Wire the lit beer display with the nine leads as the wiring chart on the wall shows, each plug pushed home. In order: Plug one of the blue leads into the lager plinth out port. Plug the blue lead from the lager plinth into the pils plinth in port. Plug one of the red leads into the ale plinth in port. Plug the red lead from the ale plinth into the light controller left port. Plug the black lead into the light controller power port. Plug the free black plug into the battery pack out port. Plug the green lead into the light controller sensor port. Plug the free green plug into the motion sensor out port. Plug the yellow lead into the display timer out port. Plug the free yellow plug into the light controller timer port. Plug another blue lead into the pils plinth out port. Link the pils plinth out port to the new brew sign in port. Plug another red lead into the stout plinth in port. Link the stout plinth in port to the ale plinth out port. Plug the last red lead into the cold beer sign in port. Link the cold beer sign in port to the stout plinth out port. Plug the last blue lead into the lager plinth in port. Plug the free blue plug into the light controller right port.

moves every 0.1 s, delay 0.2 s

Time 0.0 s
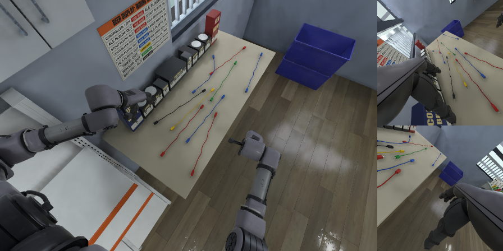C563 R572699328500600500556500583096t515488623i526605624m505606625r484606622l460602603e539640228 L452653349500600500444500417096t515512623i526395624m505394625r484394622l460398603e370606282 E534563

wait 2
Lr501511501l500502501
Lr504542494l505524507
Lr505563467l511553495
Lr504552447l512561468
Lr501525456l508541453
Lr500505477l502512464
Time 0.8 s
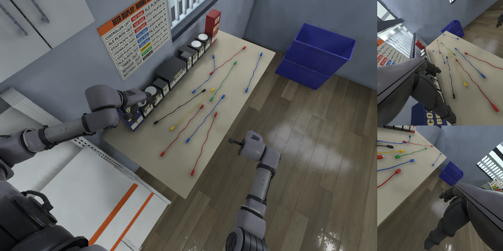C563 R572699328500600500556500583096t515488623i526605624m505606625r484606622l460602603e539640228 L452653349500600500444500417096t515512623i526395624m505394625r487435615l466423610e370606282 E534563

Lr500501493l499499484
Lr500500495l500499494
Ll500500496
Rr501490501l500498501
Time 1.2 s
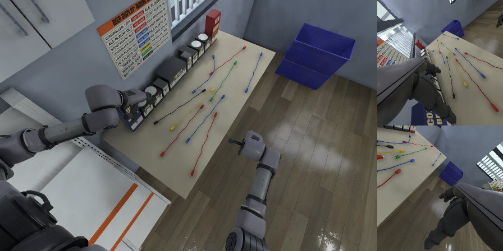C563 R572699328500600500556500583096t515488623i526605624m505606625r484606622l460602603e539640228 L452653349500600500444500417096t515512623i526395624m505394625r489461570l473462563e370606282 E534563

Rr504458494l505476507
Rr505436467l511447495
Rr504447447l512439468
Rr501475456l508459453
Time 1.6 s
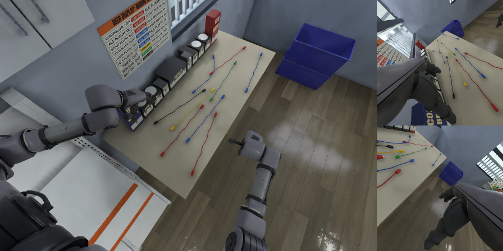C563 R572699328500600500556500583096t515488623i526605624m505606625r485592623l461597606e539640228 L452653349500600500444500417096t515512623i526395624m505394625r489460567l473462560e370606282 E534563

Rr500496477l502488464
Rr500499493l499501484
Rr500500495l500501494
Rl500500496 E490499
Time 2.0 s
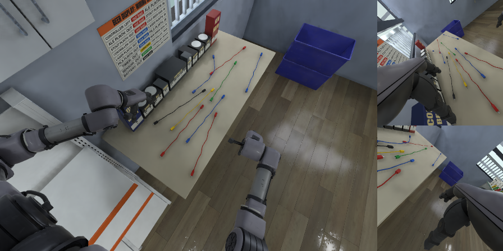C563 R572699328500600500556500583096t515488623i526605624m505606625r489540572l473536566e539640228 L452653349500600500444500417096t515512623i526395624m505394625r489460567l473462560e370606282 E534563

E464497
E431494
E403492
E392491
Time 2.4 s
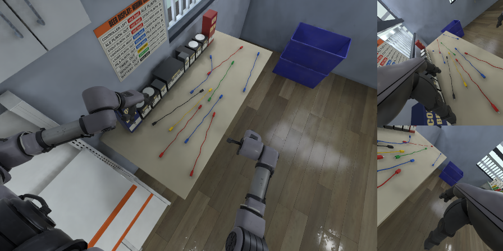C563 R568699330500600500553500585096t515488623i526605624m505606625r489540567l473538560e540640229 L448653347500600500448500415096t515512623i526395624m505394625r489460567l473462560e369606276 E531563

E401492
E430494
hold
hold
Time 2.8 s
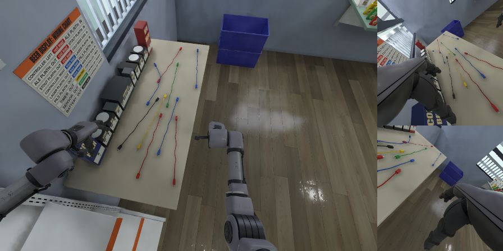C561 R525700349500600500515500599096t515488623i526605624m505606625r489540567l473538560e539641245 L408654316500600500486500401096t515512623i526395624m505394625r489460567l473462560e364607220 E508561

hold
hold
hold
hold
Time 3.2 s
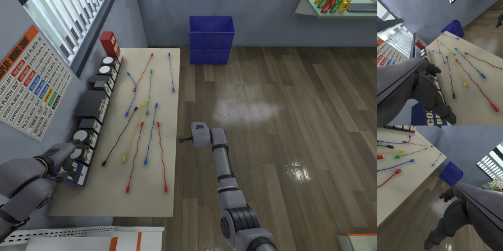C560 R510700351500600500501500600096t515488623i526605624m505606625r489540567l473538560e538641250 L398654303500600500499500400096t515512623i526395624m505394625r489460567l473462560e367607201 E500560

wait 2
R502501501501501500500
R505502502502504500500
R509504502503506500500
R513504503504508500500
R516505504505509500500
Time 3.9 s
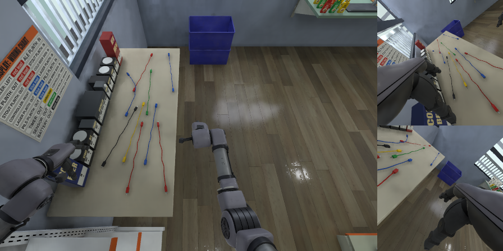C560 R511700352500600502505498600096t515488623i526605624m505606625r489540567l473538560e538641249 L398654302500600500499500400096t515512623i526395624m505394625r489460567l473462560e367607201 E500560

R519506505506511500500
R521506506508512500500
R524505506510514500500
R526504506512514501500
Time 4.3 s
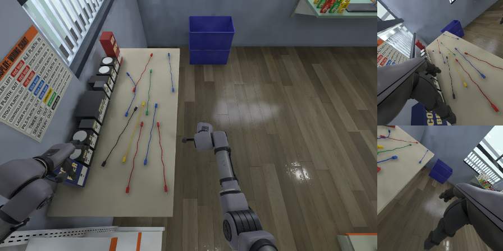C560 R518702354500600509519491598096t515488623i526605624m505606625r489540567l473538560e539642248 L398654302500600500499500400096t515512623i526395624m505394625r489460567l473462560e367607201 E500560

R527504506513514502500
R529503506515513502500
R529500506517512503500
R528499504518511504500
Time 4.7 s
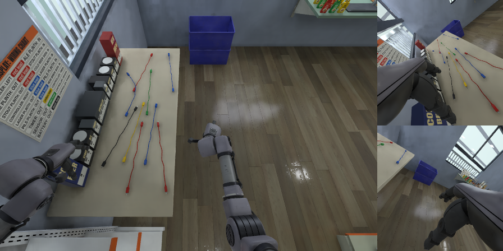C560 R529704357502597526538475589096t515488623i526605624m505606625r489540567l473538560e542645245 L398654302500600500499500400096t515512623i526395624m505394625r489460567l473462560e367607201 E500560

R527498503518509505500
R525496502519507506500
R523495500519504508500
R520495498518501509500
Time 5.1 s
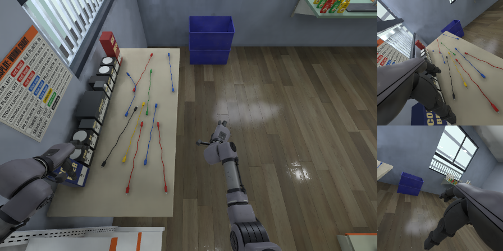C560 R541703360501587550552457574096t515488623i526605624m505606625r489540567l473538560e545647240 L398654302500600500499500400096t515512623i526395624m505394625r489460567l473462560e367607201 E500560

R518495496517499510500
R517493494517496510500
R522483493517490508500
R527472491517484505500
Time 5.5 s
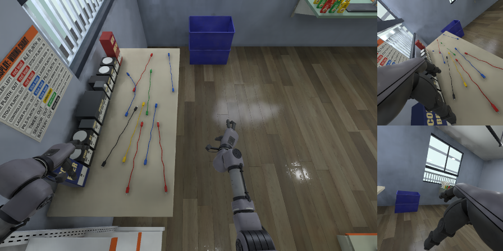C560 R549700359491571570559447561096t515488623i526605624m505606625r489540567l473538560e549650235 L398654302500600500499500400096t515512623i526395624m505394625r489460567l473462560e367607201 E500560

R527470487513480503500e530507476
R522474480506478502500e531505475
R519480474499478502500e532503474
R518486471493480501500
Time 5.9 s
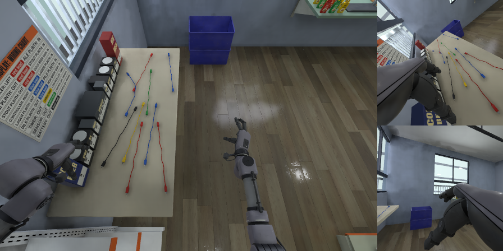C560 R558690355469555578548438562096t515488623i526605624m505606625r489540567l473538560e558653226 L398654302500600500499500400096t515512623i526395624m505394625r489460567l473462560e367606201 E500560

R518493468488483500500
R521496467484487499500
R525498466480491497500
R528498467479496496500
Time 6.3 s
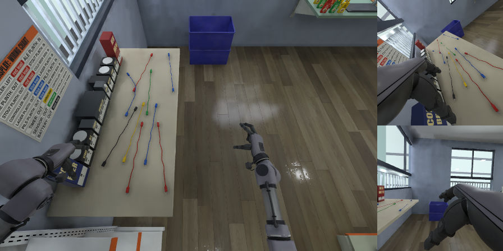C560 R565685342449563559529448580096t515488623i526605624m505606625r489540567l473538560e571654216 L398654302500600500499500400096t515512623i526395624m505394625r489460567l473462560e367607201 E500560

R530497467479501494500
R532496469480505494500
R533493471481509493500
R533491474484511493500
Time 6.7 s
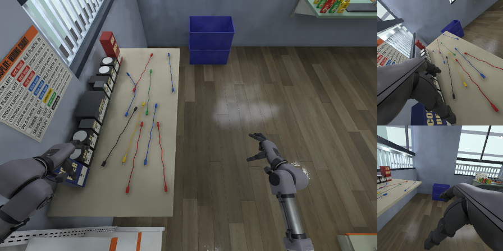C560 R577685327452580536523472593096t515488623i526605624m505606625r489540567l473538560e583651207 L398654302500600500499500400096t515512623i526395624m505394625r489460567l473462560e367607201 E500560

R532488476487513492500
R530486479489514492500
R526486482492514493500
R523486485495513494500
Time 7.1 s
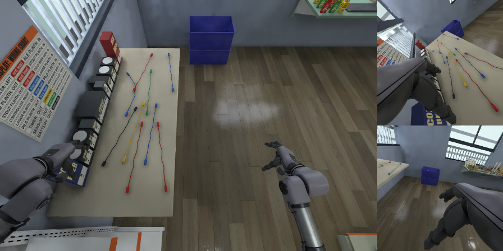C560 R590682316464590524535489593096t515488623i526605624m505606625r489540567l473538560e593647200 L398654302500600500499500400096t515512623i526395624m505394625r489460567l473462560e367607201 E500560

R520486486496512494500
R516487490498510495500
R513489492499509496500
R509492494499506497500
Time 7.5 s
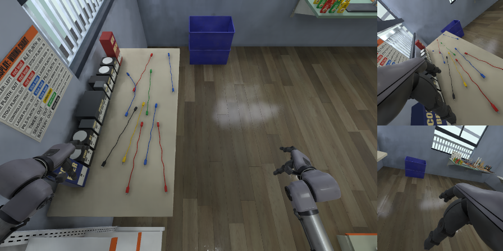C560 R601675308479595521553493585096t515488623i526605624m505606625r489540567l473538560e598644196 L398654302500600500499500400096t515512623i526395624m505394625r489460567l473462560e367607201 E500560

R505494497499504498500
R503497499
hold
hold
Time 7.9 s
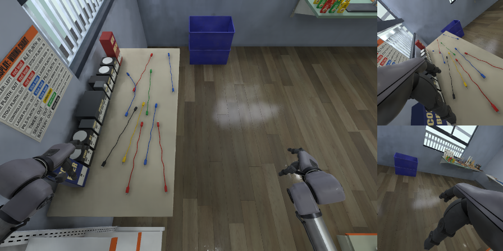C560 R605672306484596522560491580096t515488623i526605624m505606625r489540567l473538560e600643194 L398654302500600500499500400096t515512623i526395624m505394625r489460567l473462560e367607201 E500560

hold
Rt500502501i500498501m500498500 L500500501500496499500t500498501i500502501m500502500
Rt500505501i499495501m500494500 L501501503501492498500t500495501i499505501m500506500
R500500500t500508501i499492501m500491500 L503503506501488498500t500492501i499508501m500509500
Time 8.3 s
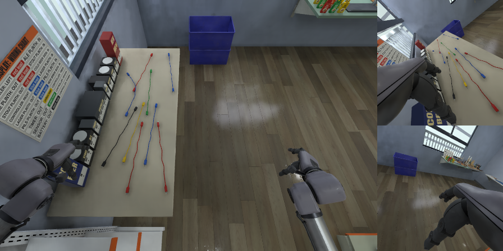C560 R605672306484596522559492580096t515488623i526605624m505606625r489540567l473538560e601642194 L398654302500600500500500400096t515512623i526395624m505394625r489460567l473462560e367607201 E500560

Rt500509501m500490500 L503504508502485498500t500490501i499510500m500510500
Rt500509500i499493500m500489500 L504506509502483497500t500489500i499510500m500511500
Ri499492500m500495500 L503507510502482497500t500489500i499510500m500511500
Rt500507500i499490500m500494500 L504508511502483497500t500489500i499510500m500511500
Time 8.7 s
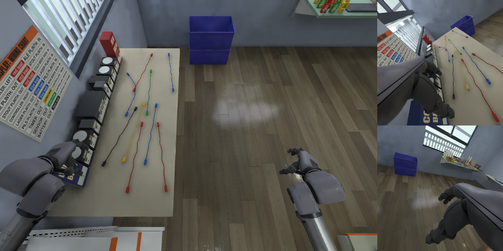C560 R605672306484596522559491580087t515496624i525598626m505598625r489540567l473538560e600643194 L399655305503600502515502401086t515504624i525403626m505402625r489460567l473462560e378624202 E500560

Rt500508500i499490500m500494500 L505509511502483497500t500489500i499511500m500511500
Rt500510500i499489500m500491500 L505511512502483498500t500488500i499511500m500511500
Rt500511500i499489500m500490500 L505511513503483498500t500489500i499511500m500511500
Rt500511500i499489500m500489500 L504512513503483498500t500490500i499511500m500511500
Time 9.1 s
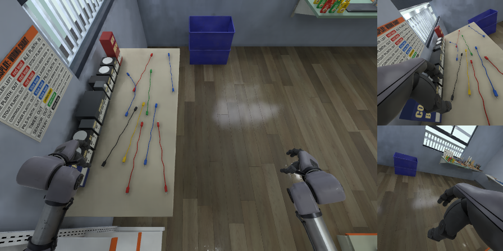C560 R605672306484596522559491580065t515506624i524585626m505588625r489540567l473538560e600643194 L401659310508599507542503409056t515489624i524418626m505418625r489460567l473462560e397641208 E500560

Rt500510500i500495500m500489500 L503512513503482499500t500491500i499506500m500507500
Rt500510500i500495500m500488500 L505513513503482499500t500496500i499506500m500505500
Rt500509500i499494500m500495500 L507512512503483499500t500497500m500504500
Rt500503500m500495500 L506511511504483499500t500500499i500502500m500501500
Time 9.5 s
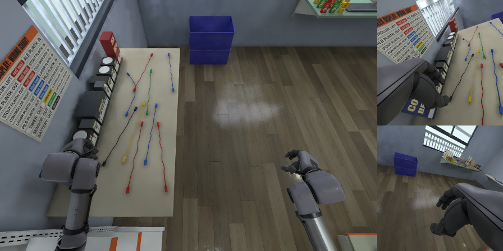C560 R605672306484596522559491580041t515519624i523574626m505575625r489540567l473538560e600643194 L403664315508599513564505423033t515477625i523429626m505429625r489460567l473462560e416650215 E500560

Rt500503500i500495500m500497500 L505510511504483499500t500492499i500504499m500504499r500500498l500500499
Rt500502499i500497499m500497499r500500499 L504510511504482499500t500499500i500501500m500501500r500500499l500501500
Rt500510497i500494498m500494498r500500497l500500498 L504510511504482499500t500499500i500502500l500500501
Rt500501500i500499500m500499500r500500499l500499500 L505508511504483500500i500499500r500500501l500500501
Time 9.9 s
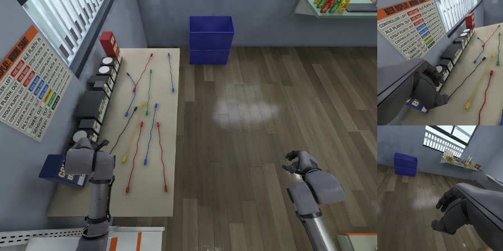C560 R605672306484596522559491580028t515524624i522568626m505568625r489540567l473538560e600643194 L405668320506598520581507441025t515473624i522433625m505433625r489460566l473462559e430653220 E500560

Rt500503500i500498500m500498500l500500499 L505506511503484500500
Rt501507499i500497499m500497499r500501498l500501498 L505504510503487500500
R500500500t500498501i500502501m500502501r500500501l500501501 L504503507502491500500
Ri500503501 L502502503501495500500
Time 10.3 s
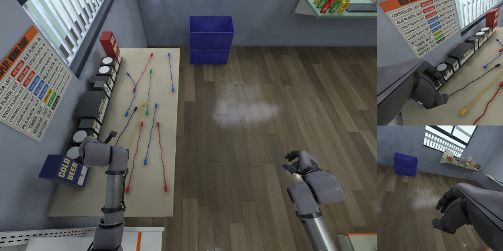C560 R605672306484596522559491580021t515529624i522565625m505565625r489540565l473537559e600643194 L407671325502597526592508463026t515474624i522433625m505433625r489460566l473463560e440653226 E500560

hold
Rm500501500
hold
hold
B502499501
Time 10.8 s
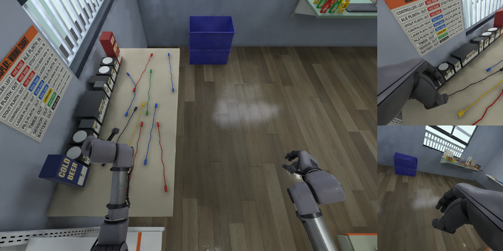C560 R605672306484596522559492580025t515527625i522567626m505567625r489540566l473538560e601642194 L408672327500596527595509469026t515474624i522433625m505433625r489460566l473463560e443653229 E500560

B505497503
B508494505
B512491506
B516489508
B519487510
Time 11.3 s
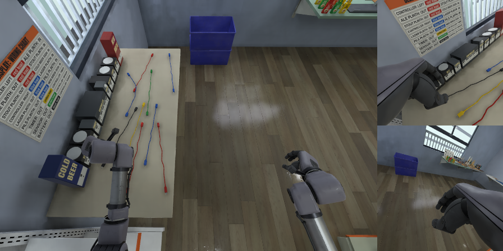C560 R605672306484596522559492580025t515527625i522567626m505567625r489540566l473538560e601642194 L408672326500596527595509469026t515474624i522433625m505433625r489460566l473463560e443653228 E500560

B522485512
L500500500 B526482514
B530480516
B533478518
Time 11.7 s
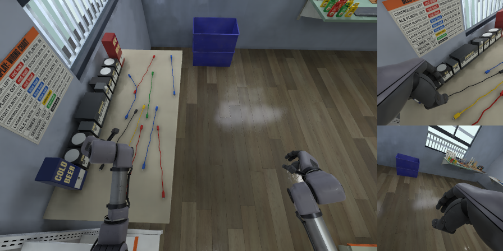C560 R605672306484596522559492580025t515527625i522567626m505567625r489540566l473538560e601642194 L408672326500596527595509469026t515474624i522433625m505433625r489460566l473463560e443653229 E500560

B535476519
L500500500 B539474521
B542472523
B545470524
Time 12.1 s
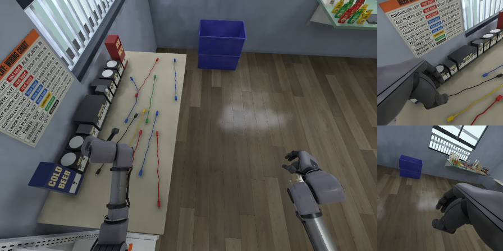C560 R605672306484596522559492580025t515527625i522567626m505567625r489540566l473538560e602643197 L408672327500596528595509469026t515474624i522433625m505433625r489460566l473463560e444653230 E500560

B547469525
B549467527
B552465528
B554464529
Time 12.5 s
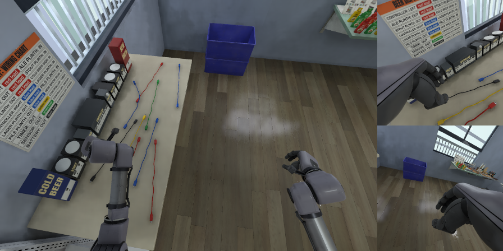C560 R605672306484596522559492580025t515527625i522567626m505567625r489540566l473538560e600643194 L408672326500596527595509469026t515474624i522433625m505433625r489460566l473463560e443653229 E500560

B556464530
B559462532
B560460532
B561459532
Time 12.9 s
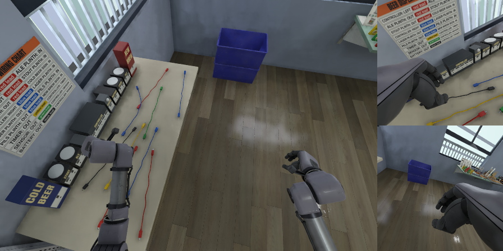C560 R605672306484596522559492580025t515527625i522567626m505567625r489540566l473538560e601642195 L408672326500596527595509469026t515474624i522433625m505433625r489460566l473463560e443653229 E500560

B563458534
B564458535
B565458535
B566457535
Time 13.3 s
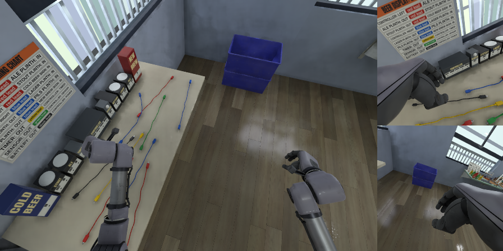C560 R605672306484596522559492580025t515527625i522567626m505567625r489540566l473538560e600643194 L408672326500596527595509469026t515474624i522433625m505433625r489460566l473463560e443653229 E500560

B567457535
B566457535
B565458535
B565458535
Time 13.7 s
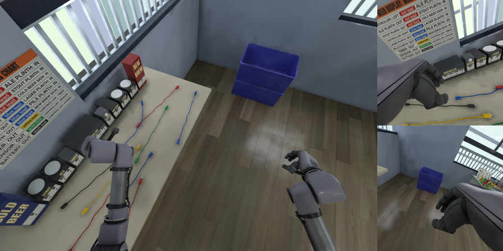C560 R605672306484596522559491580025t515527625i522567626m505567625r489540566l473538560e600643194 L408672327500596528595509469026t515474624i522433625m505433625r489460566l473463560e443653229 E500560

B566457536
B564457534
B565457535
B565458534
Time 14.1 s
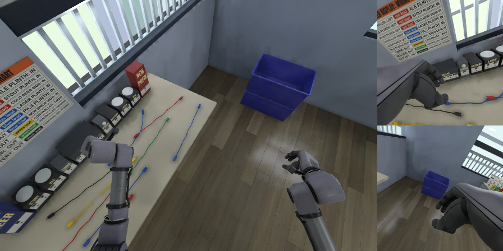C560 R605672306484596522559491580025t515527625i522567626m505567625r489540566l473538560e600643194 L408671327500596528595509469026t515474624i522433625m505433625r489460566l473463560e443653228 E500560

B564458534
B562459533
B560460533
B559461532
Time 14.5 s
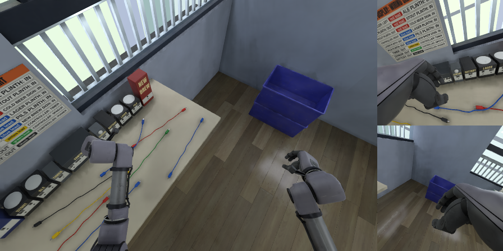C560 R605672306484596522559492580025t515527625i522567626m505567625r489540566l473538560e600643194 L408672327500596528595509469026t515474624i522433625m505433625r489460566l473463560e443653229 E500560

B556464530
B554465529
B552466528
B549467526
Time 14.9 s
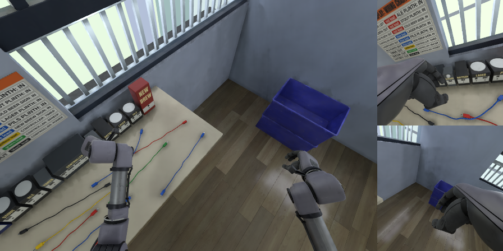C560 R605672306484596522559492580025t515527625i522567626m505567625r489540566l473538560e600643194 L408672327500596528595509469026t515474624i522433625m505433625r489460566l473463560e443653229 E500560

B546468525
B545470524
B543472523
B539474521
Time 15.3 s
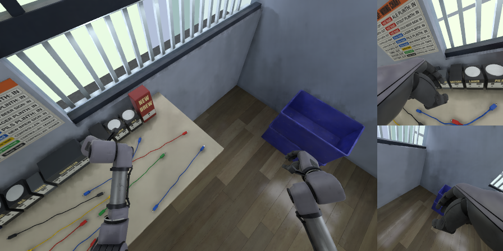C560 R605672306484596522559492580025t515527625i522567626m505567625r489540566l473538560e601643194 L408672327500596527595509469026t515474624i522433625m505433625r489460566l473463560e443653229 E500560

B536475520
B532478518
B530480516
B527482514
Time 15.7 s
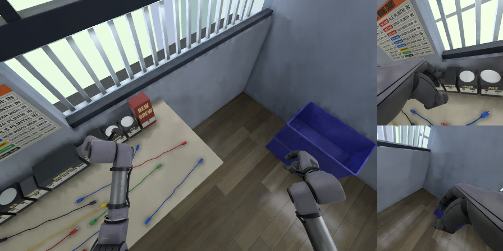C560 R605672306484596522559492580025t515527625i522567626m505567625r489540566l473538560e600643194 L408672327500596528595509469026t515474624i522433625m505433625r489460566l473463560e443653229 E500560

B523484512
B519487511
B515489509
B512492506
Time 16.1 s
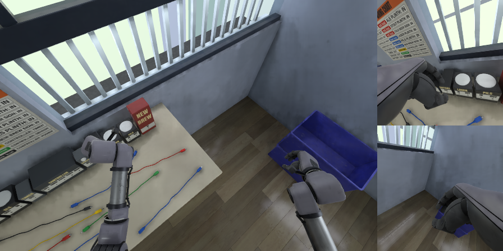C560 R605672306484596522559492580025t515527625i522567626m505567625r489540566l473538560e601643196 L408672327500596528595509469026t515474624i522433625m505433625r489460566l473463560e444653229 E500560

B509494505
B505496503
hold
hold
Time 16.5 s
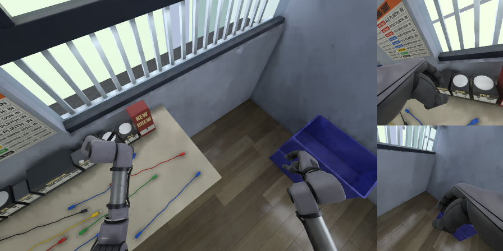C560 R605672306484596522559492580025t515527625i522567626m505567625r489540566l473538560e601643194 L408672327500596527595509469026t515474624i522433625m505433625r489460566l473463560e443653229 E500560

hold
hold
hold
R500501500 L500501500
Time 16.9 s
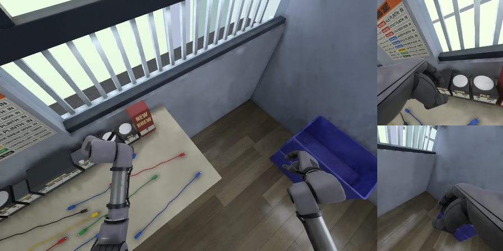C560 R605672306484596522559492580025t515527625i522567626m505567625r489540566l473538560e601642194 L408672327500596527595509469026t515474624i522433625m505433625r489460566l473463560e443653229 E500560

R500505500e500504500 L500504500e500504500
R500511500e500511500 L500511500e500511500
R500517500e501518500 L500518500e500518500
R500523500e499522500 L500524500e500522499
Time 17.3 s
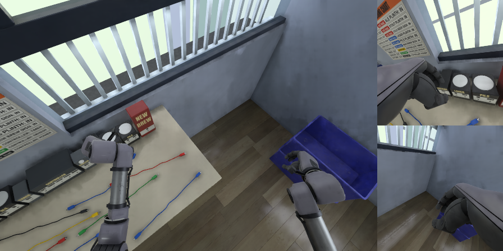C560 R605673306484596522559492580025t515527625i522567626m505567625r489540566l473538560e600642194 L408672327500596527595509469026t515474624i522433625m505433625r489460566l473463560e443652229 E500560

R500527500e496524499 L500527500e500522498
R500525500e497523499 L500525500e500521498
R500523500e499522500 L500523500e500522499
R500521500e500521500 L500521500e500522500
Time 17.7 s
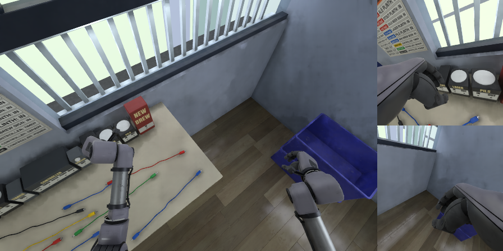C560 R605674306484596522559492580025t515527625i522567626m505567625r489540566l473538560e600642194 L408673327500596527595509469026t515474624i522433625m505433625r489460566l473463560e443652228 E500560

R500520500e500521500 L500520500e500521500
R500521500e500521500 L500520500e500521500
R500520500e500521500 L500520500e500521500
R500520500e501521500 L500521500e500522500
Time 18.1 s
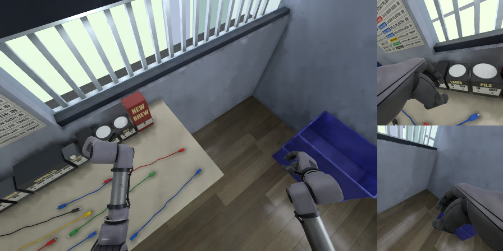C560 R605674306484596522559492580025t515527625i522567626m505567625r489540566l473538560e599642194 L408673327500596527595509469026t515474624i522433625m505433625r489460566l473463560e443652228 E500560

R500521500e500521500 L500521500e500522500
R500522500e500522500 L500522500e500522500
R500520500e500521500 L500520500e500521500
R500518500e502521500 L500519500e500521501
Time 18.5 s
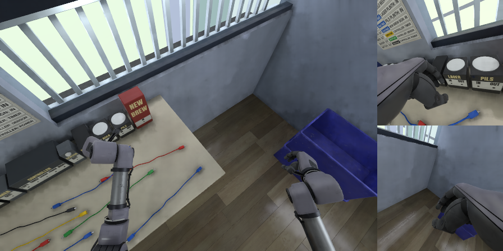C560 R605674306484596522559492580025t515527625i522567626m505567625r489540566l473538560e600642194 L408673327500596527595509469026t515474624i522433625m505433625r489460566l473463560e443652228 E500560

R500513500e504518501 L500513500e500520502
R500507500 L500507500
hold
hold
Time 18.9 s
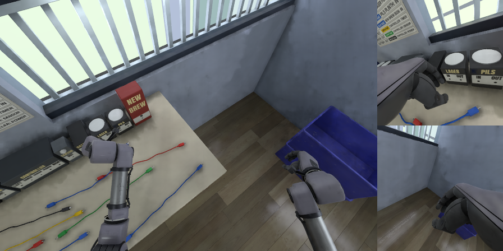C560 R605672306484596522559492580025t515527625i522567626m505567625r489540566l473538560e600642194 L408672327500596527595509469026t515474624i522433625m505433625r489460566l473463560e443652228 E500560

hold
hold
L506501502
L514504504
L523511506
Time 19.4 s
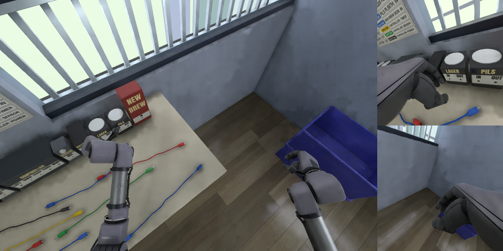C560 R605672306484596522559492580025t515527625i522567626m505567625r489540566l473538560e601642194 L408672327500596527595509469026t515474624i522433625m505433625r489460566l473463560e443653229 E500560

L528518507
L525525507
L519529507
L510524505
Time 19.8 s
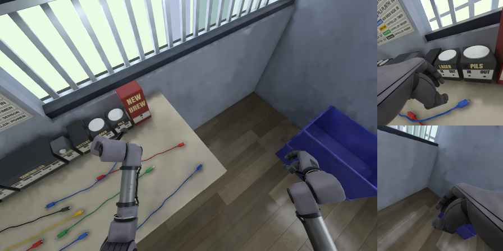C560 R605672306484596522559492580025t515527625i522567626m505567625r489540566l473538560e600643194 L416676329500596527595509469026t515474624i522433625m505433625r489460566l473463560e451652230 E500560

L505516504
L501508502
hold
hold
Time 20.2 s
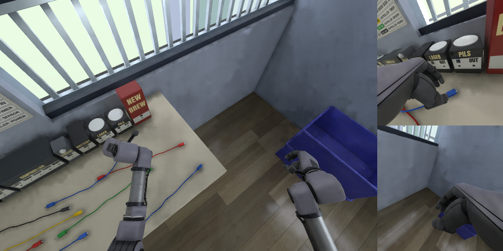C560 R605672306484596522559492580025t515527625i522567626m505567625r489540566l473538560e600643194 L421685331500596527595509469026t515474624i522433625m505433625r489460566l473463560e455652230 E500560

L500500500
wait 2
L501504502
L502509504
L503513505500499500500
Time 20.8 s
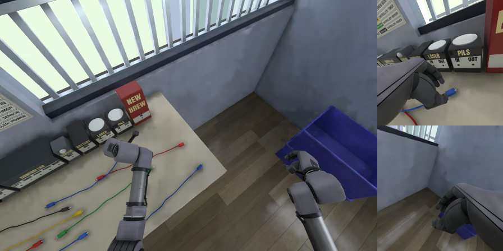C560 R605672306484596522559492580025t515527625i522567626m505567625r489540566l473538560e601642194 L422686331500596527595509469026t515474624i522433625m505433625r489460566l473463560e455652230 E500560

L503515506
L502513506
L501509504
L501505502
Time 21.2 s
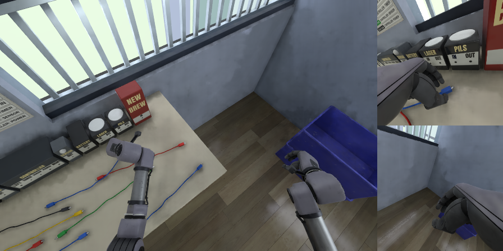C560 R605672306484596522559492580025t515527625i522567626m505567625r489540566l473538560e601642194 L423691333500596527595509470026t515474624i522433625m505433625r489460566l473463560e455651231 E500560

hold
L500501500t500500501
Li500501500m500502500
Lt500496501i500504500m500505500
Lt500495500m500505500
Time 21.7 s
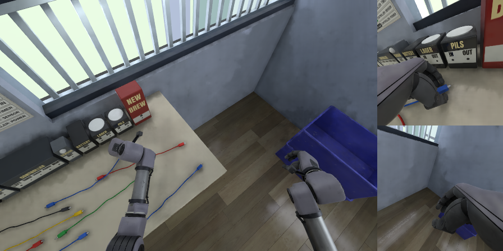C560 R605672306484596522559492580025t515527625i522567626m505567625r489540566l473538560e601643194 L423693334500596527595509470026t515474624i522433625m505433625r489460566l473463560e455651232 E500560

Lt500494500i500504500m500505500
Lt500494500i500505500m500505500
Lt500495500m500505500
Lt500495500i500505500m500505500
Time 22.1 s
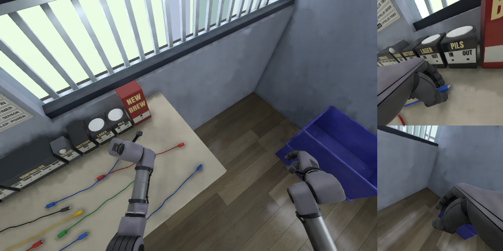C560 R605672306484596522559492580025t515527625i522567626m505567625r489540566l473538560e601643194 L423693334500596527595509470018t515470625i522437625m505438625r489460566l473463560e455651232 E500560

Lt500498500i500505500m500505500
Lt500497499i500501500m500501500
Lt501484495i500505498m500506497r500500498l500500498
Lt503472488i499511495m500511493r500500497l500500497
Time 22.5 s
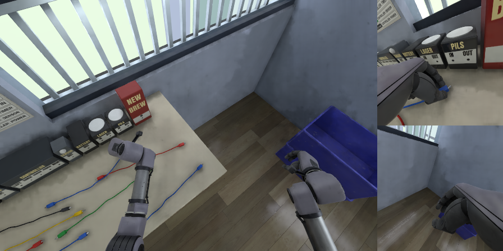C560 R605672306484596522559492580025t515527625i522567626m505567625r489540566l473538560e601643194 L423693335500596528595509470010t515467625i521441626m505442626r489460566l473463560e455651232 E500560

Lt504465483i499516493m500516491
Lt504468484r500500497l500500497
Lt503475490i499514495m500513494r500500497
R499500500500501500500 L500497499t503473488i499515494m500514493l500500498
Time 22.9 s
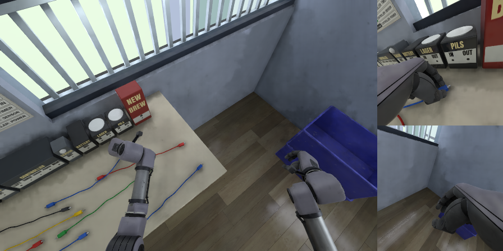C560 R605672306484596522559492580025t515527625i522567626m505567625r489540566l473538560e601643194 L423693334500596527595509470007t515464624i521441625m505442625r489460563l473463557e455651232 E500560

R498499499500502500500 L500493500500499500500t504470486i499517493m500516492r500500497l500500498
R496499499500503500500 L497487503500495500500t504471487i499516494m500515493l500500498
R495499500500504500500 L494484506500491500500t503477491i499512495m500512494r500499497l500499498
R496500501 L493485508500488499500r500499497l500499498
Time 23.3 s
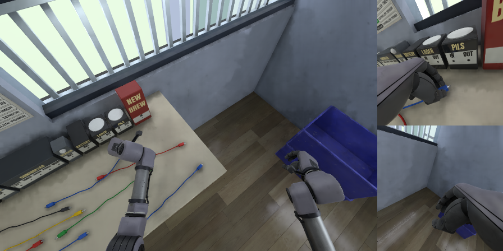C560 R604672306485596522561492579025t515527625i522567626m505567625r489540566l473538560e599643195 L423691334499596527595509471007t515464624i521441625m505442625r489460560l473463555e455651232 E500560

R497502500500502500500 L492487508500486499500l500499498
L493488506500485499500r500499498
L493489504500485499500l500499499
L493491502500485499500r500498499
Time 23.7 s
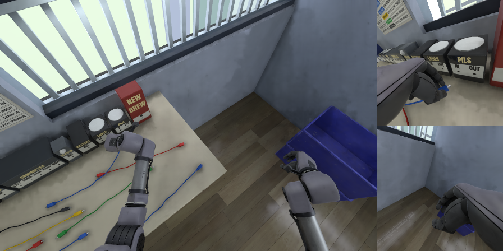C560 R603672306485596523564492576025t515527625i522567626m505567625r489540566l473538560e595646195 L420685337496596527599508488007t515464624i521442625m505443625r488459557l473461552e455648239 E500560

L493493501499485499500l500499499
L493496499499485500500l500499499
L494497497500485500500
L496499495500485499500
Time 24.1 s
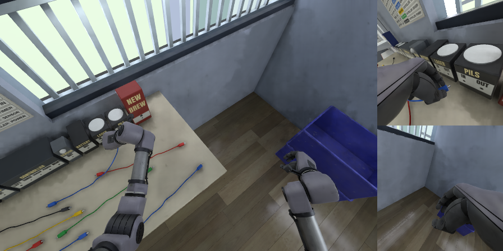C560 R603672306485596523564492576025t515527625i522567626m505567625r489540566l473538560e595646195 L417682338491596526599506510007t515464624i521442625m505443625r488457555l472460551e454645247 E500560

L497500494500485499500
L498502493500485499500
L500502492501485499500
L501503491501486499500
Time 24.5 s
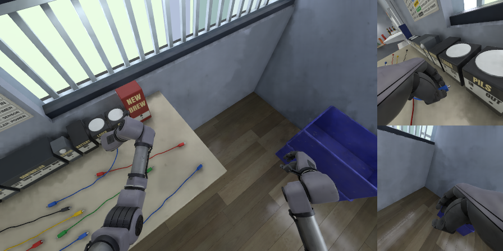C560 R603672306485596523564492576025t515527625i522567626m505567625r489540566l473538560e595646195 L415682336487596523595505532007t515464624i521442625m505443625r488457555l472460550e454642251 E500560

L501505490500486499500
L499506492500489500500
L497505495500492500500
L496504500
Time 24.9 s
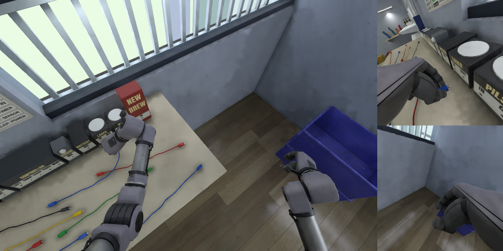C560 R603672306485596523564492576025t515527625i522567626m505567625r489540566l473538560e595646195 L415683332484596521586504550007t515464624i521442625m505443625r488457555l472460550e454641253 E500560

L496502505
L497501505
hold
hold
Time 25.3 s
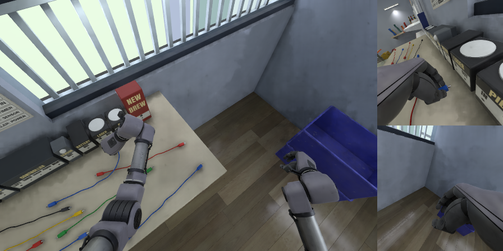C560 R603672306485596523564492576025t515527625i522567626m505567625r489540566l473538560e595646195 L413685332482596521584504555007t515464624i521442625m505443625r488457555l472460550e453640255 E500560

hold
hold
L498500504
L495500507
L492500512
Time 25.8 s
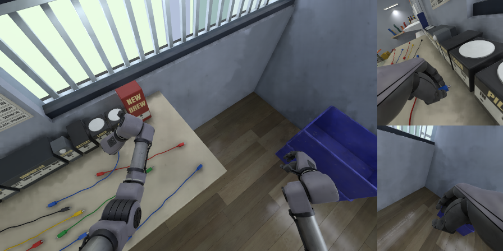C560 R603672306485596523564492576025t515527625i522567626m505567625r489540566l473538560e595646195 L413685333482596521584504554007t515464624i521442625m505443625r488457555l472460550e452639256 E500560

L490500513
L491499513
L493498511500499499500
L494499509
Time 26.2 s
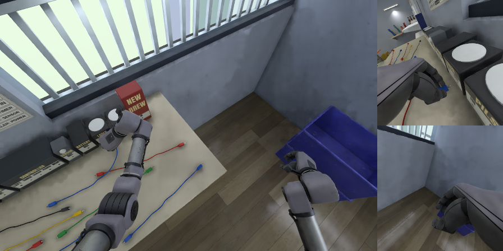C560 R603672306485596523564492576025t515527625i522567626m505567625r489540566l473538560e595646195 L410685337482596520584504554007t515464624i521442625m505443625r488457555l472460550e450636260 E500560

L494500508500500500500
L496501506
L498501504
L499500503t505475490i499512496m500513494
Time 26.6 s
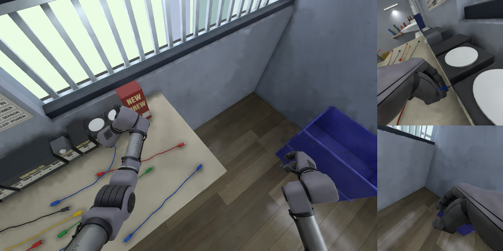C560 R603672306485596523564492576025t515527625i522567626m505567625r489540566l473538560e595646195 L407685341483596520584503555007t514465624i521442625m505443625r488457555l472460550e448632265 E500560

Lt505472488i499514495m500514493
Lt506469485i499515494m500516492
L499500502t506467484i499517493m500516491
hold
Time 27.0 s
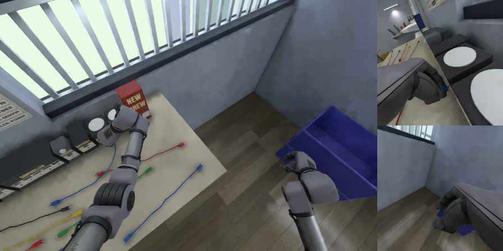C560 R603672306485596523564492576025t515527625i522567626m505567625r489540566l473538560e595646195 L407685342483596520584504555007t515464624i521442625m505443625r488457555l472460550e448631266 E500560

hold
hold
L499499502
L499498503
L498498505
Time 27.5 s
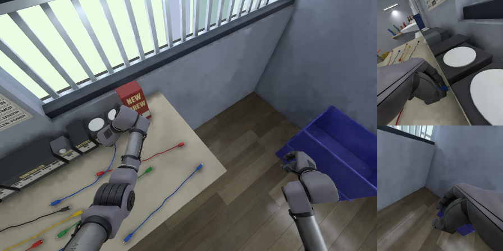C560 R603672306485596523564492576025t515527625i522567626m505567625r489540566l473538560e595646195 L407685342483596520584503555007t515464624i521442625m505443625r488457555l472460550e448631266 E500560

L497499507
L496498508
L495498509
L495497510
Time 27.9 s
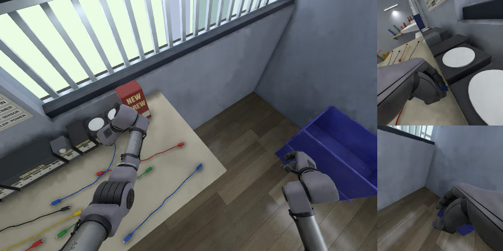C560 R603672306485596523564492576025t515527625i522567626m505567625r489540566l473538560e595646195 L407685343483597520583504555007t515464624i521442625m505443625r488457555l472460550e448630268 E500560

L496498509
L497497509
Lt505467484i499516493m500516492
R499499503
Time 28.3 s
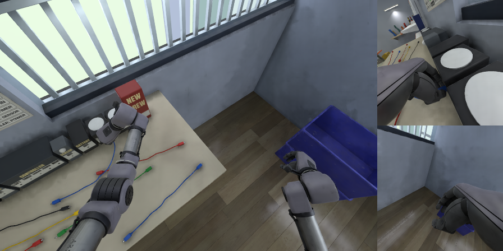C560 R603672306485596523564492576025t515527625i522567626m505567625r489540566l473538560e595646196 L406685344483597519583504555007t514464624i521442625m505443625r488457555l472460550e447628270 E500560

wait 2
L498498506t504475489i499512495m500512494
L499498504t501491497i500504498m500504498
L499499503t500501500i500499500m500499500
L500499502
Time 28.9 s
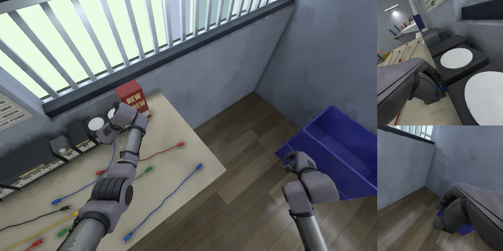C560 R603672306485596523564492576025t515527625i522567626m505567625r489540566l473538560e595646196 L406685344483597519583504555007t514464624i521441625m505442625r488457555l472460550e447628270 E500560

Lt500501500i500499500
L500499501i500499500m500500499
Lt500503500i500497500m500498500
R498500501 L500498501t500507500i501493501m500494500r500501503l500501503
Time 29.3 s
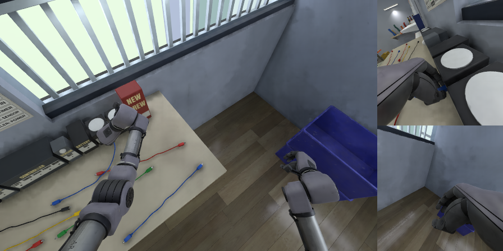C560 R603672306485596523564492576025t515527625i522567626m505567625r489540566l473538560e595646195 L406685343483596520583504555011t514466624i522440625m505440626r488457555l472460550e448629268 E500560

R492499506500498500500 L501494500t501507500i501492500m500494500r500502506l500501504
R484498513500495500500 L502490497t501504500i501492500m500497500r500502507l500501504
R473498521500491500500 L503485495t501500500r500502506l500501505
R467498526500490500500 L506481492t501501500i500497500m500498500r500501505l500501504
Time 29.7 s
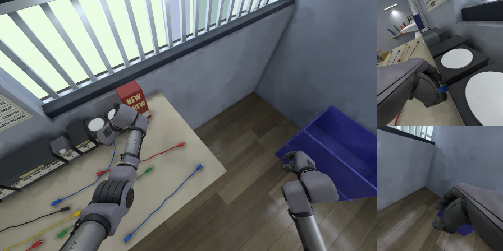C560 R602672307485596523563492577025t515527625i522567626m505567625r489540566l473538560e593647196 L407684343483596520584503555021t514471624i522435625m505436625r488458558l472461553e448630268 E500560

R469500524500491500500 L509477488i500501500m500498500l500501504
R477503517500493500500 L512477483i500503500
R489503507 L514480480
R496502502 L515483480
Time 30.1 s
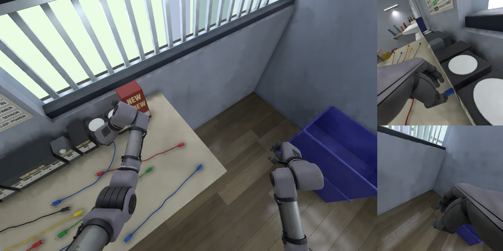C560 R591672315483596521554492584025t515527625i522567626m505567625r489540566l473538560e579653207 L408677341483596521584503555026t515472624i523430625m505434625r489460565l473462558e450634263 E500560

L510488485
L506493489
hold
hold
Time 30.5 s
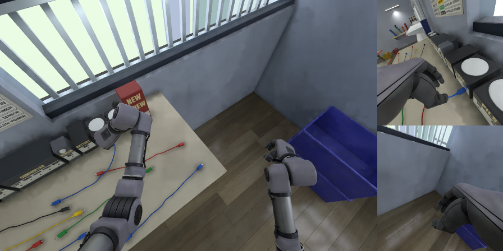C560 R587673318482596520550492586025t515527625i522567626m505567625r489540566l473538560e575653210 L414668332483596521584503555026t515473624i522433625m505433625r489460566l473462559e453638257 E500560

hold
L500500500
hold
B499503505
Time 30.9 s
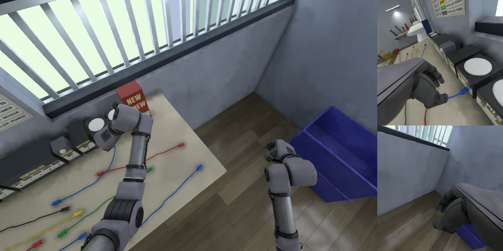C560 R587673318482596520550492586025t515527625i522567626m505567625r489540566l473538560e575653210 L415668331483596520584503555026t515473624i522433625m505433625r489460566l473462559e454639256 E500560

B498509513
B497517524
B495524533
R498500500 B493530543
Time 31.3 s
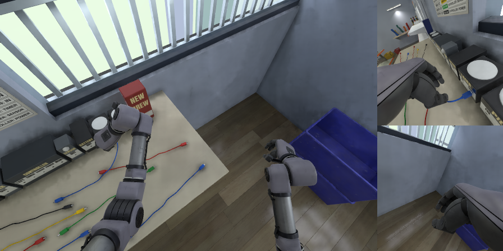C560 R587672318482596520550492586025t515527625i522567626m505567625r489540566l473538560e575653210 L415668331483596520584503555026t515473624i522433625m505433625r489460566l473462559e454639256 E500560

B491535551
B490541559
B489545565
B488550572
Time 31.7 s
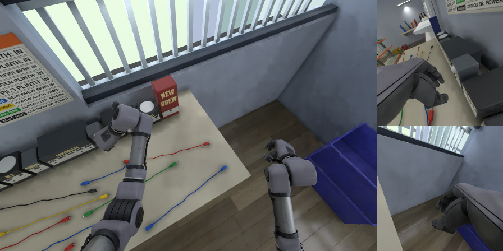C560 R587672318482596520550492586025t515527625i522567626m505567625r489540566l473538560e577653208 L415668331483596520584503555026t515473624i522433625m505433625r489460566l473462559e457639257 E500560

B487552576
B485555581
B484557584
B484557584
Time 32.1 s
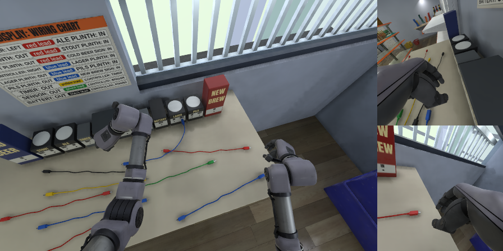C560 R587672318482596520550492586025t515527625i522567626m505567625r489540566l473538560e578653208 L415668331483596521584503555026t515473624i522433625m505433625r489460566l473462559e459639258 E500560

B485557583
B485556581
B486555580
B486552577
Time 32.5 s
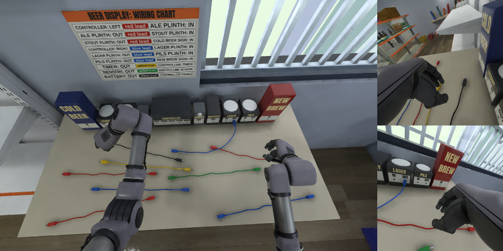C560 R587673318482596520550492586025t515527625i522567626m505567625r489540566l473538560e578653208 L415668331483596521584503555026t515473624i522433625m505433625r489460566l473462559e459639258 E500560

B487550574
B489546567
B490542561
B491536552
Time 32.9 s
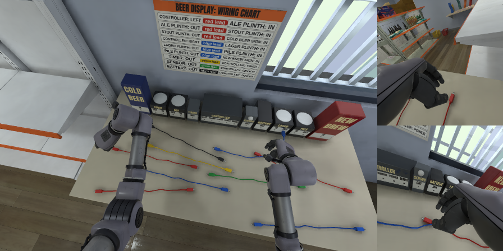C560 R587673318482596520550492586025t515527625i522567626m505567625r489540566l473538560e578653208 L415668331483596521584503555026t515473624i522433625m505433625r489460566l473462559e458639258 E500560

B493530544
B495524535
B497518526
B498511515
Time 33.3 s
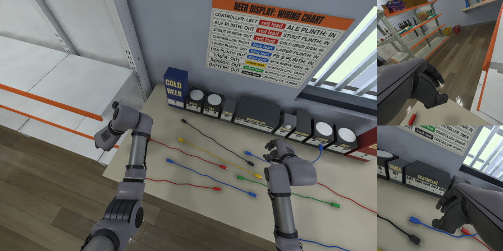C560 R587673318482596520550492586025t515527625i522567626m505567625r489540566l473538560e576653209 L415668331483596520584503555026t515473624i522433625m505433625r489460566l473462559e456639257 E500560

hold
hold
hold
hold
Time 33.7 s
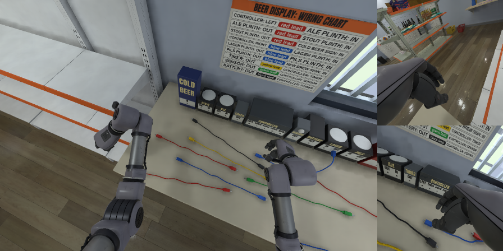C560 R587673318482596520550492586025t515527625i522567626m505567625r489540566l473538560e575653210 L415668331483596520584503555026t515473624i522433625m505433625r489460566l473462559e454639256 E500560

hold
hold
hold
R501502500
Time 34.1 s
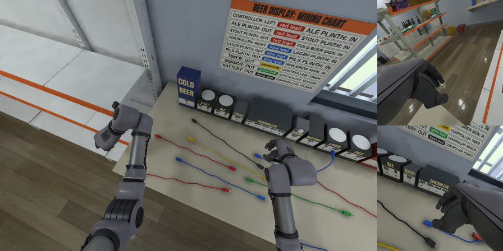C560 R587673318482596520550492586025t515527625i522567626m505567625r489540566l473538560e575653210 L415668331483596520584503555026t515473624i522433625m505433625r489460566l473462559e454639256 E500560

R503505500
R505512500
R507518501
R505523502500501500500
R503523503
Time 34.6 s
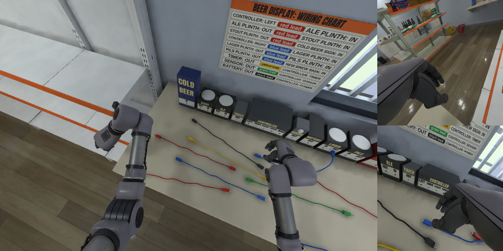C560 R588675318482596520550492586025t515527625i522567626m505567625r489540566l473538560e576653209 L415668331483596520584503555026t515473624i522433625m505433625r489460566l473462559e454639256 E500560

R499519503
R497515502
R497508501
R499503500
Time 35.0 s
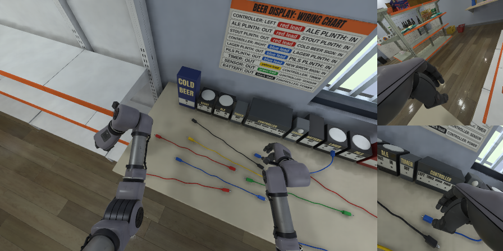C560 R589684319482596520551492586025t515527625i522567626m505567625r489540566l473538560e575653208 L415668331483596520584503555026t515473624i522433625m505433625r489460566l473462559e454639256 E500560

hold
hold
hold
R499504501
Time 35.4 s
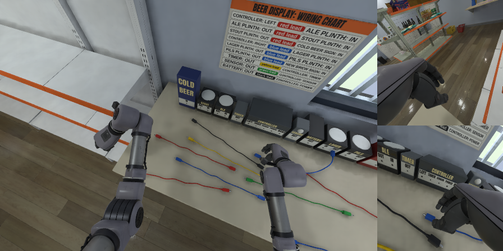C560 R589686319482596520551492586025t515527625i522567626m505567625r489540566l473538560e574654208 L415668331483596520584503555026t515473624i522433625m505433625r489460566l473462559e454639256 E500560

R498509502
R496514502
R495516502
R495513502
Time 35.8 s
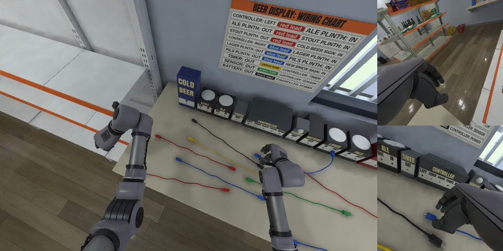C560 R588688320482596520551492586025t515527625i522567626m505567625r489540566l473538560e573654208 L415668331483596520584503555026t515473624i522433625m505433625r489460566l473462559e454639256 E500560

R497508503
hold
hold
Rt500503500i500497500m500498500
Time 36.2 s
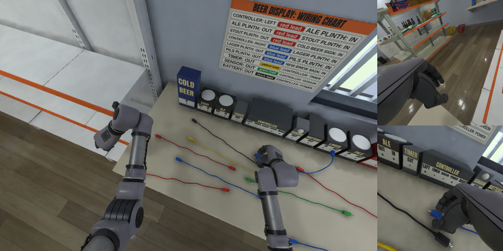C560 R586693321482596520551492586025t515527625i522567626m505567625r489540566l473538560e570654209 L415668331483596520584503555026t515473624i522433625m505433625r489460566l473462559e454639256 E500560

Rt500506500i499494500m500495500
Ri499494500
Rt500505500i499493500m500495500
Rt500505500i499493500m500495500
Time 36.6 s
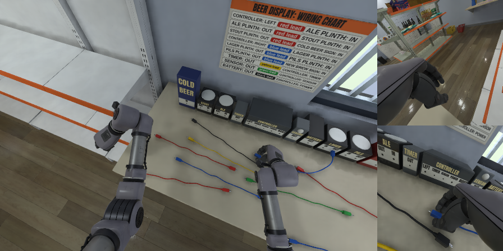C560 R586693321482596520551492586019t515530625i522563626m505564625r489540566l473538560e570654209 L415668331483596520584503555026t515473624i522433625m505433625r489460566l473462559e454639256 E500560

Rt500505500i499493500m500495500
Rt499500500i500498499m500495500
Rt500503499i500495499m500499500
Rt501515495i499490496m500495497r500501499l500500499
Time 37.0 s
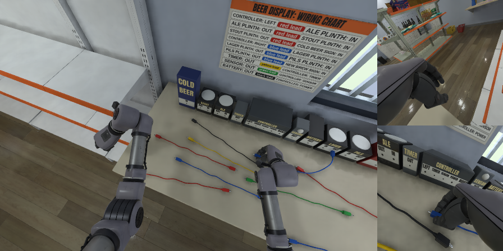C560 R586693321482596520551492586010t515533625i521558627m505559626r489540566l473538560e570654209 L415668331483596520584503555026t515473624i522433625m505433625r489460566l473462559e454639256 E500560

Rt503528488i499485494m500490494r500500497l500500497
Rt505536483i498481492m500485492
Rr500500497
Rt505533484r500500497l500500498
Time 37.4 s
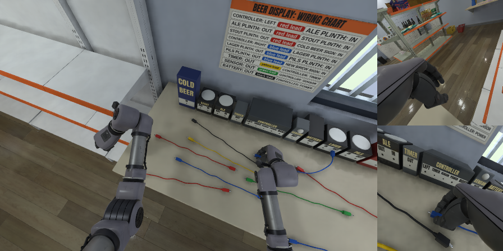C560 R586693321482596520551492586007t514535624i521557626m505558625r489540564l473538558e570654209 L415668331483596520584503555026t515473624i522433625m505433625r489460566l473462559e454639256 E500560

Ri498480491l500500498
Rr500500497l500500498
Rr500501497l500500498 L500500500500501500500
R500496500500501500500 L500500500500504500500
R502492499500502500500r500501497l500501498 L499500500500508500500
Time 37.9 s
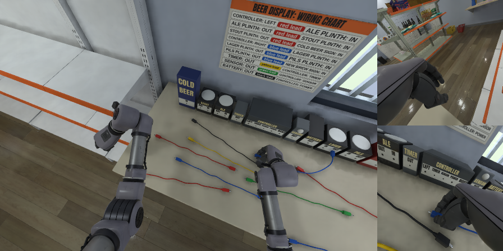C560 R586693321482596520551492586007t514535624i521557626m505558625r489540561l473538555e570654209 L415668331483596520584503555026t515473624i522433625m505433625r489460566l473462559e454639256 E500560

R507486497500505500500 L498499499500512501500
R514482494500510500500 L497499499500516501500
R521480493500514500500r500501499l500501498 L498500499499518501500
R524482492500516500500 L498501500499518501500
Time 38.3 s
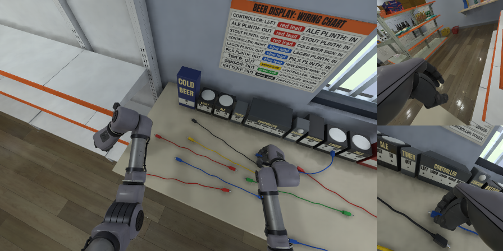C560 R588690320482596521554492584007t514535624i521557626m505558625r488541557l473539553e570654209 L414668331485596522589504546026t515473624i522433625m505433625r489460566l473462559e454641253 E500560

R527482492500517500500 L498500500500518501500
R530483491500517500500 L497500499500518500500
R532486490500517500500 L497500499500518500500
R534488489500517500500 L497500500500518501500
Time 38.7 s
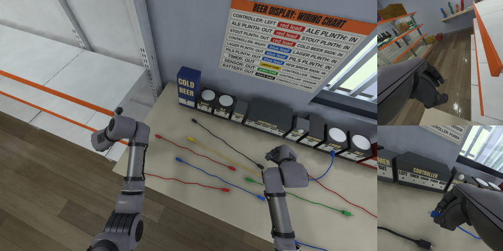C560 R597682317487596525571492570007t514535624i521557626m505558625r488542556l472540551e575653208 L413668331490596524598505521026t515473624i522433625m505433625r489460566l473462559e454645247 E500560

R536489488500517500500 L496500500501518501500
R537490488500517499500 L496500500501518501500
R537492489500517499500 L496499500500517501500
R538495489500517500500t506533484r500501500l500501500 L496499500500517501500
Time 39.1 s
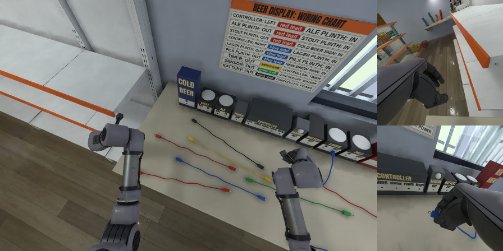C560 R612677313493596527586492550007t514535624i521557626m505558625r488542556l472540551e586650207 L412668331496596526600506495026t515473624i522433625m505433625r489460566l473462559e451648240 E500560

R539497489500517500500 L496500500500518501500
R540498489499517500500 L497501499501518500500
R539501490499517500500 L497500500501518500500
R538502491500517499500 L497499500500518501500
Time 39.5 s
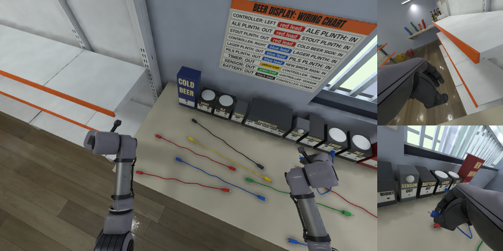C560 R628674308500596529596492528007t515535624i521557626m505558625r488543556l472540551e597645206 L411668331501596527595507469026t515473624i522433625m505433625r489460566l473462559e446651234 E500560

R538503491500517499500 L497499500500517501500
R539503491500517499500 L497499500501517500500
R539504492500517500500 L498499500501514500500
R538505493500517500500 L498499500500509500500
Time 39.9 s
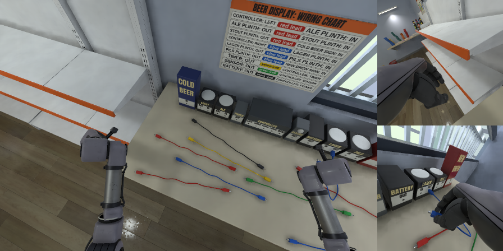C560 R645675303507596527600492503007t515535624i521557626m505557625r488543556l472541551e605640208 L410667331507596526584508446026t515473624i522433625m505433625r489460566l473462559e439652229 E500560

R537507494500517499500 L499500500500505500500
R534509496500516499500
R533512497500516500500
R532513499500515500500
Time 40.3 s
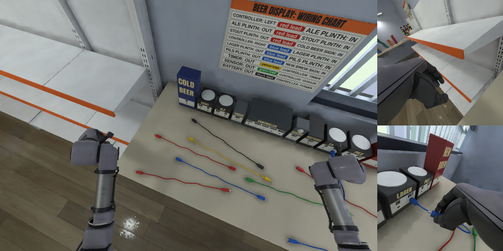C560 R661677300513596525597492479007t515535624i521557626m505557625r488543556l472541551e609637213 L409667331511596525575509434026t515473624i522433625m505433625r489460566l473462559e433652227 E500560

R528513504500511499500
R524512508500506499500
R514509510 L500500500
R506504509
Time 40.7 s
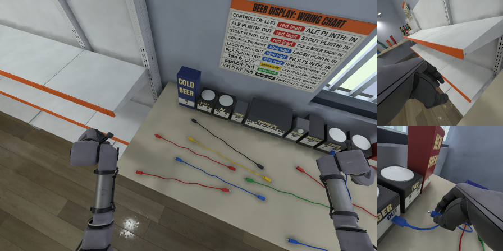C560 R673681299518596522592492461007t515535624i521557626m505557625r488543556l472541551e608635224 L409667331511596525575509434026t515473624i522433625m505433625r489460566l473462559e433652227 E500560

R501502506
hold
hold
Rt507533485
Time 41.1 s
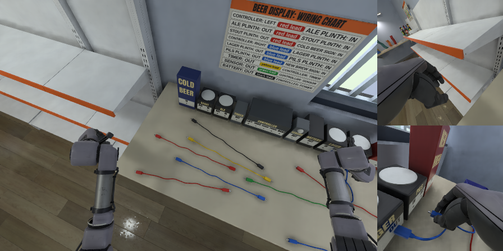C560 R679685303519596522590492458007t515535624i521557626m505557625r488543556l472541551e607634231 L409667331511596525575509434026t515473624i522433625m505433625r489460566l473462559e433652227 E500560

hold
hold
hold
R501500504
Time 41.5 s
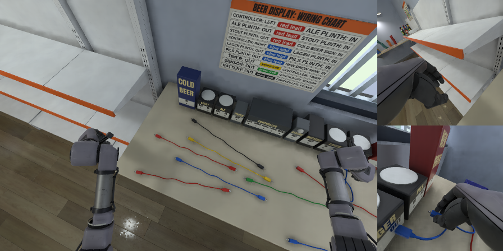C560 R679685303519596522590492458006t516535624i521557626m505556625r488543556l472541551e606634231 L409667331511596525575509434026t515473624i522433625m505433625r489460566l473462559e433652227 E500560

R502500507
R503500512500499500500
R505500515
R505500514
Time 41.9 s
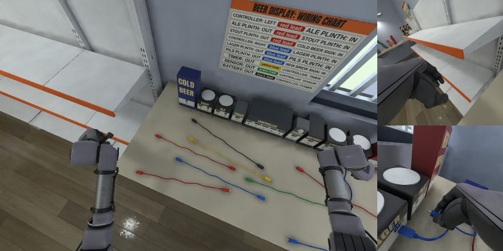C560 R679685305519596522591492458006t517535624i521557626m505556624r488543556l472541551e606634233 L409667331511596525575509434026t515473624i522433625m505433625r489460566l473462559e433652227 E500560

R504500512t504533484i498479490m500488493
R503500509
R503500508
R503499506
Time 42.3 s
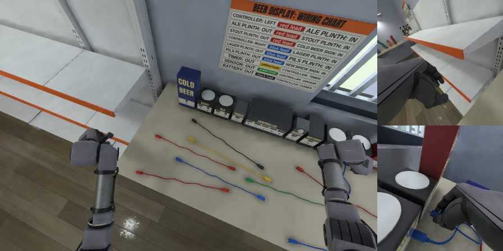C560 R681685310518596522591492459006t516535624i521557626m505556624r488543556l472541551e604631241 L409667331511596525575509434026t515473624i522433625m505433625r489460566l473462559e433652227 E500560

R502499504
R501500502
hold
hold
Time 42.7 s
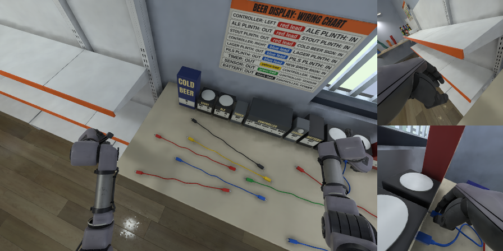C560 R682685312519596522591492459006t516535624i521557626m505557624r488543556l472541551e603629245 L409667331511596525575509434026t515473624i522433625m505433625r489460566l473462559e433652227 E500560

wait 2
R502500502
R503500503
R502499505
R502499507
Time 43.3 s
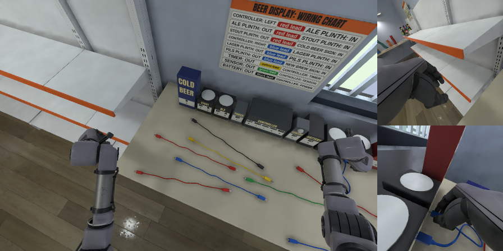C560 R682685313519596522591492459006t515535624i521556626m505557624r488543556l472541551e603629246 L409667331511596525575509434026t515473624i522433625m505433625r489460566l473462559e433652227 E500560

R502499508
R502498509
R502498510
R501497511
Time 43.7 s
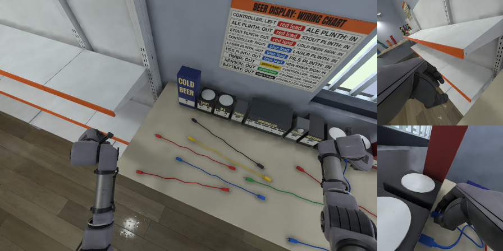C560 R683685314519596521591492459007t514535624i521556626m505558625r488543556l472541551e603627249 L409667330511596525575509434026t515473624i522433625m505433625r489460566l473462559e433652227 E500560

hold
hold
hold
R500499505t506526489i499485494m500490495
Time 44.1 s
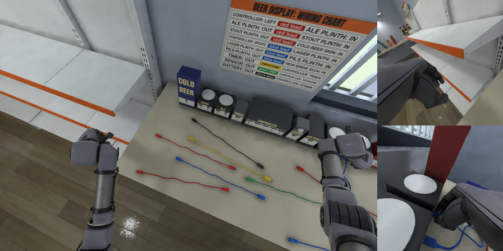C560 R683685315519596521591491459007t513535624i521556626m505558624r488543556l472541551e602626252 L409667330511596525575509434026t515473624i522433625m505433625r489460566l473462559e433652227 E500560

R500499502t502509497i500495498m500496498
R500499502501499500500t500499500i500501500m500501500
R500500501
Rt500499500m500501500
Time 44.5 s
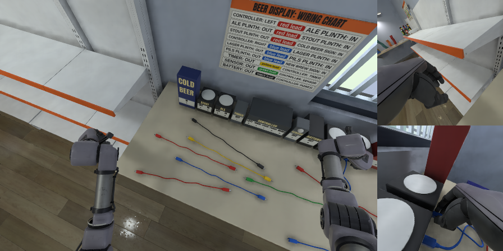C560 R683685314519596522591492459008t514534624i521557626m505558625r488543556l472541551e602627250 L409667330511596525575509434026t515473624i522433625m505433625r489460566l473462559e433652227 E500560

Ri500500499
Rt500498500i500502500m500503500
R500499499t501494499i501508499m500507500r500499503l500499502 L501500501
R499495498t502494500i501509500r500499505l501498505 L503501504500503500500
R499490496t502497500i501505500m500504501r500499505l501497506 L507503508500506500500
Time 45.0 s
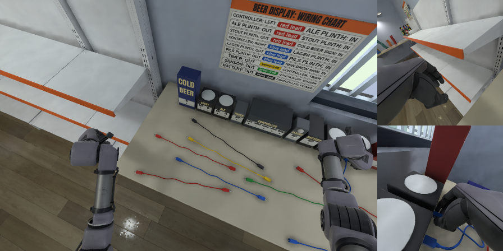C560 R683685315518596522591492459013t513532624i522560626m505561625r488543556l472541551e602627249 L409667331511596525575509434026t515473624i522433625m505433625r489460566l473462559e433652227 E500560

R498484494i500501500m500500501r500499505l500498506 L512507515500510500500
R497480491t500499500i500501500m500501500r500499505 L517510519500512500500
R495478486t500499500m500501500r500498504 L515510517500510500500
R493478481r500499503l500500501 L511509512500507500500
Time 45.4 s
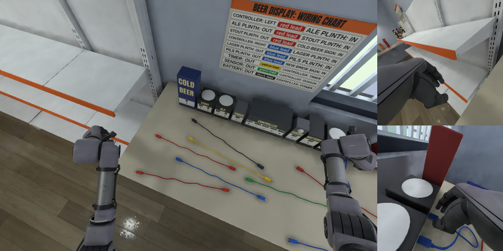C560 R682681313519596522591492459024t515527624i522566626m505566625r488542561l473538557e604629245 L412669334513596524569509428026t515473624i522433625m505433625r489460566l473462559e434652229 E500560

R491479477 L505505505500504500500
R491482477 L502502501
R492488482
R495493488
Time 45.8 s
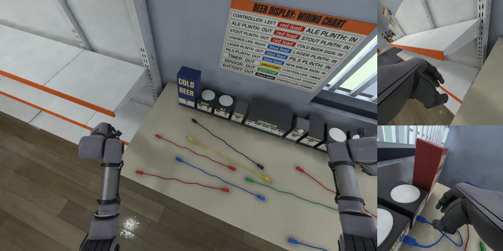C560 R679671305519596522591491459025t515527624i522567625m505567625r489540566l473538559e610631232 L417672339516596522560508421026t515473624i522433625m505433625r489460566l473462559e436651232 E500560

R498497495
hold
hold
hold
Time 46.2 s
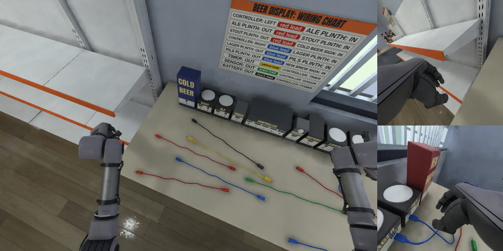C560 R677668301519596522591492459025t515527624i522567625m505567625r489540566l473538559e614631224 L417672339515596522560508421026t515473624i522433625m505433625r489460566l473462559e436651232 E500560

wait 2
B500497496
B500492489
B500487480
B499481471
B499476464
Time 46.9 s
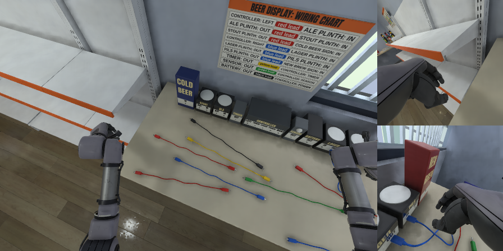C560 R677668301518596522591492459025t515527624i522567625m505567625r489540566l473538559e614630224 L417672339515596522560509421026t515473624i522433625m505433625r489460566l473462559e437651232 E500560

B498470457
B498466450
B497461442
B497458437
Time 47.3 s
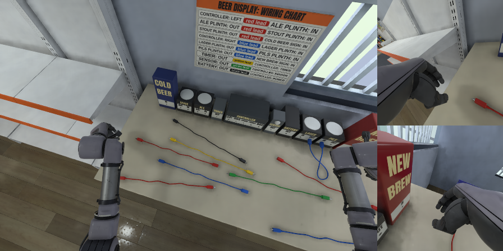C560 R677668301518596522591492459025t515527624i522567625m505567625r489540566l473538559e614630224 L417672339515596522561508421026t515473624i522433625m505433625r489460566l473462559e437651232 E500560

B496455432
B496452427
B495448423
R501500499 B495445418
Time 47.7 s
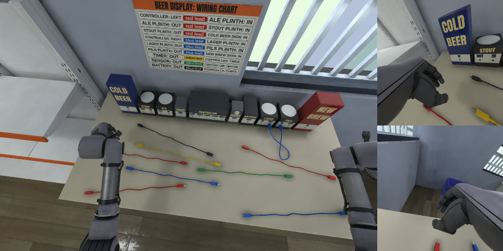C560 R677668301518596522591492459025t515527624i522567625m505567625r489540566l473538559e614630224 L417672339515596522561508421026t515473624i522433625m505433625r489460566l473462559e437651232 E500560

B495444416
B494442413
B494443414
B494443414
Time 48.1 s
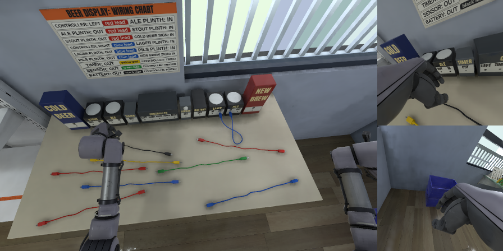C560 R677668301518596522591492459025t515527624i522567625m505567625r489540566l473538559e614630224 L417672339515596522561509421026t515473624i522433625m505433625r489460566l473462559e437651232 E500560

B495444416
B495443415
B495445418
B495448423
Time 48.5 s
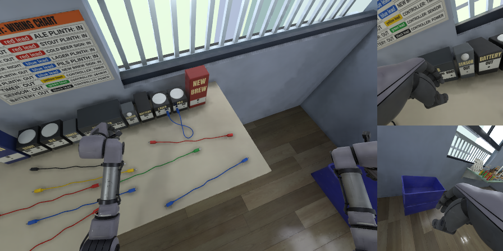C560 R677668301518596522591492460025t515527624i522567625m505567625r489540566l473538559e614630224 L417672339515596522561509421026t515473624i522433625m505433625r489460566l473462559e437651232 E500560

B496451426
B496454430
B497457434
B497460440
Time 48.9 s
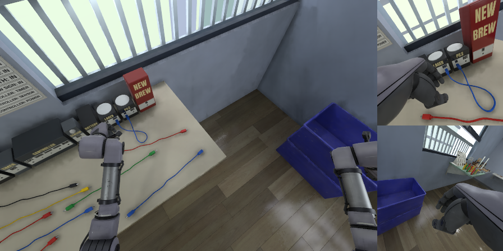C560 R677668301518596522591492460025t515527624i522567625m505567625r489540566l473538559e614630224 L417672339515596522561508421026t515473624i522433625m505433625r489460566l473462559e437651232 E500560

B498464447
B498470456
B499475463
L498499500 B499480470
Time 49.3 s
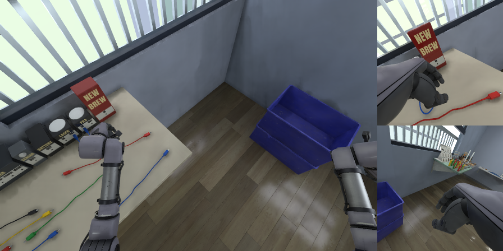C560 R678668301518596522591492460025t515527624i522567625m505567625r489540566l473538559e614630224 L417672339515596522561508421026t515473624i522433625m505433625r489460566l473462559e436651232 E500560

B499486478
B500491487
hold
hold
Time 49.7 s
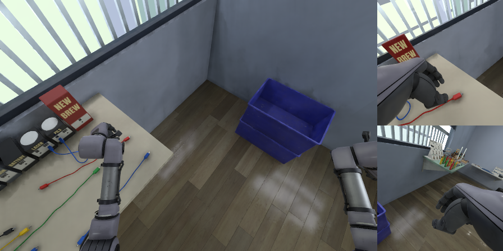C560 R678668301518596522591492460025t515527624i522567625m505567625r489540566l473538559e614630224 L417672339515596522561508421026t515473624i522433625m505433625r489460566l473462559e436651232 E500560

hold
hold
hold
hold
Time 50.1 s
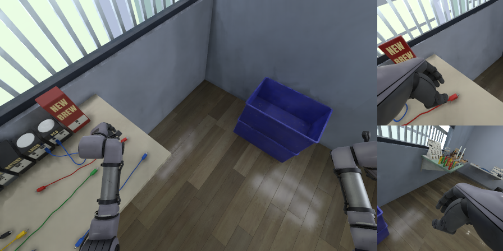C560 R677668301518596522591492459025t515527624i522567625m505567625r489540566l473538559e614630224 L417672339515596522561509421026t515473624i522433625m505433625r489460566l473462559e437651232 E500560

hold
hold
L499502500
L498506501500499500500
L496514502500498500500
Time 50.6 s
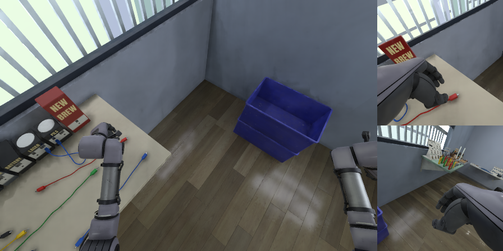C560 R677668301518596522591492459025t515527624i522567625m505567625r489540566l473538559e614630224 L417672339515596522561508421026t515473624i522433625m505433625r489460566l473462559e437651232 E500560

L495520503500498500500
L496523503
L499522503501499500500
L502518503
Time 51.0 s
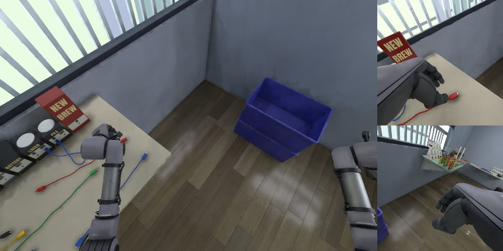C560 R677668301518596522591492459025t515527624i522567625m505567625r489540566l473538559e614630224 L416677340515596522562508422026t515473624i522433625m505433625r489460566l473462559e436651231 E500560

L504513503
hold
L501502501
hold
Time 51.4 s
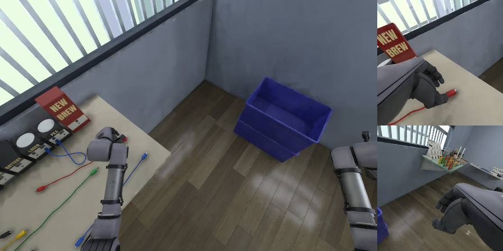C560 R677668301519596522591492459025t515527624i522567625m505567625r489540566l473538559e614630224 L416685341515596523563509423026t515473624i522433625m505433625r489460566l473462559e437652231 E500560

hold
hold
L500506501
L501512502
L503516503
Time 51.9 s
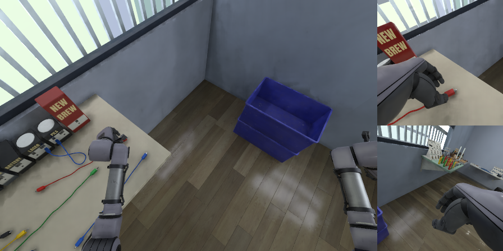C560 R677668301518596522591492459025t515527624i522567625m505567625r489540566l473538559e614630224 L416686342515596523563509423026t515473624i522433625m505433625r489460566l473462559e438651231 E500560

L503516503
L503513502
L502509502
hold
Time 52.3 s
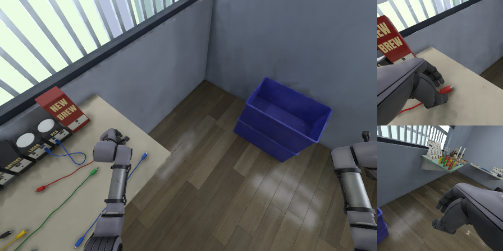C560 R677668301519596522591492459025t515527624i522567625m505567625r489540566l473538559e614630224 L417692343515596523563509423026t515473624i522433625m505433625r489460566l473462559e439651232 E500560

L501503500
hold
Lt500497500i500502500m500504500
Lt500496500i500504500m500505500
Lm500505500
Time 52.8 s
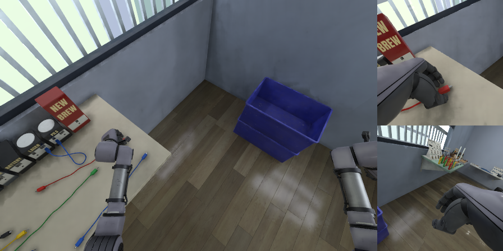C560 R677668301518596522591492459025t515527624i522567625m505567625r489540566l473538559e614630224 L418693343515596523563509423026t515474624i522433625m505433625r489460566l473462559e439651233 E500560

Lt500496500i500504500m500505500
Lt500496500i500504500m500505500
Lt500496500m500505500
Lt500496500i500504500m500505500
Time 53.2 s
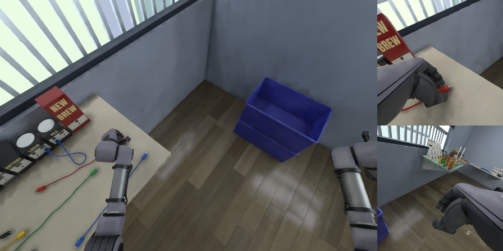C560 R677668301518596522591492459025t515527624i522567625m505567625r489540566l473538559e614630224 L418693343515596523563509423017t515470624i522437625m505439625r489460566l473462559e439651233 E500560

Lt500496500i500504500m500505500
Lt500501500i500504500m500501500
Lt500494498i500502499m500503498
Lt502481493i499507497m500509495r500500498l500500498
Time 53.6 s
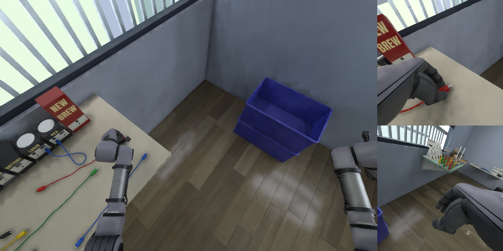C560 R677668301518596522591492459025t515527624i522567625m505567625r489540566l473538559e614630224 L417693344515596524563510423011t515467625i521441625m505443626r489460566l473462559e439651233 E500560

L501501498499499500500t503469487i499512495m500514493r500500497
L500496499t504467485i499515494m500515492l500500497
L496489497500497500500t503472487i499514494m500514493r500500497
L487481494500494500500t502479492i499511496m500511495r500500497l500500498
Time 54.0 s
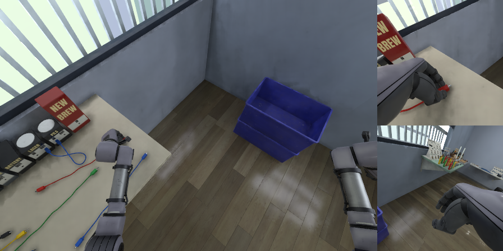C560 R677668301518596522591492459025t515527624i522567625m505567625r489540566l473538559e614630224 L418693343514596523563509423007t515465624i521442625m505443625r489460563l473462557e440651233 E500560

L478478490500490500500l500500498
L470477487500487500500r500500497l500500498
L465479483500486500500l500499498
L462481480500486500500t503475490i499513495m500513494r500499497l500499498
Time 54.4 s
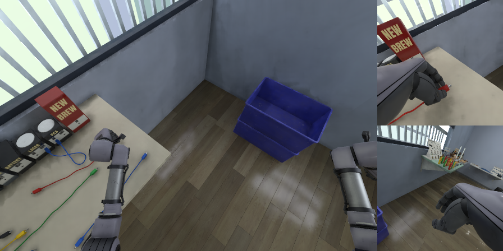C560 R677668301518596522591492459025t515527624i522567625m505567625r489540566l473538559e614630224 L411685340512596525571509430008t515465624i521442625m505443625r489460560l473462555e437651231 E500560

L461484479500486500500t503472487i499514494m500514492l500499498
L460485478500486500500t504469485i499516493m500516491l500499498
L459487477499486500500m500516492r500499499
L459489477499486500500t503476490i499512495m500512494r500499499l500499499
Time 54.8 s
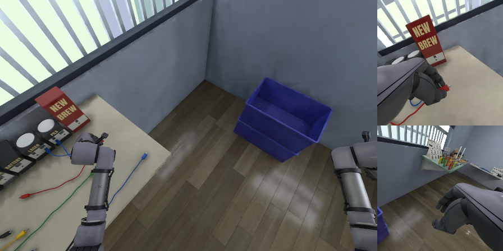C560 R677668301518596522591492459025t515527624i522567625m505567625r489540566l473538559e614630224 L395678332507596527584509446007t515465624i521442625m505443625r488459557l473461552e427651227 E500560

L462493480500486500500t503477491l500499499
L465495483500486500500t503479492i499511496m500511495r500499499
L472497487500488500500
L479498491500490501500
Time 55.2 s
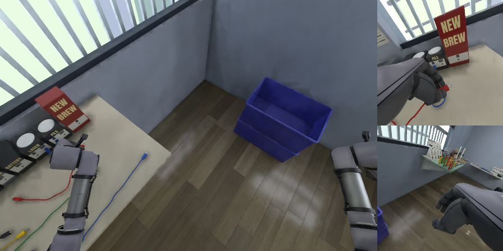C560 R677668301518596522591492459025t515527624i522567625m505567625r489540566l473538559e614630224 L378674323502596528593509464007t515465624i521442625m505443625r488458556l472460551e413648222 E500560

L488499495499493501500
L496499498
L499499500500499500500
hold
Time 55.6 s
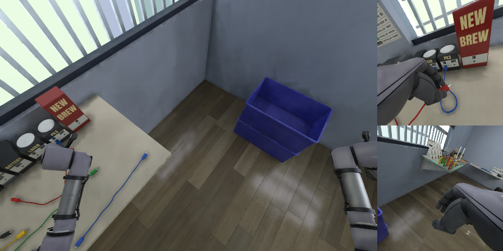C560 R677668301518596522591492459025t515527624i522567625m505567625r489540566l473538559e614630224 L371673320498596528597509476007t516465624i521442625m505443625r488457556l472460551e408646221 E500560

hold
B501501503
B503505513
B507510527
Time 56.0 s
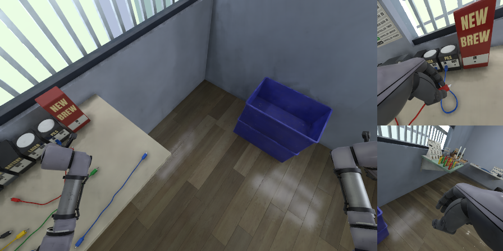C560 R677668301518596522591492459025t515527624i522567625m505567625r489540566l473538559e614630224 L370673320498596528597509477007t516465624i521442625m505443625r488457556l472460551e407646221 E500560

B511515542
B514520554
B516523563
B518526570
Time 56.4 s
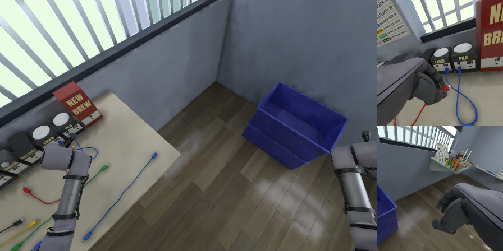C560 R677668301518596522591492459025t515527624i522568625m505567625r489540566l473538559e616630221 L371673320498596528597509477007t516465624i521442625m505443625r488457556l472460551e409646222 E500560

B519527575
B519528576
B518528574
B517526569
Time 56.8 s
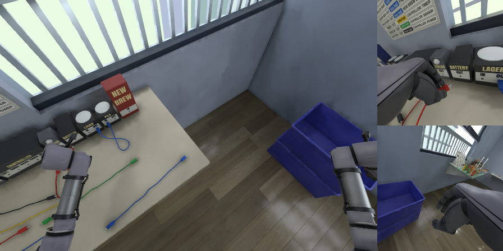C560 R677668301519596522591492459025t515527624i522568625m505567625r489540566l473538559e616630220 L370673320498596528597509477007t516465624i521442625m505443625r488457556l472460551e409646222 E500560

B515522561
B513518552
B509514539
B506509525
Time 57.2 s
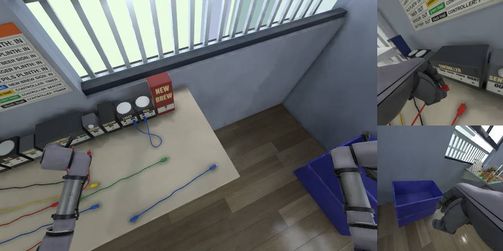C560 R677668301519596522591492459025t515527624i522568625m505567625r489540566l473538559e615631221 L370673320498596528597509476007t516465624i521442625m505443625r488457556l472460551e409646222 E500560

hold
hold
hold
Lt501479492
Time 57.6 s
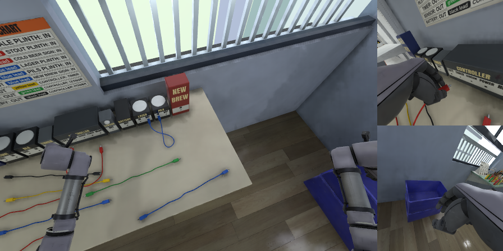C560 R677668301519596522591492459025t515527624i522568625m505567625r489540566l473538559e614631224 L370673320498596528597509476007t516465624i521442625m505443625r488457556l472460551e408646221 E500560

hold
hold
hold
L494497497500497500500
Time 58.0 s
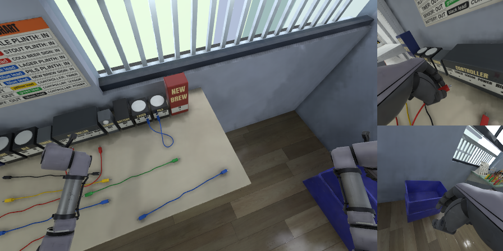C560 R677668301518596522591492459025t515527624i522568625m505567625r489540566l473538559e614630224 L370673320498596528597509477008t515465624i521442625m505443625r488457556l472460551e408646221 E500560

L486494493500493500500
L475494488500488500500
L468496484500485500500
L465500484500485500500
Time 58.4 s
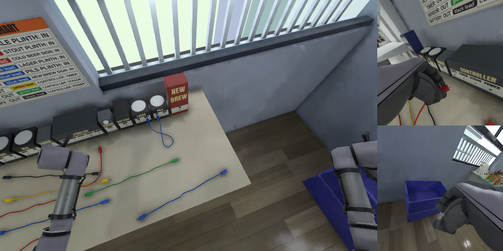C560 R677668301518596522591492459025t515527624i522568625m505567625r489540566l473538559e614630224 L367671318496596528598509483008t515465624i521442625m505443625r488457556l472460551e406645221 E500560

L466504485500487500500
L467507487500488500500
L468508487500488500500
L467511488499488500500
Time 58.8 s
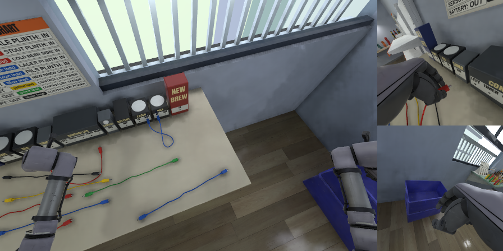C560 R677668301518596522591492459025t515527624i522568625m505567625r489540566l473538559e614630224 L352672312491596527600509503008t515465624i521442625m505443625r488457556l472460551e398640220 E500560

L467514490499489501500t502479492
L468518494500489500500t503477491i499512495m500512494
L471519498500490500500t503474489i499513495m500513493
L477516505500494501500t504471487i499515494m500515492
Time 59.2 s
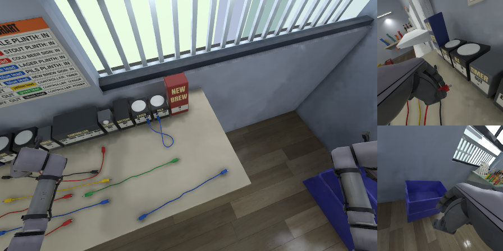C560 R677668301518596522591492459025t515527624i522568625m505567625r489540566l473538559e614630224 L338677307487596524598509520008t515465624i521442625m505443625r488457556l472460551e393637221 E500560

L483513509500497501500t504469486
L491509511
L496504509t504470486
L498501506t503473488i499514494m500514493
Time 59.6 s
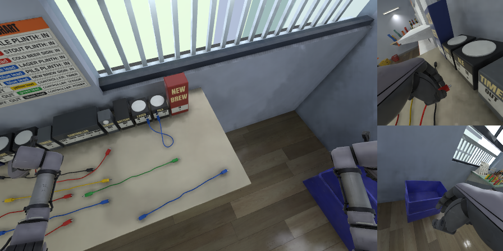C560 R677668301519596522591492459025t515527624i522568625m505567625r489540566l473538559e614630224 L329684309485596523596508528007t515465624i521442625m505443625r488457556l472460551e395636229 E500560

Lt503479492i499511496m500511495
hold
L501500500
Lm500511494
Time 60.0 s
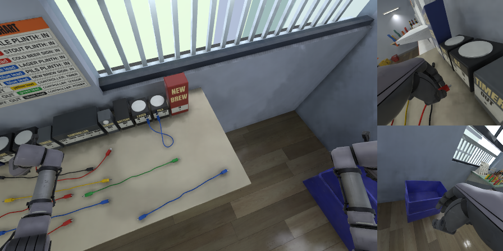C560 R677668301518596522591492459025t515527624i522568625m505567625r489540566l473538559e614630224 L328684311485596523596509528007t515465624i521442625m505443625r488457556l472460551e396635233 E500560

hold
hold
L498500505
L497500510
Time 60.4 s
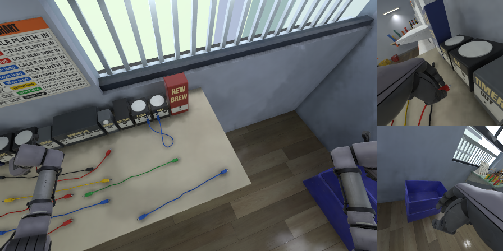C560 R677668301518596522591492459025t515527624i522568625m505567625r489540566l473538559e614630224 L329684311484596523596509528007t516465624i521442625m505443625r488457556l472460551e396635233 E500560

L496500516500501500500
L495501517500502500500
L495501515
L496501512t502479492
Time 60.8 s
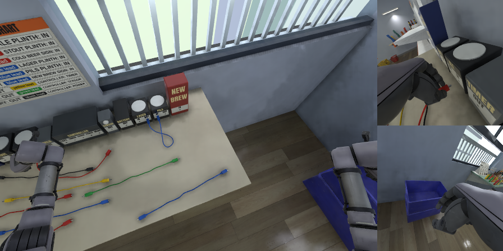C560 R677668301519596522591492459025t515527624i522568625m505567625r489540566l473538559e614630224 L327685316485596523596509527007t516465624i521442625m505443625r488457556l472460551e398634238 E500560

L498500509
L498499506
hold
Li499512495m500510495
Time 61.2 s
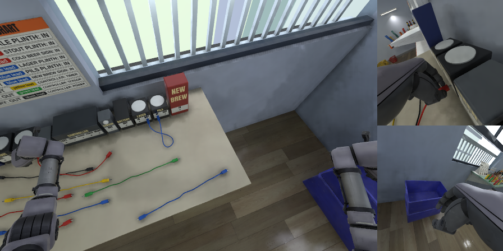C560 R677668301519596522591492459025t515527624i522568625m505567625r489540566l473538559e614630224 L326685321485596523596509526007t516465624i521442625m505444625r488457556l472460551e400631246 E500560

L500500501t502475489i499513494m500512494
Lt502477491i499512495m500511495
L500500501t502475490i499513495
Lt503472487i499515494m500513493
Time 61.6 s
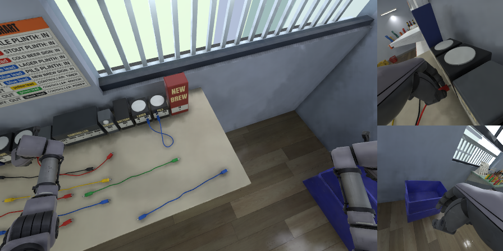C560 R677668301518596522591492459025t515527624i522568625m505567625r489540566l473538559e614630224 L325685321485596523596509526007t515465624i521442625m505444625r488457556l472460551e400631247 E500560

Lt503470485i499516493m500515492
hold
Lt504470486
L499500501
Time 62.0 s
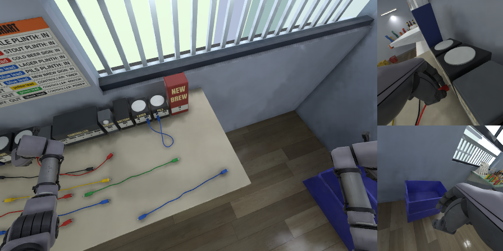C560 R677668301518596522591492459025t515527624i522568625m505567625r489540566l473538559e614630224 L326685321485596523596509526007t515464624i521442625m505444625r488457556l472460551e400631247 E500560

L498501502
L498500504
L498499506
L498499508
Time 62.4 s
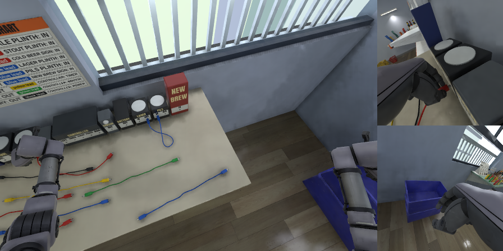C560 R677668300518596522591492459025t515527624i522568625m505567625r489540566l473538559e614630224 L325685321485596523596509526007t515465624i521442624m505444625r488457556l472460551e400630247 E500560

L498498509
L499498509
L499498510
hold
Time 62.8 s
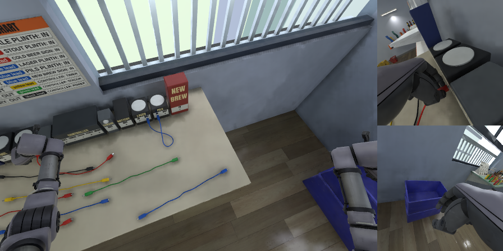C560 R677668300519596522591492459025t515527624i522568625m505567625r489540566l473538559e614630224 L324685322485596522596509526007t513465624i521443624m505443625r488457556l472460551e400629251 E500560

hold
hold
hold
L500500503t505477491i499511496m500512494
L499500500t502492498i500504499m500504499
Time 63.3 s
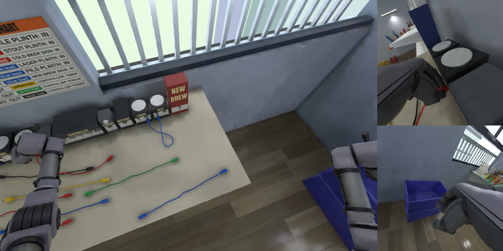C560 R677668300518596522591492459025t515527624i522568625m505567625r489540566l473538559e614630224 L324685323485596522596509526007t513465624i521442624m505443625r488457556l472460551e401628252 E500560

L500501500t499500500i500499500m500499500
L500501500t499500500
L501501500t500500499i500499500m500499500
L501500499i500499500m500499500
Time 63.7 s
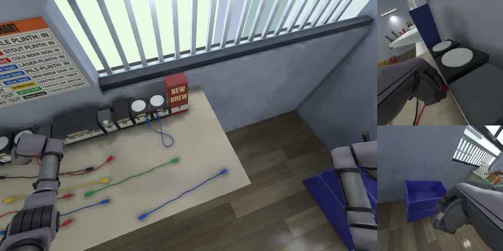C560 R677668301518596522591492459025t515527624i522568625m505567625r489540566l473538559e614630224 L324685323485596523596509526009t514466624i521442625m505443625r488457556l472460551e400629250 E500560

L501500498t500502500i500497500m500497500
L500499498t500505500i501494500m500493499r500501503l500501502
L500495497t501505500i501494500r500501505l501502505
L502489496t501503500m500496500r500501505l501502506
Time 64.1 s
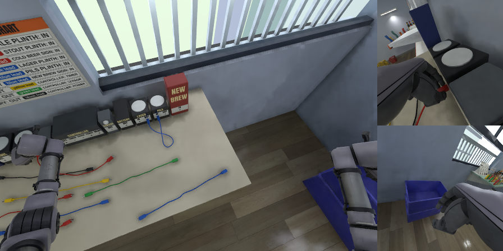C560 R677668301518596522591492459025t515527624i522568625m505567625r489540566l473538559e614630224 L325685322485596523596509526013t514467624i522439625m505440626r488457556l472460551e400629249 E500560

L508482492500503500500i500499501r500501506l500502506
L516479490500508500500t501502501i500499501m500498501r500501505l500501504
L528479489500513500500r500501504
L537480491500516499500r500501503
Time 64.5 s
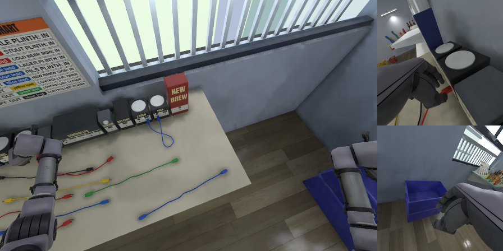C560 R677668301518596522591492459025t515527624i522568625m505567625r489540566l473538559e614630224 L326681320485596524596509525023t514472624i522434625m505434625r488459561l473462557e398632244 E500560

L544483493500518499500l500500501
L546486494499519499500
L549491494499519499500
L550495495500519499500
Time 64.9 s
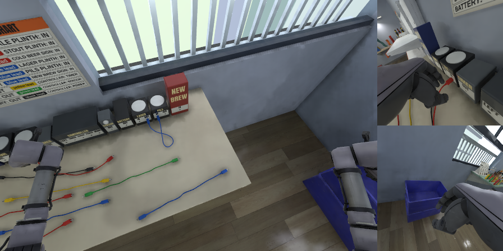C560 R677668301518596522591492459025t515527624i522568625m505567625r489540566l473538559e614630224 L340672317490596526599509504026t515474625i522433626m505433626r489460566l473463559e394636226 E500560

L550501496500518499500
L551504497500518499500
L551506500500519499500
L549507503500519500500
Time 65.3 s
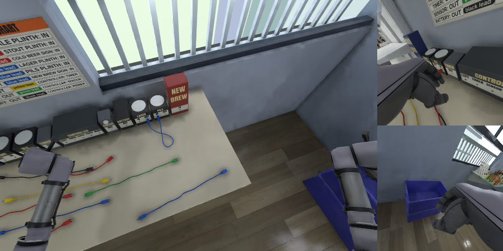C560 R677668301518596522591492459025t515527624i522568625m505567625r489540566l473538559e614630224 L361670314497596527597509478026t515474625i522433626m505433626r489460566l473463560e396640215 E500560

L548510504500519500500
L546512503500518499500
L544514502500517499500
L541515502500516499500
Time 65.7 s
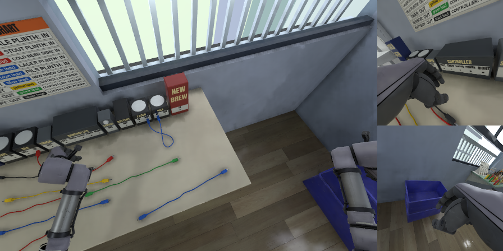C560 R677668301519596522591492459025t515527624i522568625m505567625r489540566l473538559e614630224 L382673315504596527588509453026t515474625i522433626m505433626r489460566l473463560e407647210 E500560

L536519501500512500500
L527521501500507500500
L516520501
L507515502
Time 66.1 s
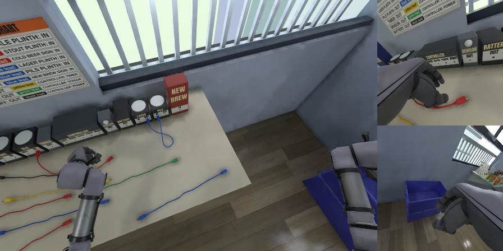C560 R677668301519596522591492459025t515527624i522568625m505567625r489540566l473538559e614630224 L399679315510596525575509435026t515474625i522433626m505433626r489460566l473463560e420652207 E500560

L502508502
hold
hold
hold
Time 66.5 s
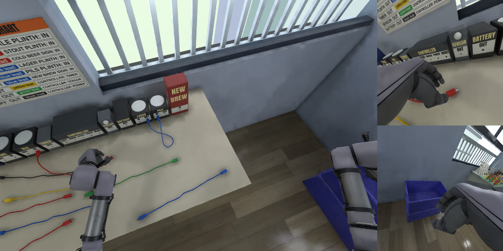C560 R677668301518596522591492459025t515527624i522568625m505567625r489540566l473538559e614630224 L404686316511596525574509433026t515474625i522433626m505433626r489460566l473463560e426654207 E500560

hold
L501506502500501500500
L503512504
L504516505
L505517505
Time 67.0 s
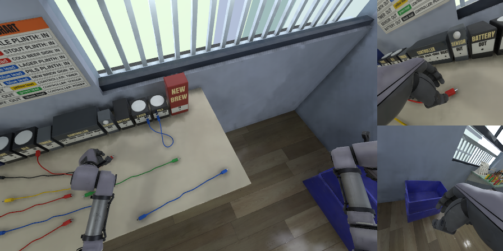C560 R677668301518596522591492459025t515527624i522568625m505567625r489540566l473538559e614630224 L404687316511596524573509432026t515474625i522433626m505433626r489460566l473463560e426654207 E500560

L504513503
L503509502
hold
hold
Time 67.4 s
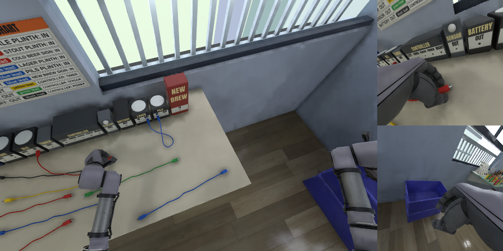C560 R677668301519596522591492459025t515527624i522568625m505567625r489540566l473538559e614630224 L406693318511596525573509432026t515474625i522433626m505433626r489460566l473463560e429654208 E500560

Lt500495500i500504500m500504500
Lt500494500i499506500m500506500
hold
Lt500494500i499506500m500506500
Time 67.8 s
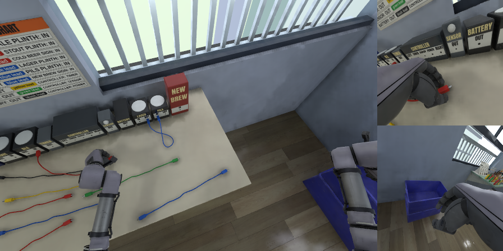C560 R677668301518596522591492459025t515527624i522568625m505567625r489540566l473538559e614630224 L406693318511596524573509432024t515473625i522435626m505435626r489460566l473463560e430654209 E500560

Lt500494500i499506500m500506500
Lt500494500i499506500m500506500
Lt500498500i499507500m500506500
Lt500491497i500505498m500503498
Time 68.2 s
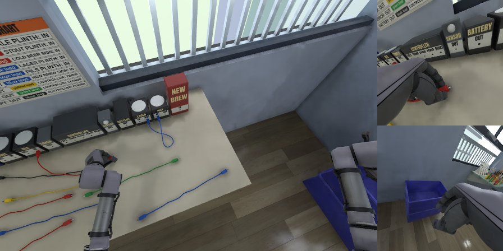C560 R677668301518596522591492459025t515527624i522568625m505567625r489540566l473538559e614630224 L406693318511596525573509432011t515468625i521442626m505441626r489460566l473463560e430654209 E500560

Lt502478492i499510495m500508495r500500498l500500498
Lt504466485i499515492m500513492r500500497
Lt504465483i499518492m500515492l500500497
Lt504466484r500500497
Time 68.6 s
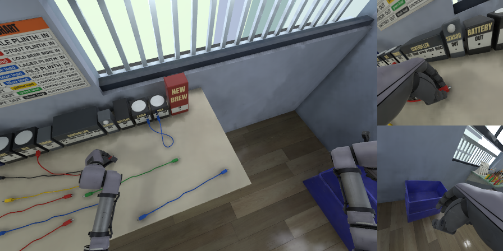C560 R677668301518596522591492459025t515527624i522568625m505567625r489540566l473538559e614630224 L406693318511596525573509432008t515466625i521443626m505443625r489460565l473463559e430654209 E500560

L500500499r500500497l500500498
L499496499l500500498
L497488499500497500500t504468485r500500497l500500498
L493479500500493500500t503475490i499514494m500511495l500500498
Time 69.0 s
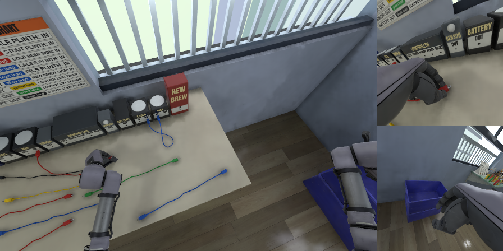C560 R677668301518596522591492459025t515527624i522568625m505567625r489540566l473538559e614630224 L406693318511596524573509432007t515465624i521443626m505443625r489460561l473463556e430654209 E500560

L490475499500488500500t503476490r500499497l500499498
L487476498500486500500t503475490l500499498
L484478497500485500500r500499498l500499498
L481481497500485500500t504472488i499516494m500513494r500499498
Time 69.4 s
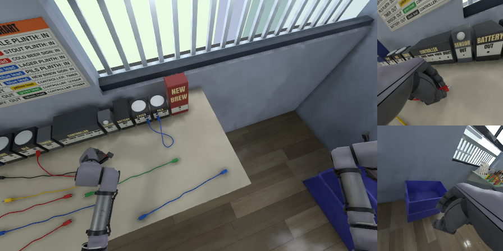C560 R677668301518596522591492459025t515527624i522568625m505567625r489540566l473538559e614630224 L403685318508596526581509442007t515465624i521443626m505443625r489460558l473462553e429654210 E500560

L480484496500485500500t504469486i499518493m500515493l500499499
L479487496500485500500t505467484i498519492m500516492r500499499
L478490496500485500500t504472488i499516493m500513493r500498499l500499499
L478493497499485500500t503475490i499514494m500511494l500499499
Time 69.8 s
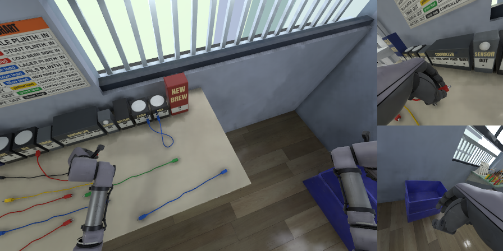C560 R677668301518596522591492459025t515527624i522568625m505567625r489540566l473538559e614630224 L395677316503596528592509461007t515465624i521443626m505443625r488458556l473461552e426653214 E500560

L477495498499485501500t503476490
L477498499500485501500t504475490
L476501498500485500500
L475503498500485500500
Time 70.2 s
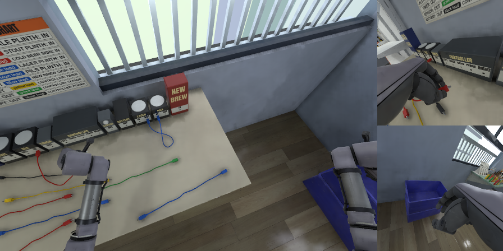C560 R677668301518596522591492459025t515527624i522568625m505567625r489540566l473538559e614630224 L385675315497596527598509481007t515465624i521443626m505443625r488457555l472460551e421652218 E500560

L474504499500485500500t503476490m500510495
L476505500500485500500
L477507500499485500500
L478508500499485501500
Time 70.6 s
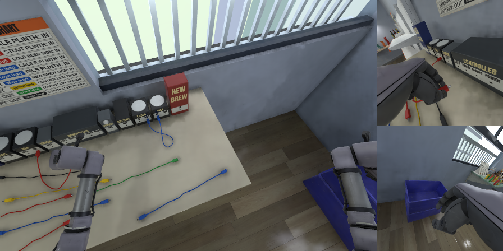C560 R677668301518596522591492459025t515527624i522568625m505567625r489540566l473538559e614630224 L374676315491596526600508503007t515465624i521443626m505443625r488457555l472460551e417649223 E500560

L479510502500485501500t503473489i499515494m500512494
L479512504500485500500t503476490i499514494m500510495
L480513509500489500500t503473489i499515494m500511494
L482513512500493500500t504470487i499517493m500513493
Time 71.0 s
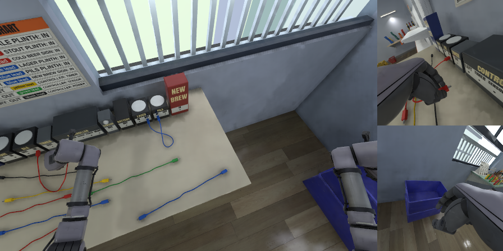C560 R677668301519596522591492459025t515527624i522568625m505567625r489540566l473538559e614630224 L365680315486596523597509525007t515465624i521443626m505443625r488457555l472460551e415647230 E500560

L487510512t504467484i499518492m500515492
L492505511500499501500i498519492
L497501508
Lt504472488i499516493m500513494
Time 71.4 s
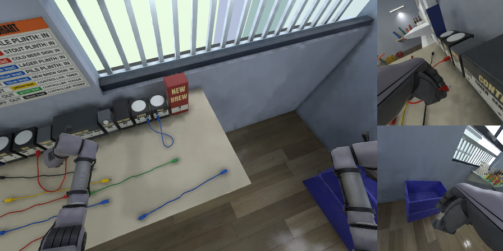C560 R677668301519596522591492459025t515527624i522568625m505567625r489540566l473538559e614630224 L358684320484596522594508533007t515465624i521443626m505443625r488457555l472460551e414643239 E500560

Lt503476491i499514494m500510495
hold
hold
L499501504
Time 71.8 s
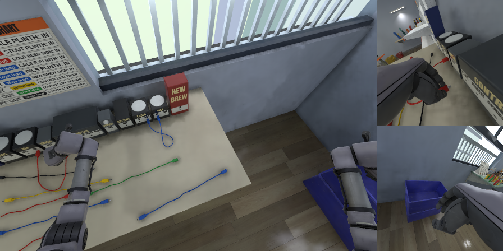C560 R677668301518596522591492459025t515527624i522568625m505567625r489540566l473538559e614630224 L358684321483596522594509533007t515465624i521443626m505443625r488457555l472460551e415642241 E500560

L498501508
L497501515500501500500
L496500518
L496499516500501500500
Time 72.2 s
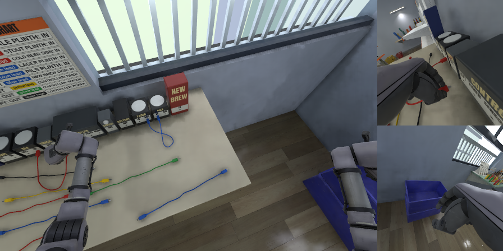C560 R677668301518596522591492459025t515527624i522568625m505567625r489540566l473538559e614630224 L357685323483596522594509533007t515466625i521443625m505443625r488457555l472460551e415642243 E500560

L497499513
L497500510
L497501508
L497501506
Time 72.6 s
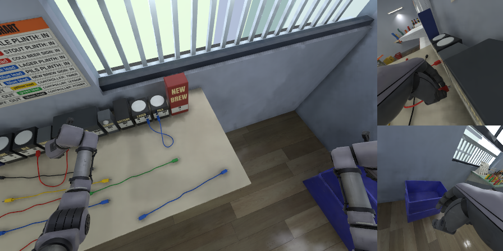C560 R677668301519596522591492459025t515527624i522568625m505567625r489540566l473538559e614630224 L356685330484596522594509532007t515466625i521443625m505443625r488457555l472460551e416638250 E500560

L497501504
Lt504474489i499514494m500511495
L500500502t505471487i499516493m500512494
L500500502t505468485i499518493m500514493
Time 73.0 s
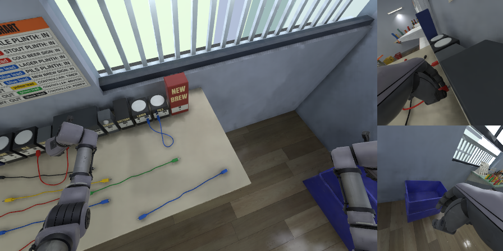C560 R677668300518596522591492459025t515527624i522568625m505567625r489540566l473538559e614630224 L355685332484596522594509532007t515466625i521443625m505443625r488457555l472460551e417636253 E500560

Lt506467484i498519492m500515492
hold
hold
hold
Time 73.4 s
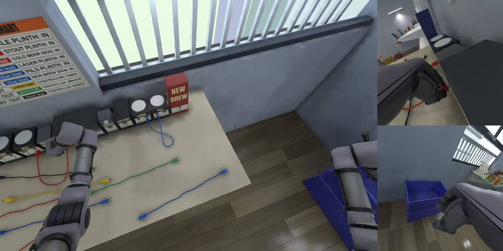C560 R677668300518596522591492459025t515527624i522568625m505567625r489540566l473538559e614630224 L355685332483596522594509532007t515465624i521443626m505443625r488457555l472460551e417636254 E500560

L499499502
L499498502
hold
hold
hold
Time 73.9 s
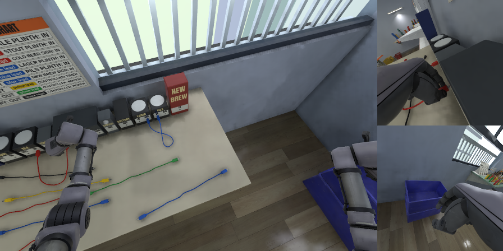C560 R677668300518596522591492459025t515527624i522568625m505567625r489540566l473538559e614630224 L355685332484596522594509532007t515465624i521443626m505443625r488457555l472460551e417636254 E500560

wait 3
L499498503
L499498504
L498497506
L498497508
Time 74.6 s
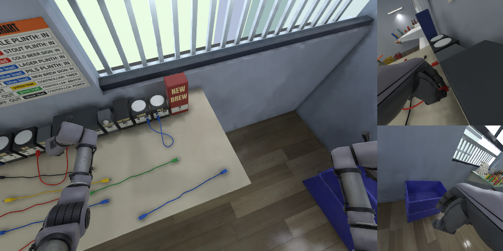C560 R677668300518596522591492459025t515527624i522568625m505567625r489540566l473538559e614630224 L355685332484596522594509532007t515465624i521443626m505443625r488457555l472460551e417636254 E500560

L498497510
L498497511
L499497512
L499498510
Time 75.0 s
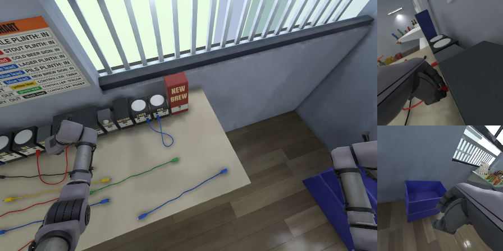C560 R677668300519596522591492459025t515527624i522568625m505567625r489540566l473538559e614630224 L354685333484596521594509532007t514465624i521443626m505443625r488457555l472460551e417634256 E500560

L499497509502501500500
Lt505467484i499518492
hold
hold
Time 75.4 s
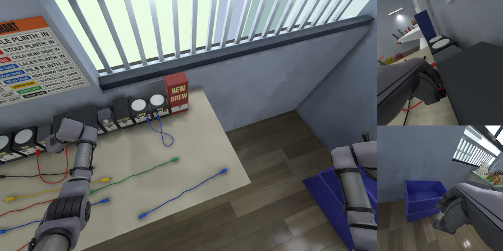C560 R677668300519596522591492459025t515527624i522568625m505567625r489540566l473538559e614630224 L354685334484596521594509532007t514465624i521443626m505443625r488457555l472460551e417633258 E500560

L500498506t503482494i499510497m500508497
L500498503t501500500i500501500m500501500
L500499502t501501500i500499500m500499500
L500499502
L501499501t501500499i500499499
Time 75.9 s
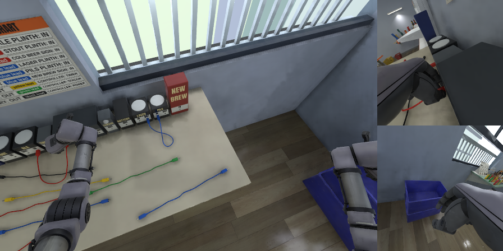C560 R677668300518596522591492459025t515527624i522568625m505567625r489540566l473538559e614630224 L354685334484596521594509532008t513465624i521442626m505442626r488457555l472460551e417634256 E500560

Lt500501500m500500499
L500498500t500505499i500496499m500496499
L501498499t501506500i501493499m500493499r500502505l500501504
L501494497t501504500i501492500m500493500r500503506l501503505
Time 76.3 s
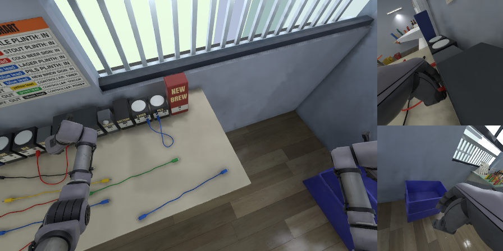C560 R677668301518596522591492459025t515527624i522568625m505567625r489540566l473538559e614630224 L354685334484596522595509531012t514467624i522440626m505441626r488457555l472460551e417634255 E500560

L500489494m500497501r500501506l501502506
L501484491500504500500i500500501r500501506l500501505
L503482490500508500500t500499500i500502500r500501505
L506484488500513500500i500503500m500501500l500500502
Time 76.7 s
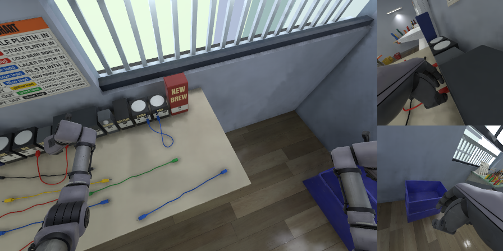C560 R677668301518596522591492459025t515527624i522568625m505567625r489540566l473538559e614630224 L354682333484596522595509531024t515472624i522432625m505434625r489459561l473462555e416636253 E500560

L507486488500516500500t500502501i500499500m500499500l500500501
L508488487499518500500t500502500m500498500l500500501
L508489488500518500500
L509492489500518499500
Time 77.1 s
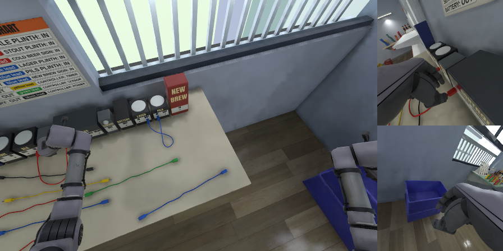C560 R677668301518596522591492459025t515527624i522568625m505567625r489540566l473538559e614630224 L357675328487596525598509515022t515472624i522434625m505435626r489460566l473462559e412641242 E500560

L509493489500518499500
L509494489500518500500
L509495489500518500500
L508497490500518500500
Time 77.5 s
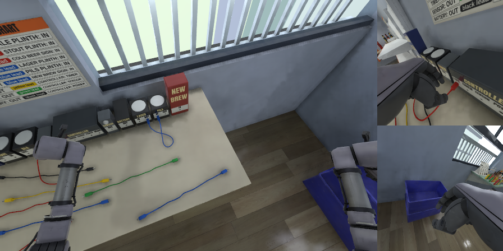C560 R677668301518596522591492459025t515527624i522568625m505567625r489540566l473538559e614630224 L361671323494596527599509489026t515473624i522433626m505433626r489460566l473462559e405643228 E500560

L508498491500518499500
L509499491500518499500
L509500490500518499500
L509501490500518500500
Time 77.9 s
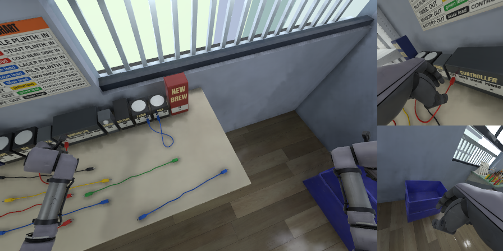C560 R677668301518596522591492459025t515527624i522568625m505567625r489540566l473538559e614630224 L364670319501596527593509464026t515473624i522433626m505433626r489460566l473462559e397640216 E500560

L509502491500518500500
L510503491500519499500
L509504491500518499500
L509504491500518500500
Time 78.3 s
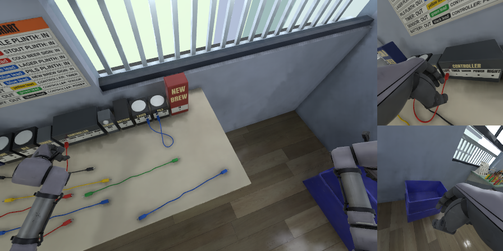C560 R677668301518596522591492459025t515527624i522568625m505567625r489540566l473538559e614630224 L369670315508596526580509441026t515473624i522433626m505433626r489460566l473462559e388634206 E500560

L509504492500518500500
L509505493500518499500
L507507494500517499500
L507508494500518500500
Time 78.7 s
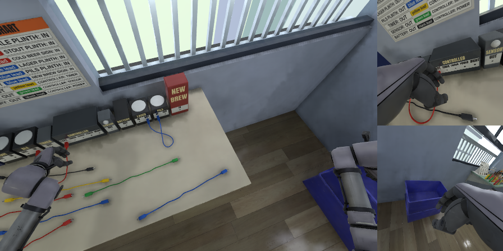C560 R677668301518596522591492459025t515527624i522568625m505567625r489540566l473538559e614630224 L373672311514596522562509422026t515473624i522433626m505433626r489460566l473462559e379625198 E500560

L507508494500518500500
L507509494500518500500
L507511494500517499500
L509515494500514499500
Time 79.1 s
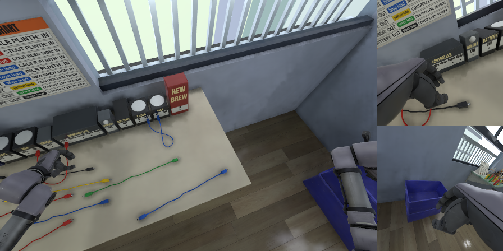C560 R677668301518596522591492459025t515527624i522568625m505567625r489540566l473538559e614630224 L376675308520596518540509409026t515473624i522433626m505433626r489460566l473462559e374618196 E500560

L510519493500510500500
L509520496
L506516499
L503509501
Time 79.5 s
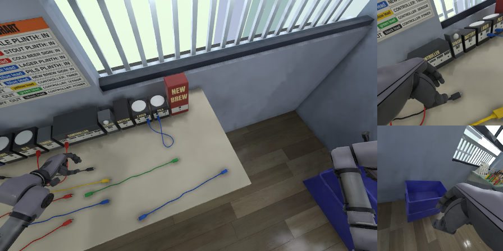C560 R677668301518596522591492459025t515527624i522568625m505567625r489540566l473538559e614630224 L380681306523596514521509403026t515473624i522433626m505433626r489460566l473462559e375619195 E500560

L501503501500500500500
hold
hold
hold
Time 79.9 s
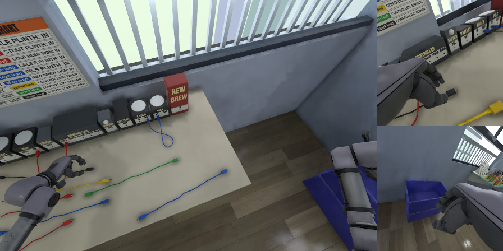C560 R677668301519596522591492459025t515527624i522568625m505567625r489540566l473538559e614630224 L382686305523596513520509402026t515473624i522433626m505433626r489460566l473462559e379624195 E500560

L502506500500501500500
L504512501500502500500
L507517501500503500500
L508517502
L506514501500501500500
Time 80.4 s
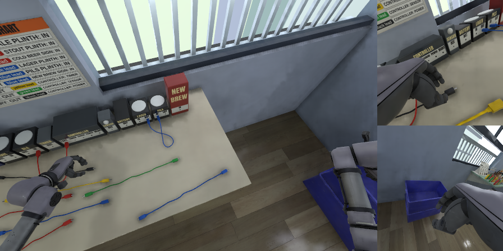C560 R677668301518596522591492459025t515527624i522568625m505567625r489540566l473538559e614630224 L382687306524596513519509402026t515473624i522433626m505433626r489460566l473462559e381626196 E500560

L504509501
L502505500
hold
Lt500497501i500505500m500504500
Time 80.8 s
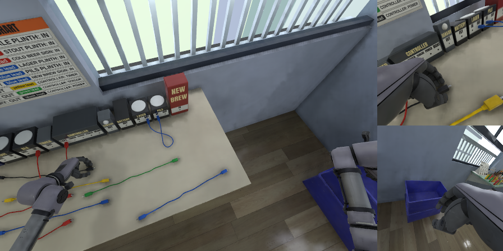C560 R677668301519596522591492459025t515527624i522568625m505567625r489540566l473538559e614630224 L385693306524596513516509402026t515473624i522433626m505433626r489460566l473462559e386632197 E500560

Lt500496501i499506500m500506500
Li499506500
Lt500494500i499507500m500506500
Lt500493500i499506500m500506500
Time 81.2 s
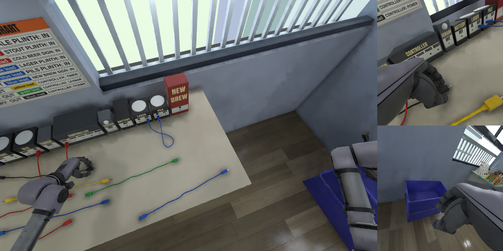C560 R677668301518596522591492459025t515527624i522568625m505567625r489540566l473538559e614630224 L385693306524596512516508402023t515473625i522436626m505436626r489460566l473462559e386632197 E500560

Lt500492499i499507499m500506499
Lt500492499i499507499m500506499
Lt500497499i500502499m500505499
R499499501500499500500 L501503499t501487496i500505498m500504498l500500499
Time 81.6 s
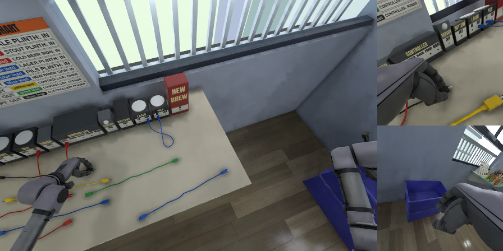C560 R677668301518596522591492459025t515527624i522568625m505567625r489540566l473538559e614630224 L385693306524596512516508402011t515469625i521443626m505443626r489460566l473462559e386632197 E500560

R493499502500495500500 L501499499t502475491i499511495m500509495r500500497l500500498
R484500504500491500500 L501495499500498500500t504464484i499517493m500513492l500500497
R475500505500487500500 L500489500501492500500t503470487i499515493m500512493r500500497
R467500508500483500500 L500487502501487500500t503476491i499513495m500510495r500500497l500500498
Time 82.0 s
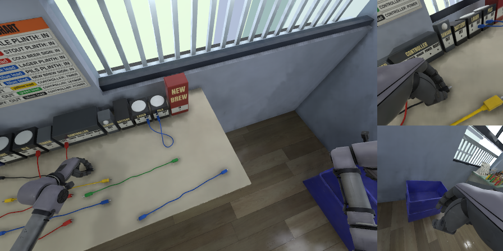C560 R676668301518596523592492462025t515527624i522568625m505567625r489540566l473538559e614631223 L385693306524596512516508402008t515468625i521444625m505444625r489460565l473462559e385632197 E500560

R462500510500481500500 L502487504500484500500t503475490i499514494l500500498
R459501512500481500500 L502489505500483500500t504472488i499515493m500512493r500500497l500500498
R456502514500482501500 L502489506500482500500t504469486i499517492m500514492r500499497l500500498
R454502515500482501500 L501491506500481500500t505467485i499518492m500515492l500499498
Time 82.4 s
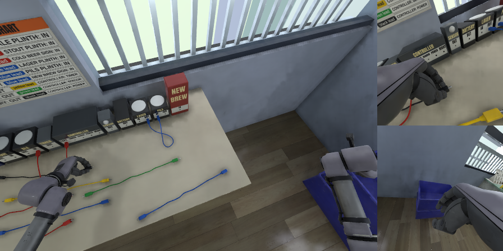C560 R663668304513596526598491483025t515527624i522568625m505567625r489540566l473538559e613633216 L385688307522596516532508406007t515467624i521444625m505444625r489460561l473462556e387633195 E500560

R454502514499482500500 L501491506500481501500r500499497l500499498
R452501515500481500500 L502492506500481501500r500499498l500499498
R453499516500482501500 L502493506500482500500l500499498
R454498516500482501500 L502494507500482500500
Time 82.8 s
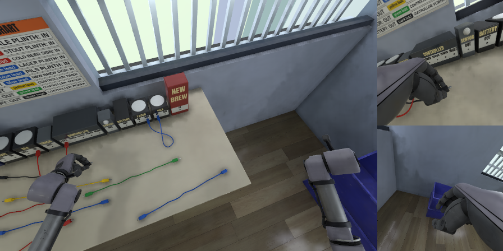C560 R644668310506596527599491509025t515527624i522568625m505567625r489540566l473538559e605640214 L386684309517596521556509417007t515466624i521444625m505444625r488459558l473462553e394639197 E500560

R456498515500481500500 L502493508500482500500t504470487i499517493m500513493r500499499l500499499
R460499512500482500500 L502494508499482501500t505468485i499518492m500515492l500499499
R463499510500482500500 L501497507499482501500t504470487i499517493m500513493r500499499
R466499510500484501500 L502498507499482500500t505468485i499518492m500515492
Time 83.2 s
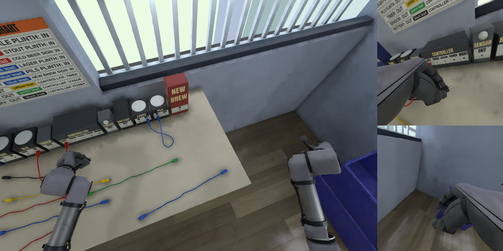C560 R625668317499596527593491535025t515527624i522568625m505567625r489540566l473538559e593646216 L386681312511596525575509435007t515466624i521444625m505444625r488458556l472461551e405646202 E500560

R472499508500488501500 L502499507500482500500t505467485
R480500506500492500500 L502499508500482501500
R490500503 L502500508499482501500t504470487i499517493m500513493
L502500508499482500500t505468485i499518492m500515492
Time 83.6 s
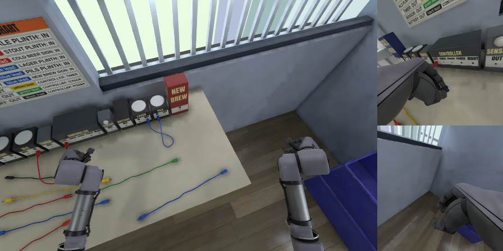C560 R610667321492596526583492555025t515527624i522568625m505567625r489540566l473538559e585650217 L387680315503596526590508457007t515466624i521444625m505444625r488457556l472460551e416651211 E500560

R500500501 L502501508500481500500t505470487i499517493m500513493
R500501500500500501500 L502502507500481500500t504475490i499515494m500511494
L502502508499482500500t504476491i499514494m500510495
L502502509499482500500
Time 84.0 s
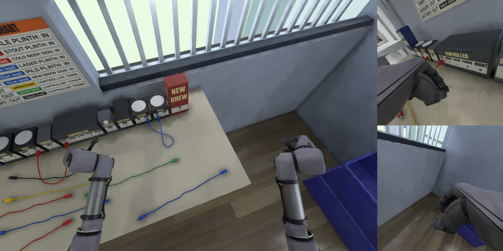C560 R608667322492596526581491558025t515527624i522568625m505567625r489540566l473538559e582651218 L387680318496597526598508482007t515466624i521444626m505444625r488457556l472460551e425652222 E500560

L501502509500482500500t503476491
L500503508500482501500
R500500500 L500504509499482501500
L500505511499483500500
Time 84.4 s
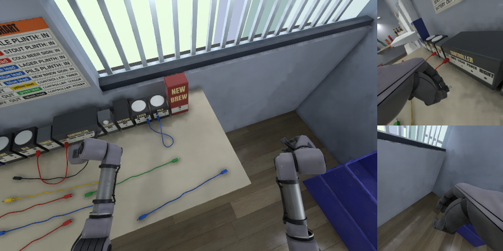C560 R607667322491596526581492558025t515527624i522568625m505567625r489540566l473538559e583650218 L388681322490597524599508508007t515467624i521444625m505444625r488457556l472460551e431650233 E500560

L499507515500486500500
L498508517500491500500
L497506515500496500500
L496503511t504475490
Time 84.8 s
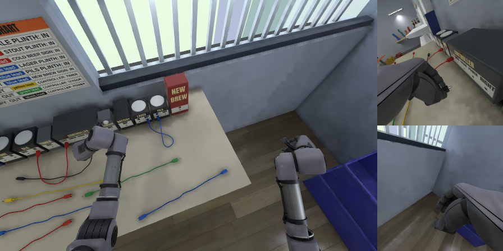C560 R608667322491596526581492558025t515527624i522568625m505567625r489540566l473538559e583650218 L387683326484597520594509532007t515467624i521444625m505444625r488457556l472460551e435646245 E500560

L497501505t504476491
hold
Lt503476491
hold
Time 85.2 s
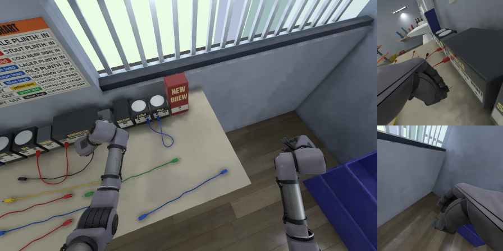C560 R607667322491596526581492558025t515527624i522568625m505567625r489540566l473538559e583650218 L386685331484597519593509535007t515467624i521444625m505444625r488457556l472460551e435643251 E500560

hold
L499500503
L497500507501501500500
L495500513502503501500
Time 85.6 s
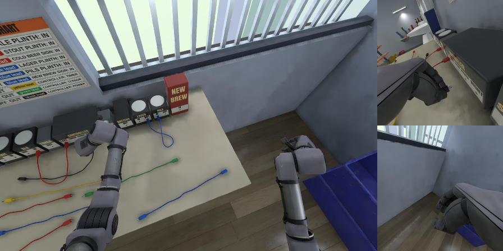C560 R608667322491596526581492558025t515527624i522568625m505567625r489540566l473538559e583650218 L386685331484597519593509535007t515467624i521444625m505444625r488457556l472460551e435643251 E500560

L494500515503503501500
L495500514
L495499512501501500500
L496499511
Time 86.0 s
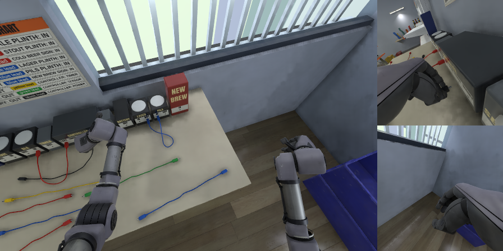C560 R608667322491596526581492558025t515527624i522568625m505567625r489540566l473538559e583650218 L384685336483596523594509532007t515467624i521444625m505444625r488457556l472460551e434641253 E500560

L497500510
L498500507
L498499505
Lt504475490i499515494m500511495
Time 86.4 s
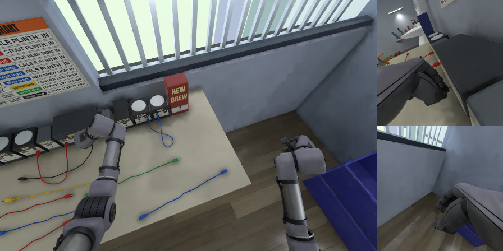C560 R608667322491596526581492558025t515527624i522568625m505567625r489540566l473538559e583650218 L383685341484596523594509532007t515467624i521444625m505444625r488457556l472460551e434637258 E500560

L500500503t504471488i499517493m500512494
Lt505468486i499518492m500514493
Lt505467485i498519491m500514492
hold
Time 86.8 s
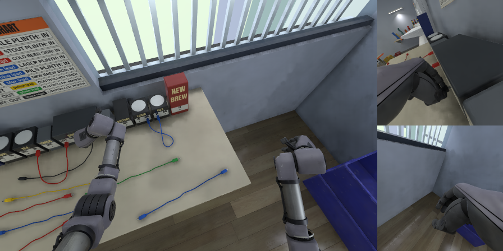C560 R608667322491596526581492558025t515527624i522568625m505567625r489540566l473538559e583650218 L382685341484596523594509532007t515466624i521444626m505444625r488457556l472460551e433636259 E500560

hold
hold
L499499503
L499499505
L499498508
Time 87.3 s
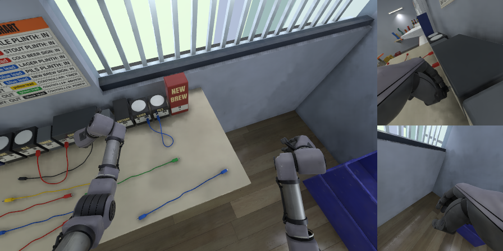C560 R608667322491596526581492558025t515527624i522568625m505567625r489540566l473538559e583650218 L382685341484596523594509532007t515466624i521445625m505445625r488457556l472460551e434636259 E500560

L499498510
L499498511
L499498511
L499498510
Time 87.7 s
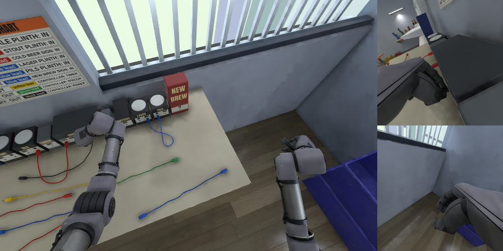C560 R608668322491596526581492558025t515527624i522568625m505567625r489540566l473538559e583650218 L382685343484596522594509532007t514466624i521445625m505445625r488457556l472460551e433635261 E500560

hold
Lt505466484i499517492
hold
hold
L500498505t503483494i499509496m500508496
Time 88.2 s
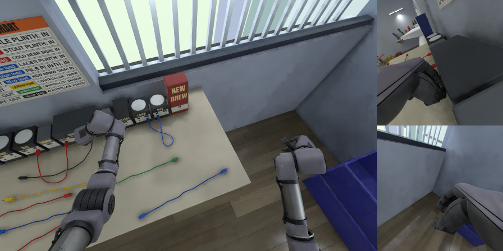C560 R608668322491596526581492558025t515527624i522568625m505567625r489540566l473538559e583650218 L381685344484596522594509532007t513466624i521444625m505444624r488457556l472460551e433633263 E500560

L500498502t501500500i500501500m500501500
L500499501t501501500i500501500m500501500
L500499501t500501500i500500499m500500499
L501500500t500501500i500500499m500500499
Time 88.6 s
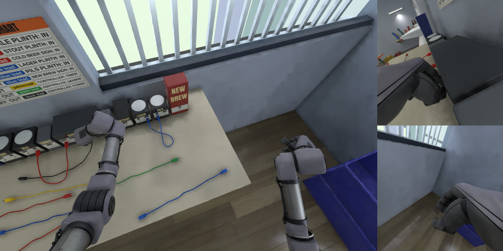C560 R607667322491596526581492558025t515527624i522568625m505567625r489540566l473538559e583650218 L381685343484596523594509532009t513467624i521443626m505443625r488457556l472460551e433634262 E500560

Li500499500m500499500
L501499499t501504500i500495500m500495500r500500501
R499500501 Lt502505500i501492500m500492500r500502505l500501504
R496500503500502500500 L501497497t502503500i501492500r500503506l501503505
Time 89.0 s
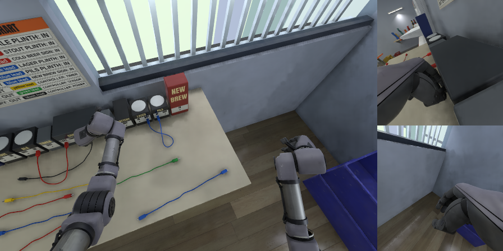C560 R607667322491596526581492558025t515527624i522568625m505567625r489540566l473538559e583650218 L382685343484596523594509532012t513469624i521441626m505442625r488457556l472460551e433635261 E500560

R491500506500505500500 L501492496t501500500i500496500m500497500r500503507l501502506
R484500511500507500500 L502485494r500501506l500501505
R480500515500508500500 L504480491t501501500i500499500m500499500l500500504
R483500515500507500500 L505477485m500498501
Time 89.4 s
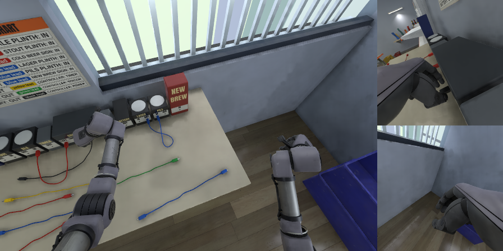C560 R605667324492596526584492554025t515527624i522568625m505567625r489540566l473538559e579651220 L382682342484596523594509532023t514472624i522434625m505435625r489460562l473462556e433636260 E500560

R488500510500505500500 L506477480
R494500505 L506480477500500500500t500501500m500499500r500500501
L506483477
L505489483
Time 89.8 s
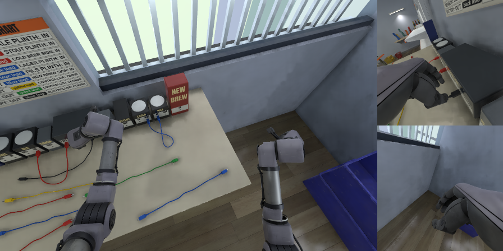C560 R599667329494596527588492547025t515527624i522568625m505567625r489540566l473538559e567652228 L384673335484596523595508532025t515473624i522433625m505433626r489460565l473462559e433640254 E500560

L503494489
L501497494
L500499498
hold
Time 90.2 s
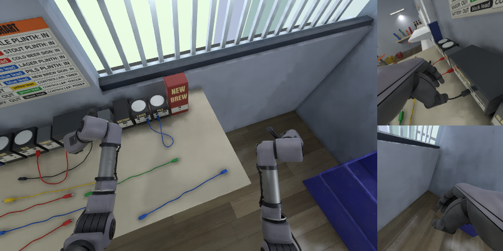C560 R599667329495596527588492547025t515527624i522568625m505567625r489540566l473538559e566652229 L386668329483596524595509531026t515473624i522433625m505433625r489460566l473462559e433644248 E500560

hold
hold
B500504505
B500510513
R498501500500501500500 B501518523
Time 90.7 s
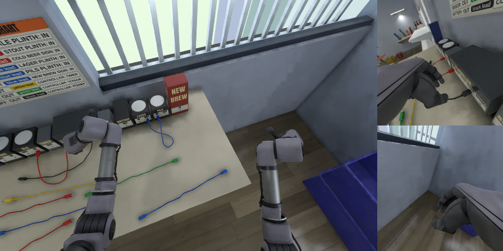C560 R599667329495596527588492547025t515527624i522568625m505567625r489540566l473538559e566652229 L386668328484596523594509532026t515473624i522433625m505433625r489460566l473462559e433644247 E500560

B501526533
B501534542
B500541550
B500547558
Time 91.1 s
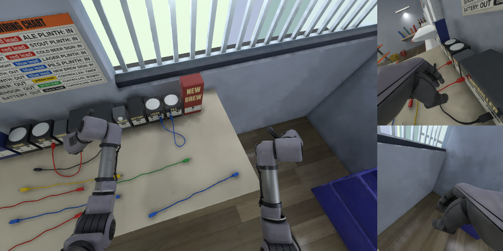C560 R599667329495596527588492546025t515527624i522568625m505567625r489540566l473538559e568652227 L386668328484596523594508532026t515473624i522433625m505433625r489460566l473462559e435644248 E500560

B499553566
B499557571
B499562577
B499564580
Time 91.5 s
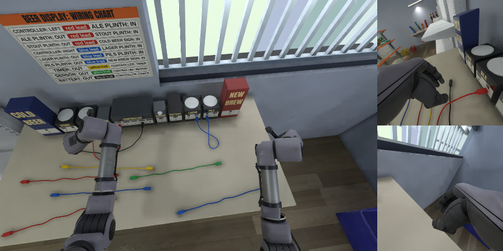C560 R599667329495596527588492546025t515527624i522568625m505567625r489540566l473538559e570652227 L386668329484596524595508532026t515473624i522433625m505433625r489460566l473462559e437644249 E500560

B499567584
B498567584
B498568585
B498567583
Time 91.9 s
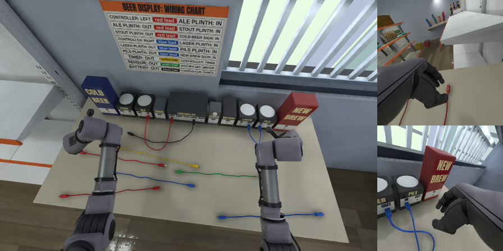C560 R599667329495596527588492546025t515527624i522568625m505567625r489540566l473538559e571652226 L386668329484596524595508531026t515473624i522433625m505433625r489460566l473462559e438644249 E500560

B499565581
B499563578
B499559574
B499554568
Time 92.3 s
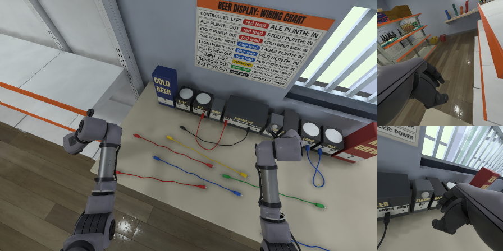C560 R599667329495596527589492546025t515527624i522568625m505567625r489540566l473538559e570652227 L386668329484596524595508531026t515473624i522433625m505433625r489460566l473462559e438644249 E500560

B500549562
B500546557
B500539549
B501532541
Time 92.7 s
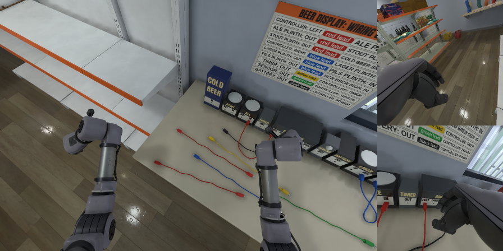C560 R599667329495596527589492546025t515527624i522568625m505567625r489540566l473538559e569652227 L386668328484596524595508531026t515473624i522433625m505433625r489460566l473462559e436644248 E500560

B501524530
B501516520
B500508510
hold
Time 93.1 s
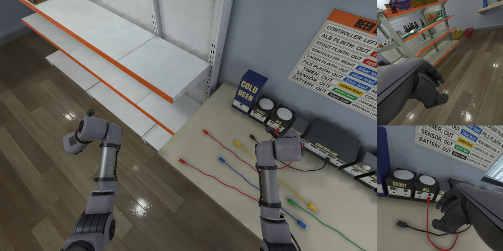C560 R599668329495596527589492546025t515527624i522568625m505567625r489540566l473538559e566652229 L386668328484596523595508531026t515473624i522433625m505433625r489460566l473462559e433644247 E500560

hold
hold
hold
hold
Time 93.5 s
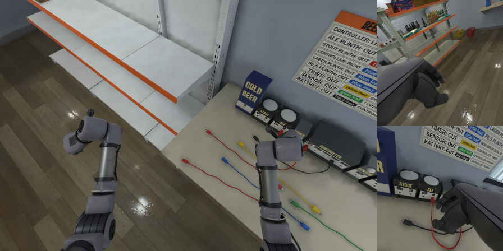C560 R599667329495596527588492546025t515527624i522568625m505567625r489540566l473538559e566652229 L386668328484596523595508532026t515473624i522433625m505433625r489460566l473462559e433644247 E500560

hold
R500500501
R497502504500499500500
R494505509500498500500
R490513515500496500500
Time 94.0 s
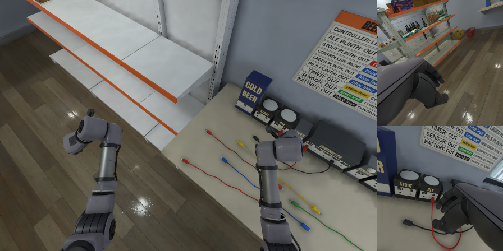C560 R599667329495596527588492546025t515527624i522568625m505567625r489540566l473538559e566652229 L386668328483596523594509532026t515473624i522433625m505433625r489460566l473462559e433644247 E500560

R487520520500495500500
R486526520500496500500
R488527516501497500500
R491525511501498500500
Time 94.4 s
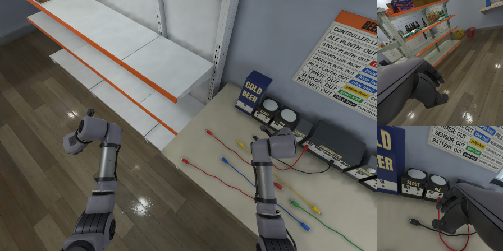C560 R595672335494596526586492550025t515527624i522568625m505567625r489540566l473538559e563651232 L386668328483596523594509532026t515473624i522433625m505433625r489460566l473462559e433644247 E500560

R494521508
R497516506500499500500
R498510505
R500505502
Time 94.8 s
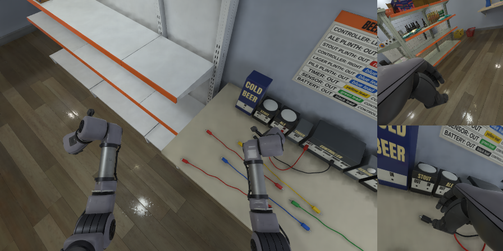C560 R591683340493596526584492553025t515527624i522568625m505567625r489540566l473538559e559650234 L386668328483596523594509532026t515473624i522433625m505433625r489460566l473462559e433644247 E500560

hold
hold
hold
hold
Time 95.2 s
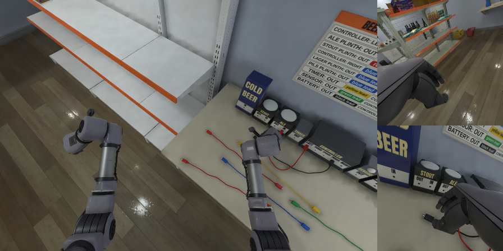C560 R591686342493596526584492553025t515527624i522568625m505567625r489540566l473538559e559650235 L386668328483596523594509532026t515473624i522433625m505433625r489460566l473462559e433644247 E500560

R498505502
R496511504
R495515505
R496516506
R497514504
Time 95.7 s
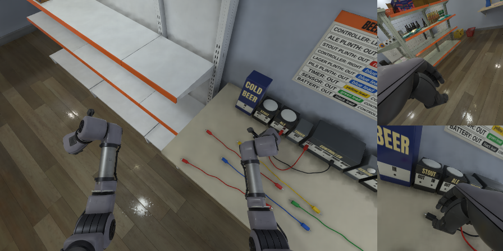C560 R590688342493596526584492553025t515527624i522568625m505567625r489540566l473538559e559650236 L386668328483596523594509532026t515473624i522433625m505433625r489460566l473462559e433644247 E500560

R498509502
R499504501
hold
R500502500
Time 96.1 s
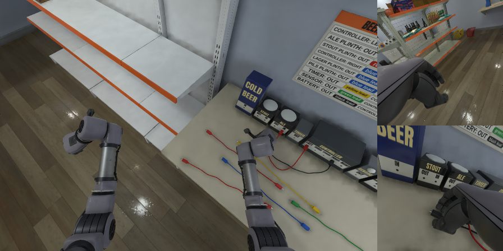C560 R589693344493596526584492553025t515527624i522568625m505567625r489540566l473538559e558649237 L386668328483596523594509532026t515473624i522433625m505433625r489460566l473462559e433644247 E500560

Rt500501500i500498500m500498500
Rt500504500i499495500m500495500
Rm500495500
Rt500504500i499494500m500495500
Rt500504500i499494500m500495500
Rt500504500i499494500m500495500
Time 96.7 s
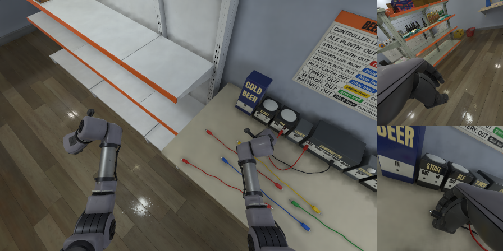C560 R589693344493596526584492554020t515529624i522564626m505563625r489540566l473538559e558649237 L386668328483596523594509532026t515473624i522433625m505433625r489460566l473462559e433644247 E500560

Rt500504500i499494500m500495500
Rt500504500i499494500m500495500
Rt500501500i500498499m500499500
Rt502513496i499492497m500494497r500500499l500500499
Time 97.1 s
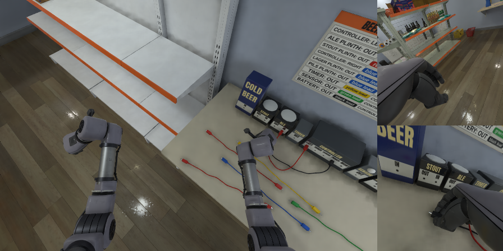C560 R589693345493596527584491554011t515532624i521558626m505558625r489540566l473538559e558649237 L386668329484596523594509532026t515473624i522433625m505433625r489460566l473462559e433644247 E500560

Rt503526490i499487494m500489494r500500497l500500497
R500501498t504534484i499482492m500485492
R501497499t504532485r500500497
R503492499500501500500t504529487m500486493r500500497l500500498
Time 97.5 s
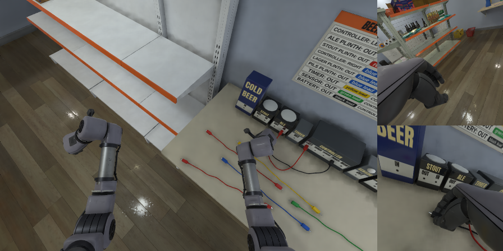C560 R589693344493596527584491554008t515534624i521556626m505557625r489540565l473538558e558649237 L386668328483596523594509532026t515473624i522433625m505433625r489460566l473462559e433644247 E500560

R509486495500505500500t503522492i499486495m500489495l500500498
R516482490501510500500r500500497l500500498
R525482484501513500500t504523491r500500497l500501498
R532483480500514500500i499486494l500501498
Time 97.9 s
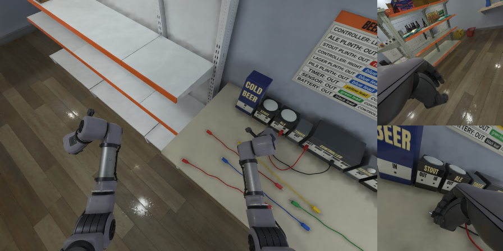C560 R590690343494596527586492551007t514534624i521556626m505557625r489540561l473538555e558649237 L386668328483596523594509532026t515473624i522433625m505433625r489460566l473462559e433644247 E500560

R538483477500515500500t504527489i499485493m500488494r500501497l500501498
R541485476500516501500t504530487i499483492m500486493l500501498
R543487476500516500500t505532485i498481492m500485492
R545488476501516500500r500501499l500501499
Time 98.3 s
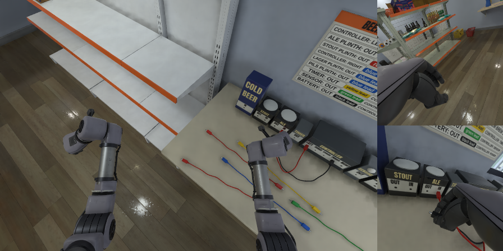C560 R601684337498596528593491536007t515534624i521556626m505556625r489540558l473538553e565650233 L386668328484596523595509532026t515473624i522433625m505433625r489460566l473462559e433644247 E500560

R546489476501516500500t504529487i499483493m500487493l500501499
R547489474500516500500t503523491i499486494m500490495r500501499
R546488474500515500500t503525490i499485494m500489495r500501499
R545488474500515500500t503523491i499486494m500490495
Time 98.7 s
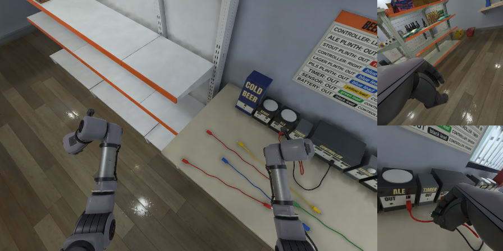C560 R622678325505595530599492510007t515534624i521556626m505556625r488542556l472540551e578649229 L386668328484596523595509532026t515473624i522433625m505433625r489460566l473462559e433644247 E500560

R542491475500515499500
R539495477500516499500
R536498479500516500500
R531497482500515500500
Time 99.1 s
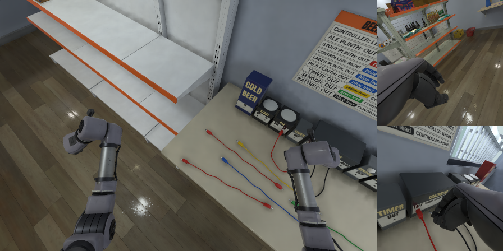C560 R638673316510595529599492491007t515534624i521556626m505557625r488543555l472540551e593645224 L386668328484596523595508532026t515473624i522433625m505433625r489460566l473462559e433644247 E500560

R525498485500513500500
R516500489500509499500
R508501494500505499500
hold
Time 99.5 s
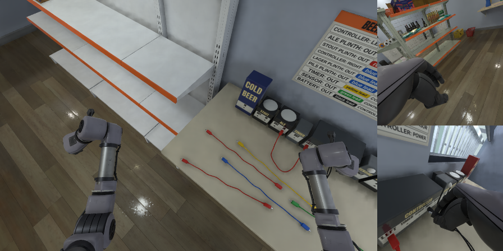C560 R654672306517595526594492467007t515534624i521556626m505556625r488543555l472540551e601641223 L386668328484596523595508532026t515473624i522433625m505433625r489460566l473462559e433644247 E500560

hold
hold
B502500496
B506501483
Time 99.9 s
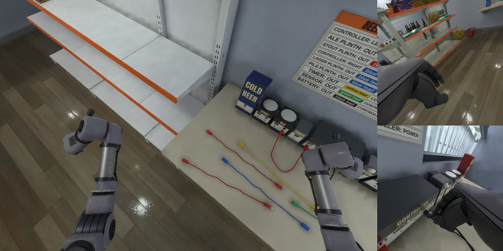C560 R656672304519595525593491463007t515534624i521556626m505556625r488543555l472540551e602640223 L386668328483596523594509532026t515473624i522433625m505433625r489460566l473462559e433644247 E500560

B513503466
B519504450
B524504438
B526504433
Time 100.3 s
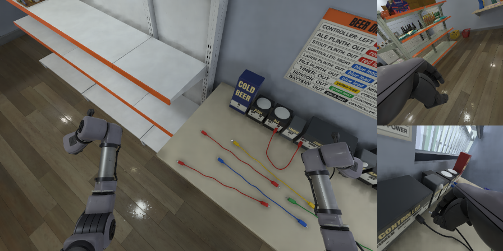C560 R656672304519595525593491463007t515534624i521556626m505556625r488543555l472540551e602640224 L386668328483596523595509532026t515473624i522433625m505433625r489460566l473462559e432644245 E500560

B527505432
B524505438
B520504449
B513503466
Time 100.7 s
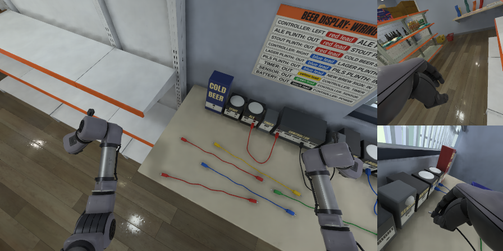C560 R656672304519595526593491463007t515534624i521556626m505556625r488543555l472540551e602640224 L386668329483596523594509532026t515473624i522433625m505433625r489460566l473462559e432644244 E500560

B507501483
hold
hold
hold
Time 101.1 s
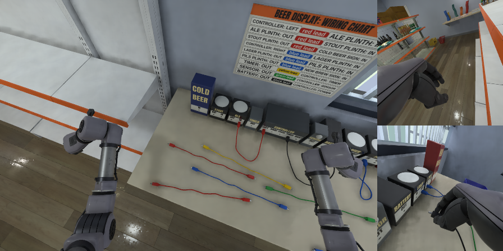C560 R656672305519595526593492463007t515534624i521556626m505557625r488543555l472540551e602640223 L386668329483596523594509532026t515473624i522433625m505433625r489460566l473462559e433644247 E500560

hold
hold
R501503502
R503508503
R504518506
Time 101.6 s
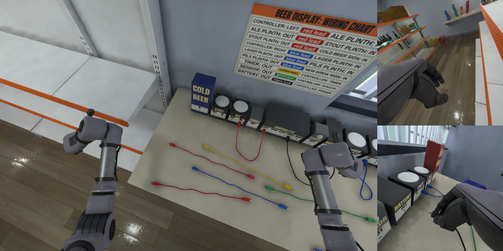C560 R656672304519595525593491463007t515534624i521556626m505557625r488543555l472540551e602640223 L386668328483596523594509532026t515473624i522433625m505433625r489460566l473462559e433644247 E500560

R505526508500501500500
R505526511t503525490i499485494m500489495
R506520513t504528488i499483493m500487494
R506511513t504531486i499482492m500486493
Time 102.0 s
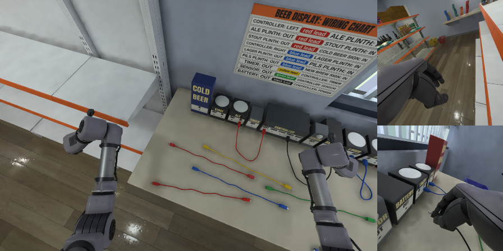C560 R658679307519595525592491463007t515534624i521556626m505557625r488543555l472540551e599641226 L386668328483596523594509532026t515473624i522433625m505433625r489460566l473462559e433644247 E500560

R505504511t505532485i498481491m500485492
R503501506t504529487i499482492m500487493
Rt503523491i499486494m500490495
hold
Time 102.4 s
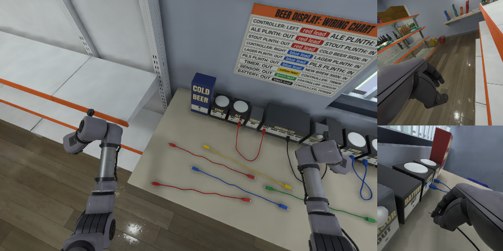C560 R660685312519595525592492462007t515534624i521556626m505556625r488543555l472540551e596640233 L386668328483596523594509532026t515473624i522433625m505433625r489460566l473462559e433644247 E500560

hold
hold
R502499506499500500500
R505498512498500501500
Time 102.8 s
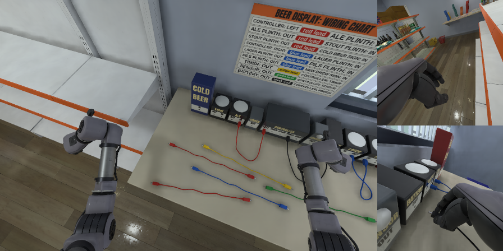C560 R660685312519595525592491462007t515534624i521556626m505556625r488543555l472540551e596640234 L386668328483596523594509532026t515473624i522433625m505433625r489460566l473462559e433644247 E500560

R506497517498500501500
R505498518497500501500
R504500516
R503501513
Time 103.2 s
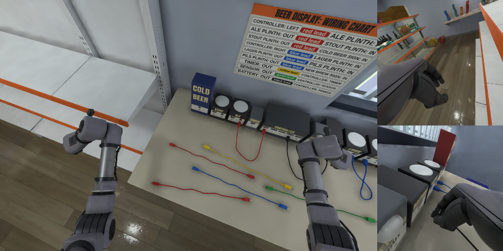C560 R662684316518596523592492463007t515534624i521556626m505556625r488543555l472540551e596638240 L386668328483596523594509532026t515473624i522433625m505433625r489460566l473462559e433644247 E500560

R503500509
R503500506
Rt504524490i499485494m500489494
hold
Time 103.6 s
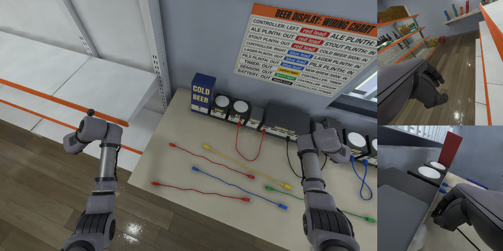C560 R664685322517596521592491463006t514534624i521556626m505556625r488543555l472540551e594634248 L386668328483596523594509532026t515473624i522433625m505433625r489460566l473462559e433644247 E500560

Rt505528488i499484493m500487493
Rt505531486i499482492m500486493
Rt506533485i498481492
hold
hold
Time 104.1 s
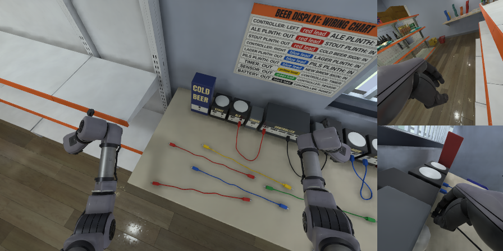C560 R664685322518596521592491463007t514534624i521556626m505556625r488543555l472540551e594633249 L386668328483596523594509532026t515473624i522433625m505433625r489460566l473462559e433644247 E500560

hold
R501500503
R501500505
R501499508
R501499509
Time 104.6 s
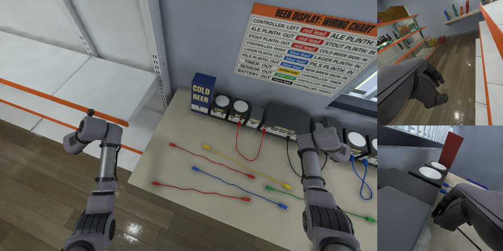C560 R664685323518596521592491463007t514534624i521556626m505556625r488543555l472540551e594633250 L386668328483596523594509532026t515473624i522433625m505433625r489460566l473462559e433644248 E500560

R501498510
R500498510
R500499510
hold
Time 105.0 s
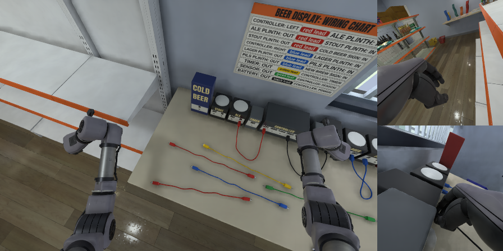C560 R665684324518596520592491463007t513534624i521556626m505556625r488543555l472540551e593631252 L386668328483596523594509532026t515473624i522433625m505433625r489460566l473462559e433644248 E500560

hold
hold
R500499505t504517494i499490496m500492496
R500500502t501500500i500499500m500499500
R500500502t500499500i500501500m500501500
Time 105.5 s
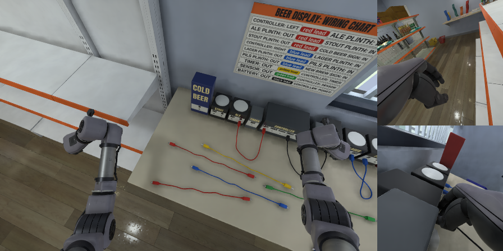C560 R665685325518596520592491462007t513534624i521556626m505557625r488543555l472540551e593630254 L386668328483596523594509532026t515473624i522433625m505433625r489460566l473462559e433644248 E500560

R500499502
R499500501t500500499i500501500m500501500
R499500499t500499500
R499499499t500496499i500504499m500505499r500500501
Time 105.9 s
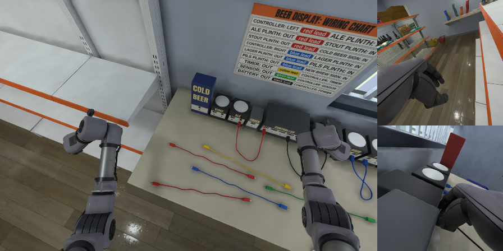C560 R665685324518596521592491463011t513532624i521558626m505559626r488543555l472540551e593631252 L386668328484596523594509532026t515473624i522433625m505433625r489460566l473462559e433644247 E500560

R498498498t501494500i501511499m500508499r500498505l500499504
R498494497t501496501i501508499m500506500r500497506
R498489495500499500500t502499501i500504500r500498508l500499504
R496484492500496500500i500499500l500499504
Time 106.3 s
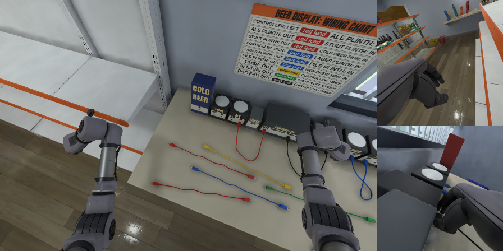C560 R664684324518596521592491463018t513529624i522562626m505563625r488542557l472540551e593632251 L386668328483596523594509532026t515473624i522433625m505433625r489460566l473462559e433644247 E500560

R492482489500492500500i500498500m500499500r500500504l500499504
R487485485500487500500t500501500r500500502l500499504
R483489484500484501500t500499500i500501500m500501500
R480490483500482501500t500498500i500502500m500502500r500500501
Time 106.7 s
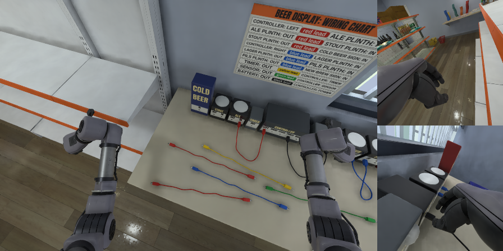C560 R661677320516596523595491470022t515528625i522566625m505565626r489540565l473538558e596636243 L386668328484596523595509532026t515473624i522433625m505433625r489460566l473462559e433644247 E500560

R478490484500482500500
R478492484500482500500
R477494485500482501500
R477495484500482501500
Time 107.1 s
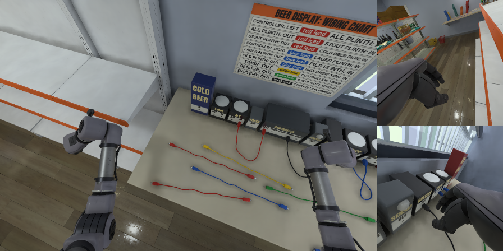C560 R653673314510596526599491495025t515526625i522567625m505567626r489540566l473538559e601640225 L386668328484596523595508532026t515473624i522433625m505433625r489460566l473462559e433644247 E500560

R477495484500482500500
R475496484500482500500
R474496485499482501500
R474497485500482501500
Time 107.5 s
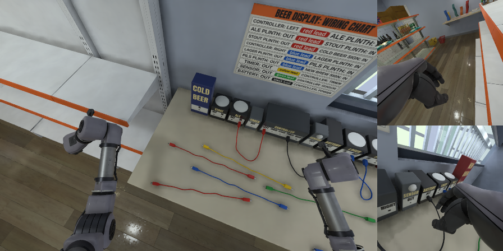C560 R642671307504596528597490520026t515526625i522567625m505567626r489540566l473538559e607639209 L386668328484596523595508532026t515473624i522433625m505433625r489460566l473462559e433644247 E500560

R475499485500482501500
R475502485500482501500
R475503486500482501500
R474503487500482501500
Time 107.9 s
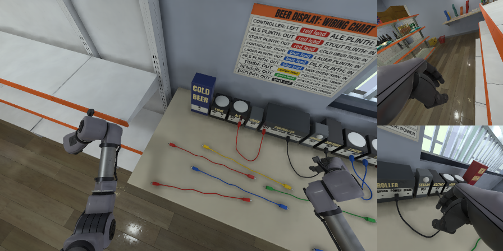C560 R631670301496596527589491544026t515526625i522567625m505567626r489540566l473538559e614633195 L386668328484596523595509532026t515473624i522433625m505433625r489460566l473462559e433644247 E500560

R474503488500482501500
R474503489500482500500
R475505488500482500500
R476506487500482501500
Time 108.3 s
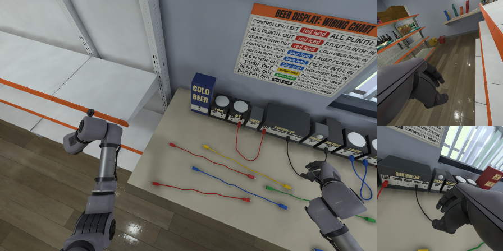C560 R620671295489596525575491566026t515526625i522567625m505567626r489540566l473538559e619625186 L386668328484596523595509532026t515473624i522433625m505433625r489460566l473462559e433644247 E500560

R476507487500483501500
R478508488500483501500
R477510488500482501500
R479511488500482500500
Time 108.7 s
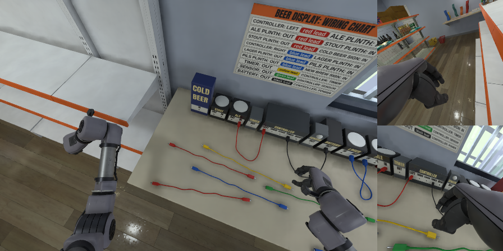C560 R609673290484596522556491582026t515526625i522567625m505567626r489540566l473538559e622619180 L386668328484596523595508532026t515473624i522433625m505433625r489460566l473462559e433644247 E500560

R480513488500483500500
R479517488500487501500
R480519490500492501500
R483518494500496500500
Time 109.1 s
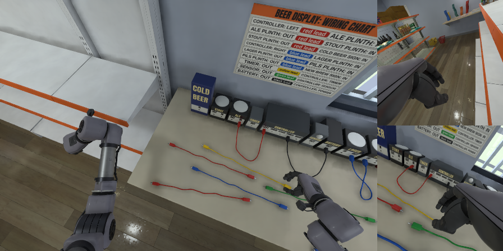C560 R600678285479596517534491594026t515526625i522567625m505567626r489540566l473538559e621618175 L386668328483596523594509532026t515473624i522433625m505433625r489460566l473462559e433644247 E500560

R489515499
R496508501
hold
hold
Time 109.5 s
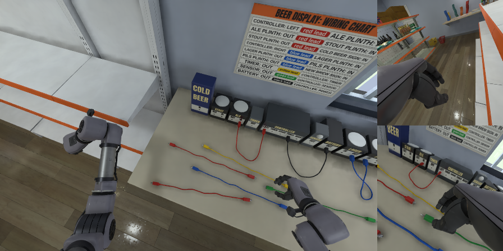C560 R594685283478596516529491595026t515526625i522567625m505567626r489540566l473538559e608629171 L386668328483596523594509532026t515473624i522433625m505433625r489460566l473462559e433644247 E500560

R500500500
hold
hold
hold
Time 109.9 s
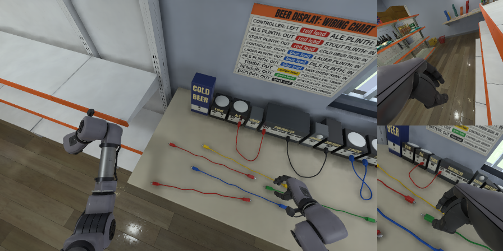C560 R594685283478596516529491595026t515526625i522567625m505567626r489540566l473538559e607630171 L386668328483596523594509532026t515473624i522433625m505433625r489460566l473462559e433644247 E500560

R499505501
R496511501500501500500
R493516502
R492517502500501500500
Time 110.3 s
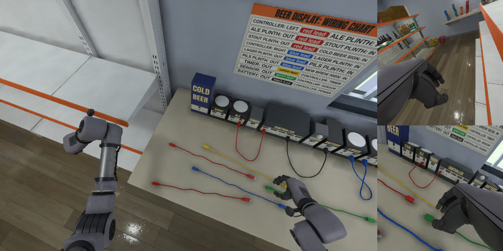C560 R594687283478596516529491595026t515526625i522567625m505567626r489540566l473538559e606631171 L386668328484596523594509532026t515473624i522433625m505433625r489460566l473462559e433644247 E500560

R495513501
R497509500
R499504500
hold
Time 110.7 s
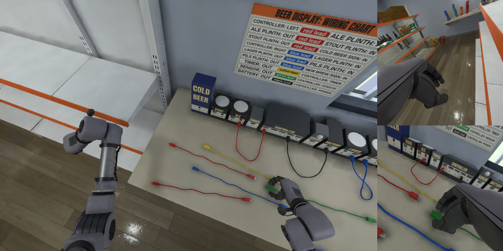C560 R591693284478596516531491595026t515526625i522567625m505567626r489540566l473538559e597638171 L386668328483596523594509532026t515473624i522433625m505433625r489460566l473462559e433644247 E500560

hold
Rt500503500i500498500m500498500
Rt500506500i499495500m500494500
R500502500
Rt500506500i499494500m500494500
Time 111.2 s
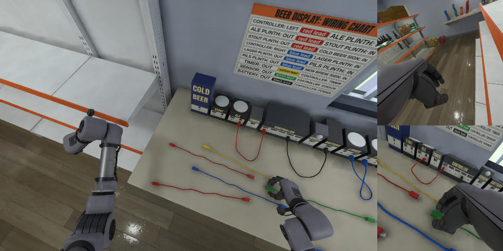C560 R591693284478596516531491595025t515526624i522567625m505567626r489540566l473538559e595638171 L386668328484596523594509532026t515473624i522433625m505433625r489460566l473462559e433644247 E500560

Rt500505500i499494500m500494500
Rt500505500i499494500
Rt500505500i499494500m500494500
Rt500506498i500496499m500497499
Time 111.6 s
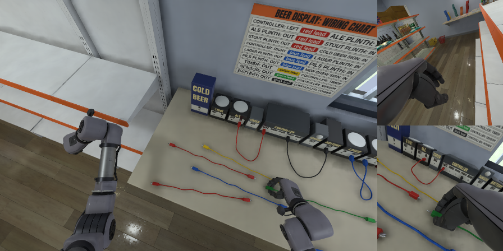C560 R591693284478596516530491595011t515533625i522560626m505559626r489540566l473538559e595638171 L386668329484596523594509532026t515473624i522433625m505433625r489460566l473462559e433644247 E500560

Rt502519493i499491496m500492496r500500498l500500498
Rt503531486i499485493m500486492r500500497
Rt504533484i499483492m500485491l500500497
R500501499t504533484i499482492m500484491r500500497
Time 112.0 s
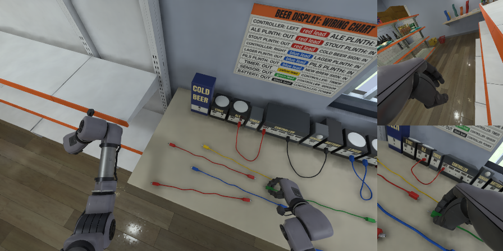C560 R591693284478596516530491595008t515535624i521558626m505557625r489540565l473538559e595638171 L386668329483596523594509532026t515473624i522433625m505433625r489460566l473462559e433644247 E500560

R500497499500501501500m500484492r500500497l500500498 L501500498500504500500
R500492500500502501500l500500498 L502501495500508500500
R502484502500507500500t503525489i499486494m500487494r500500497l500500498 L504501493500512500500
R503479506500513500500t503523491i499487495m500488495l500500498 L505500492500515500500
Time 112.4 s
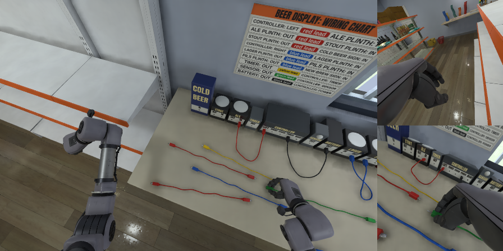C560 R591692284478596516531491595007t515536624i521558625m505557625r489540561l473538556e596638171 L386668328484596524596509528026t515473624i522433625m505433625r489460566l473462559e433645247 E500560

R503477510500517500500r500501497l500501498 L506500492500517500500
R504479513500519500500t504526489i499485494m500487493l500501498 L506500490500517500500
R504482514500520500500t504530486i499484493m500485492r500501498l500501498 L506500490500517500500
R504483515500520500500t505532484i499482492m500484491r500501498l500501498 L507500489500517500500
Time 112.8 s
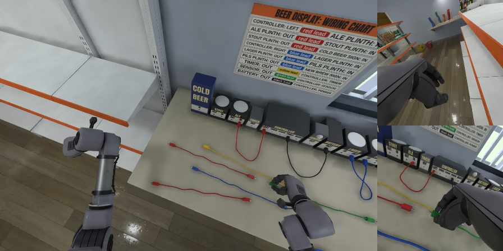C560 R593684287481596520549491587007t515535624i521558625m505557626r488541558l473538553e594640173 L389668325490596527599509507026t515473624i522433625m505433625r489460566l473462559e432648238 E500560

R505487515500520500500 L507500488500517500500
R506489516500520499500r500501499l500501499 L508500488500517500500
R506492517500520499500r500501500 L509501488500518500500
R506494518500520500500 L509501488500517500500
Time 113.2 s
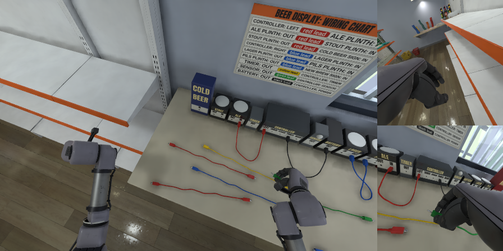C560 R595678293487596525571492569006t515536624i521558625m505557625r488542556l472539551e583648181 L392668320496596528598509482026t515473624i522433625m505433625r489460566l473462559e429652227 E500560

R508496519500521500500 L509501488500517500500
R508497519499520500500 L509501488500517499500
R507498520499520499500 L509501488500517499500
R506499520500520499500 L509501487500517500500
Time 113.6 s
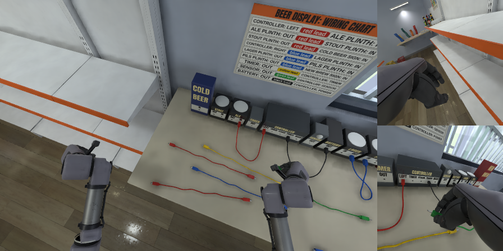C560 R599675300494596528588492546006t515536624i521558625m505557625r488543556l472540551e572654195 L396669315503596528591509459026t515473624i522433625m505433625r489460566l473462559e425653216 E500560

R507501519500520499500 L509500487500517500500
R507502519500520500500 L509501487500517500500
R506504520500520500500t504529487i499484493m500485492 L509501487500517500500
R505505520500519500500t505532485i499482492m500484491 L509501486500517499500
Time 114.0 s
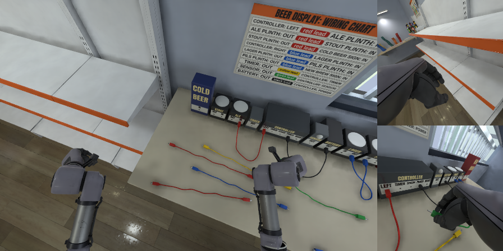C560 R602675308503596528598492519006t515536624i521558625m505557625r488543556l472540551e565655210 L400669309509596526578509438026t515473624i522433625m505433625r489460566l473462559e418651205 E500560

R506506520500520499500t504525490i499486495m500487494r500500499 L508501486500518499500
R506508519500520499500t504526489i499485494m500487493 L507501488500517500500
R507510521500520500500t503525490i499486495m500488494 L508501489500517500500
R509511523500519500500t503528488i499484494m500486493 L508502490500517499500
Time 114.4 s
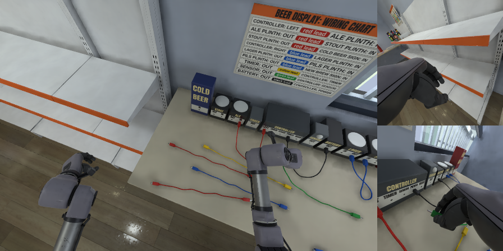C560 R605677316511596526599491491007t515535624i521558625m505557625r488543556l472540551e561653226 L404670304515596523560509420026t515473624i522433625m505433625r489460566l473462559e408646194 E500560

R510513525500514500500t504531486i499482493m500485492 L506502492500514499500
R509514525500508500500t504532484i499482492m500484491 L504502494499510499500
R508509521500504500500 L503501496499506499500
R506504514t505532485
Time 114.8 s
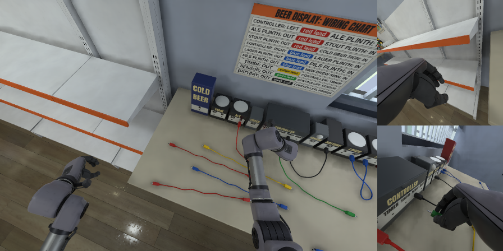C560 R609683326516596523594492468007t515535624i521557626m505557625r488543555l472540551e561647241 L407670300520596519541509409026t515473624i522433625m505433625r489460566l473462559e397639188 E500560

R502501507
Rt504525490i499486495m500488494
R500500500t503523491i499487495m500489495
hold
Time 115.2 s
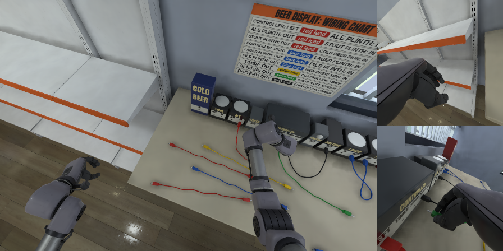C560 R611684331517596523593492465007t515535624i521557625m505557625r488543555l472540551e562644249 L407670299521596518538508408026t515473624i522433625m505433625r489460566l473462559e393636187 E500560

hold
R501500504
R502501508500499500500
R503500513
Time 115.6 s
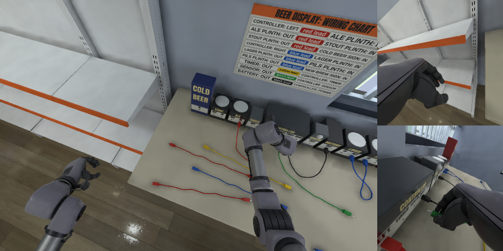C560 R611684331517596523594492466007t515535624i521558626m505557625r488543555l472540551e562643249 L407670299521596518538508408026t515473624i522433625m505433625r489460566l473462559e393636187 E500560

R503500515500498500500
R502500513
R501500510
R501500508
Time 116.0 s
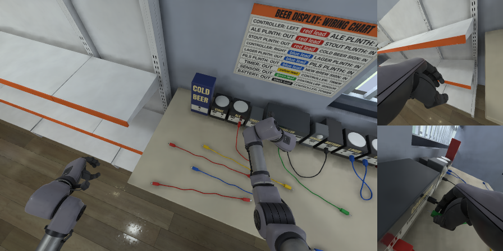C560 R612685336517596523594492467007t515535624i521558626m505557625r488543555l472540551e563641253 L407670299521596518538508408026t515473624i522433625m505433625r489460566l473462559e393636187 E500560

R502500508
R503500506
R503500505
Rt504525490i499486494m500488494
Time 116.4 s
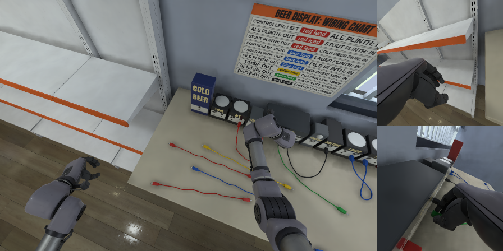C560 R613685340516596523594492468007t515535624i521558626m505557625r488543555l472540551e563638257 L407670299521596518538508408026t515473624i522433625m505433625r489460566l473462559e393636187 E500560

Rt505528488i499485494m500486493 L500500501
Rt506531486i499483493m500485492
Rt506533484i499483492m500484491
hold
hold
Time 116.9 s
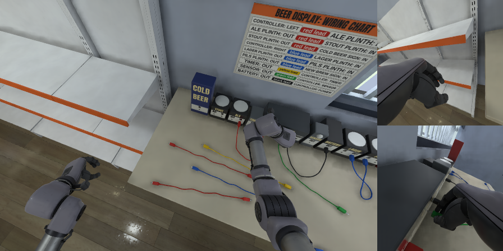C560 R613685340516596523594492468007t514535624i521557625m505557625r488543555l472540551e563637258 L407670299521596518538508408026t515473624i522433625m505433625r489460566l473462559e393636187 E500560

R500499500
R499499497
R497499492
R495499485t504525490i499486495m500488494
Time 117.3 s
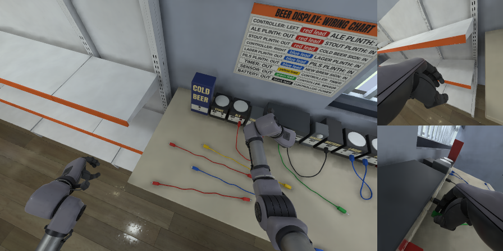C560 R613685340516596523594492468007t514535624i521557625m505557625r488543555l472540551e563637258 L407670299521596518538508408026t515473624i522433625m505433625r489460566l473462559e393636187 E500560

R492500479t504523491i499487495m500489494
R491500476
R492500482t503525490i499485494m500488494
R495501490t503528488i499484494m500487494
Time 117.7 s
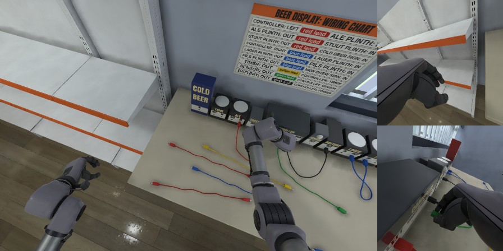C560 R611685334516596523594492468007t516535624i521558625m505557625r488543555l472540551e562642251 L407670299521596518538508408026t515473624i522433625m505433625r489460566l473462559e393636187 E500560

R499500498t503527489m500488494
R501501502t503524491i499487495m500490495
hold
hold
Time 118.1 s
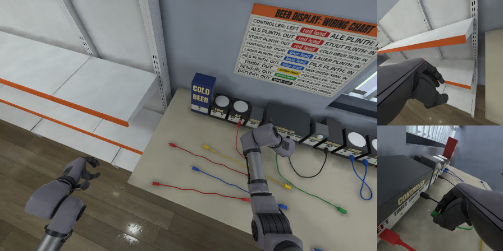C560 R609685329516596523594492468007t516535624i521558626m505557625r488543555l472540551e561645246 L407670299521596518538508408026t515473624i522433625m505433625r489460566l473462559e393636187 E500560

hold
hold
hold
R502499505
R505499510
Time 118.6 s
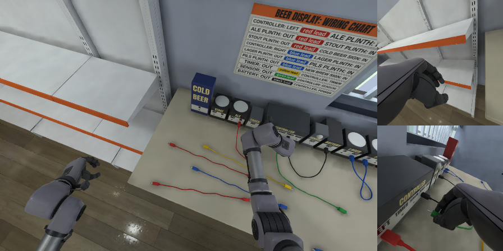C560 R609685330516596523594492468007t516535624i521558626m505557625r488543555l472540551e561645247 L407670299521596518538508408026t515473624i522433625m505433625r489460566l473462559e393636187 E500560

R508498515500499500500
R508499517500498500500
R506499515
R505499513
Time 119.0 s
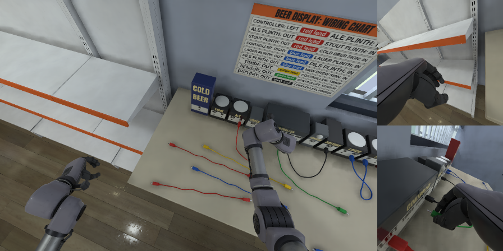C560 R611685334516596523595492468007t516535624i521558626m505557625r488543555l472540551e562642250 L407670299521596518538508408026t515473624i522433625m505433625r489460566l473462559e393636187 E500560

R504499510
R504499508
R503500506
R502500505
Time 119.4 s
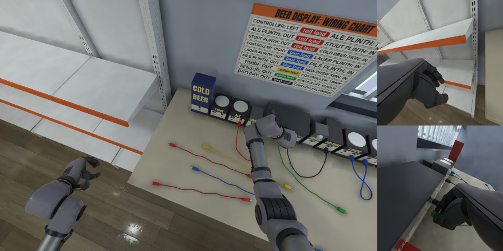C560 R613684339516596523595492469007t516535624i521558626m505557625r488543555l472540551e563639256 L407670299521596518538508408026t515473624i522433625m505433625r489460566l473462559e393636187 E500560

R501499504
Rt504527488i499485494m500488494
R501499502t504530486i499483493m500487493
Rt505533484i499482492m500485492
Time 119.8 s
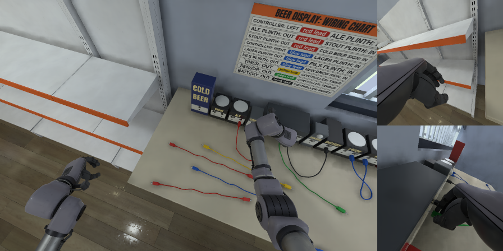C560 R614685341516596523595492469007t515535625i521557626m505557625r488543555l472540551e564637258 L407670299521596518538508408026t515473624i522433625m505433625r489460566l473462559e393636187 E500560

hold
hold
hold
hold
R500499502
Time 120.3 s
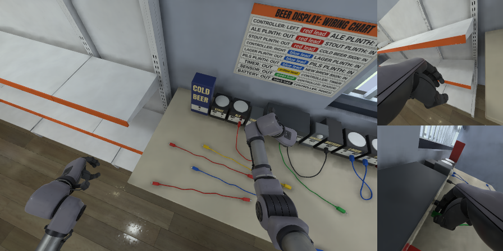C560 R614684341516596523595492469006t515535624i521557626m505557625r488543555l472540551e564637258 L407670299521596518538508408026t515473624i522433625m505433625r489460566l473462559e393636187 E500560

R500500504
R501500506
R501499507
R501499508
R501498509
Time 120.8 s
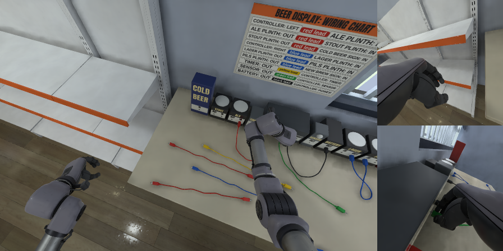C560 R614685342516596523595491469006t515535624i521557625m505557625r488543555l472540551e564636259 L407670299521596518538508408026t515473624i522433625m505433625r489460566l473462559e393636187 E500560

R501498510
R501498510
R501498509
hold
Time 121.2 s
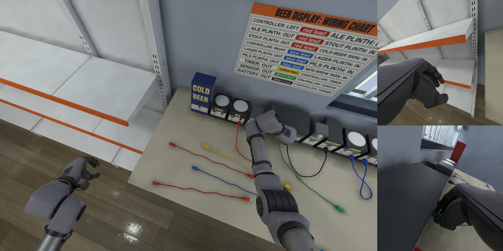C560 R614685343516596522595491469006t514536624i521558625m505557625r488543555l472540551e564634261 L407670299521596518538508408026t515473624i522433625m505433625r489460566l473462559e393636187 E500560

hold
hold
R500499506t502517494i499491497m500492496
R500499504t501500500i500499500m500499500
R499499503t500499500i500501500m500501500
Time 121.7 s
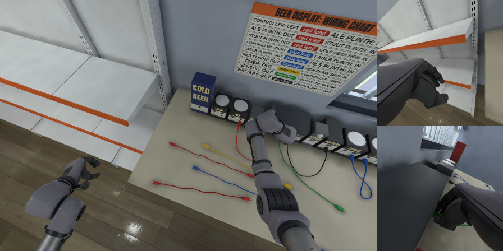C560 R615685343516596522595491469006t514536624i521558625m505557625r488543555l472540551e564634262 L407671299521596517538508408026t515473624i522433625m505433625r489460566l473462559e393636188 E500560

R499499502
R499499501t500500499i500500499m500500499
R499499500t500499500i500501500m500500499
Rt501495500i500504500m500504500r500500501
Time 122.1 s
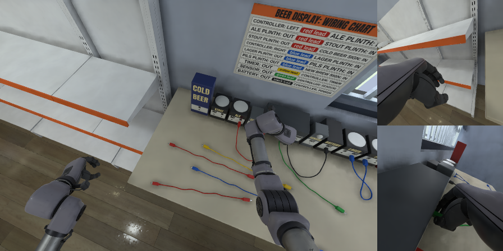C560 R614685343516596523595491469011t514533624i522560626m505559626r488543555l472540551e564635261 L407670299521596518538508408026t515473624i522433625m505433625r489460566l473462559e393636187 E500560

R499499499t501494500i501506499m500507499r500498505l500499504 L501500501
R499496498t501496500i501506499m500507500r500497506 L504500502
R500491496m500503500r500497507l500499504 L509500504
R499485494i500501500r500499506l500499504 L517499506
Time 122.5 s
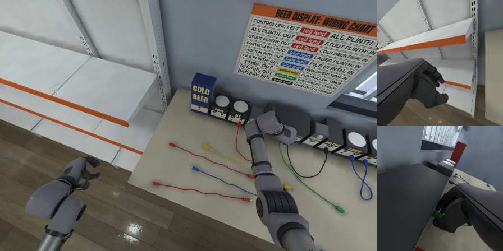C560 R614684343516596523595492469018t515530624i522563626m505562625r488542556l472540552e564635260 L407670299521596518538508408026t515473624i522433625m505433625r489460566l473462559e394636187 E500560

R498481490t500498500i500501500m500501500l500499504 L522499507500500501500
R497478486r500501503l500499504 L519502505
R496477480 L513505503
R494478477r500500501 L505504501
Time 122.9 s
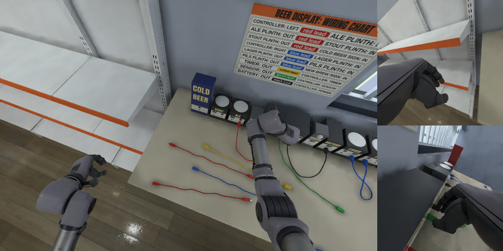C560 R613677340516596524595492469024t515528624i522567625m505566625r489540565l473538558e564637257 L414670302521596518538509408026t515473624i522433625m505433625r489460566l473462559e406645190 E500560

R494480477
R495486482
R496494488
R498499494
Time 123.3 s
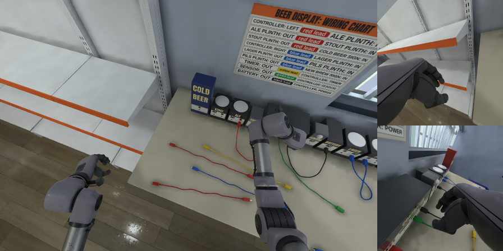C560 R611668331516596524595492469026t515526624i522567625m505567625r489540566l473538560e564643250 L417671302521596518538509408026t515473624i522433625m505433625r489460566l473462559e414649192 E500560

hold
hold
hold
hold
B500498498
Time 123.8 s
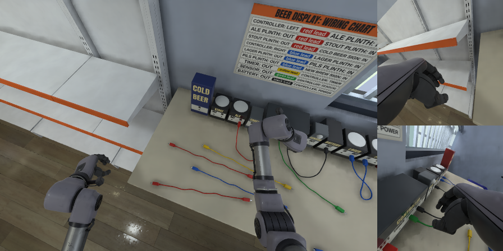C560 R610668329516596523595492469026t515526624i522567625m505567625r489540566l473538560e563644248 L417671302521596518538509408026t515473624i522433625m505433625r489460566l473462559e413649192 E500560

B500493492
R501499500 B500485482
B500477472
B501469462
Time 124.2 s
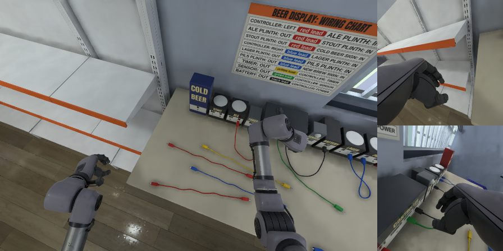C560 R610668329516596523595492469026t515526624i522567625m505567625r489540566l473538560e563644248 L416671302520596518538509408026t515473624i522433625m505433625r489460566l473462559e414649192 E500560

B500463453
B500455444
B499450438
B499444432
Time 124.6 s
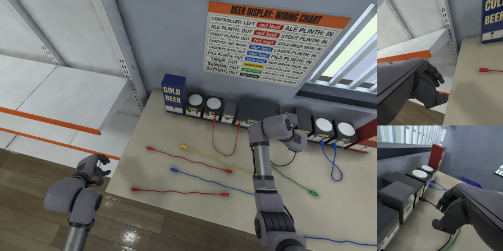C560 R610667329516596523595492469026t515526624i522567625m505567625r489540566l473538560e560644249 L416671302520596518538509408026t515473624i522433625m505433625r489460566l473462559e412649190 E500560

B499441427
B499438423
L500500500 B498434418
B497431415
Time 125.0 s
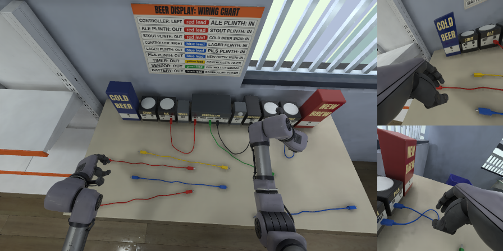C560 R611667329516596523595492469026t515526624i522567625m505567625r489540566l473538560e559644249 L417672302520596518538509408026t515473624i522433625m505433625r489460566l473462559e411649189 E500560

B497432416
B498433417
B498434418
B498436420
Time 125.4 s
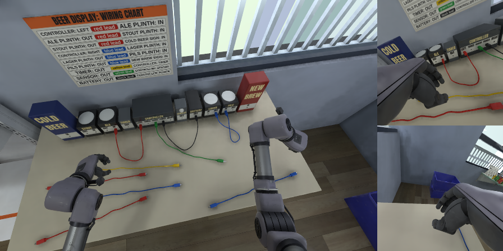C560 R611667329516596524595492469026t515526624i522567625m505567625r489540566l473538560e558644249 L417672302520596517538509408026t515473624i522433625m505433625r489460566l473462559e411649189 E500560

B498438423
B499442428
B499448435
B500453442
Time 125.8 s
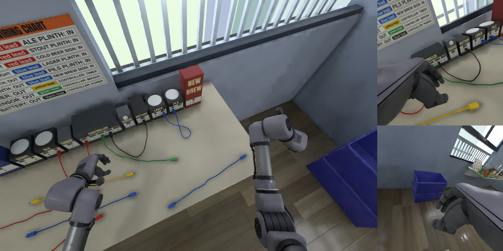C560 R611667329516596523595492469026t515526624i522567625m505567625r489540566l473538560e559644249 L417672302520596517538509408026t515473624i522433625m505433625r489460566l473462559e411649190 E500560

B500459450
B500467459
B500474467
B501482477
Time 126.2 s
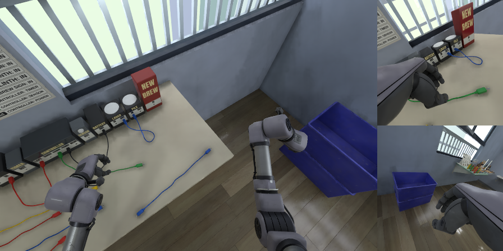C560 R611667329516596524595492469026t515526624i522567625m505567625r489540566l473538560e560644249 L417672302520596517538509408026t515473624i522433625m505433625r489460566l473462559e412649191 E500560

B501490488
hold
hold
hold
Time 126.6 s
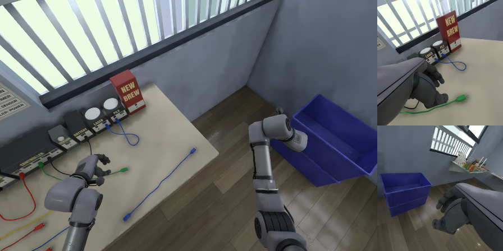C560 R611667329516596523595492469026t515526624i522567625m505567625r489540566l473538560e563644248 L417672302521596518538509408026t515473624i522433625m505433625r489460566l473462559e414649192 E500560

hold
hold
hold
hold
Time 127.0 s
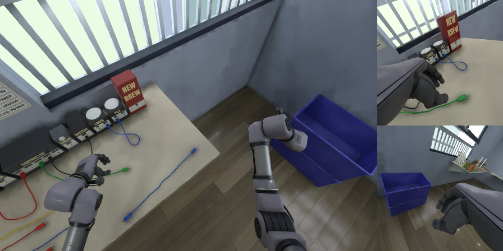C560 R611667329516596523595492469026t515526624i522567625m505567625r489540566l473538560e563644248 L417672302521596518538509408026t515473624i522433625m505433625r489460566l473462559e414649192 E500560

L503503501500501500500
L505507501500502500500
L508514502500503500500
L509521502500504500500
L510525502500504500500
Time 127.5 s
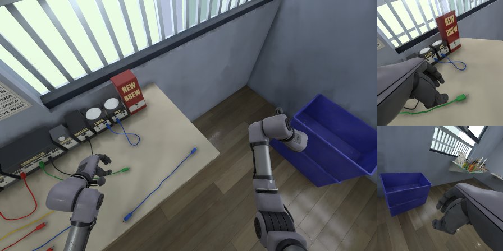C560 R610667329516596523595492469026t515526624i522567625m505567625r489540566l473538560e563644248 L418673303521596517537509407026t515473624i522433625m505433625r489460566l473462559e415649192 E500560

L509524501
L507518502
L506514502
L503507502
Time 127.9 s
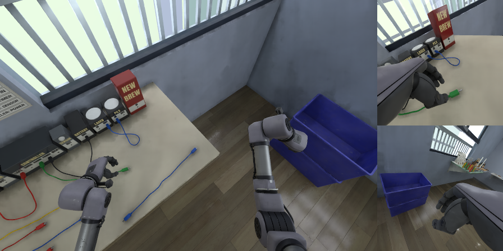C560 R610667329516596523595491469026t515526624i522567625m505567625r489540566l473538560e563644248 L422682303522596516532508406026t515473624i522433625m505433625r489460566l473462559e423652192 E500560

hold
L499500500
hold
L500500500500501500500
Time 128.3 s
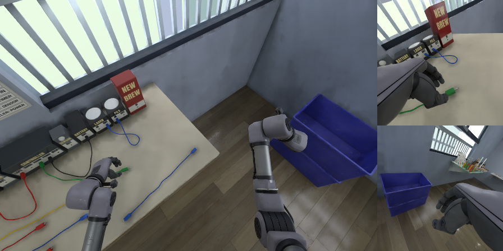C560 R611667329516596523595492469026t515526624i522567625m505567625r489540566l473538560e563644248 L423686304522596516533509406026t515473624i522433625m505433625r489460566l473462559e427653192 E500560

hold
L500500500
hold
L501501500
L502505502
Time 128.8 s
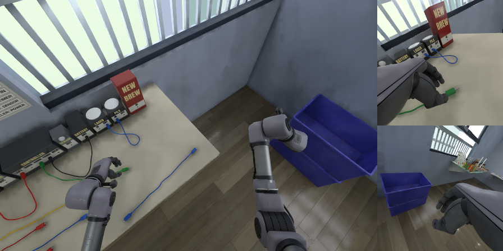C560 R610667329516596523595492469026t515526624i522567625m505567625r489540566l473538560e563644248 L423686304522596516532509406026t515473624i522433625m505433625r489460566l473462559e426652192 E500560

L503510503
L504514504
L505515503
L504513502
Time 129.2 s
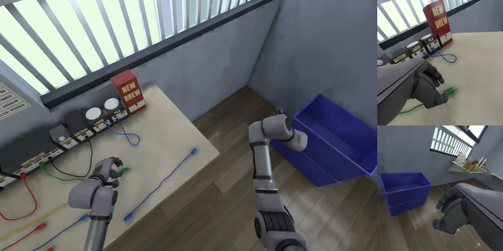C560 R610667329516596523595492469026t515526624i522567625m505567625r489540566l473538560e563644248 L424689305522596516532509406026t515473624i522433625m505433625r489460566l473462559e428653193 E500560

L503510501
hold
hold
hold
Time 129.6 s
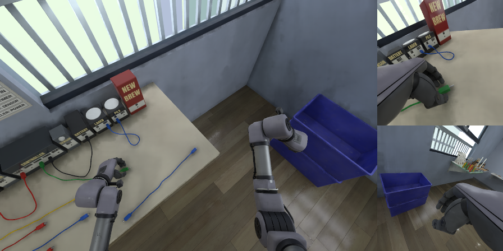C560 R610667329516596523595492469026t515526624i522567625m505567625r489540566l473538560e563644248 L425693306522596516532509406026t515474624i522433625m505433625r489460566l473462559e431654194 E500560

Lt500497500i500504500m500503500
Lt500495500i499505500m500504500
Li499505500m500504500
Lt500495500i499506500m500504500
Lt499496500i499506500m500504500
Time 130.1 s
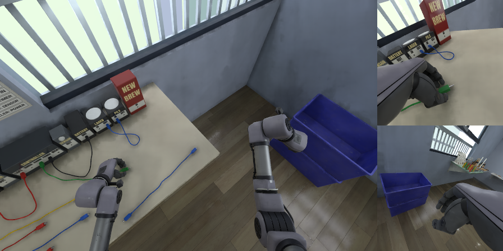C560 R610668329516596523595492469026t515526624i522567625m505567625r489540566l473538560e563644248 L425693305522596516532508406020t515471624i522436626m505436625r489460566l473462559e431654194 E500560

Lt499496500i499506500m500504500
Lt499496500i499506500m500505500
Lt499500500i500501499m500505500
Lm500505500
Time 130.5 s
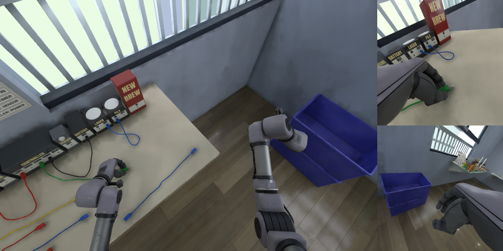C560 R610667329516596523595492469026t515526624i522567625m505567625r489540566l473538560e563644248 L425693306522596516532509406012t515468625i521442626m505441625r489460566l473462559e432654194 E500560

Lt500491498i499506498m500502499
Lt502478492i499513496m500506496r500500497l500500498
Lt504466486i498518494m500512493
Lt504465484i498519492m500514492r500500497l500500497
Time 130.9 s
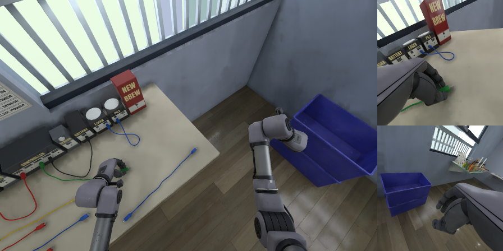C560 R610667329516596523595492469026t515526624i522567625m505567625r489540566l473538560e563644248 L425693306522596516532509406011t515469625i521443625m505444625r489460566l473462559e432654194 E500560

L500499500t504467484i498520491r500500497
L500495500500499500500r500500497l500500498
L498489500500496500500t504470486i498518492m500513493l500500498
L496484500500491500500t504477491i499515494m500510495r500500497l500500498
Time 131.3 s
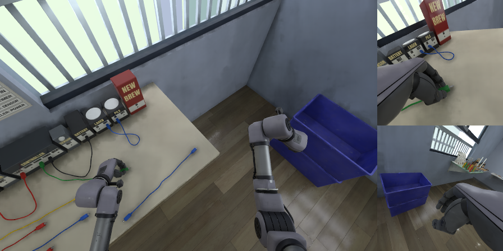C560 R610667329516596523595492469026t515526624i522567625m505567625r489540566l473538560e563644248 L425693306522596516532509406007t514465624i521444626m505443625r489460562l473462556e432654194 E500560

L493482501500487500500l500500498
L492483501500485500500t504475490i499516494r500499497l500499498
L490485501500483500500t503476490i499515494l500499498
L488486501500482500500t504474490i499516494r500499498l500499498
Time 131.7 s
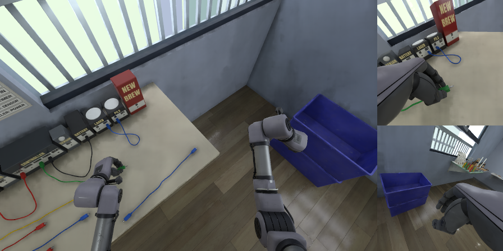C560 R610667329516596523595492469026t515526624i522567625m505567625r489540566l473538560e563644248 L423686306519596519545509411007t515466624i521444626m505443625r489460559l473462554e433654194 E500560

L487487502500482500500t504471488i499518492m500512494r500499499
L486488502500483501500t505468486i498519491m500513493r500499499l500499499
L486489502500483501500t505467485i498520491m500514493r500499499
L486491502500483500500t505467484r500499499l500499499
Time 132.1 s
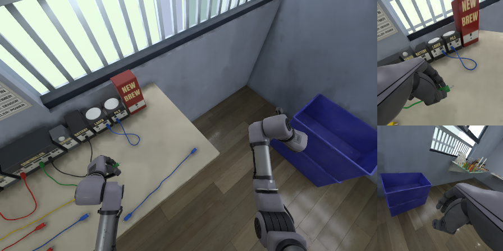C560 R610667329516596523595492469026t515526624i522567625m505567625r489540566l473538560e563644248 L418681307514596524566509425007t515466624i521444626m505443625r488459557l473461552e437655197 E500560

L486492502500483500500
L485492502500482500500t504474489i499516493m500510495l500499499
L486494501500483500500t504476491i499515494r500499500
L485495501499483501500t504473489i499517493m500511494
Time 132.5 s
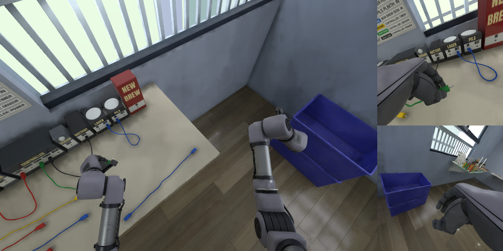C560 R610667329516596523595492469026t515526624i522567625m505567625r489540566l473538560e563644248 L412677307508596527582509444007t515465624i521444626m505443625r488457556l472460551e439655202 E500560

L484497501499482501500t504476491i499515494m500510495
L483498502500482500500t504474490i499516494
L483499502500483500500t504476490i499515494
L483499502500483500500m500509495
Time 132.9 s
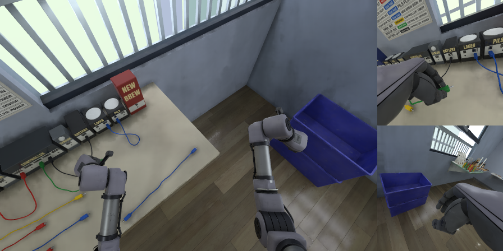C560 R610667329516596523595492469026t515526624i522567625m505567625r489540566l473538560e563644248 L406675308502596527593509464007t515466624i521444626m505444625r488457556l472459550e439655208 E500560

L484500503500483501500
L483501503499482501500
L483502503499482500500
L482502503500483500500t504474489i499516493m500510495
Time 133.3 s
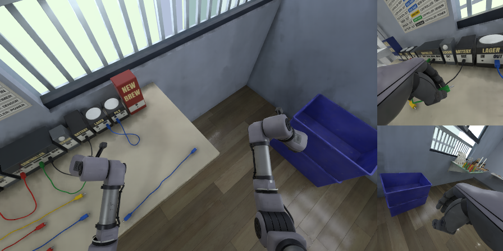C560 R610667329516596523595492469026t515526624i522567625m505567625r489540566l473538560e563644248 L398675309494596527599509491007t515466624i521444626m505444624r488457556l472459550e437655215 E500560

L483503503500483500500t504476491i499515494m500509496
L483504503500483500500
L483505505500482500500
L484505505500482500500
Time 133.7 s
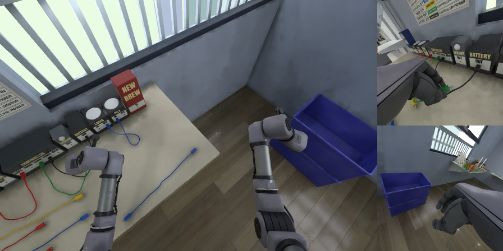C560 R610667329516596523595492469026t515526624i522567625m505567625r489540566l473538560e563644248 L390676310488596525598509516007t515466624i521444626m505444625r488457556l472459550e433653223 E500560

L485506505500483500500t504474489i499516493m500510495
L485507505499483500500t503475491i499515494m500509496
L484507506499483500500
L483508507500483500500t504472489i499517493m500510495
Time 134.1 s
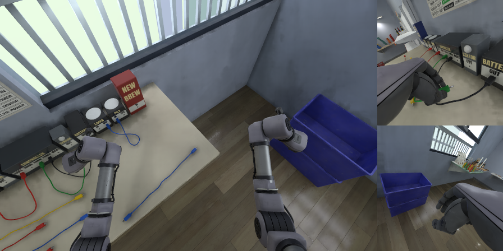C560 R610667329516596523595492469026t515526624i522567625m505567625r489540566l473538560e563644248 L384678312482596521591508540007t515466624i521444626m505444625r488457556l472459550e430650232 E500560

L482511509500486500500t504474489i499516493
L480513511500490501500
L481511512500494501500t505471487i499518492m500512494
L487505511t505468485i498519491m500513493
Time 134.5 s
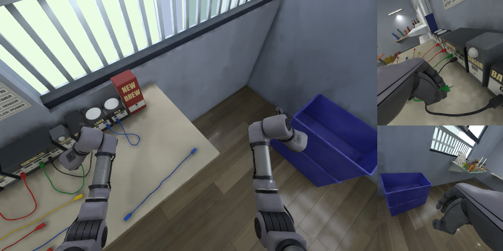C560 R610667329516596523595491469026t515526624i522567625m505567625r489540566l473538560e563644248 L376683315478596516580509560007t515466624i521444626m505443625r488457556l472459550e428646243 E500560

L493501508t505467484i498520491m500514492
Lt505470487i498519492m500512494
Lt504476491i499516494m500509496
hold
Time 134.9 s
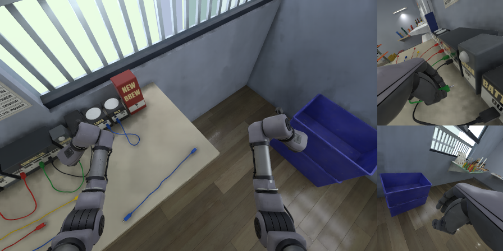C560 R610667329516596523595492469026t515526624i522567625m505567625r489540566l473538560e563644248 L371685319477596515578509562007t515465624i521444626m505444625r488457556l472459550e426641250 E500560

Lm500509495
hold
hold
L497501504
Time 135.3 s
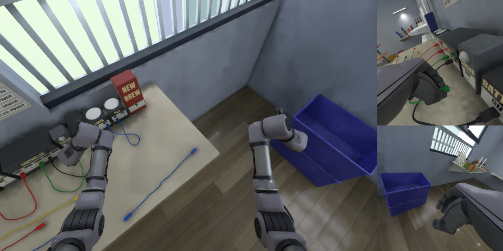C560 R610667329516596523595492469026t515526624i522567625m505567625r489540566l473538560e563644248 L371685319477596515578509562007t515466625i521444626m505444625r488457556l472459550e425641250 E500560

L493501508501500500500
L489500512502501501500
L488500514
L490500513501500501500
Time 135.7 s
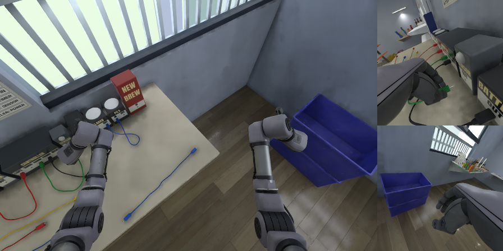C560 R611667329516596523595492469026t515526624i522567625m505567625r489540566l473538560e563644248 L369685321477596516578509562007t515466625i521444626m505444624r488457556l472459550e425640251 E500560

L492500512t504474489i499516493
L494500510t504475490m500508496
L495500507
L496499506
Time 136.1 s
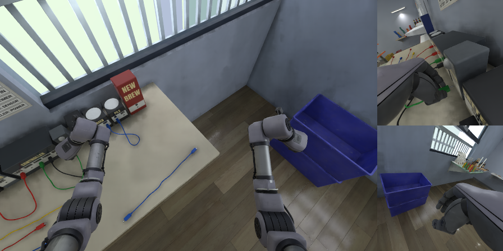C560 R610667329516596523595492469026t515526624i522567625m505567625r489540566l473538560e563644248 L365685327475595517578509562007t515466624i521444626m505444624r488457556l472459550e424636257 E500560

L496499505t504474489m500509495
hold
Lt504471487i499518492m500511494
Lt505468485i498520491m500513493
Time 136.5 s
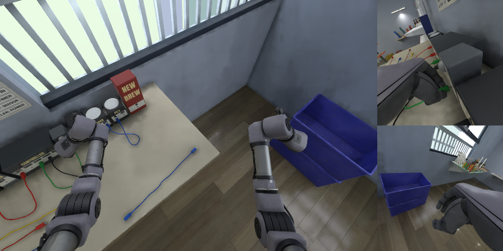C560 R611667329516596523595492469026t515526624i522567625m505567625r489540566l473538560e563644248 L364685329475595517578509562007t515466624i521444626m505443625r488457556l472459550e424633260 E500560

Lt505467484
hold
Li498521491
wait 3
L500500502
L499499503
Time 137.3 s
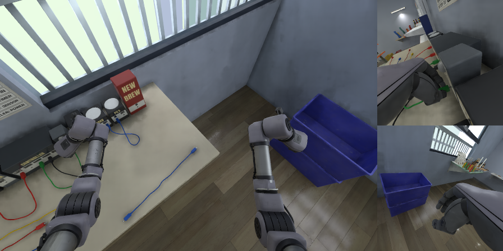C560 R611667329516596523595492469026t515526624i522567625m505567625r489540566l473538560e563644248 L364685329475595517578509562007t515465624i521444626m505443624r488457556l472459550e424633260 E500560

L498499505
L497499506
L496499508
L496498509t507468485i498521490m500514493
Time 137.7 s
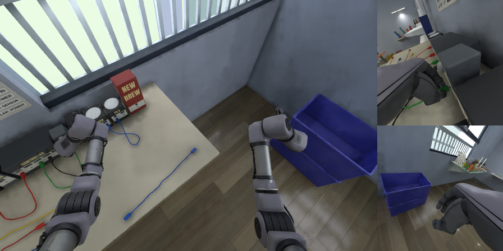C560 R611667328516596523595491469026t515526624i522567625m505567625r489540566l473538560e563644248 L363685329475595517578509562007t514465624i521444626m505443625r488457556l472459550e424632261 E500560

L495498509
L496498508
L496498508
hold
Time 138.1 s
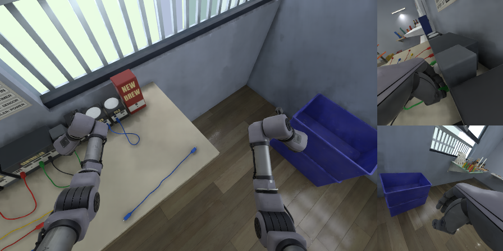C560 R611667328516596523595491469026t515526624i522567625m505567625r489540566l473538560e563644248 L363685331476596516578509562007t514465624i521444626m505443624r488457556l472459550e423630264 E500560

Lt505467484i498520491
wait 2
L497499504t503483494i499510496m500508496
L498499502t501500500i500501500m500501500
L499500501t501501500i500499500m500499500
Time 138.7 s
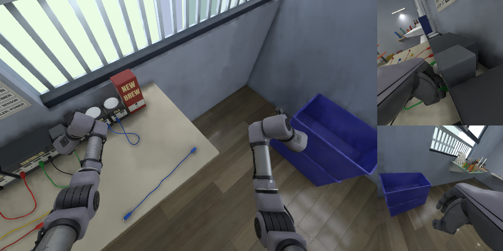C560 R611668328516596523595491469026t515526624i522567625m505567625r489540566l473538560e563644248 L362685331476596516578509562007t513465624i521443626m505443625r488457556l472459550e423629265 E500560

L500500501
Lt501500500i500499500m500499500
L501500499t501500500m500499500
Lt501504499i500495499m500495499
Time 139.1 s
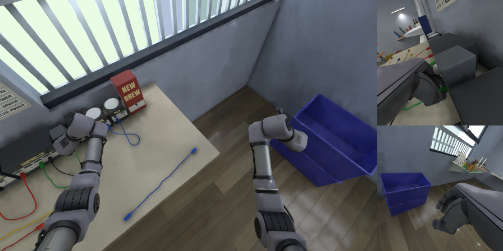C560 R610667329516596523595492469026t515526624i522567625m505567625r489540566l473538560e563644248 L362685331475595517578509562011t513468624i521442626m505442625r488457556l472459550e423631263 E500560

L502499498t501506500i501489500m500492500r500502504l500501504
L502494498t501505500i501493499m500494500r500501505l501502506
L503489497500501500500t501501501i500497500m500498501r500501505l500501505
L505484493500504500500i500502499r500501505l500501504
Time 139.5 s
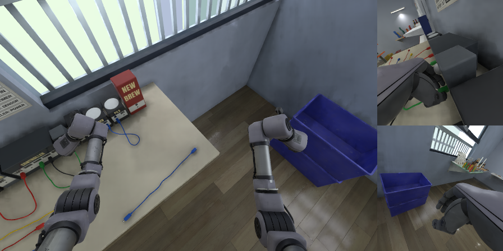C560 R610667329516596523595492469026t515526624i522567625m505567625r489540566l473538560e563644248 L363684330475595517578509562018t514470624i522437626m505437624r488457556l472460551e423631262 E500560

L507481489500508500500r500501505l500501504
L509483486500512500500t500499500r500501504
L510486487499515500500t500501500i500499500m500499500r500501503
L510488487499517500500t500502500i500498500m500498500
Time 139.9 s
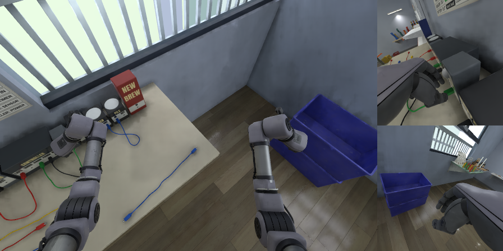C560 R610667329516596523595492469026t515526624i522567625m505567625r489540566l473538560e563644248 L365678328477595519582509557022t515472625i522435625m505435625r489459563l473462557e423637256 E500560

L509489487500518500500
L509491486500518500500
L511492486499518500500
L512493487499518499500
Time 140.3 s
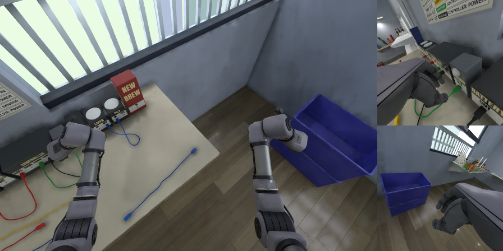C560 R611667329516596523595492469026t515526624i522567625m505567625r489540566l473538560e563644248 L369673323481595523591509540024t515473625i522434625m505434625r489460566l473462559e420644242 E500560

L512493488500518499500
L512494487500518500500
L512496486500518500500
L511496487500518500500
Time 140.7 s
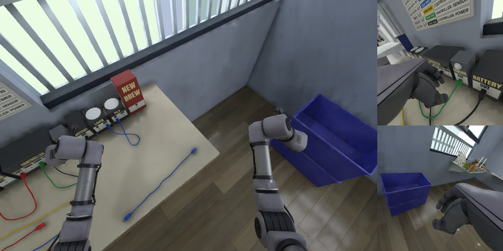C560 R611667329516596523595492469026t515526624i522567625m505567625r489540566l473538560e563644248 L373670318488596526599509514026t515474625i522433625m505433625r489460566l473462559e417648229 E500560

L511497487499518500500
L510497488499518500500
L511498489500518499500
L510499490500518499500
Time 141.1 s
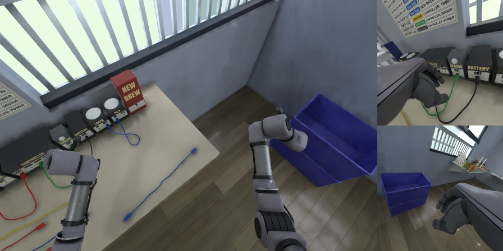C560 R610667329516596523595492469026t515526624i522567625m505567625r489540566l473538560e563644248 L379668311495596528598509485026t515474625i522433625m505433625r489460566l473462559e413649216 E500560

L509500491500518500500
L509500491500518500500
L508500490500517500500
L508500490499518500500
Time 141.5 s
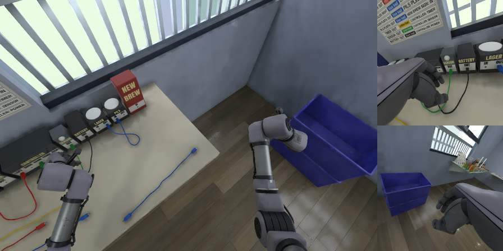C560 R610667329516596523595492469026t515526624i522567625m505567625r489540566l473538560e563644248 L384667307502596528591509460026t515474625i522433625m505433625r489460566l473462559e405646204 E500560

L508500490499518500500
L508499491500518499500
L509499491500517499500
L508500492500513500500
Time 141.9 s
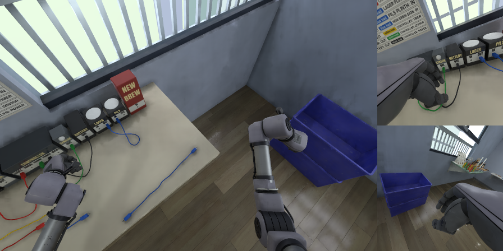C560 R610667329516596523595492469026t515526624i522567625m505567625r489540566l473538560e563644248 L387667303509596525578509438026t515474625i522433625m505433625r489460566l473462559e394638194 E500560

L507501494500508500500
L505501496500504499500
hold
hold
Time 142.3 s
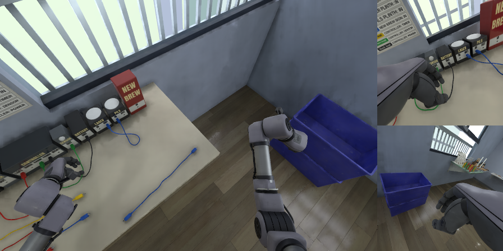C560 R610667329516596523595492469026t515526624i522567625m505567625r489540566l473538560e563644248 L391667299513596523565509424026t515474625i522433625m505433625r489460566l473462559e384628188 E500560

hold
B500500501
B499500511
B498499529
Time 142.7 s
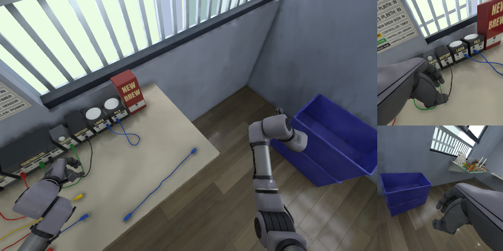C560 R611667329516596523595492469026t515526624i522567625m505567625r489540566l473538560e563644248 L391667299514596523564509423026t515474625i522433625m505433625r489460566l473462559e383627188 E500560

B498498545
B498498550
B498499540
B499499523
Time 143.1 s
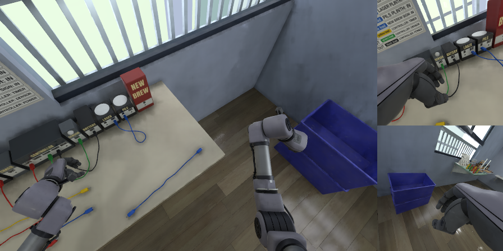C560 R610667329516596523595492469026t515526624i522567625m505567625r489540566l473538560e563644248 L391667299515596523564509424026t515474625i522433625m505433625r489460566l473462559e383627188 E500560

hold
hold
hold
hold
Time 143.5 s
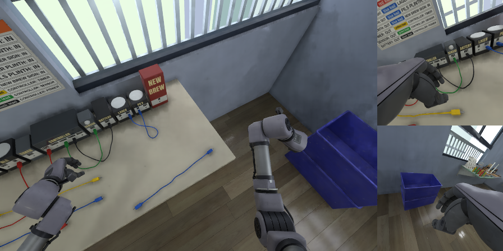C560 R610668329516596523595491469026t515526624i522567625m505567625r489540566l473538560e563644248 L391667299515596523564509423026t515474625i522433625m505433625r489460566l473462559e383626188 E500560

hold
hold
L500500499500502500500
L499502497500505500500
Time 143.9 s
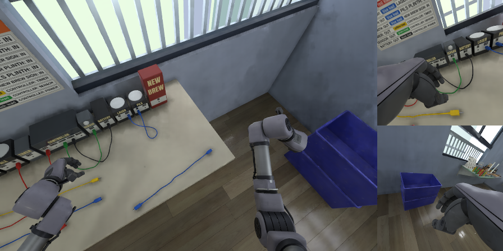C560 R610667329516596523595492469026t515526624i522567625m505567625r489540566l473538560e563644248 L391667299514596523564509424026t515474625i522433625m505433625r489460566l473462559e383627188 E500560

L498506495500508500500
L498512493500510500500
L498516491500511500500
L497518491500511500500
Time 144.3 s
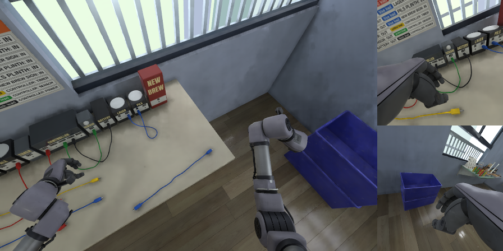C560 R610667329516596523595492469026t515526624i522567625m505567625r489540566l473538560e563644248 L391668298516596522559509420026t515474625i522433625m505433625r489460566l473462559e379621187 E500560

L497519491500511500500
L498521492500510500500
L501522494500508500500
L503522495500506500500
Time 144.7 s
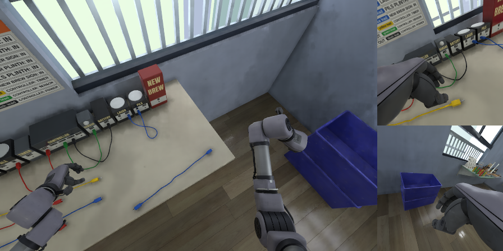C560 R610667329516596523595492469026t515526624i522567625m505567625r489540566l473538560e563644248 L390676294519596519545509411026t515474625i522433625m505433625r489460566l473462559e374615184 E500560

L504518498
L503513499
L502507500
hold
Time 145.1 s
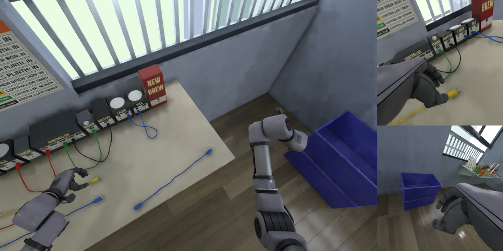C560 R611667329516596523595491469026t515526624i522567625m505567625r489540566l473538560e563644248 L391684292520596518537509408026t515474625i522433625m505433625r489460566l473462559e380621182 E500560

hold
hold
hold
L502505502
L504510504
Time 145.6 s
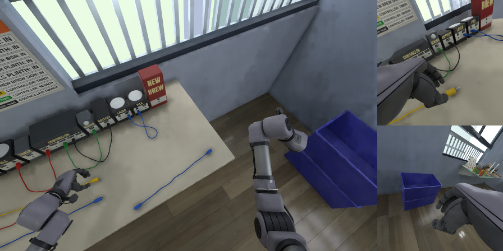C560 R610667329516596523595492469026t515526624i522567625m505567625r489540566l473538560e563644248 L391686292520596518537509408026t515474625i522433625m505433625r489460566l473462559e383624181 E500560

L506515505
L506516505
L506513503
L505508501
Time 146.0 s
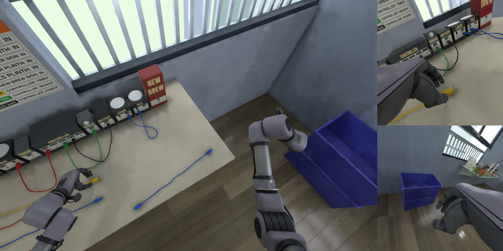C560 R611667329516596523595491469026t515526624i522567625m505567625r489540566l473538560e563644248 L393690293520596517537509408026t515474625i522433625m505433625r489460566l473462559e388630182 E500560

L502504500
hold
hold
Lt500497500i500501500m500502500
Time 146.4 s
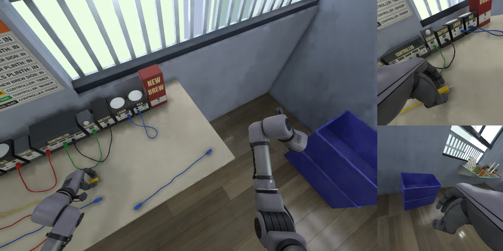C560 R610668329516596523595492469026t515526624i522567625m505567625r489540566l473538560e563644248 L394693294520596518537509408025t515473625i522433625m505433625r489460566l473462559e393635182 E500560

Lt500494500i500504500m500505500
Lm500505500
Lt500494500i500505500m500505500
Lt500494500i500505500m500505500
Lt500494500i500505500m500505500
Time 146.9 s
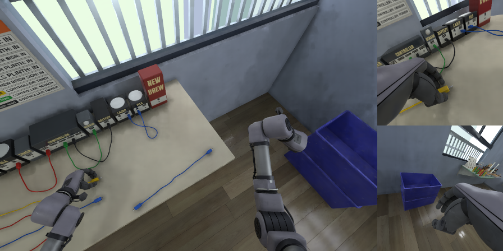C560 R610668329516596523595492469026t515526624i522567625m505567625r489540566l473538560e563644248 L394693294520596517537509408019t515470625i522436625m505437625r489460566l473462559e393635182 E500560

Lt499494500i500505500m500505500
Lt499497499i500501500m500501500
Lt501485495i500506498m500506497r500500499l500500499
Lt502473488i499512495m500511494r500500497l500500497
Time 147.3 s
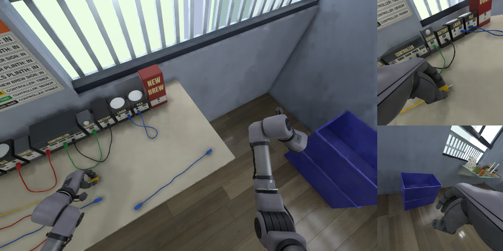C560 R610667329516596523595492469026t515526624i522567625m505567625r489540566l473538560e563644248 L394693294520596518537509408011t516466625i522440626m505441626r489460566l473462559e393635182 E500560

Lt504466483i499516493m500516491
L500502499500500499500i499516493r500500497
Li499517493m500517492r500500497l500500498
Lm500516492l500500498
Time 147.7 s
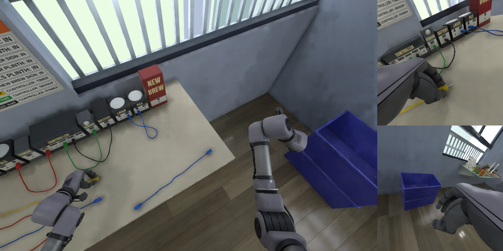C560 R610667329516596523595492469026t515526624i522567625m505567625r489540566l473538560e563644248 L394693294520596518537509408007t515463624i522441625m505442625r489460564l473462557e394635182 E500560

Lr500500497l500500498
L500501499r500500497l500499498
R503500497500497500500 L500497498
R506501495500494500500 L499492498500498500500r500499497l500499498
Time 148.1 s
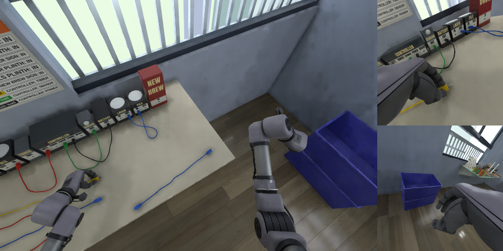C560 R610667329516596523595492469026t515526624i522567625m505567625r489540566l473538560e563644248 L394693294521596518537509408007t515463624i522441625m505442625r489460560l473462554e393635182 E500560

R510503492500491500500 L495486499500494500500t503475490i499514495m500513494l500499498
R514504490499489500500 L491482501500489500500t503477491i499513495m500512495
R517504488499488500500 L487481502500485500500r500499499l500499498
R519504487500488500500 L485481501500483500500t503475490m500513494
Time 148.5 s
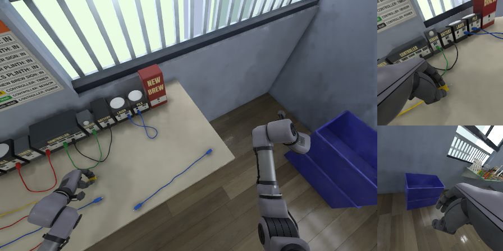C560 R613668326514596525597492479026t515526624i522567625m505567625r489540566l473538560e566646244 L393689294520596519542509410007t515463624i522441625m505442625r488459557l472461552e391632182 E500560

R518505488500488500500 L483484500500483500500t504471487i499515494m500514493r500498499
R517507490500488500500 L481484500500483501500t505468485i499516493m500515492
R513506492500490500500 L481486500500483501500t505467484i499517493m500516491
R509505494500493500500 L481487499500482500500
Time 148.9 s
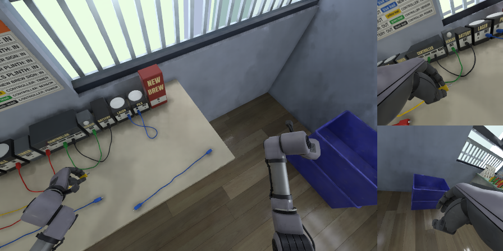C560 R621670321509596526600491496026t515526624i522567625m505567625r489540566l473538560e575649234 L386682295515596523563509423007t515464624i521441625m505442625r488457556l472460550e387629183 E500560

R504503497 L480490499500482500500
L478491499500482500500
R500500500500500500500 L477494501500483500500
L476495501500483501500
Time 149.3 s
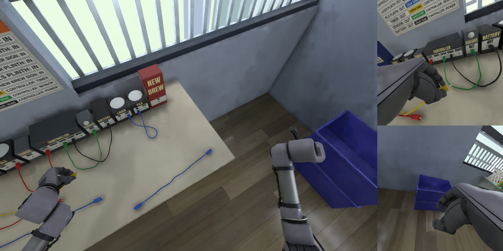C560 R624672319507596526600492504026t515526624i522567625m505567625r489540566l473538560e581649227 L378677294509596526580509441007t515464624i521441625m505442625r488457556l472460550e383626185 E500560

L476496501500482501500t504474489i499514495m500512494
L477498501500482500500m500513494
L477499501499483500500t504470487i499516494m500514493
L476500501499483500500t504472487i499515494
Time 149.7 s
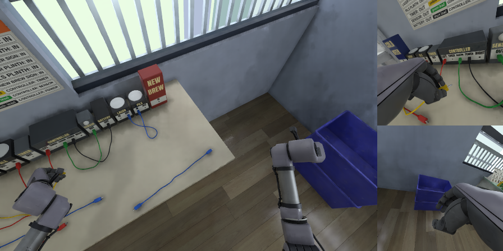C560 R624672319507596526600492504026t515526624i522567625m505567625r489540566l473538560e581649227 L368675295502596528592509463007t516464624i521441625m505442625r488457556l472460550e383627189 E500560

L476501501500482500500t504470486i499516493
L476502501500482501500t503473488i499514494m500513493
L477503502500483501500t504470486i499516493m500514492
L478503504500483501500t504468485i499518493m500516492
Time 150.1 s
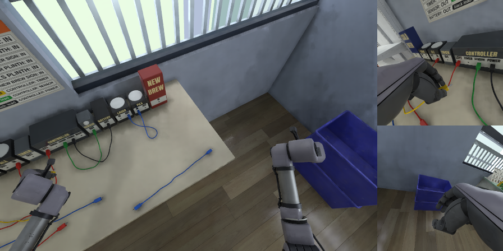C560 R624672319507596526600491504026t515526624i522567625m505567625r489540566l473538560e581649227 L358675295495596527599508487007t516464624i521441625m505442625r488457556l472460550e384630195 E500560

L477505505500483501500t504468484
L477506505500483500500t504470486i499516493m500514493
L478508504500483500500t504468484i499518492m500516491
L478509504500482501500
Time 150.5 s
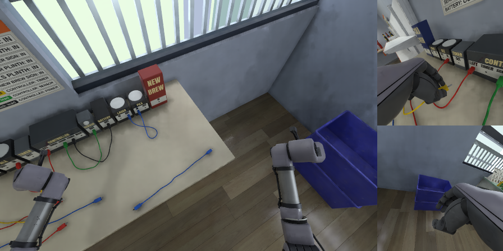C560 R624672319507596526600491504026t515526624i522567625m505567625r489540566l473538560e581649227 L348677297489596525599509512007t516464624i521441625m505442625r488457556l472460550e388635204 E500560

L477510506499482501500m500516492
L477510508500484501500
L477512510500488500500
L477514512500492500500
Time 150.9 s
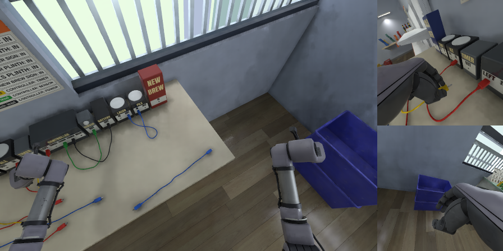C560 R624672319507596526600491504026t515526624i522567625m505567625r489540566l473538560e581649227 L339680299483596522594509534007t516464624i521441625m505443625r488457556l472460550e393638217 E500560

L483510513500496501500
L490504510500498501500
L497501505
Lt503475490i499514495m500512494
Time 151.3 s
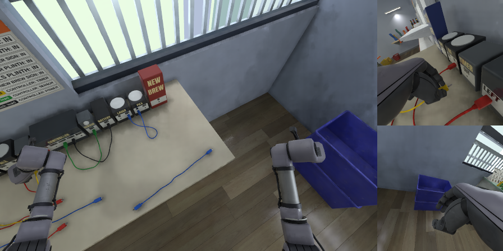C560 R624672319507596526600491504026t515526624i522567625m505567625r489540566l473538560e581649227 L330685304481596519588509546007t516464624i521441625m505442625r488457556l472460550e397637231 E500560

Lt503477490i499513495m500511494
hold
Lt503477491
hold
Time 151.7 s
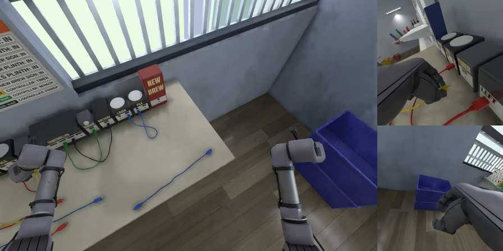C560 R624672319507596526600492504026t515526624i522567625m505567625r489540566l473538560e581649227 L330685305480596519588509546007t516464624i521441625m505442625r488457556l472460550e397636233 E500560

hold
L497499504500501500500
L494499508
L492498513500502500500
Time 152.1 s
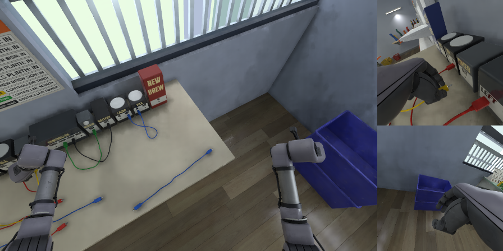C560 R624672319507596526600492504026t515526624i522567625m505567625r489540566l473538560e581649227 L330685305480596519588509546007t516464624i521441625m505443625r488457556l472460550e397636233 E500560

L492498515
L492499515
L494499512500501500500
L495500509
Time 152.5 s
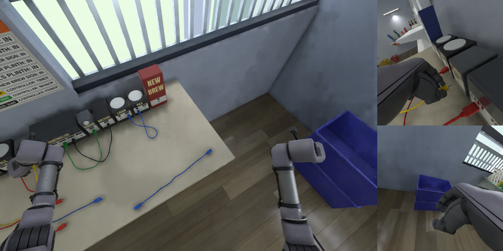C560 R624672319507596526600491504026t515526624i522567625m505567625r489540566l473538560e581649227 L326684310481596520589509544007t516464624i521441625m505443625r488457556l472460550e398634239 E500560

L495500508
L496500507
L498499505
L499499503t503474489m500511495
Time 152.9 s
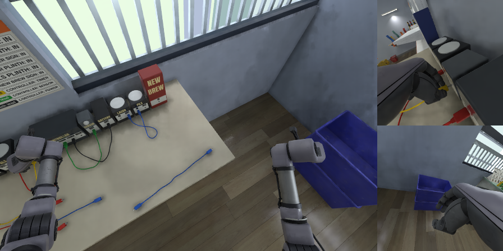C560 R624672319507596526600491504026t515526624i522567625m505567625r489540566l473538560e581649227 L324685314481596520590509543007t516464625i521441625m505443625r488457556l472460550e399631246 E500560

Lt504471487i499515494m500512494
L499499502t504468485i499517493m500514493
Lt505467484
Li499518492
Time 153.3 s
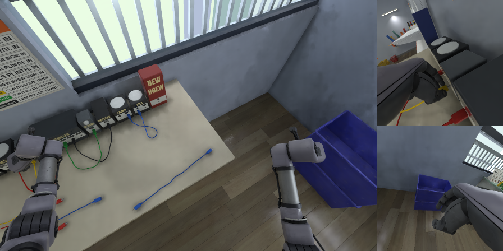C560 R624672319507596526600492504026t515526624i522567625m505567625r489540566l473538560e581649227 L324685315481596519590509543007t516464624i521441625m505443625r488457556l472460550e400630248 E500560

hold
hold
L499499502
L498499503
L498499504
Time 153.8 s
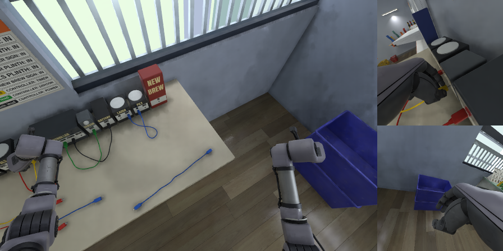C560 R624672319507596526600492504026t515526624i522567625m505567625r489540566l473538560e581649227 L324685314481596519590509543007t516464624i521442625m505443625r488457556l472460550e399630248 E500560

L498499505
L498499506
L497499507
L497499509
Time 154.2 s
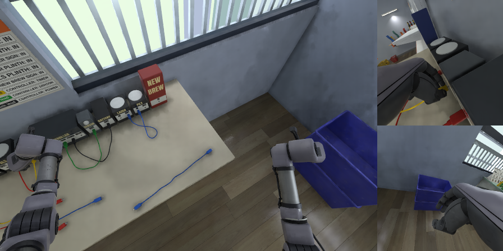C560 R624672319507596526600491504026t515526624i522567625m505567625r489540566l473538560e581649227 L323685315481596519590509543007t515464624i521442625m505443625r488457556l472460550e400629249 E500560

L497498510
L497498509
L498498507
L498498507
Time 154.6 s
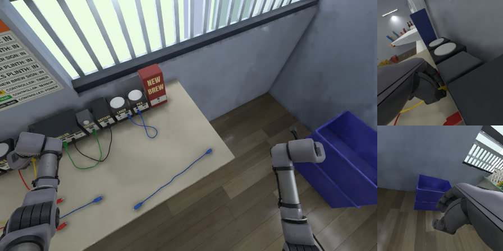C560 R624672319507596526600491504026t515526624i522567625m505567625r489540566l473538560e581649227 L322685317481596519590509544007t515464624i521442625m505443625r488457556l472460550e400627253 E500560

hold
hold
L499499504t505474489i499513495m500511495
L499499502t502491498i500504499m500504499
L499499502t500501500i500499500m500499500
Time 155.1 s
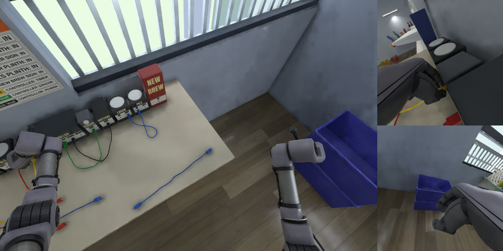C560 R624672319507596526600491504026t515526624i522567625m505567625r489540566l473538560e581649228 L322685317481596519590509544007t514464624i521442625m505443625r488457556l472460550e400627254 E500560

L499499502
L500499501i500499500
Lt500500499i500499500m500499500
L500499500t500502500i500497500m500497500
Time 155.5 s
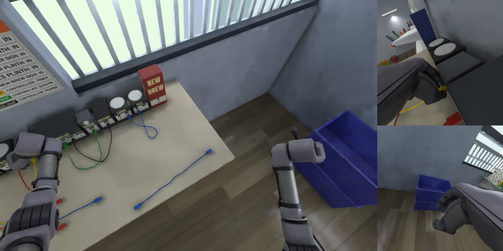C560 R624672319507596526600492504026t515526624i522567625m505567625r489540566l473538560e581649227 L322685317481596519590509543010t514466625i522441625m505441625r488457556l472460550e400628252 E500560

L501498500t500507500i501493500m500494500r500501503l500501503
L501495499t501506500i501492500m500494500r500503506l500501504
L501491497t501503500i501492500m500497500r500503506l500501504
L502485494r500502506l500501505
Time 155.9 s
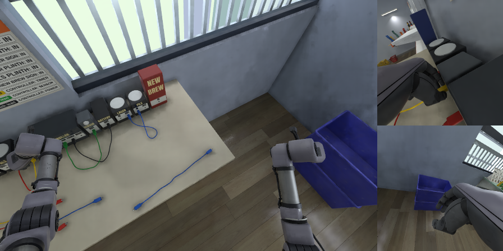C560 R624672319507596526600492504026t515526624i522567625m505567625r489540566l473538560e581649227 L323684316481596520590509543016t514468624i522438625m505438625r488457556l472460551e400628251 E500560

L504480491t500501500m500498500r500500505l500501504
L507478485i500501500l500501504
L509478480t500502500i500503500r500500502
L510480478
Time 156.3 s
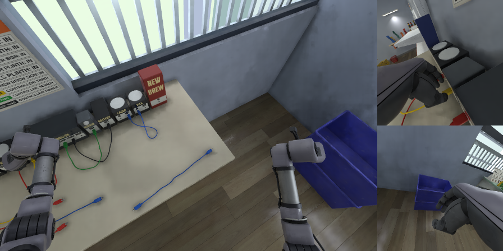C560 R624672319507596526600492504026t515526624i522567625m505567625r489540566l473538560e581649227 L324679314481596520590509543025t515472624i523430625m505435625r489460564l473462557e397630245 E500560

L510482479
L507487483
L505493488
hold
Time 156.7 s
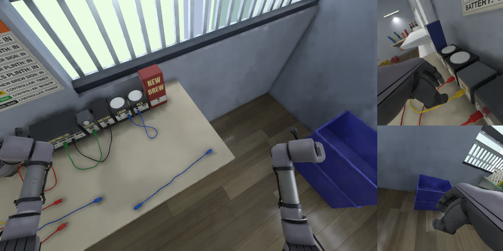C560 R624672319507596526600492504026t515526624i522567625m505567625r489540566l473538560e581649227 L328670306481596520590509543026t515473624i522433625m505433625r489460566l473462559e391632231 E500560

hold
hold
hold
hold
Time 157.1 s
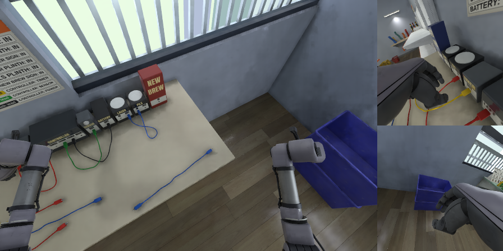C560 R624672319507596526600492504026t515526624i522567625m505567625r489540566l473538560e581649227 L329668303481596520590509543026t515474624i522433625m505433625r489460566l473462559e389632227 E500560

B500502503
B500505509
B501508517
B501512524
B501516531
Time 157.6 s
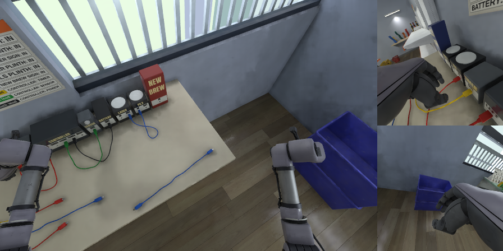C560 R624672319507596526600491504026t515526624i522567625m505567625r489540566l473538560e581649227 L329668303481596520590509543026t515474624i522433625m505433625r489460566l473462559e389632227 E500560

B501519538
B501522544
B501525549
B501528555
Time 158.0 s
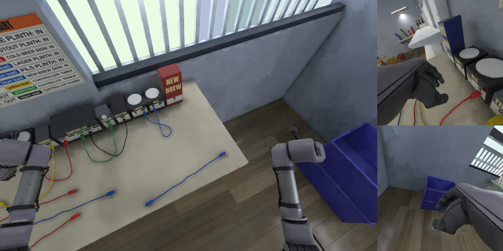C560 R624672319507596526600491504026t515526624i522567625m505567625r489540566l473538560e581649227 L329668303481596520590509543026t515474624i522433625m505433625r489460566l473462559e389632227 E500560

B501530561
B501533567
B501535571
B501537574
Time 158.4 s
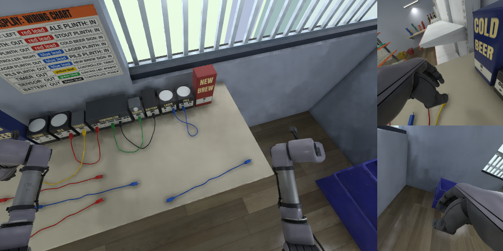C560 R624672319507596526600491504026t515526624i522567625m505567625r489540566l473538560e581649227 L329668303481596520590509543026t515474624i522433625m505433625r489460566l473462559e389632227 E500560

B500540579
B500541580
B500542584
B501542585
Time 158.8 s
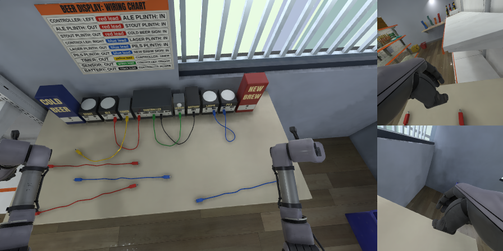C560 R624672320507596526600491504026t515526624i522567625m505567625r489540566l473538560e581649227 L329668303481596520590508543026t515474624i522433625m505433625r489460566l473462559e389632227 E500560

B501543588
B500544587
B500544588
B500544587
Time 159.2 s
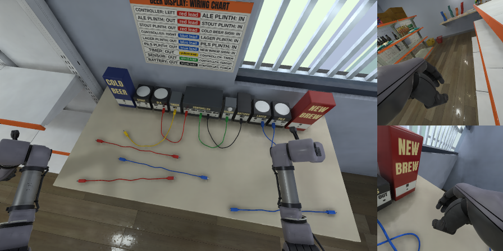C560 R624672320507596526600491504026t515526624i522567625m505567625r489540566l473538560e581649227 L329668303481596520590508543026t515474624i522433625m505433625r489460566l473462559e389632227 E500560

B501543586
B501542584
B500541583
B500541582
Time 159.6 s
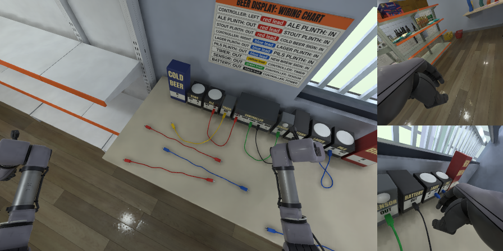C560 R624672319507596526600491504026t515526624i522567625m505567625r489540566l473538560e581649227 L329668303481596520590508543026t515474624i522433625m505433625r489460566l473462559e389632227 E500560

B500540579
B501537573
B501535570
B501532565
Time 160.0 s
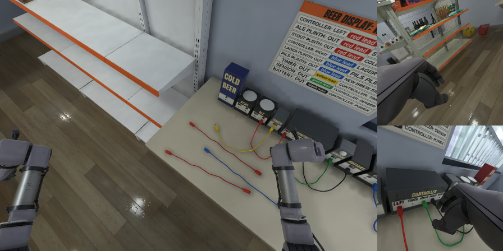C560 R623672319507596526600492504026t515526624i522567625m505567625r489540566l473538560e581649227 L328668303481596520590509543026t515474624i522433625m505433625r489460566l473462559e389632227 E500560

B501529560
B501527554
B501525549
B501521542
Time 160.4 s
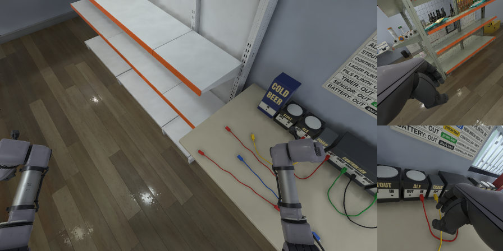C560 R624672319507596526600491504026t515526624i522567625m505567625r489540566l473538560e581649227 L329668303481596520590509543026t515474624i522433625m505433625r489460566l473462559e389632227 E500560

B501518536
B501515530
B501512523
B501508516
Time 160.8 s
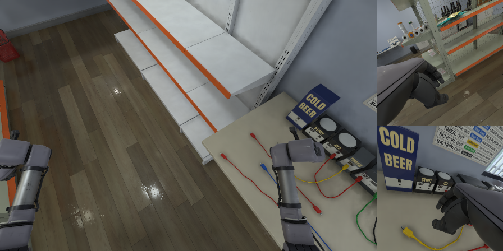C560 R624672319507596526600491504026t515526624i522567625m505567625r489540566l473538560e581649227 L329668303481596520590509543026t515474624i522433625m505433625r489460566l473462559e389632227 E500560

B500504509
hold
hold
hold
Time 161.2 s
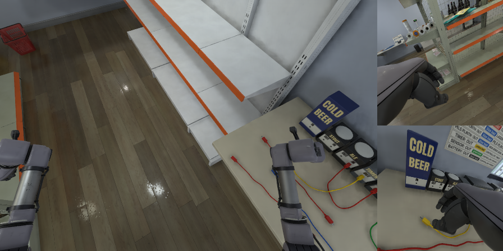C560 R624672319507596526600491504026t515526624i522567625m505567625r489540566l473538560e581649227 L329668303481596520590509543026t515474624i522433625m505433625r489460566l473462559e389632227 E500560

hold
hold
hold
hold
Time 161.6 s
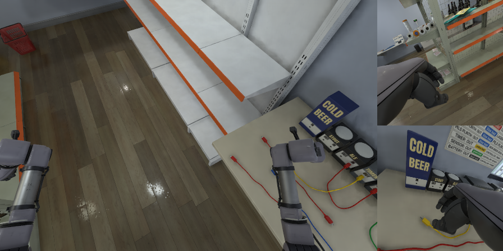C560 R624672319507596526600492504026t515526624i522567625m505567625r489540566l473538560e581649227 L329668303481596520590509543026t515474624i522433625m505433625r489460566l473462559e389632227 E500560

R501503499500503500500
R501507499500507500500
R502514499500512500500
R502521499500514500500
R503523501500512500500
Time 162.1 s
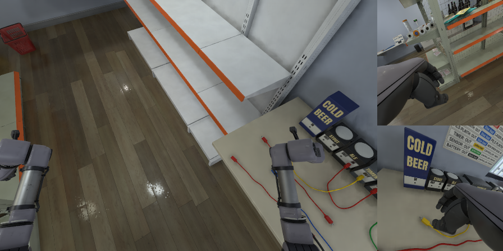C560 R624673319508596526600492500026t515526624i522567625m505567625r489540566l473538560e580649228 L329668303481596520590509543026t515474624i522433625m505433625r489460566l473462559e389632227 E500560

R502522503500508500500
R502518504500504500500
R502513505500502500500
R502507503
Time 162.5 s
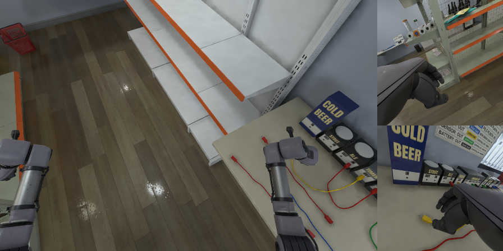C560 R625682319512596524598492484026t515526624i522567625m505567625r489540566l473538560e576649232 L329668303481596520590509543026t515474624i522433625m505433625r489460566l473462559e389632227 E500560

hold
hold
hold
hold
R500505502
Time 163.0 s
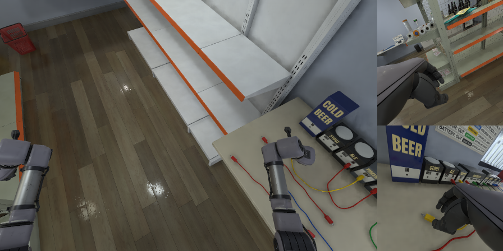C560 R626686321513596524598492482026t515526624i522567625m505567625r489540566l473538560e576648234 L329668303481596520590509543026t515474624i522433625m505433625r489460566l473462559e389632227 E500560

R501510503
R501515505
R500516506
R500513505500501500500
R500509503
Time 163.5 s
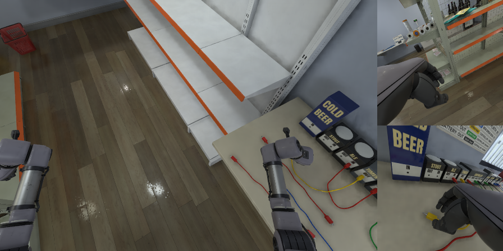C560 R626689322513596524598492482026t515526624i522567625m505567625r489540566l473538560e575648235 L329668303481596520590509543026t515474624i522433625m505433625r489460566l473462559e389632227 E500560

R500504501
hold
Rt500501500m500499500
Rt500504500i500497500m500496500
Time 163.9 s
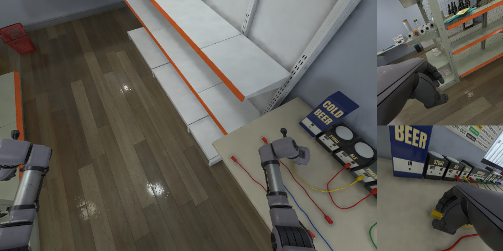C560 R626693323513596524598492481025t515527624i522567625m505567625r489540566l473538560e574647237 L329668303481596520590509543026t515474624i522433625m505433625r489460566l473462559e389632227 E500560

hold
Ri500497500m500496500
Rt500503500i500497500m500496500
Rt500503500i500497500m500496500
Rt500503500i500497500m500495500
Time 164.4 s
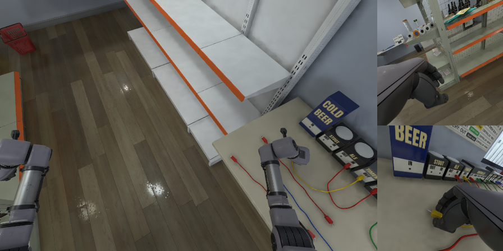C560 R626693323513596524598492481019t515530624i522564625m505563625r489540566l473538560e574647237 L329668303481596520590509543026t515474624i522433625m505433625r489460566l473462559e389632227 E500560

Rt500503500i500497500m500496500
Rt500503500i500497500m500496500
Rt500499500i500496500m500500501
hold
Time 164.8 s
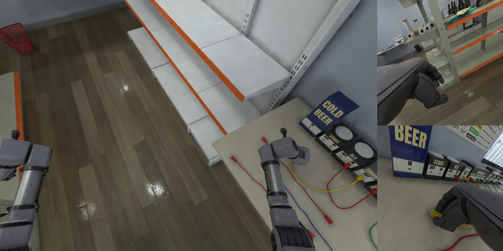C560 R626693323513596524598492481012t515533624i522561625m505559625r489540566l473538560e574647237 L329668303481596520590509543026t515474624i522433625m505433625r489460566l473462559e389632227 E500560

R499502500i500496500m500501500
Rt500501500i500501500m500499500
R499501500t501514496i500495498m500494497r500500499l500500499
R499496499t503526491i499489496m500488495r500500497l500500497
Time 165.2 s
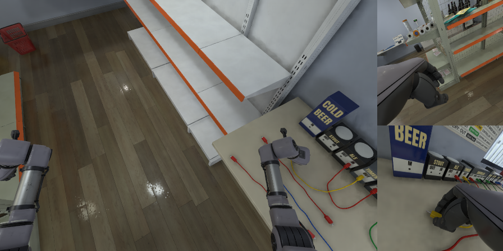C560 R626693323513596524598491481012t515531624i521558625m505558625r489540566l473538560e574647237 L329668303481596520590509543026t515474624i522433625m505433625r489460566l473462559e389632227 E500560

R501490497500501500500t504533485i499484493m500484492
R510480490500505500500t503527488i499485494m500486493r500500497
R518474482500510500500t502521492i499488495m500489495r500500497l500500498
R525471474500513500500t503522491i499487495m500488494l500500498
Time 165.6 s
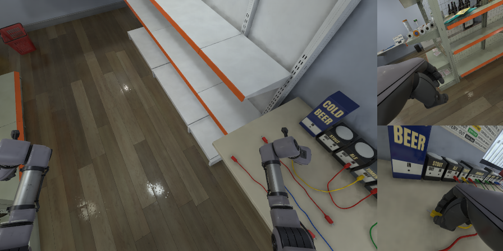C560 R626691323513596524598492481007t515535624i521558625m505557625r489540564l473538557e575647237 L329668303481596520590509543026t515474624i522433625m505433625r489460566l473462559e389632227 E500560

R527472469500515500500t503526489i499486494m500487493r500500497l500500498
R529477465500515500500t504529487i499484493m500485492r500500497l500500498
R531483463500515500500t504530486l500501498
R533488461499514500500r500501497l500501498
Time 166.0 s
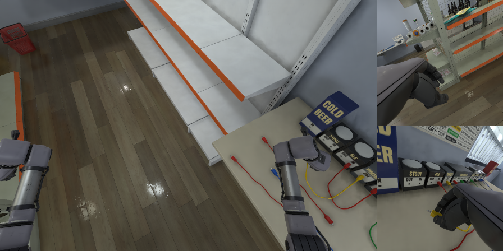C560 R637679311517596522592492462007t515535624i521557625m505557625r489540560l473538555e583646233 L329668303481596520590509543026t515474624i522433625m505433625r489460566l473462559e389632227 E500560

R533491462499513500500m500485492l500501498
R532494462500513500500
R531497461500512500500i499483493r500501499l500501499
R531501461499512500500t503527488i499485494m500486493r500502499l500501499
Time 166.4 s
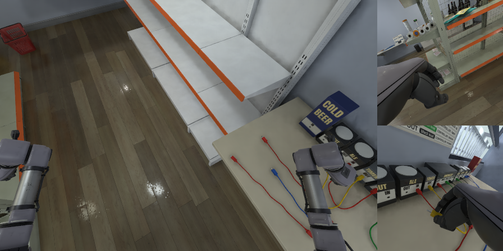C560 R650674295521596518583492444007t515535624i521557625m505557625r488541557l473539552e597643223 L329668303481596520590509543026t515474624i522433625m505433625r489460566l473462559e389632227 E500560

R533504462499513500500t503524490i499487495m500488494
R536506463500514500500t503526489i499486494m500487493l500501499
R538508463500514500500t503529487i499484493m500485492
R539512464500515500500t504530486i499483493
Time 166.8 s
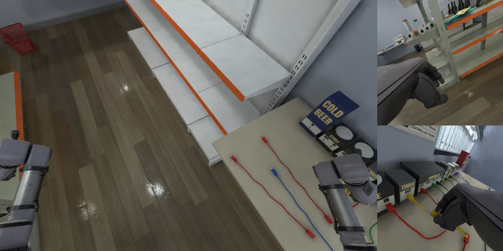C560 R664675278524596513571492430007t515535624i521558625m505557625r488543556l472540551e612635212 L329668303481596520590509543026t515474624i522433625m505433625r489460566l473462559e389632227 E500560

R538515467500514500500
R534516478500510500500
R531516487500506500500
R522511498
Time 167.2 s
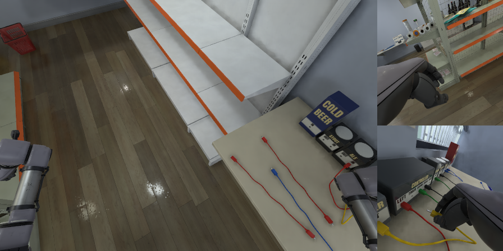C560 R680680264527596509556492417007t515535624i521558625m505557625r488543556l472540551e621626206 L329668303481596520590509543026t515474624i522433625m505433625r489460566l473462559e389632227 E500560

R513505503
R505501504
Rt503523490i499487494m500488494
Rt502521492i499488495m500489495
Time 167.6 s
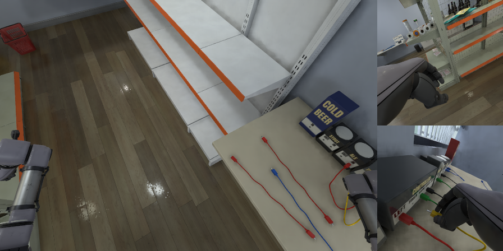C560 R688684263527596508553492415007t515535624i521558625m505557625r488543556l472540551e621626210 L329668303481596520590509543026t515474624i522433625m505433625r489460566l473462559e389632227 E500560

hold
hold
hold
hold
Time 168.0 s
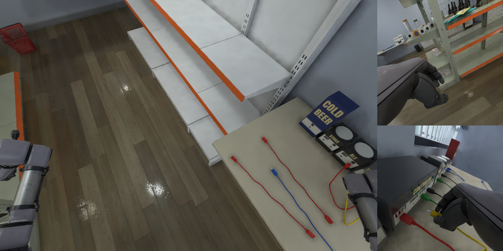C560 R688684263527596508553492415007t515535624i521557625m505557625r488543556l472540551e620627211 L329668303481596520590509543026t515474624i522433625m505433625r489460566l473462559e389632227 E500560

R505501503500501500500
R509502505
R513501508500501500500
R515500509500501499500
R514500509500501499500
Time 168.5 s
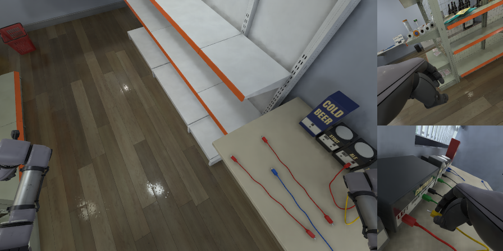C560 R690685264527596508552492415007t515535624i521557625m505557625r488543556l472540551e620627214 L329668303481596520590509543026t515474624i522433625m505433625r489460566l473462559e389632227 E500560

R510500507t503525490i499487495m500488494
R509500506t503523491m500489495
R508500505t503522492i499488496
R506501504
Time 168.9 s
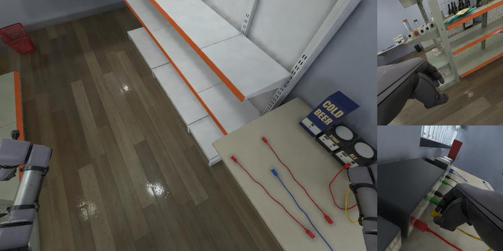C560 R695685267527596507551492414007t515535624i521557625m505557625r488543556l472540551e618627223 L329668303481596520590509543026t515474624i522433625m505433625r489460566l473462559e389632227 E500560

R504501502500500500500i499488495
Rt503523491i499487495
Rt503527489i499486494m500487494
Rt504530486i499485493m500486492
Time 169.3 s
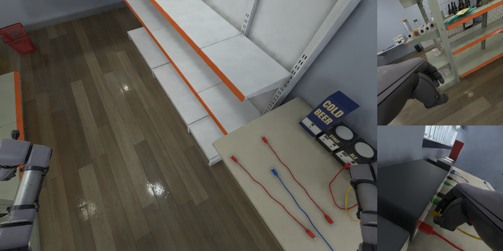C560 R698685268527596507551492414007t515534624i521557625m505556625r488543556l472540551e617626228 L329668303481596520590509543026t515474624i522433625m505433625r489460566l473462559e389632227 E500560

Rt505531486i499484493m500485492
hold
hold
R502499501
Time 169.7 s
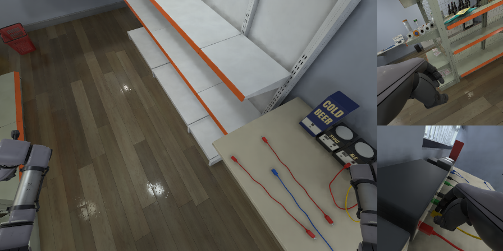C560 R698685268527596507551492414007t515535624i521557625m505556625r488543556l472540551e617626228 L329668303481596520590509543026t515474624i522433625m505433625r489460566l473462559e389632227 E500560

R503499502
R505498503
R505498504
R505498505
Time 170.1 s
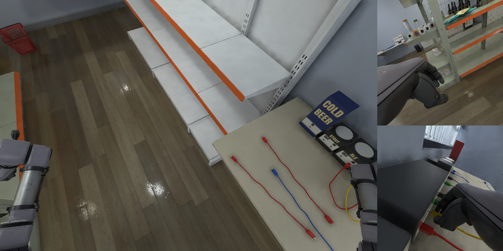C560 R698685269527596507551492414007t515535624i521557625m505556625r488543556l472540551e617626228 L329668303481596520590509543026t515474624i522433625m505433625r489460566l473462559e389632227 E500560

R506498506
R507498507
R508498508
R507498507
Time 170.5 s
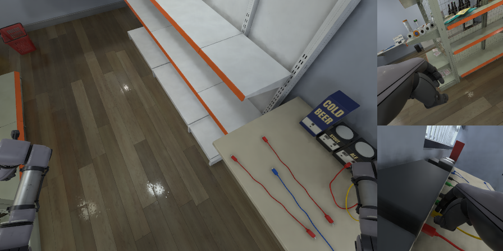C560 R700685270527596506551492414007t514535624i521557625m505556625r488543556l472540551e616625232 L329668303481596520590509543026t515474624i522433625m505433625r489460566l473462559e389632227 E500560

R506498507t505531485i499485494
hold
hold
hold
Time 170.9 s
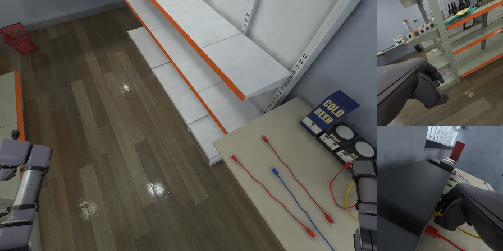C560 R701685270526596506551491414007t513535624i521557625m505557625r488543556l472540551e616624235 L328668303481596520590509543026t515474624i522433625m505433625r489460566l473462559e389632227 E500560

R504499503t505523490i499488495m500488494
R502499501t502508498i500496499m500496499
R501499501t500499500i500501500m500500501
R500500501m500501500
R499500502i500501500
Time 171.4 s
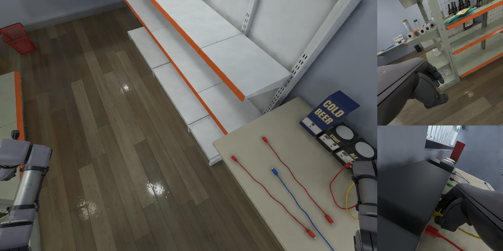C560 R700685270527596506551491414007t513535623i521558625m505557625r488543556l472540551e616625234 L329668303481596520590509543026t515474624i522433625m505433625r489460566l473462559e389632227 E500560

Rt500499500m500501499
R499500500t500497500i500502500m500502499
R499499500t501494500i500505499m500506499r500499503l500499502
R498494499t502496500i501506499m500506499r500499505l501498505
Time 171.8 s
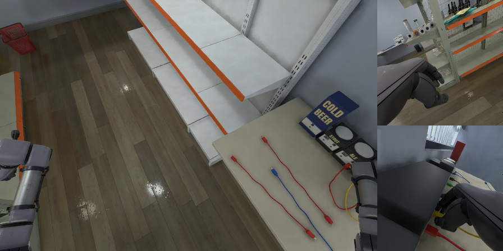C560 R700685270527596507551492414011t512534624i522561626m505560626r488543556l472540551e616625233 L329668303481596520590509543026t515474624i522433625m505433625r489460566l473462559e389632227 E500560

R496489498i500503500m500504500r500499505l501498506
R491484498500497500500t502499501r500499506l500498506
R483481499500493500500t501500501r500499505l500499504
R475482500500488500500m500499500r500499504
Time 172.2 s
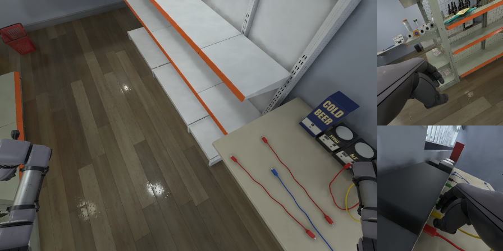C560 R699683270527596507551492414021t513529624i522565625m505565625r488542559l473539554e617625229 L329668303481596520590509543026t515474624i522433625m505433625r489460566l473462559e389632227 E500560

R468486501500484501500t500498500i500502500m500502500
R464488504499482501500m500502500r500499501l500500501
R463490506499482501500
R463491508500483501500r500500501
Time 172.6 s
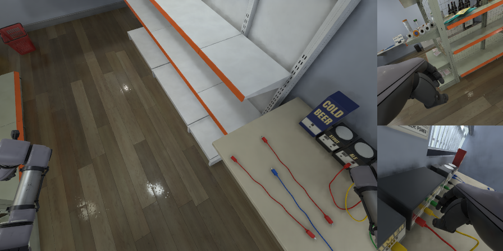C560 R690675270527596511564491423022t515529625i522565625m505566625r489541565l473537559e623624212 L329668303481596520590509543026t515474624i522433625m505433625r489460566l473462559e389632227 E500560

R461493508500482501500
R460496509500482502500
R458497511500482501500
R458498512500482501500
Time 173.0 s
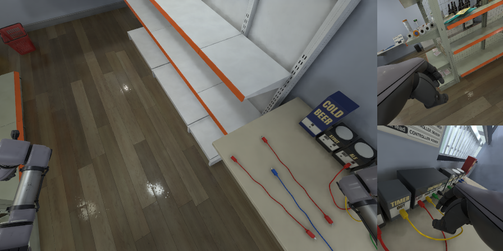C560 R674671273523596517581491442026t515527624i522567625m505567625r489540566l473537560e627619200 L329668303481596520590509543026t515474624i522433625m505433625r489460566l473462559e389632227 E500560

R458499512500482501500
R458501512500482501500
R458502513500483500500
R458503514500482500500
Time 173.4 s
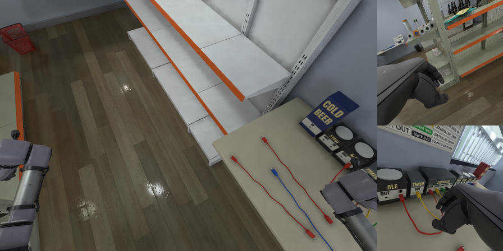C560 R659670278518596521592491462026t515527624i522567625m505568625r489540566l473537560e623622195 L329668303481596520590509543026t515474624i522433625m505433625r489460566l473462559e389632227 E500560

R459503514500482501500
R461504512500483501500
R462506512500482500500
R462509511500482500500
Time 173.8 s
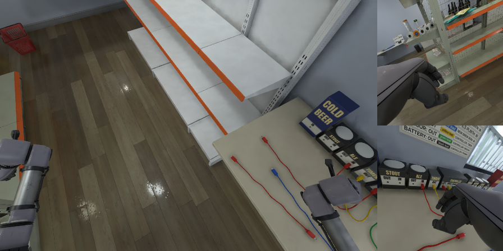C560 R639671284511596525599492489026t515527624i522567625m505568625r489540566l473537560e611635193 L329668303481596520590509543026t515474624i522433625m505433625r489460566l473462559e389632227 E500560

R463510511500482500500
R465509512501482500500
R467510512501483500500
R469511511500484501500
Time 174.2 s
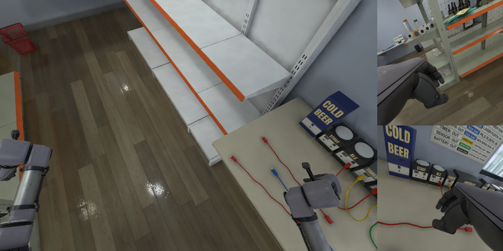C560 R625674288505596526599492512026t515527624i522567625m505568625r489540566l473537560e596645192 L329668303481596520590509543026t515474624i522433625m505433625r489460566l473462559e389632227 E500560

R469513510500485501500
R472516510500490500500
R477519510500495500500
R484518508
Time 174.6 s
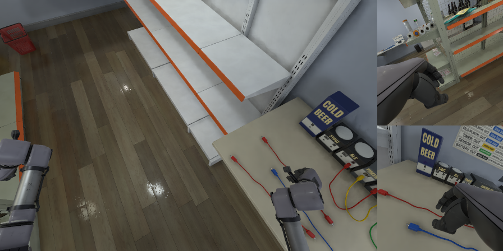C560 R611678293499596526593492535026t515527624i522567625m505568625r489540566l473537560e582650191 L329668303481596520590509543026t515474624i522433625m505433625r489460566l473462559e389632227 E500560

R493513505
R499507502
hold
hold
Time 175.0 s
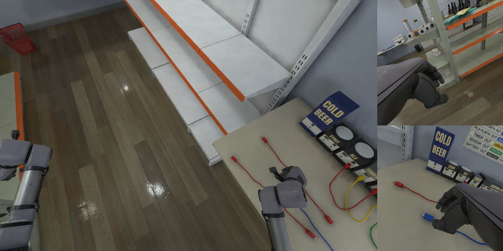C560 R602686297497596526590492542026t515527624i522567625m505568625r489540566l473537560e572653193 L329668303481596520590509543026t515474624i522433625m505433625r489460566l473462559e389632227 E500560

hold
hold
R499504502500499500500
R499509505500498500500
R498513506
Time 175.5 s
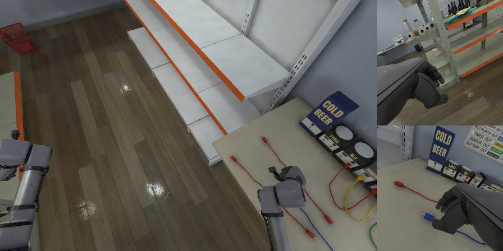C560 R602686298497596526590492542026t515527624i522567625m505568625r489540566l473537560e572653193 L329668303481596520590509543026t515474624i522433625m505433625r489460566l473462559e389632227 E500560

R497515507500499500500
R497512505
R498508504501499500500
R499504502
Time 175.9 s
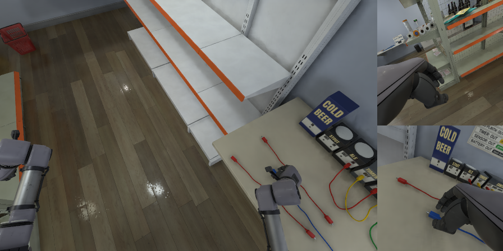C560 R601692300496596526590492544026t515527624i522567625m505568625r489540566l473537560e570654195 L329668303481596520590509543026t515474624i522433625m505433625r489460566l473462559e389632227 E500560

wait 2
Rt501501500i500498500m500499500
Rt501504500i500495500m500495500
hold
Rt500504500i499494500m500495500
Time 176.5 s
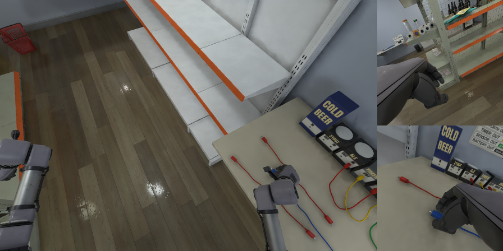C560 R601693301496596527589492544025t515527624i522567625m505567625r489540566l473537560e569654196 L329668303481596520590509543026t515474624i522433625m505433625r489460566l473462559e389632227 E500560

Rt500504500i499494500m500495500
Ri499494500m500495500
Rt500504500i499494500m500495500
R500500500t500499500i500497500m500495500
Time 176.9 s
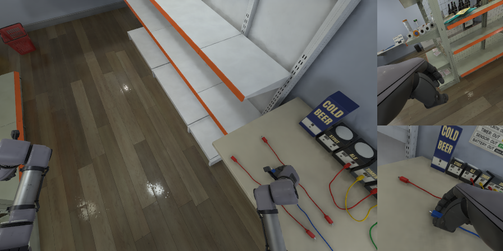C560 R601693301496596527589492544014t515531624i522560626m505561625r489540566l473537560e569654196 L329668303481596520590509543026t515474624i522433625m505433625r489460566l473462559e389632227 E500560

Ri500499499m500495500
Rt501512496i499492497m500495497r500500499l500500499
Rt502527490i499487495m500492495r500500497l500500497
Rt504536484i499483493m500488492
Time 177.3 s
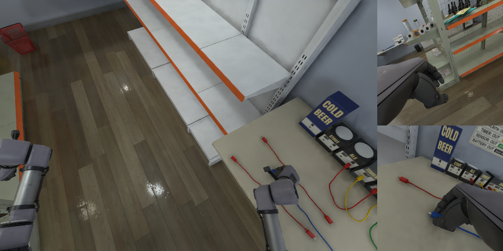C560 R601693301496596527589491544011t515531625i521557626m505557626r489540566l473537560e569654196 L329668303481596520590509543026t515474624i522433625m505433625r489460566l473462559e389632227 E500560

Rt504533485m500487493r500500497
Ri498482492r500500497l500500498
Rl500500498
R500496500r500500497l500500498
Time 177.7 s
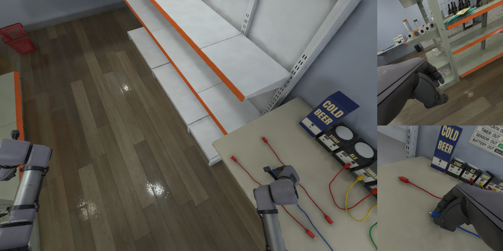C560 R601693301496596527589491544007t515534624i521556626m505556625r489540563l473537557e569654196 L329668303481596520590509543026t515474624i522433625m505433625r489460566l473462559e389632227 E500560

R501492501500501500500r500500497l500500498
R506485502500504500500
R513479503500508500500r500501497l500501498
R522476505499512500500
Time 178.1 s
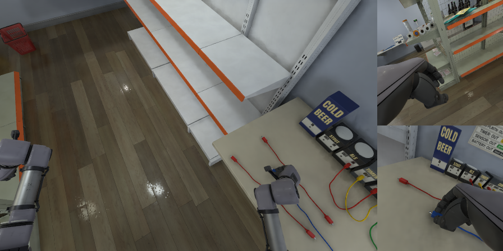C560 R601691301496596527590492543007t515535624i521556626m505556625r489540559l473537554e569654196 L329668303481596520590509543026t515474624i522433625m505433625r489460566l473462559e389632227 E500560

R529476506499514500500
R532478506500515500500i498481492r500501499l500501499
R534481505500515500500
R534485506499515500500
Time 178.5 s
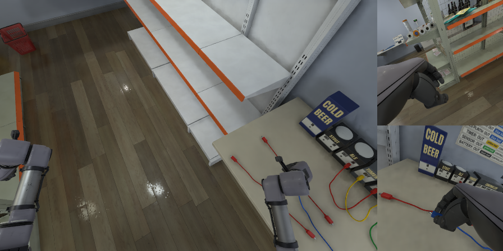C560 R611681303500596527596492527007t515535624i521556626m505556625r488541557l473538553e576653202 L329668303481596520590509543026t515474624i522433625m505433625r489460566l473462559e389632227 E500560

R536486508499515499500m500486492r500501499l500501499
R536489509499515499500
R534491508500515500500
R532493507500515500500
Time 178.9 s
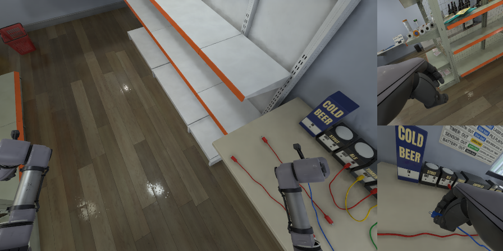C560 R626675305506596526600492506007t515535624i521556626m505556625r488543556l472540551e587650211 L329668303481596520590509543026t515474624i522433625m505433625r489460566l473462559e389632227 E500560

R531495506499515499500
R524498505499513499500
R517499503500510500500
R509500501500505500500
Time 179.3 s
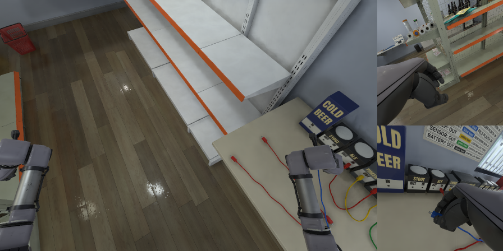C560 R639673308512597523598492485007t515535624i521556626m505556625r488543555l472540551e593646220 L329668303481596520590509543026t515474624i522433625m505433625r489460566l473462559e389632227 E500560

hold
R500500500
hold
hold
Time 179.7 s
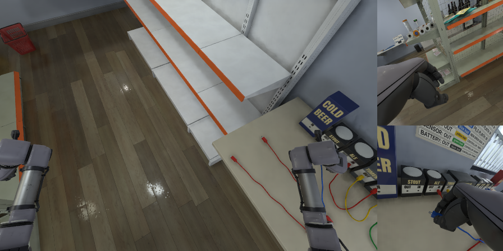C560 R643673308513597522597492478007t515535624i521556626m505556625r488543555l472540551e595644224 L329668303481596520590509543026t515474624i522433625m505433625r489460566l473462559e389632227 E500560

Rt506531485 B498497498
B492491494
B485483489
B478476484
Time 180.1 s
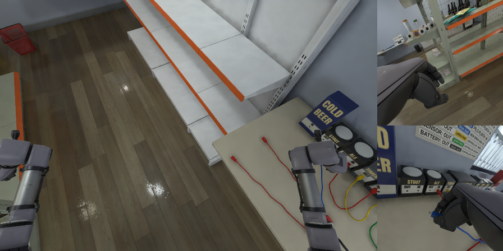C560 R643673309513597522597492478007t515535624i521556626m505556625r488543555l472540551e595644224 L329668303481596520590509543026t515474624i522433625m505433625r489460566l473462559e389632227 E500560

B472469479
B466463475
B461457471
B458454469
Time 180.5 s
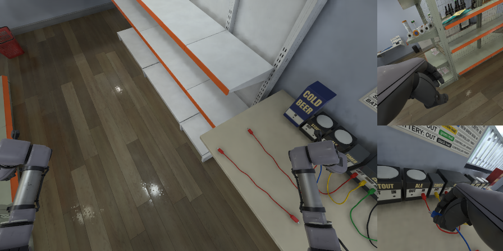C560 R642673309513597523597492478007t516535624i521557626m505556624r488543555l472540551e592644227 L329668303481596520590509543026t515474624i522433625m505433625r489460566l473462559e387632228 E500560

B454450466
B452449465
B451448465
B451448464
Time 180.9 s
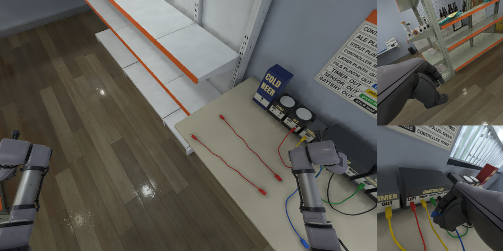C560 R643673309513597522597492478006t516535624i521557626m505556624r488543555l472540551e591644228 L329668303481596520590509543026t515474624i522433625m505433625r489460566l473462559e386632228 E500560

B452449465
B454451466
R499500500500501500500 B458455469
Rt504531486i498480491m500487493 B463460473
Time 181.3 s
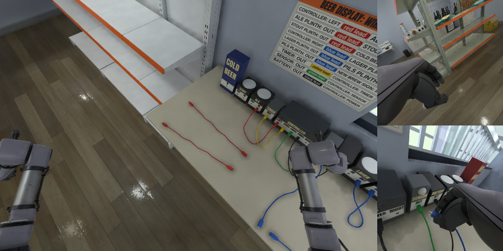C560 R643672309513597523597492478006t516535624i521557626m505556624r488543555l472540551e591644228 L329668303481596520590509543026t515474624i522433625m505433625r489460566l473462559e386632228 E500560

B468464476
B474471480
B479477484
B486485490
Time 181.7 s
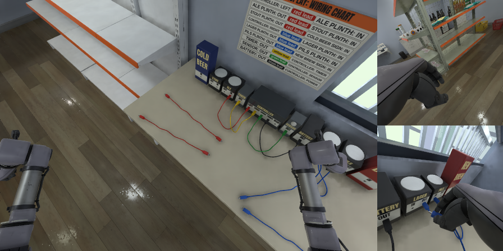C560 R643672308513597522597492478007t515535624i521557626m505556625r488543555l472540551e592644227 L329668303481596520590509543026t515474624i522433625m505433625r489460566l473462559e387632228 E500560

B493492495
hold
hold
hold
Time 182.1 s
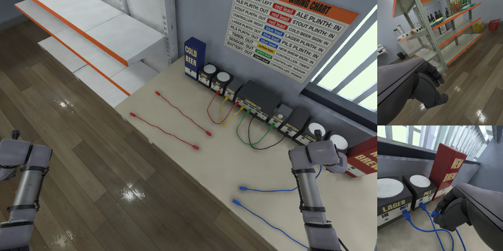C560 R643672308513597522597492478007t515535624i521557626m505556625r488543555l472540551e594644225 L329668303481596520590509543026t515474624i522433625m505433625r489460566l473462559e389632227 E500560

hold
hold
hold
R502499498500503500500
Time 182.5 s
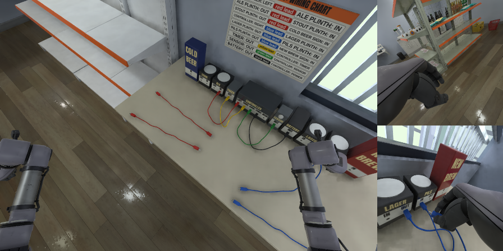C560 R643672309513597522597492478007t515535624i521557626m505556625r488543555l472540551e594644225 L329668303481596520590509543026t515474624i522433625m505433625r489460566l473462559e389632227 E500560

R504500495500507500500
R507502492500512500500
R508506490500515500500
R510510489500516500500
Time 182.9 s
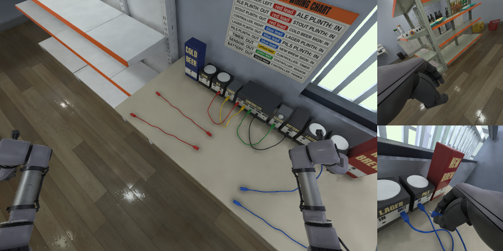C560 R644673307515597521595492471007t515535624i521557626m505556625r488543555l472540551e594644225 L329668303481596520590509543026t515474624i522433625m505433625r489460566l473462559e389632227 E500560

R511515488499516500500
R512517488499516499500
R513519490500515499500
R514517495500512500500
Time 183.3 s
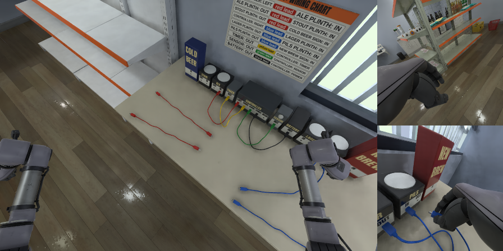C560 R648678302519597517586492450007t515535624i521557626m505556625r488543555l472540551e594643228 L329668303481596520590509543026t515474624i522433625m505433625r489460566l473462559e389632227 E500560

R515515500500508500500
R512509506500504500500
R508505507
R504501506
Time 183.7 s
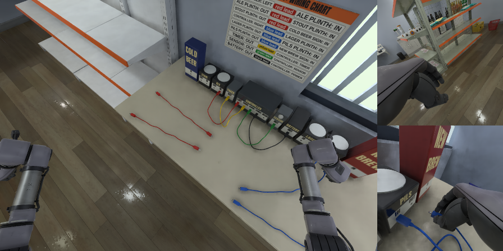C560 R654684300522597514578492437007t515535624i521557626m505556624r488543555l472540551e594642233 L329668303481596520590509543026t515474624i522433625m505433625r489460566l473462559e389632227 E500560

hold
R500500500
hold
hold
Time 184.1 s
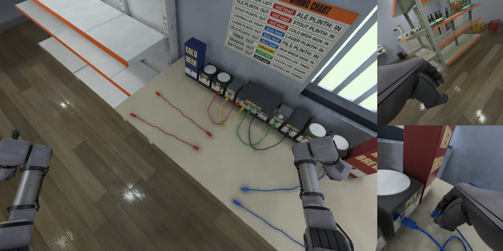C560 R656685302522597514577492437007t515535624i521557626m505556624r488543555l472540551e594640236 L329668303481596520590509543026t515474624i522433625m505433625r489460566l473462559e389632227 E500560

hold
R502500504501501499500
R505500509502501498500
R508499514503501497500
R510499516503501497500i498479490m500487494
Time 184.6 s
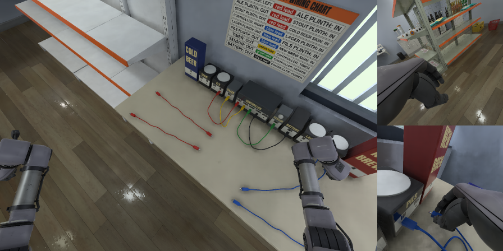C560 R656685303523596515577491436007t515535624i521557626m505556624r488543555l472540551e594640237 L329668303481596520590509543026t515474624i522433625m505433625r489460566l473462559e389632227 E500560

R510500513
R508499509
R506499506
R505500506
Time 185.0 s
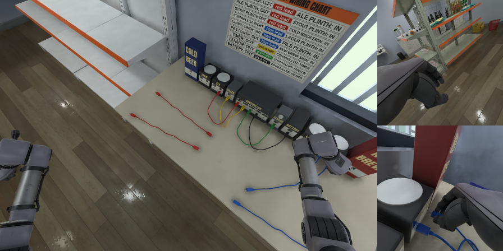C560 R660685309526595517576491435007t515534624i521556626m505556625r488543555l472540551e593637243 L329668303481596520590509543026t515474624i522433625m505433625r489460566l473462559e389632227 E500560

hold
hold
hold
hold
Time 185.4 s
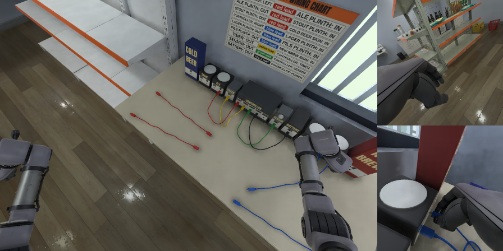C560 R662685310526595517576491435007t515534624i521556626m505556625r488543555l472540551e593636246 L329668303481596520590509543026t515474624i522433625m505433625r489460566l473462559e389632227 E500560

hold
R501499502
R502498503
R502498505
R503498507
R504498508
R504497509
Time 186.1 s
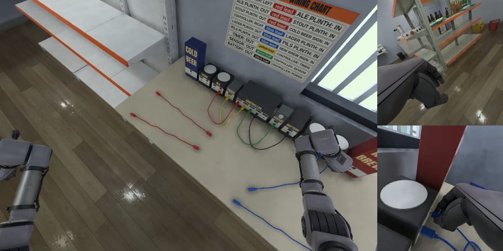C560 R662685311526595517576491435007t514534624i521556626m505556625r488543555l472540551e593635247 L329668303481596520590509543026t515474624i522433625m505433625r489460566l473462559e389632227 E500560

R504497510
R504497509
hold
hold
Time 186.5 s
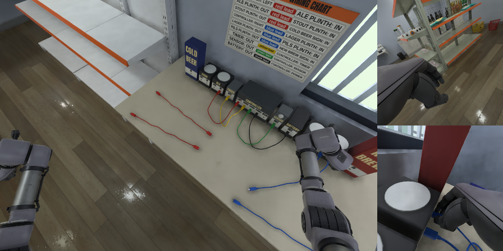C560 R663685312526595516575491435007t514534624i521556626m505556625r488543555l472540551e593633250 L329668303481596520590509543026t515474624i522433625m505433625r489460566l473462559e389632227 E500560

hold
R502498504t503516495i499489496m500493497
R501498502t501500500i500499500m500499500
R500498501t500499500i500501500m500501500
hold
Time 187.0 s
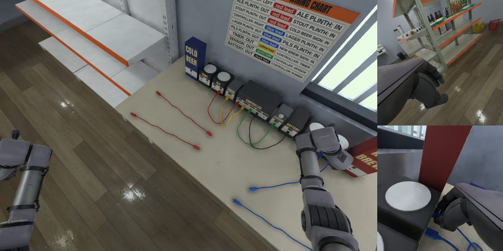C560 R663685312526595516575491435007t514534624i521556626m505556625r488543555l472540551e593633250 L329668303481596520590509543026t515474624i522433625m505433625r489460566l473462559e389632227 E500560

R499499501t500500499i500501499m500501499
R499500500
R499500499t500496500i500504500m500505500r500500501
R498499498t501495501i501508500m500507500r500498505l500499504
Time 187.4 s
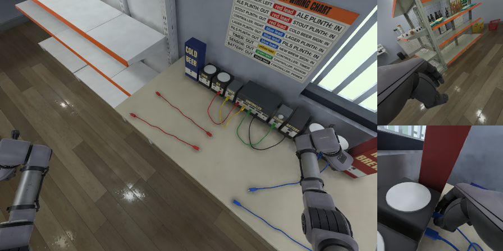C560 R663684312526595517576491435011t514532624i521559626m505559625r488543555l472540551e593634248 L329668303481596520590509543026t515474624i522433625m505433625r489460566l473462559e389632227 E500560

R497494497r500499505l501498505
R496489496500499500500t501499500i500503499m500503500r500499505l501498506
R494485494500496500500r500499505l500499504
R490484492500491500500t500501500i500499500r500499505l500500503
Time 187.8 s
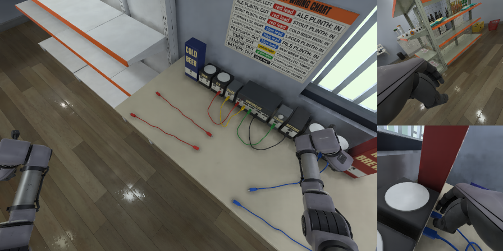C560 R662683311526595517576491435022t514528624i522565626m505565625r488541559l473539554e593635247 L329668303481596520590509543026t515474624i522433625m505433625r489460566l473462559e389632227 E500560

R486486490500486500500r500499504l500500502
R483488490500483500500
R482490491500481501500
R482491491499480501500t500498500i500502500m500502500
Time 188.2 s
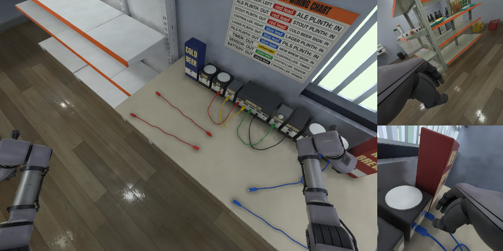C560 R658677309524595521583491445022t515529624i522565625m505565625r489541565l473538559e596639237 L329668303481596520590509543026t515474624i522433625m505433625r489460566l473462559e389632227 E500560

R481493490499481501500
R480494490500481500500
R478493490500480500500
R478493490500481501500
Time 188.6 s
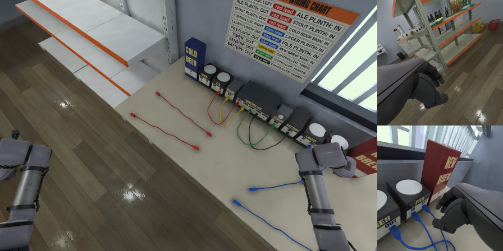C560 R650673305517595525595491469024t515527624i522567625m505567625r489540566l473538559e599642221 L329668303481596520590509543026t515474624i522433625m505433625r489460566l473462559e389632227 E500560

R477494491500481501500
R477496492500480501500
R477498493500480500500
R476498493500481500500
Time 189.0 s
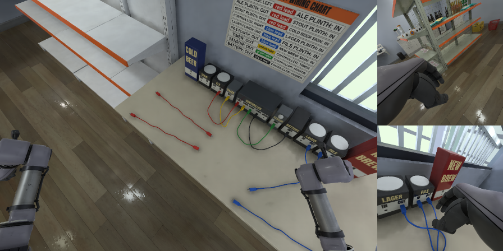C560 R640670301509595529600491497025t515527624i522567625m505567625r489540566l473538559e603641207 L329668303481596520590509543026t515474624i522433625m505433625r489460566l473462559e389632227 E500560

R476498493499481501500
R478498493499482501500
R487499496500488500500
R495500498
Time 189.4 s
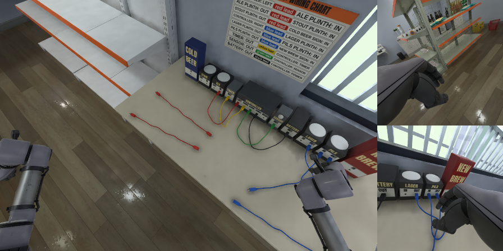C560 R630669298501595530596491525025t515527624i522567625m505567625r489540566l473538559e607638196 L329668303481596520590509543026t515474624i522433625m505433625r489460566l473462559e389632227 E500560

hold
hold
R491501498500492501500
R481502495500485500500
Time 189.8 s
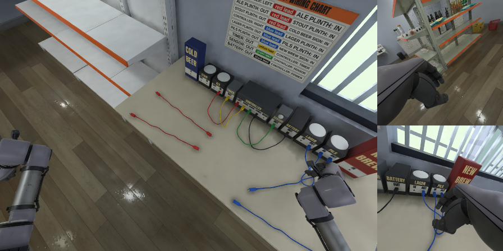C560 R626669297498595530593491535025t515527624i522567625m505567625r489540566l473538559e609636192 L329668303481596520590509543026t515474624i522433625m505433625r489460566l473462559e389632227 E500560

R476502493500481500500
R475502493499480500500
R476502493499480500500
R477503493500481500500
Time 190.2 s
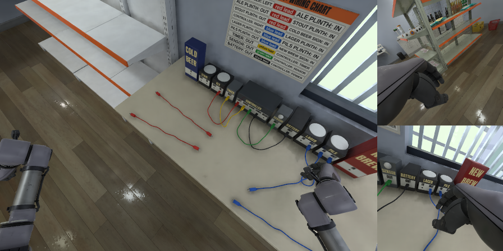C560 R620670295493596529586491551025t515527624i522567625m505567625r489540566l473538559e611633187 L329668303481596520590509543026t515474624i522433625m505433625r489460566l473462559e389632227 E500560

R476504492500481501500
R477504493500480501500
R478504494500480500500
R479504494500481500500
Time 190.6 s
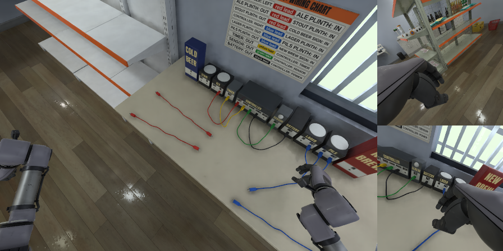C560 R609671292486596525568491573025t515527624i522567625m505567625r489540566l473538559e614628181 L329668303481596520590509543026t515474624i522433625m505433625r489460566l473462559e389632227 E500560

R478505494500480500500
R478506494500480500500
R478507495500481500500
R478508494499481500500
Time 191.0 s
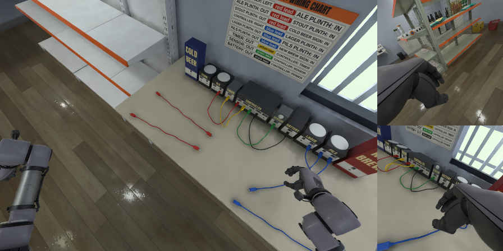C560 R600673289480596520545491589025t515527624i522567625m505567625r489540566l473538559e617624177 L329668303481596520590509543026t515474624i522433625m505433625r489460566l473462559e389632227 E500560

R479508494499481500500
R480507494500480500500
R480508494500480500500
R479510494500482500500
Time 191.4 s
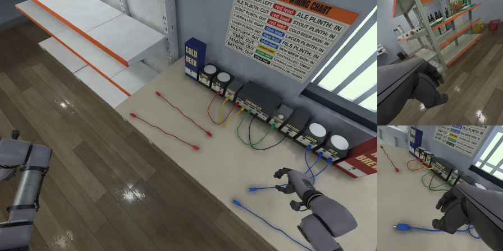C560 R591676287476596513519491598025t515527624i522567625m505567625r489540566l473538559e615625176 L329668303481596520590509543026t515474624i522433625m505433625r489460566l473462559e389632227 E500560

R477515494500487501500
R476519494500492501500
R482518495499495500500
R490514498
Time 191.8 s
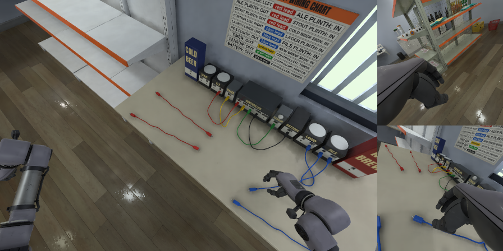C560 R582680284474596507494491599025t515527624i522567625m505567625r489540566l473538559e610630176 L329668303481596520590509543026t515474624i522433625m505433625r489460566l473462559e389632227 E500560

R498507500500500500500
hold
R500500500
hold
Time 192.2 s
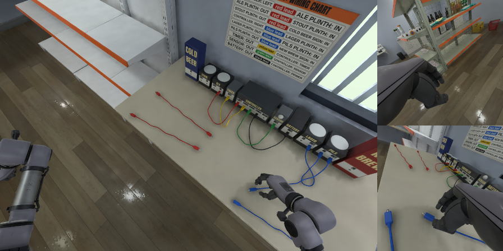C560 R576686283473596506490491599025t515527624i522567625m505567625r489540566l473538559e600637175 L329668303481596520590509543026t515474624i522433625m505433625r489460566l473462559e389632227 E500560

hold
hold
R497504501
R494508501
R492513501500499500500
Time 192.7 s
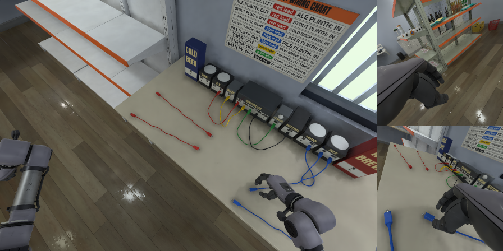C560 R576686283473596506490491599025t515527624i522567625m505567625r489540566l473538559e600637175 L329668303481596520590509543026t515474624i522433625m505433625r489460566l473462559e389632227 E500560

R492514501
R495512501
R497508500
R499504500
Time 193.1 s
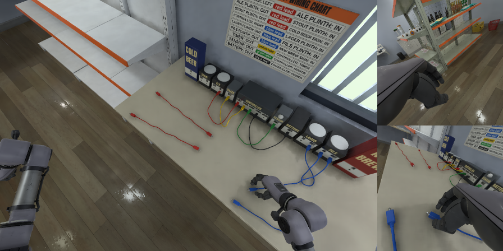C560 R574691283473596506489491599025t515527624i522567625m505567625r489540566l473538559e593642175 L329668303481596520590509543026t515474624i522433625m505433625r489460566l473462559e389632227 E500560

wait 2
Rt500502500i500498500m500498500
Rt500505500i499495500m500495500
hold
Rt500505500i499494500m500495500
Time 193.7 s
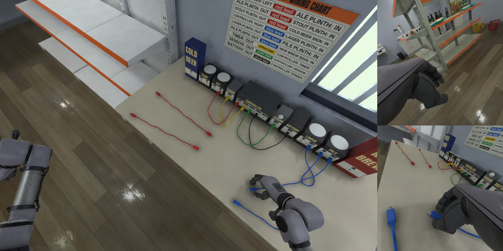C560 R573693284473596505489491599025t515527624i522567625m505567625r489540566l473538559e590643176 L329668303481596520590509543026t515474624i522433625m505433625r489460566l473462559e389632227 E500560

Rt500504500i499494500m500495500
Rt500504500i499494500m500495500
Rt500504500i499494500m500495500
Rt500499500i500499500m500495500
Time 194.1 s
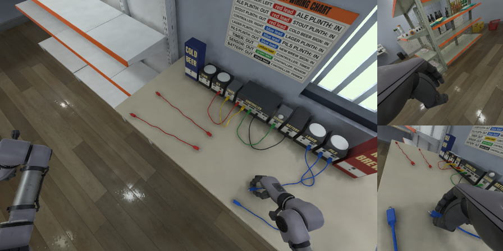C560 R573693284473596505489491599013t515532624i522560626m505561625r489540566l473538559e590643176 L329668303481596520590509543026t515474624i522433625m505433625r489460566l473462559e389632227 E500560

Rt500502499i500497499m500499500
Rt501515495i499491497m500495497r500500499l500500499
Rt503528489i499486494m500490494r500500497l500500497
Rt504535484i499482492m500485492
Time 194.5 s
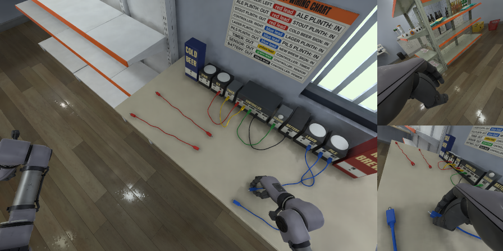C560 R573693284473596506489491599011t515531625i521558626m505557626r489540566l473538559e590643176 L329668303481596520590509543026t515474624i522433625m505433625r489460566l473462559e389632227 E500560

Rr500500497
Rr500500497l500500498 L501500500500501500500
R500496500l500500498 L504500500500504500500
R501491501500502500500r500500497l500500498 L509501500500508500500
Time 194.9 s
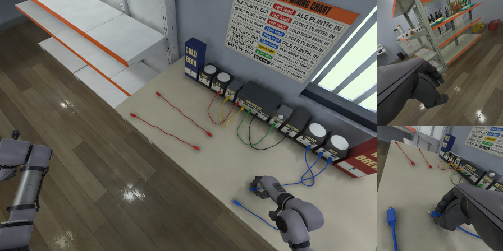C560 R573693284473596506489491599007t514535624i521556626m505557625r489540563l473538556e590643176 L329668303481596520590509543026t515474624i522433625m505433625r489460566l473462559e389632227 E500560

R505487500500507500500t506532485m500485492r500501497l500501498 L517501500500514500500
R510485499500512500500 L523501500500518500500
R514485498500516500500r500501498l500501498 L526500500500519500500
R516486499500518500500 L527500500500519500500
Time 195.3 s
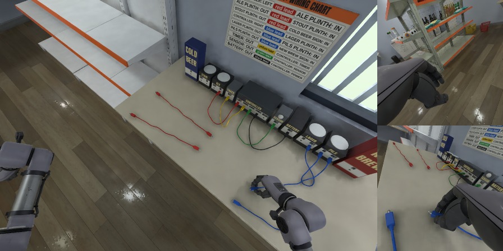C560 R574690284473596507494491599007t514535624i521557626m505557625r489541559l473538554e591642175 L333668303483596522594509533026t515474624i522433625m505433625r489460566l473462559e388632222 E500560

R518487500500519500500r500501498l500501498 L529499501500519499500
R520488500500520500500 L532500502500520499500
R522488499500520499500 L535500502500520499500
R523488499500520499500 L536500501500519499500
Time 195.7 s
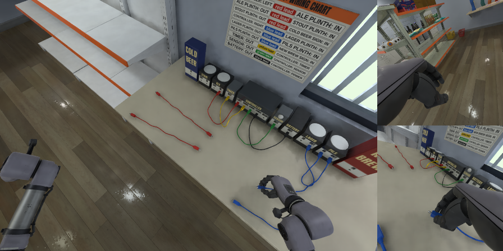C560 R580684284475596513518492598007t515535624i521557626m505557625r488542557l473539552e593640171 L344668303489596525599509506026t515474624i522433625m505433625r489460566l473462559e385632211 E500560

R524489499500519500500 L536500501500519500500
R525491498500520500500 L537501501500520500500
R525492498500519499500 L537502501500519499500
R525493498500520499500 L538502501500520499500
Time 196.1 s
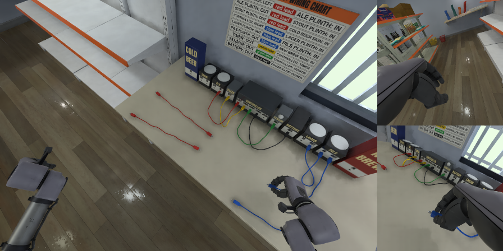C560 R590679283480596519545492589007t515535624i521557626m505557625r488542556l472540551e596637170 L359668304497596527597509478026t515474624i522433625m505433625r489460566l473462559e386632203 E500560

R526494499500519499500 L538502501500519499500
R526495499500519500500 L538502501500519499500
R526495499500519500500 L539501501501520500500
R526496500500519500500 L539501501501520500500
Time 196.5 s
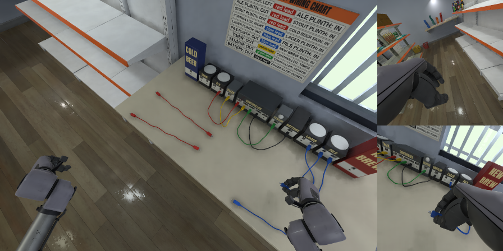C560 R601676282486596524568492573007t515535624i521557626m505557625r488542556l472540551e601635171 L375669304505596526587509452026t515474624i522433625m505433625r489460566l473462559e389635197 E500560

R527497500500520499500 L539501501500519499500
R527498500500519499500 L538501502500519499500
R527499501500519500500 L538500503500520500500
R529500501499519500500 L537501502500519500500
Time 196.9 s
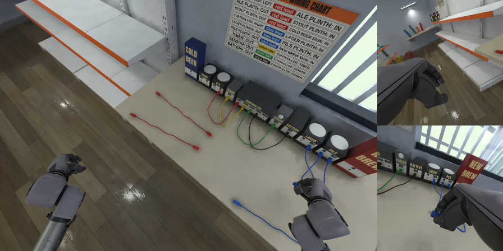C560 R612674282493596527586492551007t515535624i521557626m505557625r488542556l472540551e605633175 L392669304512596524570509429026t515474624i522433625m505433625r489460566l473462559e396639194 E500560

R530501500499520499500 L536502503500519499500
R528502500500520499500 L534502503500520499500
R527502500500519500500 L532502503500520500500
R528502500500519500500 L531502503500519500500
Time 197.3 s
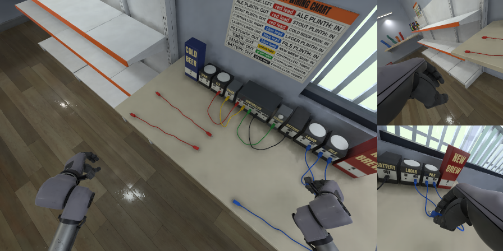C560 R624674282501596527596492525007t515535624i521557626m505557625r488542556l472540551e609633181 L408670305518596520548509413026t515474624i522433625m505433625r489460566l473462559e405645194 E500560

R530501501500520499500 L531503502500519499500
R528503501499520500500 L528504501500518499500
R526505502499520500500 L524504501500514500500
R526505502500519499500 L520503501500508500500
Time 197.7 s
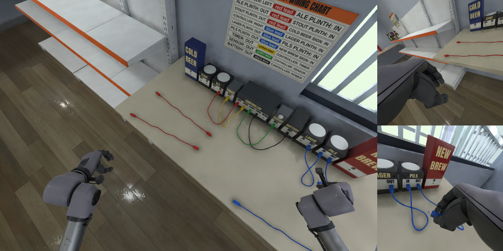C560 R637675282509596527600491498007t515535624i521557626m505557625r488542556l472540551e610634188 L421671305523596514522509403026t515474624i522433625m505433625r489460566l473462559e412649196 E500560

R526506502500519499500 L512501501
R526507502500519500500 L504500500
R525506503500519500500
R524506502500520500500
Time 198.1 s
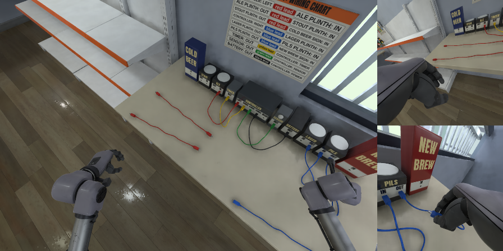C560 R648677283516596523595491470007t515535624i521557626m505557625r488542556l472540551e609637197 L429672306525596511509509401026t515474624i522433625m505433625r489460566l473462559e420652198 E500560

R525508502499519500500
R526509504499517499500
R527510508500513499500
R526509511500508499500
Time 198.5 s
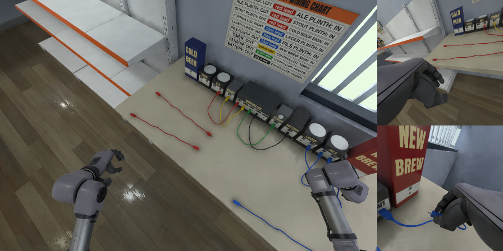C560 R659680283521596517583492445007t515535624i521557626m505557625r488542556l472540551e608638209 L429672306525596511509509401026t515474624i522433625m505433625r489460566l473462559e420652198 E500560

R520507511
R512504509
R505502505
hold
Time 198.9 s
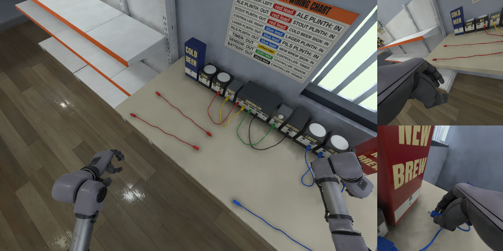C560 R669684287523596514575491435007t515535624i521557626m505557625r488542556l472540551e607637221 L429672306525596511509509401026t515474624i522433625m505433625r489460566l473462559e420652198 E500560

hold
hold
hold
R502500504
R505501508501500500500
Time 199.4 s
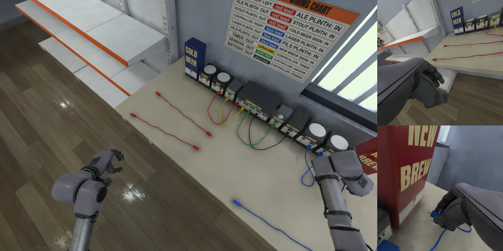C560 R670684288524596514575491435007t515535624i521557626m505557625r488542556l472540551e606637223 L429672306525596511509509401026t515474624i522433625m505433625r489460566l473462559e420652198 E500560

R509501512
R511500513501500499500
R511500512
R510501511501500499500
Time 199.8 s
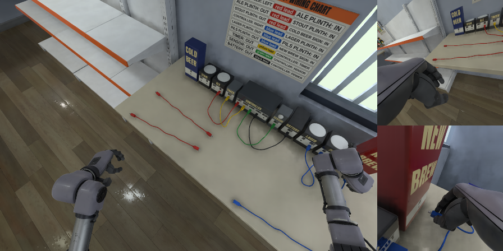C560 R673685292524596515575492435007t515535624i521557626m505557625r488542556l472540551e606637227 L429672306525596511509509401026t515474624i522433625m505433625r489460566l473462559e420652198 E500560

R508501508
R506501507
R504500505
R503500503
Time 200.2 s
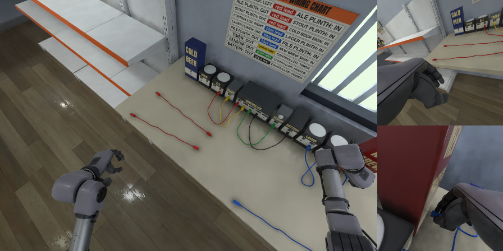C560 R677685296525596516575492435007t515535624i521557626m505557625r488542556l472540551e605635234 L429672306525596511509509401026t515474624i522433625m505433625r489460566l473462559e420652198 E500560

R503500502
Rt507532485i499482492r500501500l500501500
hold
hold
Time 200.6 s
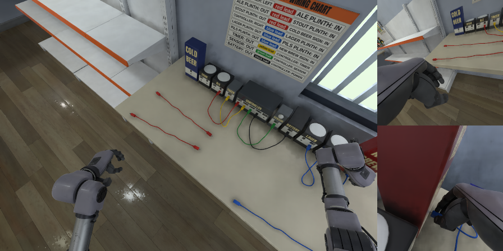C560 R678685297525596516575491435007t514535624i521556625m505557625r488542556l472540551e604634236 L429672306525596511509509401026t515474624i522433625m505433625r489460566l473462559e420652198 E500560

hold
R501499501
R501498501
R501498502
R501498502
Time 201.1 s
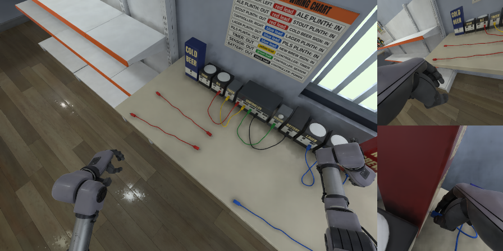C560 R678685297525596516575491435007t515535624i521556625m505557625r488543556l472540551e604634236 L429672306525596511509509401026t515474624i522433625m505433625r489460566l473462559e420652198 E500560

hold
hold
hold
hold
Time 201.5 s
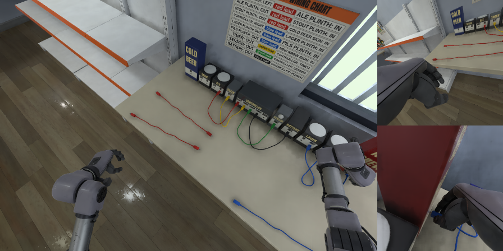C560 R678685297525596516575491435007t515535624i521556625m505557625r488543556l472540551e604634236 L429672306525596511509509401026t515474624i522433625m505433625r489460566l473462559e420652198 E500560

hold
R502498503
R502498504
R503498506
R504498508
R505497509
R506496510
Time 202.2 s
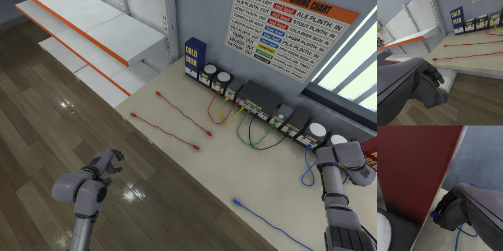C560 R678685297524596515575491435007t515535624i521556625m505556625r488543556l472540551e604633237 L429672305525596511509509401026t515474624i522433625m505433625r489460566l473462559e420652198 E500560

R506497510
R505497510
Rt505533485
hold
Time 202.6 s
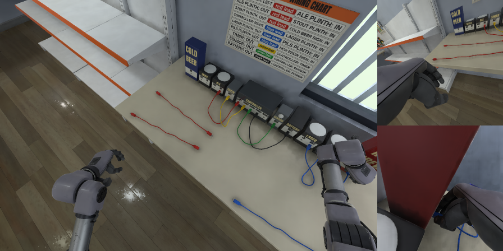C560 R679685299524596515575491434007t514535624i521556625m505556624r488543556l472540551e604632240 L429672305525596511509509401026t515474624i522433625m505433625r489460566l473462559e420651198 E500560

hold
hold
R504497508
hold
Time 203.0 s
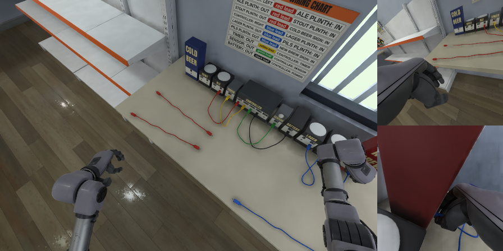C560 R679685299524596514575491434006t512535624i521557626m505557625r488543556l472540551e604632241 L429672305525596511509509401026t515474624i522433625m505433625r489460566l473462559e420652198 E500560

Rt505525490i499486495m500489495
R503498505t502509497i500495498m500496498
R501498502t500499500i500501500m500500499
R500498501m500500499
R500498501t501499500m500500499
R499498501i500500499m500501500
Rt501497500i500502499m500502500
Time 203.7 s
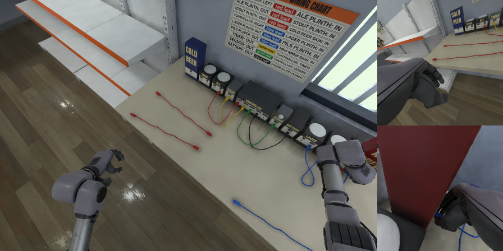C560 R679684299525596516575491435010t511533624i521559626m505559625r488543556l472540551e604633239 L429672306525596511509509401026t515474624i522433625m505433625r489460566l473462559e420652198 E500560

R499499500t501494500i501507499m500506500r500499503l500499502
Rt502496500i501507499m500506500r500498506l500499504
R499496497i501507500m500504501r500497507l500499504
R499491496t502500500i500501500m500501500r500498506l500499505
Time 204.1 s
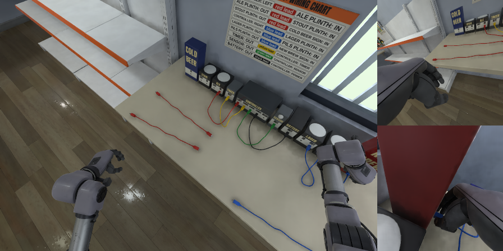C560 R679684299525596516575492435016t512531624i522561625m505562625r488543556l472540551e604633238 L429672306525596511509509401026t515474624i522433625m505433625r489460566l473462559e420652198 E500560

R497485495r500499504l500499504
R493480493t501498501i500500501m500501500r500500503
R489477488m500502500l500499502
R487477485i500501500
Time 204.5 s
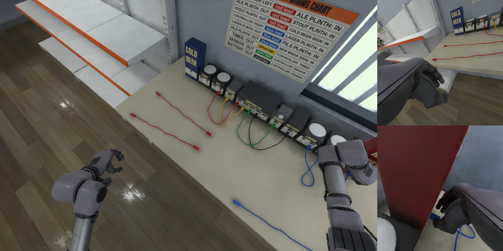C560 R678680298525596516575491435022t514529624i522566625m505565625r489540564l473539557e606633235 L429672306525596511509509401026t515474624i522433625m505433625r489460566l473462559e420652198 E500560

R485478482
R485481481
R488489485
R492495490
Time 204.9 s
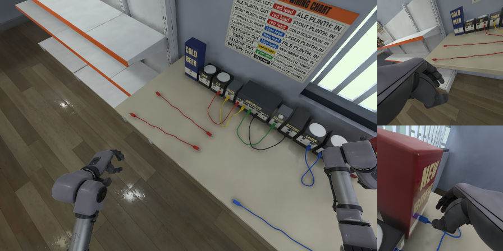C560 R672671292525595516575491435025t515527625i522567625m505567625r489540566l473538559e611633225 L429672306525596511509509401026t515474624i522433625m505433625r489460566l473462559e420652198 E500560

R496499495
hold
hold
hold
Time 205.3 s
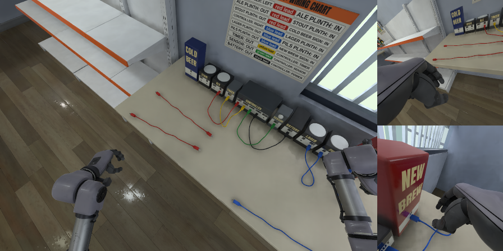C560 R669668287525595516575491435025t515527625i522567625m505567625r489540566l473538559e614632218 L429672306525596511509509401026t515474624i522433625m505433625r489460566l473462559e420652198 E500560

hold
B501502495
B503504485
B506506474
B508508463
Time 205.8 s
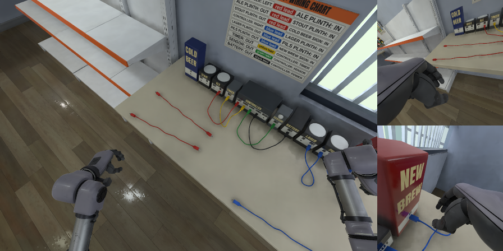C560 R669668287525596516575491435025t515527625i522567625m505567625r489540566l473538559e614632218 L429672306525596511509509401026t515474624i522433625m505433625r489460566l473462559e420652198 E500560

B510511453
B512513445
R500500500 B514515436
B515516430
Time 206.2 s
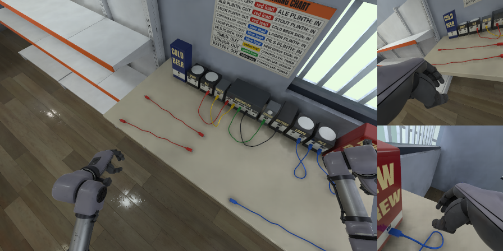C560 R669668287525596516575492435025t515527625i522567625m505567625r489540566l473538559e614632218 L429672306525596511509509401026t515474624i522433625m505433625r489460566l473462559e420652198 E500560

B516517424
L500500500 B517517422
B518518418
B519519416
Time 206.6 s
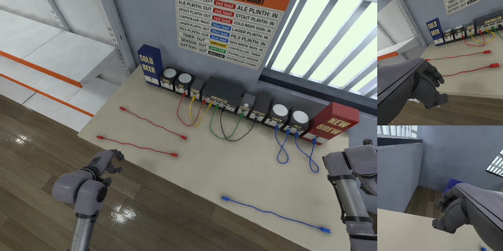C560 R669668287524596516575492435025t515527625i522567625m505567625r489540566l473538559e614632218 L429672306525596511509509401026t515474624i522433625m505433625r489460566l473462559e420652198 E500560

B518519417
B518518419
B516517425
B515516430
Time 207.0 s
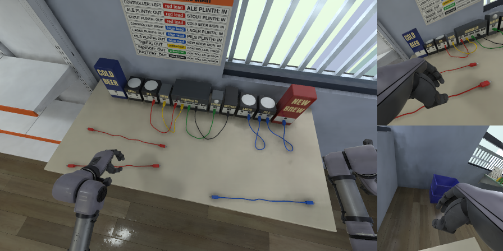C560 R669668287524596516575492435025t515527625i522567625m505567625r489540566l473538559e614632218 L429672306524596511509509401026t515474624i522433625m505433625r489460566l473462559e420652198 E500560

B514515436
B513513442
B511511450
B508509459
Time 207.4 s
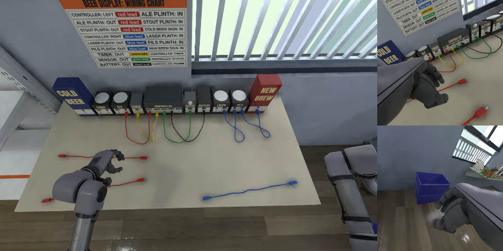C560 R669668287524596516575492435025t515527625i522567625m505567625r489540566l473538559e614632218 L429672306524596511509509401026t515474624i522433625m505433625r489460566l473462559e420652198 E500560

B506507471
B504505482
hold
hold
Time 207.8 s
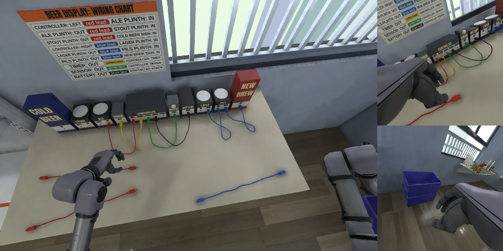C560 R669668287525596516575492435025t515527625i522567625m505567625r489540566l473538559e614632218 L429672306525596511509509401026t515474624i522433625m505433625r489460566l473462559e420652198 E500560

hold
hold
hold
L499503500500499500500
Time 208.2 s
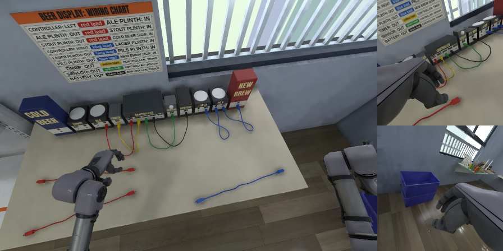C560 R669668287525596516575491435025t515527625i522567625m505567625r489540566l473538559e614632218 L429672306525596511509509401026t515474624i522433625m505433625r489460566l473462559e420652198 E500560

L499507499
L499516497500498500500
L499522496500497500500
L500525496
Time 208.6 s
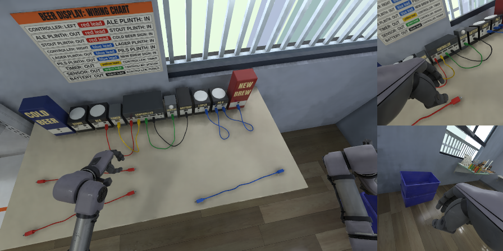C560 R669668287525596516575491435025t515527625i522567625m505567625r489540566l473538559e614632218 L429673306525596511510509401026t515474624i522433625m505433625r489460566l473462559e420652198 E500560

L502522497500499500500
L503518499500499500500
L504513501
L503507501
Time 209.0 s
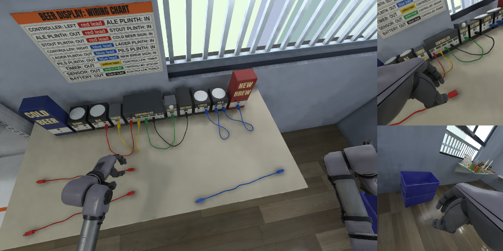C560 R669668287525596516575491435025t515527625i522567625m505567625r489540566l473538559e614632218 L429683304525596512512509401026t515474624i522433625m505433625r489460566l473462559e424652194 E500560

hold
hold
hold
hold
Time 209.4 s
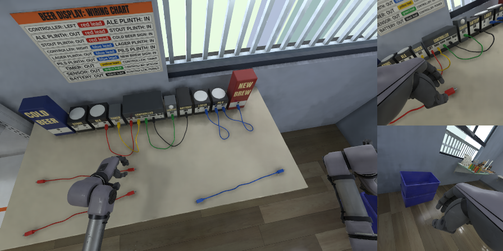C560 R669668287525596516575491435025t515527625i522567625m505567625r489540566l473538559e614632218 L430686304524596512513509401026t515474624i522433625m505433625r489460566l473462559e427653194 E500560

L502504501
L503509502
L505513503
L505515503
L504512502
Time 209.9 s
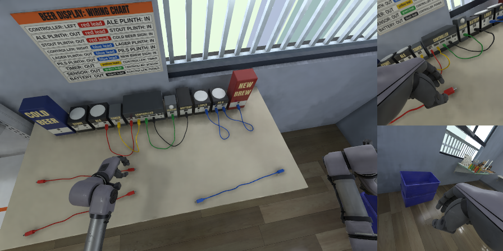C560 R669668287525596516575491435025t515527625i522567625m505567625r489540566l473538559e614632218 L431688305524596512513509401026t515474624i522433625m505433625r489460566l473462559e429653195 E500560

L503509501
L502505500
hold
hold
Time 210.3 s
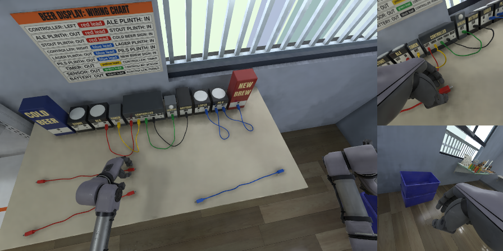C560 R669668287525596516575491435025t515527625i522567625m505567625r489540566l473538559e614632218 L433693306524596512513509401026t515474624i522433625m505433625r489460566l473462559e432654195 E500560

Lt500498500m500501500
Lt500495500i500504500m500505500
hold
Lt500495500m500505500
Lt500496500i500504500m500505500
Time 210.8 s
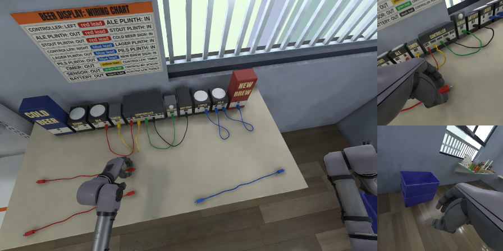C560 R669668287525596516575491435025t515527625i522567625m505567625r489540566l473538559e614632218 L433693306524596512513509401022t515471624i522435625m505435625r489460566l473462559e433654195 E500560

Lt500496500i500504500m500505500
Lt499496500m500505500
Lt499495500i500504500m500505500
Lt499500500i500504500m500499500
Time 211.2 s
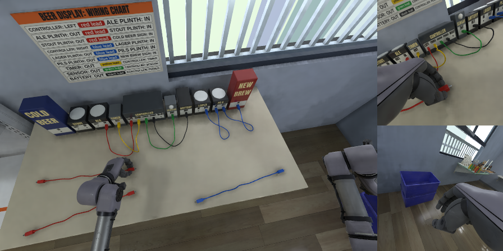C560 R669668287525596516575491435025t515527625i522567625m505567625r489540566l473538559e614632218 L433693306524596512513509401012t516467625i522439625m505441625r489460566l473462559e433654195 E500560

Lt500498499i500501500m500501499
Lt501486495i500505498m500506497r500500499l500500499
Lt503474490i499510496m500513494r500500497l500500497
Lt504466484i499516493m500517491
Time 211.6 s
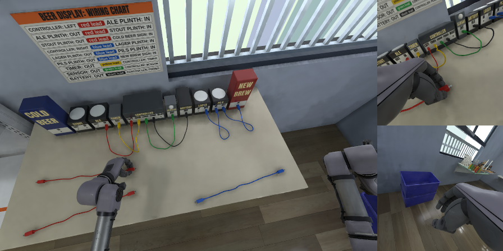C560 R669668287525596516575491435025t515527625i522567625m505567625r489540566l473538559e614632218 L433693306524596512513509401011t515467625i522441626m505441625r489460566l473462559e433654195 E500560

R499500500 L500500500r500500497
R496500501500497500500 L499496500r500500497l500500498
R491500502500493500500 L498491501500498500500t504472487i499514494m500515493l500500498
R484501504500489500500 L494484503500493500500t503478491i499511496m500512495r500500497l500500498
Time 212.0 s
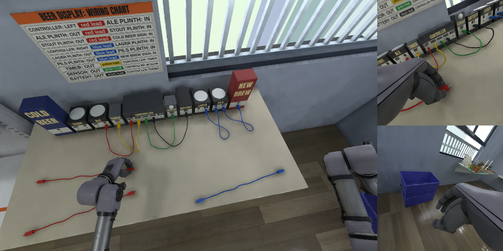C560 R669668287525596516575491435025t515527625i522567625m505567625r489540566l473538559e614632218 L433693306524596512513509401007t515464624i521441625m505442625r489460562l473462556e433654195 E500560

R479501505500486500500 L489479505500488500500r500499497l500499498
R474501507500484501500 L485478506500484500500l500499498
R470502508499484501500 L482480507500481500500m500513494r500499498l500499498
R468501508499484500500 L480482508500480500500t503476490i499512495r500499498l500499498
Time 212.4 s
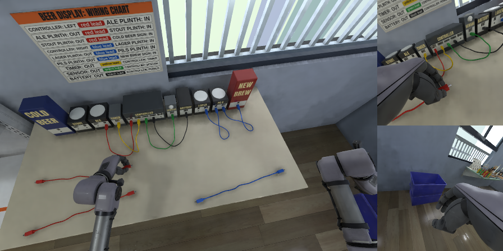C560 R662668289522596520585491448025t515527625i522567625m505567625r489540566l473538559e613634214 L430686307523596515525509403007t515464624i522441625m505442625r488459559l473462554e433654196 E500560

R469501509500484500500 L478484509500481500500t503473488i499514494m500515492
R468502508500484500500 L476487509500481500500t504470486i499516493m500516491r500499499l500499499
R466503509500484501500 L476489510500481501500t504469485m500517491r500499499
R466503509500485501500 L475492510500481501500
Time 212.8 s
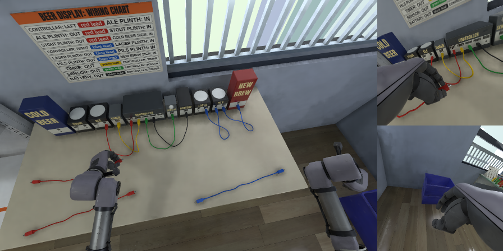C560 R648668293516596523595491470025t515527625i522567625m505567625r489540566l473538559e608638209 L421679311519596521551509414007t515464624i522441625m505442625r488458556l472461551e433655200 E500560

R466502509500484500500 L475493512500480501500t504472487i499514494m500515492
R466503509500484500500 L474494512500480500500t503474489i499514495m500514493
R467504511500484500500 L475495513500481500500t504472487i499514494m500515492
R470504511500485500500 L475497513499481501500t504469485i499516493m500517491
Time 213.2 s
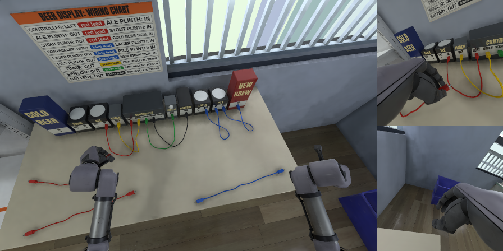C560 R634669297511596526599491492025t515527625i522567625m505567625r489540566l473538559e600644207 L410676315512596525572509432007t515464624i522441625m505442625r488457556l472460551e431655207 E500560

R472504510500485500500 L474500513499481501500t504472487i499515494m500515492
R477504508500488501500 L474501513500481501500t503475489i499513495m500514493
R483504506500493501500 L474503513500481500500t503477491i499512496m500513494
R491502503500497500500 L476505514500481500500t503475489i499513495m500514493
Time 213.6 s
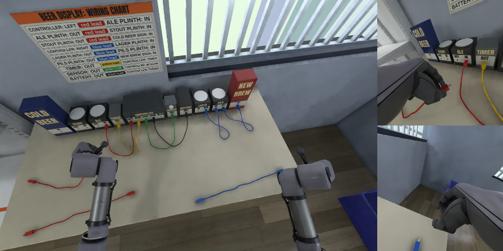C560 R621671301505596527599491514025t515527625i522567625m505567625r489540566l473538559e589649206 L399675321505596527588509454007t515464624i521441625m505443625r488457556l472460551e429654217 E500560

L477506515500481501500t504472487i499515494m500515492
L478508515500481501500t504469485i499517493m500517491
L478510516500480500500
L478509517500481500500
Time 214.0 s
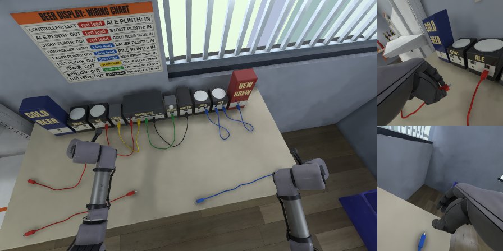C560 R618672302504596527598491518025t515527625i522567625m505567625r489540566l473538559e585651206 L389677327497596527598509480007t515464624i522441625m505442625r488457556l472460551e428651228 E500560

L478510517500482501500
L478512520500486501500
L480513522500491500500
L487509519500496500500
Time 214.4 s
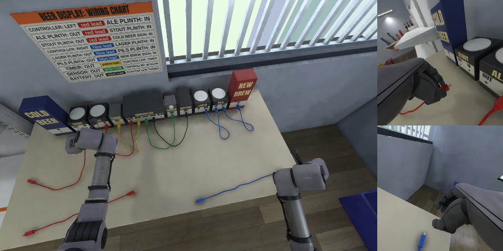C560 R618672302504596527598491518025t515527625i522567625m505567625r489540566l473538559e585651206 L380681333491596526600509504007t515464624i522441625m505443625r488457556l472460551e427646242 E500560

L495504513
L500501506
L500500502t503476490i499513495m500513493
Lt502479492i499512496m500512494
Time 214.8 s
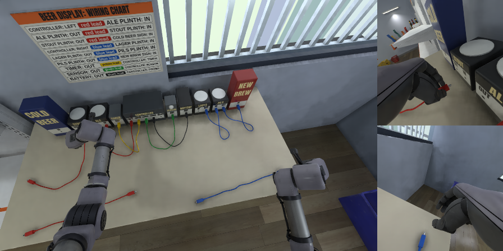C560 R618672302504596527598491518025t515527625i522567625m505567625r489540566l473538559e585651206 L375685341489596524599509512007t515464624i522441625m505443625r488457556l472460551e427640253 E500560

hold
hold
L500501504
L499501508
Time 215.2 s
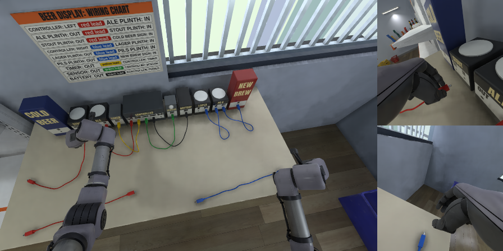C560 R618672302504596527598491518025t515527625i522567625m505567625r489540566l473538559e585651206 L375685341489596525599509512008t515464624i521441625m505443625r488457556l472460551e427639253 E500560

L498500514500501500500
L496499517
L497498516500501500500
L498498512t503476490i499512495m500513494
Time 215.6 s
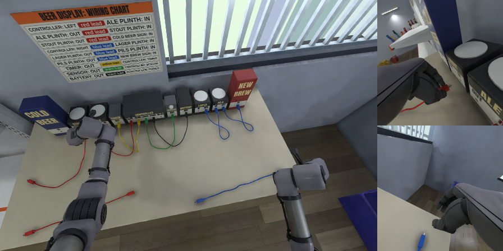C560 R618672302504596527598491518025t515527625i522567625m505567625r489540566l473538559e585651206 L374685345489596525599509511008t515464624i521441625m505443625r488457556l472460551e427637257 E500560

L498500509t503477491i499511495m500512494
L498500508
L499499507
L500499506
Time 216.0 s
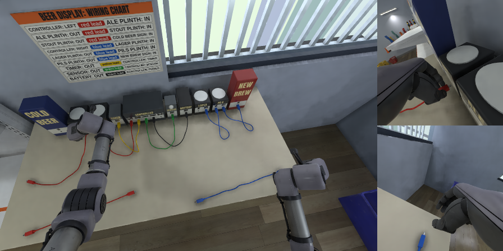C560 R618672302504596527598491518025t515527625i522567625m505567625r489540566l473538559e585651206 L373685350489596525599509510007t515464624i521442625m505443625r488457556l472460551e428632263 E500560

hold
Lt503474489i499513495m500513493
R500500501 L500499502500501500500t504471487i499514494m500515492
Lt505468485i499516493m500516491
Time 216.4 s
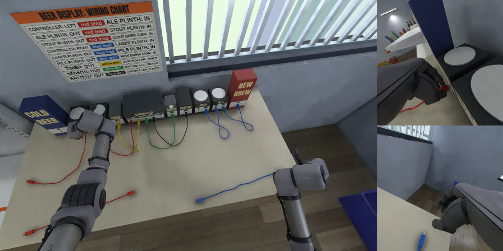C560 R618672302504596527598491518025t515527625i522567625m505567625r489540566l473538559e585651206 L373685352489596524599509511007t515464624i521442625m505443625r488457556l472460551e428629266 E500560

hold
hold
Lm500516492
L500500504
L500500506
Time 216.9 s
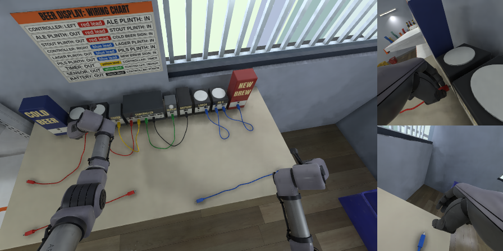C560 R618672302504596527598491518025t515527625i522567625m505567625r489540566l473538559e585651206 L373685352489596524599509510007t515464624i521442624m505443625r488457556l472460551e428629266 E500560

L501499507
L501498508
L502498510
L502498511
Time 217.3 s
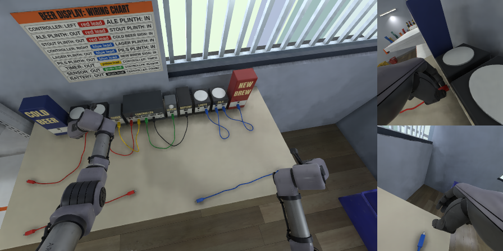C560 R618672302504596527598491518025t515527625i522567625m505567625r489540566l473538559e585651206 L373685353489597524599509510007t514464624i521442624m505443625r488457556l472460551e428628267 E500560

L501498510501500500500
L502498508
hold
hold
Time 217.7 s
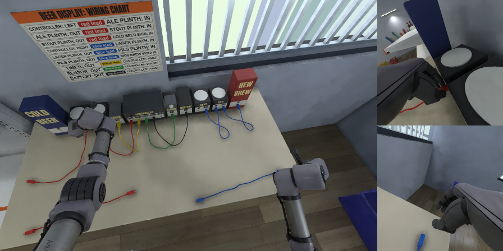C560 R618672302504596527598491518025t515527625i522567625m505567625r489540566l473538559e585650206 L372685354488597523599509511007t514464624i521442624m505443625r488457556l472460551e428625270 E500560

hold
L501498505t503483494i499508497m500509496
L501499502t500501500i500501500m500501500
L501499502i500499500m500499500
L501500502
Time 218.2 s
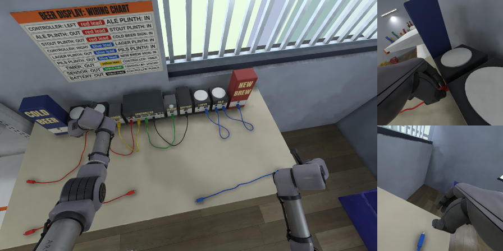C560 R618672302504596527598491518025t515527625i522567625m505567625r489540566l473538559e585651206 L372685354488597523599509511007t514464624i521442624m505443625r488457556l472460551e428625270 E500560

L501500500t500500499i500499500m500499500
Lt500501500
L500501499t500505500i500496500m500495500
L500500499t501506500i501493500m500494499r500502505l500501504
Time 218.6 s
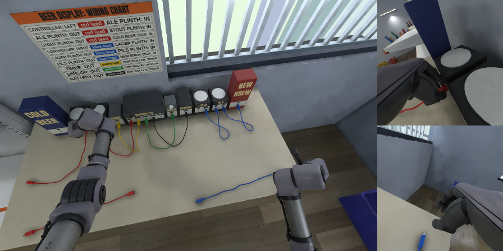C560 R618672302504596527598491518025t515527625i522567625m505567625r489540566l473538559e585651206 L373684354489596524599509510012t514466624i522439625m505440626r488457556l472460551e428627268 E500560

L500495497t501504500r500501505l501502505
L500488495i500497500r500500506l501502506
L501481491500501500500i500501500m500500501r500501506l500501504
L504476485500503500500t501502500i500500501m500498500l500500503
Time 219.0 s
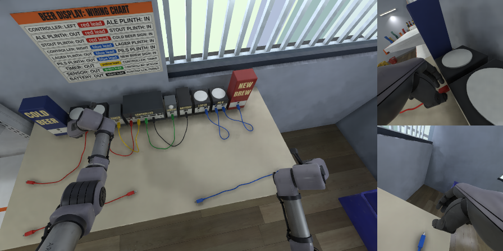C560 R618672302504596527598491518025t515527625i522567625m505567625r489540566l473538559e585651206 L373684353489596524599509510022t514471624i522433625m505435625r488459559l473461554e428628267 E500560

L509473475500506500500l500500502
L513473468500508500500i500499500r500500502
L515475464499509500500r500500501
L516476463499509500500
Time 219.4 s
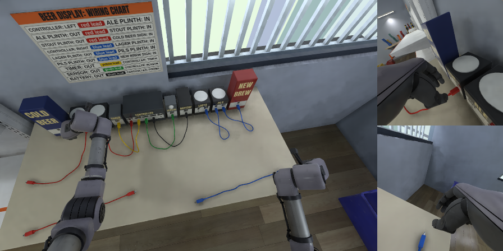C560 R618672302504596527598491518025t515527625i522567625m505567625r489540566l473538559e585651206 L375673345490596526599509504025t515473624i522432626m505433625r489460565l473462559e426636257 E500560

L516481465500510499500
L516487467500510499500
L514493472499509500500
L512497480499507500500
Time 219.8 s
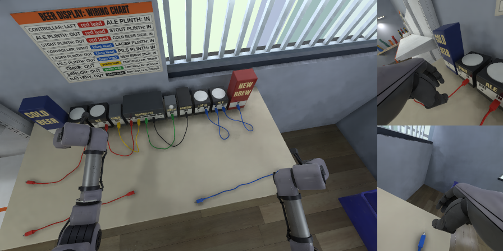C560 R618672302504596527598491518025t515527625i522567625m505567625r489540566l473538559e585651206 L382664330494596527599509491026t515473624i522432625m505433625r489460566l473462559e424646241 E500560

L507500489
hold
hold
hold
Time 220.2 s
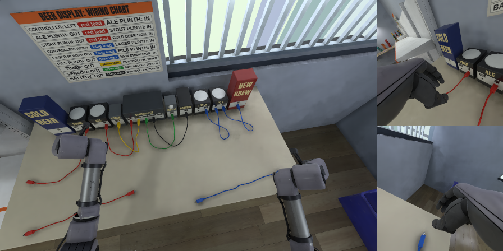C560 R618672302504596527598491518025t515527625i522567625m505567625r489540566l473538559e585651206 L386662323496596527598509483026t515473624i522432625m505433625r489460566l473462559e423649231 E500560

B500501502
B501506508
B502512516
B502519525
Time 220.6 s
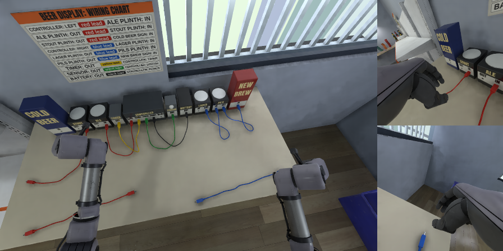C560 R618672302504596527598491518025t515527625i522567625m505567625r489540566l473538559e585651206 L386663323496596526598509483026t515473624i522432625m505433625r489460566l473462559e423649231 E500560

B503525533
B504532542
B504538549
B504543556
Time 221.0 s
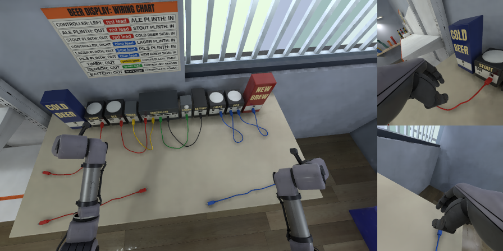C560 R618672302504596527598491518025t515527625i522567625m505567625r489540566l473538559e587651204 L386663323496596526598509483026t515473624i522432625m505433625r489460566l473462559e425649232 E500560

B504548563
B505551568
B505554572
L501501500500500500500 B505559578
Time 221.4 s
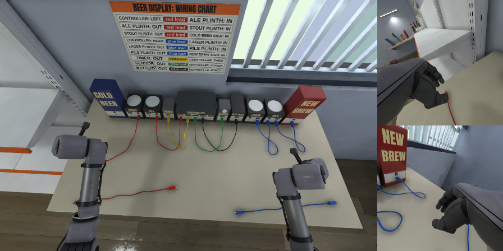C560 R618672303504596527598491518025t515527625i522567625m505567625r489540566l473538559e588651204 L386662323496596527598509483026t515473624i522432625m505433625r489460566l473462559e426649232 E500560

B505563582
B505564584
L500500499 B504565585
B504566587
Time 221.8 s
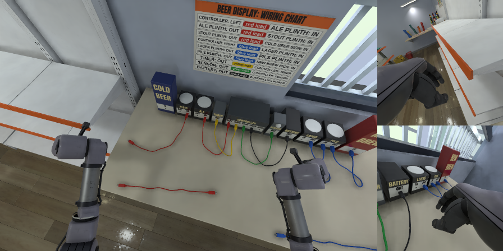C560 R618672303504596527598491518025t515527625i522567625m505567625r489540566l473538559e588651203 L386662323496596527598509483026t515473624i522432625m505433625r489460566l473462559e427649232 E500560

B505565585
B505564584
B505562582
B505561581
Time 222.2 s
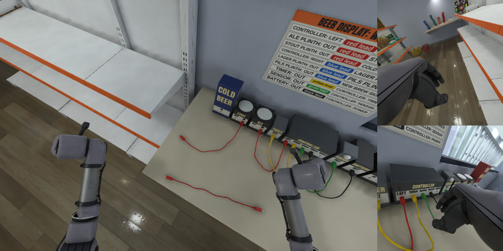C560 R618672303504596527598491518025t515527625i522567625m505567625r489540566l473538559e588651203 L386662323496596527598509483026t515473624i522432625m505433625r489460566l473462559e427649232 E500560

B505557576
B504554571
B504550566
B504546561
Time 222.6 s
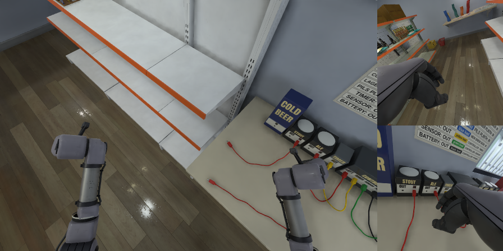C560 R618672303504596527598491518025t515527625i522567625m505567625r489540566l473538559e588651203 L386662323496596527598509483026t515473624i522432625m505433625r489460566l473462559e426649232 E500560

B505540553
B504535546
B503529538
B503523531
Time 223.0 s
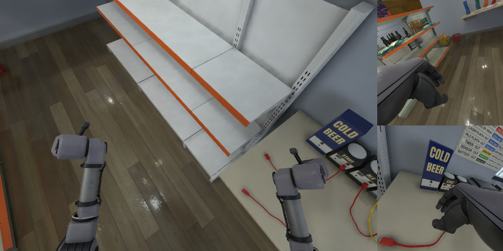C560 R618672302504596527598491518025t515527625i522567625m505567625r489540566l473538559e585651206 L386662323496596527598509483026t515473624i522432625m505433625r489460566l473462559e422649231 E500560

B503516521
B502510513
hold
hold
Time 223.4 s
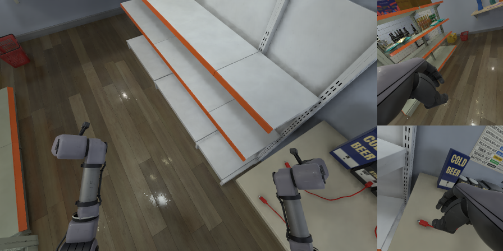C560 R618672302504596527598491518025t515527625i522567625m505567625r489540566l473538559e586651205 L386662323496596527598509483026t515473624i522432625m505433625r489460566l473462559e423649231 E500560

hold
hold
hold
hold
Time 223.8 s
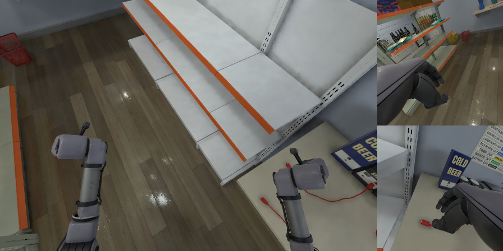C560 R618672302504596527598491518025t515527625i522567625m505567625r489540566l473538559e585651206 L386662323496596527598509483026t515473624i522432625m505433625r489460566l473462559e422649231 E500560

hold
R501503500500499500500
R502507500500498500500
R505515499500497500500
R507522499500496500500
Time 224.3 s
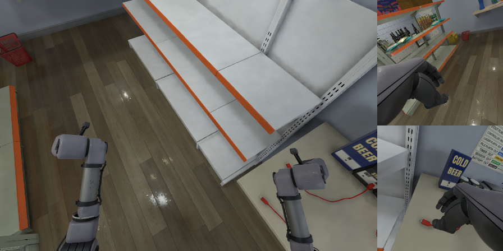C560 R618672303504596527598491518025t515527625i522567625m505567625r489540566l473538559e585651206 L386662323496596527598509483026t515473624i522432625m505433625r489460566l473462559e423649231 E500560

R505525500500497500500
R503522503500498500500
R500518505
R499514505
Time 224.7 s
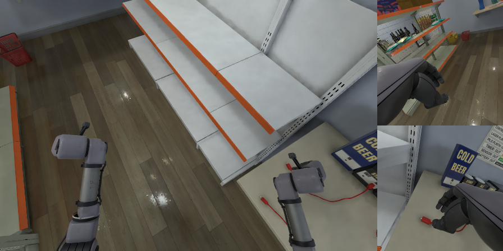C560 R620679302502596527597491523025t515527625i522567625m505567625r489540566l473538559e586650203 L386662323496596527598509483026t515473624i522432625m505433625r489460566l473462559e423649231 E500560

R499507503
hold
hold
hold
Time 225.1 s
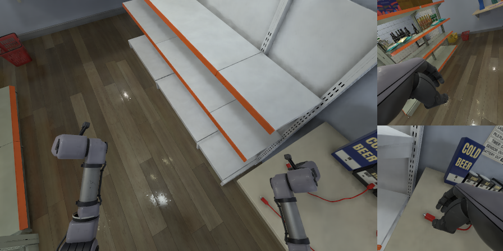C560 R620686304502596527597491524025t515527625i522567625m505567625r489540566l473538559e584651204 L386662323496596527598509483026t515473624i522432625m505433625r489460566l473462559e423649231 E500560

hold
R500505502
R500510504
R499515505
R499516505
R500514504
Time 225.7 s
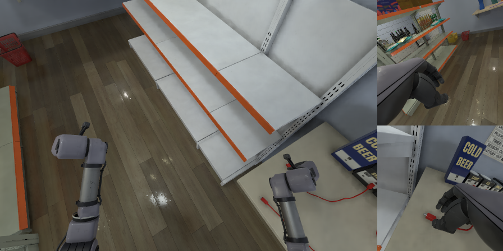C560 R620688305502596527597491524025t515527625i522567625m505567625r489540566l473538559e583651205 L386662323496596527598509483026t515473624i522432625m505433625r489460566l473462559e423649231 E500560

R500508504
hold
hold
hold
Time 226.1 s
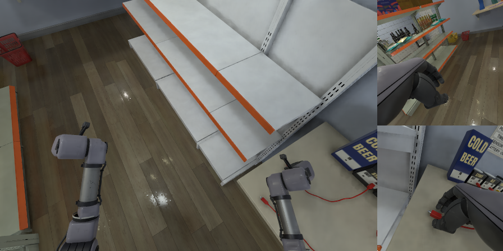C560 R620693307502596527597491524025t514527625i522567625m505567625r489540566l473538559e581652207 L386662323496596527598509483026t515473624i522432625m505433625r489460566l473462559e423649231 E500560

R500502500t501505500i500497500m500497500
Rt501506500i500496500m500496500
Rm500496500
R500502499t500505500i500496500m500495500
Rt500505500i500496500m500496500
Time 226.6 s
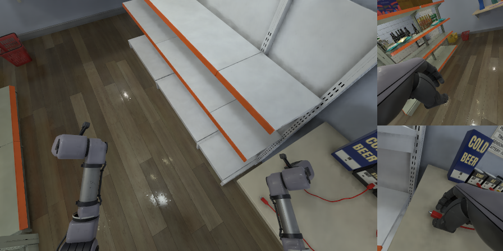C560 R620693307502596527597491524022t515528625i522566625m505566625r489540566l473538559e581652207 L386662323496596527598509483026t515473624i522432625m505433625r489460566l473462559e423649231 E500560

Rt500505500i500496500m500495500
Rt499505499i500496500m500495500
Rt499502499i500499500m500499500
Rt501514495i500494498m500495497r500500499l500500499
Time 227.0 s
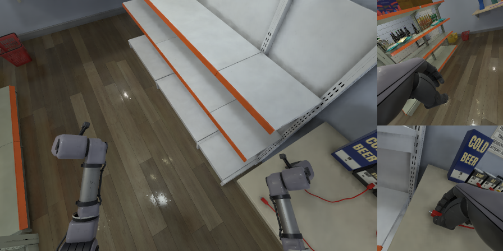C560 R620693307502596527597491524012t516534625i522561625m505561625r489540566l473538559e581652207 L386662323496596527598509483026t515473624i522432625m505433625r489460566l473462559e423649231 E500560

Rt503526489i499489495m500490494r500500497l500500497
Rt504534483i499484493m500485492
Rt504532485r500500497
Rt503525489i499488495m500489495r500500497l500500498
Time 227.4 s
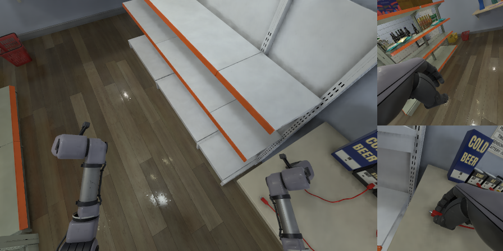C560 R620693307502596527597491524008t515536624i522559625m505559625r489540565l473538558e581652207 L386662323496596527598509483026t515473624i522432625m505433625r489460566l473462559e423649231 E500560

Rt503522491i499489496m500490496l500500498
Rt503525489i499487495m500489495r500500497l500500498
Rt504528487i499486495m500487494r500501497l500501498
Rt504531485i499484494m500486493l500501498
R500499500r500501497l500501498
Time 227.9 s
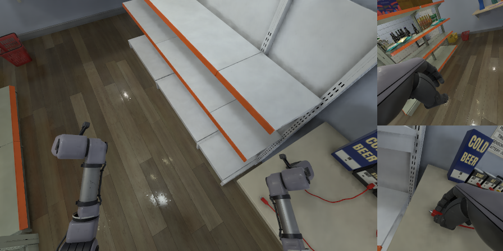C560 R620693307502596527597491524007t515537624i522560625m505559624r489540560l473538555e581652207 L386662323496596527598509483026t515473624i522432625m505433625r489460566l473462559e423649231 E500560

R501495499500501501500r500501498l500501498
R505487497500504501500t504528487i499485494m500487494r500501498
R511480494500508500500t503522491i499489496m500490496r500501499
R516476490500512500500r500501499l500501499
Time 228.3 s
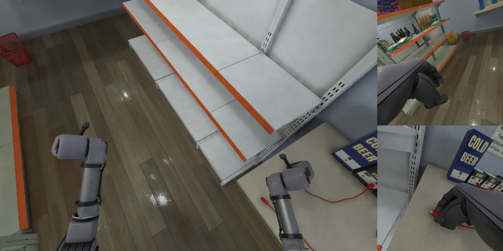C560 R620693307502596527597492523007t515537624i522559625m505559624r488542557l473539552e582652207 L386662323496596527598509483026t515473624i522432625m505433625r489460566l473462559e423649231 E500560

R520476486500516500500t504523490i499488495m500489495
R523478482500518501500t504527489i499486495m500487494
R526481480500518501500t504529486i499484494m500486493
R528484478500517501500t504531485i499484493m500485492
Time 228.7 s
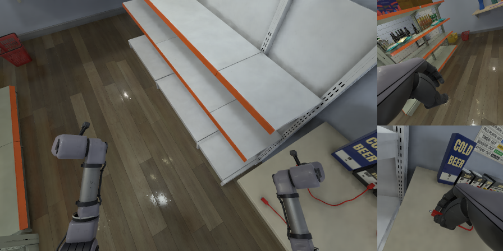C560 R626684303506596527599492507007t515537624i522560625m505559625r488543556l472540551e587650207 L386662323496596527598509483026t515473624i522432625m505433625r489460566l473462559e423649231 E500560

R529486477500517500500i499483493
R530490477499518500500
R531493477499518501500
R533495477500518501500
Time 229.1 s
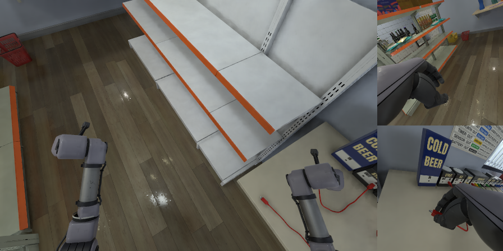C560 R638677293511596526598493482007t515537624i522559625m505559625r488543555l472540551e599644205 L386662323496596527598509483026t515473624i522432625m505433625r489460566l473462559e422649231 E500560

R533497478500517500500
R533500477500518500500t504528487i499485494m500487494
R533502477500518501500t504529486m500486493
R534503477500517501500t503522491i499488496m500490496
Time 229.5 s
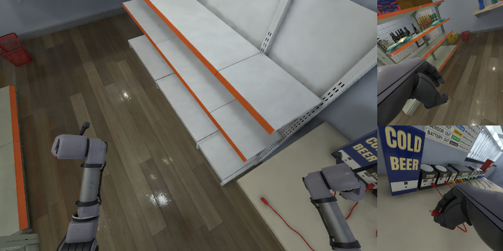C560 R651674284516596522590494458007t515537624i522559625m505559625r488543555l472540551e611636202 L386662323496596527598509483026t515473624i522432625m505433625r489460566l473462559e422649231 E500560

R533503478500517500500t504525489i499487495m500489495
R534505479500518500500t503523490
R534508480500518501500t504525489m500488494
R534511482500517501500t504528487i499485493m500487493
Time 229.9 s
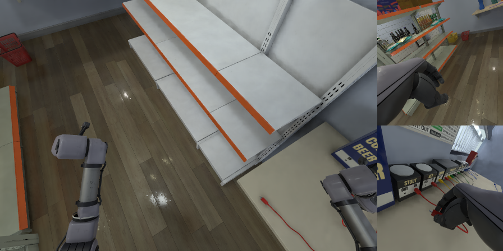C560 R665676274521596518577495436007t515537624i522560625m505559625r488543555l472540551e621626201 L386662323496596527598509483026t515473624i522432625m505433625r489460566l473462559e422649231 E500560

R531513485500516500500t504531485i499483493m500485492
R530514490500513500500
R529514495500508500500m500486493
R524511499500504499500t504530485
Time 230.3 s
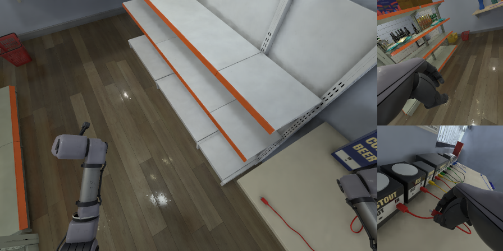C560 R679680266524596513558497419007t516537624i522560625m505559624r488543555l472540551e623624205 L386662323496596527598509483026t515473624i522432625m505433625r489460566l473462559e423649231 E500560

R517506503
R508502504
R503501503
R500500501500500500500t503523490i499486495m500489495
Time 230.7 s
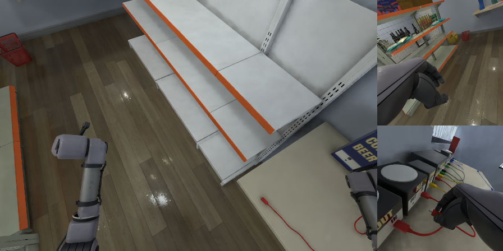C560 R689684265525596511551497414007t516538624i522560625m505559624r488543555l472540551e621626213 L386662323496596527598509483026t515473624i522432625m505433625r489460566l473462559e423649231 E500560

Rt503521492i499488496m500490496
hold
Ri499487495m500490495
hold
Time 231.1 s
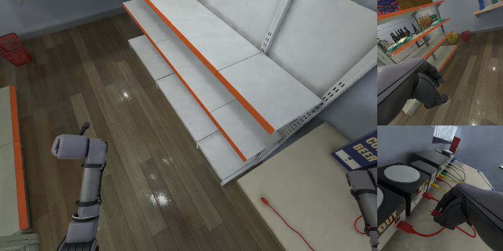C560 R690685266525596511551497414007t516537624i522560625m505559625r488543555l472540551e620626214 L386662323496596527598509483026t515473624i522432625m505433625r489460566l473462559e423649231 E500560

hold
R503500502500499500500
R507500504
R513500507500498500500
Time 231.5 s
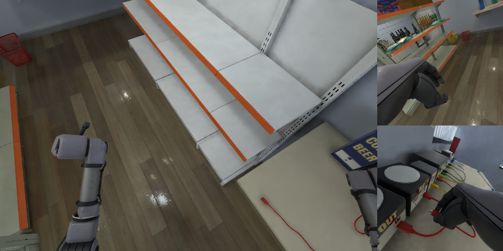C560 R690684266525596511551497414007t516537624i522559625m505559624r488543555l472540551e620626214 L386662323496596527598509483026t515473624i522432625m505433625r489460566l473462559e423649231 E500560

R516500509500498500500
R515500509500498500500t503524490
R512500508t503527488i499486495m500489495
R509500506t503525489
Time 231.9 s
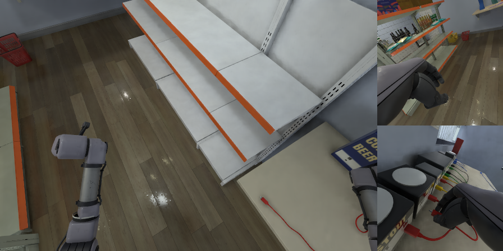C560 R695685268524596511554497416007t516537624i522559625m505559624r488543555l472540551e619626220 L386662323496596527598509483026t515473624i522432625m505433625r489460566l473462559e423649231 E500560

R508501505t502522491i499488496m500491496
R506501504
R504500503t503523490i499487495m500490495
Rt504526488i499485494m500488494
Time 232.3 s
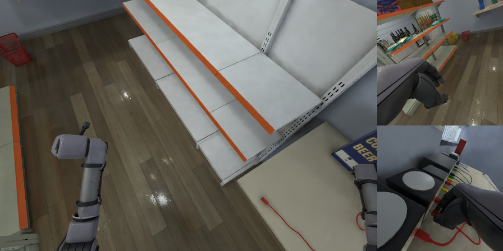C560 R699685271524596512554497416007t516537624i522560625m505559625r488543555l472540551e618625228 L386662323496596527598509483026t515473624i522432625m505433625r489460566l473462559e423649231 E500560

Rt504529486i499484493m500487493
Rt504531485i499483493m500486493
hold
hold
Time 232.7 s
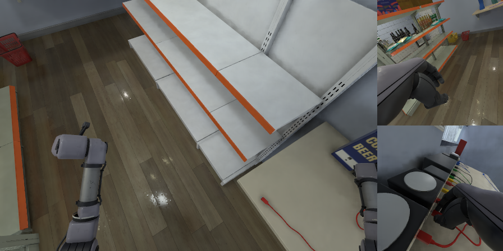C560 R700685271524596511554496416007t515537624i522559625m505559624r488543555l472540551e618625229 L386662323496596527598509483026t515473624i522432625m505433625r489460566l473462559e423649231 E500560

R502499502
R503499502
R504499503
R505499505
R506498507
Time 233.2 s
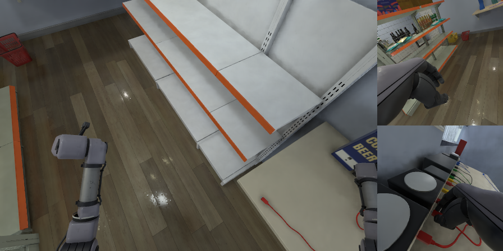C560 R700685271524596511554496416007t515537624i522559625m505559624r488543555l472540551e618625230 L386662323496596527598509483026t515473624i522432625m505433625r489460566l473462559e423649231 E500560

R507498508501499499500
R507498508t507531485
R506498507
hold
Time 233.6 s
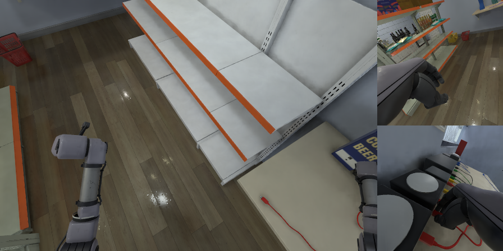C560 R701685272524597511554496416007t514537624i522559625m505559624r488543555l472540551e617624233 L386662323496596527598509483026t515473624i522432625m505433625r489460566l473462559e423649231 E500560

Rt505532484i499485494
hold
hold
R503498503t503516494i499492497m500492497
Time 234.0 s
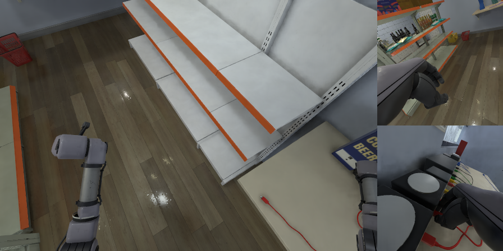C560 R702685272524597511554496416007t513537624i522560625m505559624r488543555l472540551e617623235 L385662323496596526598509483026t515473624i522432625m505433625r489460566l473462559e423649231 E500560

R501499501t501500500i500499500m500499500
Rt501499500i500499500m500500499
R501500501t500499500i500501500m500501500
R500500501
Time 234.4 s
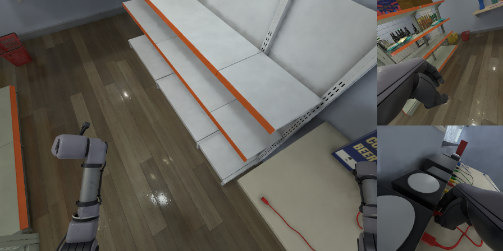C560 R702685272524596512554496416009t513536624i522561625m505560625r488543555l472540551e617624233 L386662323496596527598509483026t515473624i522432625m505433625r489460566l473462559e423649231 E500560

Rt500499500i500501500m500501500
Rt501495500i500505500m500504500r500500501
R500499500t501492500i501506500m500506500r500498505l500499504
R498494499t501494500i501507500m500505500r500499505l501497505
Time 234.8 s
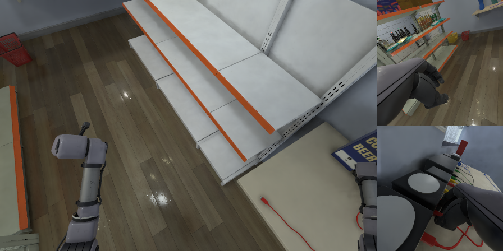C560 R702685272524596512555497416012t513535624i522562625m505561625r488543555l472540551e617624232 L386662323496596527598509483026t515473624i522432625m505433625r489460566l473462559e423649231 E500560

R496487497t501497500i501506500m500501500r500499505l501498506
R488482496500498500500t501500500i500502500r500499505l500499505
R477479496500496500500i500498500r500499505
R464480495500493500500i500496500r500499504l500500502
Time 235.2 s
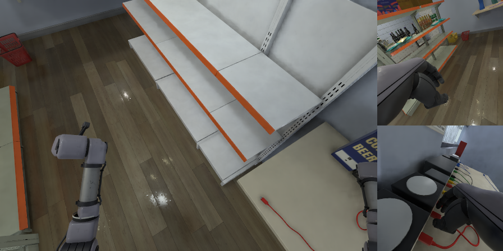C560 R700681272525596512555497416024t514528624i522569625m505566625r488542561l473538556e618624228 L386662323496596527598509483026t515473624i522432625m505433625r489460566l473462559e423649231 E500560

R455483495499490501500t500498500i500499500m500502500l500500501
R450488494499488501500
R448490494499487501500
R448492495499486501500
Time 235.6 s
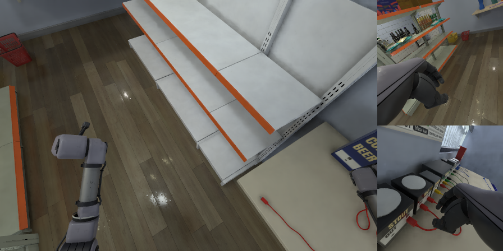C560 R685673270524596514564495423023t515528624i522567625m505566625r489540566l473538559e625621209 L386662323496596527598509483026t515473624i522432625m505433625r489460566l473462559e422649231 E500560

R451493497500485502500
R453496498500484502500
R451498498499482501500
R452500498499482501500
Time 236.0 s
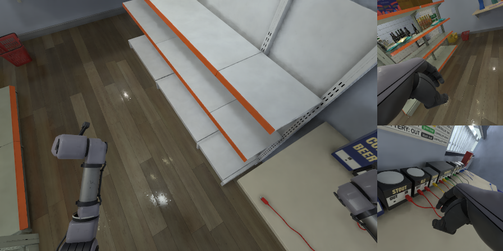C560 R666670268522596518576495436026t515526624i522568625m505567625r489540566l473538559e631611196 L386662323496596527598509483026t515473624i522432625m505433625r489460566l473462559e423649231 E500560

R452501497499482501500
R454502497500481500500
R456505497500481500500
R459506497500481500500
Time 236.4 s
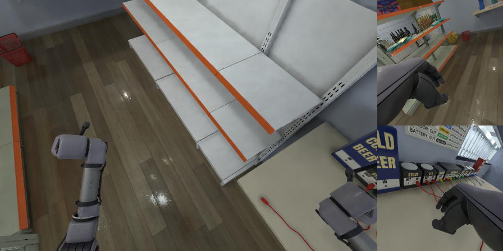C560 R646670268516596522590495457026t515526624i522568625m505567625r489540566l473538559e628614188 L386662323496596527598509483026t515473624i522432625m505433625r489460566l473462559e423649231 E500560

R461505498500481500500
R462504498500481499500
R464504498501481499500
R467504499501482500500
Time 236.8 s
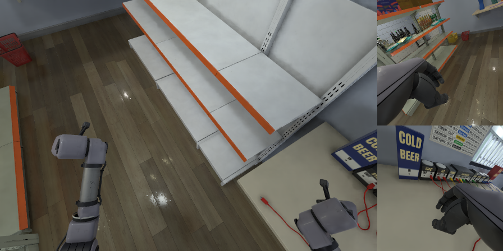C560 R626671267509596525599494487026t515526624i522568625m505567625r489540566l473538559e612629178 L386662323496596527598509483026t515473624i522432625m505433625r489460566l473462559e423649231 E500560

R470504499500482500500
R471506500500481500500
R472506499501481500500
R474506499501481500500
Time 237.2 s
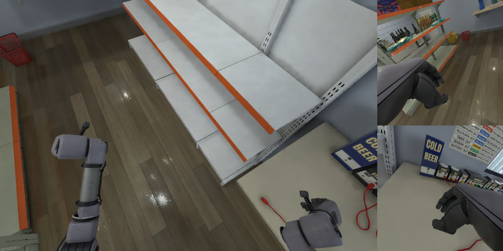C560 R613673266503596526599493514026t515526624i522568625m505567625r489540566l473538559e595638170 L386662323496596527598509483026t515473624i522432625m505433625r489460566l473462559e423649231 E500560

R475506499501481500500
R476506501501481500500
R476507501500481500500
R475509501500482500500
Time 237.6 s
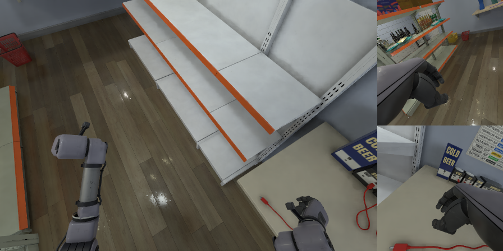C560 R602675266496596527591492540026t515526624i522568625m505567625r489540566l473538559e584639162 L386662323496596527598509483026t515473624i522432625m505433625r489460566l473462559e423649231 E500560

R474510500501484500500
R473514501501488500500
R475517501500493500500
R483516503500497501500
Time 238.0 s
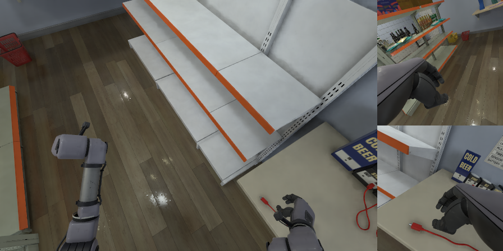C560 R591679267491596526579491561026t515526624i522568625m505567625r489540566l473538559e573639158 L386662323496596527598509483026t515473624i522432625m505433625r489460566l473462559e423649231 E500560

R491513504
R498507503
hold
hold
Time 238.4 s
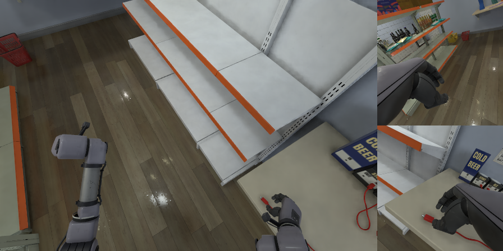C560 R585685268489596525576492564026t515526624i522568625m505567625r489540566l473538559e560642159 L386662323496596527598509483026t515473624i522432625m505433625r489460566l473462559e423649231 E500560

hold
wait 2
R499506501500499500500
R497511502
R496516503500499500500
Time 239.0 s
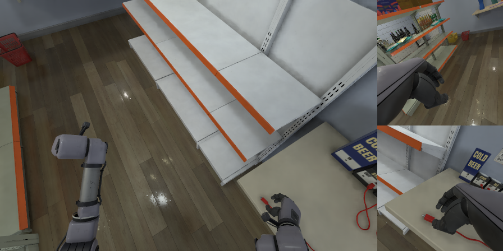C560 R585686268489596525576492564026t515526624i522568625m505567625r489540566l473538559e559642159 L386662323496596527598509483026t515473624i522432625m505433625r489460566l473462559e423649231 E500560

R495517503500499500500
R496515503
R498509503
hold
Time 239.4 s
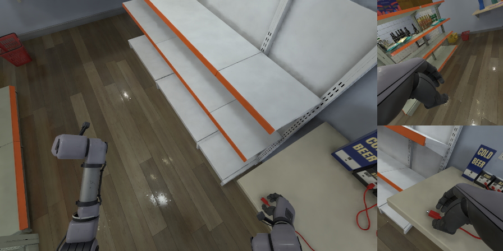C560 R583692269489596525575492566026t515526624i522568625m505567625r489540566l473538559e557643160 L386662323496596527598509483026t515473624i522432625m505433625r489460566l473462559e423649231 E500560

R500503500
hold
Rt500503500i500497500m500497500
Rt500504500i500496500m500496500
hold
Rt500504500i500496500m500496500
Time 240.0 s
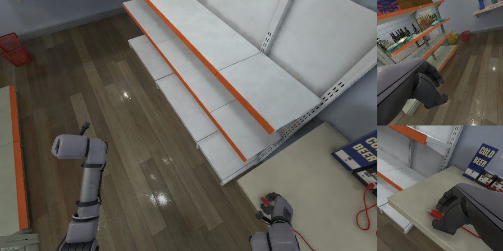C560 R583693270489596525575492566025t515526624i522567625m505567625r489540566l473538559e557643161 L386663323496596527598509483026t515473624i522432625m505433625r489460566l473462559e423649231 E500560

Rt500504500i500496500m500496500
Ri500496500m500496500
Rt500504500i500496500m500496500
Rt500504500i500496500m500496500
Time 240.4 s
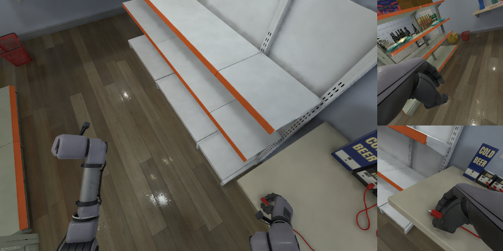C560 R583693270488596525575492566017t515529624i522562625m505562625r489540566l473538559e557643161 L386662323496596527598509483026t515473624i522432625m505433625r489460566l473462559e423649231 E500560

Rt499504500i500496500m500496500
Rt499499500i500495500m500496500
Rt500506498i500497499m500498499
Rt502519493i499492496m500493496r500500498l500500498
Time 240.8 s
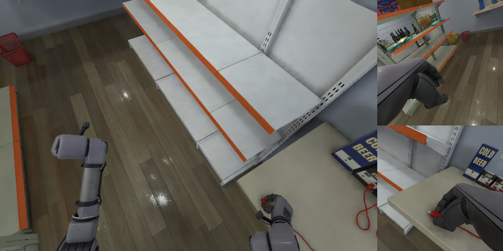C560 R583693270489596525575492566011t516532624i521558625m505558625r489540566l473538559e557644161 L386662323496596527598509483026t515473624i522432625m505433625r489460566l473462559e423649231 E500560

Rt503531487i499487494m500488494r500500497
R499500499t504533485i499485493m500487493l500500497
R499497499i499484493m500487493r500500497
R499490499t503527488i499485494m500487494r500500497l500500498
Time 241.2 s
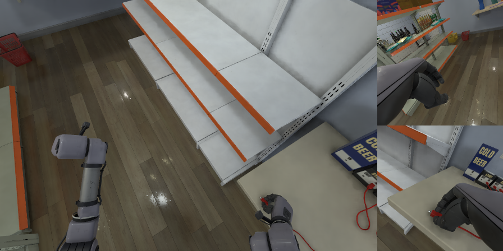C560 R583693270489596525575491566007t515535624i521557625m505557624r489540564l473538557e557644161 L386662323496596527598509483026t515473624i522432625m505433625r489460566l473462559e423649231 E500560

R500481499t502521492i499488496m500490496l500500498
R500474500r500500497l500500498
R500471501m500490495l500501498
R500471502i499488495r500501497l500501498
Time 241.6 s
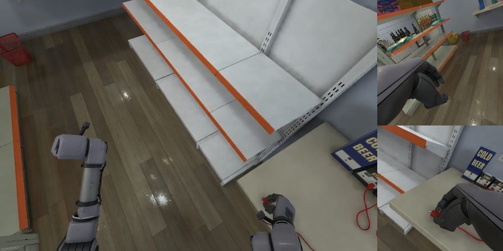C560 R582688270489596525575492566007t515535624i521557625m505557625r489540560l473538555e556643161 L386662323496596527598509483026t515473624i522432625m505433625r489460566l473462559e423649231 E500560

R501472501
R501480500t503522492r500501498l500501498
R501488499
R500495500
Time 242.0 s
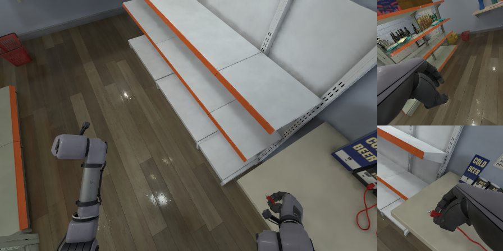C560 R583676270489596525575492566007t515534624i521557625m505557625r488541557l473539553e555644162 L386662323496596527598509483026t515473624i522432625m505433625r489460566l473462559e423649231 E500560

Rr500502499l500501499
hold
R500500500
hold
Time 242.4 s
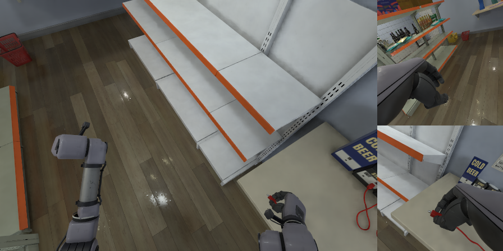C560 R583674270489596525575492566007t515535624i521557625m505557625r488543556l472540551e556644162 L386662323496596527598509483026t515473624i522432625m505433625r489460566l473462559e423649231 E500560

B502500496
B509500486
B519499472
B528498457
B537498443
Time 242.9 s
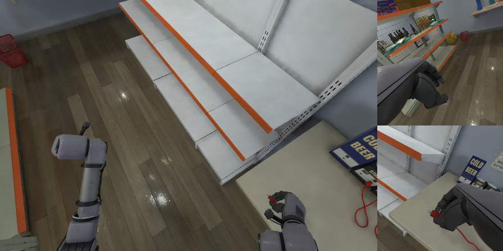C560 R583674270489596525575492566007t515535624i521557625m505557625r488543556l472540551e556644162 L386663323496596526598509483026t515473624i522432625m505433625r489460566l473462559e422649229 E500560

B543497435
B548497427
B549496424
B549496425
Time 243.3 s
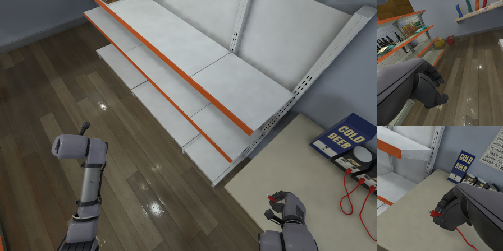C560 R582674270489596525575492566007t515535624i521557625m505557625r488543556l472540551e557644161 L386662323496596526598509483026t515473624i522432625m505433625r489460566l473462559e422649226 E500560

B546496429
B541497437
B533498448
B525499460
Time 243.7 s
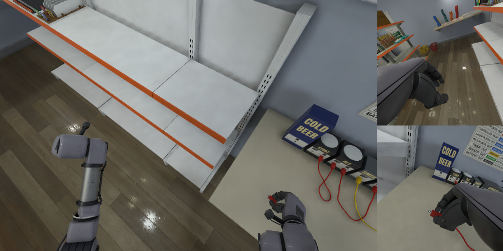C560 R583674270489596525575492566007t515535624i521557625m505557625r488543556l472540551e557644161 L386662324496596527598509483026t515473624i522432625m505433625r489460566l473462559e422649227 E500560

B515500476
B507500490
hold
hold
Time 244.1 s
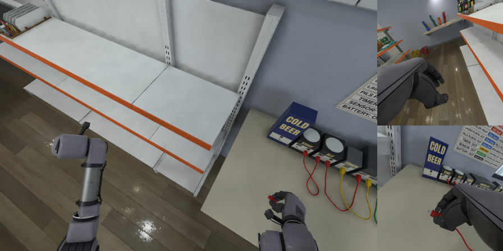C560 R583674270489596525575492566007t515535624i521557625m505557625r488543556l472540551e556644162 L386662323496596526598509483026t515473624i522432625m505433625r489460566l473462559e423649230 E500560

hold
hold
hold
hold
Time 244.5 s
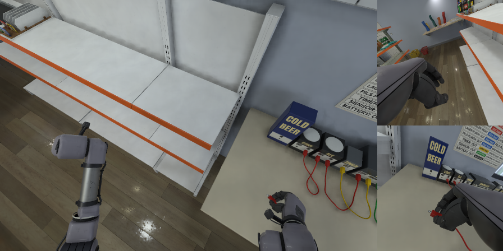C560 R583674270489596525575492566007t515535624i521557625m505557625r488543556l472540551e556644162 L386662323496596527598509483026t515473624i522432625m505433625r489460566l473462559e423649231 E500560

R501498503500504500500 L501500492500499500500
R502497507500508500500 L503500483
R504496512500512500500 L505501472500498500500
R505495516500516500500 L506503465500497500500
R506495519500518500500t503523491i499487495m500490495 L507505459500497500500
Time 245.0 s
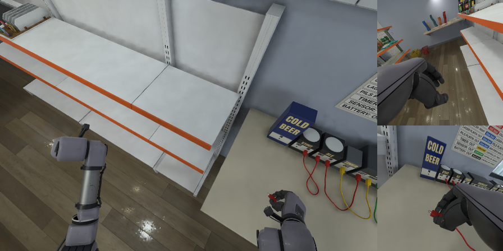C560 R583673271490596526578492562007t515535624i521557625m505557625r488543556l472540551e553646165 L386662320496596527598509484026t515473624i522432625m505433625r489460566l473462559e422650228 E500560

R507496521500518500500 L505505455500497500500
R508498522500518500500t504526489i499486494m500488494 L505504455
R508500523500517499500t504525489m500489494 L505503460500498499500
R508500526500518499500t503523491i499487495m500490495 L505502467500498499500
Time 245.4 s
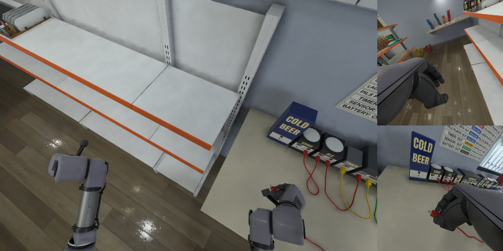C560 R586672279496596528591492541007t515535624i521557625m505557625r488543556l472540551e547651179 L389664303494596527599509488026t515473624i522432625m505433625r489460566l473462559e421652212 E500560

R508501525500518500500t503521491i499488495 L503501478
R509502526500518500500t503523491i499487495 L502501489499499500500
R509504526500517499500t503521491i499488495 L501501496
R508505527500517499500t503525490i499486495m500489495
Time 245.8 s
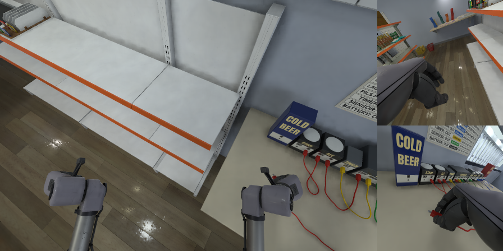C560 R590672289503596528598492517007t516535624i521557625m505557624r488543556l472540551e546655196 L390665290494596527599509490026t515473624i522432625m505433625r489460566l473462559e419651198 E500560

R508505527500517500500t503522492i499488495m500491496
R509506527500518500500
R511506526500518500500t503524490i499486494m500489494
R511508526500517500500t504528487i499485493m500487493
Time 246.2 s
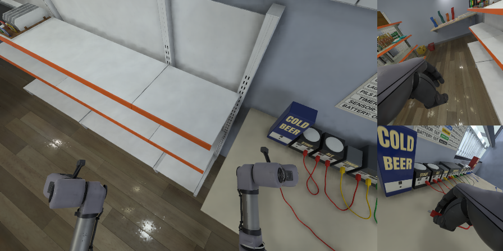C560 R594674300510596526599492492007t516535624i521557625m505557625r488543556l472540551e549655213 L391665289494596526599509491026t515473624i522432625m505433625r489460566l473462559e420651197 E500560

R510511527500517500500t504531486i499483493m500486493
R510513527500517500500
R512515527500516500500t504530486m500486493
R512516527500512500500
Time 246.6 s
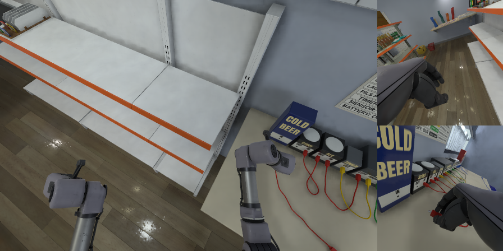C560 R598678311517596523594492466007t516535624i521557625m505557624r488543556l472540551e553652230 L391665289494596526599509491026t515473624i522432625m505433625r489460566l473462559e420651198 E500560

R511515526500507500500
R508510520500503500500
R506504513
R504501506
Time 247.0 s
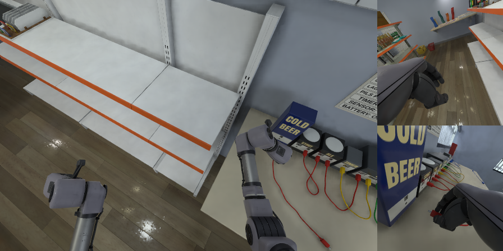C560 R603684322521596519586491450007t516535624i521557625m505557625r488543556l472540551e557646246 L391665289494596526599509491026t515473624i522432625m505433625r489460566l473462559e420652198 E500560

Rt503523490i499486494m500490494
Rt502521492i499487495m500491495
hold
hold
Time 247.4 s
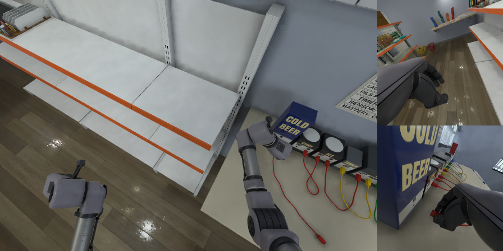C560 R605685325521596519586491449007t516535624i521557625m505557625r488543556l472540551e558643249 L391665289494596526599509491026t515473624i522432625m505433625r489460566l473462559e420651198 E500560

R501499504500499500500
R503499508
R506498513500498500500
R508497515500497501500
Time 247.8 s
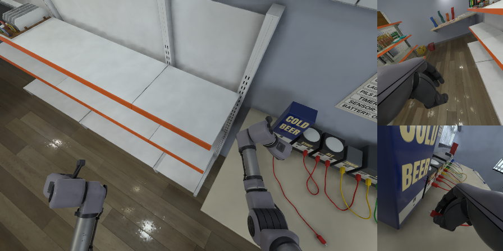C560 R605685325521596519586491449007t515535624i521557625m505557624r488543556l472540551e558643250 L391665289494596526599509491026t515473624i522432625m505433625r489460566l473462559e420651198 E500560

R508498514
R507498512500499500500
R505499509
R504499507
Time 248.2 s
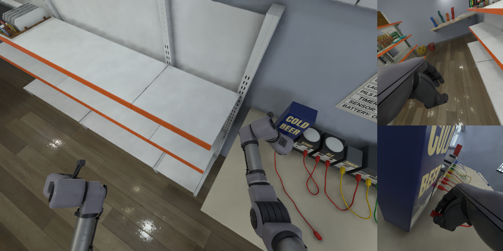C560 R608684331520596520588492452007t515534624i521557625m505557624r488543556l472540551e560640254 L391665289494596526599509491026t515473624i522432625m505433625r489460566l473462559e420652198 E500560

R503500506
R502500505
hold
Rt503525490i499486494m500490495
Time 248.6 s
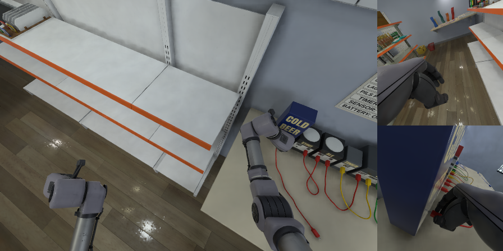C560 R610684335520596520588492453007t515534624i521557625m505557624r488543556l472540551e561637258 L391665289494596526599509491026t515473624i522432625m505433625r489460566l473462559e420651198 E500560

R501499502t504528488i499484493m500488494
Rt504531486i499483492m500487494
hold
hold
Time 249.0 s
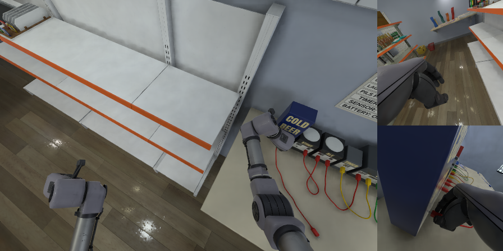C560 R610684335520596519588491453007t515535624i521557625m505556624r488543556l472540551e561637258 L391665289494596526599509491026t515473624i522432625m505433625r489460566l473462559e420651198 E500560

Rm500487493
hold
R500500502
hold
R500500502
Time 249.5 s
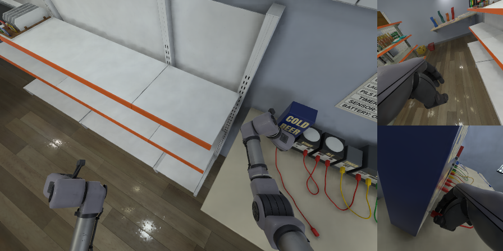C560 R610684335520596519588491453007t515535624i521557625m505556624r488543556l472540551e561637259 L391665289494596526599509491026t515473624i522432625m505433625r489460566l473462559e420651198 E500560

hold
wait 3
R500500503
R500500504t506531486
R501500506
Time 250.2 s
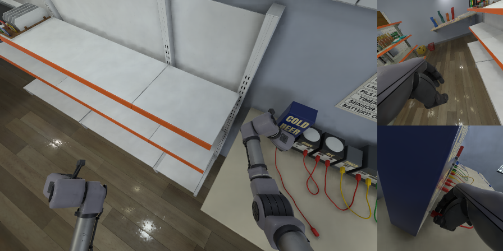C560 R610685335520596519588491453007t515535624i521557625m505556624r488543556l472540551e561637258 L391665289494596526599509491026t515473624i522432625m505433625r489460566l473462559e420651198 E500560

R502499508
R503499509
R504499510
R503498510
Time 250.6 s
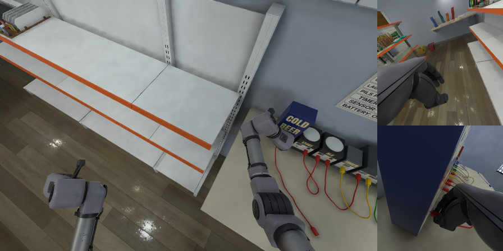C560 R611685336520596519588491452007t515535624i521557625m505556624r488543556l472540551e561636260 L391665288494596526599509491026t515473624i522432625m505433625r489460566l473462559e420651198 E500560

R502498509501499500500
hold
Rt504531485i499484493
hold
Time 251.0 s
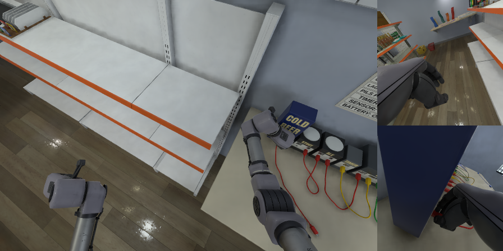C560 R611685337520596519588491452007t515535624i521557625m505556624r488543556l472540551e562634262 L390665288494596526599509491026t515473624i522432625m505433625r489460566l473462559e420651198 E500560

hold
R501499506t503516494i499492497m500493497
R500499503t501499500i500499500m500499500
R500499502i500500499m500499500
R500500502t501499500i500500499m500500499
R499500501t501500500i500500499m500500499
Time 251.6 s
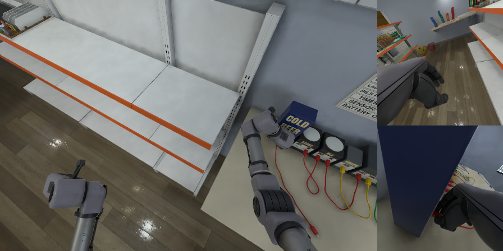C560 R611685337520596519588491453008t513535624i521558625m505558625r488543556l472540551e562635261 L391665288494596526599509491026t515473624i522432625m505433625r489460566l473462559e420651198 E500560

R498500500t501499500i500501500m500501499
Rt500495500i500504500m500504500
R498500500t500495500i501505500m500506500r500498504l500499504 L500500499
R498495498i500505501m500506501r500499505 L498500494500498500500
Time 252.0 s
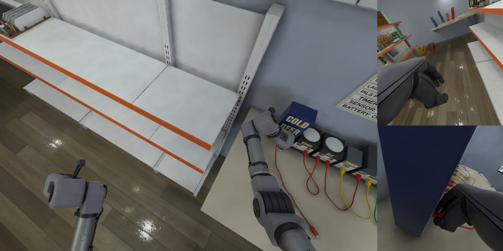C560 R611685337520596520588491453012t514533624i522560625m505559624r488543556l472540551e562635260 L391665289494596526599509491026t515473624i522432625m505433625r489460566l473462559e420651198 E500560

R498490495t501499501i500502501m500503501r500499505l500499504 L496501486500495500500
R496483491500498500500r500499506l500499504 L493503478500493500500
R493477488500496500500t501498500i500502500m500502500l500499504 L491504472500492500500
R493475483499494500500r500499504l500499504 L489505470500491500500
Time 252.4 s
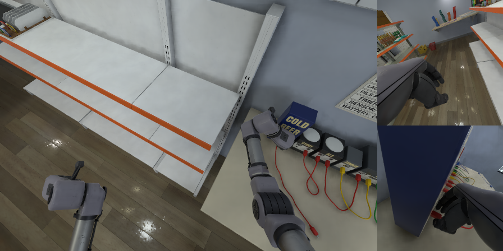C560 R611683336520596520588492453022t514528624i522566626m505566625r488542560l472539554e561636259 L390665286493596526599509494026t515473624i522432625m505433625r489460566l473462559e419651195 E500560

R494475479499493500500r500499502 L489506470500491500500
R496475476500490500500l500499501 L489506470500492500500
R496477475500488500500 L490505471500492500500
R496484478499489500500 L491504476500493500500
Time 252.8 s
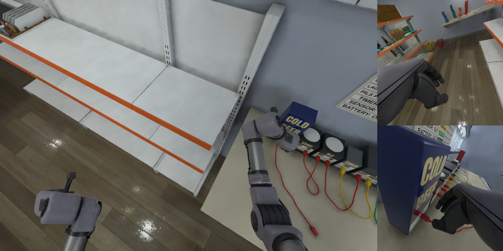C560 R608674331518596521591492459025t515527624i522567626m505567625r489541565l473538559e560642251 L386667276490596526599509505026t515473624i522432625m505433625r489460566l473462559e411646185 E500560

R497490484499492499500 L493504483500495500500
R499495492500496499500 L495502491499497500500
hold
R500500500
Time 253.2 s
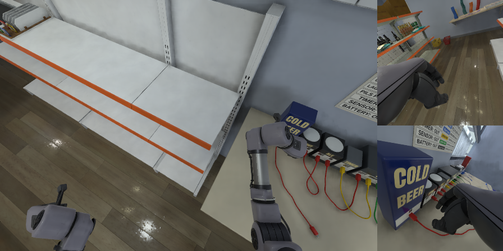C560 R606665321515596523596491475026t515526624i522568626m505567625r489540566l473537559e560648240 L382669264487596525598509516026t515473624i522432625m505433625r489460566l473462559e402638176 E500560

hold
hold
B499495495
B498487485
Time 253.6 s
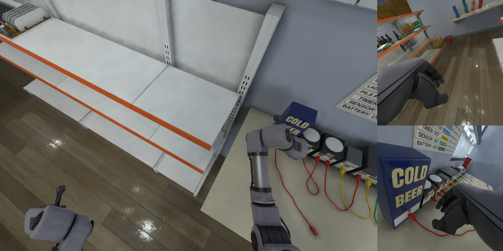C560 R606665320515596524597491476026t515526624i522568626m505567625r489540566l473537559e560648239 L381669263487596524598509517026t515473624i522432625m505433625r489460566l473462559e401638176 E500560

B497477473
B496468462
B495459453
R501500500 B494451443
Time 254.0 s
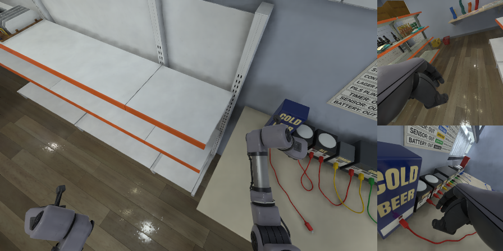C560 R605665320515596524597491476026t515526624i522568626m505567625r489540566l473537559e560648239 L381669263487596524598509517026t515473624i522432625m505433625r489460566l473462559e402637176 E500560

B492445436
B491439428
B490436424
B489432420
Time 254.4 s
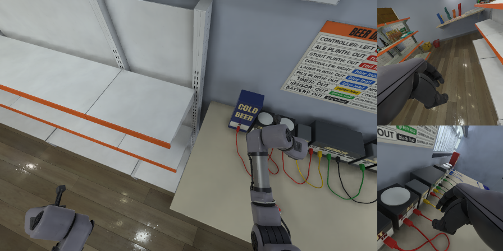C560 R606665320515596524597491476026t515526624i522568626m505567625r489540566l473537559e560649239 L381669263487596524598509517026t515473624i522432625m505433625r489460566l473462559e402638176 E500560

B488431419
B488430418
B488429417
R501500500500500500500 B489432420
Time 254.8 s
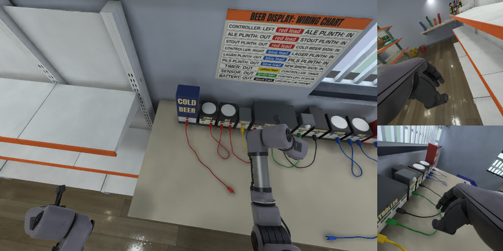C560 R606665320515596524597491476026t515526624i522568626m505567625r489540566l473537559e560649239 L381669263487596524598509517026t515473624i522432625m505433625r489460566l473462559e402638176 E500560

B491438426
B491441429
R500500499 B492447437
B494455447
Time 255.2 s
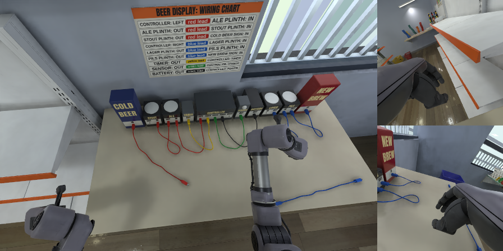C560 R606665320514596524597492476026t515526624i522568626m505567625r489540566l473537559e560648239 L381669263487596524598509517026t515473624i522432625m505433625r489460566l473462559e402638176 E500560

B495461455
B497470465
B498480477
B499490488
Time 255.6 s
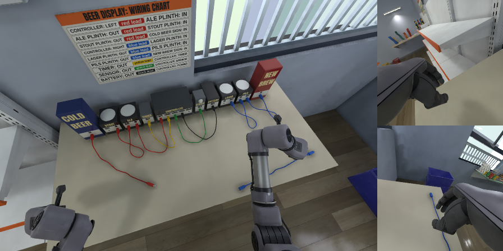C560 R606665320514596524597492476026t515526624i522568626m505567625r489540566l473537559e560648239 L381669263487596524598509517026t515473624i522432625m505433625r489460566l473462559e402638176 E500560

hold
hold
hold
hold
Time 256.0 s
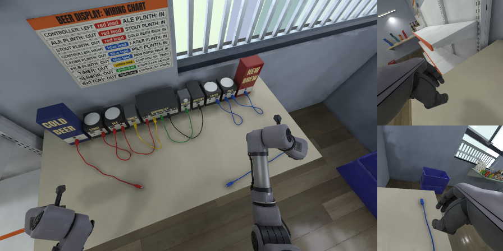C560 R606665320514596524597492476026t515526624i522568626m505567625r489540566l473537559e560648239 L381669263487596524598509517026t515473624i522432625m505433625r489460566l473462559e401638176 E500560

hold
hold
L500500500500501500500
L502500501500504500500
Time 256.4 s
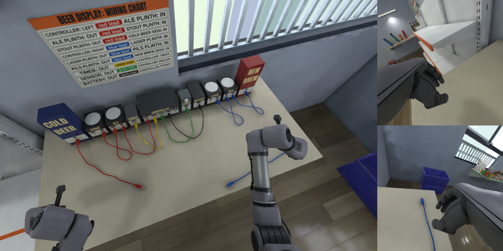C560 R606665320514596524597492476026t515526624i522568626m505567625r489540566l473537559e560648239 L381669263487596524598509517026t515473624i522432625m505433625r489460566l473462559e401638176 E500560

L505500503500508500500
L508500504500513500500
L511500504500517500500
L513500505500519500500
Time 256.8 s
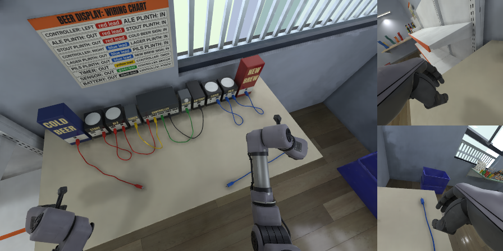C560 R606665320514596524597492476026t515526624i522568626m505567625r489540566l473537559e560648239 L382669264489596525599509509026t515473624i522432625m505433625r489460566l473462559e401637174 E500560

L515500506500520500500
L516500506500519500500
L517500506501519499500
L518501507501519499500
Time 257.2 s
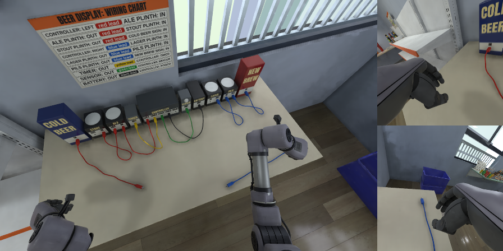C560 R606665320514596524597492476026t515526624i522568626m505567625r489540566l473537559e560648239 L388669266496596526598509481026t515473624i522432625m505433625r489460566l473462559e401634169 E500560

L518501508500519500500
L519501508500519500500
L518501508500519499500
L518501509501519499500
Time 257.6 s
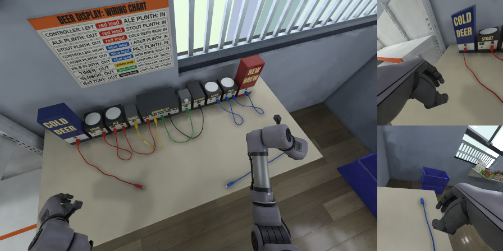C560 R606665320514596524597492476026t515526624i522568626m505567625r489540566l473537559e560648239 L396669269503596527589509456026t515473624i522432625m505433625r489460566l473462559e401632165 E500560

L518501509501519500500
L521503509500519500500
L520503509500519500500
L520503510500519499500
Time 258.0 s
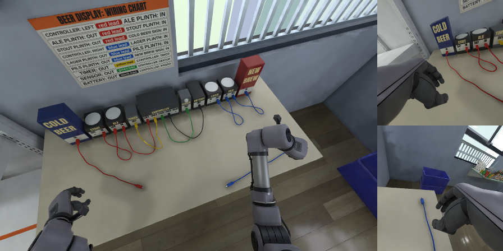C560 R606665320514596524597491476026t515526624i522568626m505567625r489540566l473537559e560648239 L404670273510596525574510433026t515473624i522432625m505433625r489460566l473462559e401630163 E500560

L520502509500519499500
L521502510500519499500
L521502510500519500500
L521503510500519500500
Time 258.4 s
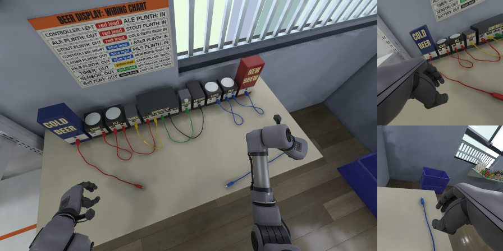C560 R606665320514596524597492476026t515526624i522568626m505567625r489540566l473537559e560648239 L413671276517596521553509416026t515473624i522432625m505433625r489460566l473462559e403632165 E500560

L520503509501519499500
L519504510500519499500
L518504510500519500500
L518505510500519500500
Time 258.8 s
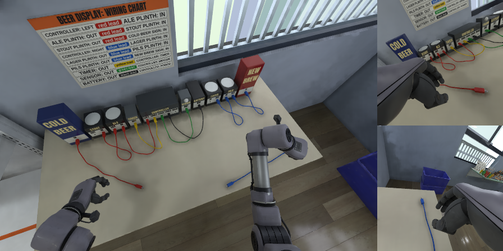C560 R606665320515596524597491476026t515526624i522568626m505567625r489540566l473537559e560648239 L420672280522596516531509405026t515473624i522432625m505433625r489460566l473462559e405636168 E500560

L518506509500519499500
L517507508500519499500
L516507508500518500500
L517509508499518500500
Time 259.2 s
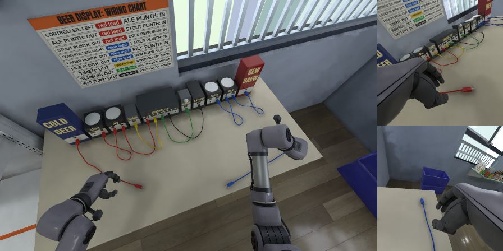C560 R606665320515596524597491476026t515526624i522568626m505567625r489540566l473537559e560648239 L429675284526596509500509400026t515473624i522432625m505433625r489460566l473462559e405639174 E500560

L518510509500518500500
L518515508500513500500
L519519506500508500500
L515518502500504499500
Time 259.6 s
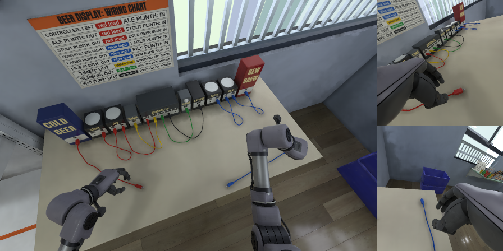C560 R606665320515596524597491476026t515526624i522568626m505567625r489540566l473537559e560648239 L436679287527596502475509404026t515473624i522432625m505433625r489460566l473462559e408644182 E500560

L509514499
L502507498
hold
L500500500
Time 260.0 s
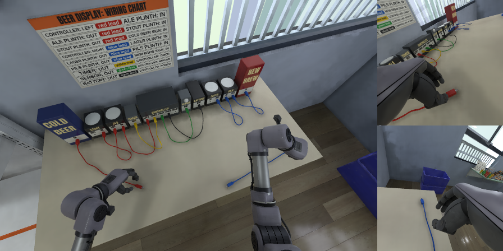C560 R606665320514596524597492476026t515526624i522568626m505567625r489540566l473537559e560648239 L442685288528596501470509405026t515473624i522432625m505433625r489460566l473462559e419649185 E500560

hold
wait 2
L503505500
L505511500
L507516499
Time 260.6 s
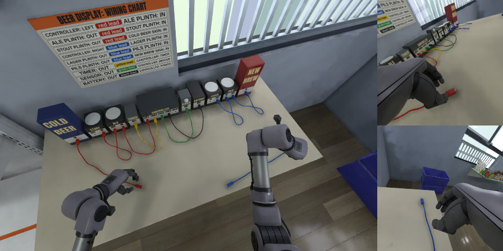C560 R606665320514596524597492476026t515526624i522568626m505567625r489540566l473537559e560648239 L442686288528596501470509405026t515473624i522432625m505433625r489460566l473462559e420649184 E500560

L505516499
L504513500
L503509500
L502504500
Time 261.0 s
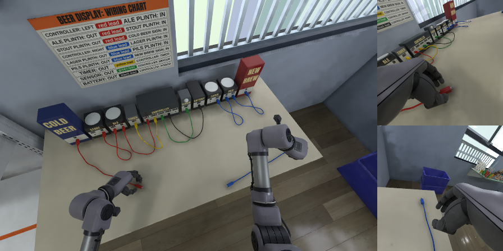C560 R606665320514596524597491476026t515526624i522568626m505567625r489540566l473537559e560648239 L444692287528596501470509405026t515473624i522432625m505433625r489460566l473462559e425650184 E500560

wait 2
Li500501500m500501500
L501502500t500497500i500504500m500504500
hold
Li500505500m500504500
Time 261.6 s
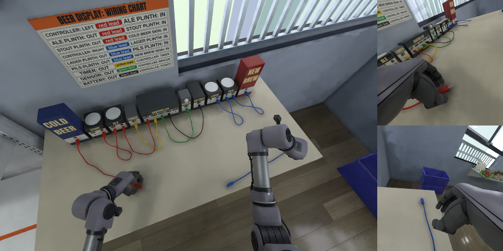C560 R606665320514596524597492476026t515526624i522568626m505567625r489540566l473537559e560648239 L445693288527596501470509405025t515473624i522433625m505433625r489460566l473462559e427651184 E500560

Lt499497500i500505500m500504500
Lt499497500i500505500m500504500
Lt499497500i500505500m500504500
Lt499496500i500505500m500504500
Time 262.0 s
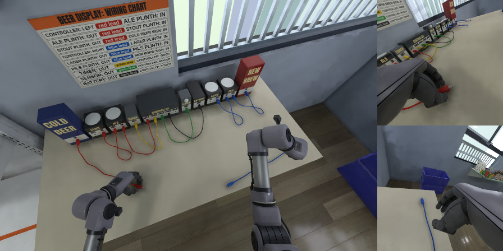C560 R606665320514596524597492476026t515526624i522568626m505567625r489540566l473537559e560648239 L445693288527596501470509405017t516471624i522439625m505438625r489460566l473462559e427651184 E500560

Li500505500m500504500
Lt500499500i499505500m500504500
L500502499t500501500i500500499m500505500
Lt500494498i500504498m500502499
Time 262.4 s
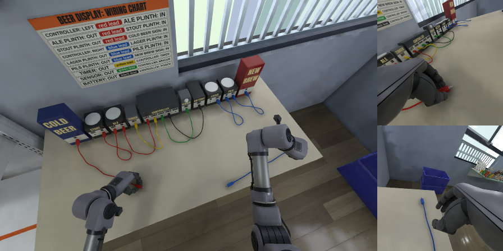C560 R606665320514596524597492476026t515526624i522568626m505567625r489540566l473537559e560648239 L445693288527596501470509405011t515469624i521443626m505442625r489460566l473462559e427651184 E500560

Lt501480494i499510496m500506496r500500498l500500498
Lt503469487i499516494m500511493r500500497
R499500498500497500500 L500498499499499500500t504467486i499518493m500514493l500500497
R497500497500492500500 L499494500m500514493r500500497
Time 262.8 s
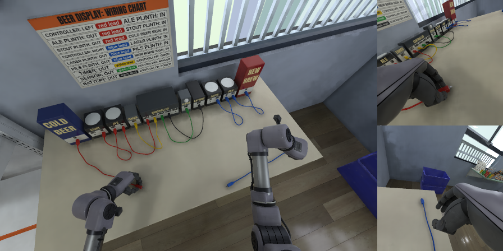C560 R606665320514596524597492476026t515526624i522568626m505567625r489540566l473537559e560648239 L445693288528596501470509405008t515467624i521444625m505444624r489460565l473462558e427651184 E500560

R494500496500488500500 L497488502500494500500t504471487i499517492m500513493r500500497l500500498
R492500495500485500500 L494484504500489500500t503478491i499513494m500509495l500500498
R491500495500483500500 L492483506500485500500r500500497l500500498
R491500494500482500500 L490484506500483500500t503478492l500499498
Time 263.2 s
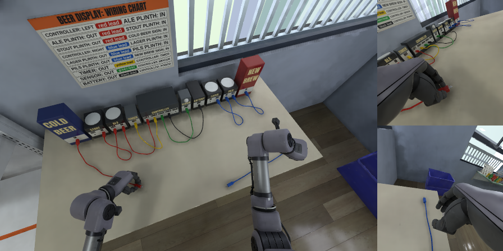C560 R604665319511596525599491488026t515526624i522568626m505567625r489540566l473537559e560650236 L444690288527596502476509403007t515466624i521445626m505444624r489460561l473462556e427651184 E500560

R490500494500482500500 L489485506500482501500t503476491i499514494m500510495r500499497l500499498
R490500493500482500500 L489487506500483501500t504473489i499516494m500512494l500499498
R489501493500482500500 L489489507501483500500t504470487i499517493m500513494r500499498l500499498
R487502493500483500500 L488490508501482500500t505468486i498518492m500514493r500499498
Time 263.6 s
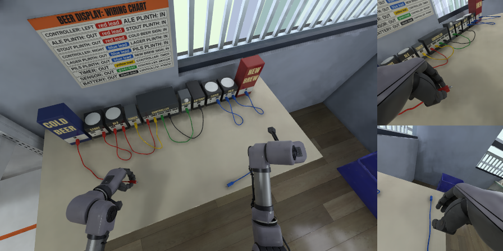C560 R600665317505596527599491514026t515526624i522568626m505567625r489540566l473537559e560653227 L440683291526596508500509400007t515467624i521444625m505444624r488459558l473461553e432651183 E500560

R486502493500483501500 L487490508500482500500t504472488i499517493m500512494l500499499
R486502493500482501500 L487490509500482501500t505469486i499518492m500514493r500499499l500499499
R486502493500482500500 L487492509500483501500
R485502492500482500500 L486493509500482500500r500499500
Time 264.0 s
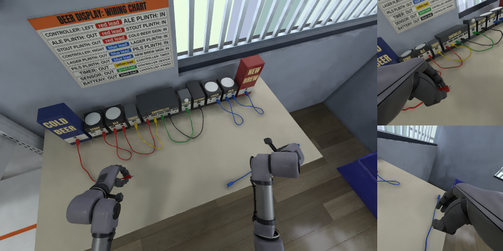C560 R594665314497596527592492538026t515526624i522568626m505567625r489540566l473537559e559655218 L434679294524596515525509403007t515466624i521444626m505444625r488458556l472460551e437652184 E500560

R485502492500483500500 L485493509500482500500m500514492
R485502491500483500500 L485494510500482501500
R486502491500483501500 L485496510500482501500
R487502491500483501500 L486497510499482501500
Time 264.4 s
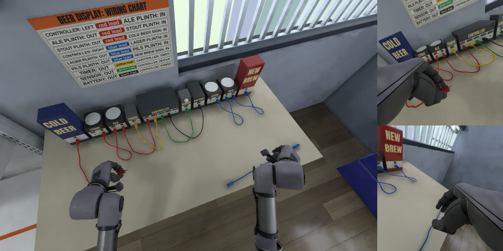C560 R587666311491596526579491560026t515526624i522568626m505567625r489540566l473537559e559655210 L428676298519596521549509413007t515466624i521444626m505445625r488457556l472460551e442654189 E500560

R488502492500482500500 L486497511500482500500
R487502493500482500500 L486497511500483500500
R486502492500482501500 L485498510500483501500
R484503491500482501500 L485498510500482501500
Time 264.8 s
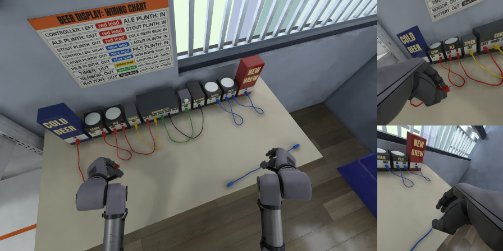C560 R582667307486596523564492576026t515526624i522568626m505567625r489540566l473537559e562655203 L423674302514596524567509426007t515466624i521444626m505445625r488457556l472460551e446655196 E500560

R485502491500483501500 L486500510500482500500t504472488i499517493m500512494
R485502492500483500500 L485501511500482500500m500511494
R485502492500482500500 L484502512500482501500t503478491i499514494m500509495
R485502492500482501500 L484502512499482501500t503476491i499515494
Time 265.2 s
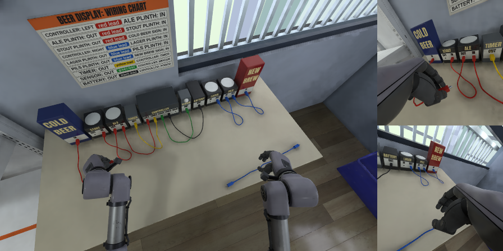C560 R575668303479596518540492591026t515526624i522568626m505567625r489540566l473537559e566655198 L416674307507596527585509449007t515467624i521444626m505445625r488457556l472460551e446656204 E500560

R486502492500483501500 L484503511499483500500t503477491i499514494
R486502492500483501500 L484503512500483500500t503476491
R486502493500482500500 L484504512500482501500t503477491
R487503493500482500500 L485505513500482501500
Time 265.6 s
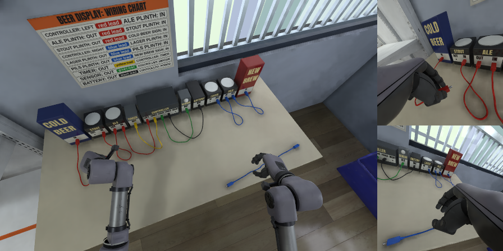C560 R568669300476596512515492598026t515526624i522568626m505567625r489540566l473537559e571654194 L409675312499596527596509472007t515467624i521444626m505444625r488457556l472460551e445655213 E500560

R488502494500482501500 L486506514500482500500
R489502494500483501500 L485506514500482500500
R490502494500482500500 L485507514500482500500
R489503495499482500500 L486507514500483500500
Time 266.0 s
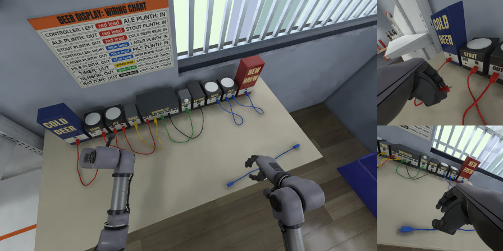C560 R563670297473596506490491599026t515526624i522568626m505567625r489540566l473537559e577652193 L402677318492596526600509497007t515467624i521445626m505444625r488457556l472460551e443654224 E500560

R489503495499483501500 L486507514500483500500t503474490i499515494m500510495
R489503495500483501500 L485507514500483500500t503477491i499514494m500509495
R490503495500487500500 L484509517500486500500t503474490i499515494m500510495
R489503495500492500500 L483512520500491500500t504471488i499517493m500512494
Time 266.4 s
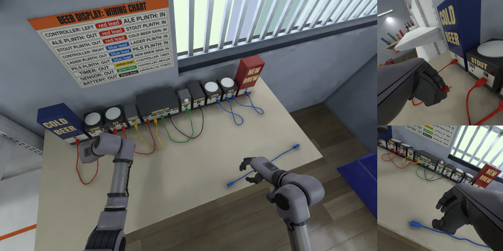C560 R559671294473596499468492594026t515526624i522568626m505567625r489540566l473537559e582651195 L397680323486596524598509520007t515467624i521445626m505444625r488457556l472460551e441650236 E500560

R492502497500496500500 L487509519500495500500t504474490i499515494m500510495
R497500499 L493504513t504472488i499517492m500512494
L499502507t504469486i498519491m500514493
Lt503475490i499516493m500510495
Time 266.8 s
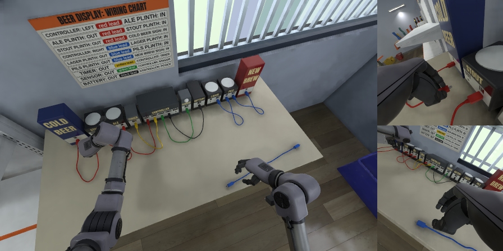C560 R555672292474596496455492589026t515526624i522568626m505567625r489540566l473537559e581651196 L390684331483596522594509534007t515466624i521444626m505444625r488457556l472460551e438644248 E500560

Lt503478491i499514494m500509495
hold
L500500500
hold
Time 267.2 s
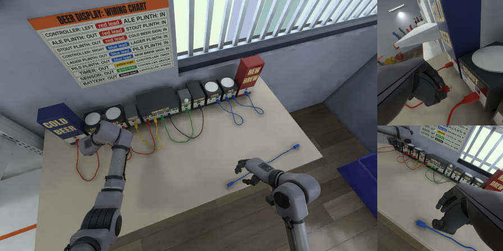C560 R555672292474596496455492589026t515526624i522568626m505567625r489540566l473537559e581651196 L390685332483596522594509534007t515467624i521445626m505445625r488457556l472460551e438643250 E500560

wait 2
L499500503500501500500
L497500508
L495500513501501501500
L494500516502502501500
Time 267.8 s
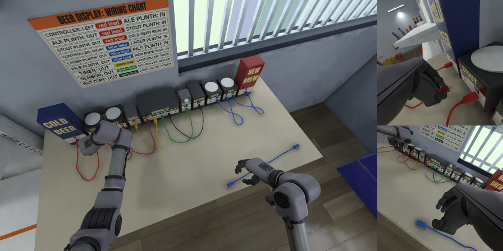C560 R555672292474596496455492589026t515526624i522568626m505567625r489540566l473537559e581651196 L390685333483596522594509533007t515467624i521445625m505445624r488457556l472460551e437643250 E500560

L495500514
L496499512501501500500
L497500509
L497500508
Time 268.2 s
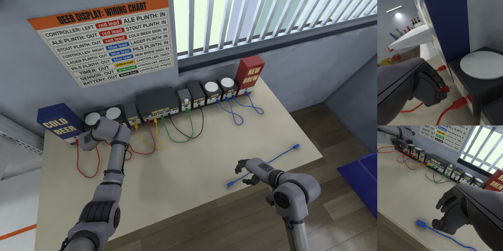C560 R555672292474596496455492589026t515526624i522568626m505567625r489540566l473537559e581651196 L387685339483596524594509532007t515467624i521445625m505445624r488457556l472460551e437640255 E500560

L497500506
L498499505
Lm500508496
Lt504474490i499515494m500509496
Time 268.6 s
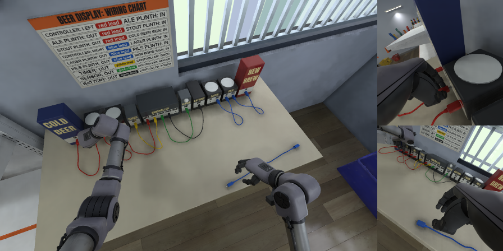C560 R555672292474596496455492589026t515526624i522568626m505567625r489540566l473537559e581651196 L386685342483596524594509532007t515467624i521445625m505445624r488457556l472460551e436637258 E500560

Lt505471488i499517493m500511495
Lt505468486i498519492m500513494
Li498519491m500513493
hold
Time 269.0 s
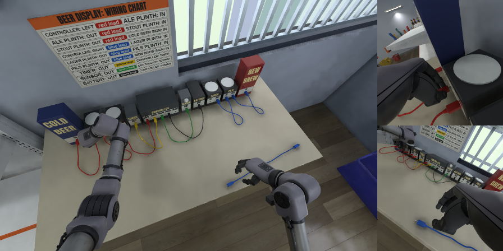C560 R555672292474596496455492589026t515526624i522568626m505567625r489540566l473537559e581651196 L386685342483596524594509532007t515467624i521445626m505445625r488457556l472460551e436637259 E500560

hold
L499500503
L499500504
L499500506
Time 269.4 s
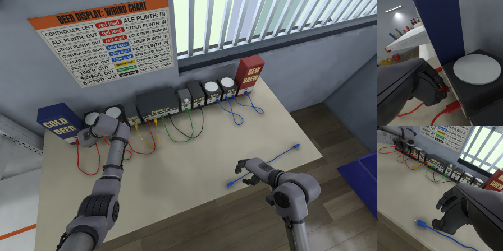C560 R555672292474596496455492589026t515526624i522568626m505567625r489540566l473537559e581651196 L386685342483596524594509532007t515467624i521445626m505445624r488457556l472460551e436637259 E500560

L499499507
L499498509
L499498511
L499498511
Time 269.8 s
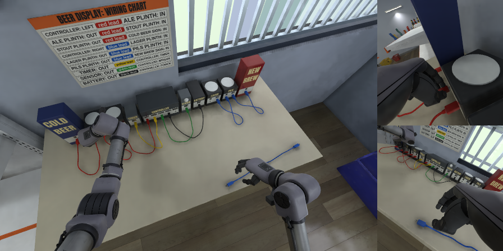C560 R555672292474596496455492589026t515526624i522568626m505567625r489540566l473537559e581651196 L386685343483596524594509532007t514467624i521445625m505445624r488457556l472460551e436636260 E500560

L500498509
L500498509
hold
Lt505468485i499517492
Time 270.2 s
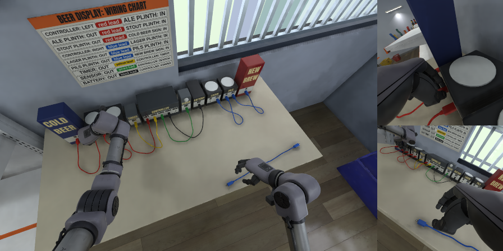C560 R555672292474596495455492589026t515526624i522568626m505567625r489540566l473537559e581651196 L386685344483596523594509532007t514467624i521445625m505445624r488457556l472460551e436634262 E500560

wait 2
L500499505t503484495i499510497m500507497
L500500502t501501500i500501500m500501500
L500500501i500501500m500501500
L500500501t500501500i500500499m500500499
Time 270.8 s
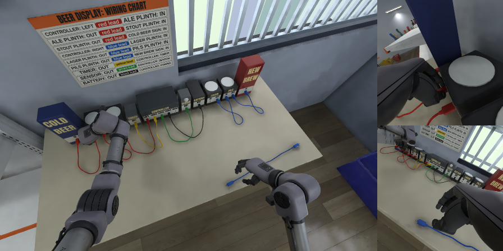C560 R555672292474596496455492589026t515526624i522568626m505567625r489540566l473537559e581651196 L386685344483596523594509532007t513466623i521444626m505444625r488457556l472460551e436634263 E500560

L501500500t501500500i500500499m500500499
Lt500501500i500499499m500499499
Lt501504500i500495500m500495500
R500501500 L500499499t501505500i501491499m500492500r500502504l500501504
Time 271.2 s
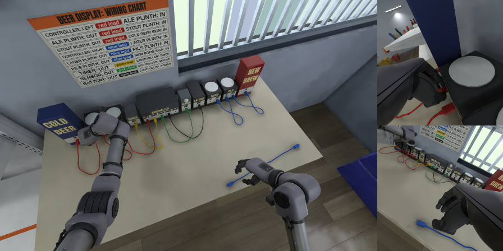C560 R555672292473596496455492589026t515526624i522568626m505567625r489540566l473537559e581651196 L386685344483596524594509532011t513469624i521443626m505443625r488457556l472460551e436635261 E500560

R499503500 L501495497t501503501i501492500r500503506l501503505
R499507499 L501491495t501500501i500496500m500497501r500502507l501502506
R498515499 L501485493t501499500r500501506l500501505
R497521499 L502481491t501501500i500499500m500498500r500500504
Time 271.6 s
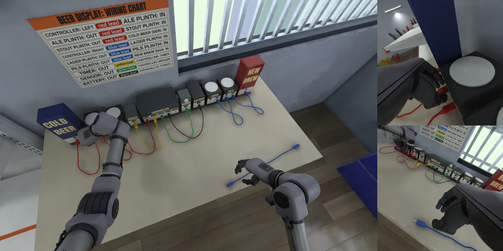C560 R555673292474596496455492589026t515526624i522568626m505567625r489540566l473537559e580652196 L386684344483595524594509532023t514473624i522435625m505435625r488459559l473461554e436636260 E500560

R495523498 L504478486m500498500r500500503l500500502
R495522498 L506478482l500500501
R495518498 L508479478
R495512498 L508482477
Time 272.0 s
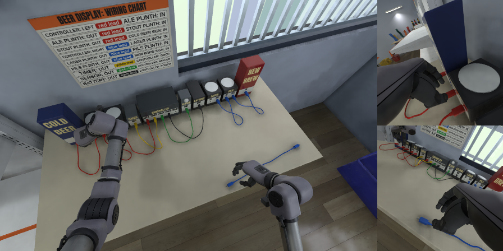C560 R553680292473596496455492589026t515526624i522568626m505567625r489540566l473537559e576653194 L387676340483595525594509532025t515473624i522433625m505434625r489460565l473462559e436639256 E500560

R497506499500500500500 L506487481
L503494488
L502498495
hold
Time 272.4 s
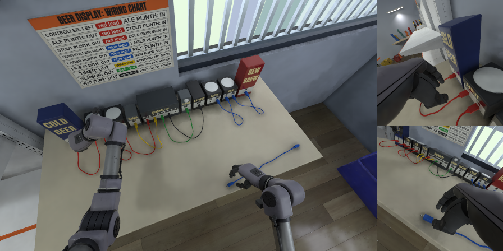C560 R551686291473596495455492589026t515526624i522568626m505567625r489540566l473537559e571653193 L390669331483595525594509531026t515473624i522433625m505433625r489460566l473462559e436644249 E500560

L500500500
hold
hold
R498504498
R495509496
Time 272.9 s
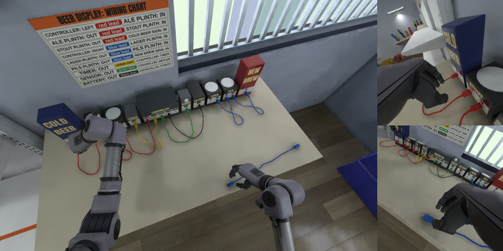C560 R552686291473596496455492589026t515526624i522568626m505567625r489540566l473537559e572653193 L390668329483595524594509532026t515473624i522433625m505433625r489460566l473462559e437644248 E500560

R493515494500499500500
R494517494
R496514496
R498509498
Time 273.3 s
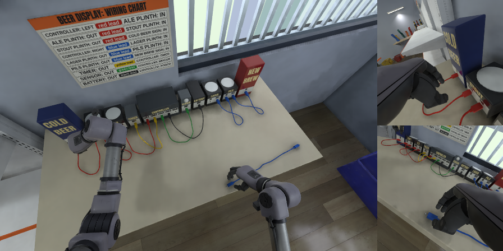C560 R549690290473596495454492589026t515526624i522568626m505567625r489540566l473537559e569654191 L390668329483595524594509532026t515473624i522433625m505433625r489460566l473462559e437644248 E500560

R499505499
hold
Rt500500501i500497500m500499500
Rt499503501i499494500m500495500
Rt499504500
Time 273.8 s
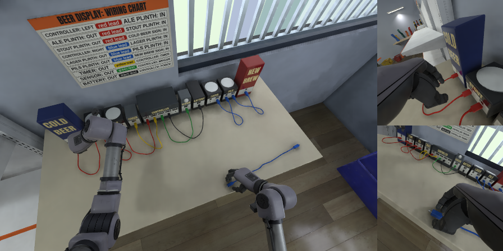C560 R549693289474596495454492589026t516527624i522568626m505567625r489540566l473537559e566654190 L390668329483595524594509532026t515473624i522433625m505433625r489460566l473462559e436644248 E500560

Rt499505500i499494500m500495500
Rt500506500i499494500m500495500
Ri499494500m500495500
Rt500505500i499493500m500495500
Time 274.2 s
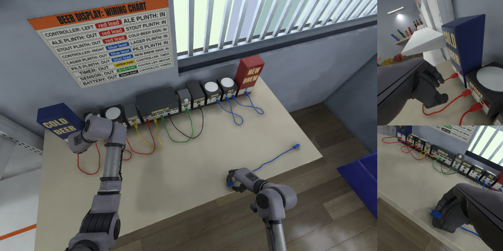C560 R549693289474596495454492589018t515529624i522562626m505563625r489540566l473537559e566654190 L390668329483595524594509532026t515473624i522433625m505433625r489460566l473462559e437644248 E500560

Ri500496500m500495500
Rt500501499i500499499m500495500
Rt500510497i499493497m500497498
Rt502523492i499488495m500492496r500500498l500501498
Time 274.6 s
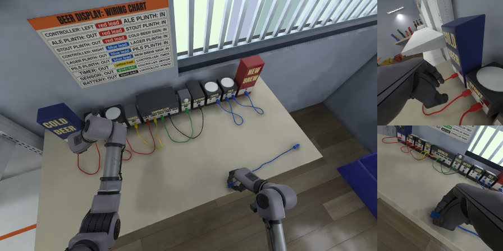C560 R549693289474596495454492589010t515532625i521557627m505558626r489540566l473537559e566654190 L390668329483595524594509532026t515473624i522433625m505433625r489460566l473462559e437644248 E500560

Rt504534486i499482493m500488493r500500497l500500497
Rt504536484i498481492m500486492
Rt504534484r500500497l500500498
R500498500i498480491r500500497l500500498
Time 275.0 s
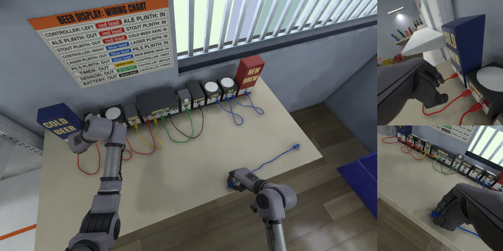C560 R549693289474596495454492589008t515533625i521556626m505556625r489540565l473538558e566654190 L390668329483595524594509532026t515473624i522433625m505433625r489460566l473462559e437644248 E500560

R500493500l500500498
R499483500t504530486i498481492m500487493r500500497l500500498
R498476500t504524491i499485494m500490495l500501498
R498471501r500501497l500501498
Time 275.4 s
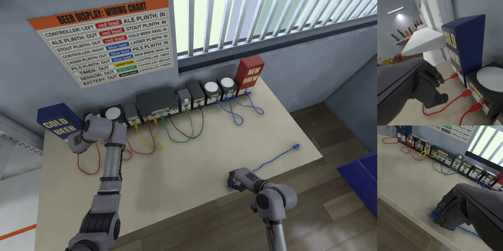C560 R549692289473596495454492589007t515534624i521556626m505556625r489540561l473538555e567654190 L390668329483595524594509532026t515473624i522433625m505433625r489460566l473462559e437644248 E500560

R499470502l500501498
R500473502t503525490r500501498l500501498
R500477501
R500484500
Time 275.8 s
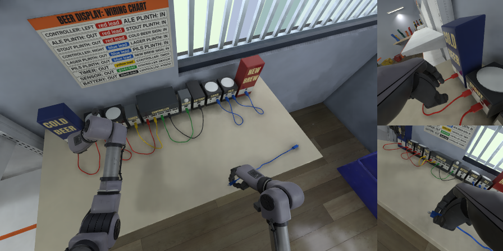C560 R548681289473596496454491589007t515534625i521556626m505556625r488541557l473539553e567654192 L390668329483595524594509532026t515473624i522433625m505433625r489460566l473462559e437644248 E500560

R501492500r500502499l500501499
R501497500
hold
hold
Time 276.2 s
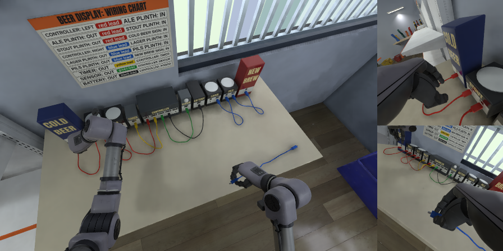C560 R548674289473596496454492589007t515534624i521556626m505556625r488542556l472540551e569654194 L390668329483595524594509532026t515473624i522433625m505433625r489460566l473462559e437644248 E500560

hold
B500500504
B500499514
B500496528
B501494544
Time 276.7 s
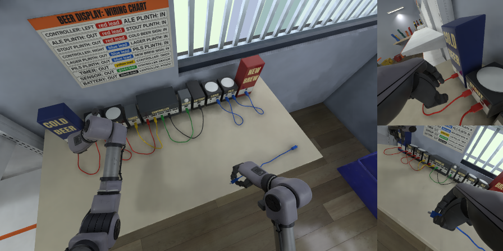C560 R548673289473596495454492589007t515534624i521556626m505556625r488543556l472540550e569654194 L390668329483595524594509532026t515473624i522433625m505433625r489460566l473462559e436644248 E500560

B501492556
R500500500 B501491566
B501491571
B501491574
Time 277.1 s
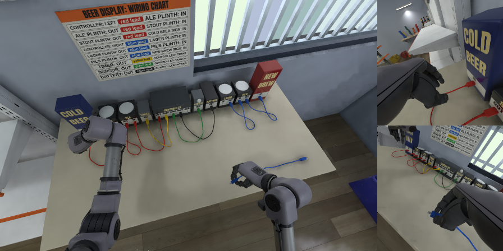C560 R548674289474596495454492589007t515534624i521556626m505556625r488543556l472540550e569654194 L390668329483595524594509532026t515474624i522433625m505433625r489460566l473462559e436644248 E500560

B501490574
B501490573
B501492563
B501493554
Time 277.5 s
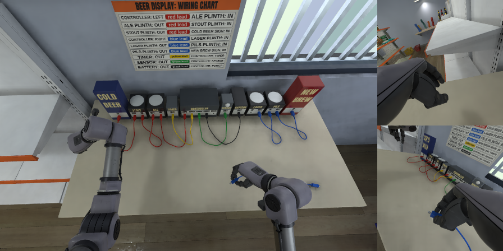C560 R548674289474596495454492589007t515534624i521556626m505556625r488543556l472540550e569654194 L390668329483595524595509531026t515474624i522433625m505433625r489460566l473462559e436645248 E500560

B500495541
B500496526
B500498512
hold
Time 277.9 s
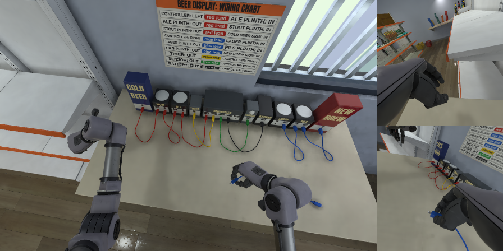C560 R548674289474596495454492589007t515534624i521556626m505556625r488543556l472540550e569654194 L390668329483595525595509531026t515474624i522433625m505433625r489460566l473462559e436645248 E500560

hold
hold
hold
hold
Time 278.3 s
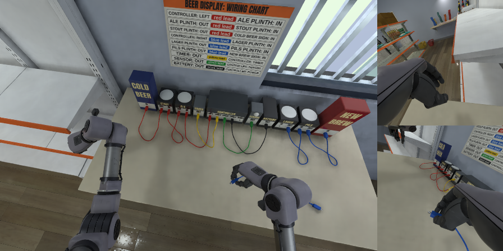C560 R548674289473596495454492589007t515534624i521556626m505556625r488543556l472540550e569654194 L390668329483595524594509532026t515474624i522433625m505433625r489460566l473462559e437644248 E500560

R502499501500504500500t504525490i499484493 L502500497500504500500
R505498503500509500500 L504500493500509500500
R509497505500514500500 L507501487500514500500
R512497507500516500500 L509502484499517500500
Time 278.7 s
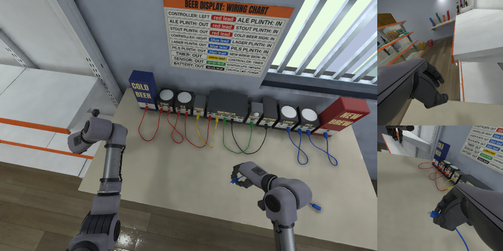C560 R549673290473596496458492590007t515534624i521556626m505556625r488543556l472540550e569654193 L391668329484595525596509528026t515474624i522433625m505433625r489460566l473462559e437645247 E500560

R513497509500518499500t504527489i499484493 L511502482499519500500
R514497509500518499500t504525490i499484494 L512502479500520500500
R514497509500518500500t505528488i499483493m500489494 L512501478500519500500
R516498510500519500500t505531486i498481491m500487493 L513501478499519500500
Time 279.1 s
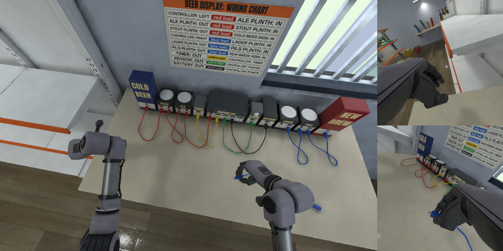C560 R554672293473596502480492598007t515534624i521556626m505556625r488543556l472540550e566654192 L395669322490596527600509504026t515474624i522433625m505433625r489460566l473462559e436650235 E500560

R518499511501519499500t505534484i498479490m500486492 L515501478499519499500
R517500512501519499500 L514501478500519499500
R517500511500518499500m500486493 L515502477500519500500
R518500512500518499500 L515502477500520500500
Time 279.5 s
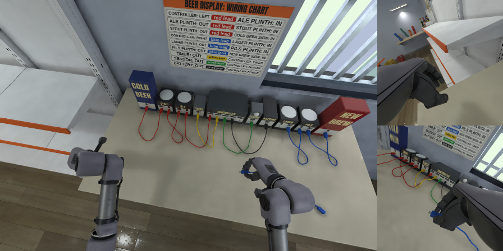C560 R560671297474596509503492600007t516534624i521556626m505556625r488543556l472540550e563654192 L400669314497596528597509479026t515474624i522433625m505433625r489460566l473462559e436654219 E500560

R519500513500519499500 L515503478500520500500
R519501513500519499500 L513504478499519500500
R520500513500519499500 L512506480499519500500
R520500513500518499500 L511505483500518499500
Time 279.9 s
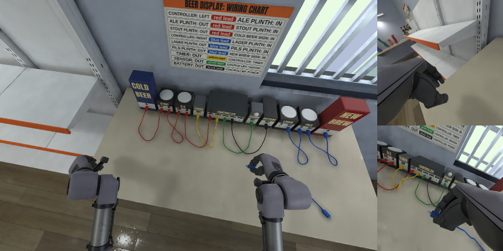C560 R569671303478596516533492594007t515534624i521556626m505556625r488543556l472540550e560655196 L407670303506596527586509449026t515474624i522433625m505433625r489460566l473462559e434655203 E500560

R520501514500519499500 L510504485500514500500
R520502514500519499500 L507503488500509500500
R520502514500519499500 L504502494500505499500
R519502513500518500500
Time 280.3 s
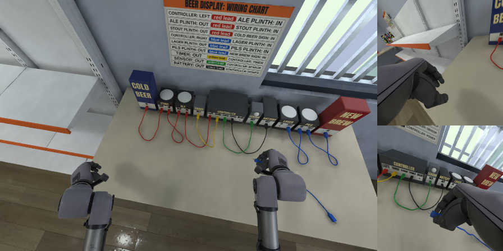C560 R577672308484596521556492582007t515534624i521556626m505556625r488543556l472540550e559655201 L412672296511596525572509432026t515474624i522433625m505433625r489460566l473462559e429653190 E500560

R518503514500518500500
R520503514500519499500t505531487i498481492m500488494
R521504514499519499500t504526489i499483493m500490495
R520505514499518499500t504529487i498482492m500489494 L500500500
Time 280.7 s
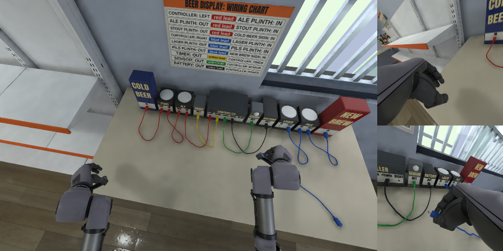C560 R586673314490596524576492565007t515534624i521556626m505556625r488543556l472540550e559655209 L412672295513596525570509429026t515474624i522433625m505433625r489460566l473462559e428652187 E500560

R520505515500518499500t504532485i498480491m500487493
R520505515500518499500t505534484i498479490
R519505515500519500500t504527489i499483493m500490495
R518506515500519500500i499482493m500489495
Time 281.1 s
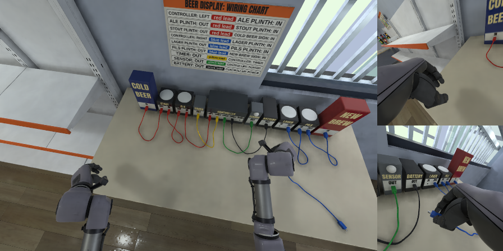C560 R595675320497597526590492542007t515534624i521556626m505556625r488543556l472540550e560654218 L412672295513596525570509430026t515474624i522433625m505433625r489460566l473462559e428652187 E500560

R518506516500519500500t504526490i499483493m500490495
R518506516499518499500t503524490m500491495
R518506516499518499500t504528488i499482492m500489494
R518507516500518500500t503526490i499483493m500490495
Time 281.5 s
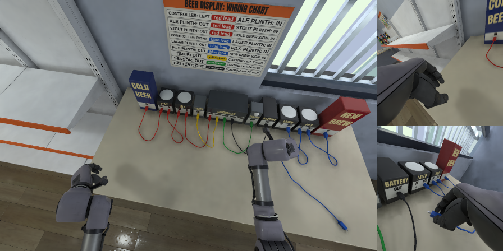C560 R603677326503597525598492517007t516534625i521556626m505556625r488543556l472540550e562652229 L412672295513596525570509430026t515474624i522433625m505433625r489460566l473462559e428652187 E500560

R518508517500518500500t503525490i499484493m500491495
R518509518500518500500t504528489i499482493m500490495
R518510520500513500500t504531486i498481491m500488494
R517511522500508500500t505534484i498479490m500487493
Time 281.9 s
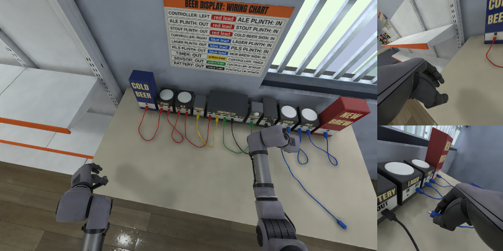C560 R611681333510597523599492491007t515534625i521556626m505556625r488543556l472540550e564647243 L412672295513596525570509430026t515474624i522433625m505433625r489460566l473462559e428652187 E500560

R512507518
R506503514
hold
Rt504527489i499483493m500490495
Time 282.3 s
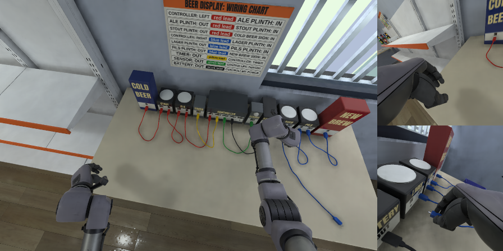C560 R617684341512597522598492480007t515534624i521555626m505556625r488543556l472540550e566639255 L412672295513596525570509430026t515474624i522433625m505433625r489460566l473462559e428652187 E500560

Rt504525491i499484494m500491496
hold
Ri499484493
hold
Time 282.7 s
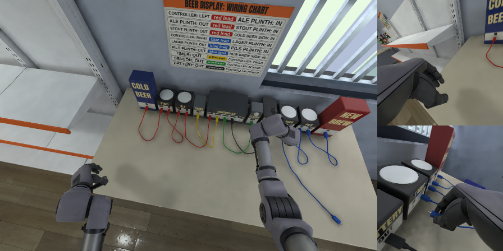C560 R617684342512597522598492481007t516534625i521556626m505556625r488543556l472540550e567638257 L412672295513596524570509430026t515474624i522433625m505433625r489460566l473462559e428652187 E500560

hold
R500500504
R500501509501500499500
R500501514503499499500
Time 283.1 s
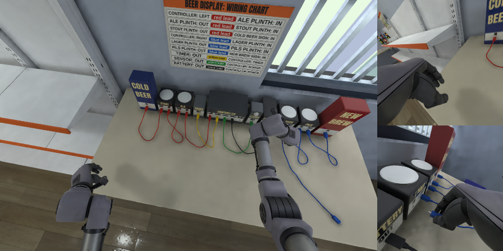C560 R617684342512597522598492481007t516534625i521556626m505556625r488543556l472540550e567638257 L412672295513596525570509430026t515474624i522433625m505433625r489460566l473462559e428652187 E500560

R500502517504499499500
R501501516
R501500514
R501499511
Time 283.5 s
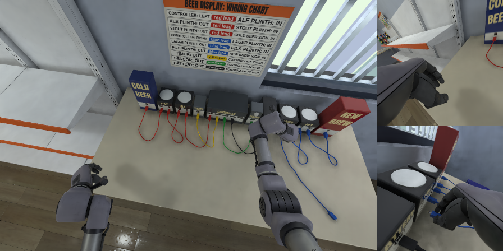C560 R617685347513596525598492481007t516534625i521556626m505556625r488543556l472540550e566635261 L412672295513596525570509430026t515474624i522433625m505433625r489460566l473462559e428652187 E500560

R501500509501499500500
R500500506
R500500505
Rt503528488i499482492m500490495
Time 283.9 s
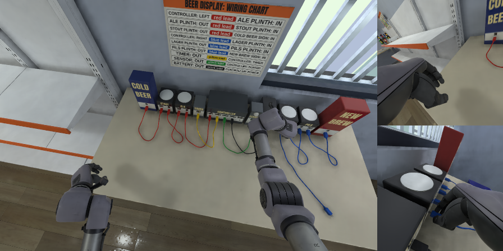C560 R618685352513596526598492482007t516534625i521556626m505556625r488543556l472540550e566630266 L412672295513596525570509430026t515474624i522433625m505433625r489460566l473462559e428652187 E500560

Rt504531486i498480491m500488494
Rt505534484i498479490m500487493
hold
hold
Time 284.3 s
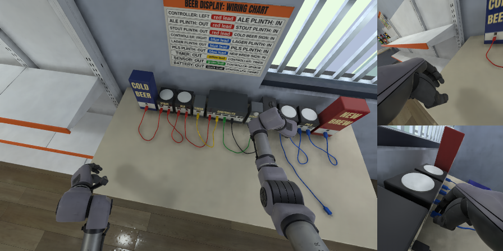C560 R618685353513596526598491482007t515534625i521556626m505556625r488543556l472540550e566629267 L412672295513596524570509430026t515474624i522433625m505433625r489460566l473462559e428652187 E500560

hold
R500499502
hold
R500498502
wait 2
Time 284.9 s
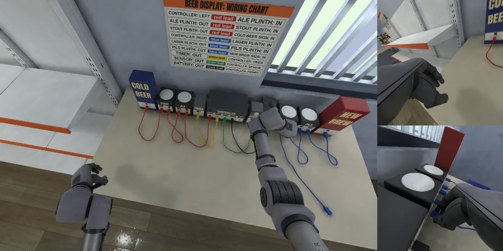C560 R618685353513596526598492482007t515534625i521556626m505556625r488543556l472540550e566629267 L412672295513596524570509430026t515474624i522433625m505433625r489460566l473462559e428652187 E500560

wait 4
R500498503
R500498505
R500497508
R500497510
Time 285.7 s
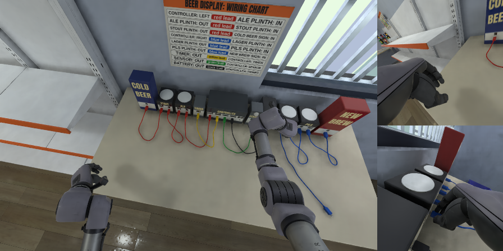C560 R618685353513596526598492482007t515534625i521556626m505556625r488543556l472540550e566629267 L412672295513596524570509430026t515474624i522433625m505433625r489460566l473462559e428652187 E500560

R500497511
R499496511
R499497510
hold
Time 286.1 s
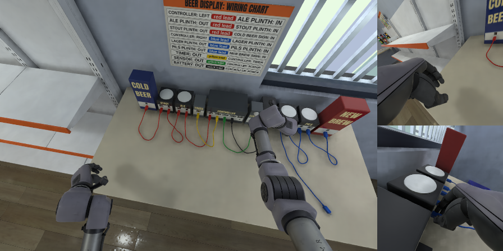C560 R618685355513596525598491482006t514534625i521556626m505556625r488543556l472540550e566626269 L412672295513596524570509430026t515474624i522433625m505433625r489460566l473462559e428652188 E500560

hold
Rt505534484i498480491m500486492
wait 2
R499498506t503518494i499490497m500492497
R500498503t501500500i500499500m500499500
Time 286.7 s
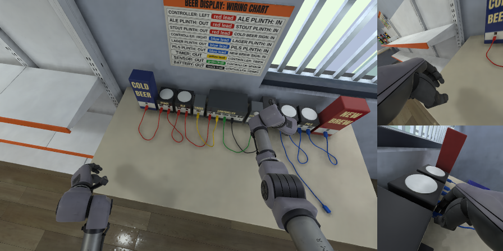C560 R618685355513596525598491481006t513535624i521556626m505556625r488543556l472540550e566625271 L412672294513596524570508430026t515474624i522433625m505433625r489460566l473462559e428652188 E500560

R500498502t501499500i500500499m500501500
Rt501499500i500500499
R499499501500500500500i500500499
R499499499t500499500i500501500m500501500
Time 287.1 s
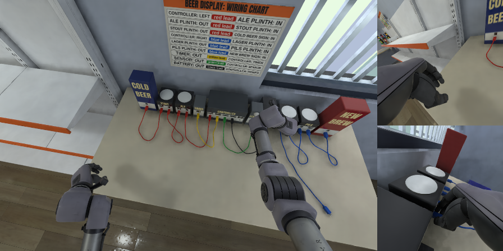C560 R618684355513596526598492482010t513532625i521558626m505558625r488543556l472540550e566626269 L412672295513596524570509430026t515474624i522433625m505433625r489460566l473462559e428652187 E500560

Rt500496500i500504500m500504500
R499500498t501494499i501509499m500508499r500498505l500499504
R500496497t501496500i501507500m500507500r500499505l501498506 L503500500500503500500
R500491496t501499500i500504500m500503500r500499505l501498506 L506500500500508500500
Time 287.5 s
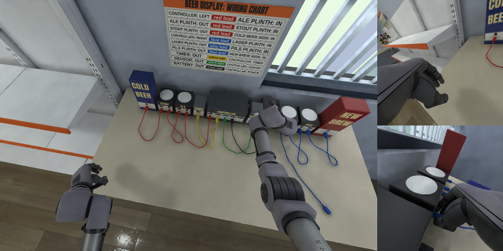C560 R618684355513596526598492482015t513530625i522560626m505561625r488543556l472540550e566627269 L412672295513596525570509430026t515474624i522433625m505433625r489460566l473462559e428652187 E500560

R500485494r500499505l500499505 L511499500500513500500
R498481489t501499500i500501499m500501500r500499505 L515498501500516500500
R497477483r500499504l500500502 L519498502500517500500
R497476478i500501500 L521498503500518500500
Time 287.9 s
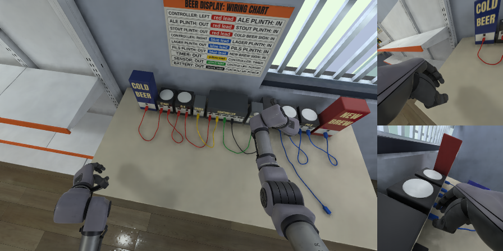C560 R618680353513596526598492482023t514528625i522566626m505565625r489541563l473538558e566629266 L416672295516596523561509421026t515474624i522433625m505433625r489460566l473462559e426651186 E500560

R497477476r500499501 L522499503500518500500
R496480477l500500501 L523499502500518500500
R497487482 L525499502500518500500
R498495489 L525499503500518499500
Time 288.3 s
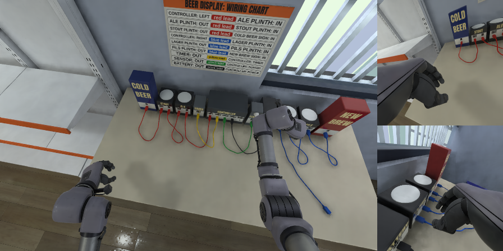C560 R616670344513596526598492482026t515526624i522567626m505567625r489540566l473538559e567637258 L424671296520596518539509408026t515474624i522433625m505433625r489460566l473462559e427652187 E500560

R500499496 L524499504500517499500
R500500499 L522499503500517500500
L523499502500518500500
L523499501500518499500
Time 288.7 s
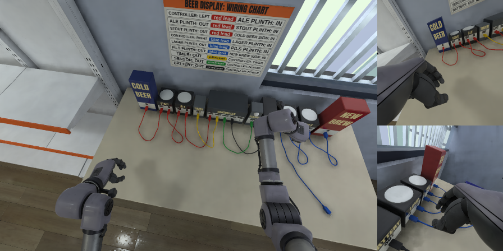C560 R616667339513596526598492482025t515526624i522567626m505567625r489540566l473538560e567640253 L435671297524596512514509401026t515474624i522433625m505433625r489460566l473462559e431653190 E500560

L520500502500518499500
R499500500 L518502503500517500500
L514504502500513500500
L512503501500508499500
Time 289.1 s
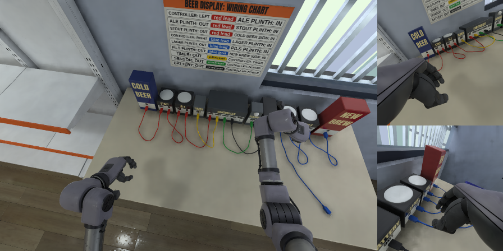C560 R616667339513596526598491482025t515526624i522567626m505567625r489540566l473538560e567640253 L444671297526596506488509401026t515474624i522433625m505433625r489460566l473462559e433654194 E500560

L506502500
hold
L500500501500500500500
hold
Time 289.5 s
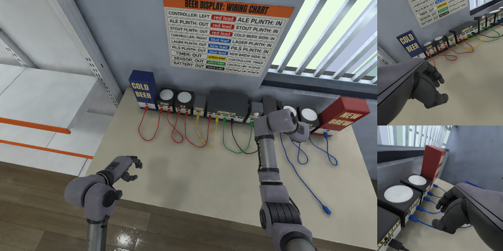C560 R615667339513596526598491482025t515526624i522567626m505567625r489540566l473538560e567640253 L448672297527596503478509403026t515474624i522433625m505433625r489460566l473462559e435655197 E500560

L500500500
B500500499
B500495494
B501487485
B502477474
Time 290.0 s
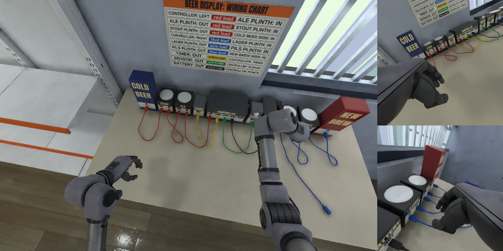C560 R615667339513596526598492482025t515526624i522567626m505567625r489540566l473538560e567640253 L448672298527596503478509403026t515474624i522433625m505433625r489460566l473462559e435655197 E500560

B503468463
B503459453
B503452444
B503445435
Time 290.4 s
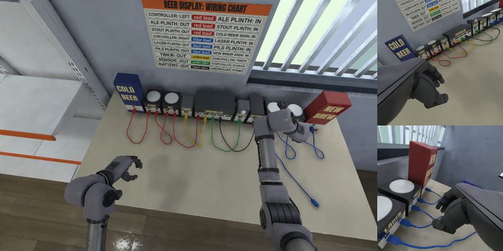C560 R615667339513596526598492482025t515526624i522567626m505567625r489540566l473538560e567640253 L448672298527596503478509403026t515474624i522433625m505433625r489460566l473462559e435655197 E500560

B503439429
B502434423
B502432421
B502429416
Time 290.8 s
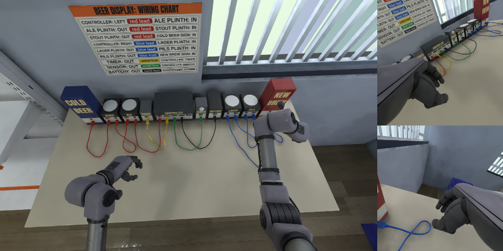C560 R615668339513596526598492482025t515526624i522567626m505567625r489540566l473538560e567640253 L447672298527596503478509403026t515474624i522433625m505433625r489460566l473462559e435655197 E500560

B502429417
B502430418
B502433422
B502437426
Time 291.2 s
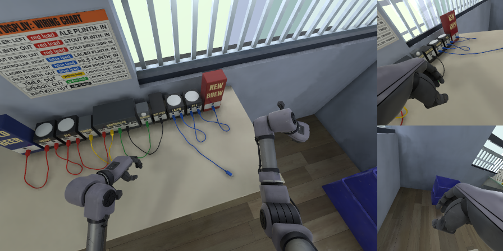C560 R615667339513596526598492482025t515526624i522567626m505567625r489540566l473538560e567640253 L448672298527596503478509403026t515474624i522433625m505433625r489460566l473462559e435655197 E500560

B503441431
B503447438
B503453445
B502462456
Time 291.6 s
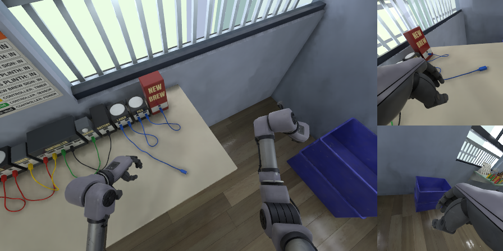C560 R616667339513596526598492482025t515526624i522567626m505567625r489540566l473538560e567640253 L448672298527596503478509403026t515474624i522433625m505433625r489460566l473462559e435655197 E500560

B502471466
B502480476
B501490488
hold
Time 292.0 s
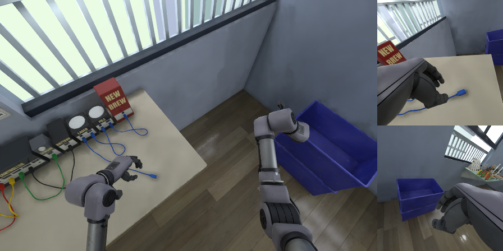C560 R616667339513596526598492482025t515526624i522567626m505567625r489540566l473538560e567640253 L448672298527596503478509403026t515474624i522433625m505433625r489460566l473462559e435655197 E500560

hold
hold
hold
hold
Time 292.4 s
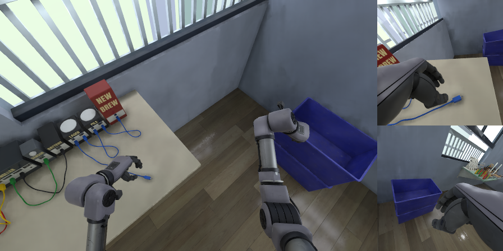C560 R615667339513596526598492482025t515526624i522567626m505567625r489540566l473538560e567640253 L448672298527596503478509403026t515474624i522433625m505433625r489460566l473462559e435655197 E500560

hold
hold
L500503500
L500506500500501500500
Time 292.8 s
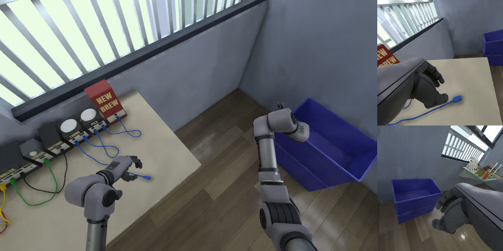C560 R615667339513596526598492482025t515526624i522567626m505567625r489540566l473538560e567640253 L448672298527596503478509403026t515474624i522433625m505433625r489460566l473462559e435655197 E500560

L500514500
L500521501500501500500
L503524500500501500500
L505522499
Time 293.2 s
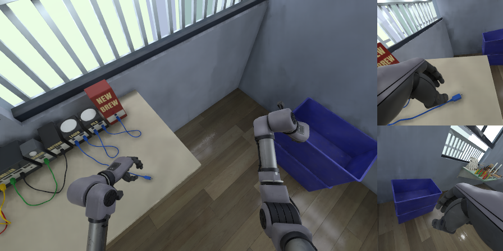C560 R615667339513596526598492482025t515526624i522567626m505567625r489540566l473538560e567640253 L448676298527596503477509403026t515474624i522433625m505433625r489460566l473462559e434654196 E500560

L506519499
L505514499
L503507500
L501503500
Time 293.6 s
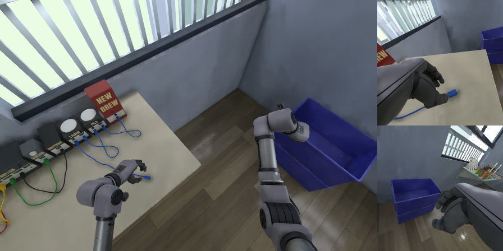C560 R615667339513596526598491482025t515526624i522567626m505567625r489540566l473538560e567640253 L450685298527596502477509403026t515474624i522433625m505433625r489460566l473462559e438655195 E500560

hold
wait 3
L502505499
L505510499
L507514498
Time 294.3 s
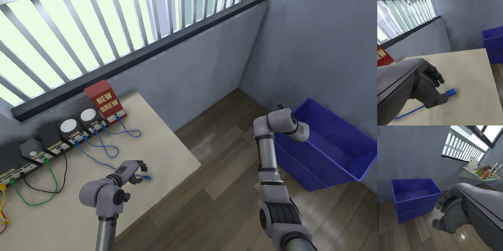C560 R615667339513596526598492482025t515526624i522567626m505567625r489540566l473538560e567640253 L450686297527596502477509403026t515474624i522433625m505433625r489460566l473462559e439655194 E500560

L507515499
L505513498
L503509499
L501505499
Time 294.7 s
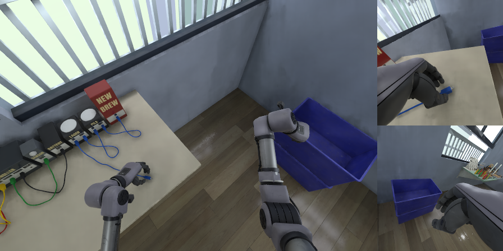C560 R615667339513596526598491482025t515526624i522567626m505567625r489540566l473538560e567640253 L452691297527596502477509403026t515474624i522433625m505433625r489460566l473462559e443655193 E500560

hold
L501502499t500498500i500501500m500502500
Lt499495500i500505500m500505500
Lm500505500
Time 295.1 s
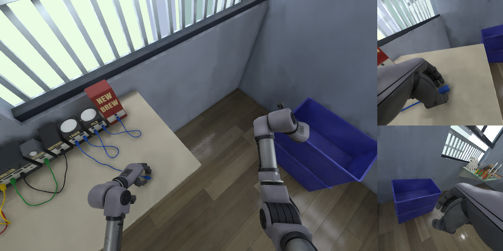C560 R615667339513596526598492482025t515526624i522567626m505567625r489540566l473538560e567640253 L453693297527596502477509403026t516473624i522433625m505433625r489460566l473462559e444655193 E500560

Lt500495500i500505500m500505500
Lt500495500i500505500m500505500
Lt500495500i500505500m500505500
Lt500495500i500505500m500505500
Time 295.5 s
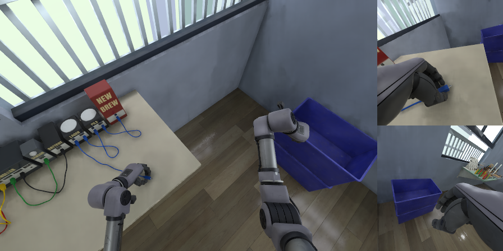C560 R615667339513596526598492482025t515526624i522567626m505567625r489540566l473538560e567640253 L453693297527596502477509403016t515469625i522438625m505439625r489460566l473462559e444655193 E500560

Lt500499500i500505500m500505500
Lt500493498i500503499m500503499
Lt502480492i499509496m500508495r500500497l500500498
Lt503468485i499514493m500513492
Lt504467484i499516493m500515492r500500497l500500497
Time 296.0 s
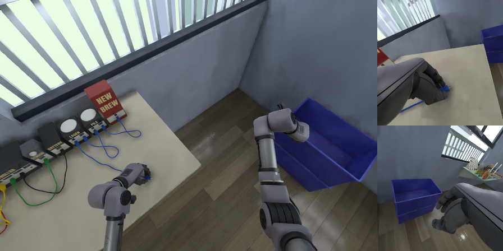C560 R615667339513596526598492482025t515526624i522567626m505567625r489540566l473538560e567640253 L453693297527596503477509403010t515467625i521442626m505443626r489460566l473462559e444655193 E500560

L500497499i499517493r500500497
L499493498500498500500t504469485r500500497l500500498
L494488498500493500500t504472488i499515494m500514493l500500498
L489485498500489500500t503479492i499512496m500511495r500500497l500500498
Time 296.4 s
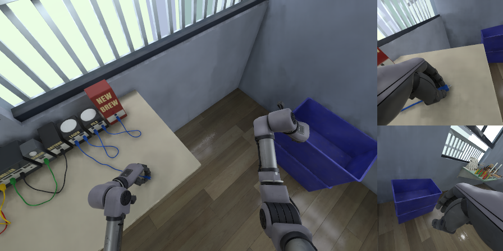C560 R615667339513596526598492482025t515526624i522567626m505567625r489540566l473538560e567640253 L453693297527596502477509403007t515464624i521442625m505442625r489460563l473462557e444655193 E500560

L484484499500485500500l500499498
L482486499500483500500i499513495r500499497l500499498
L480487499500482500500t503476490m500512494l500499498
L478487499500482500500t503473488i499515494m500513494r500499498l500499498
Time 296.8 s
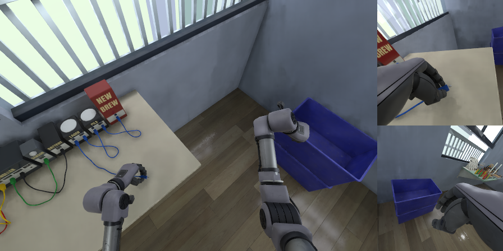C560 R615667339513596526598492482025t515526624i522567626m505567625r489540566l473538560e567640253 L449687296527596506491509401008t515464624i521442625m505442625r489460559l473462554e445654190 E500560

L477489498500483500500t504470486i499516493m500515493r500499499
L476490496500482501500t504471487m500514493r500499499l500499499
L476491496500482501500t504470486r500499499
L476491497500482500500t504473488i499514494m500513493r500499499l500499499
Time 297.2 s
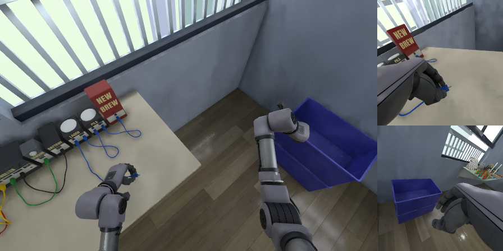C560 R615667339513596526598492482025t515526624i522567626m505567625r489540566l473538560e567640253 L440682296525596513516509402007t515464624i521442625m505443625r488458557l472461552e443653187 E500560

L473490497500482500500t504470486i499516493m500514492
L472491495500482501500t504472487i499515494m500514493
L471493495500482501500t504470486i499516493
L472495496500482500500t504469485i499517493m500515492
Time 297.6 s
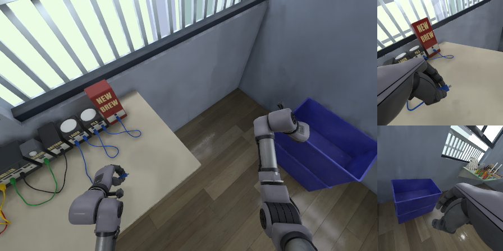C560 R615667339513596526598492482025t515526624i522567626m505567625r489540566l473538560e567640253 L430678294521596519541509409007t515464624i521442625m505443625r488457556l472460551e440653184 E500560

L472495497500482500500t504472488i499515494m500514493
L472496497500483501500t504470486i499516493
L471496497500482501500t505469485i499517493m500515492
L470497498499482500500
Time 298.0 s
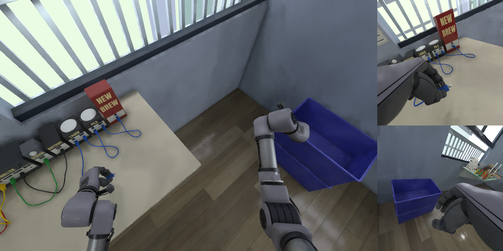C560 R615667339513596526598492482025t515526624i522567626m505567625r489540566l473538560e567640253 L418675293515596524563509423007t515464624i521442625m505443625r488457555l472459550e432652183 E500560

L470497498499482500500
L470499498500483501500
L470501497500483501500
L469501498500482500500t504472488i499516494m500514493
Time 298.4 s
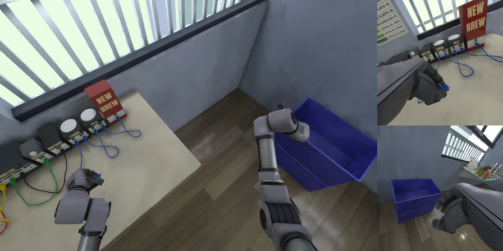C560 R615667339513596526598492482025t515526624i522567626m505567625r489540566l473538560e567640253 L405674292509596526581508442007t515464624i521442625m505443625r488457555l472459550e423650185 E500560

L468501498500482500500t503477490i499513494m500511494
L469501498500482501500t503474489i499515494m500513494
L469502498499482501500t503475490i499514494m500512494
L468502499499482500500t503473488i499515494m500513493
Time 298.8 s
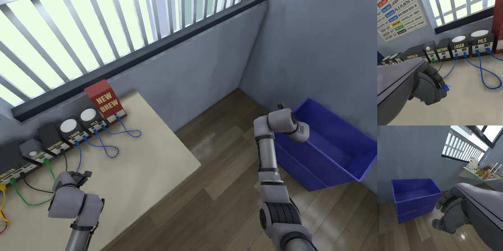C560 R615667339513596526598492482025t515526624i522567626m505567625r489540566l473538560e567640253 L392674291502596528593509464007t515464624i521442625m505443625r488457555l472459550e413648188 E500560

L469502499500483500500t504470486i499516493m500514492
L470502498500482501500t504469485i499517493m500515492
L471503497499482501500t503476490i499514495m500512494
L470503498500482500500i499513495m500511495
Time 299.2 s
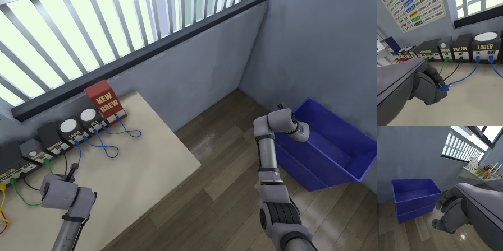C560 R615667339513596526598492482025t515526624i522567626m505567625r489540566l473538560e567640253 L378675290495596527599509489007t515464624i521442625m505443625r488457555l472459550e405645193 E500560

L470503498500482500500t503478491m500510495
L470504499500482500500
L472505500499482501500
L473505500499482501500t503475490i499514494m500512494
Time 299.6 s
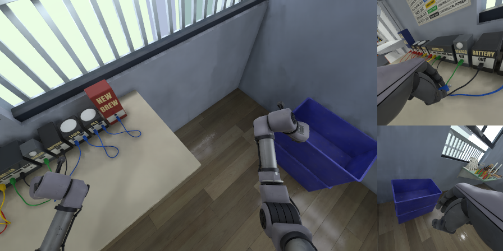C560 R615667339513596526598492482025t515526624i522567626m505567625r489540566l473538560e567640253 L366676289488596525599509515007t515465624i521442625m505443625r488457555l472459550e399642200 E500560

L474506501500482500500t503476490m500511494
L474507502500483500500t503473489i499515494m500513494
L473508502500483500500t503476491i499513495m500511495
L471509503500483501500t503473489i499515494m500512494
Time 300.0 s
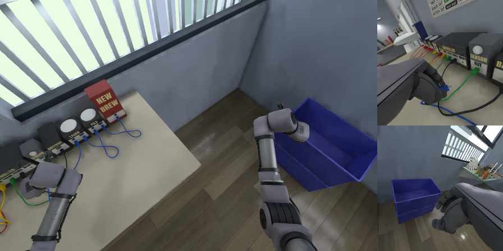C560 R615667339513596526598491482025t515526624i522567626m505567625r489540566l473538560e567640253 L354679289482596520591509540007t515465624i521442625m505443625r488457555l472459550e397641209 E500560

L468509505500488501500t504470486i499516493m500514492
L469509507500493500500t504469485i499517493m500515492
L477506508
L488503509
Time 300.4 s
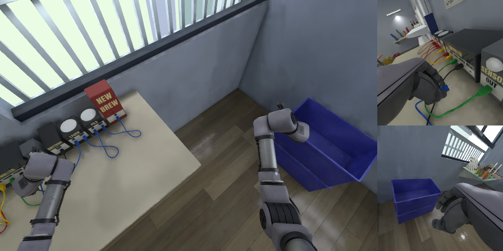C560 R615667339513596526598491482025t515526624i522567626m505567625r489540566l473538560e567640253 L343682290478596516581509558007t515465624i521442625m505443625r488457555l472459550e396640220 E500560

L496502506
Lt503476490i499514494m500511494
Lt503479492i499513495m500510495
hold
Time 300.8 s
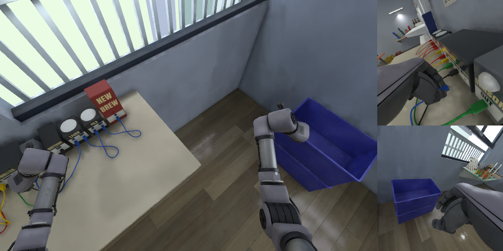C560 R615667339513596526598491482025t515526624i522567626m505567625r489540566l473538560e567640253 L335684294478596515578508561007t515464624i521442625m505443625r488457555l472459550e396638226 E500560

hold
L498500503
L495500507500501501500
L492500512
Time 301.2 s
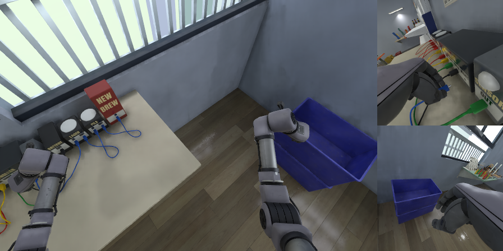C560 R615667339513596526598492482025t515526624i522567626m505567625r489540566l473538560e567640253 L335684294477596515579509561007t516465624i521442625m505443625r488457555l472459550e396638226 E500560

L490500514500502501500
L490499513
L492499510t502476490m500511494
L494499507t502478491m500510495
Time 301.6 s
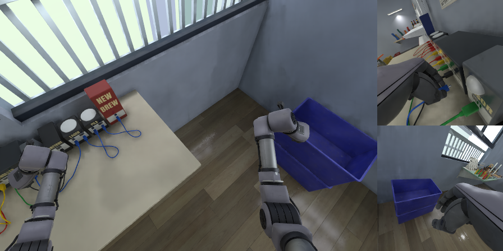C560 R615667339513596526598491482025t515526624i522567626m505567625r489540566l473538560e567640253 L332685298477596516580509560007t516465624i521442625m505443625r488457555l472459550e397637231 E500560

L495500506
L496500505
L497501503
hold
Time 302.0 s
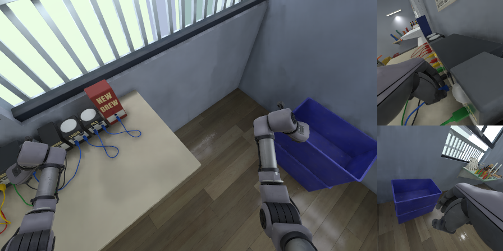C560 R615667339513596526598491482025t515526624i522567626m505567625r489540566l473538560e567640253 L329684301477596516580509559007t515465624i521442625m505443625r488457555l472459550e398635236 E500560

Lt503474489i499514494m500511494
L500499502t504471487i499516493m500513493
Lt504468485i499517492m500514492
Lm500514493
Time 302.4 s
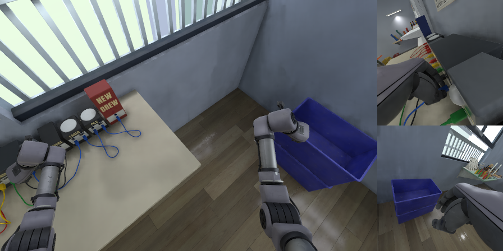C560 R615667339513596526598492482025t515526624i522567626m505567625r489540566l473538560e567640253 L328685302477596516580510559007t515465624i521442625m505443625r488457555l472459550e398635238 E500560

hold
Lt505469485
hold
hold
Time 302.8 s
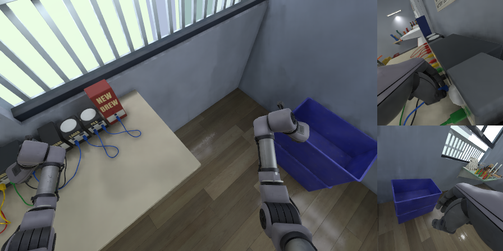C560 R615667339513596526598492482025t515526624i522567626m505567625r489540566l473538560e567640253 L328685302477596516580510560007t515465624i521442625m505443625r488457555l472459550e398635238 E500560

L499500503
L498500504
L497499505
L497499506
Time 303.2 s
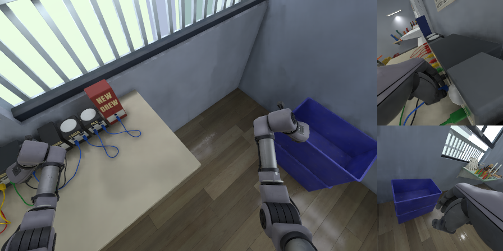C560 R616667339513596526598491482025t515526624i522567626m505567625r489540566l473538560e567640253 L328685302477596516580510560007t515464624i521442625m505443625r488457555l472459550e398635238 E500560

L496499508
L496499510
L496498510
L497499509
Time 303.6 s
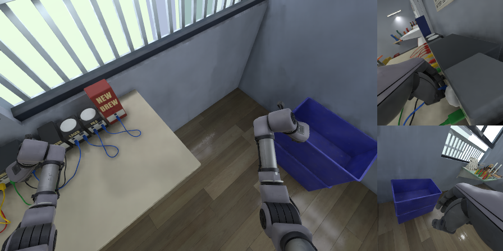C560 R616667339513596526598491482025t515526624i522567626m505567625r489540566l473538560e567640253 L328685303477596515580510560007t515464624i521442625m505443625r488457555l472459550e399634240 E500560

hold
hold
hold
L499499505t503484495i499509497m500508497
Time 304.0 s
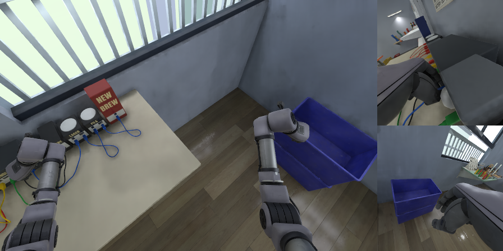C560 R616667339513596526598491482025t515526624i522567626m505567625r489540566l473538560e567640253 L327685304477596515580510560007t514464624i521442625m505443625r488457555l472459550e399633242 E500560

L499499503t500501500i500501500m500501500
L500499502i500499500m500499500
L500500502
L500500501t500500499i500500499m500500499
L500500500t500501500i500499500m500500499
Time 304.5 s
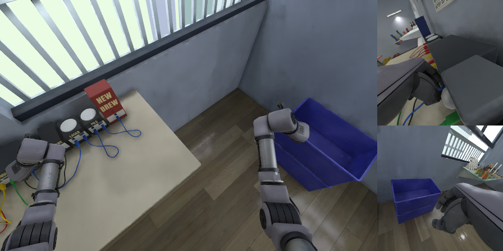C560 R615667339513596526598492482025t515526624i522567626m505567625r489540566l473538560e567640253 L327685304477596516580510560010t514466624i522440625m505441626r488457555l472459550e399634241 E500560

L501500499t501505500i500496500m500496500r500500501
L502499499t501506500i501494500m500494500r500502505l500501504
L502495498t501505500r500501505
L502490497t501502500i500498500m500498500r500501505l500501504
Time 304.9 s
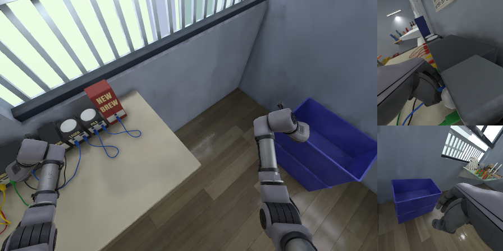C560 R615667339513596526598492482025t515526624i522567626m505567625r489540566l473538560e567640253 L327685304477596516580510559013t514467624i522438625m505439625r488457556l472459550e399634240 E500560

L506483494500501499500i500501500r500501505l500501504
L511477490500503499500t500503500i500498500m500497500r500501505l500501504
L517474487500504500500t500506500i501494500m500494500r500501504l500501504
L524474486500506500500t500509500i501491500m500490500l500501503
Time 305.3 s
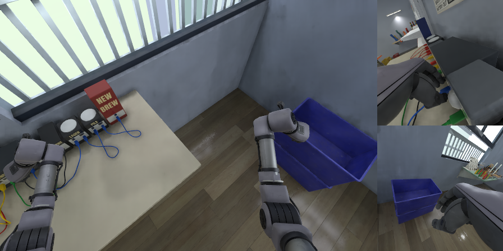C560 R615667339513596526598492482025t515526624i522567626m505567625r489540566l473538560e567640253 L329681303477596516580509559022t515472624i522434625m505435625r488459562l473461555e397635236 E500560

L529476486500507500500t500511500i501489500m500489500
L532477485500508499500t500512500i501489500m500489500
L534477485499509499500t500512500i501489500m500489500
L535478487499509499500t500511500i501490500m500490500
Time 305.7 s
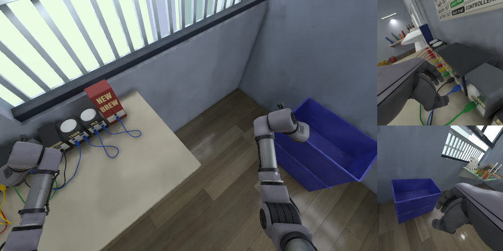C560 R615667339513596526598492482025t515526624i522567626m505567625r489540566l473538560e567640253 L338670297478596518585510553039t515480624i523426625m505425625r489460566l473462559e392636223 E500560

L535482488500509499500
L532487489500510499500
L525493490499508500500
L518496492499505500500
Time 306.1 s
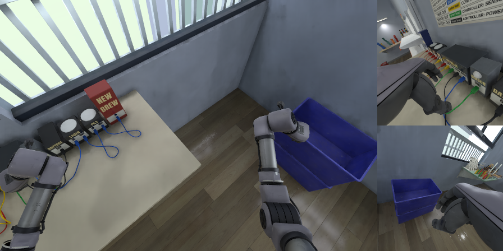C560 R615667339513596526598492482025t515526624i522567626m505567625r489540566l473538560e567640253 L350662292480596521590509543063t515492624i524414625m505414625r489460566l473462560e389635212 E500560

L510499496500502499500
hold
hold
hold
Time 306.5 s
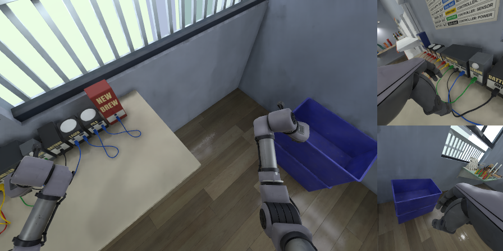C560 R616667339513596526598491482025t515526624i522567626m505567625r489540566l473538560e567640253 L360659288482596522594509534067t515495624i524412625m505412625r489460566l473462560e390636207 E500560

hold
hold
hold
hold
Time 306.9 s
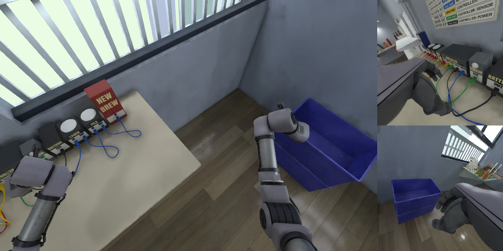C560 R615667339513596526598492482025t515526624i522567626m505567625r489540566l473538560e567640253 L360659288483596522594509534067t515495624i524412625m505412625r489460566l473462560e390636207 E500560

hold
hold
hold
hold
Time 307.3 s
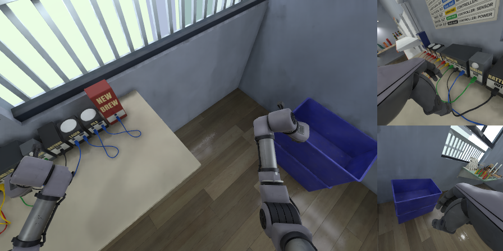C560 R615667339513596526598492482025t515526624i522567626m505567625r489540566l473538560e567640253 L360659288483596522594509534067t515495624i524412625m505412625r489460566l473462560e390636207 E500560

done
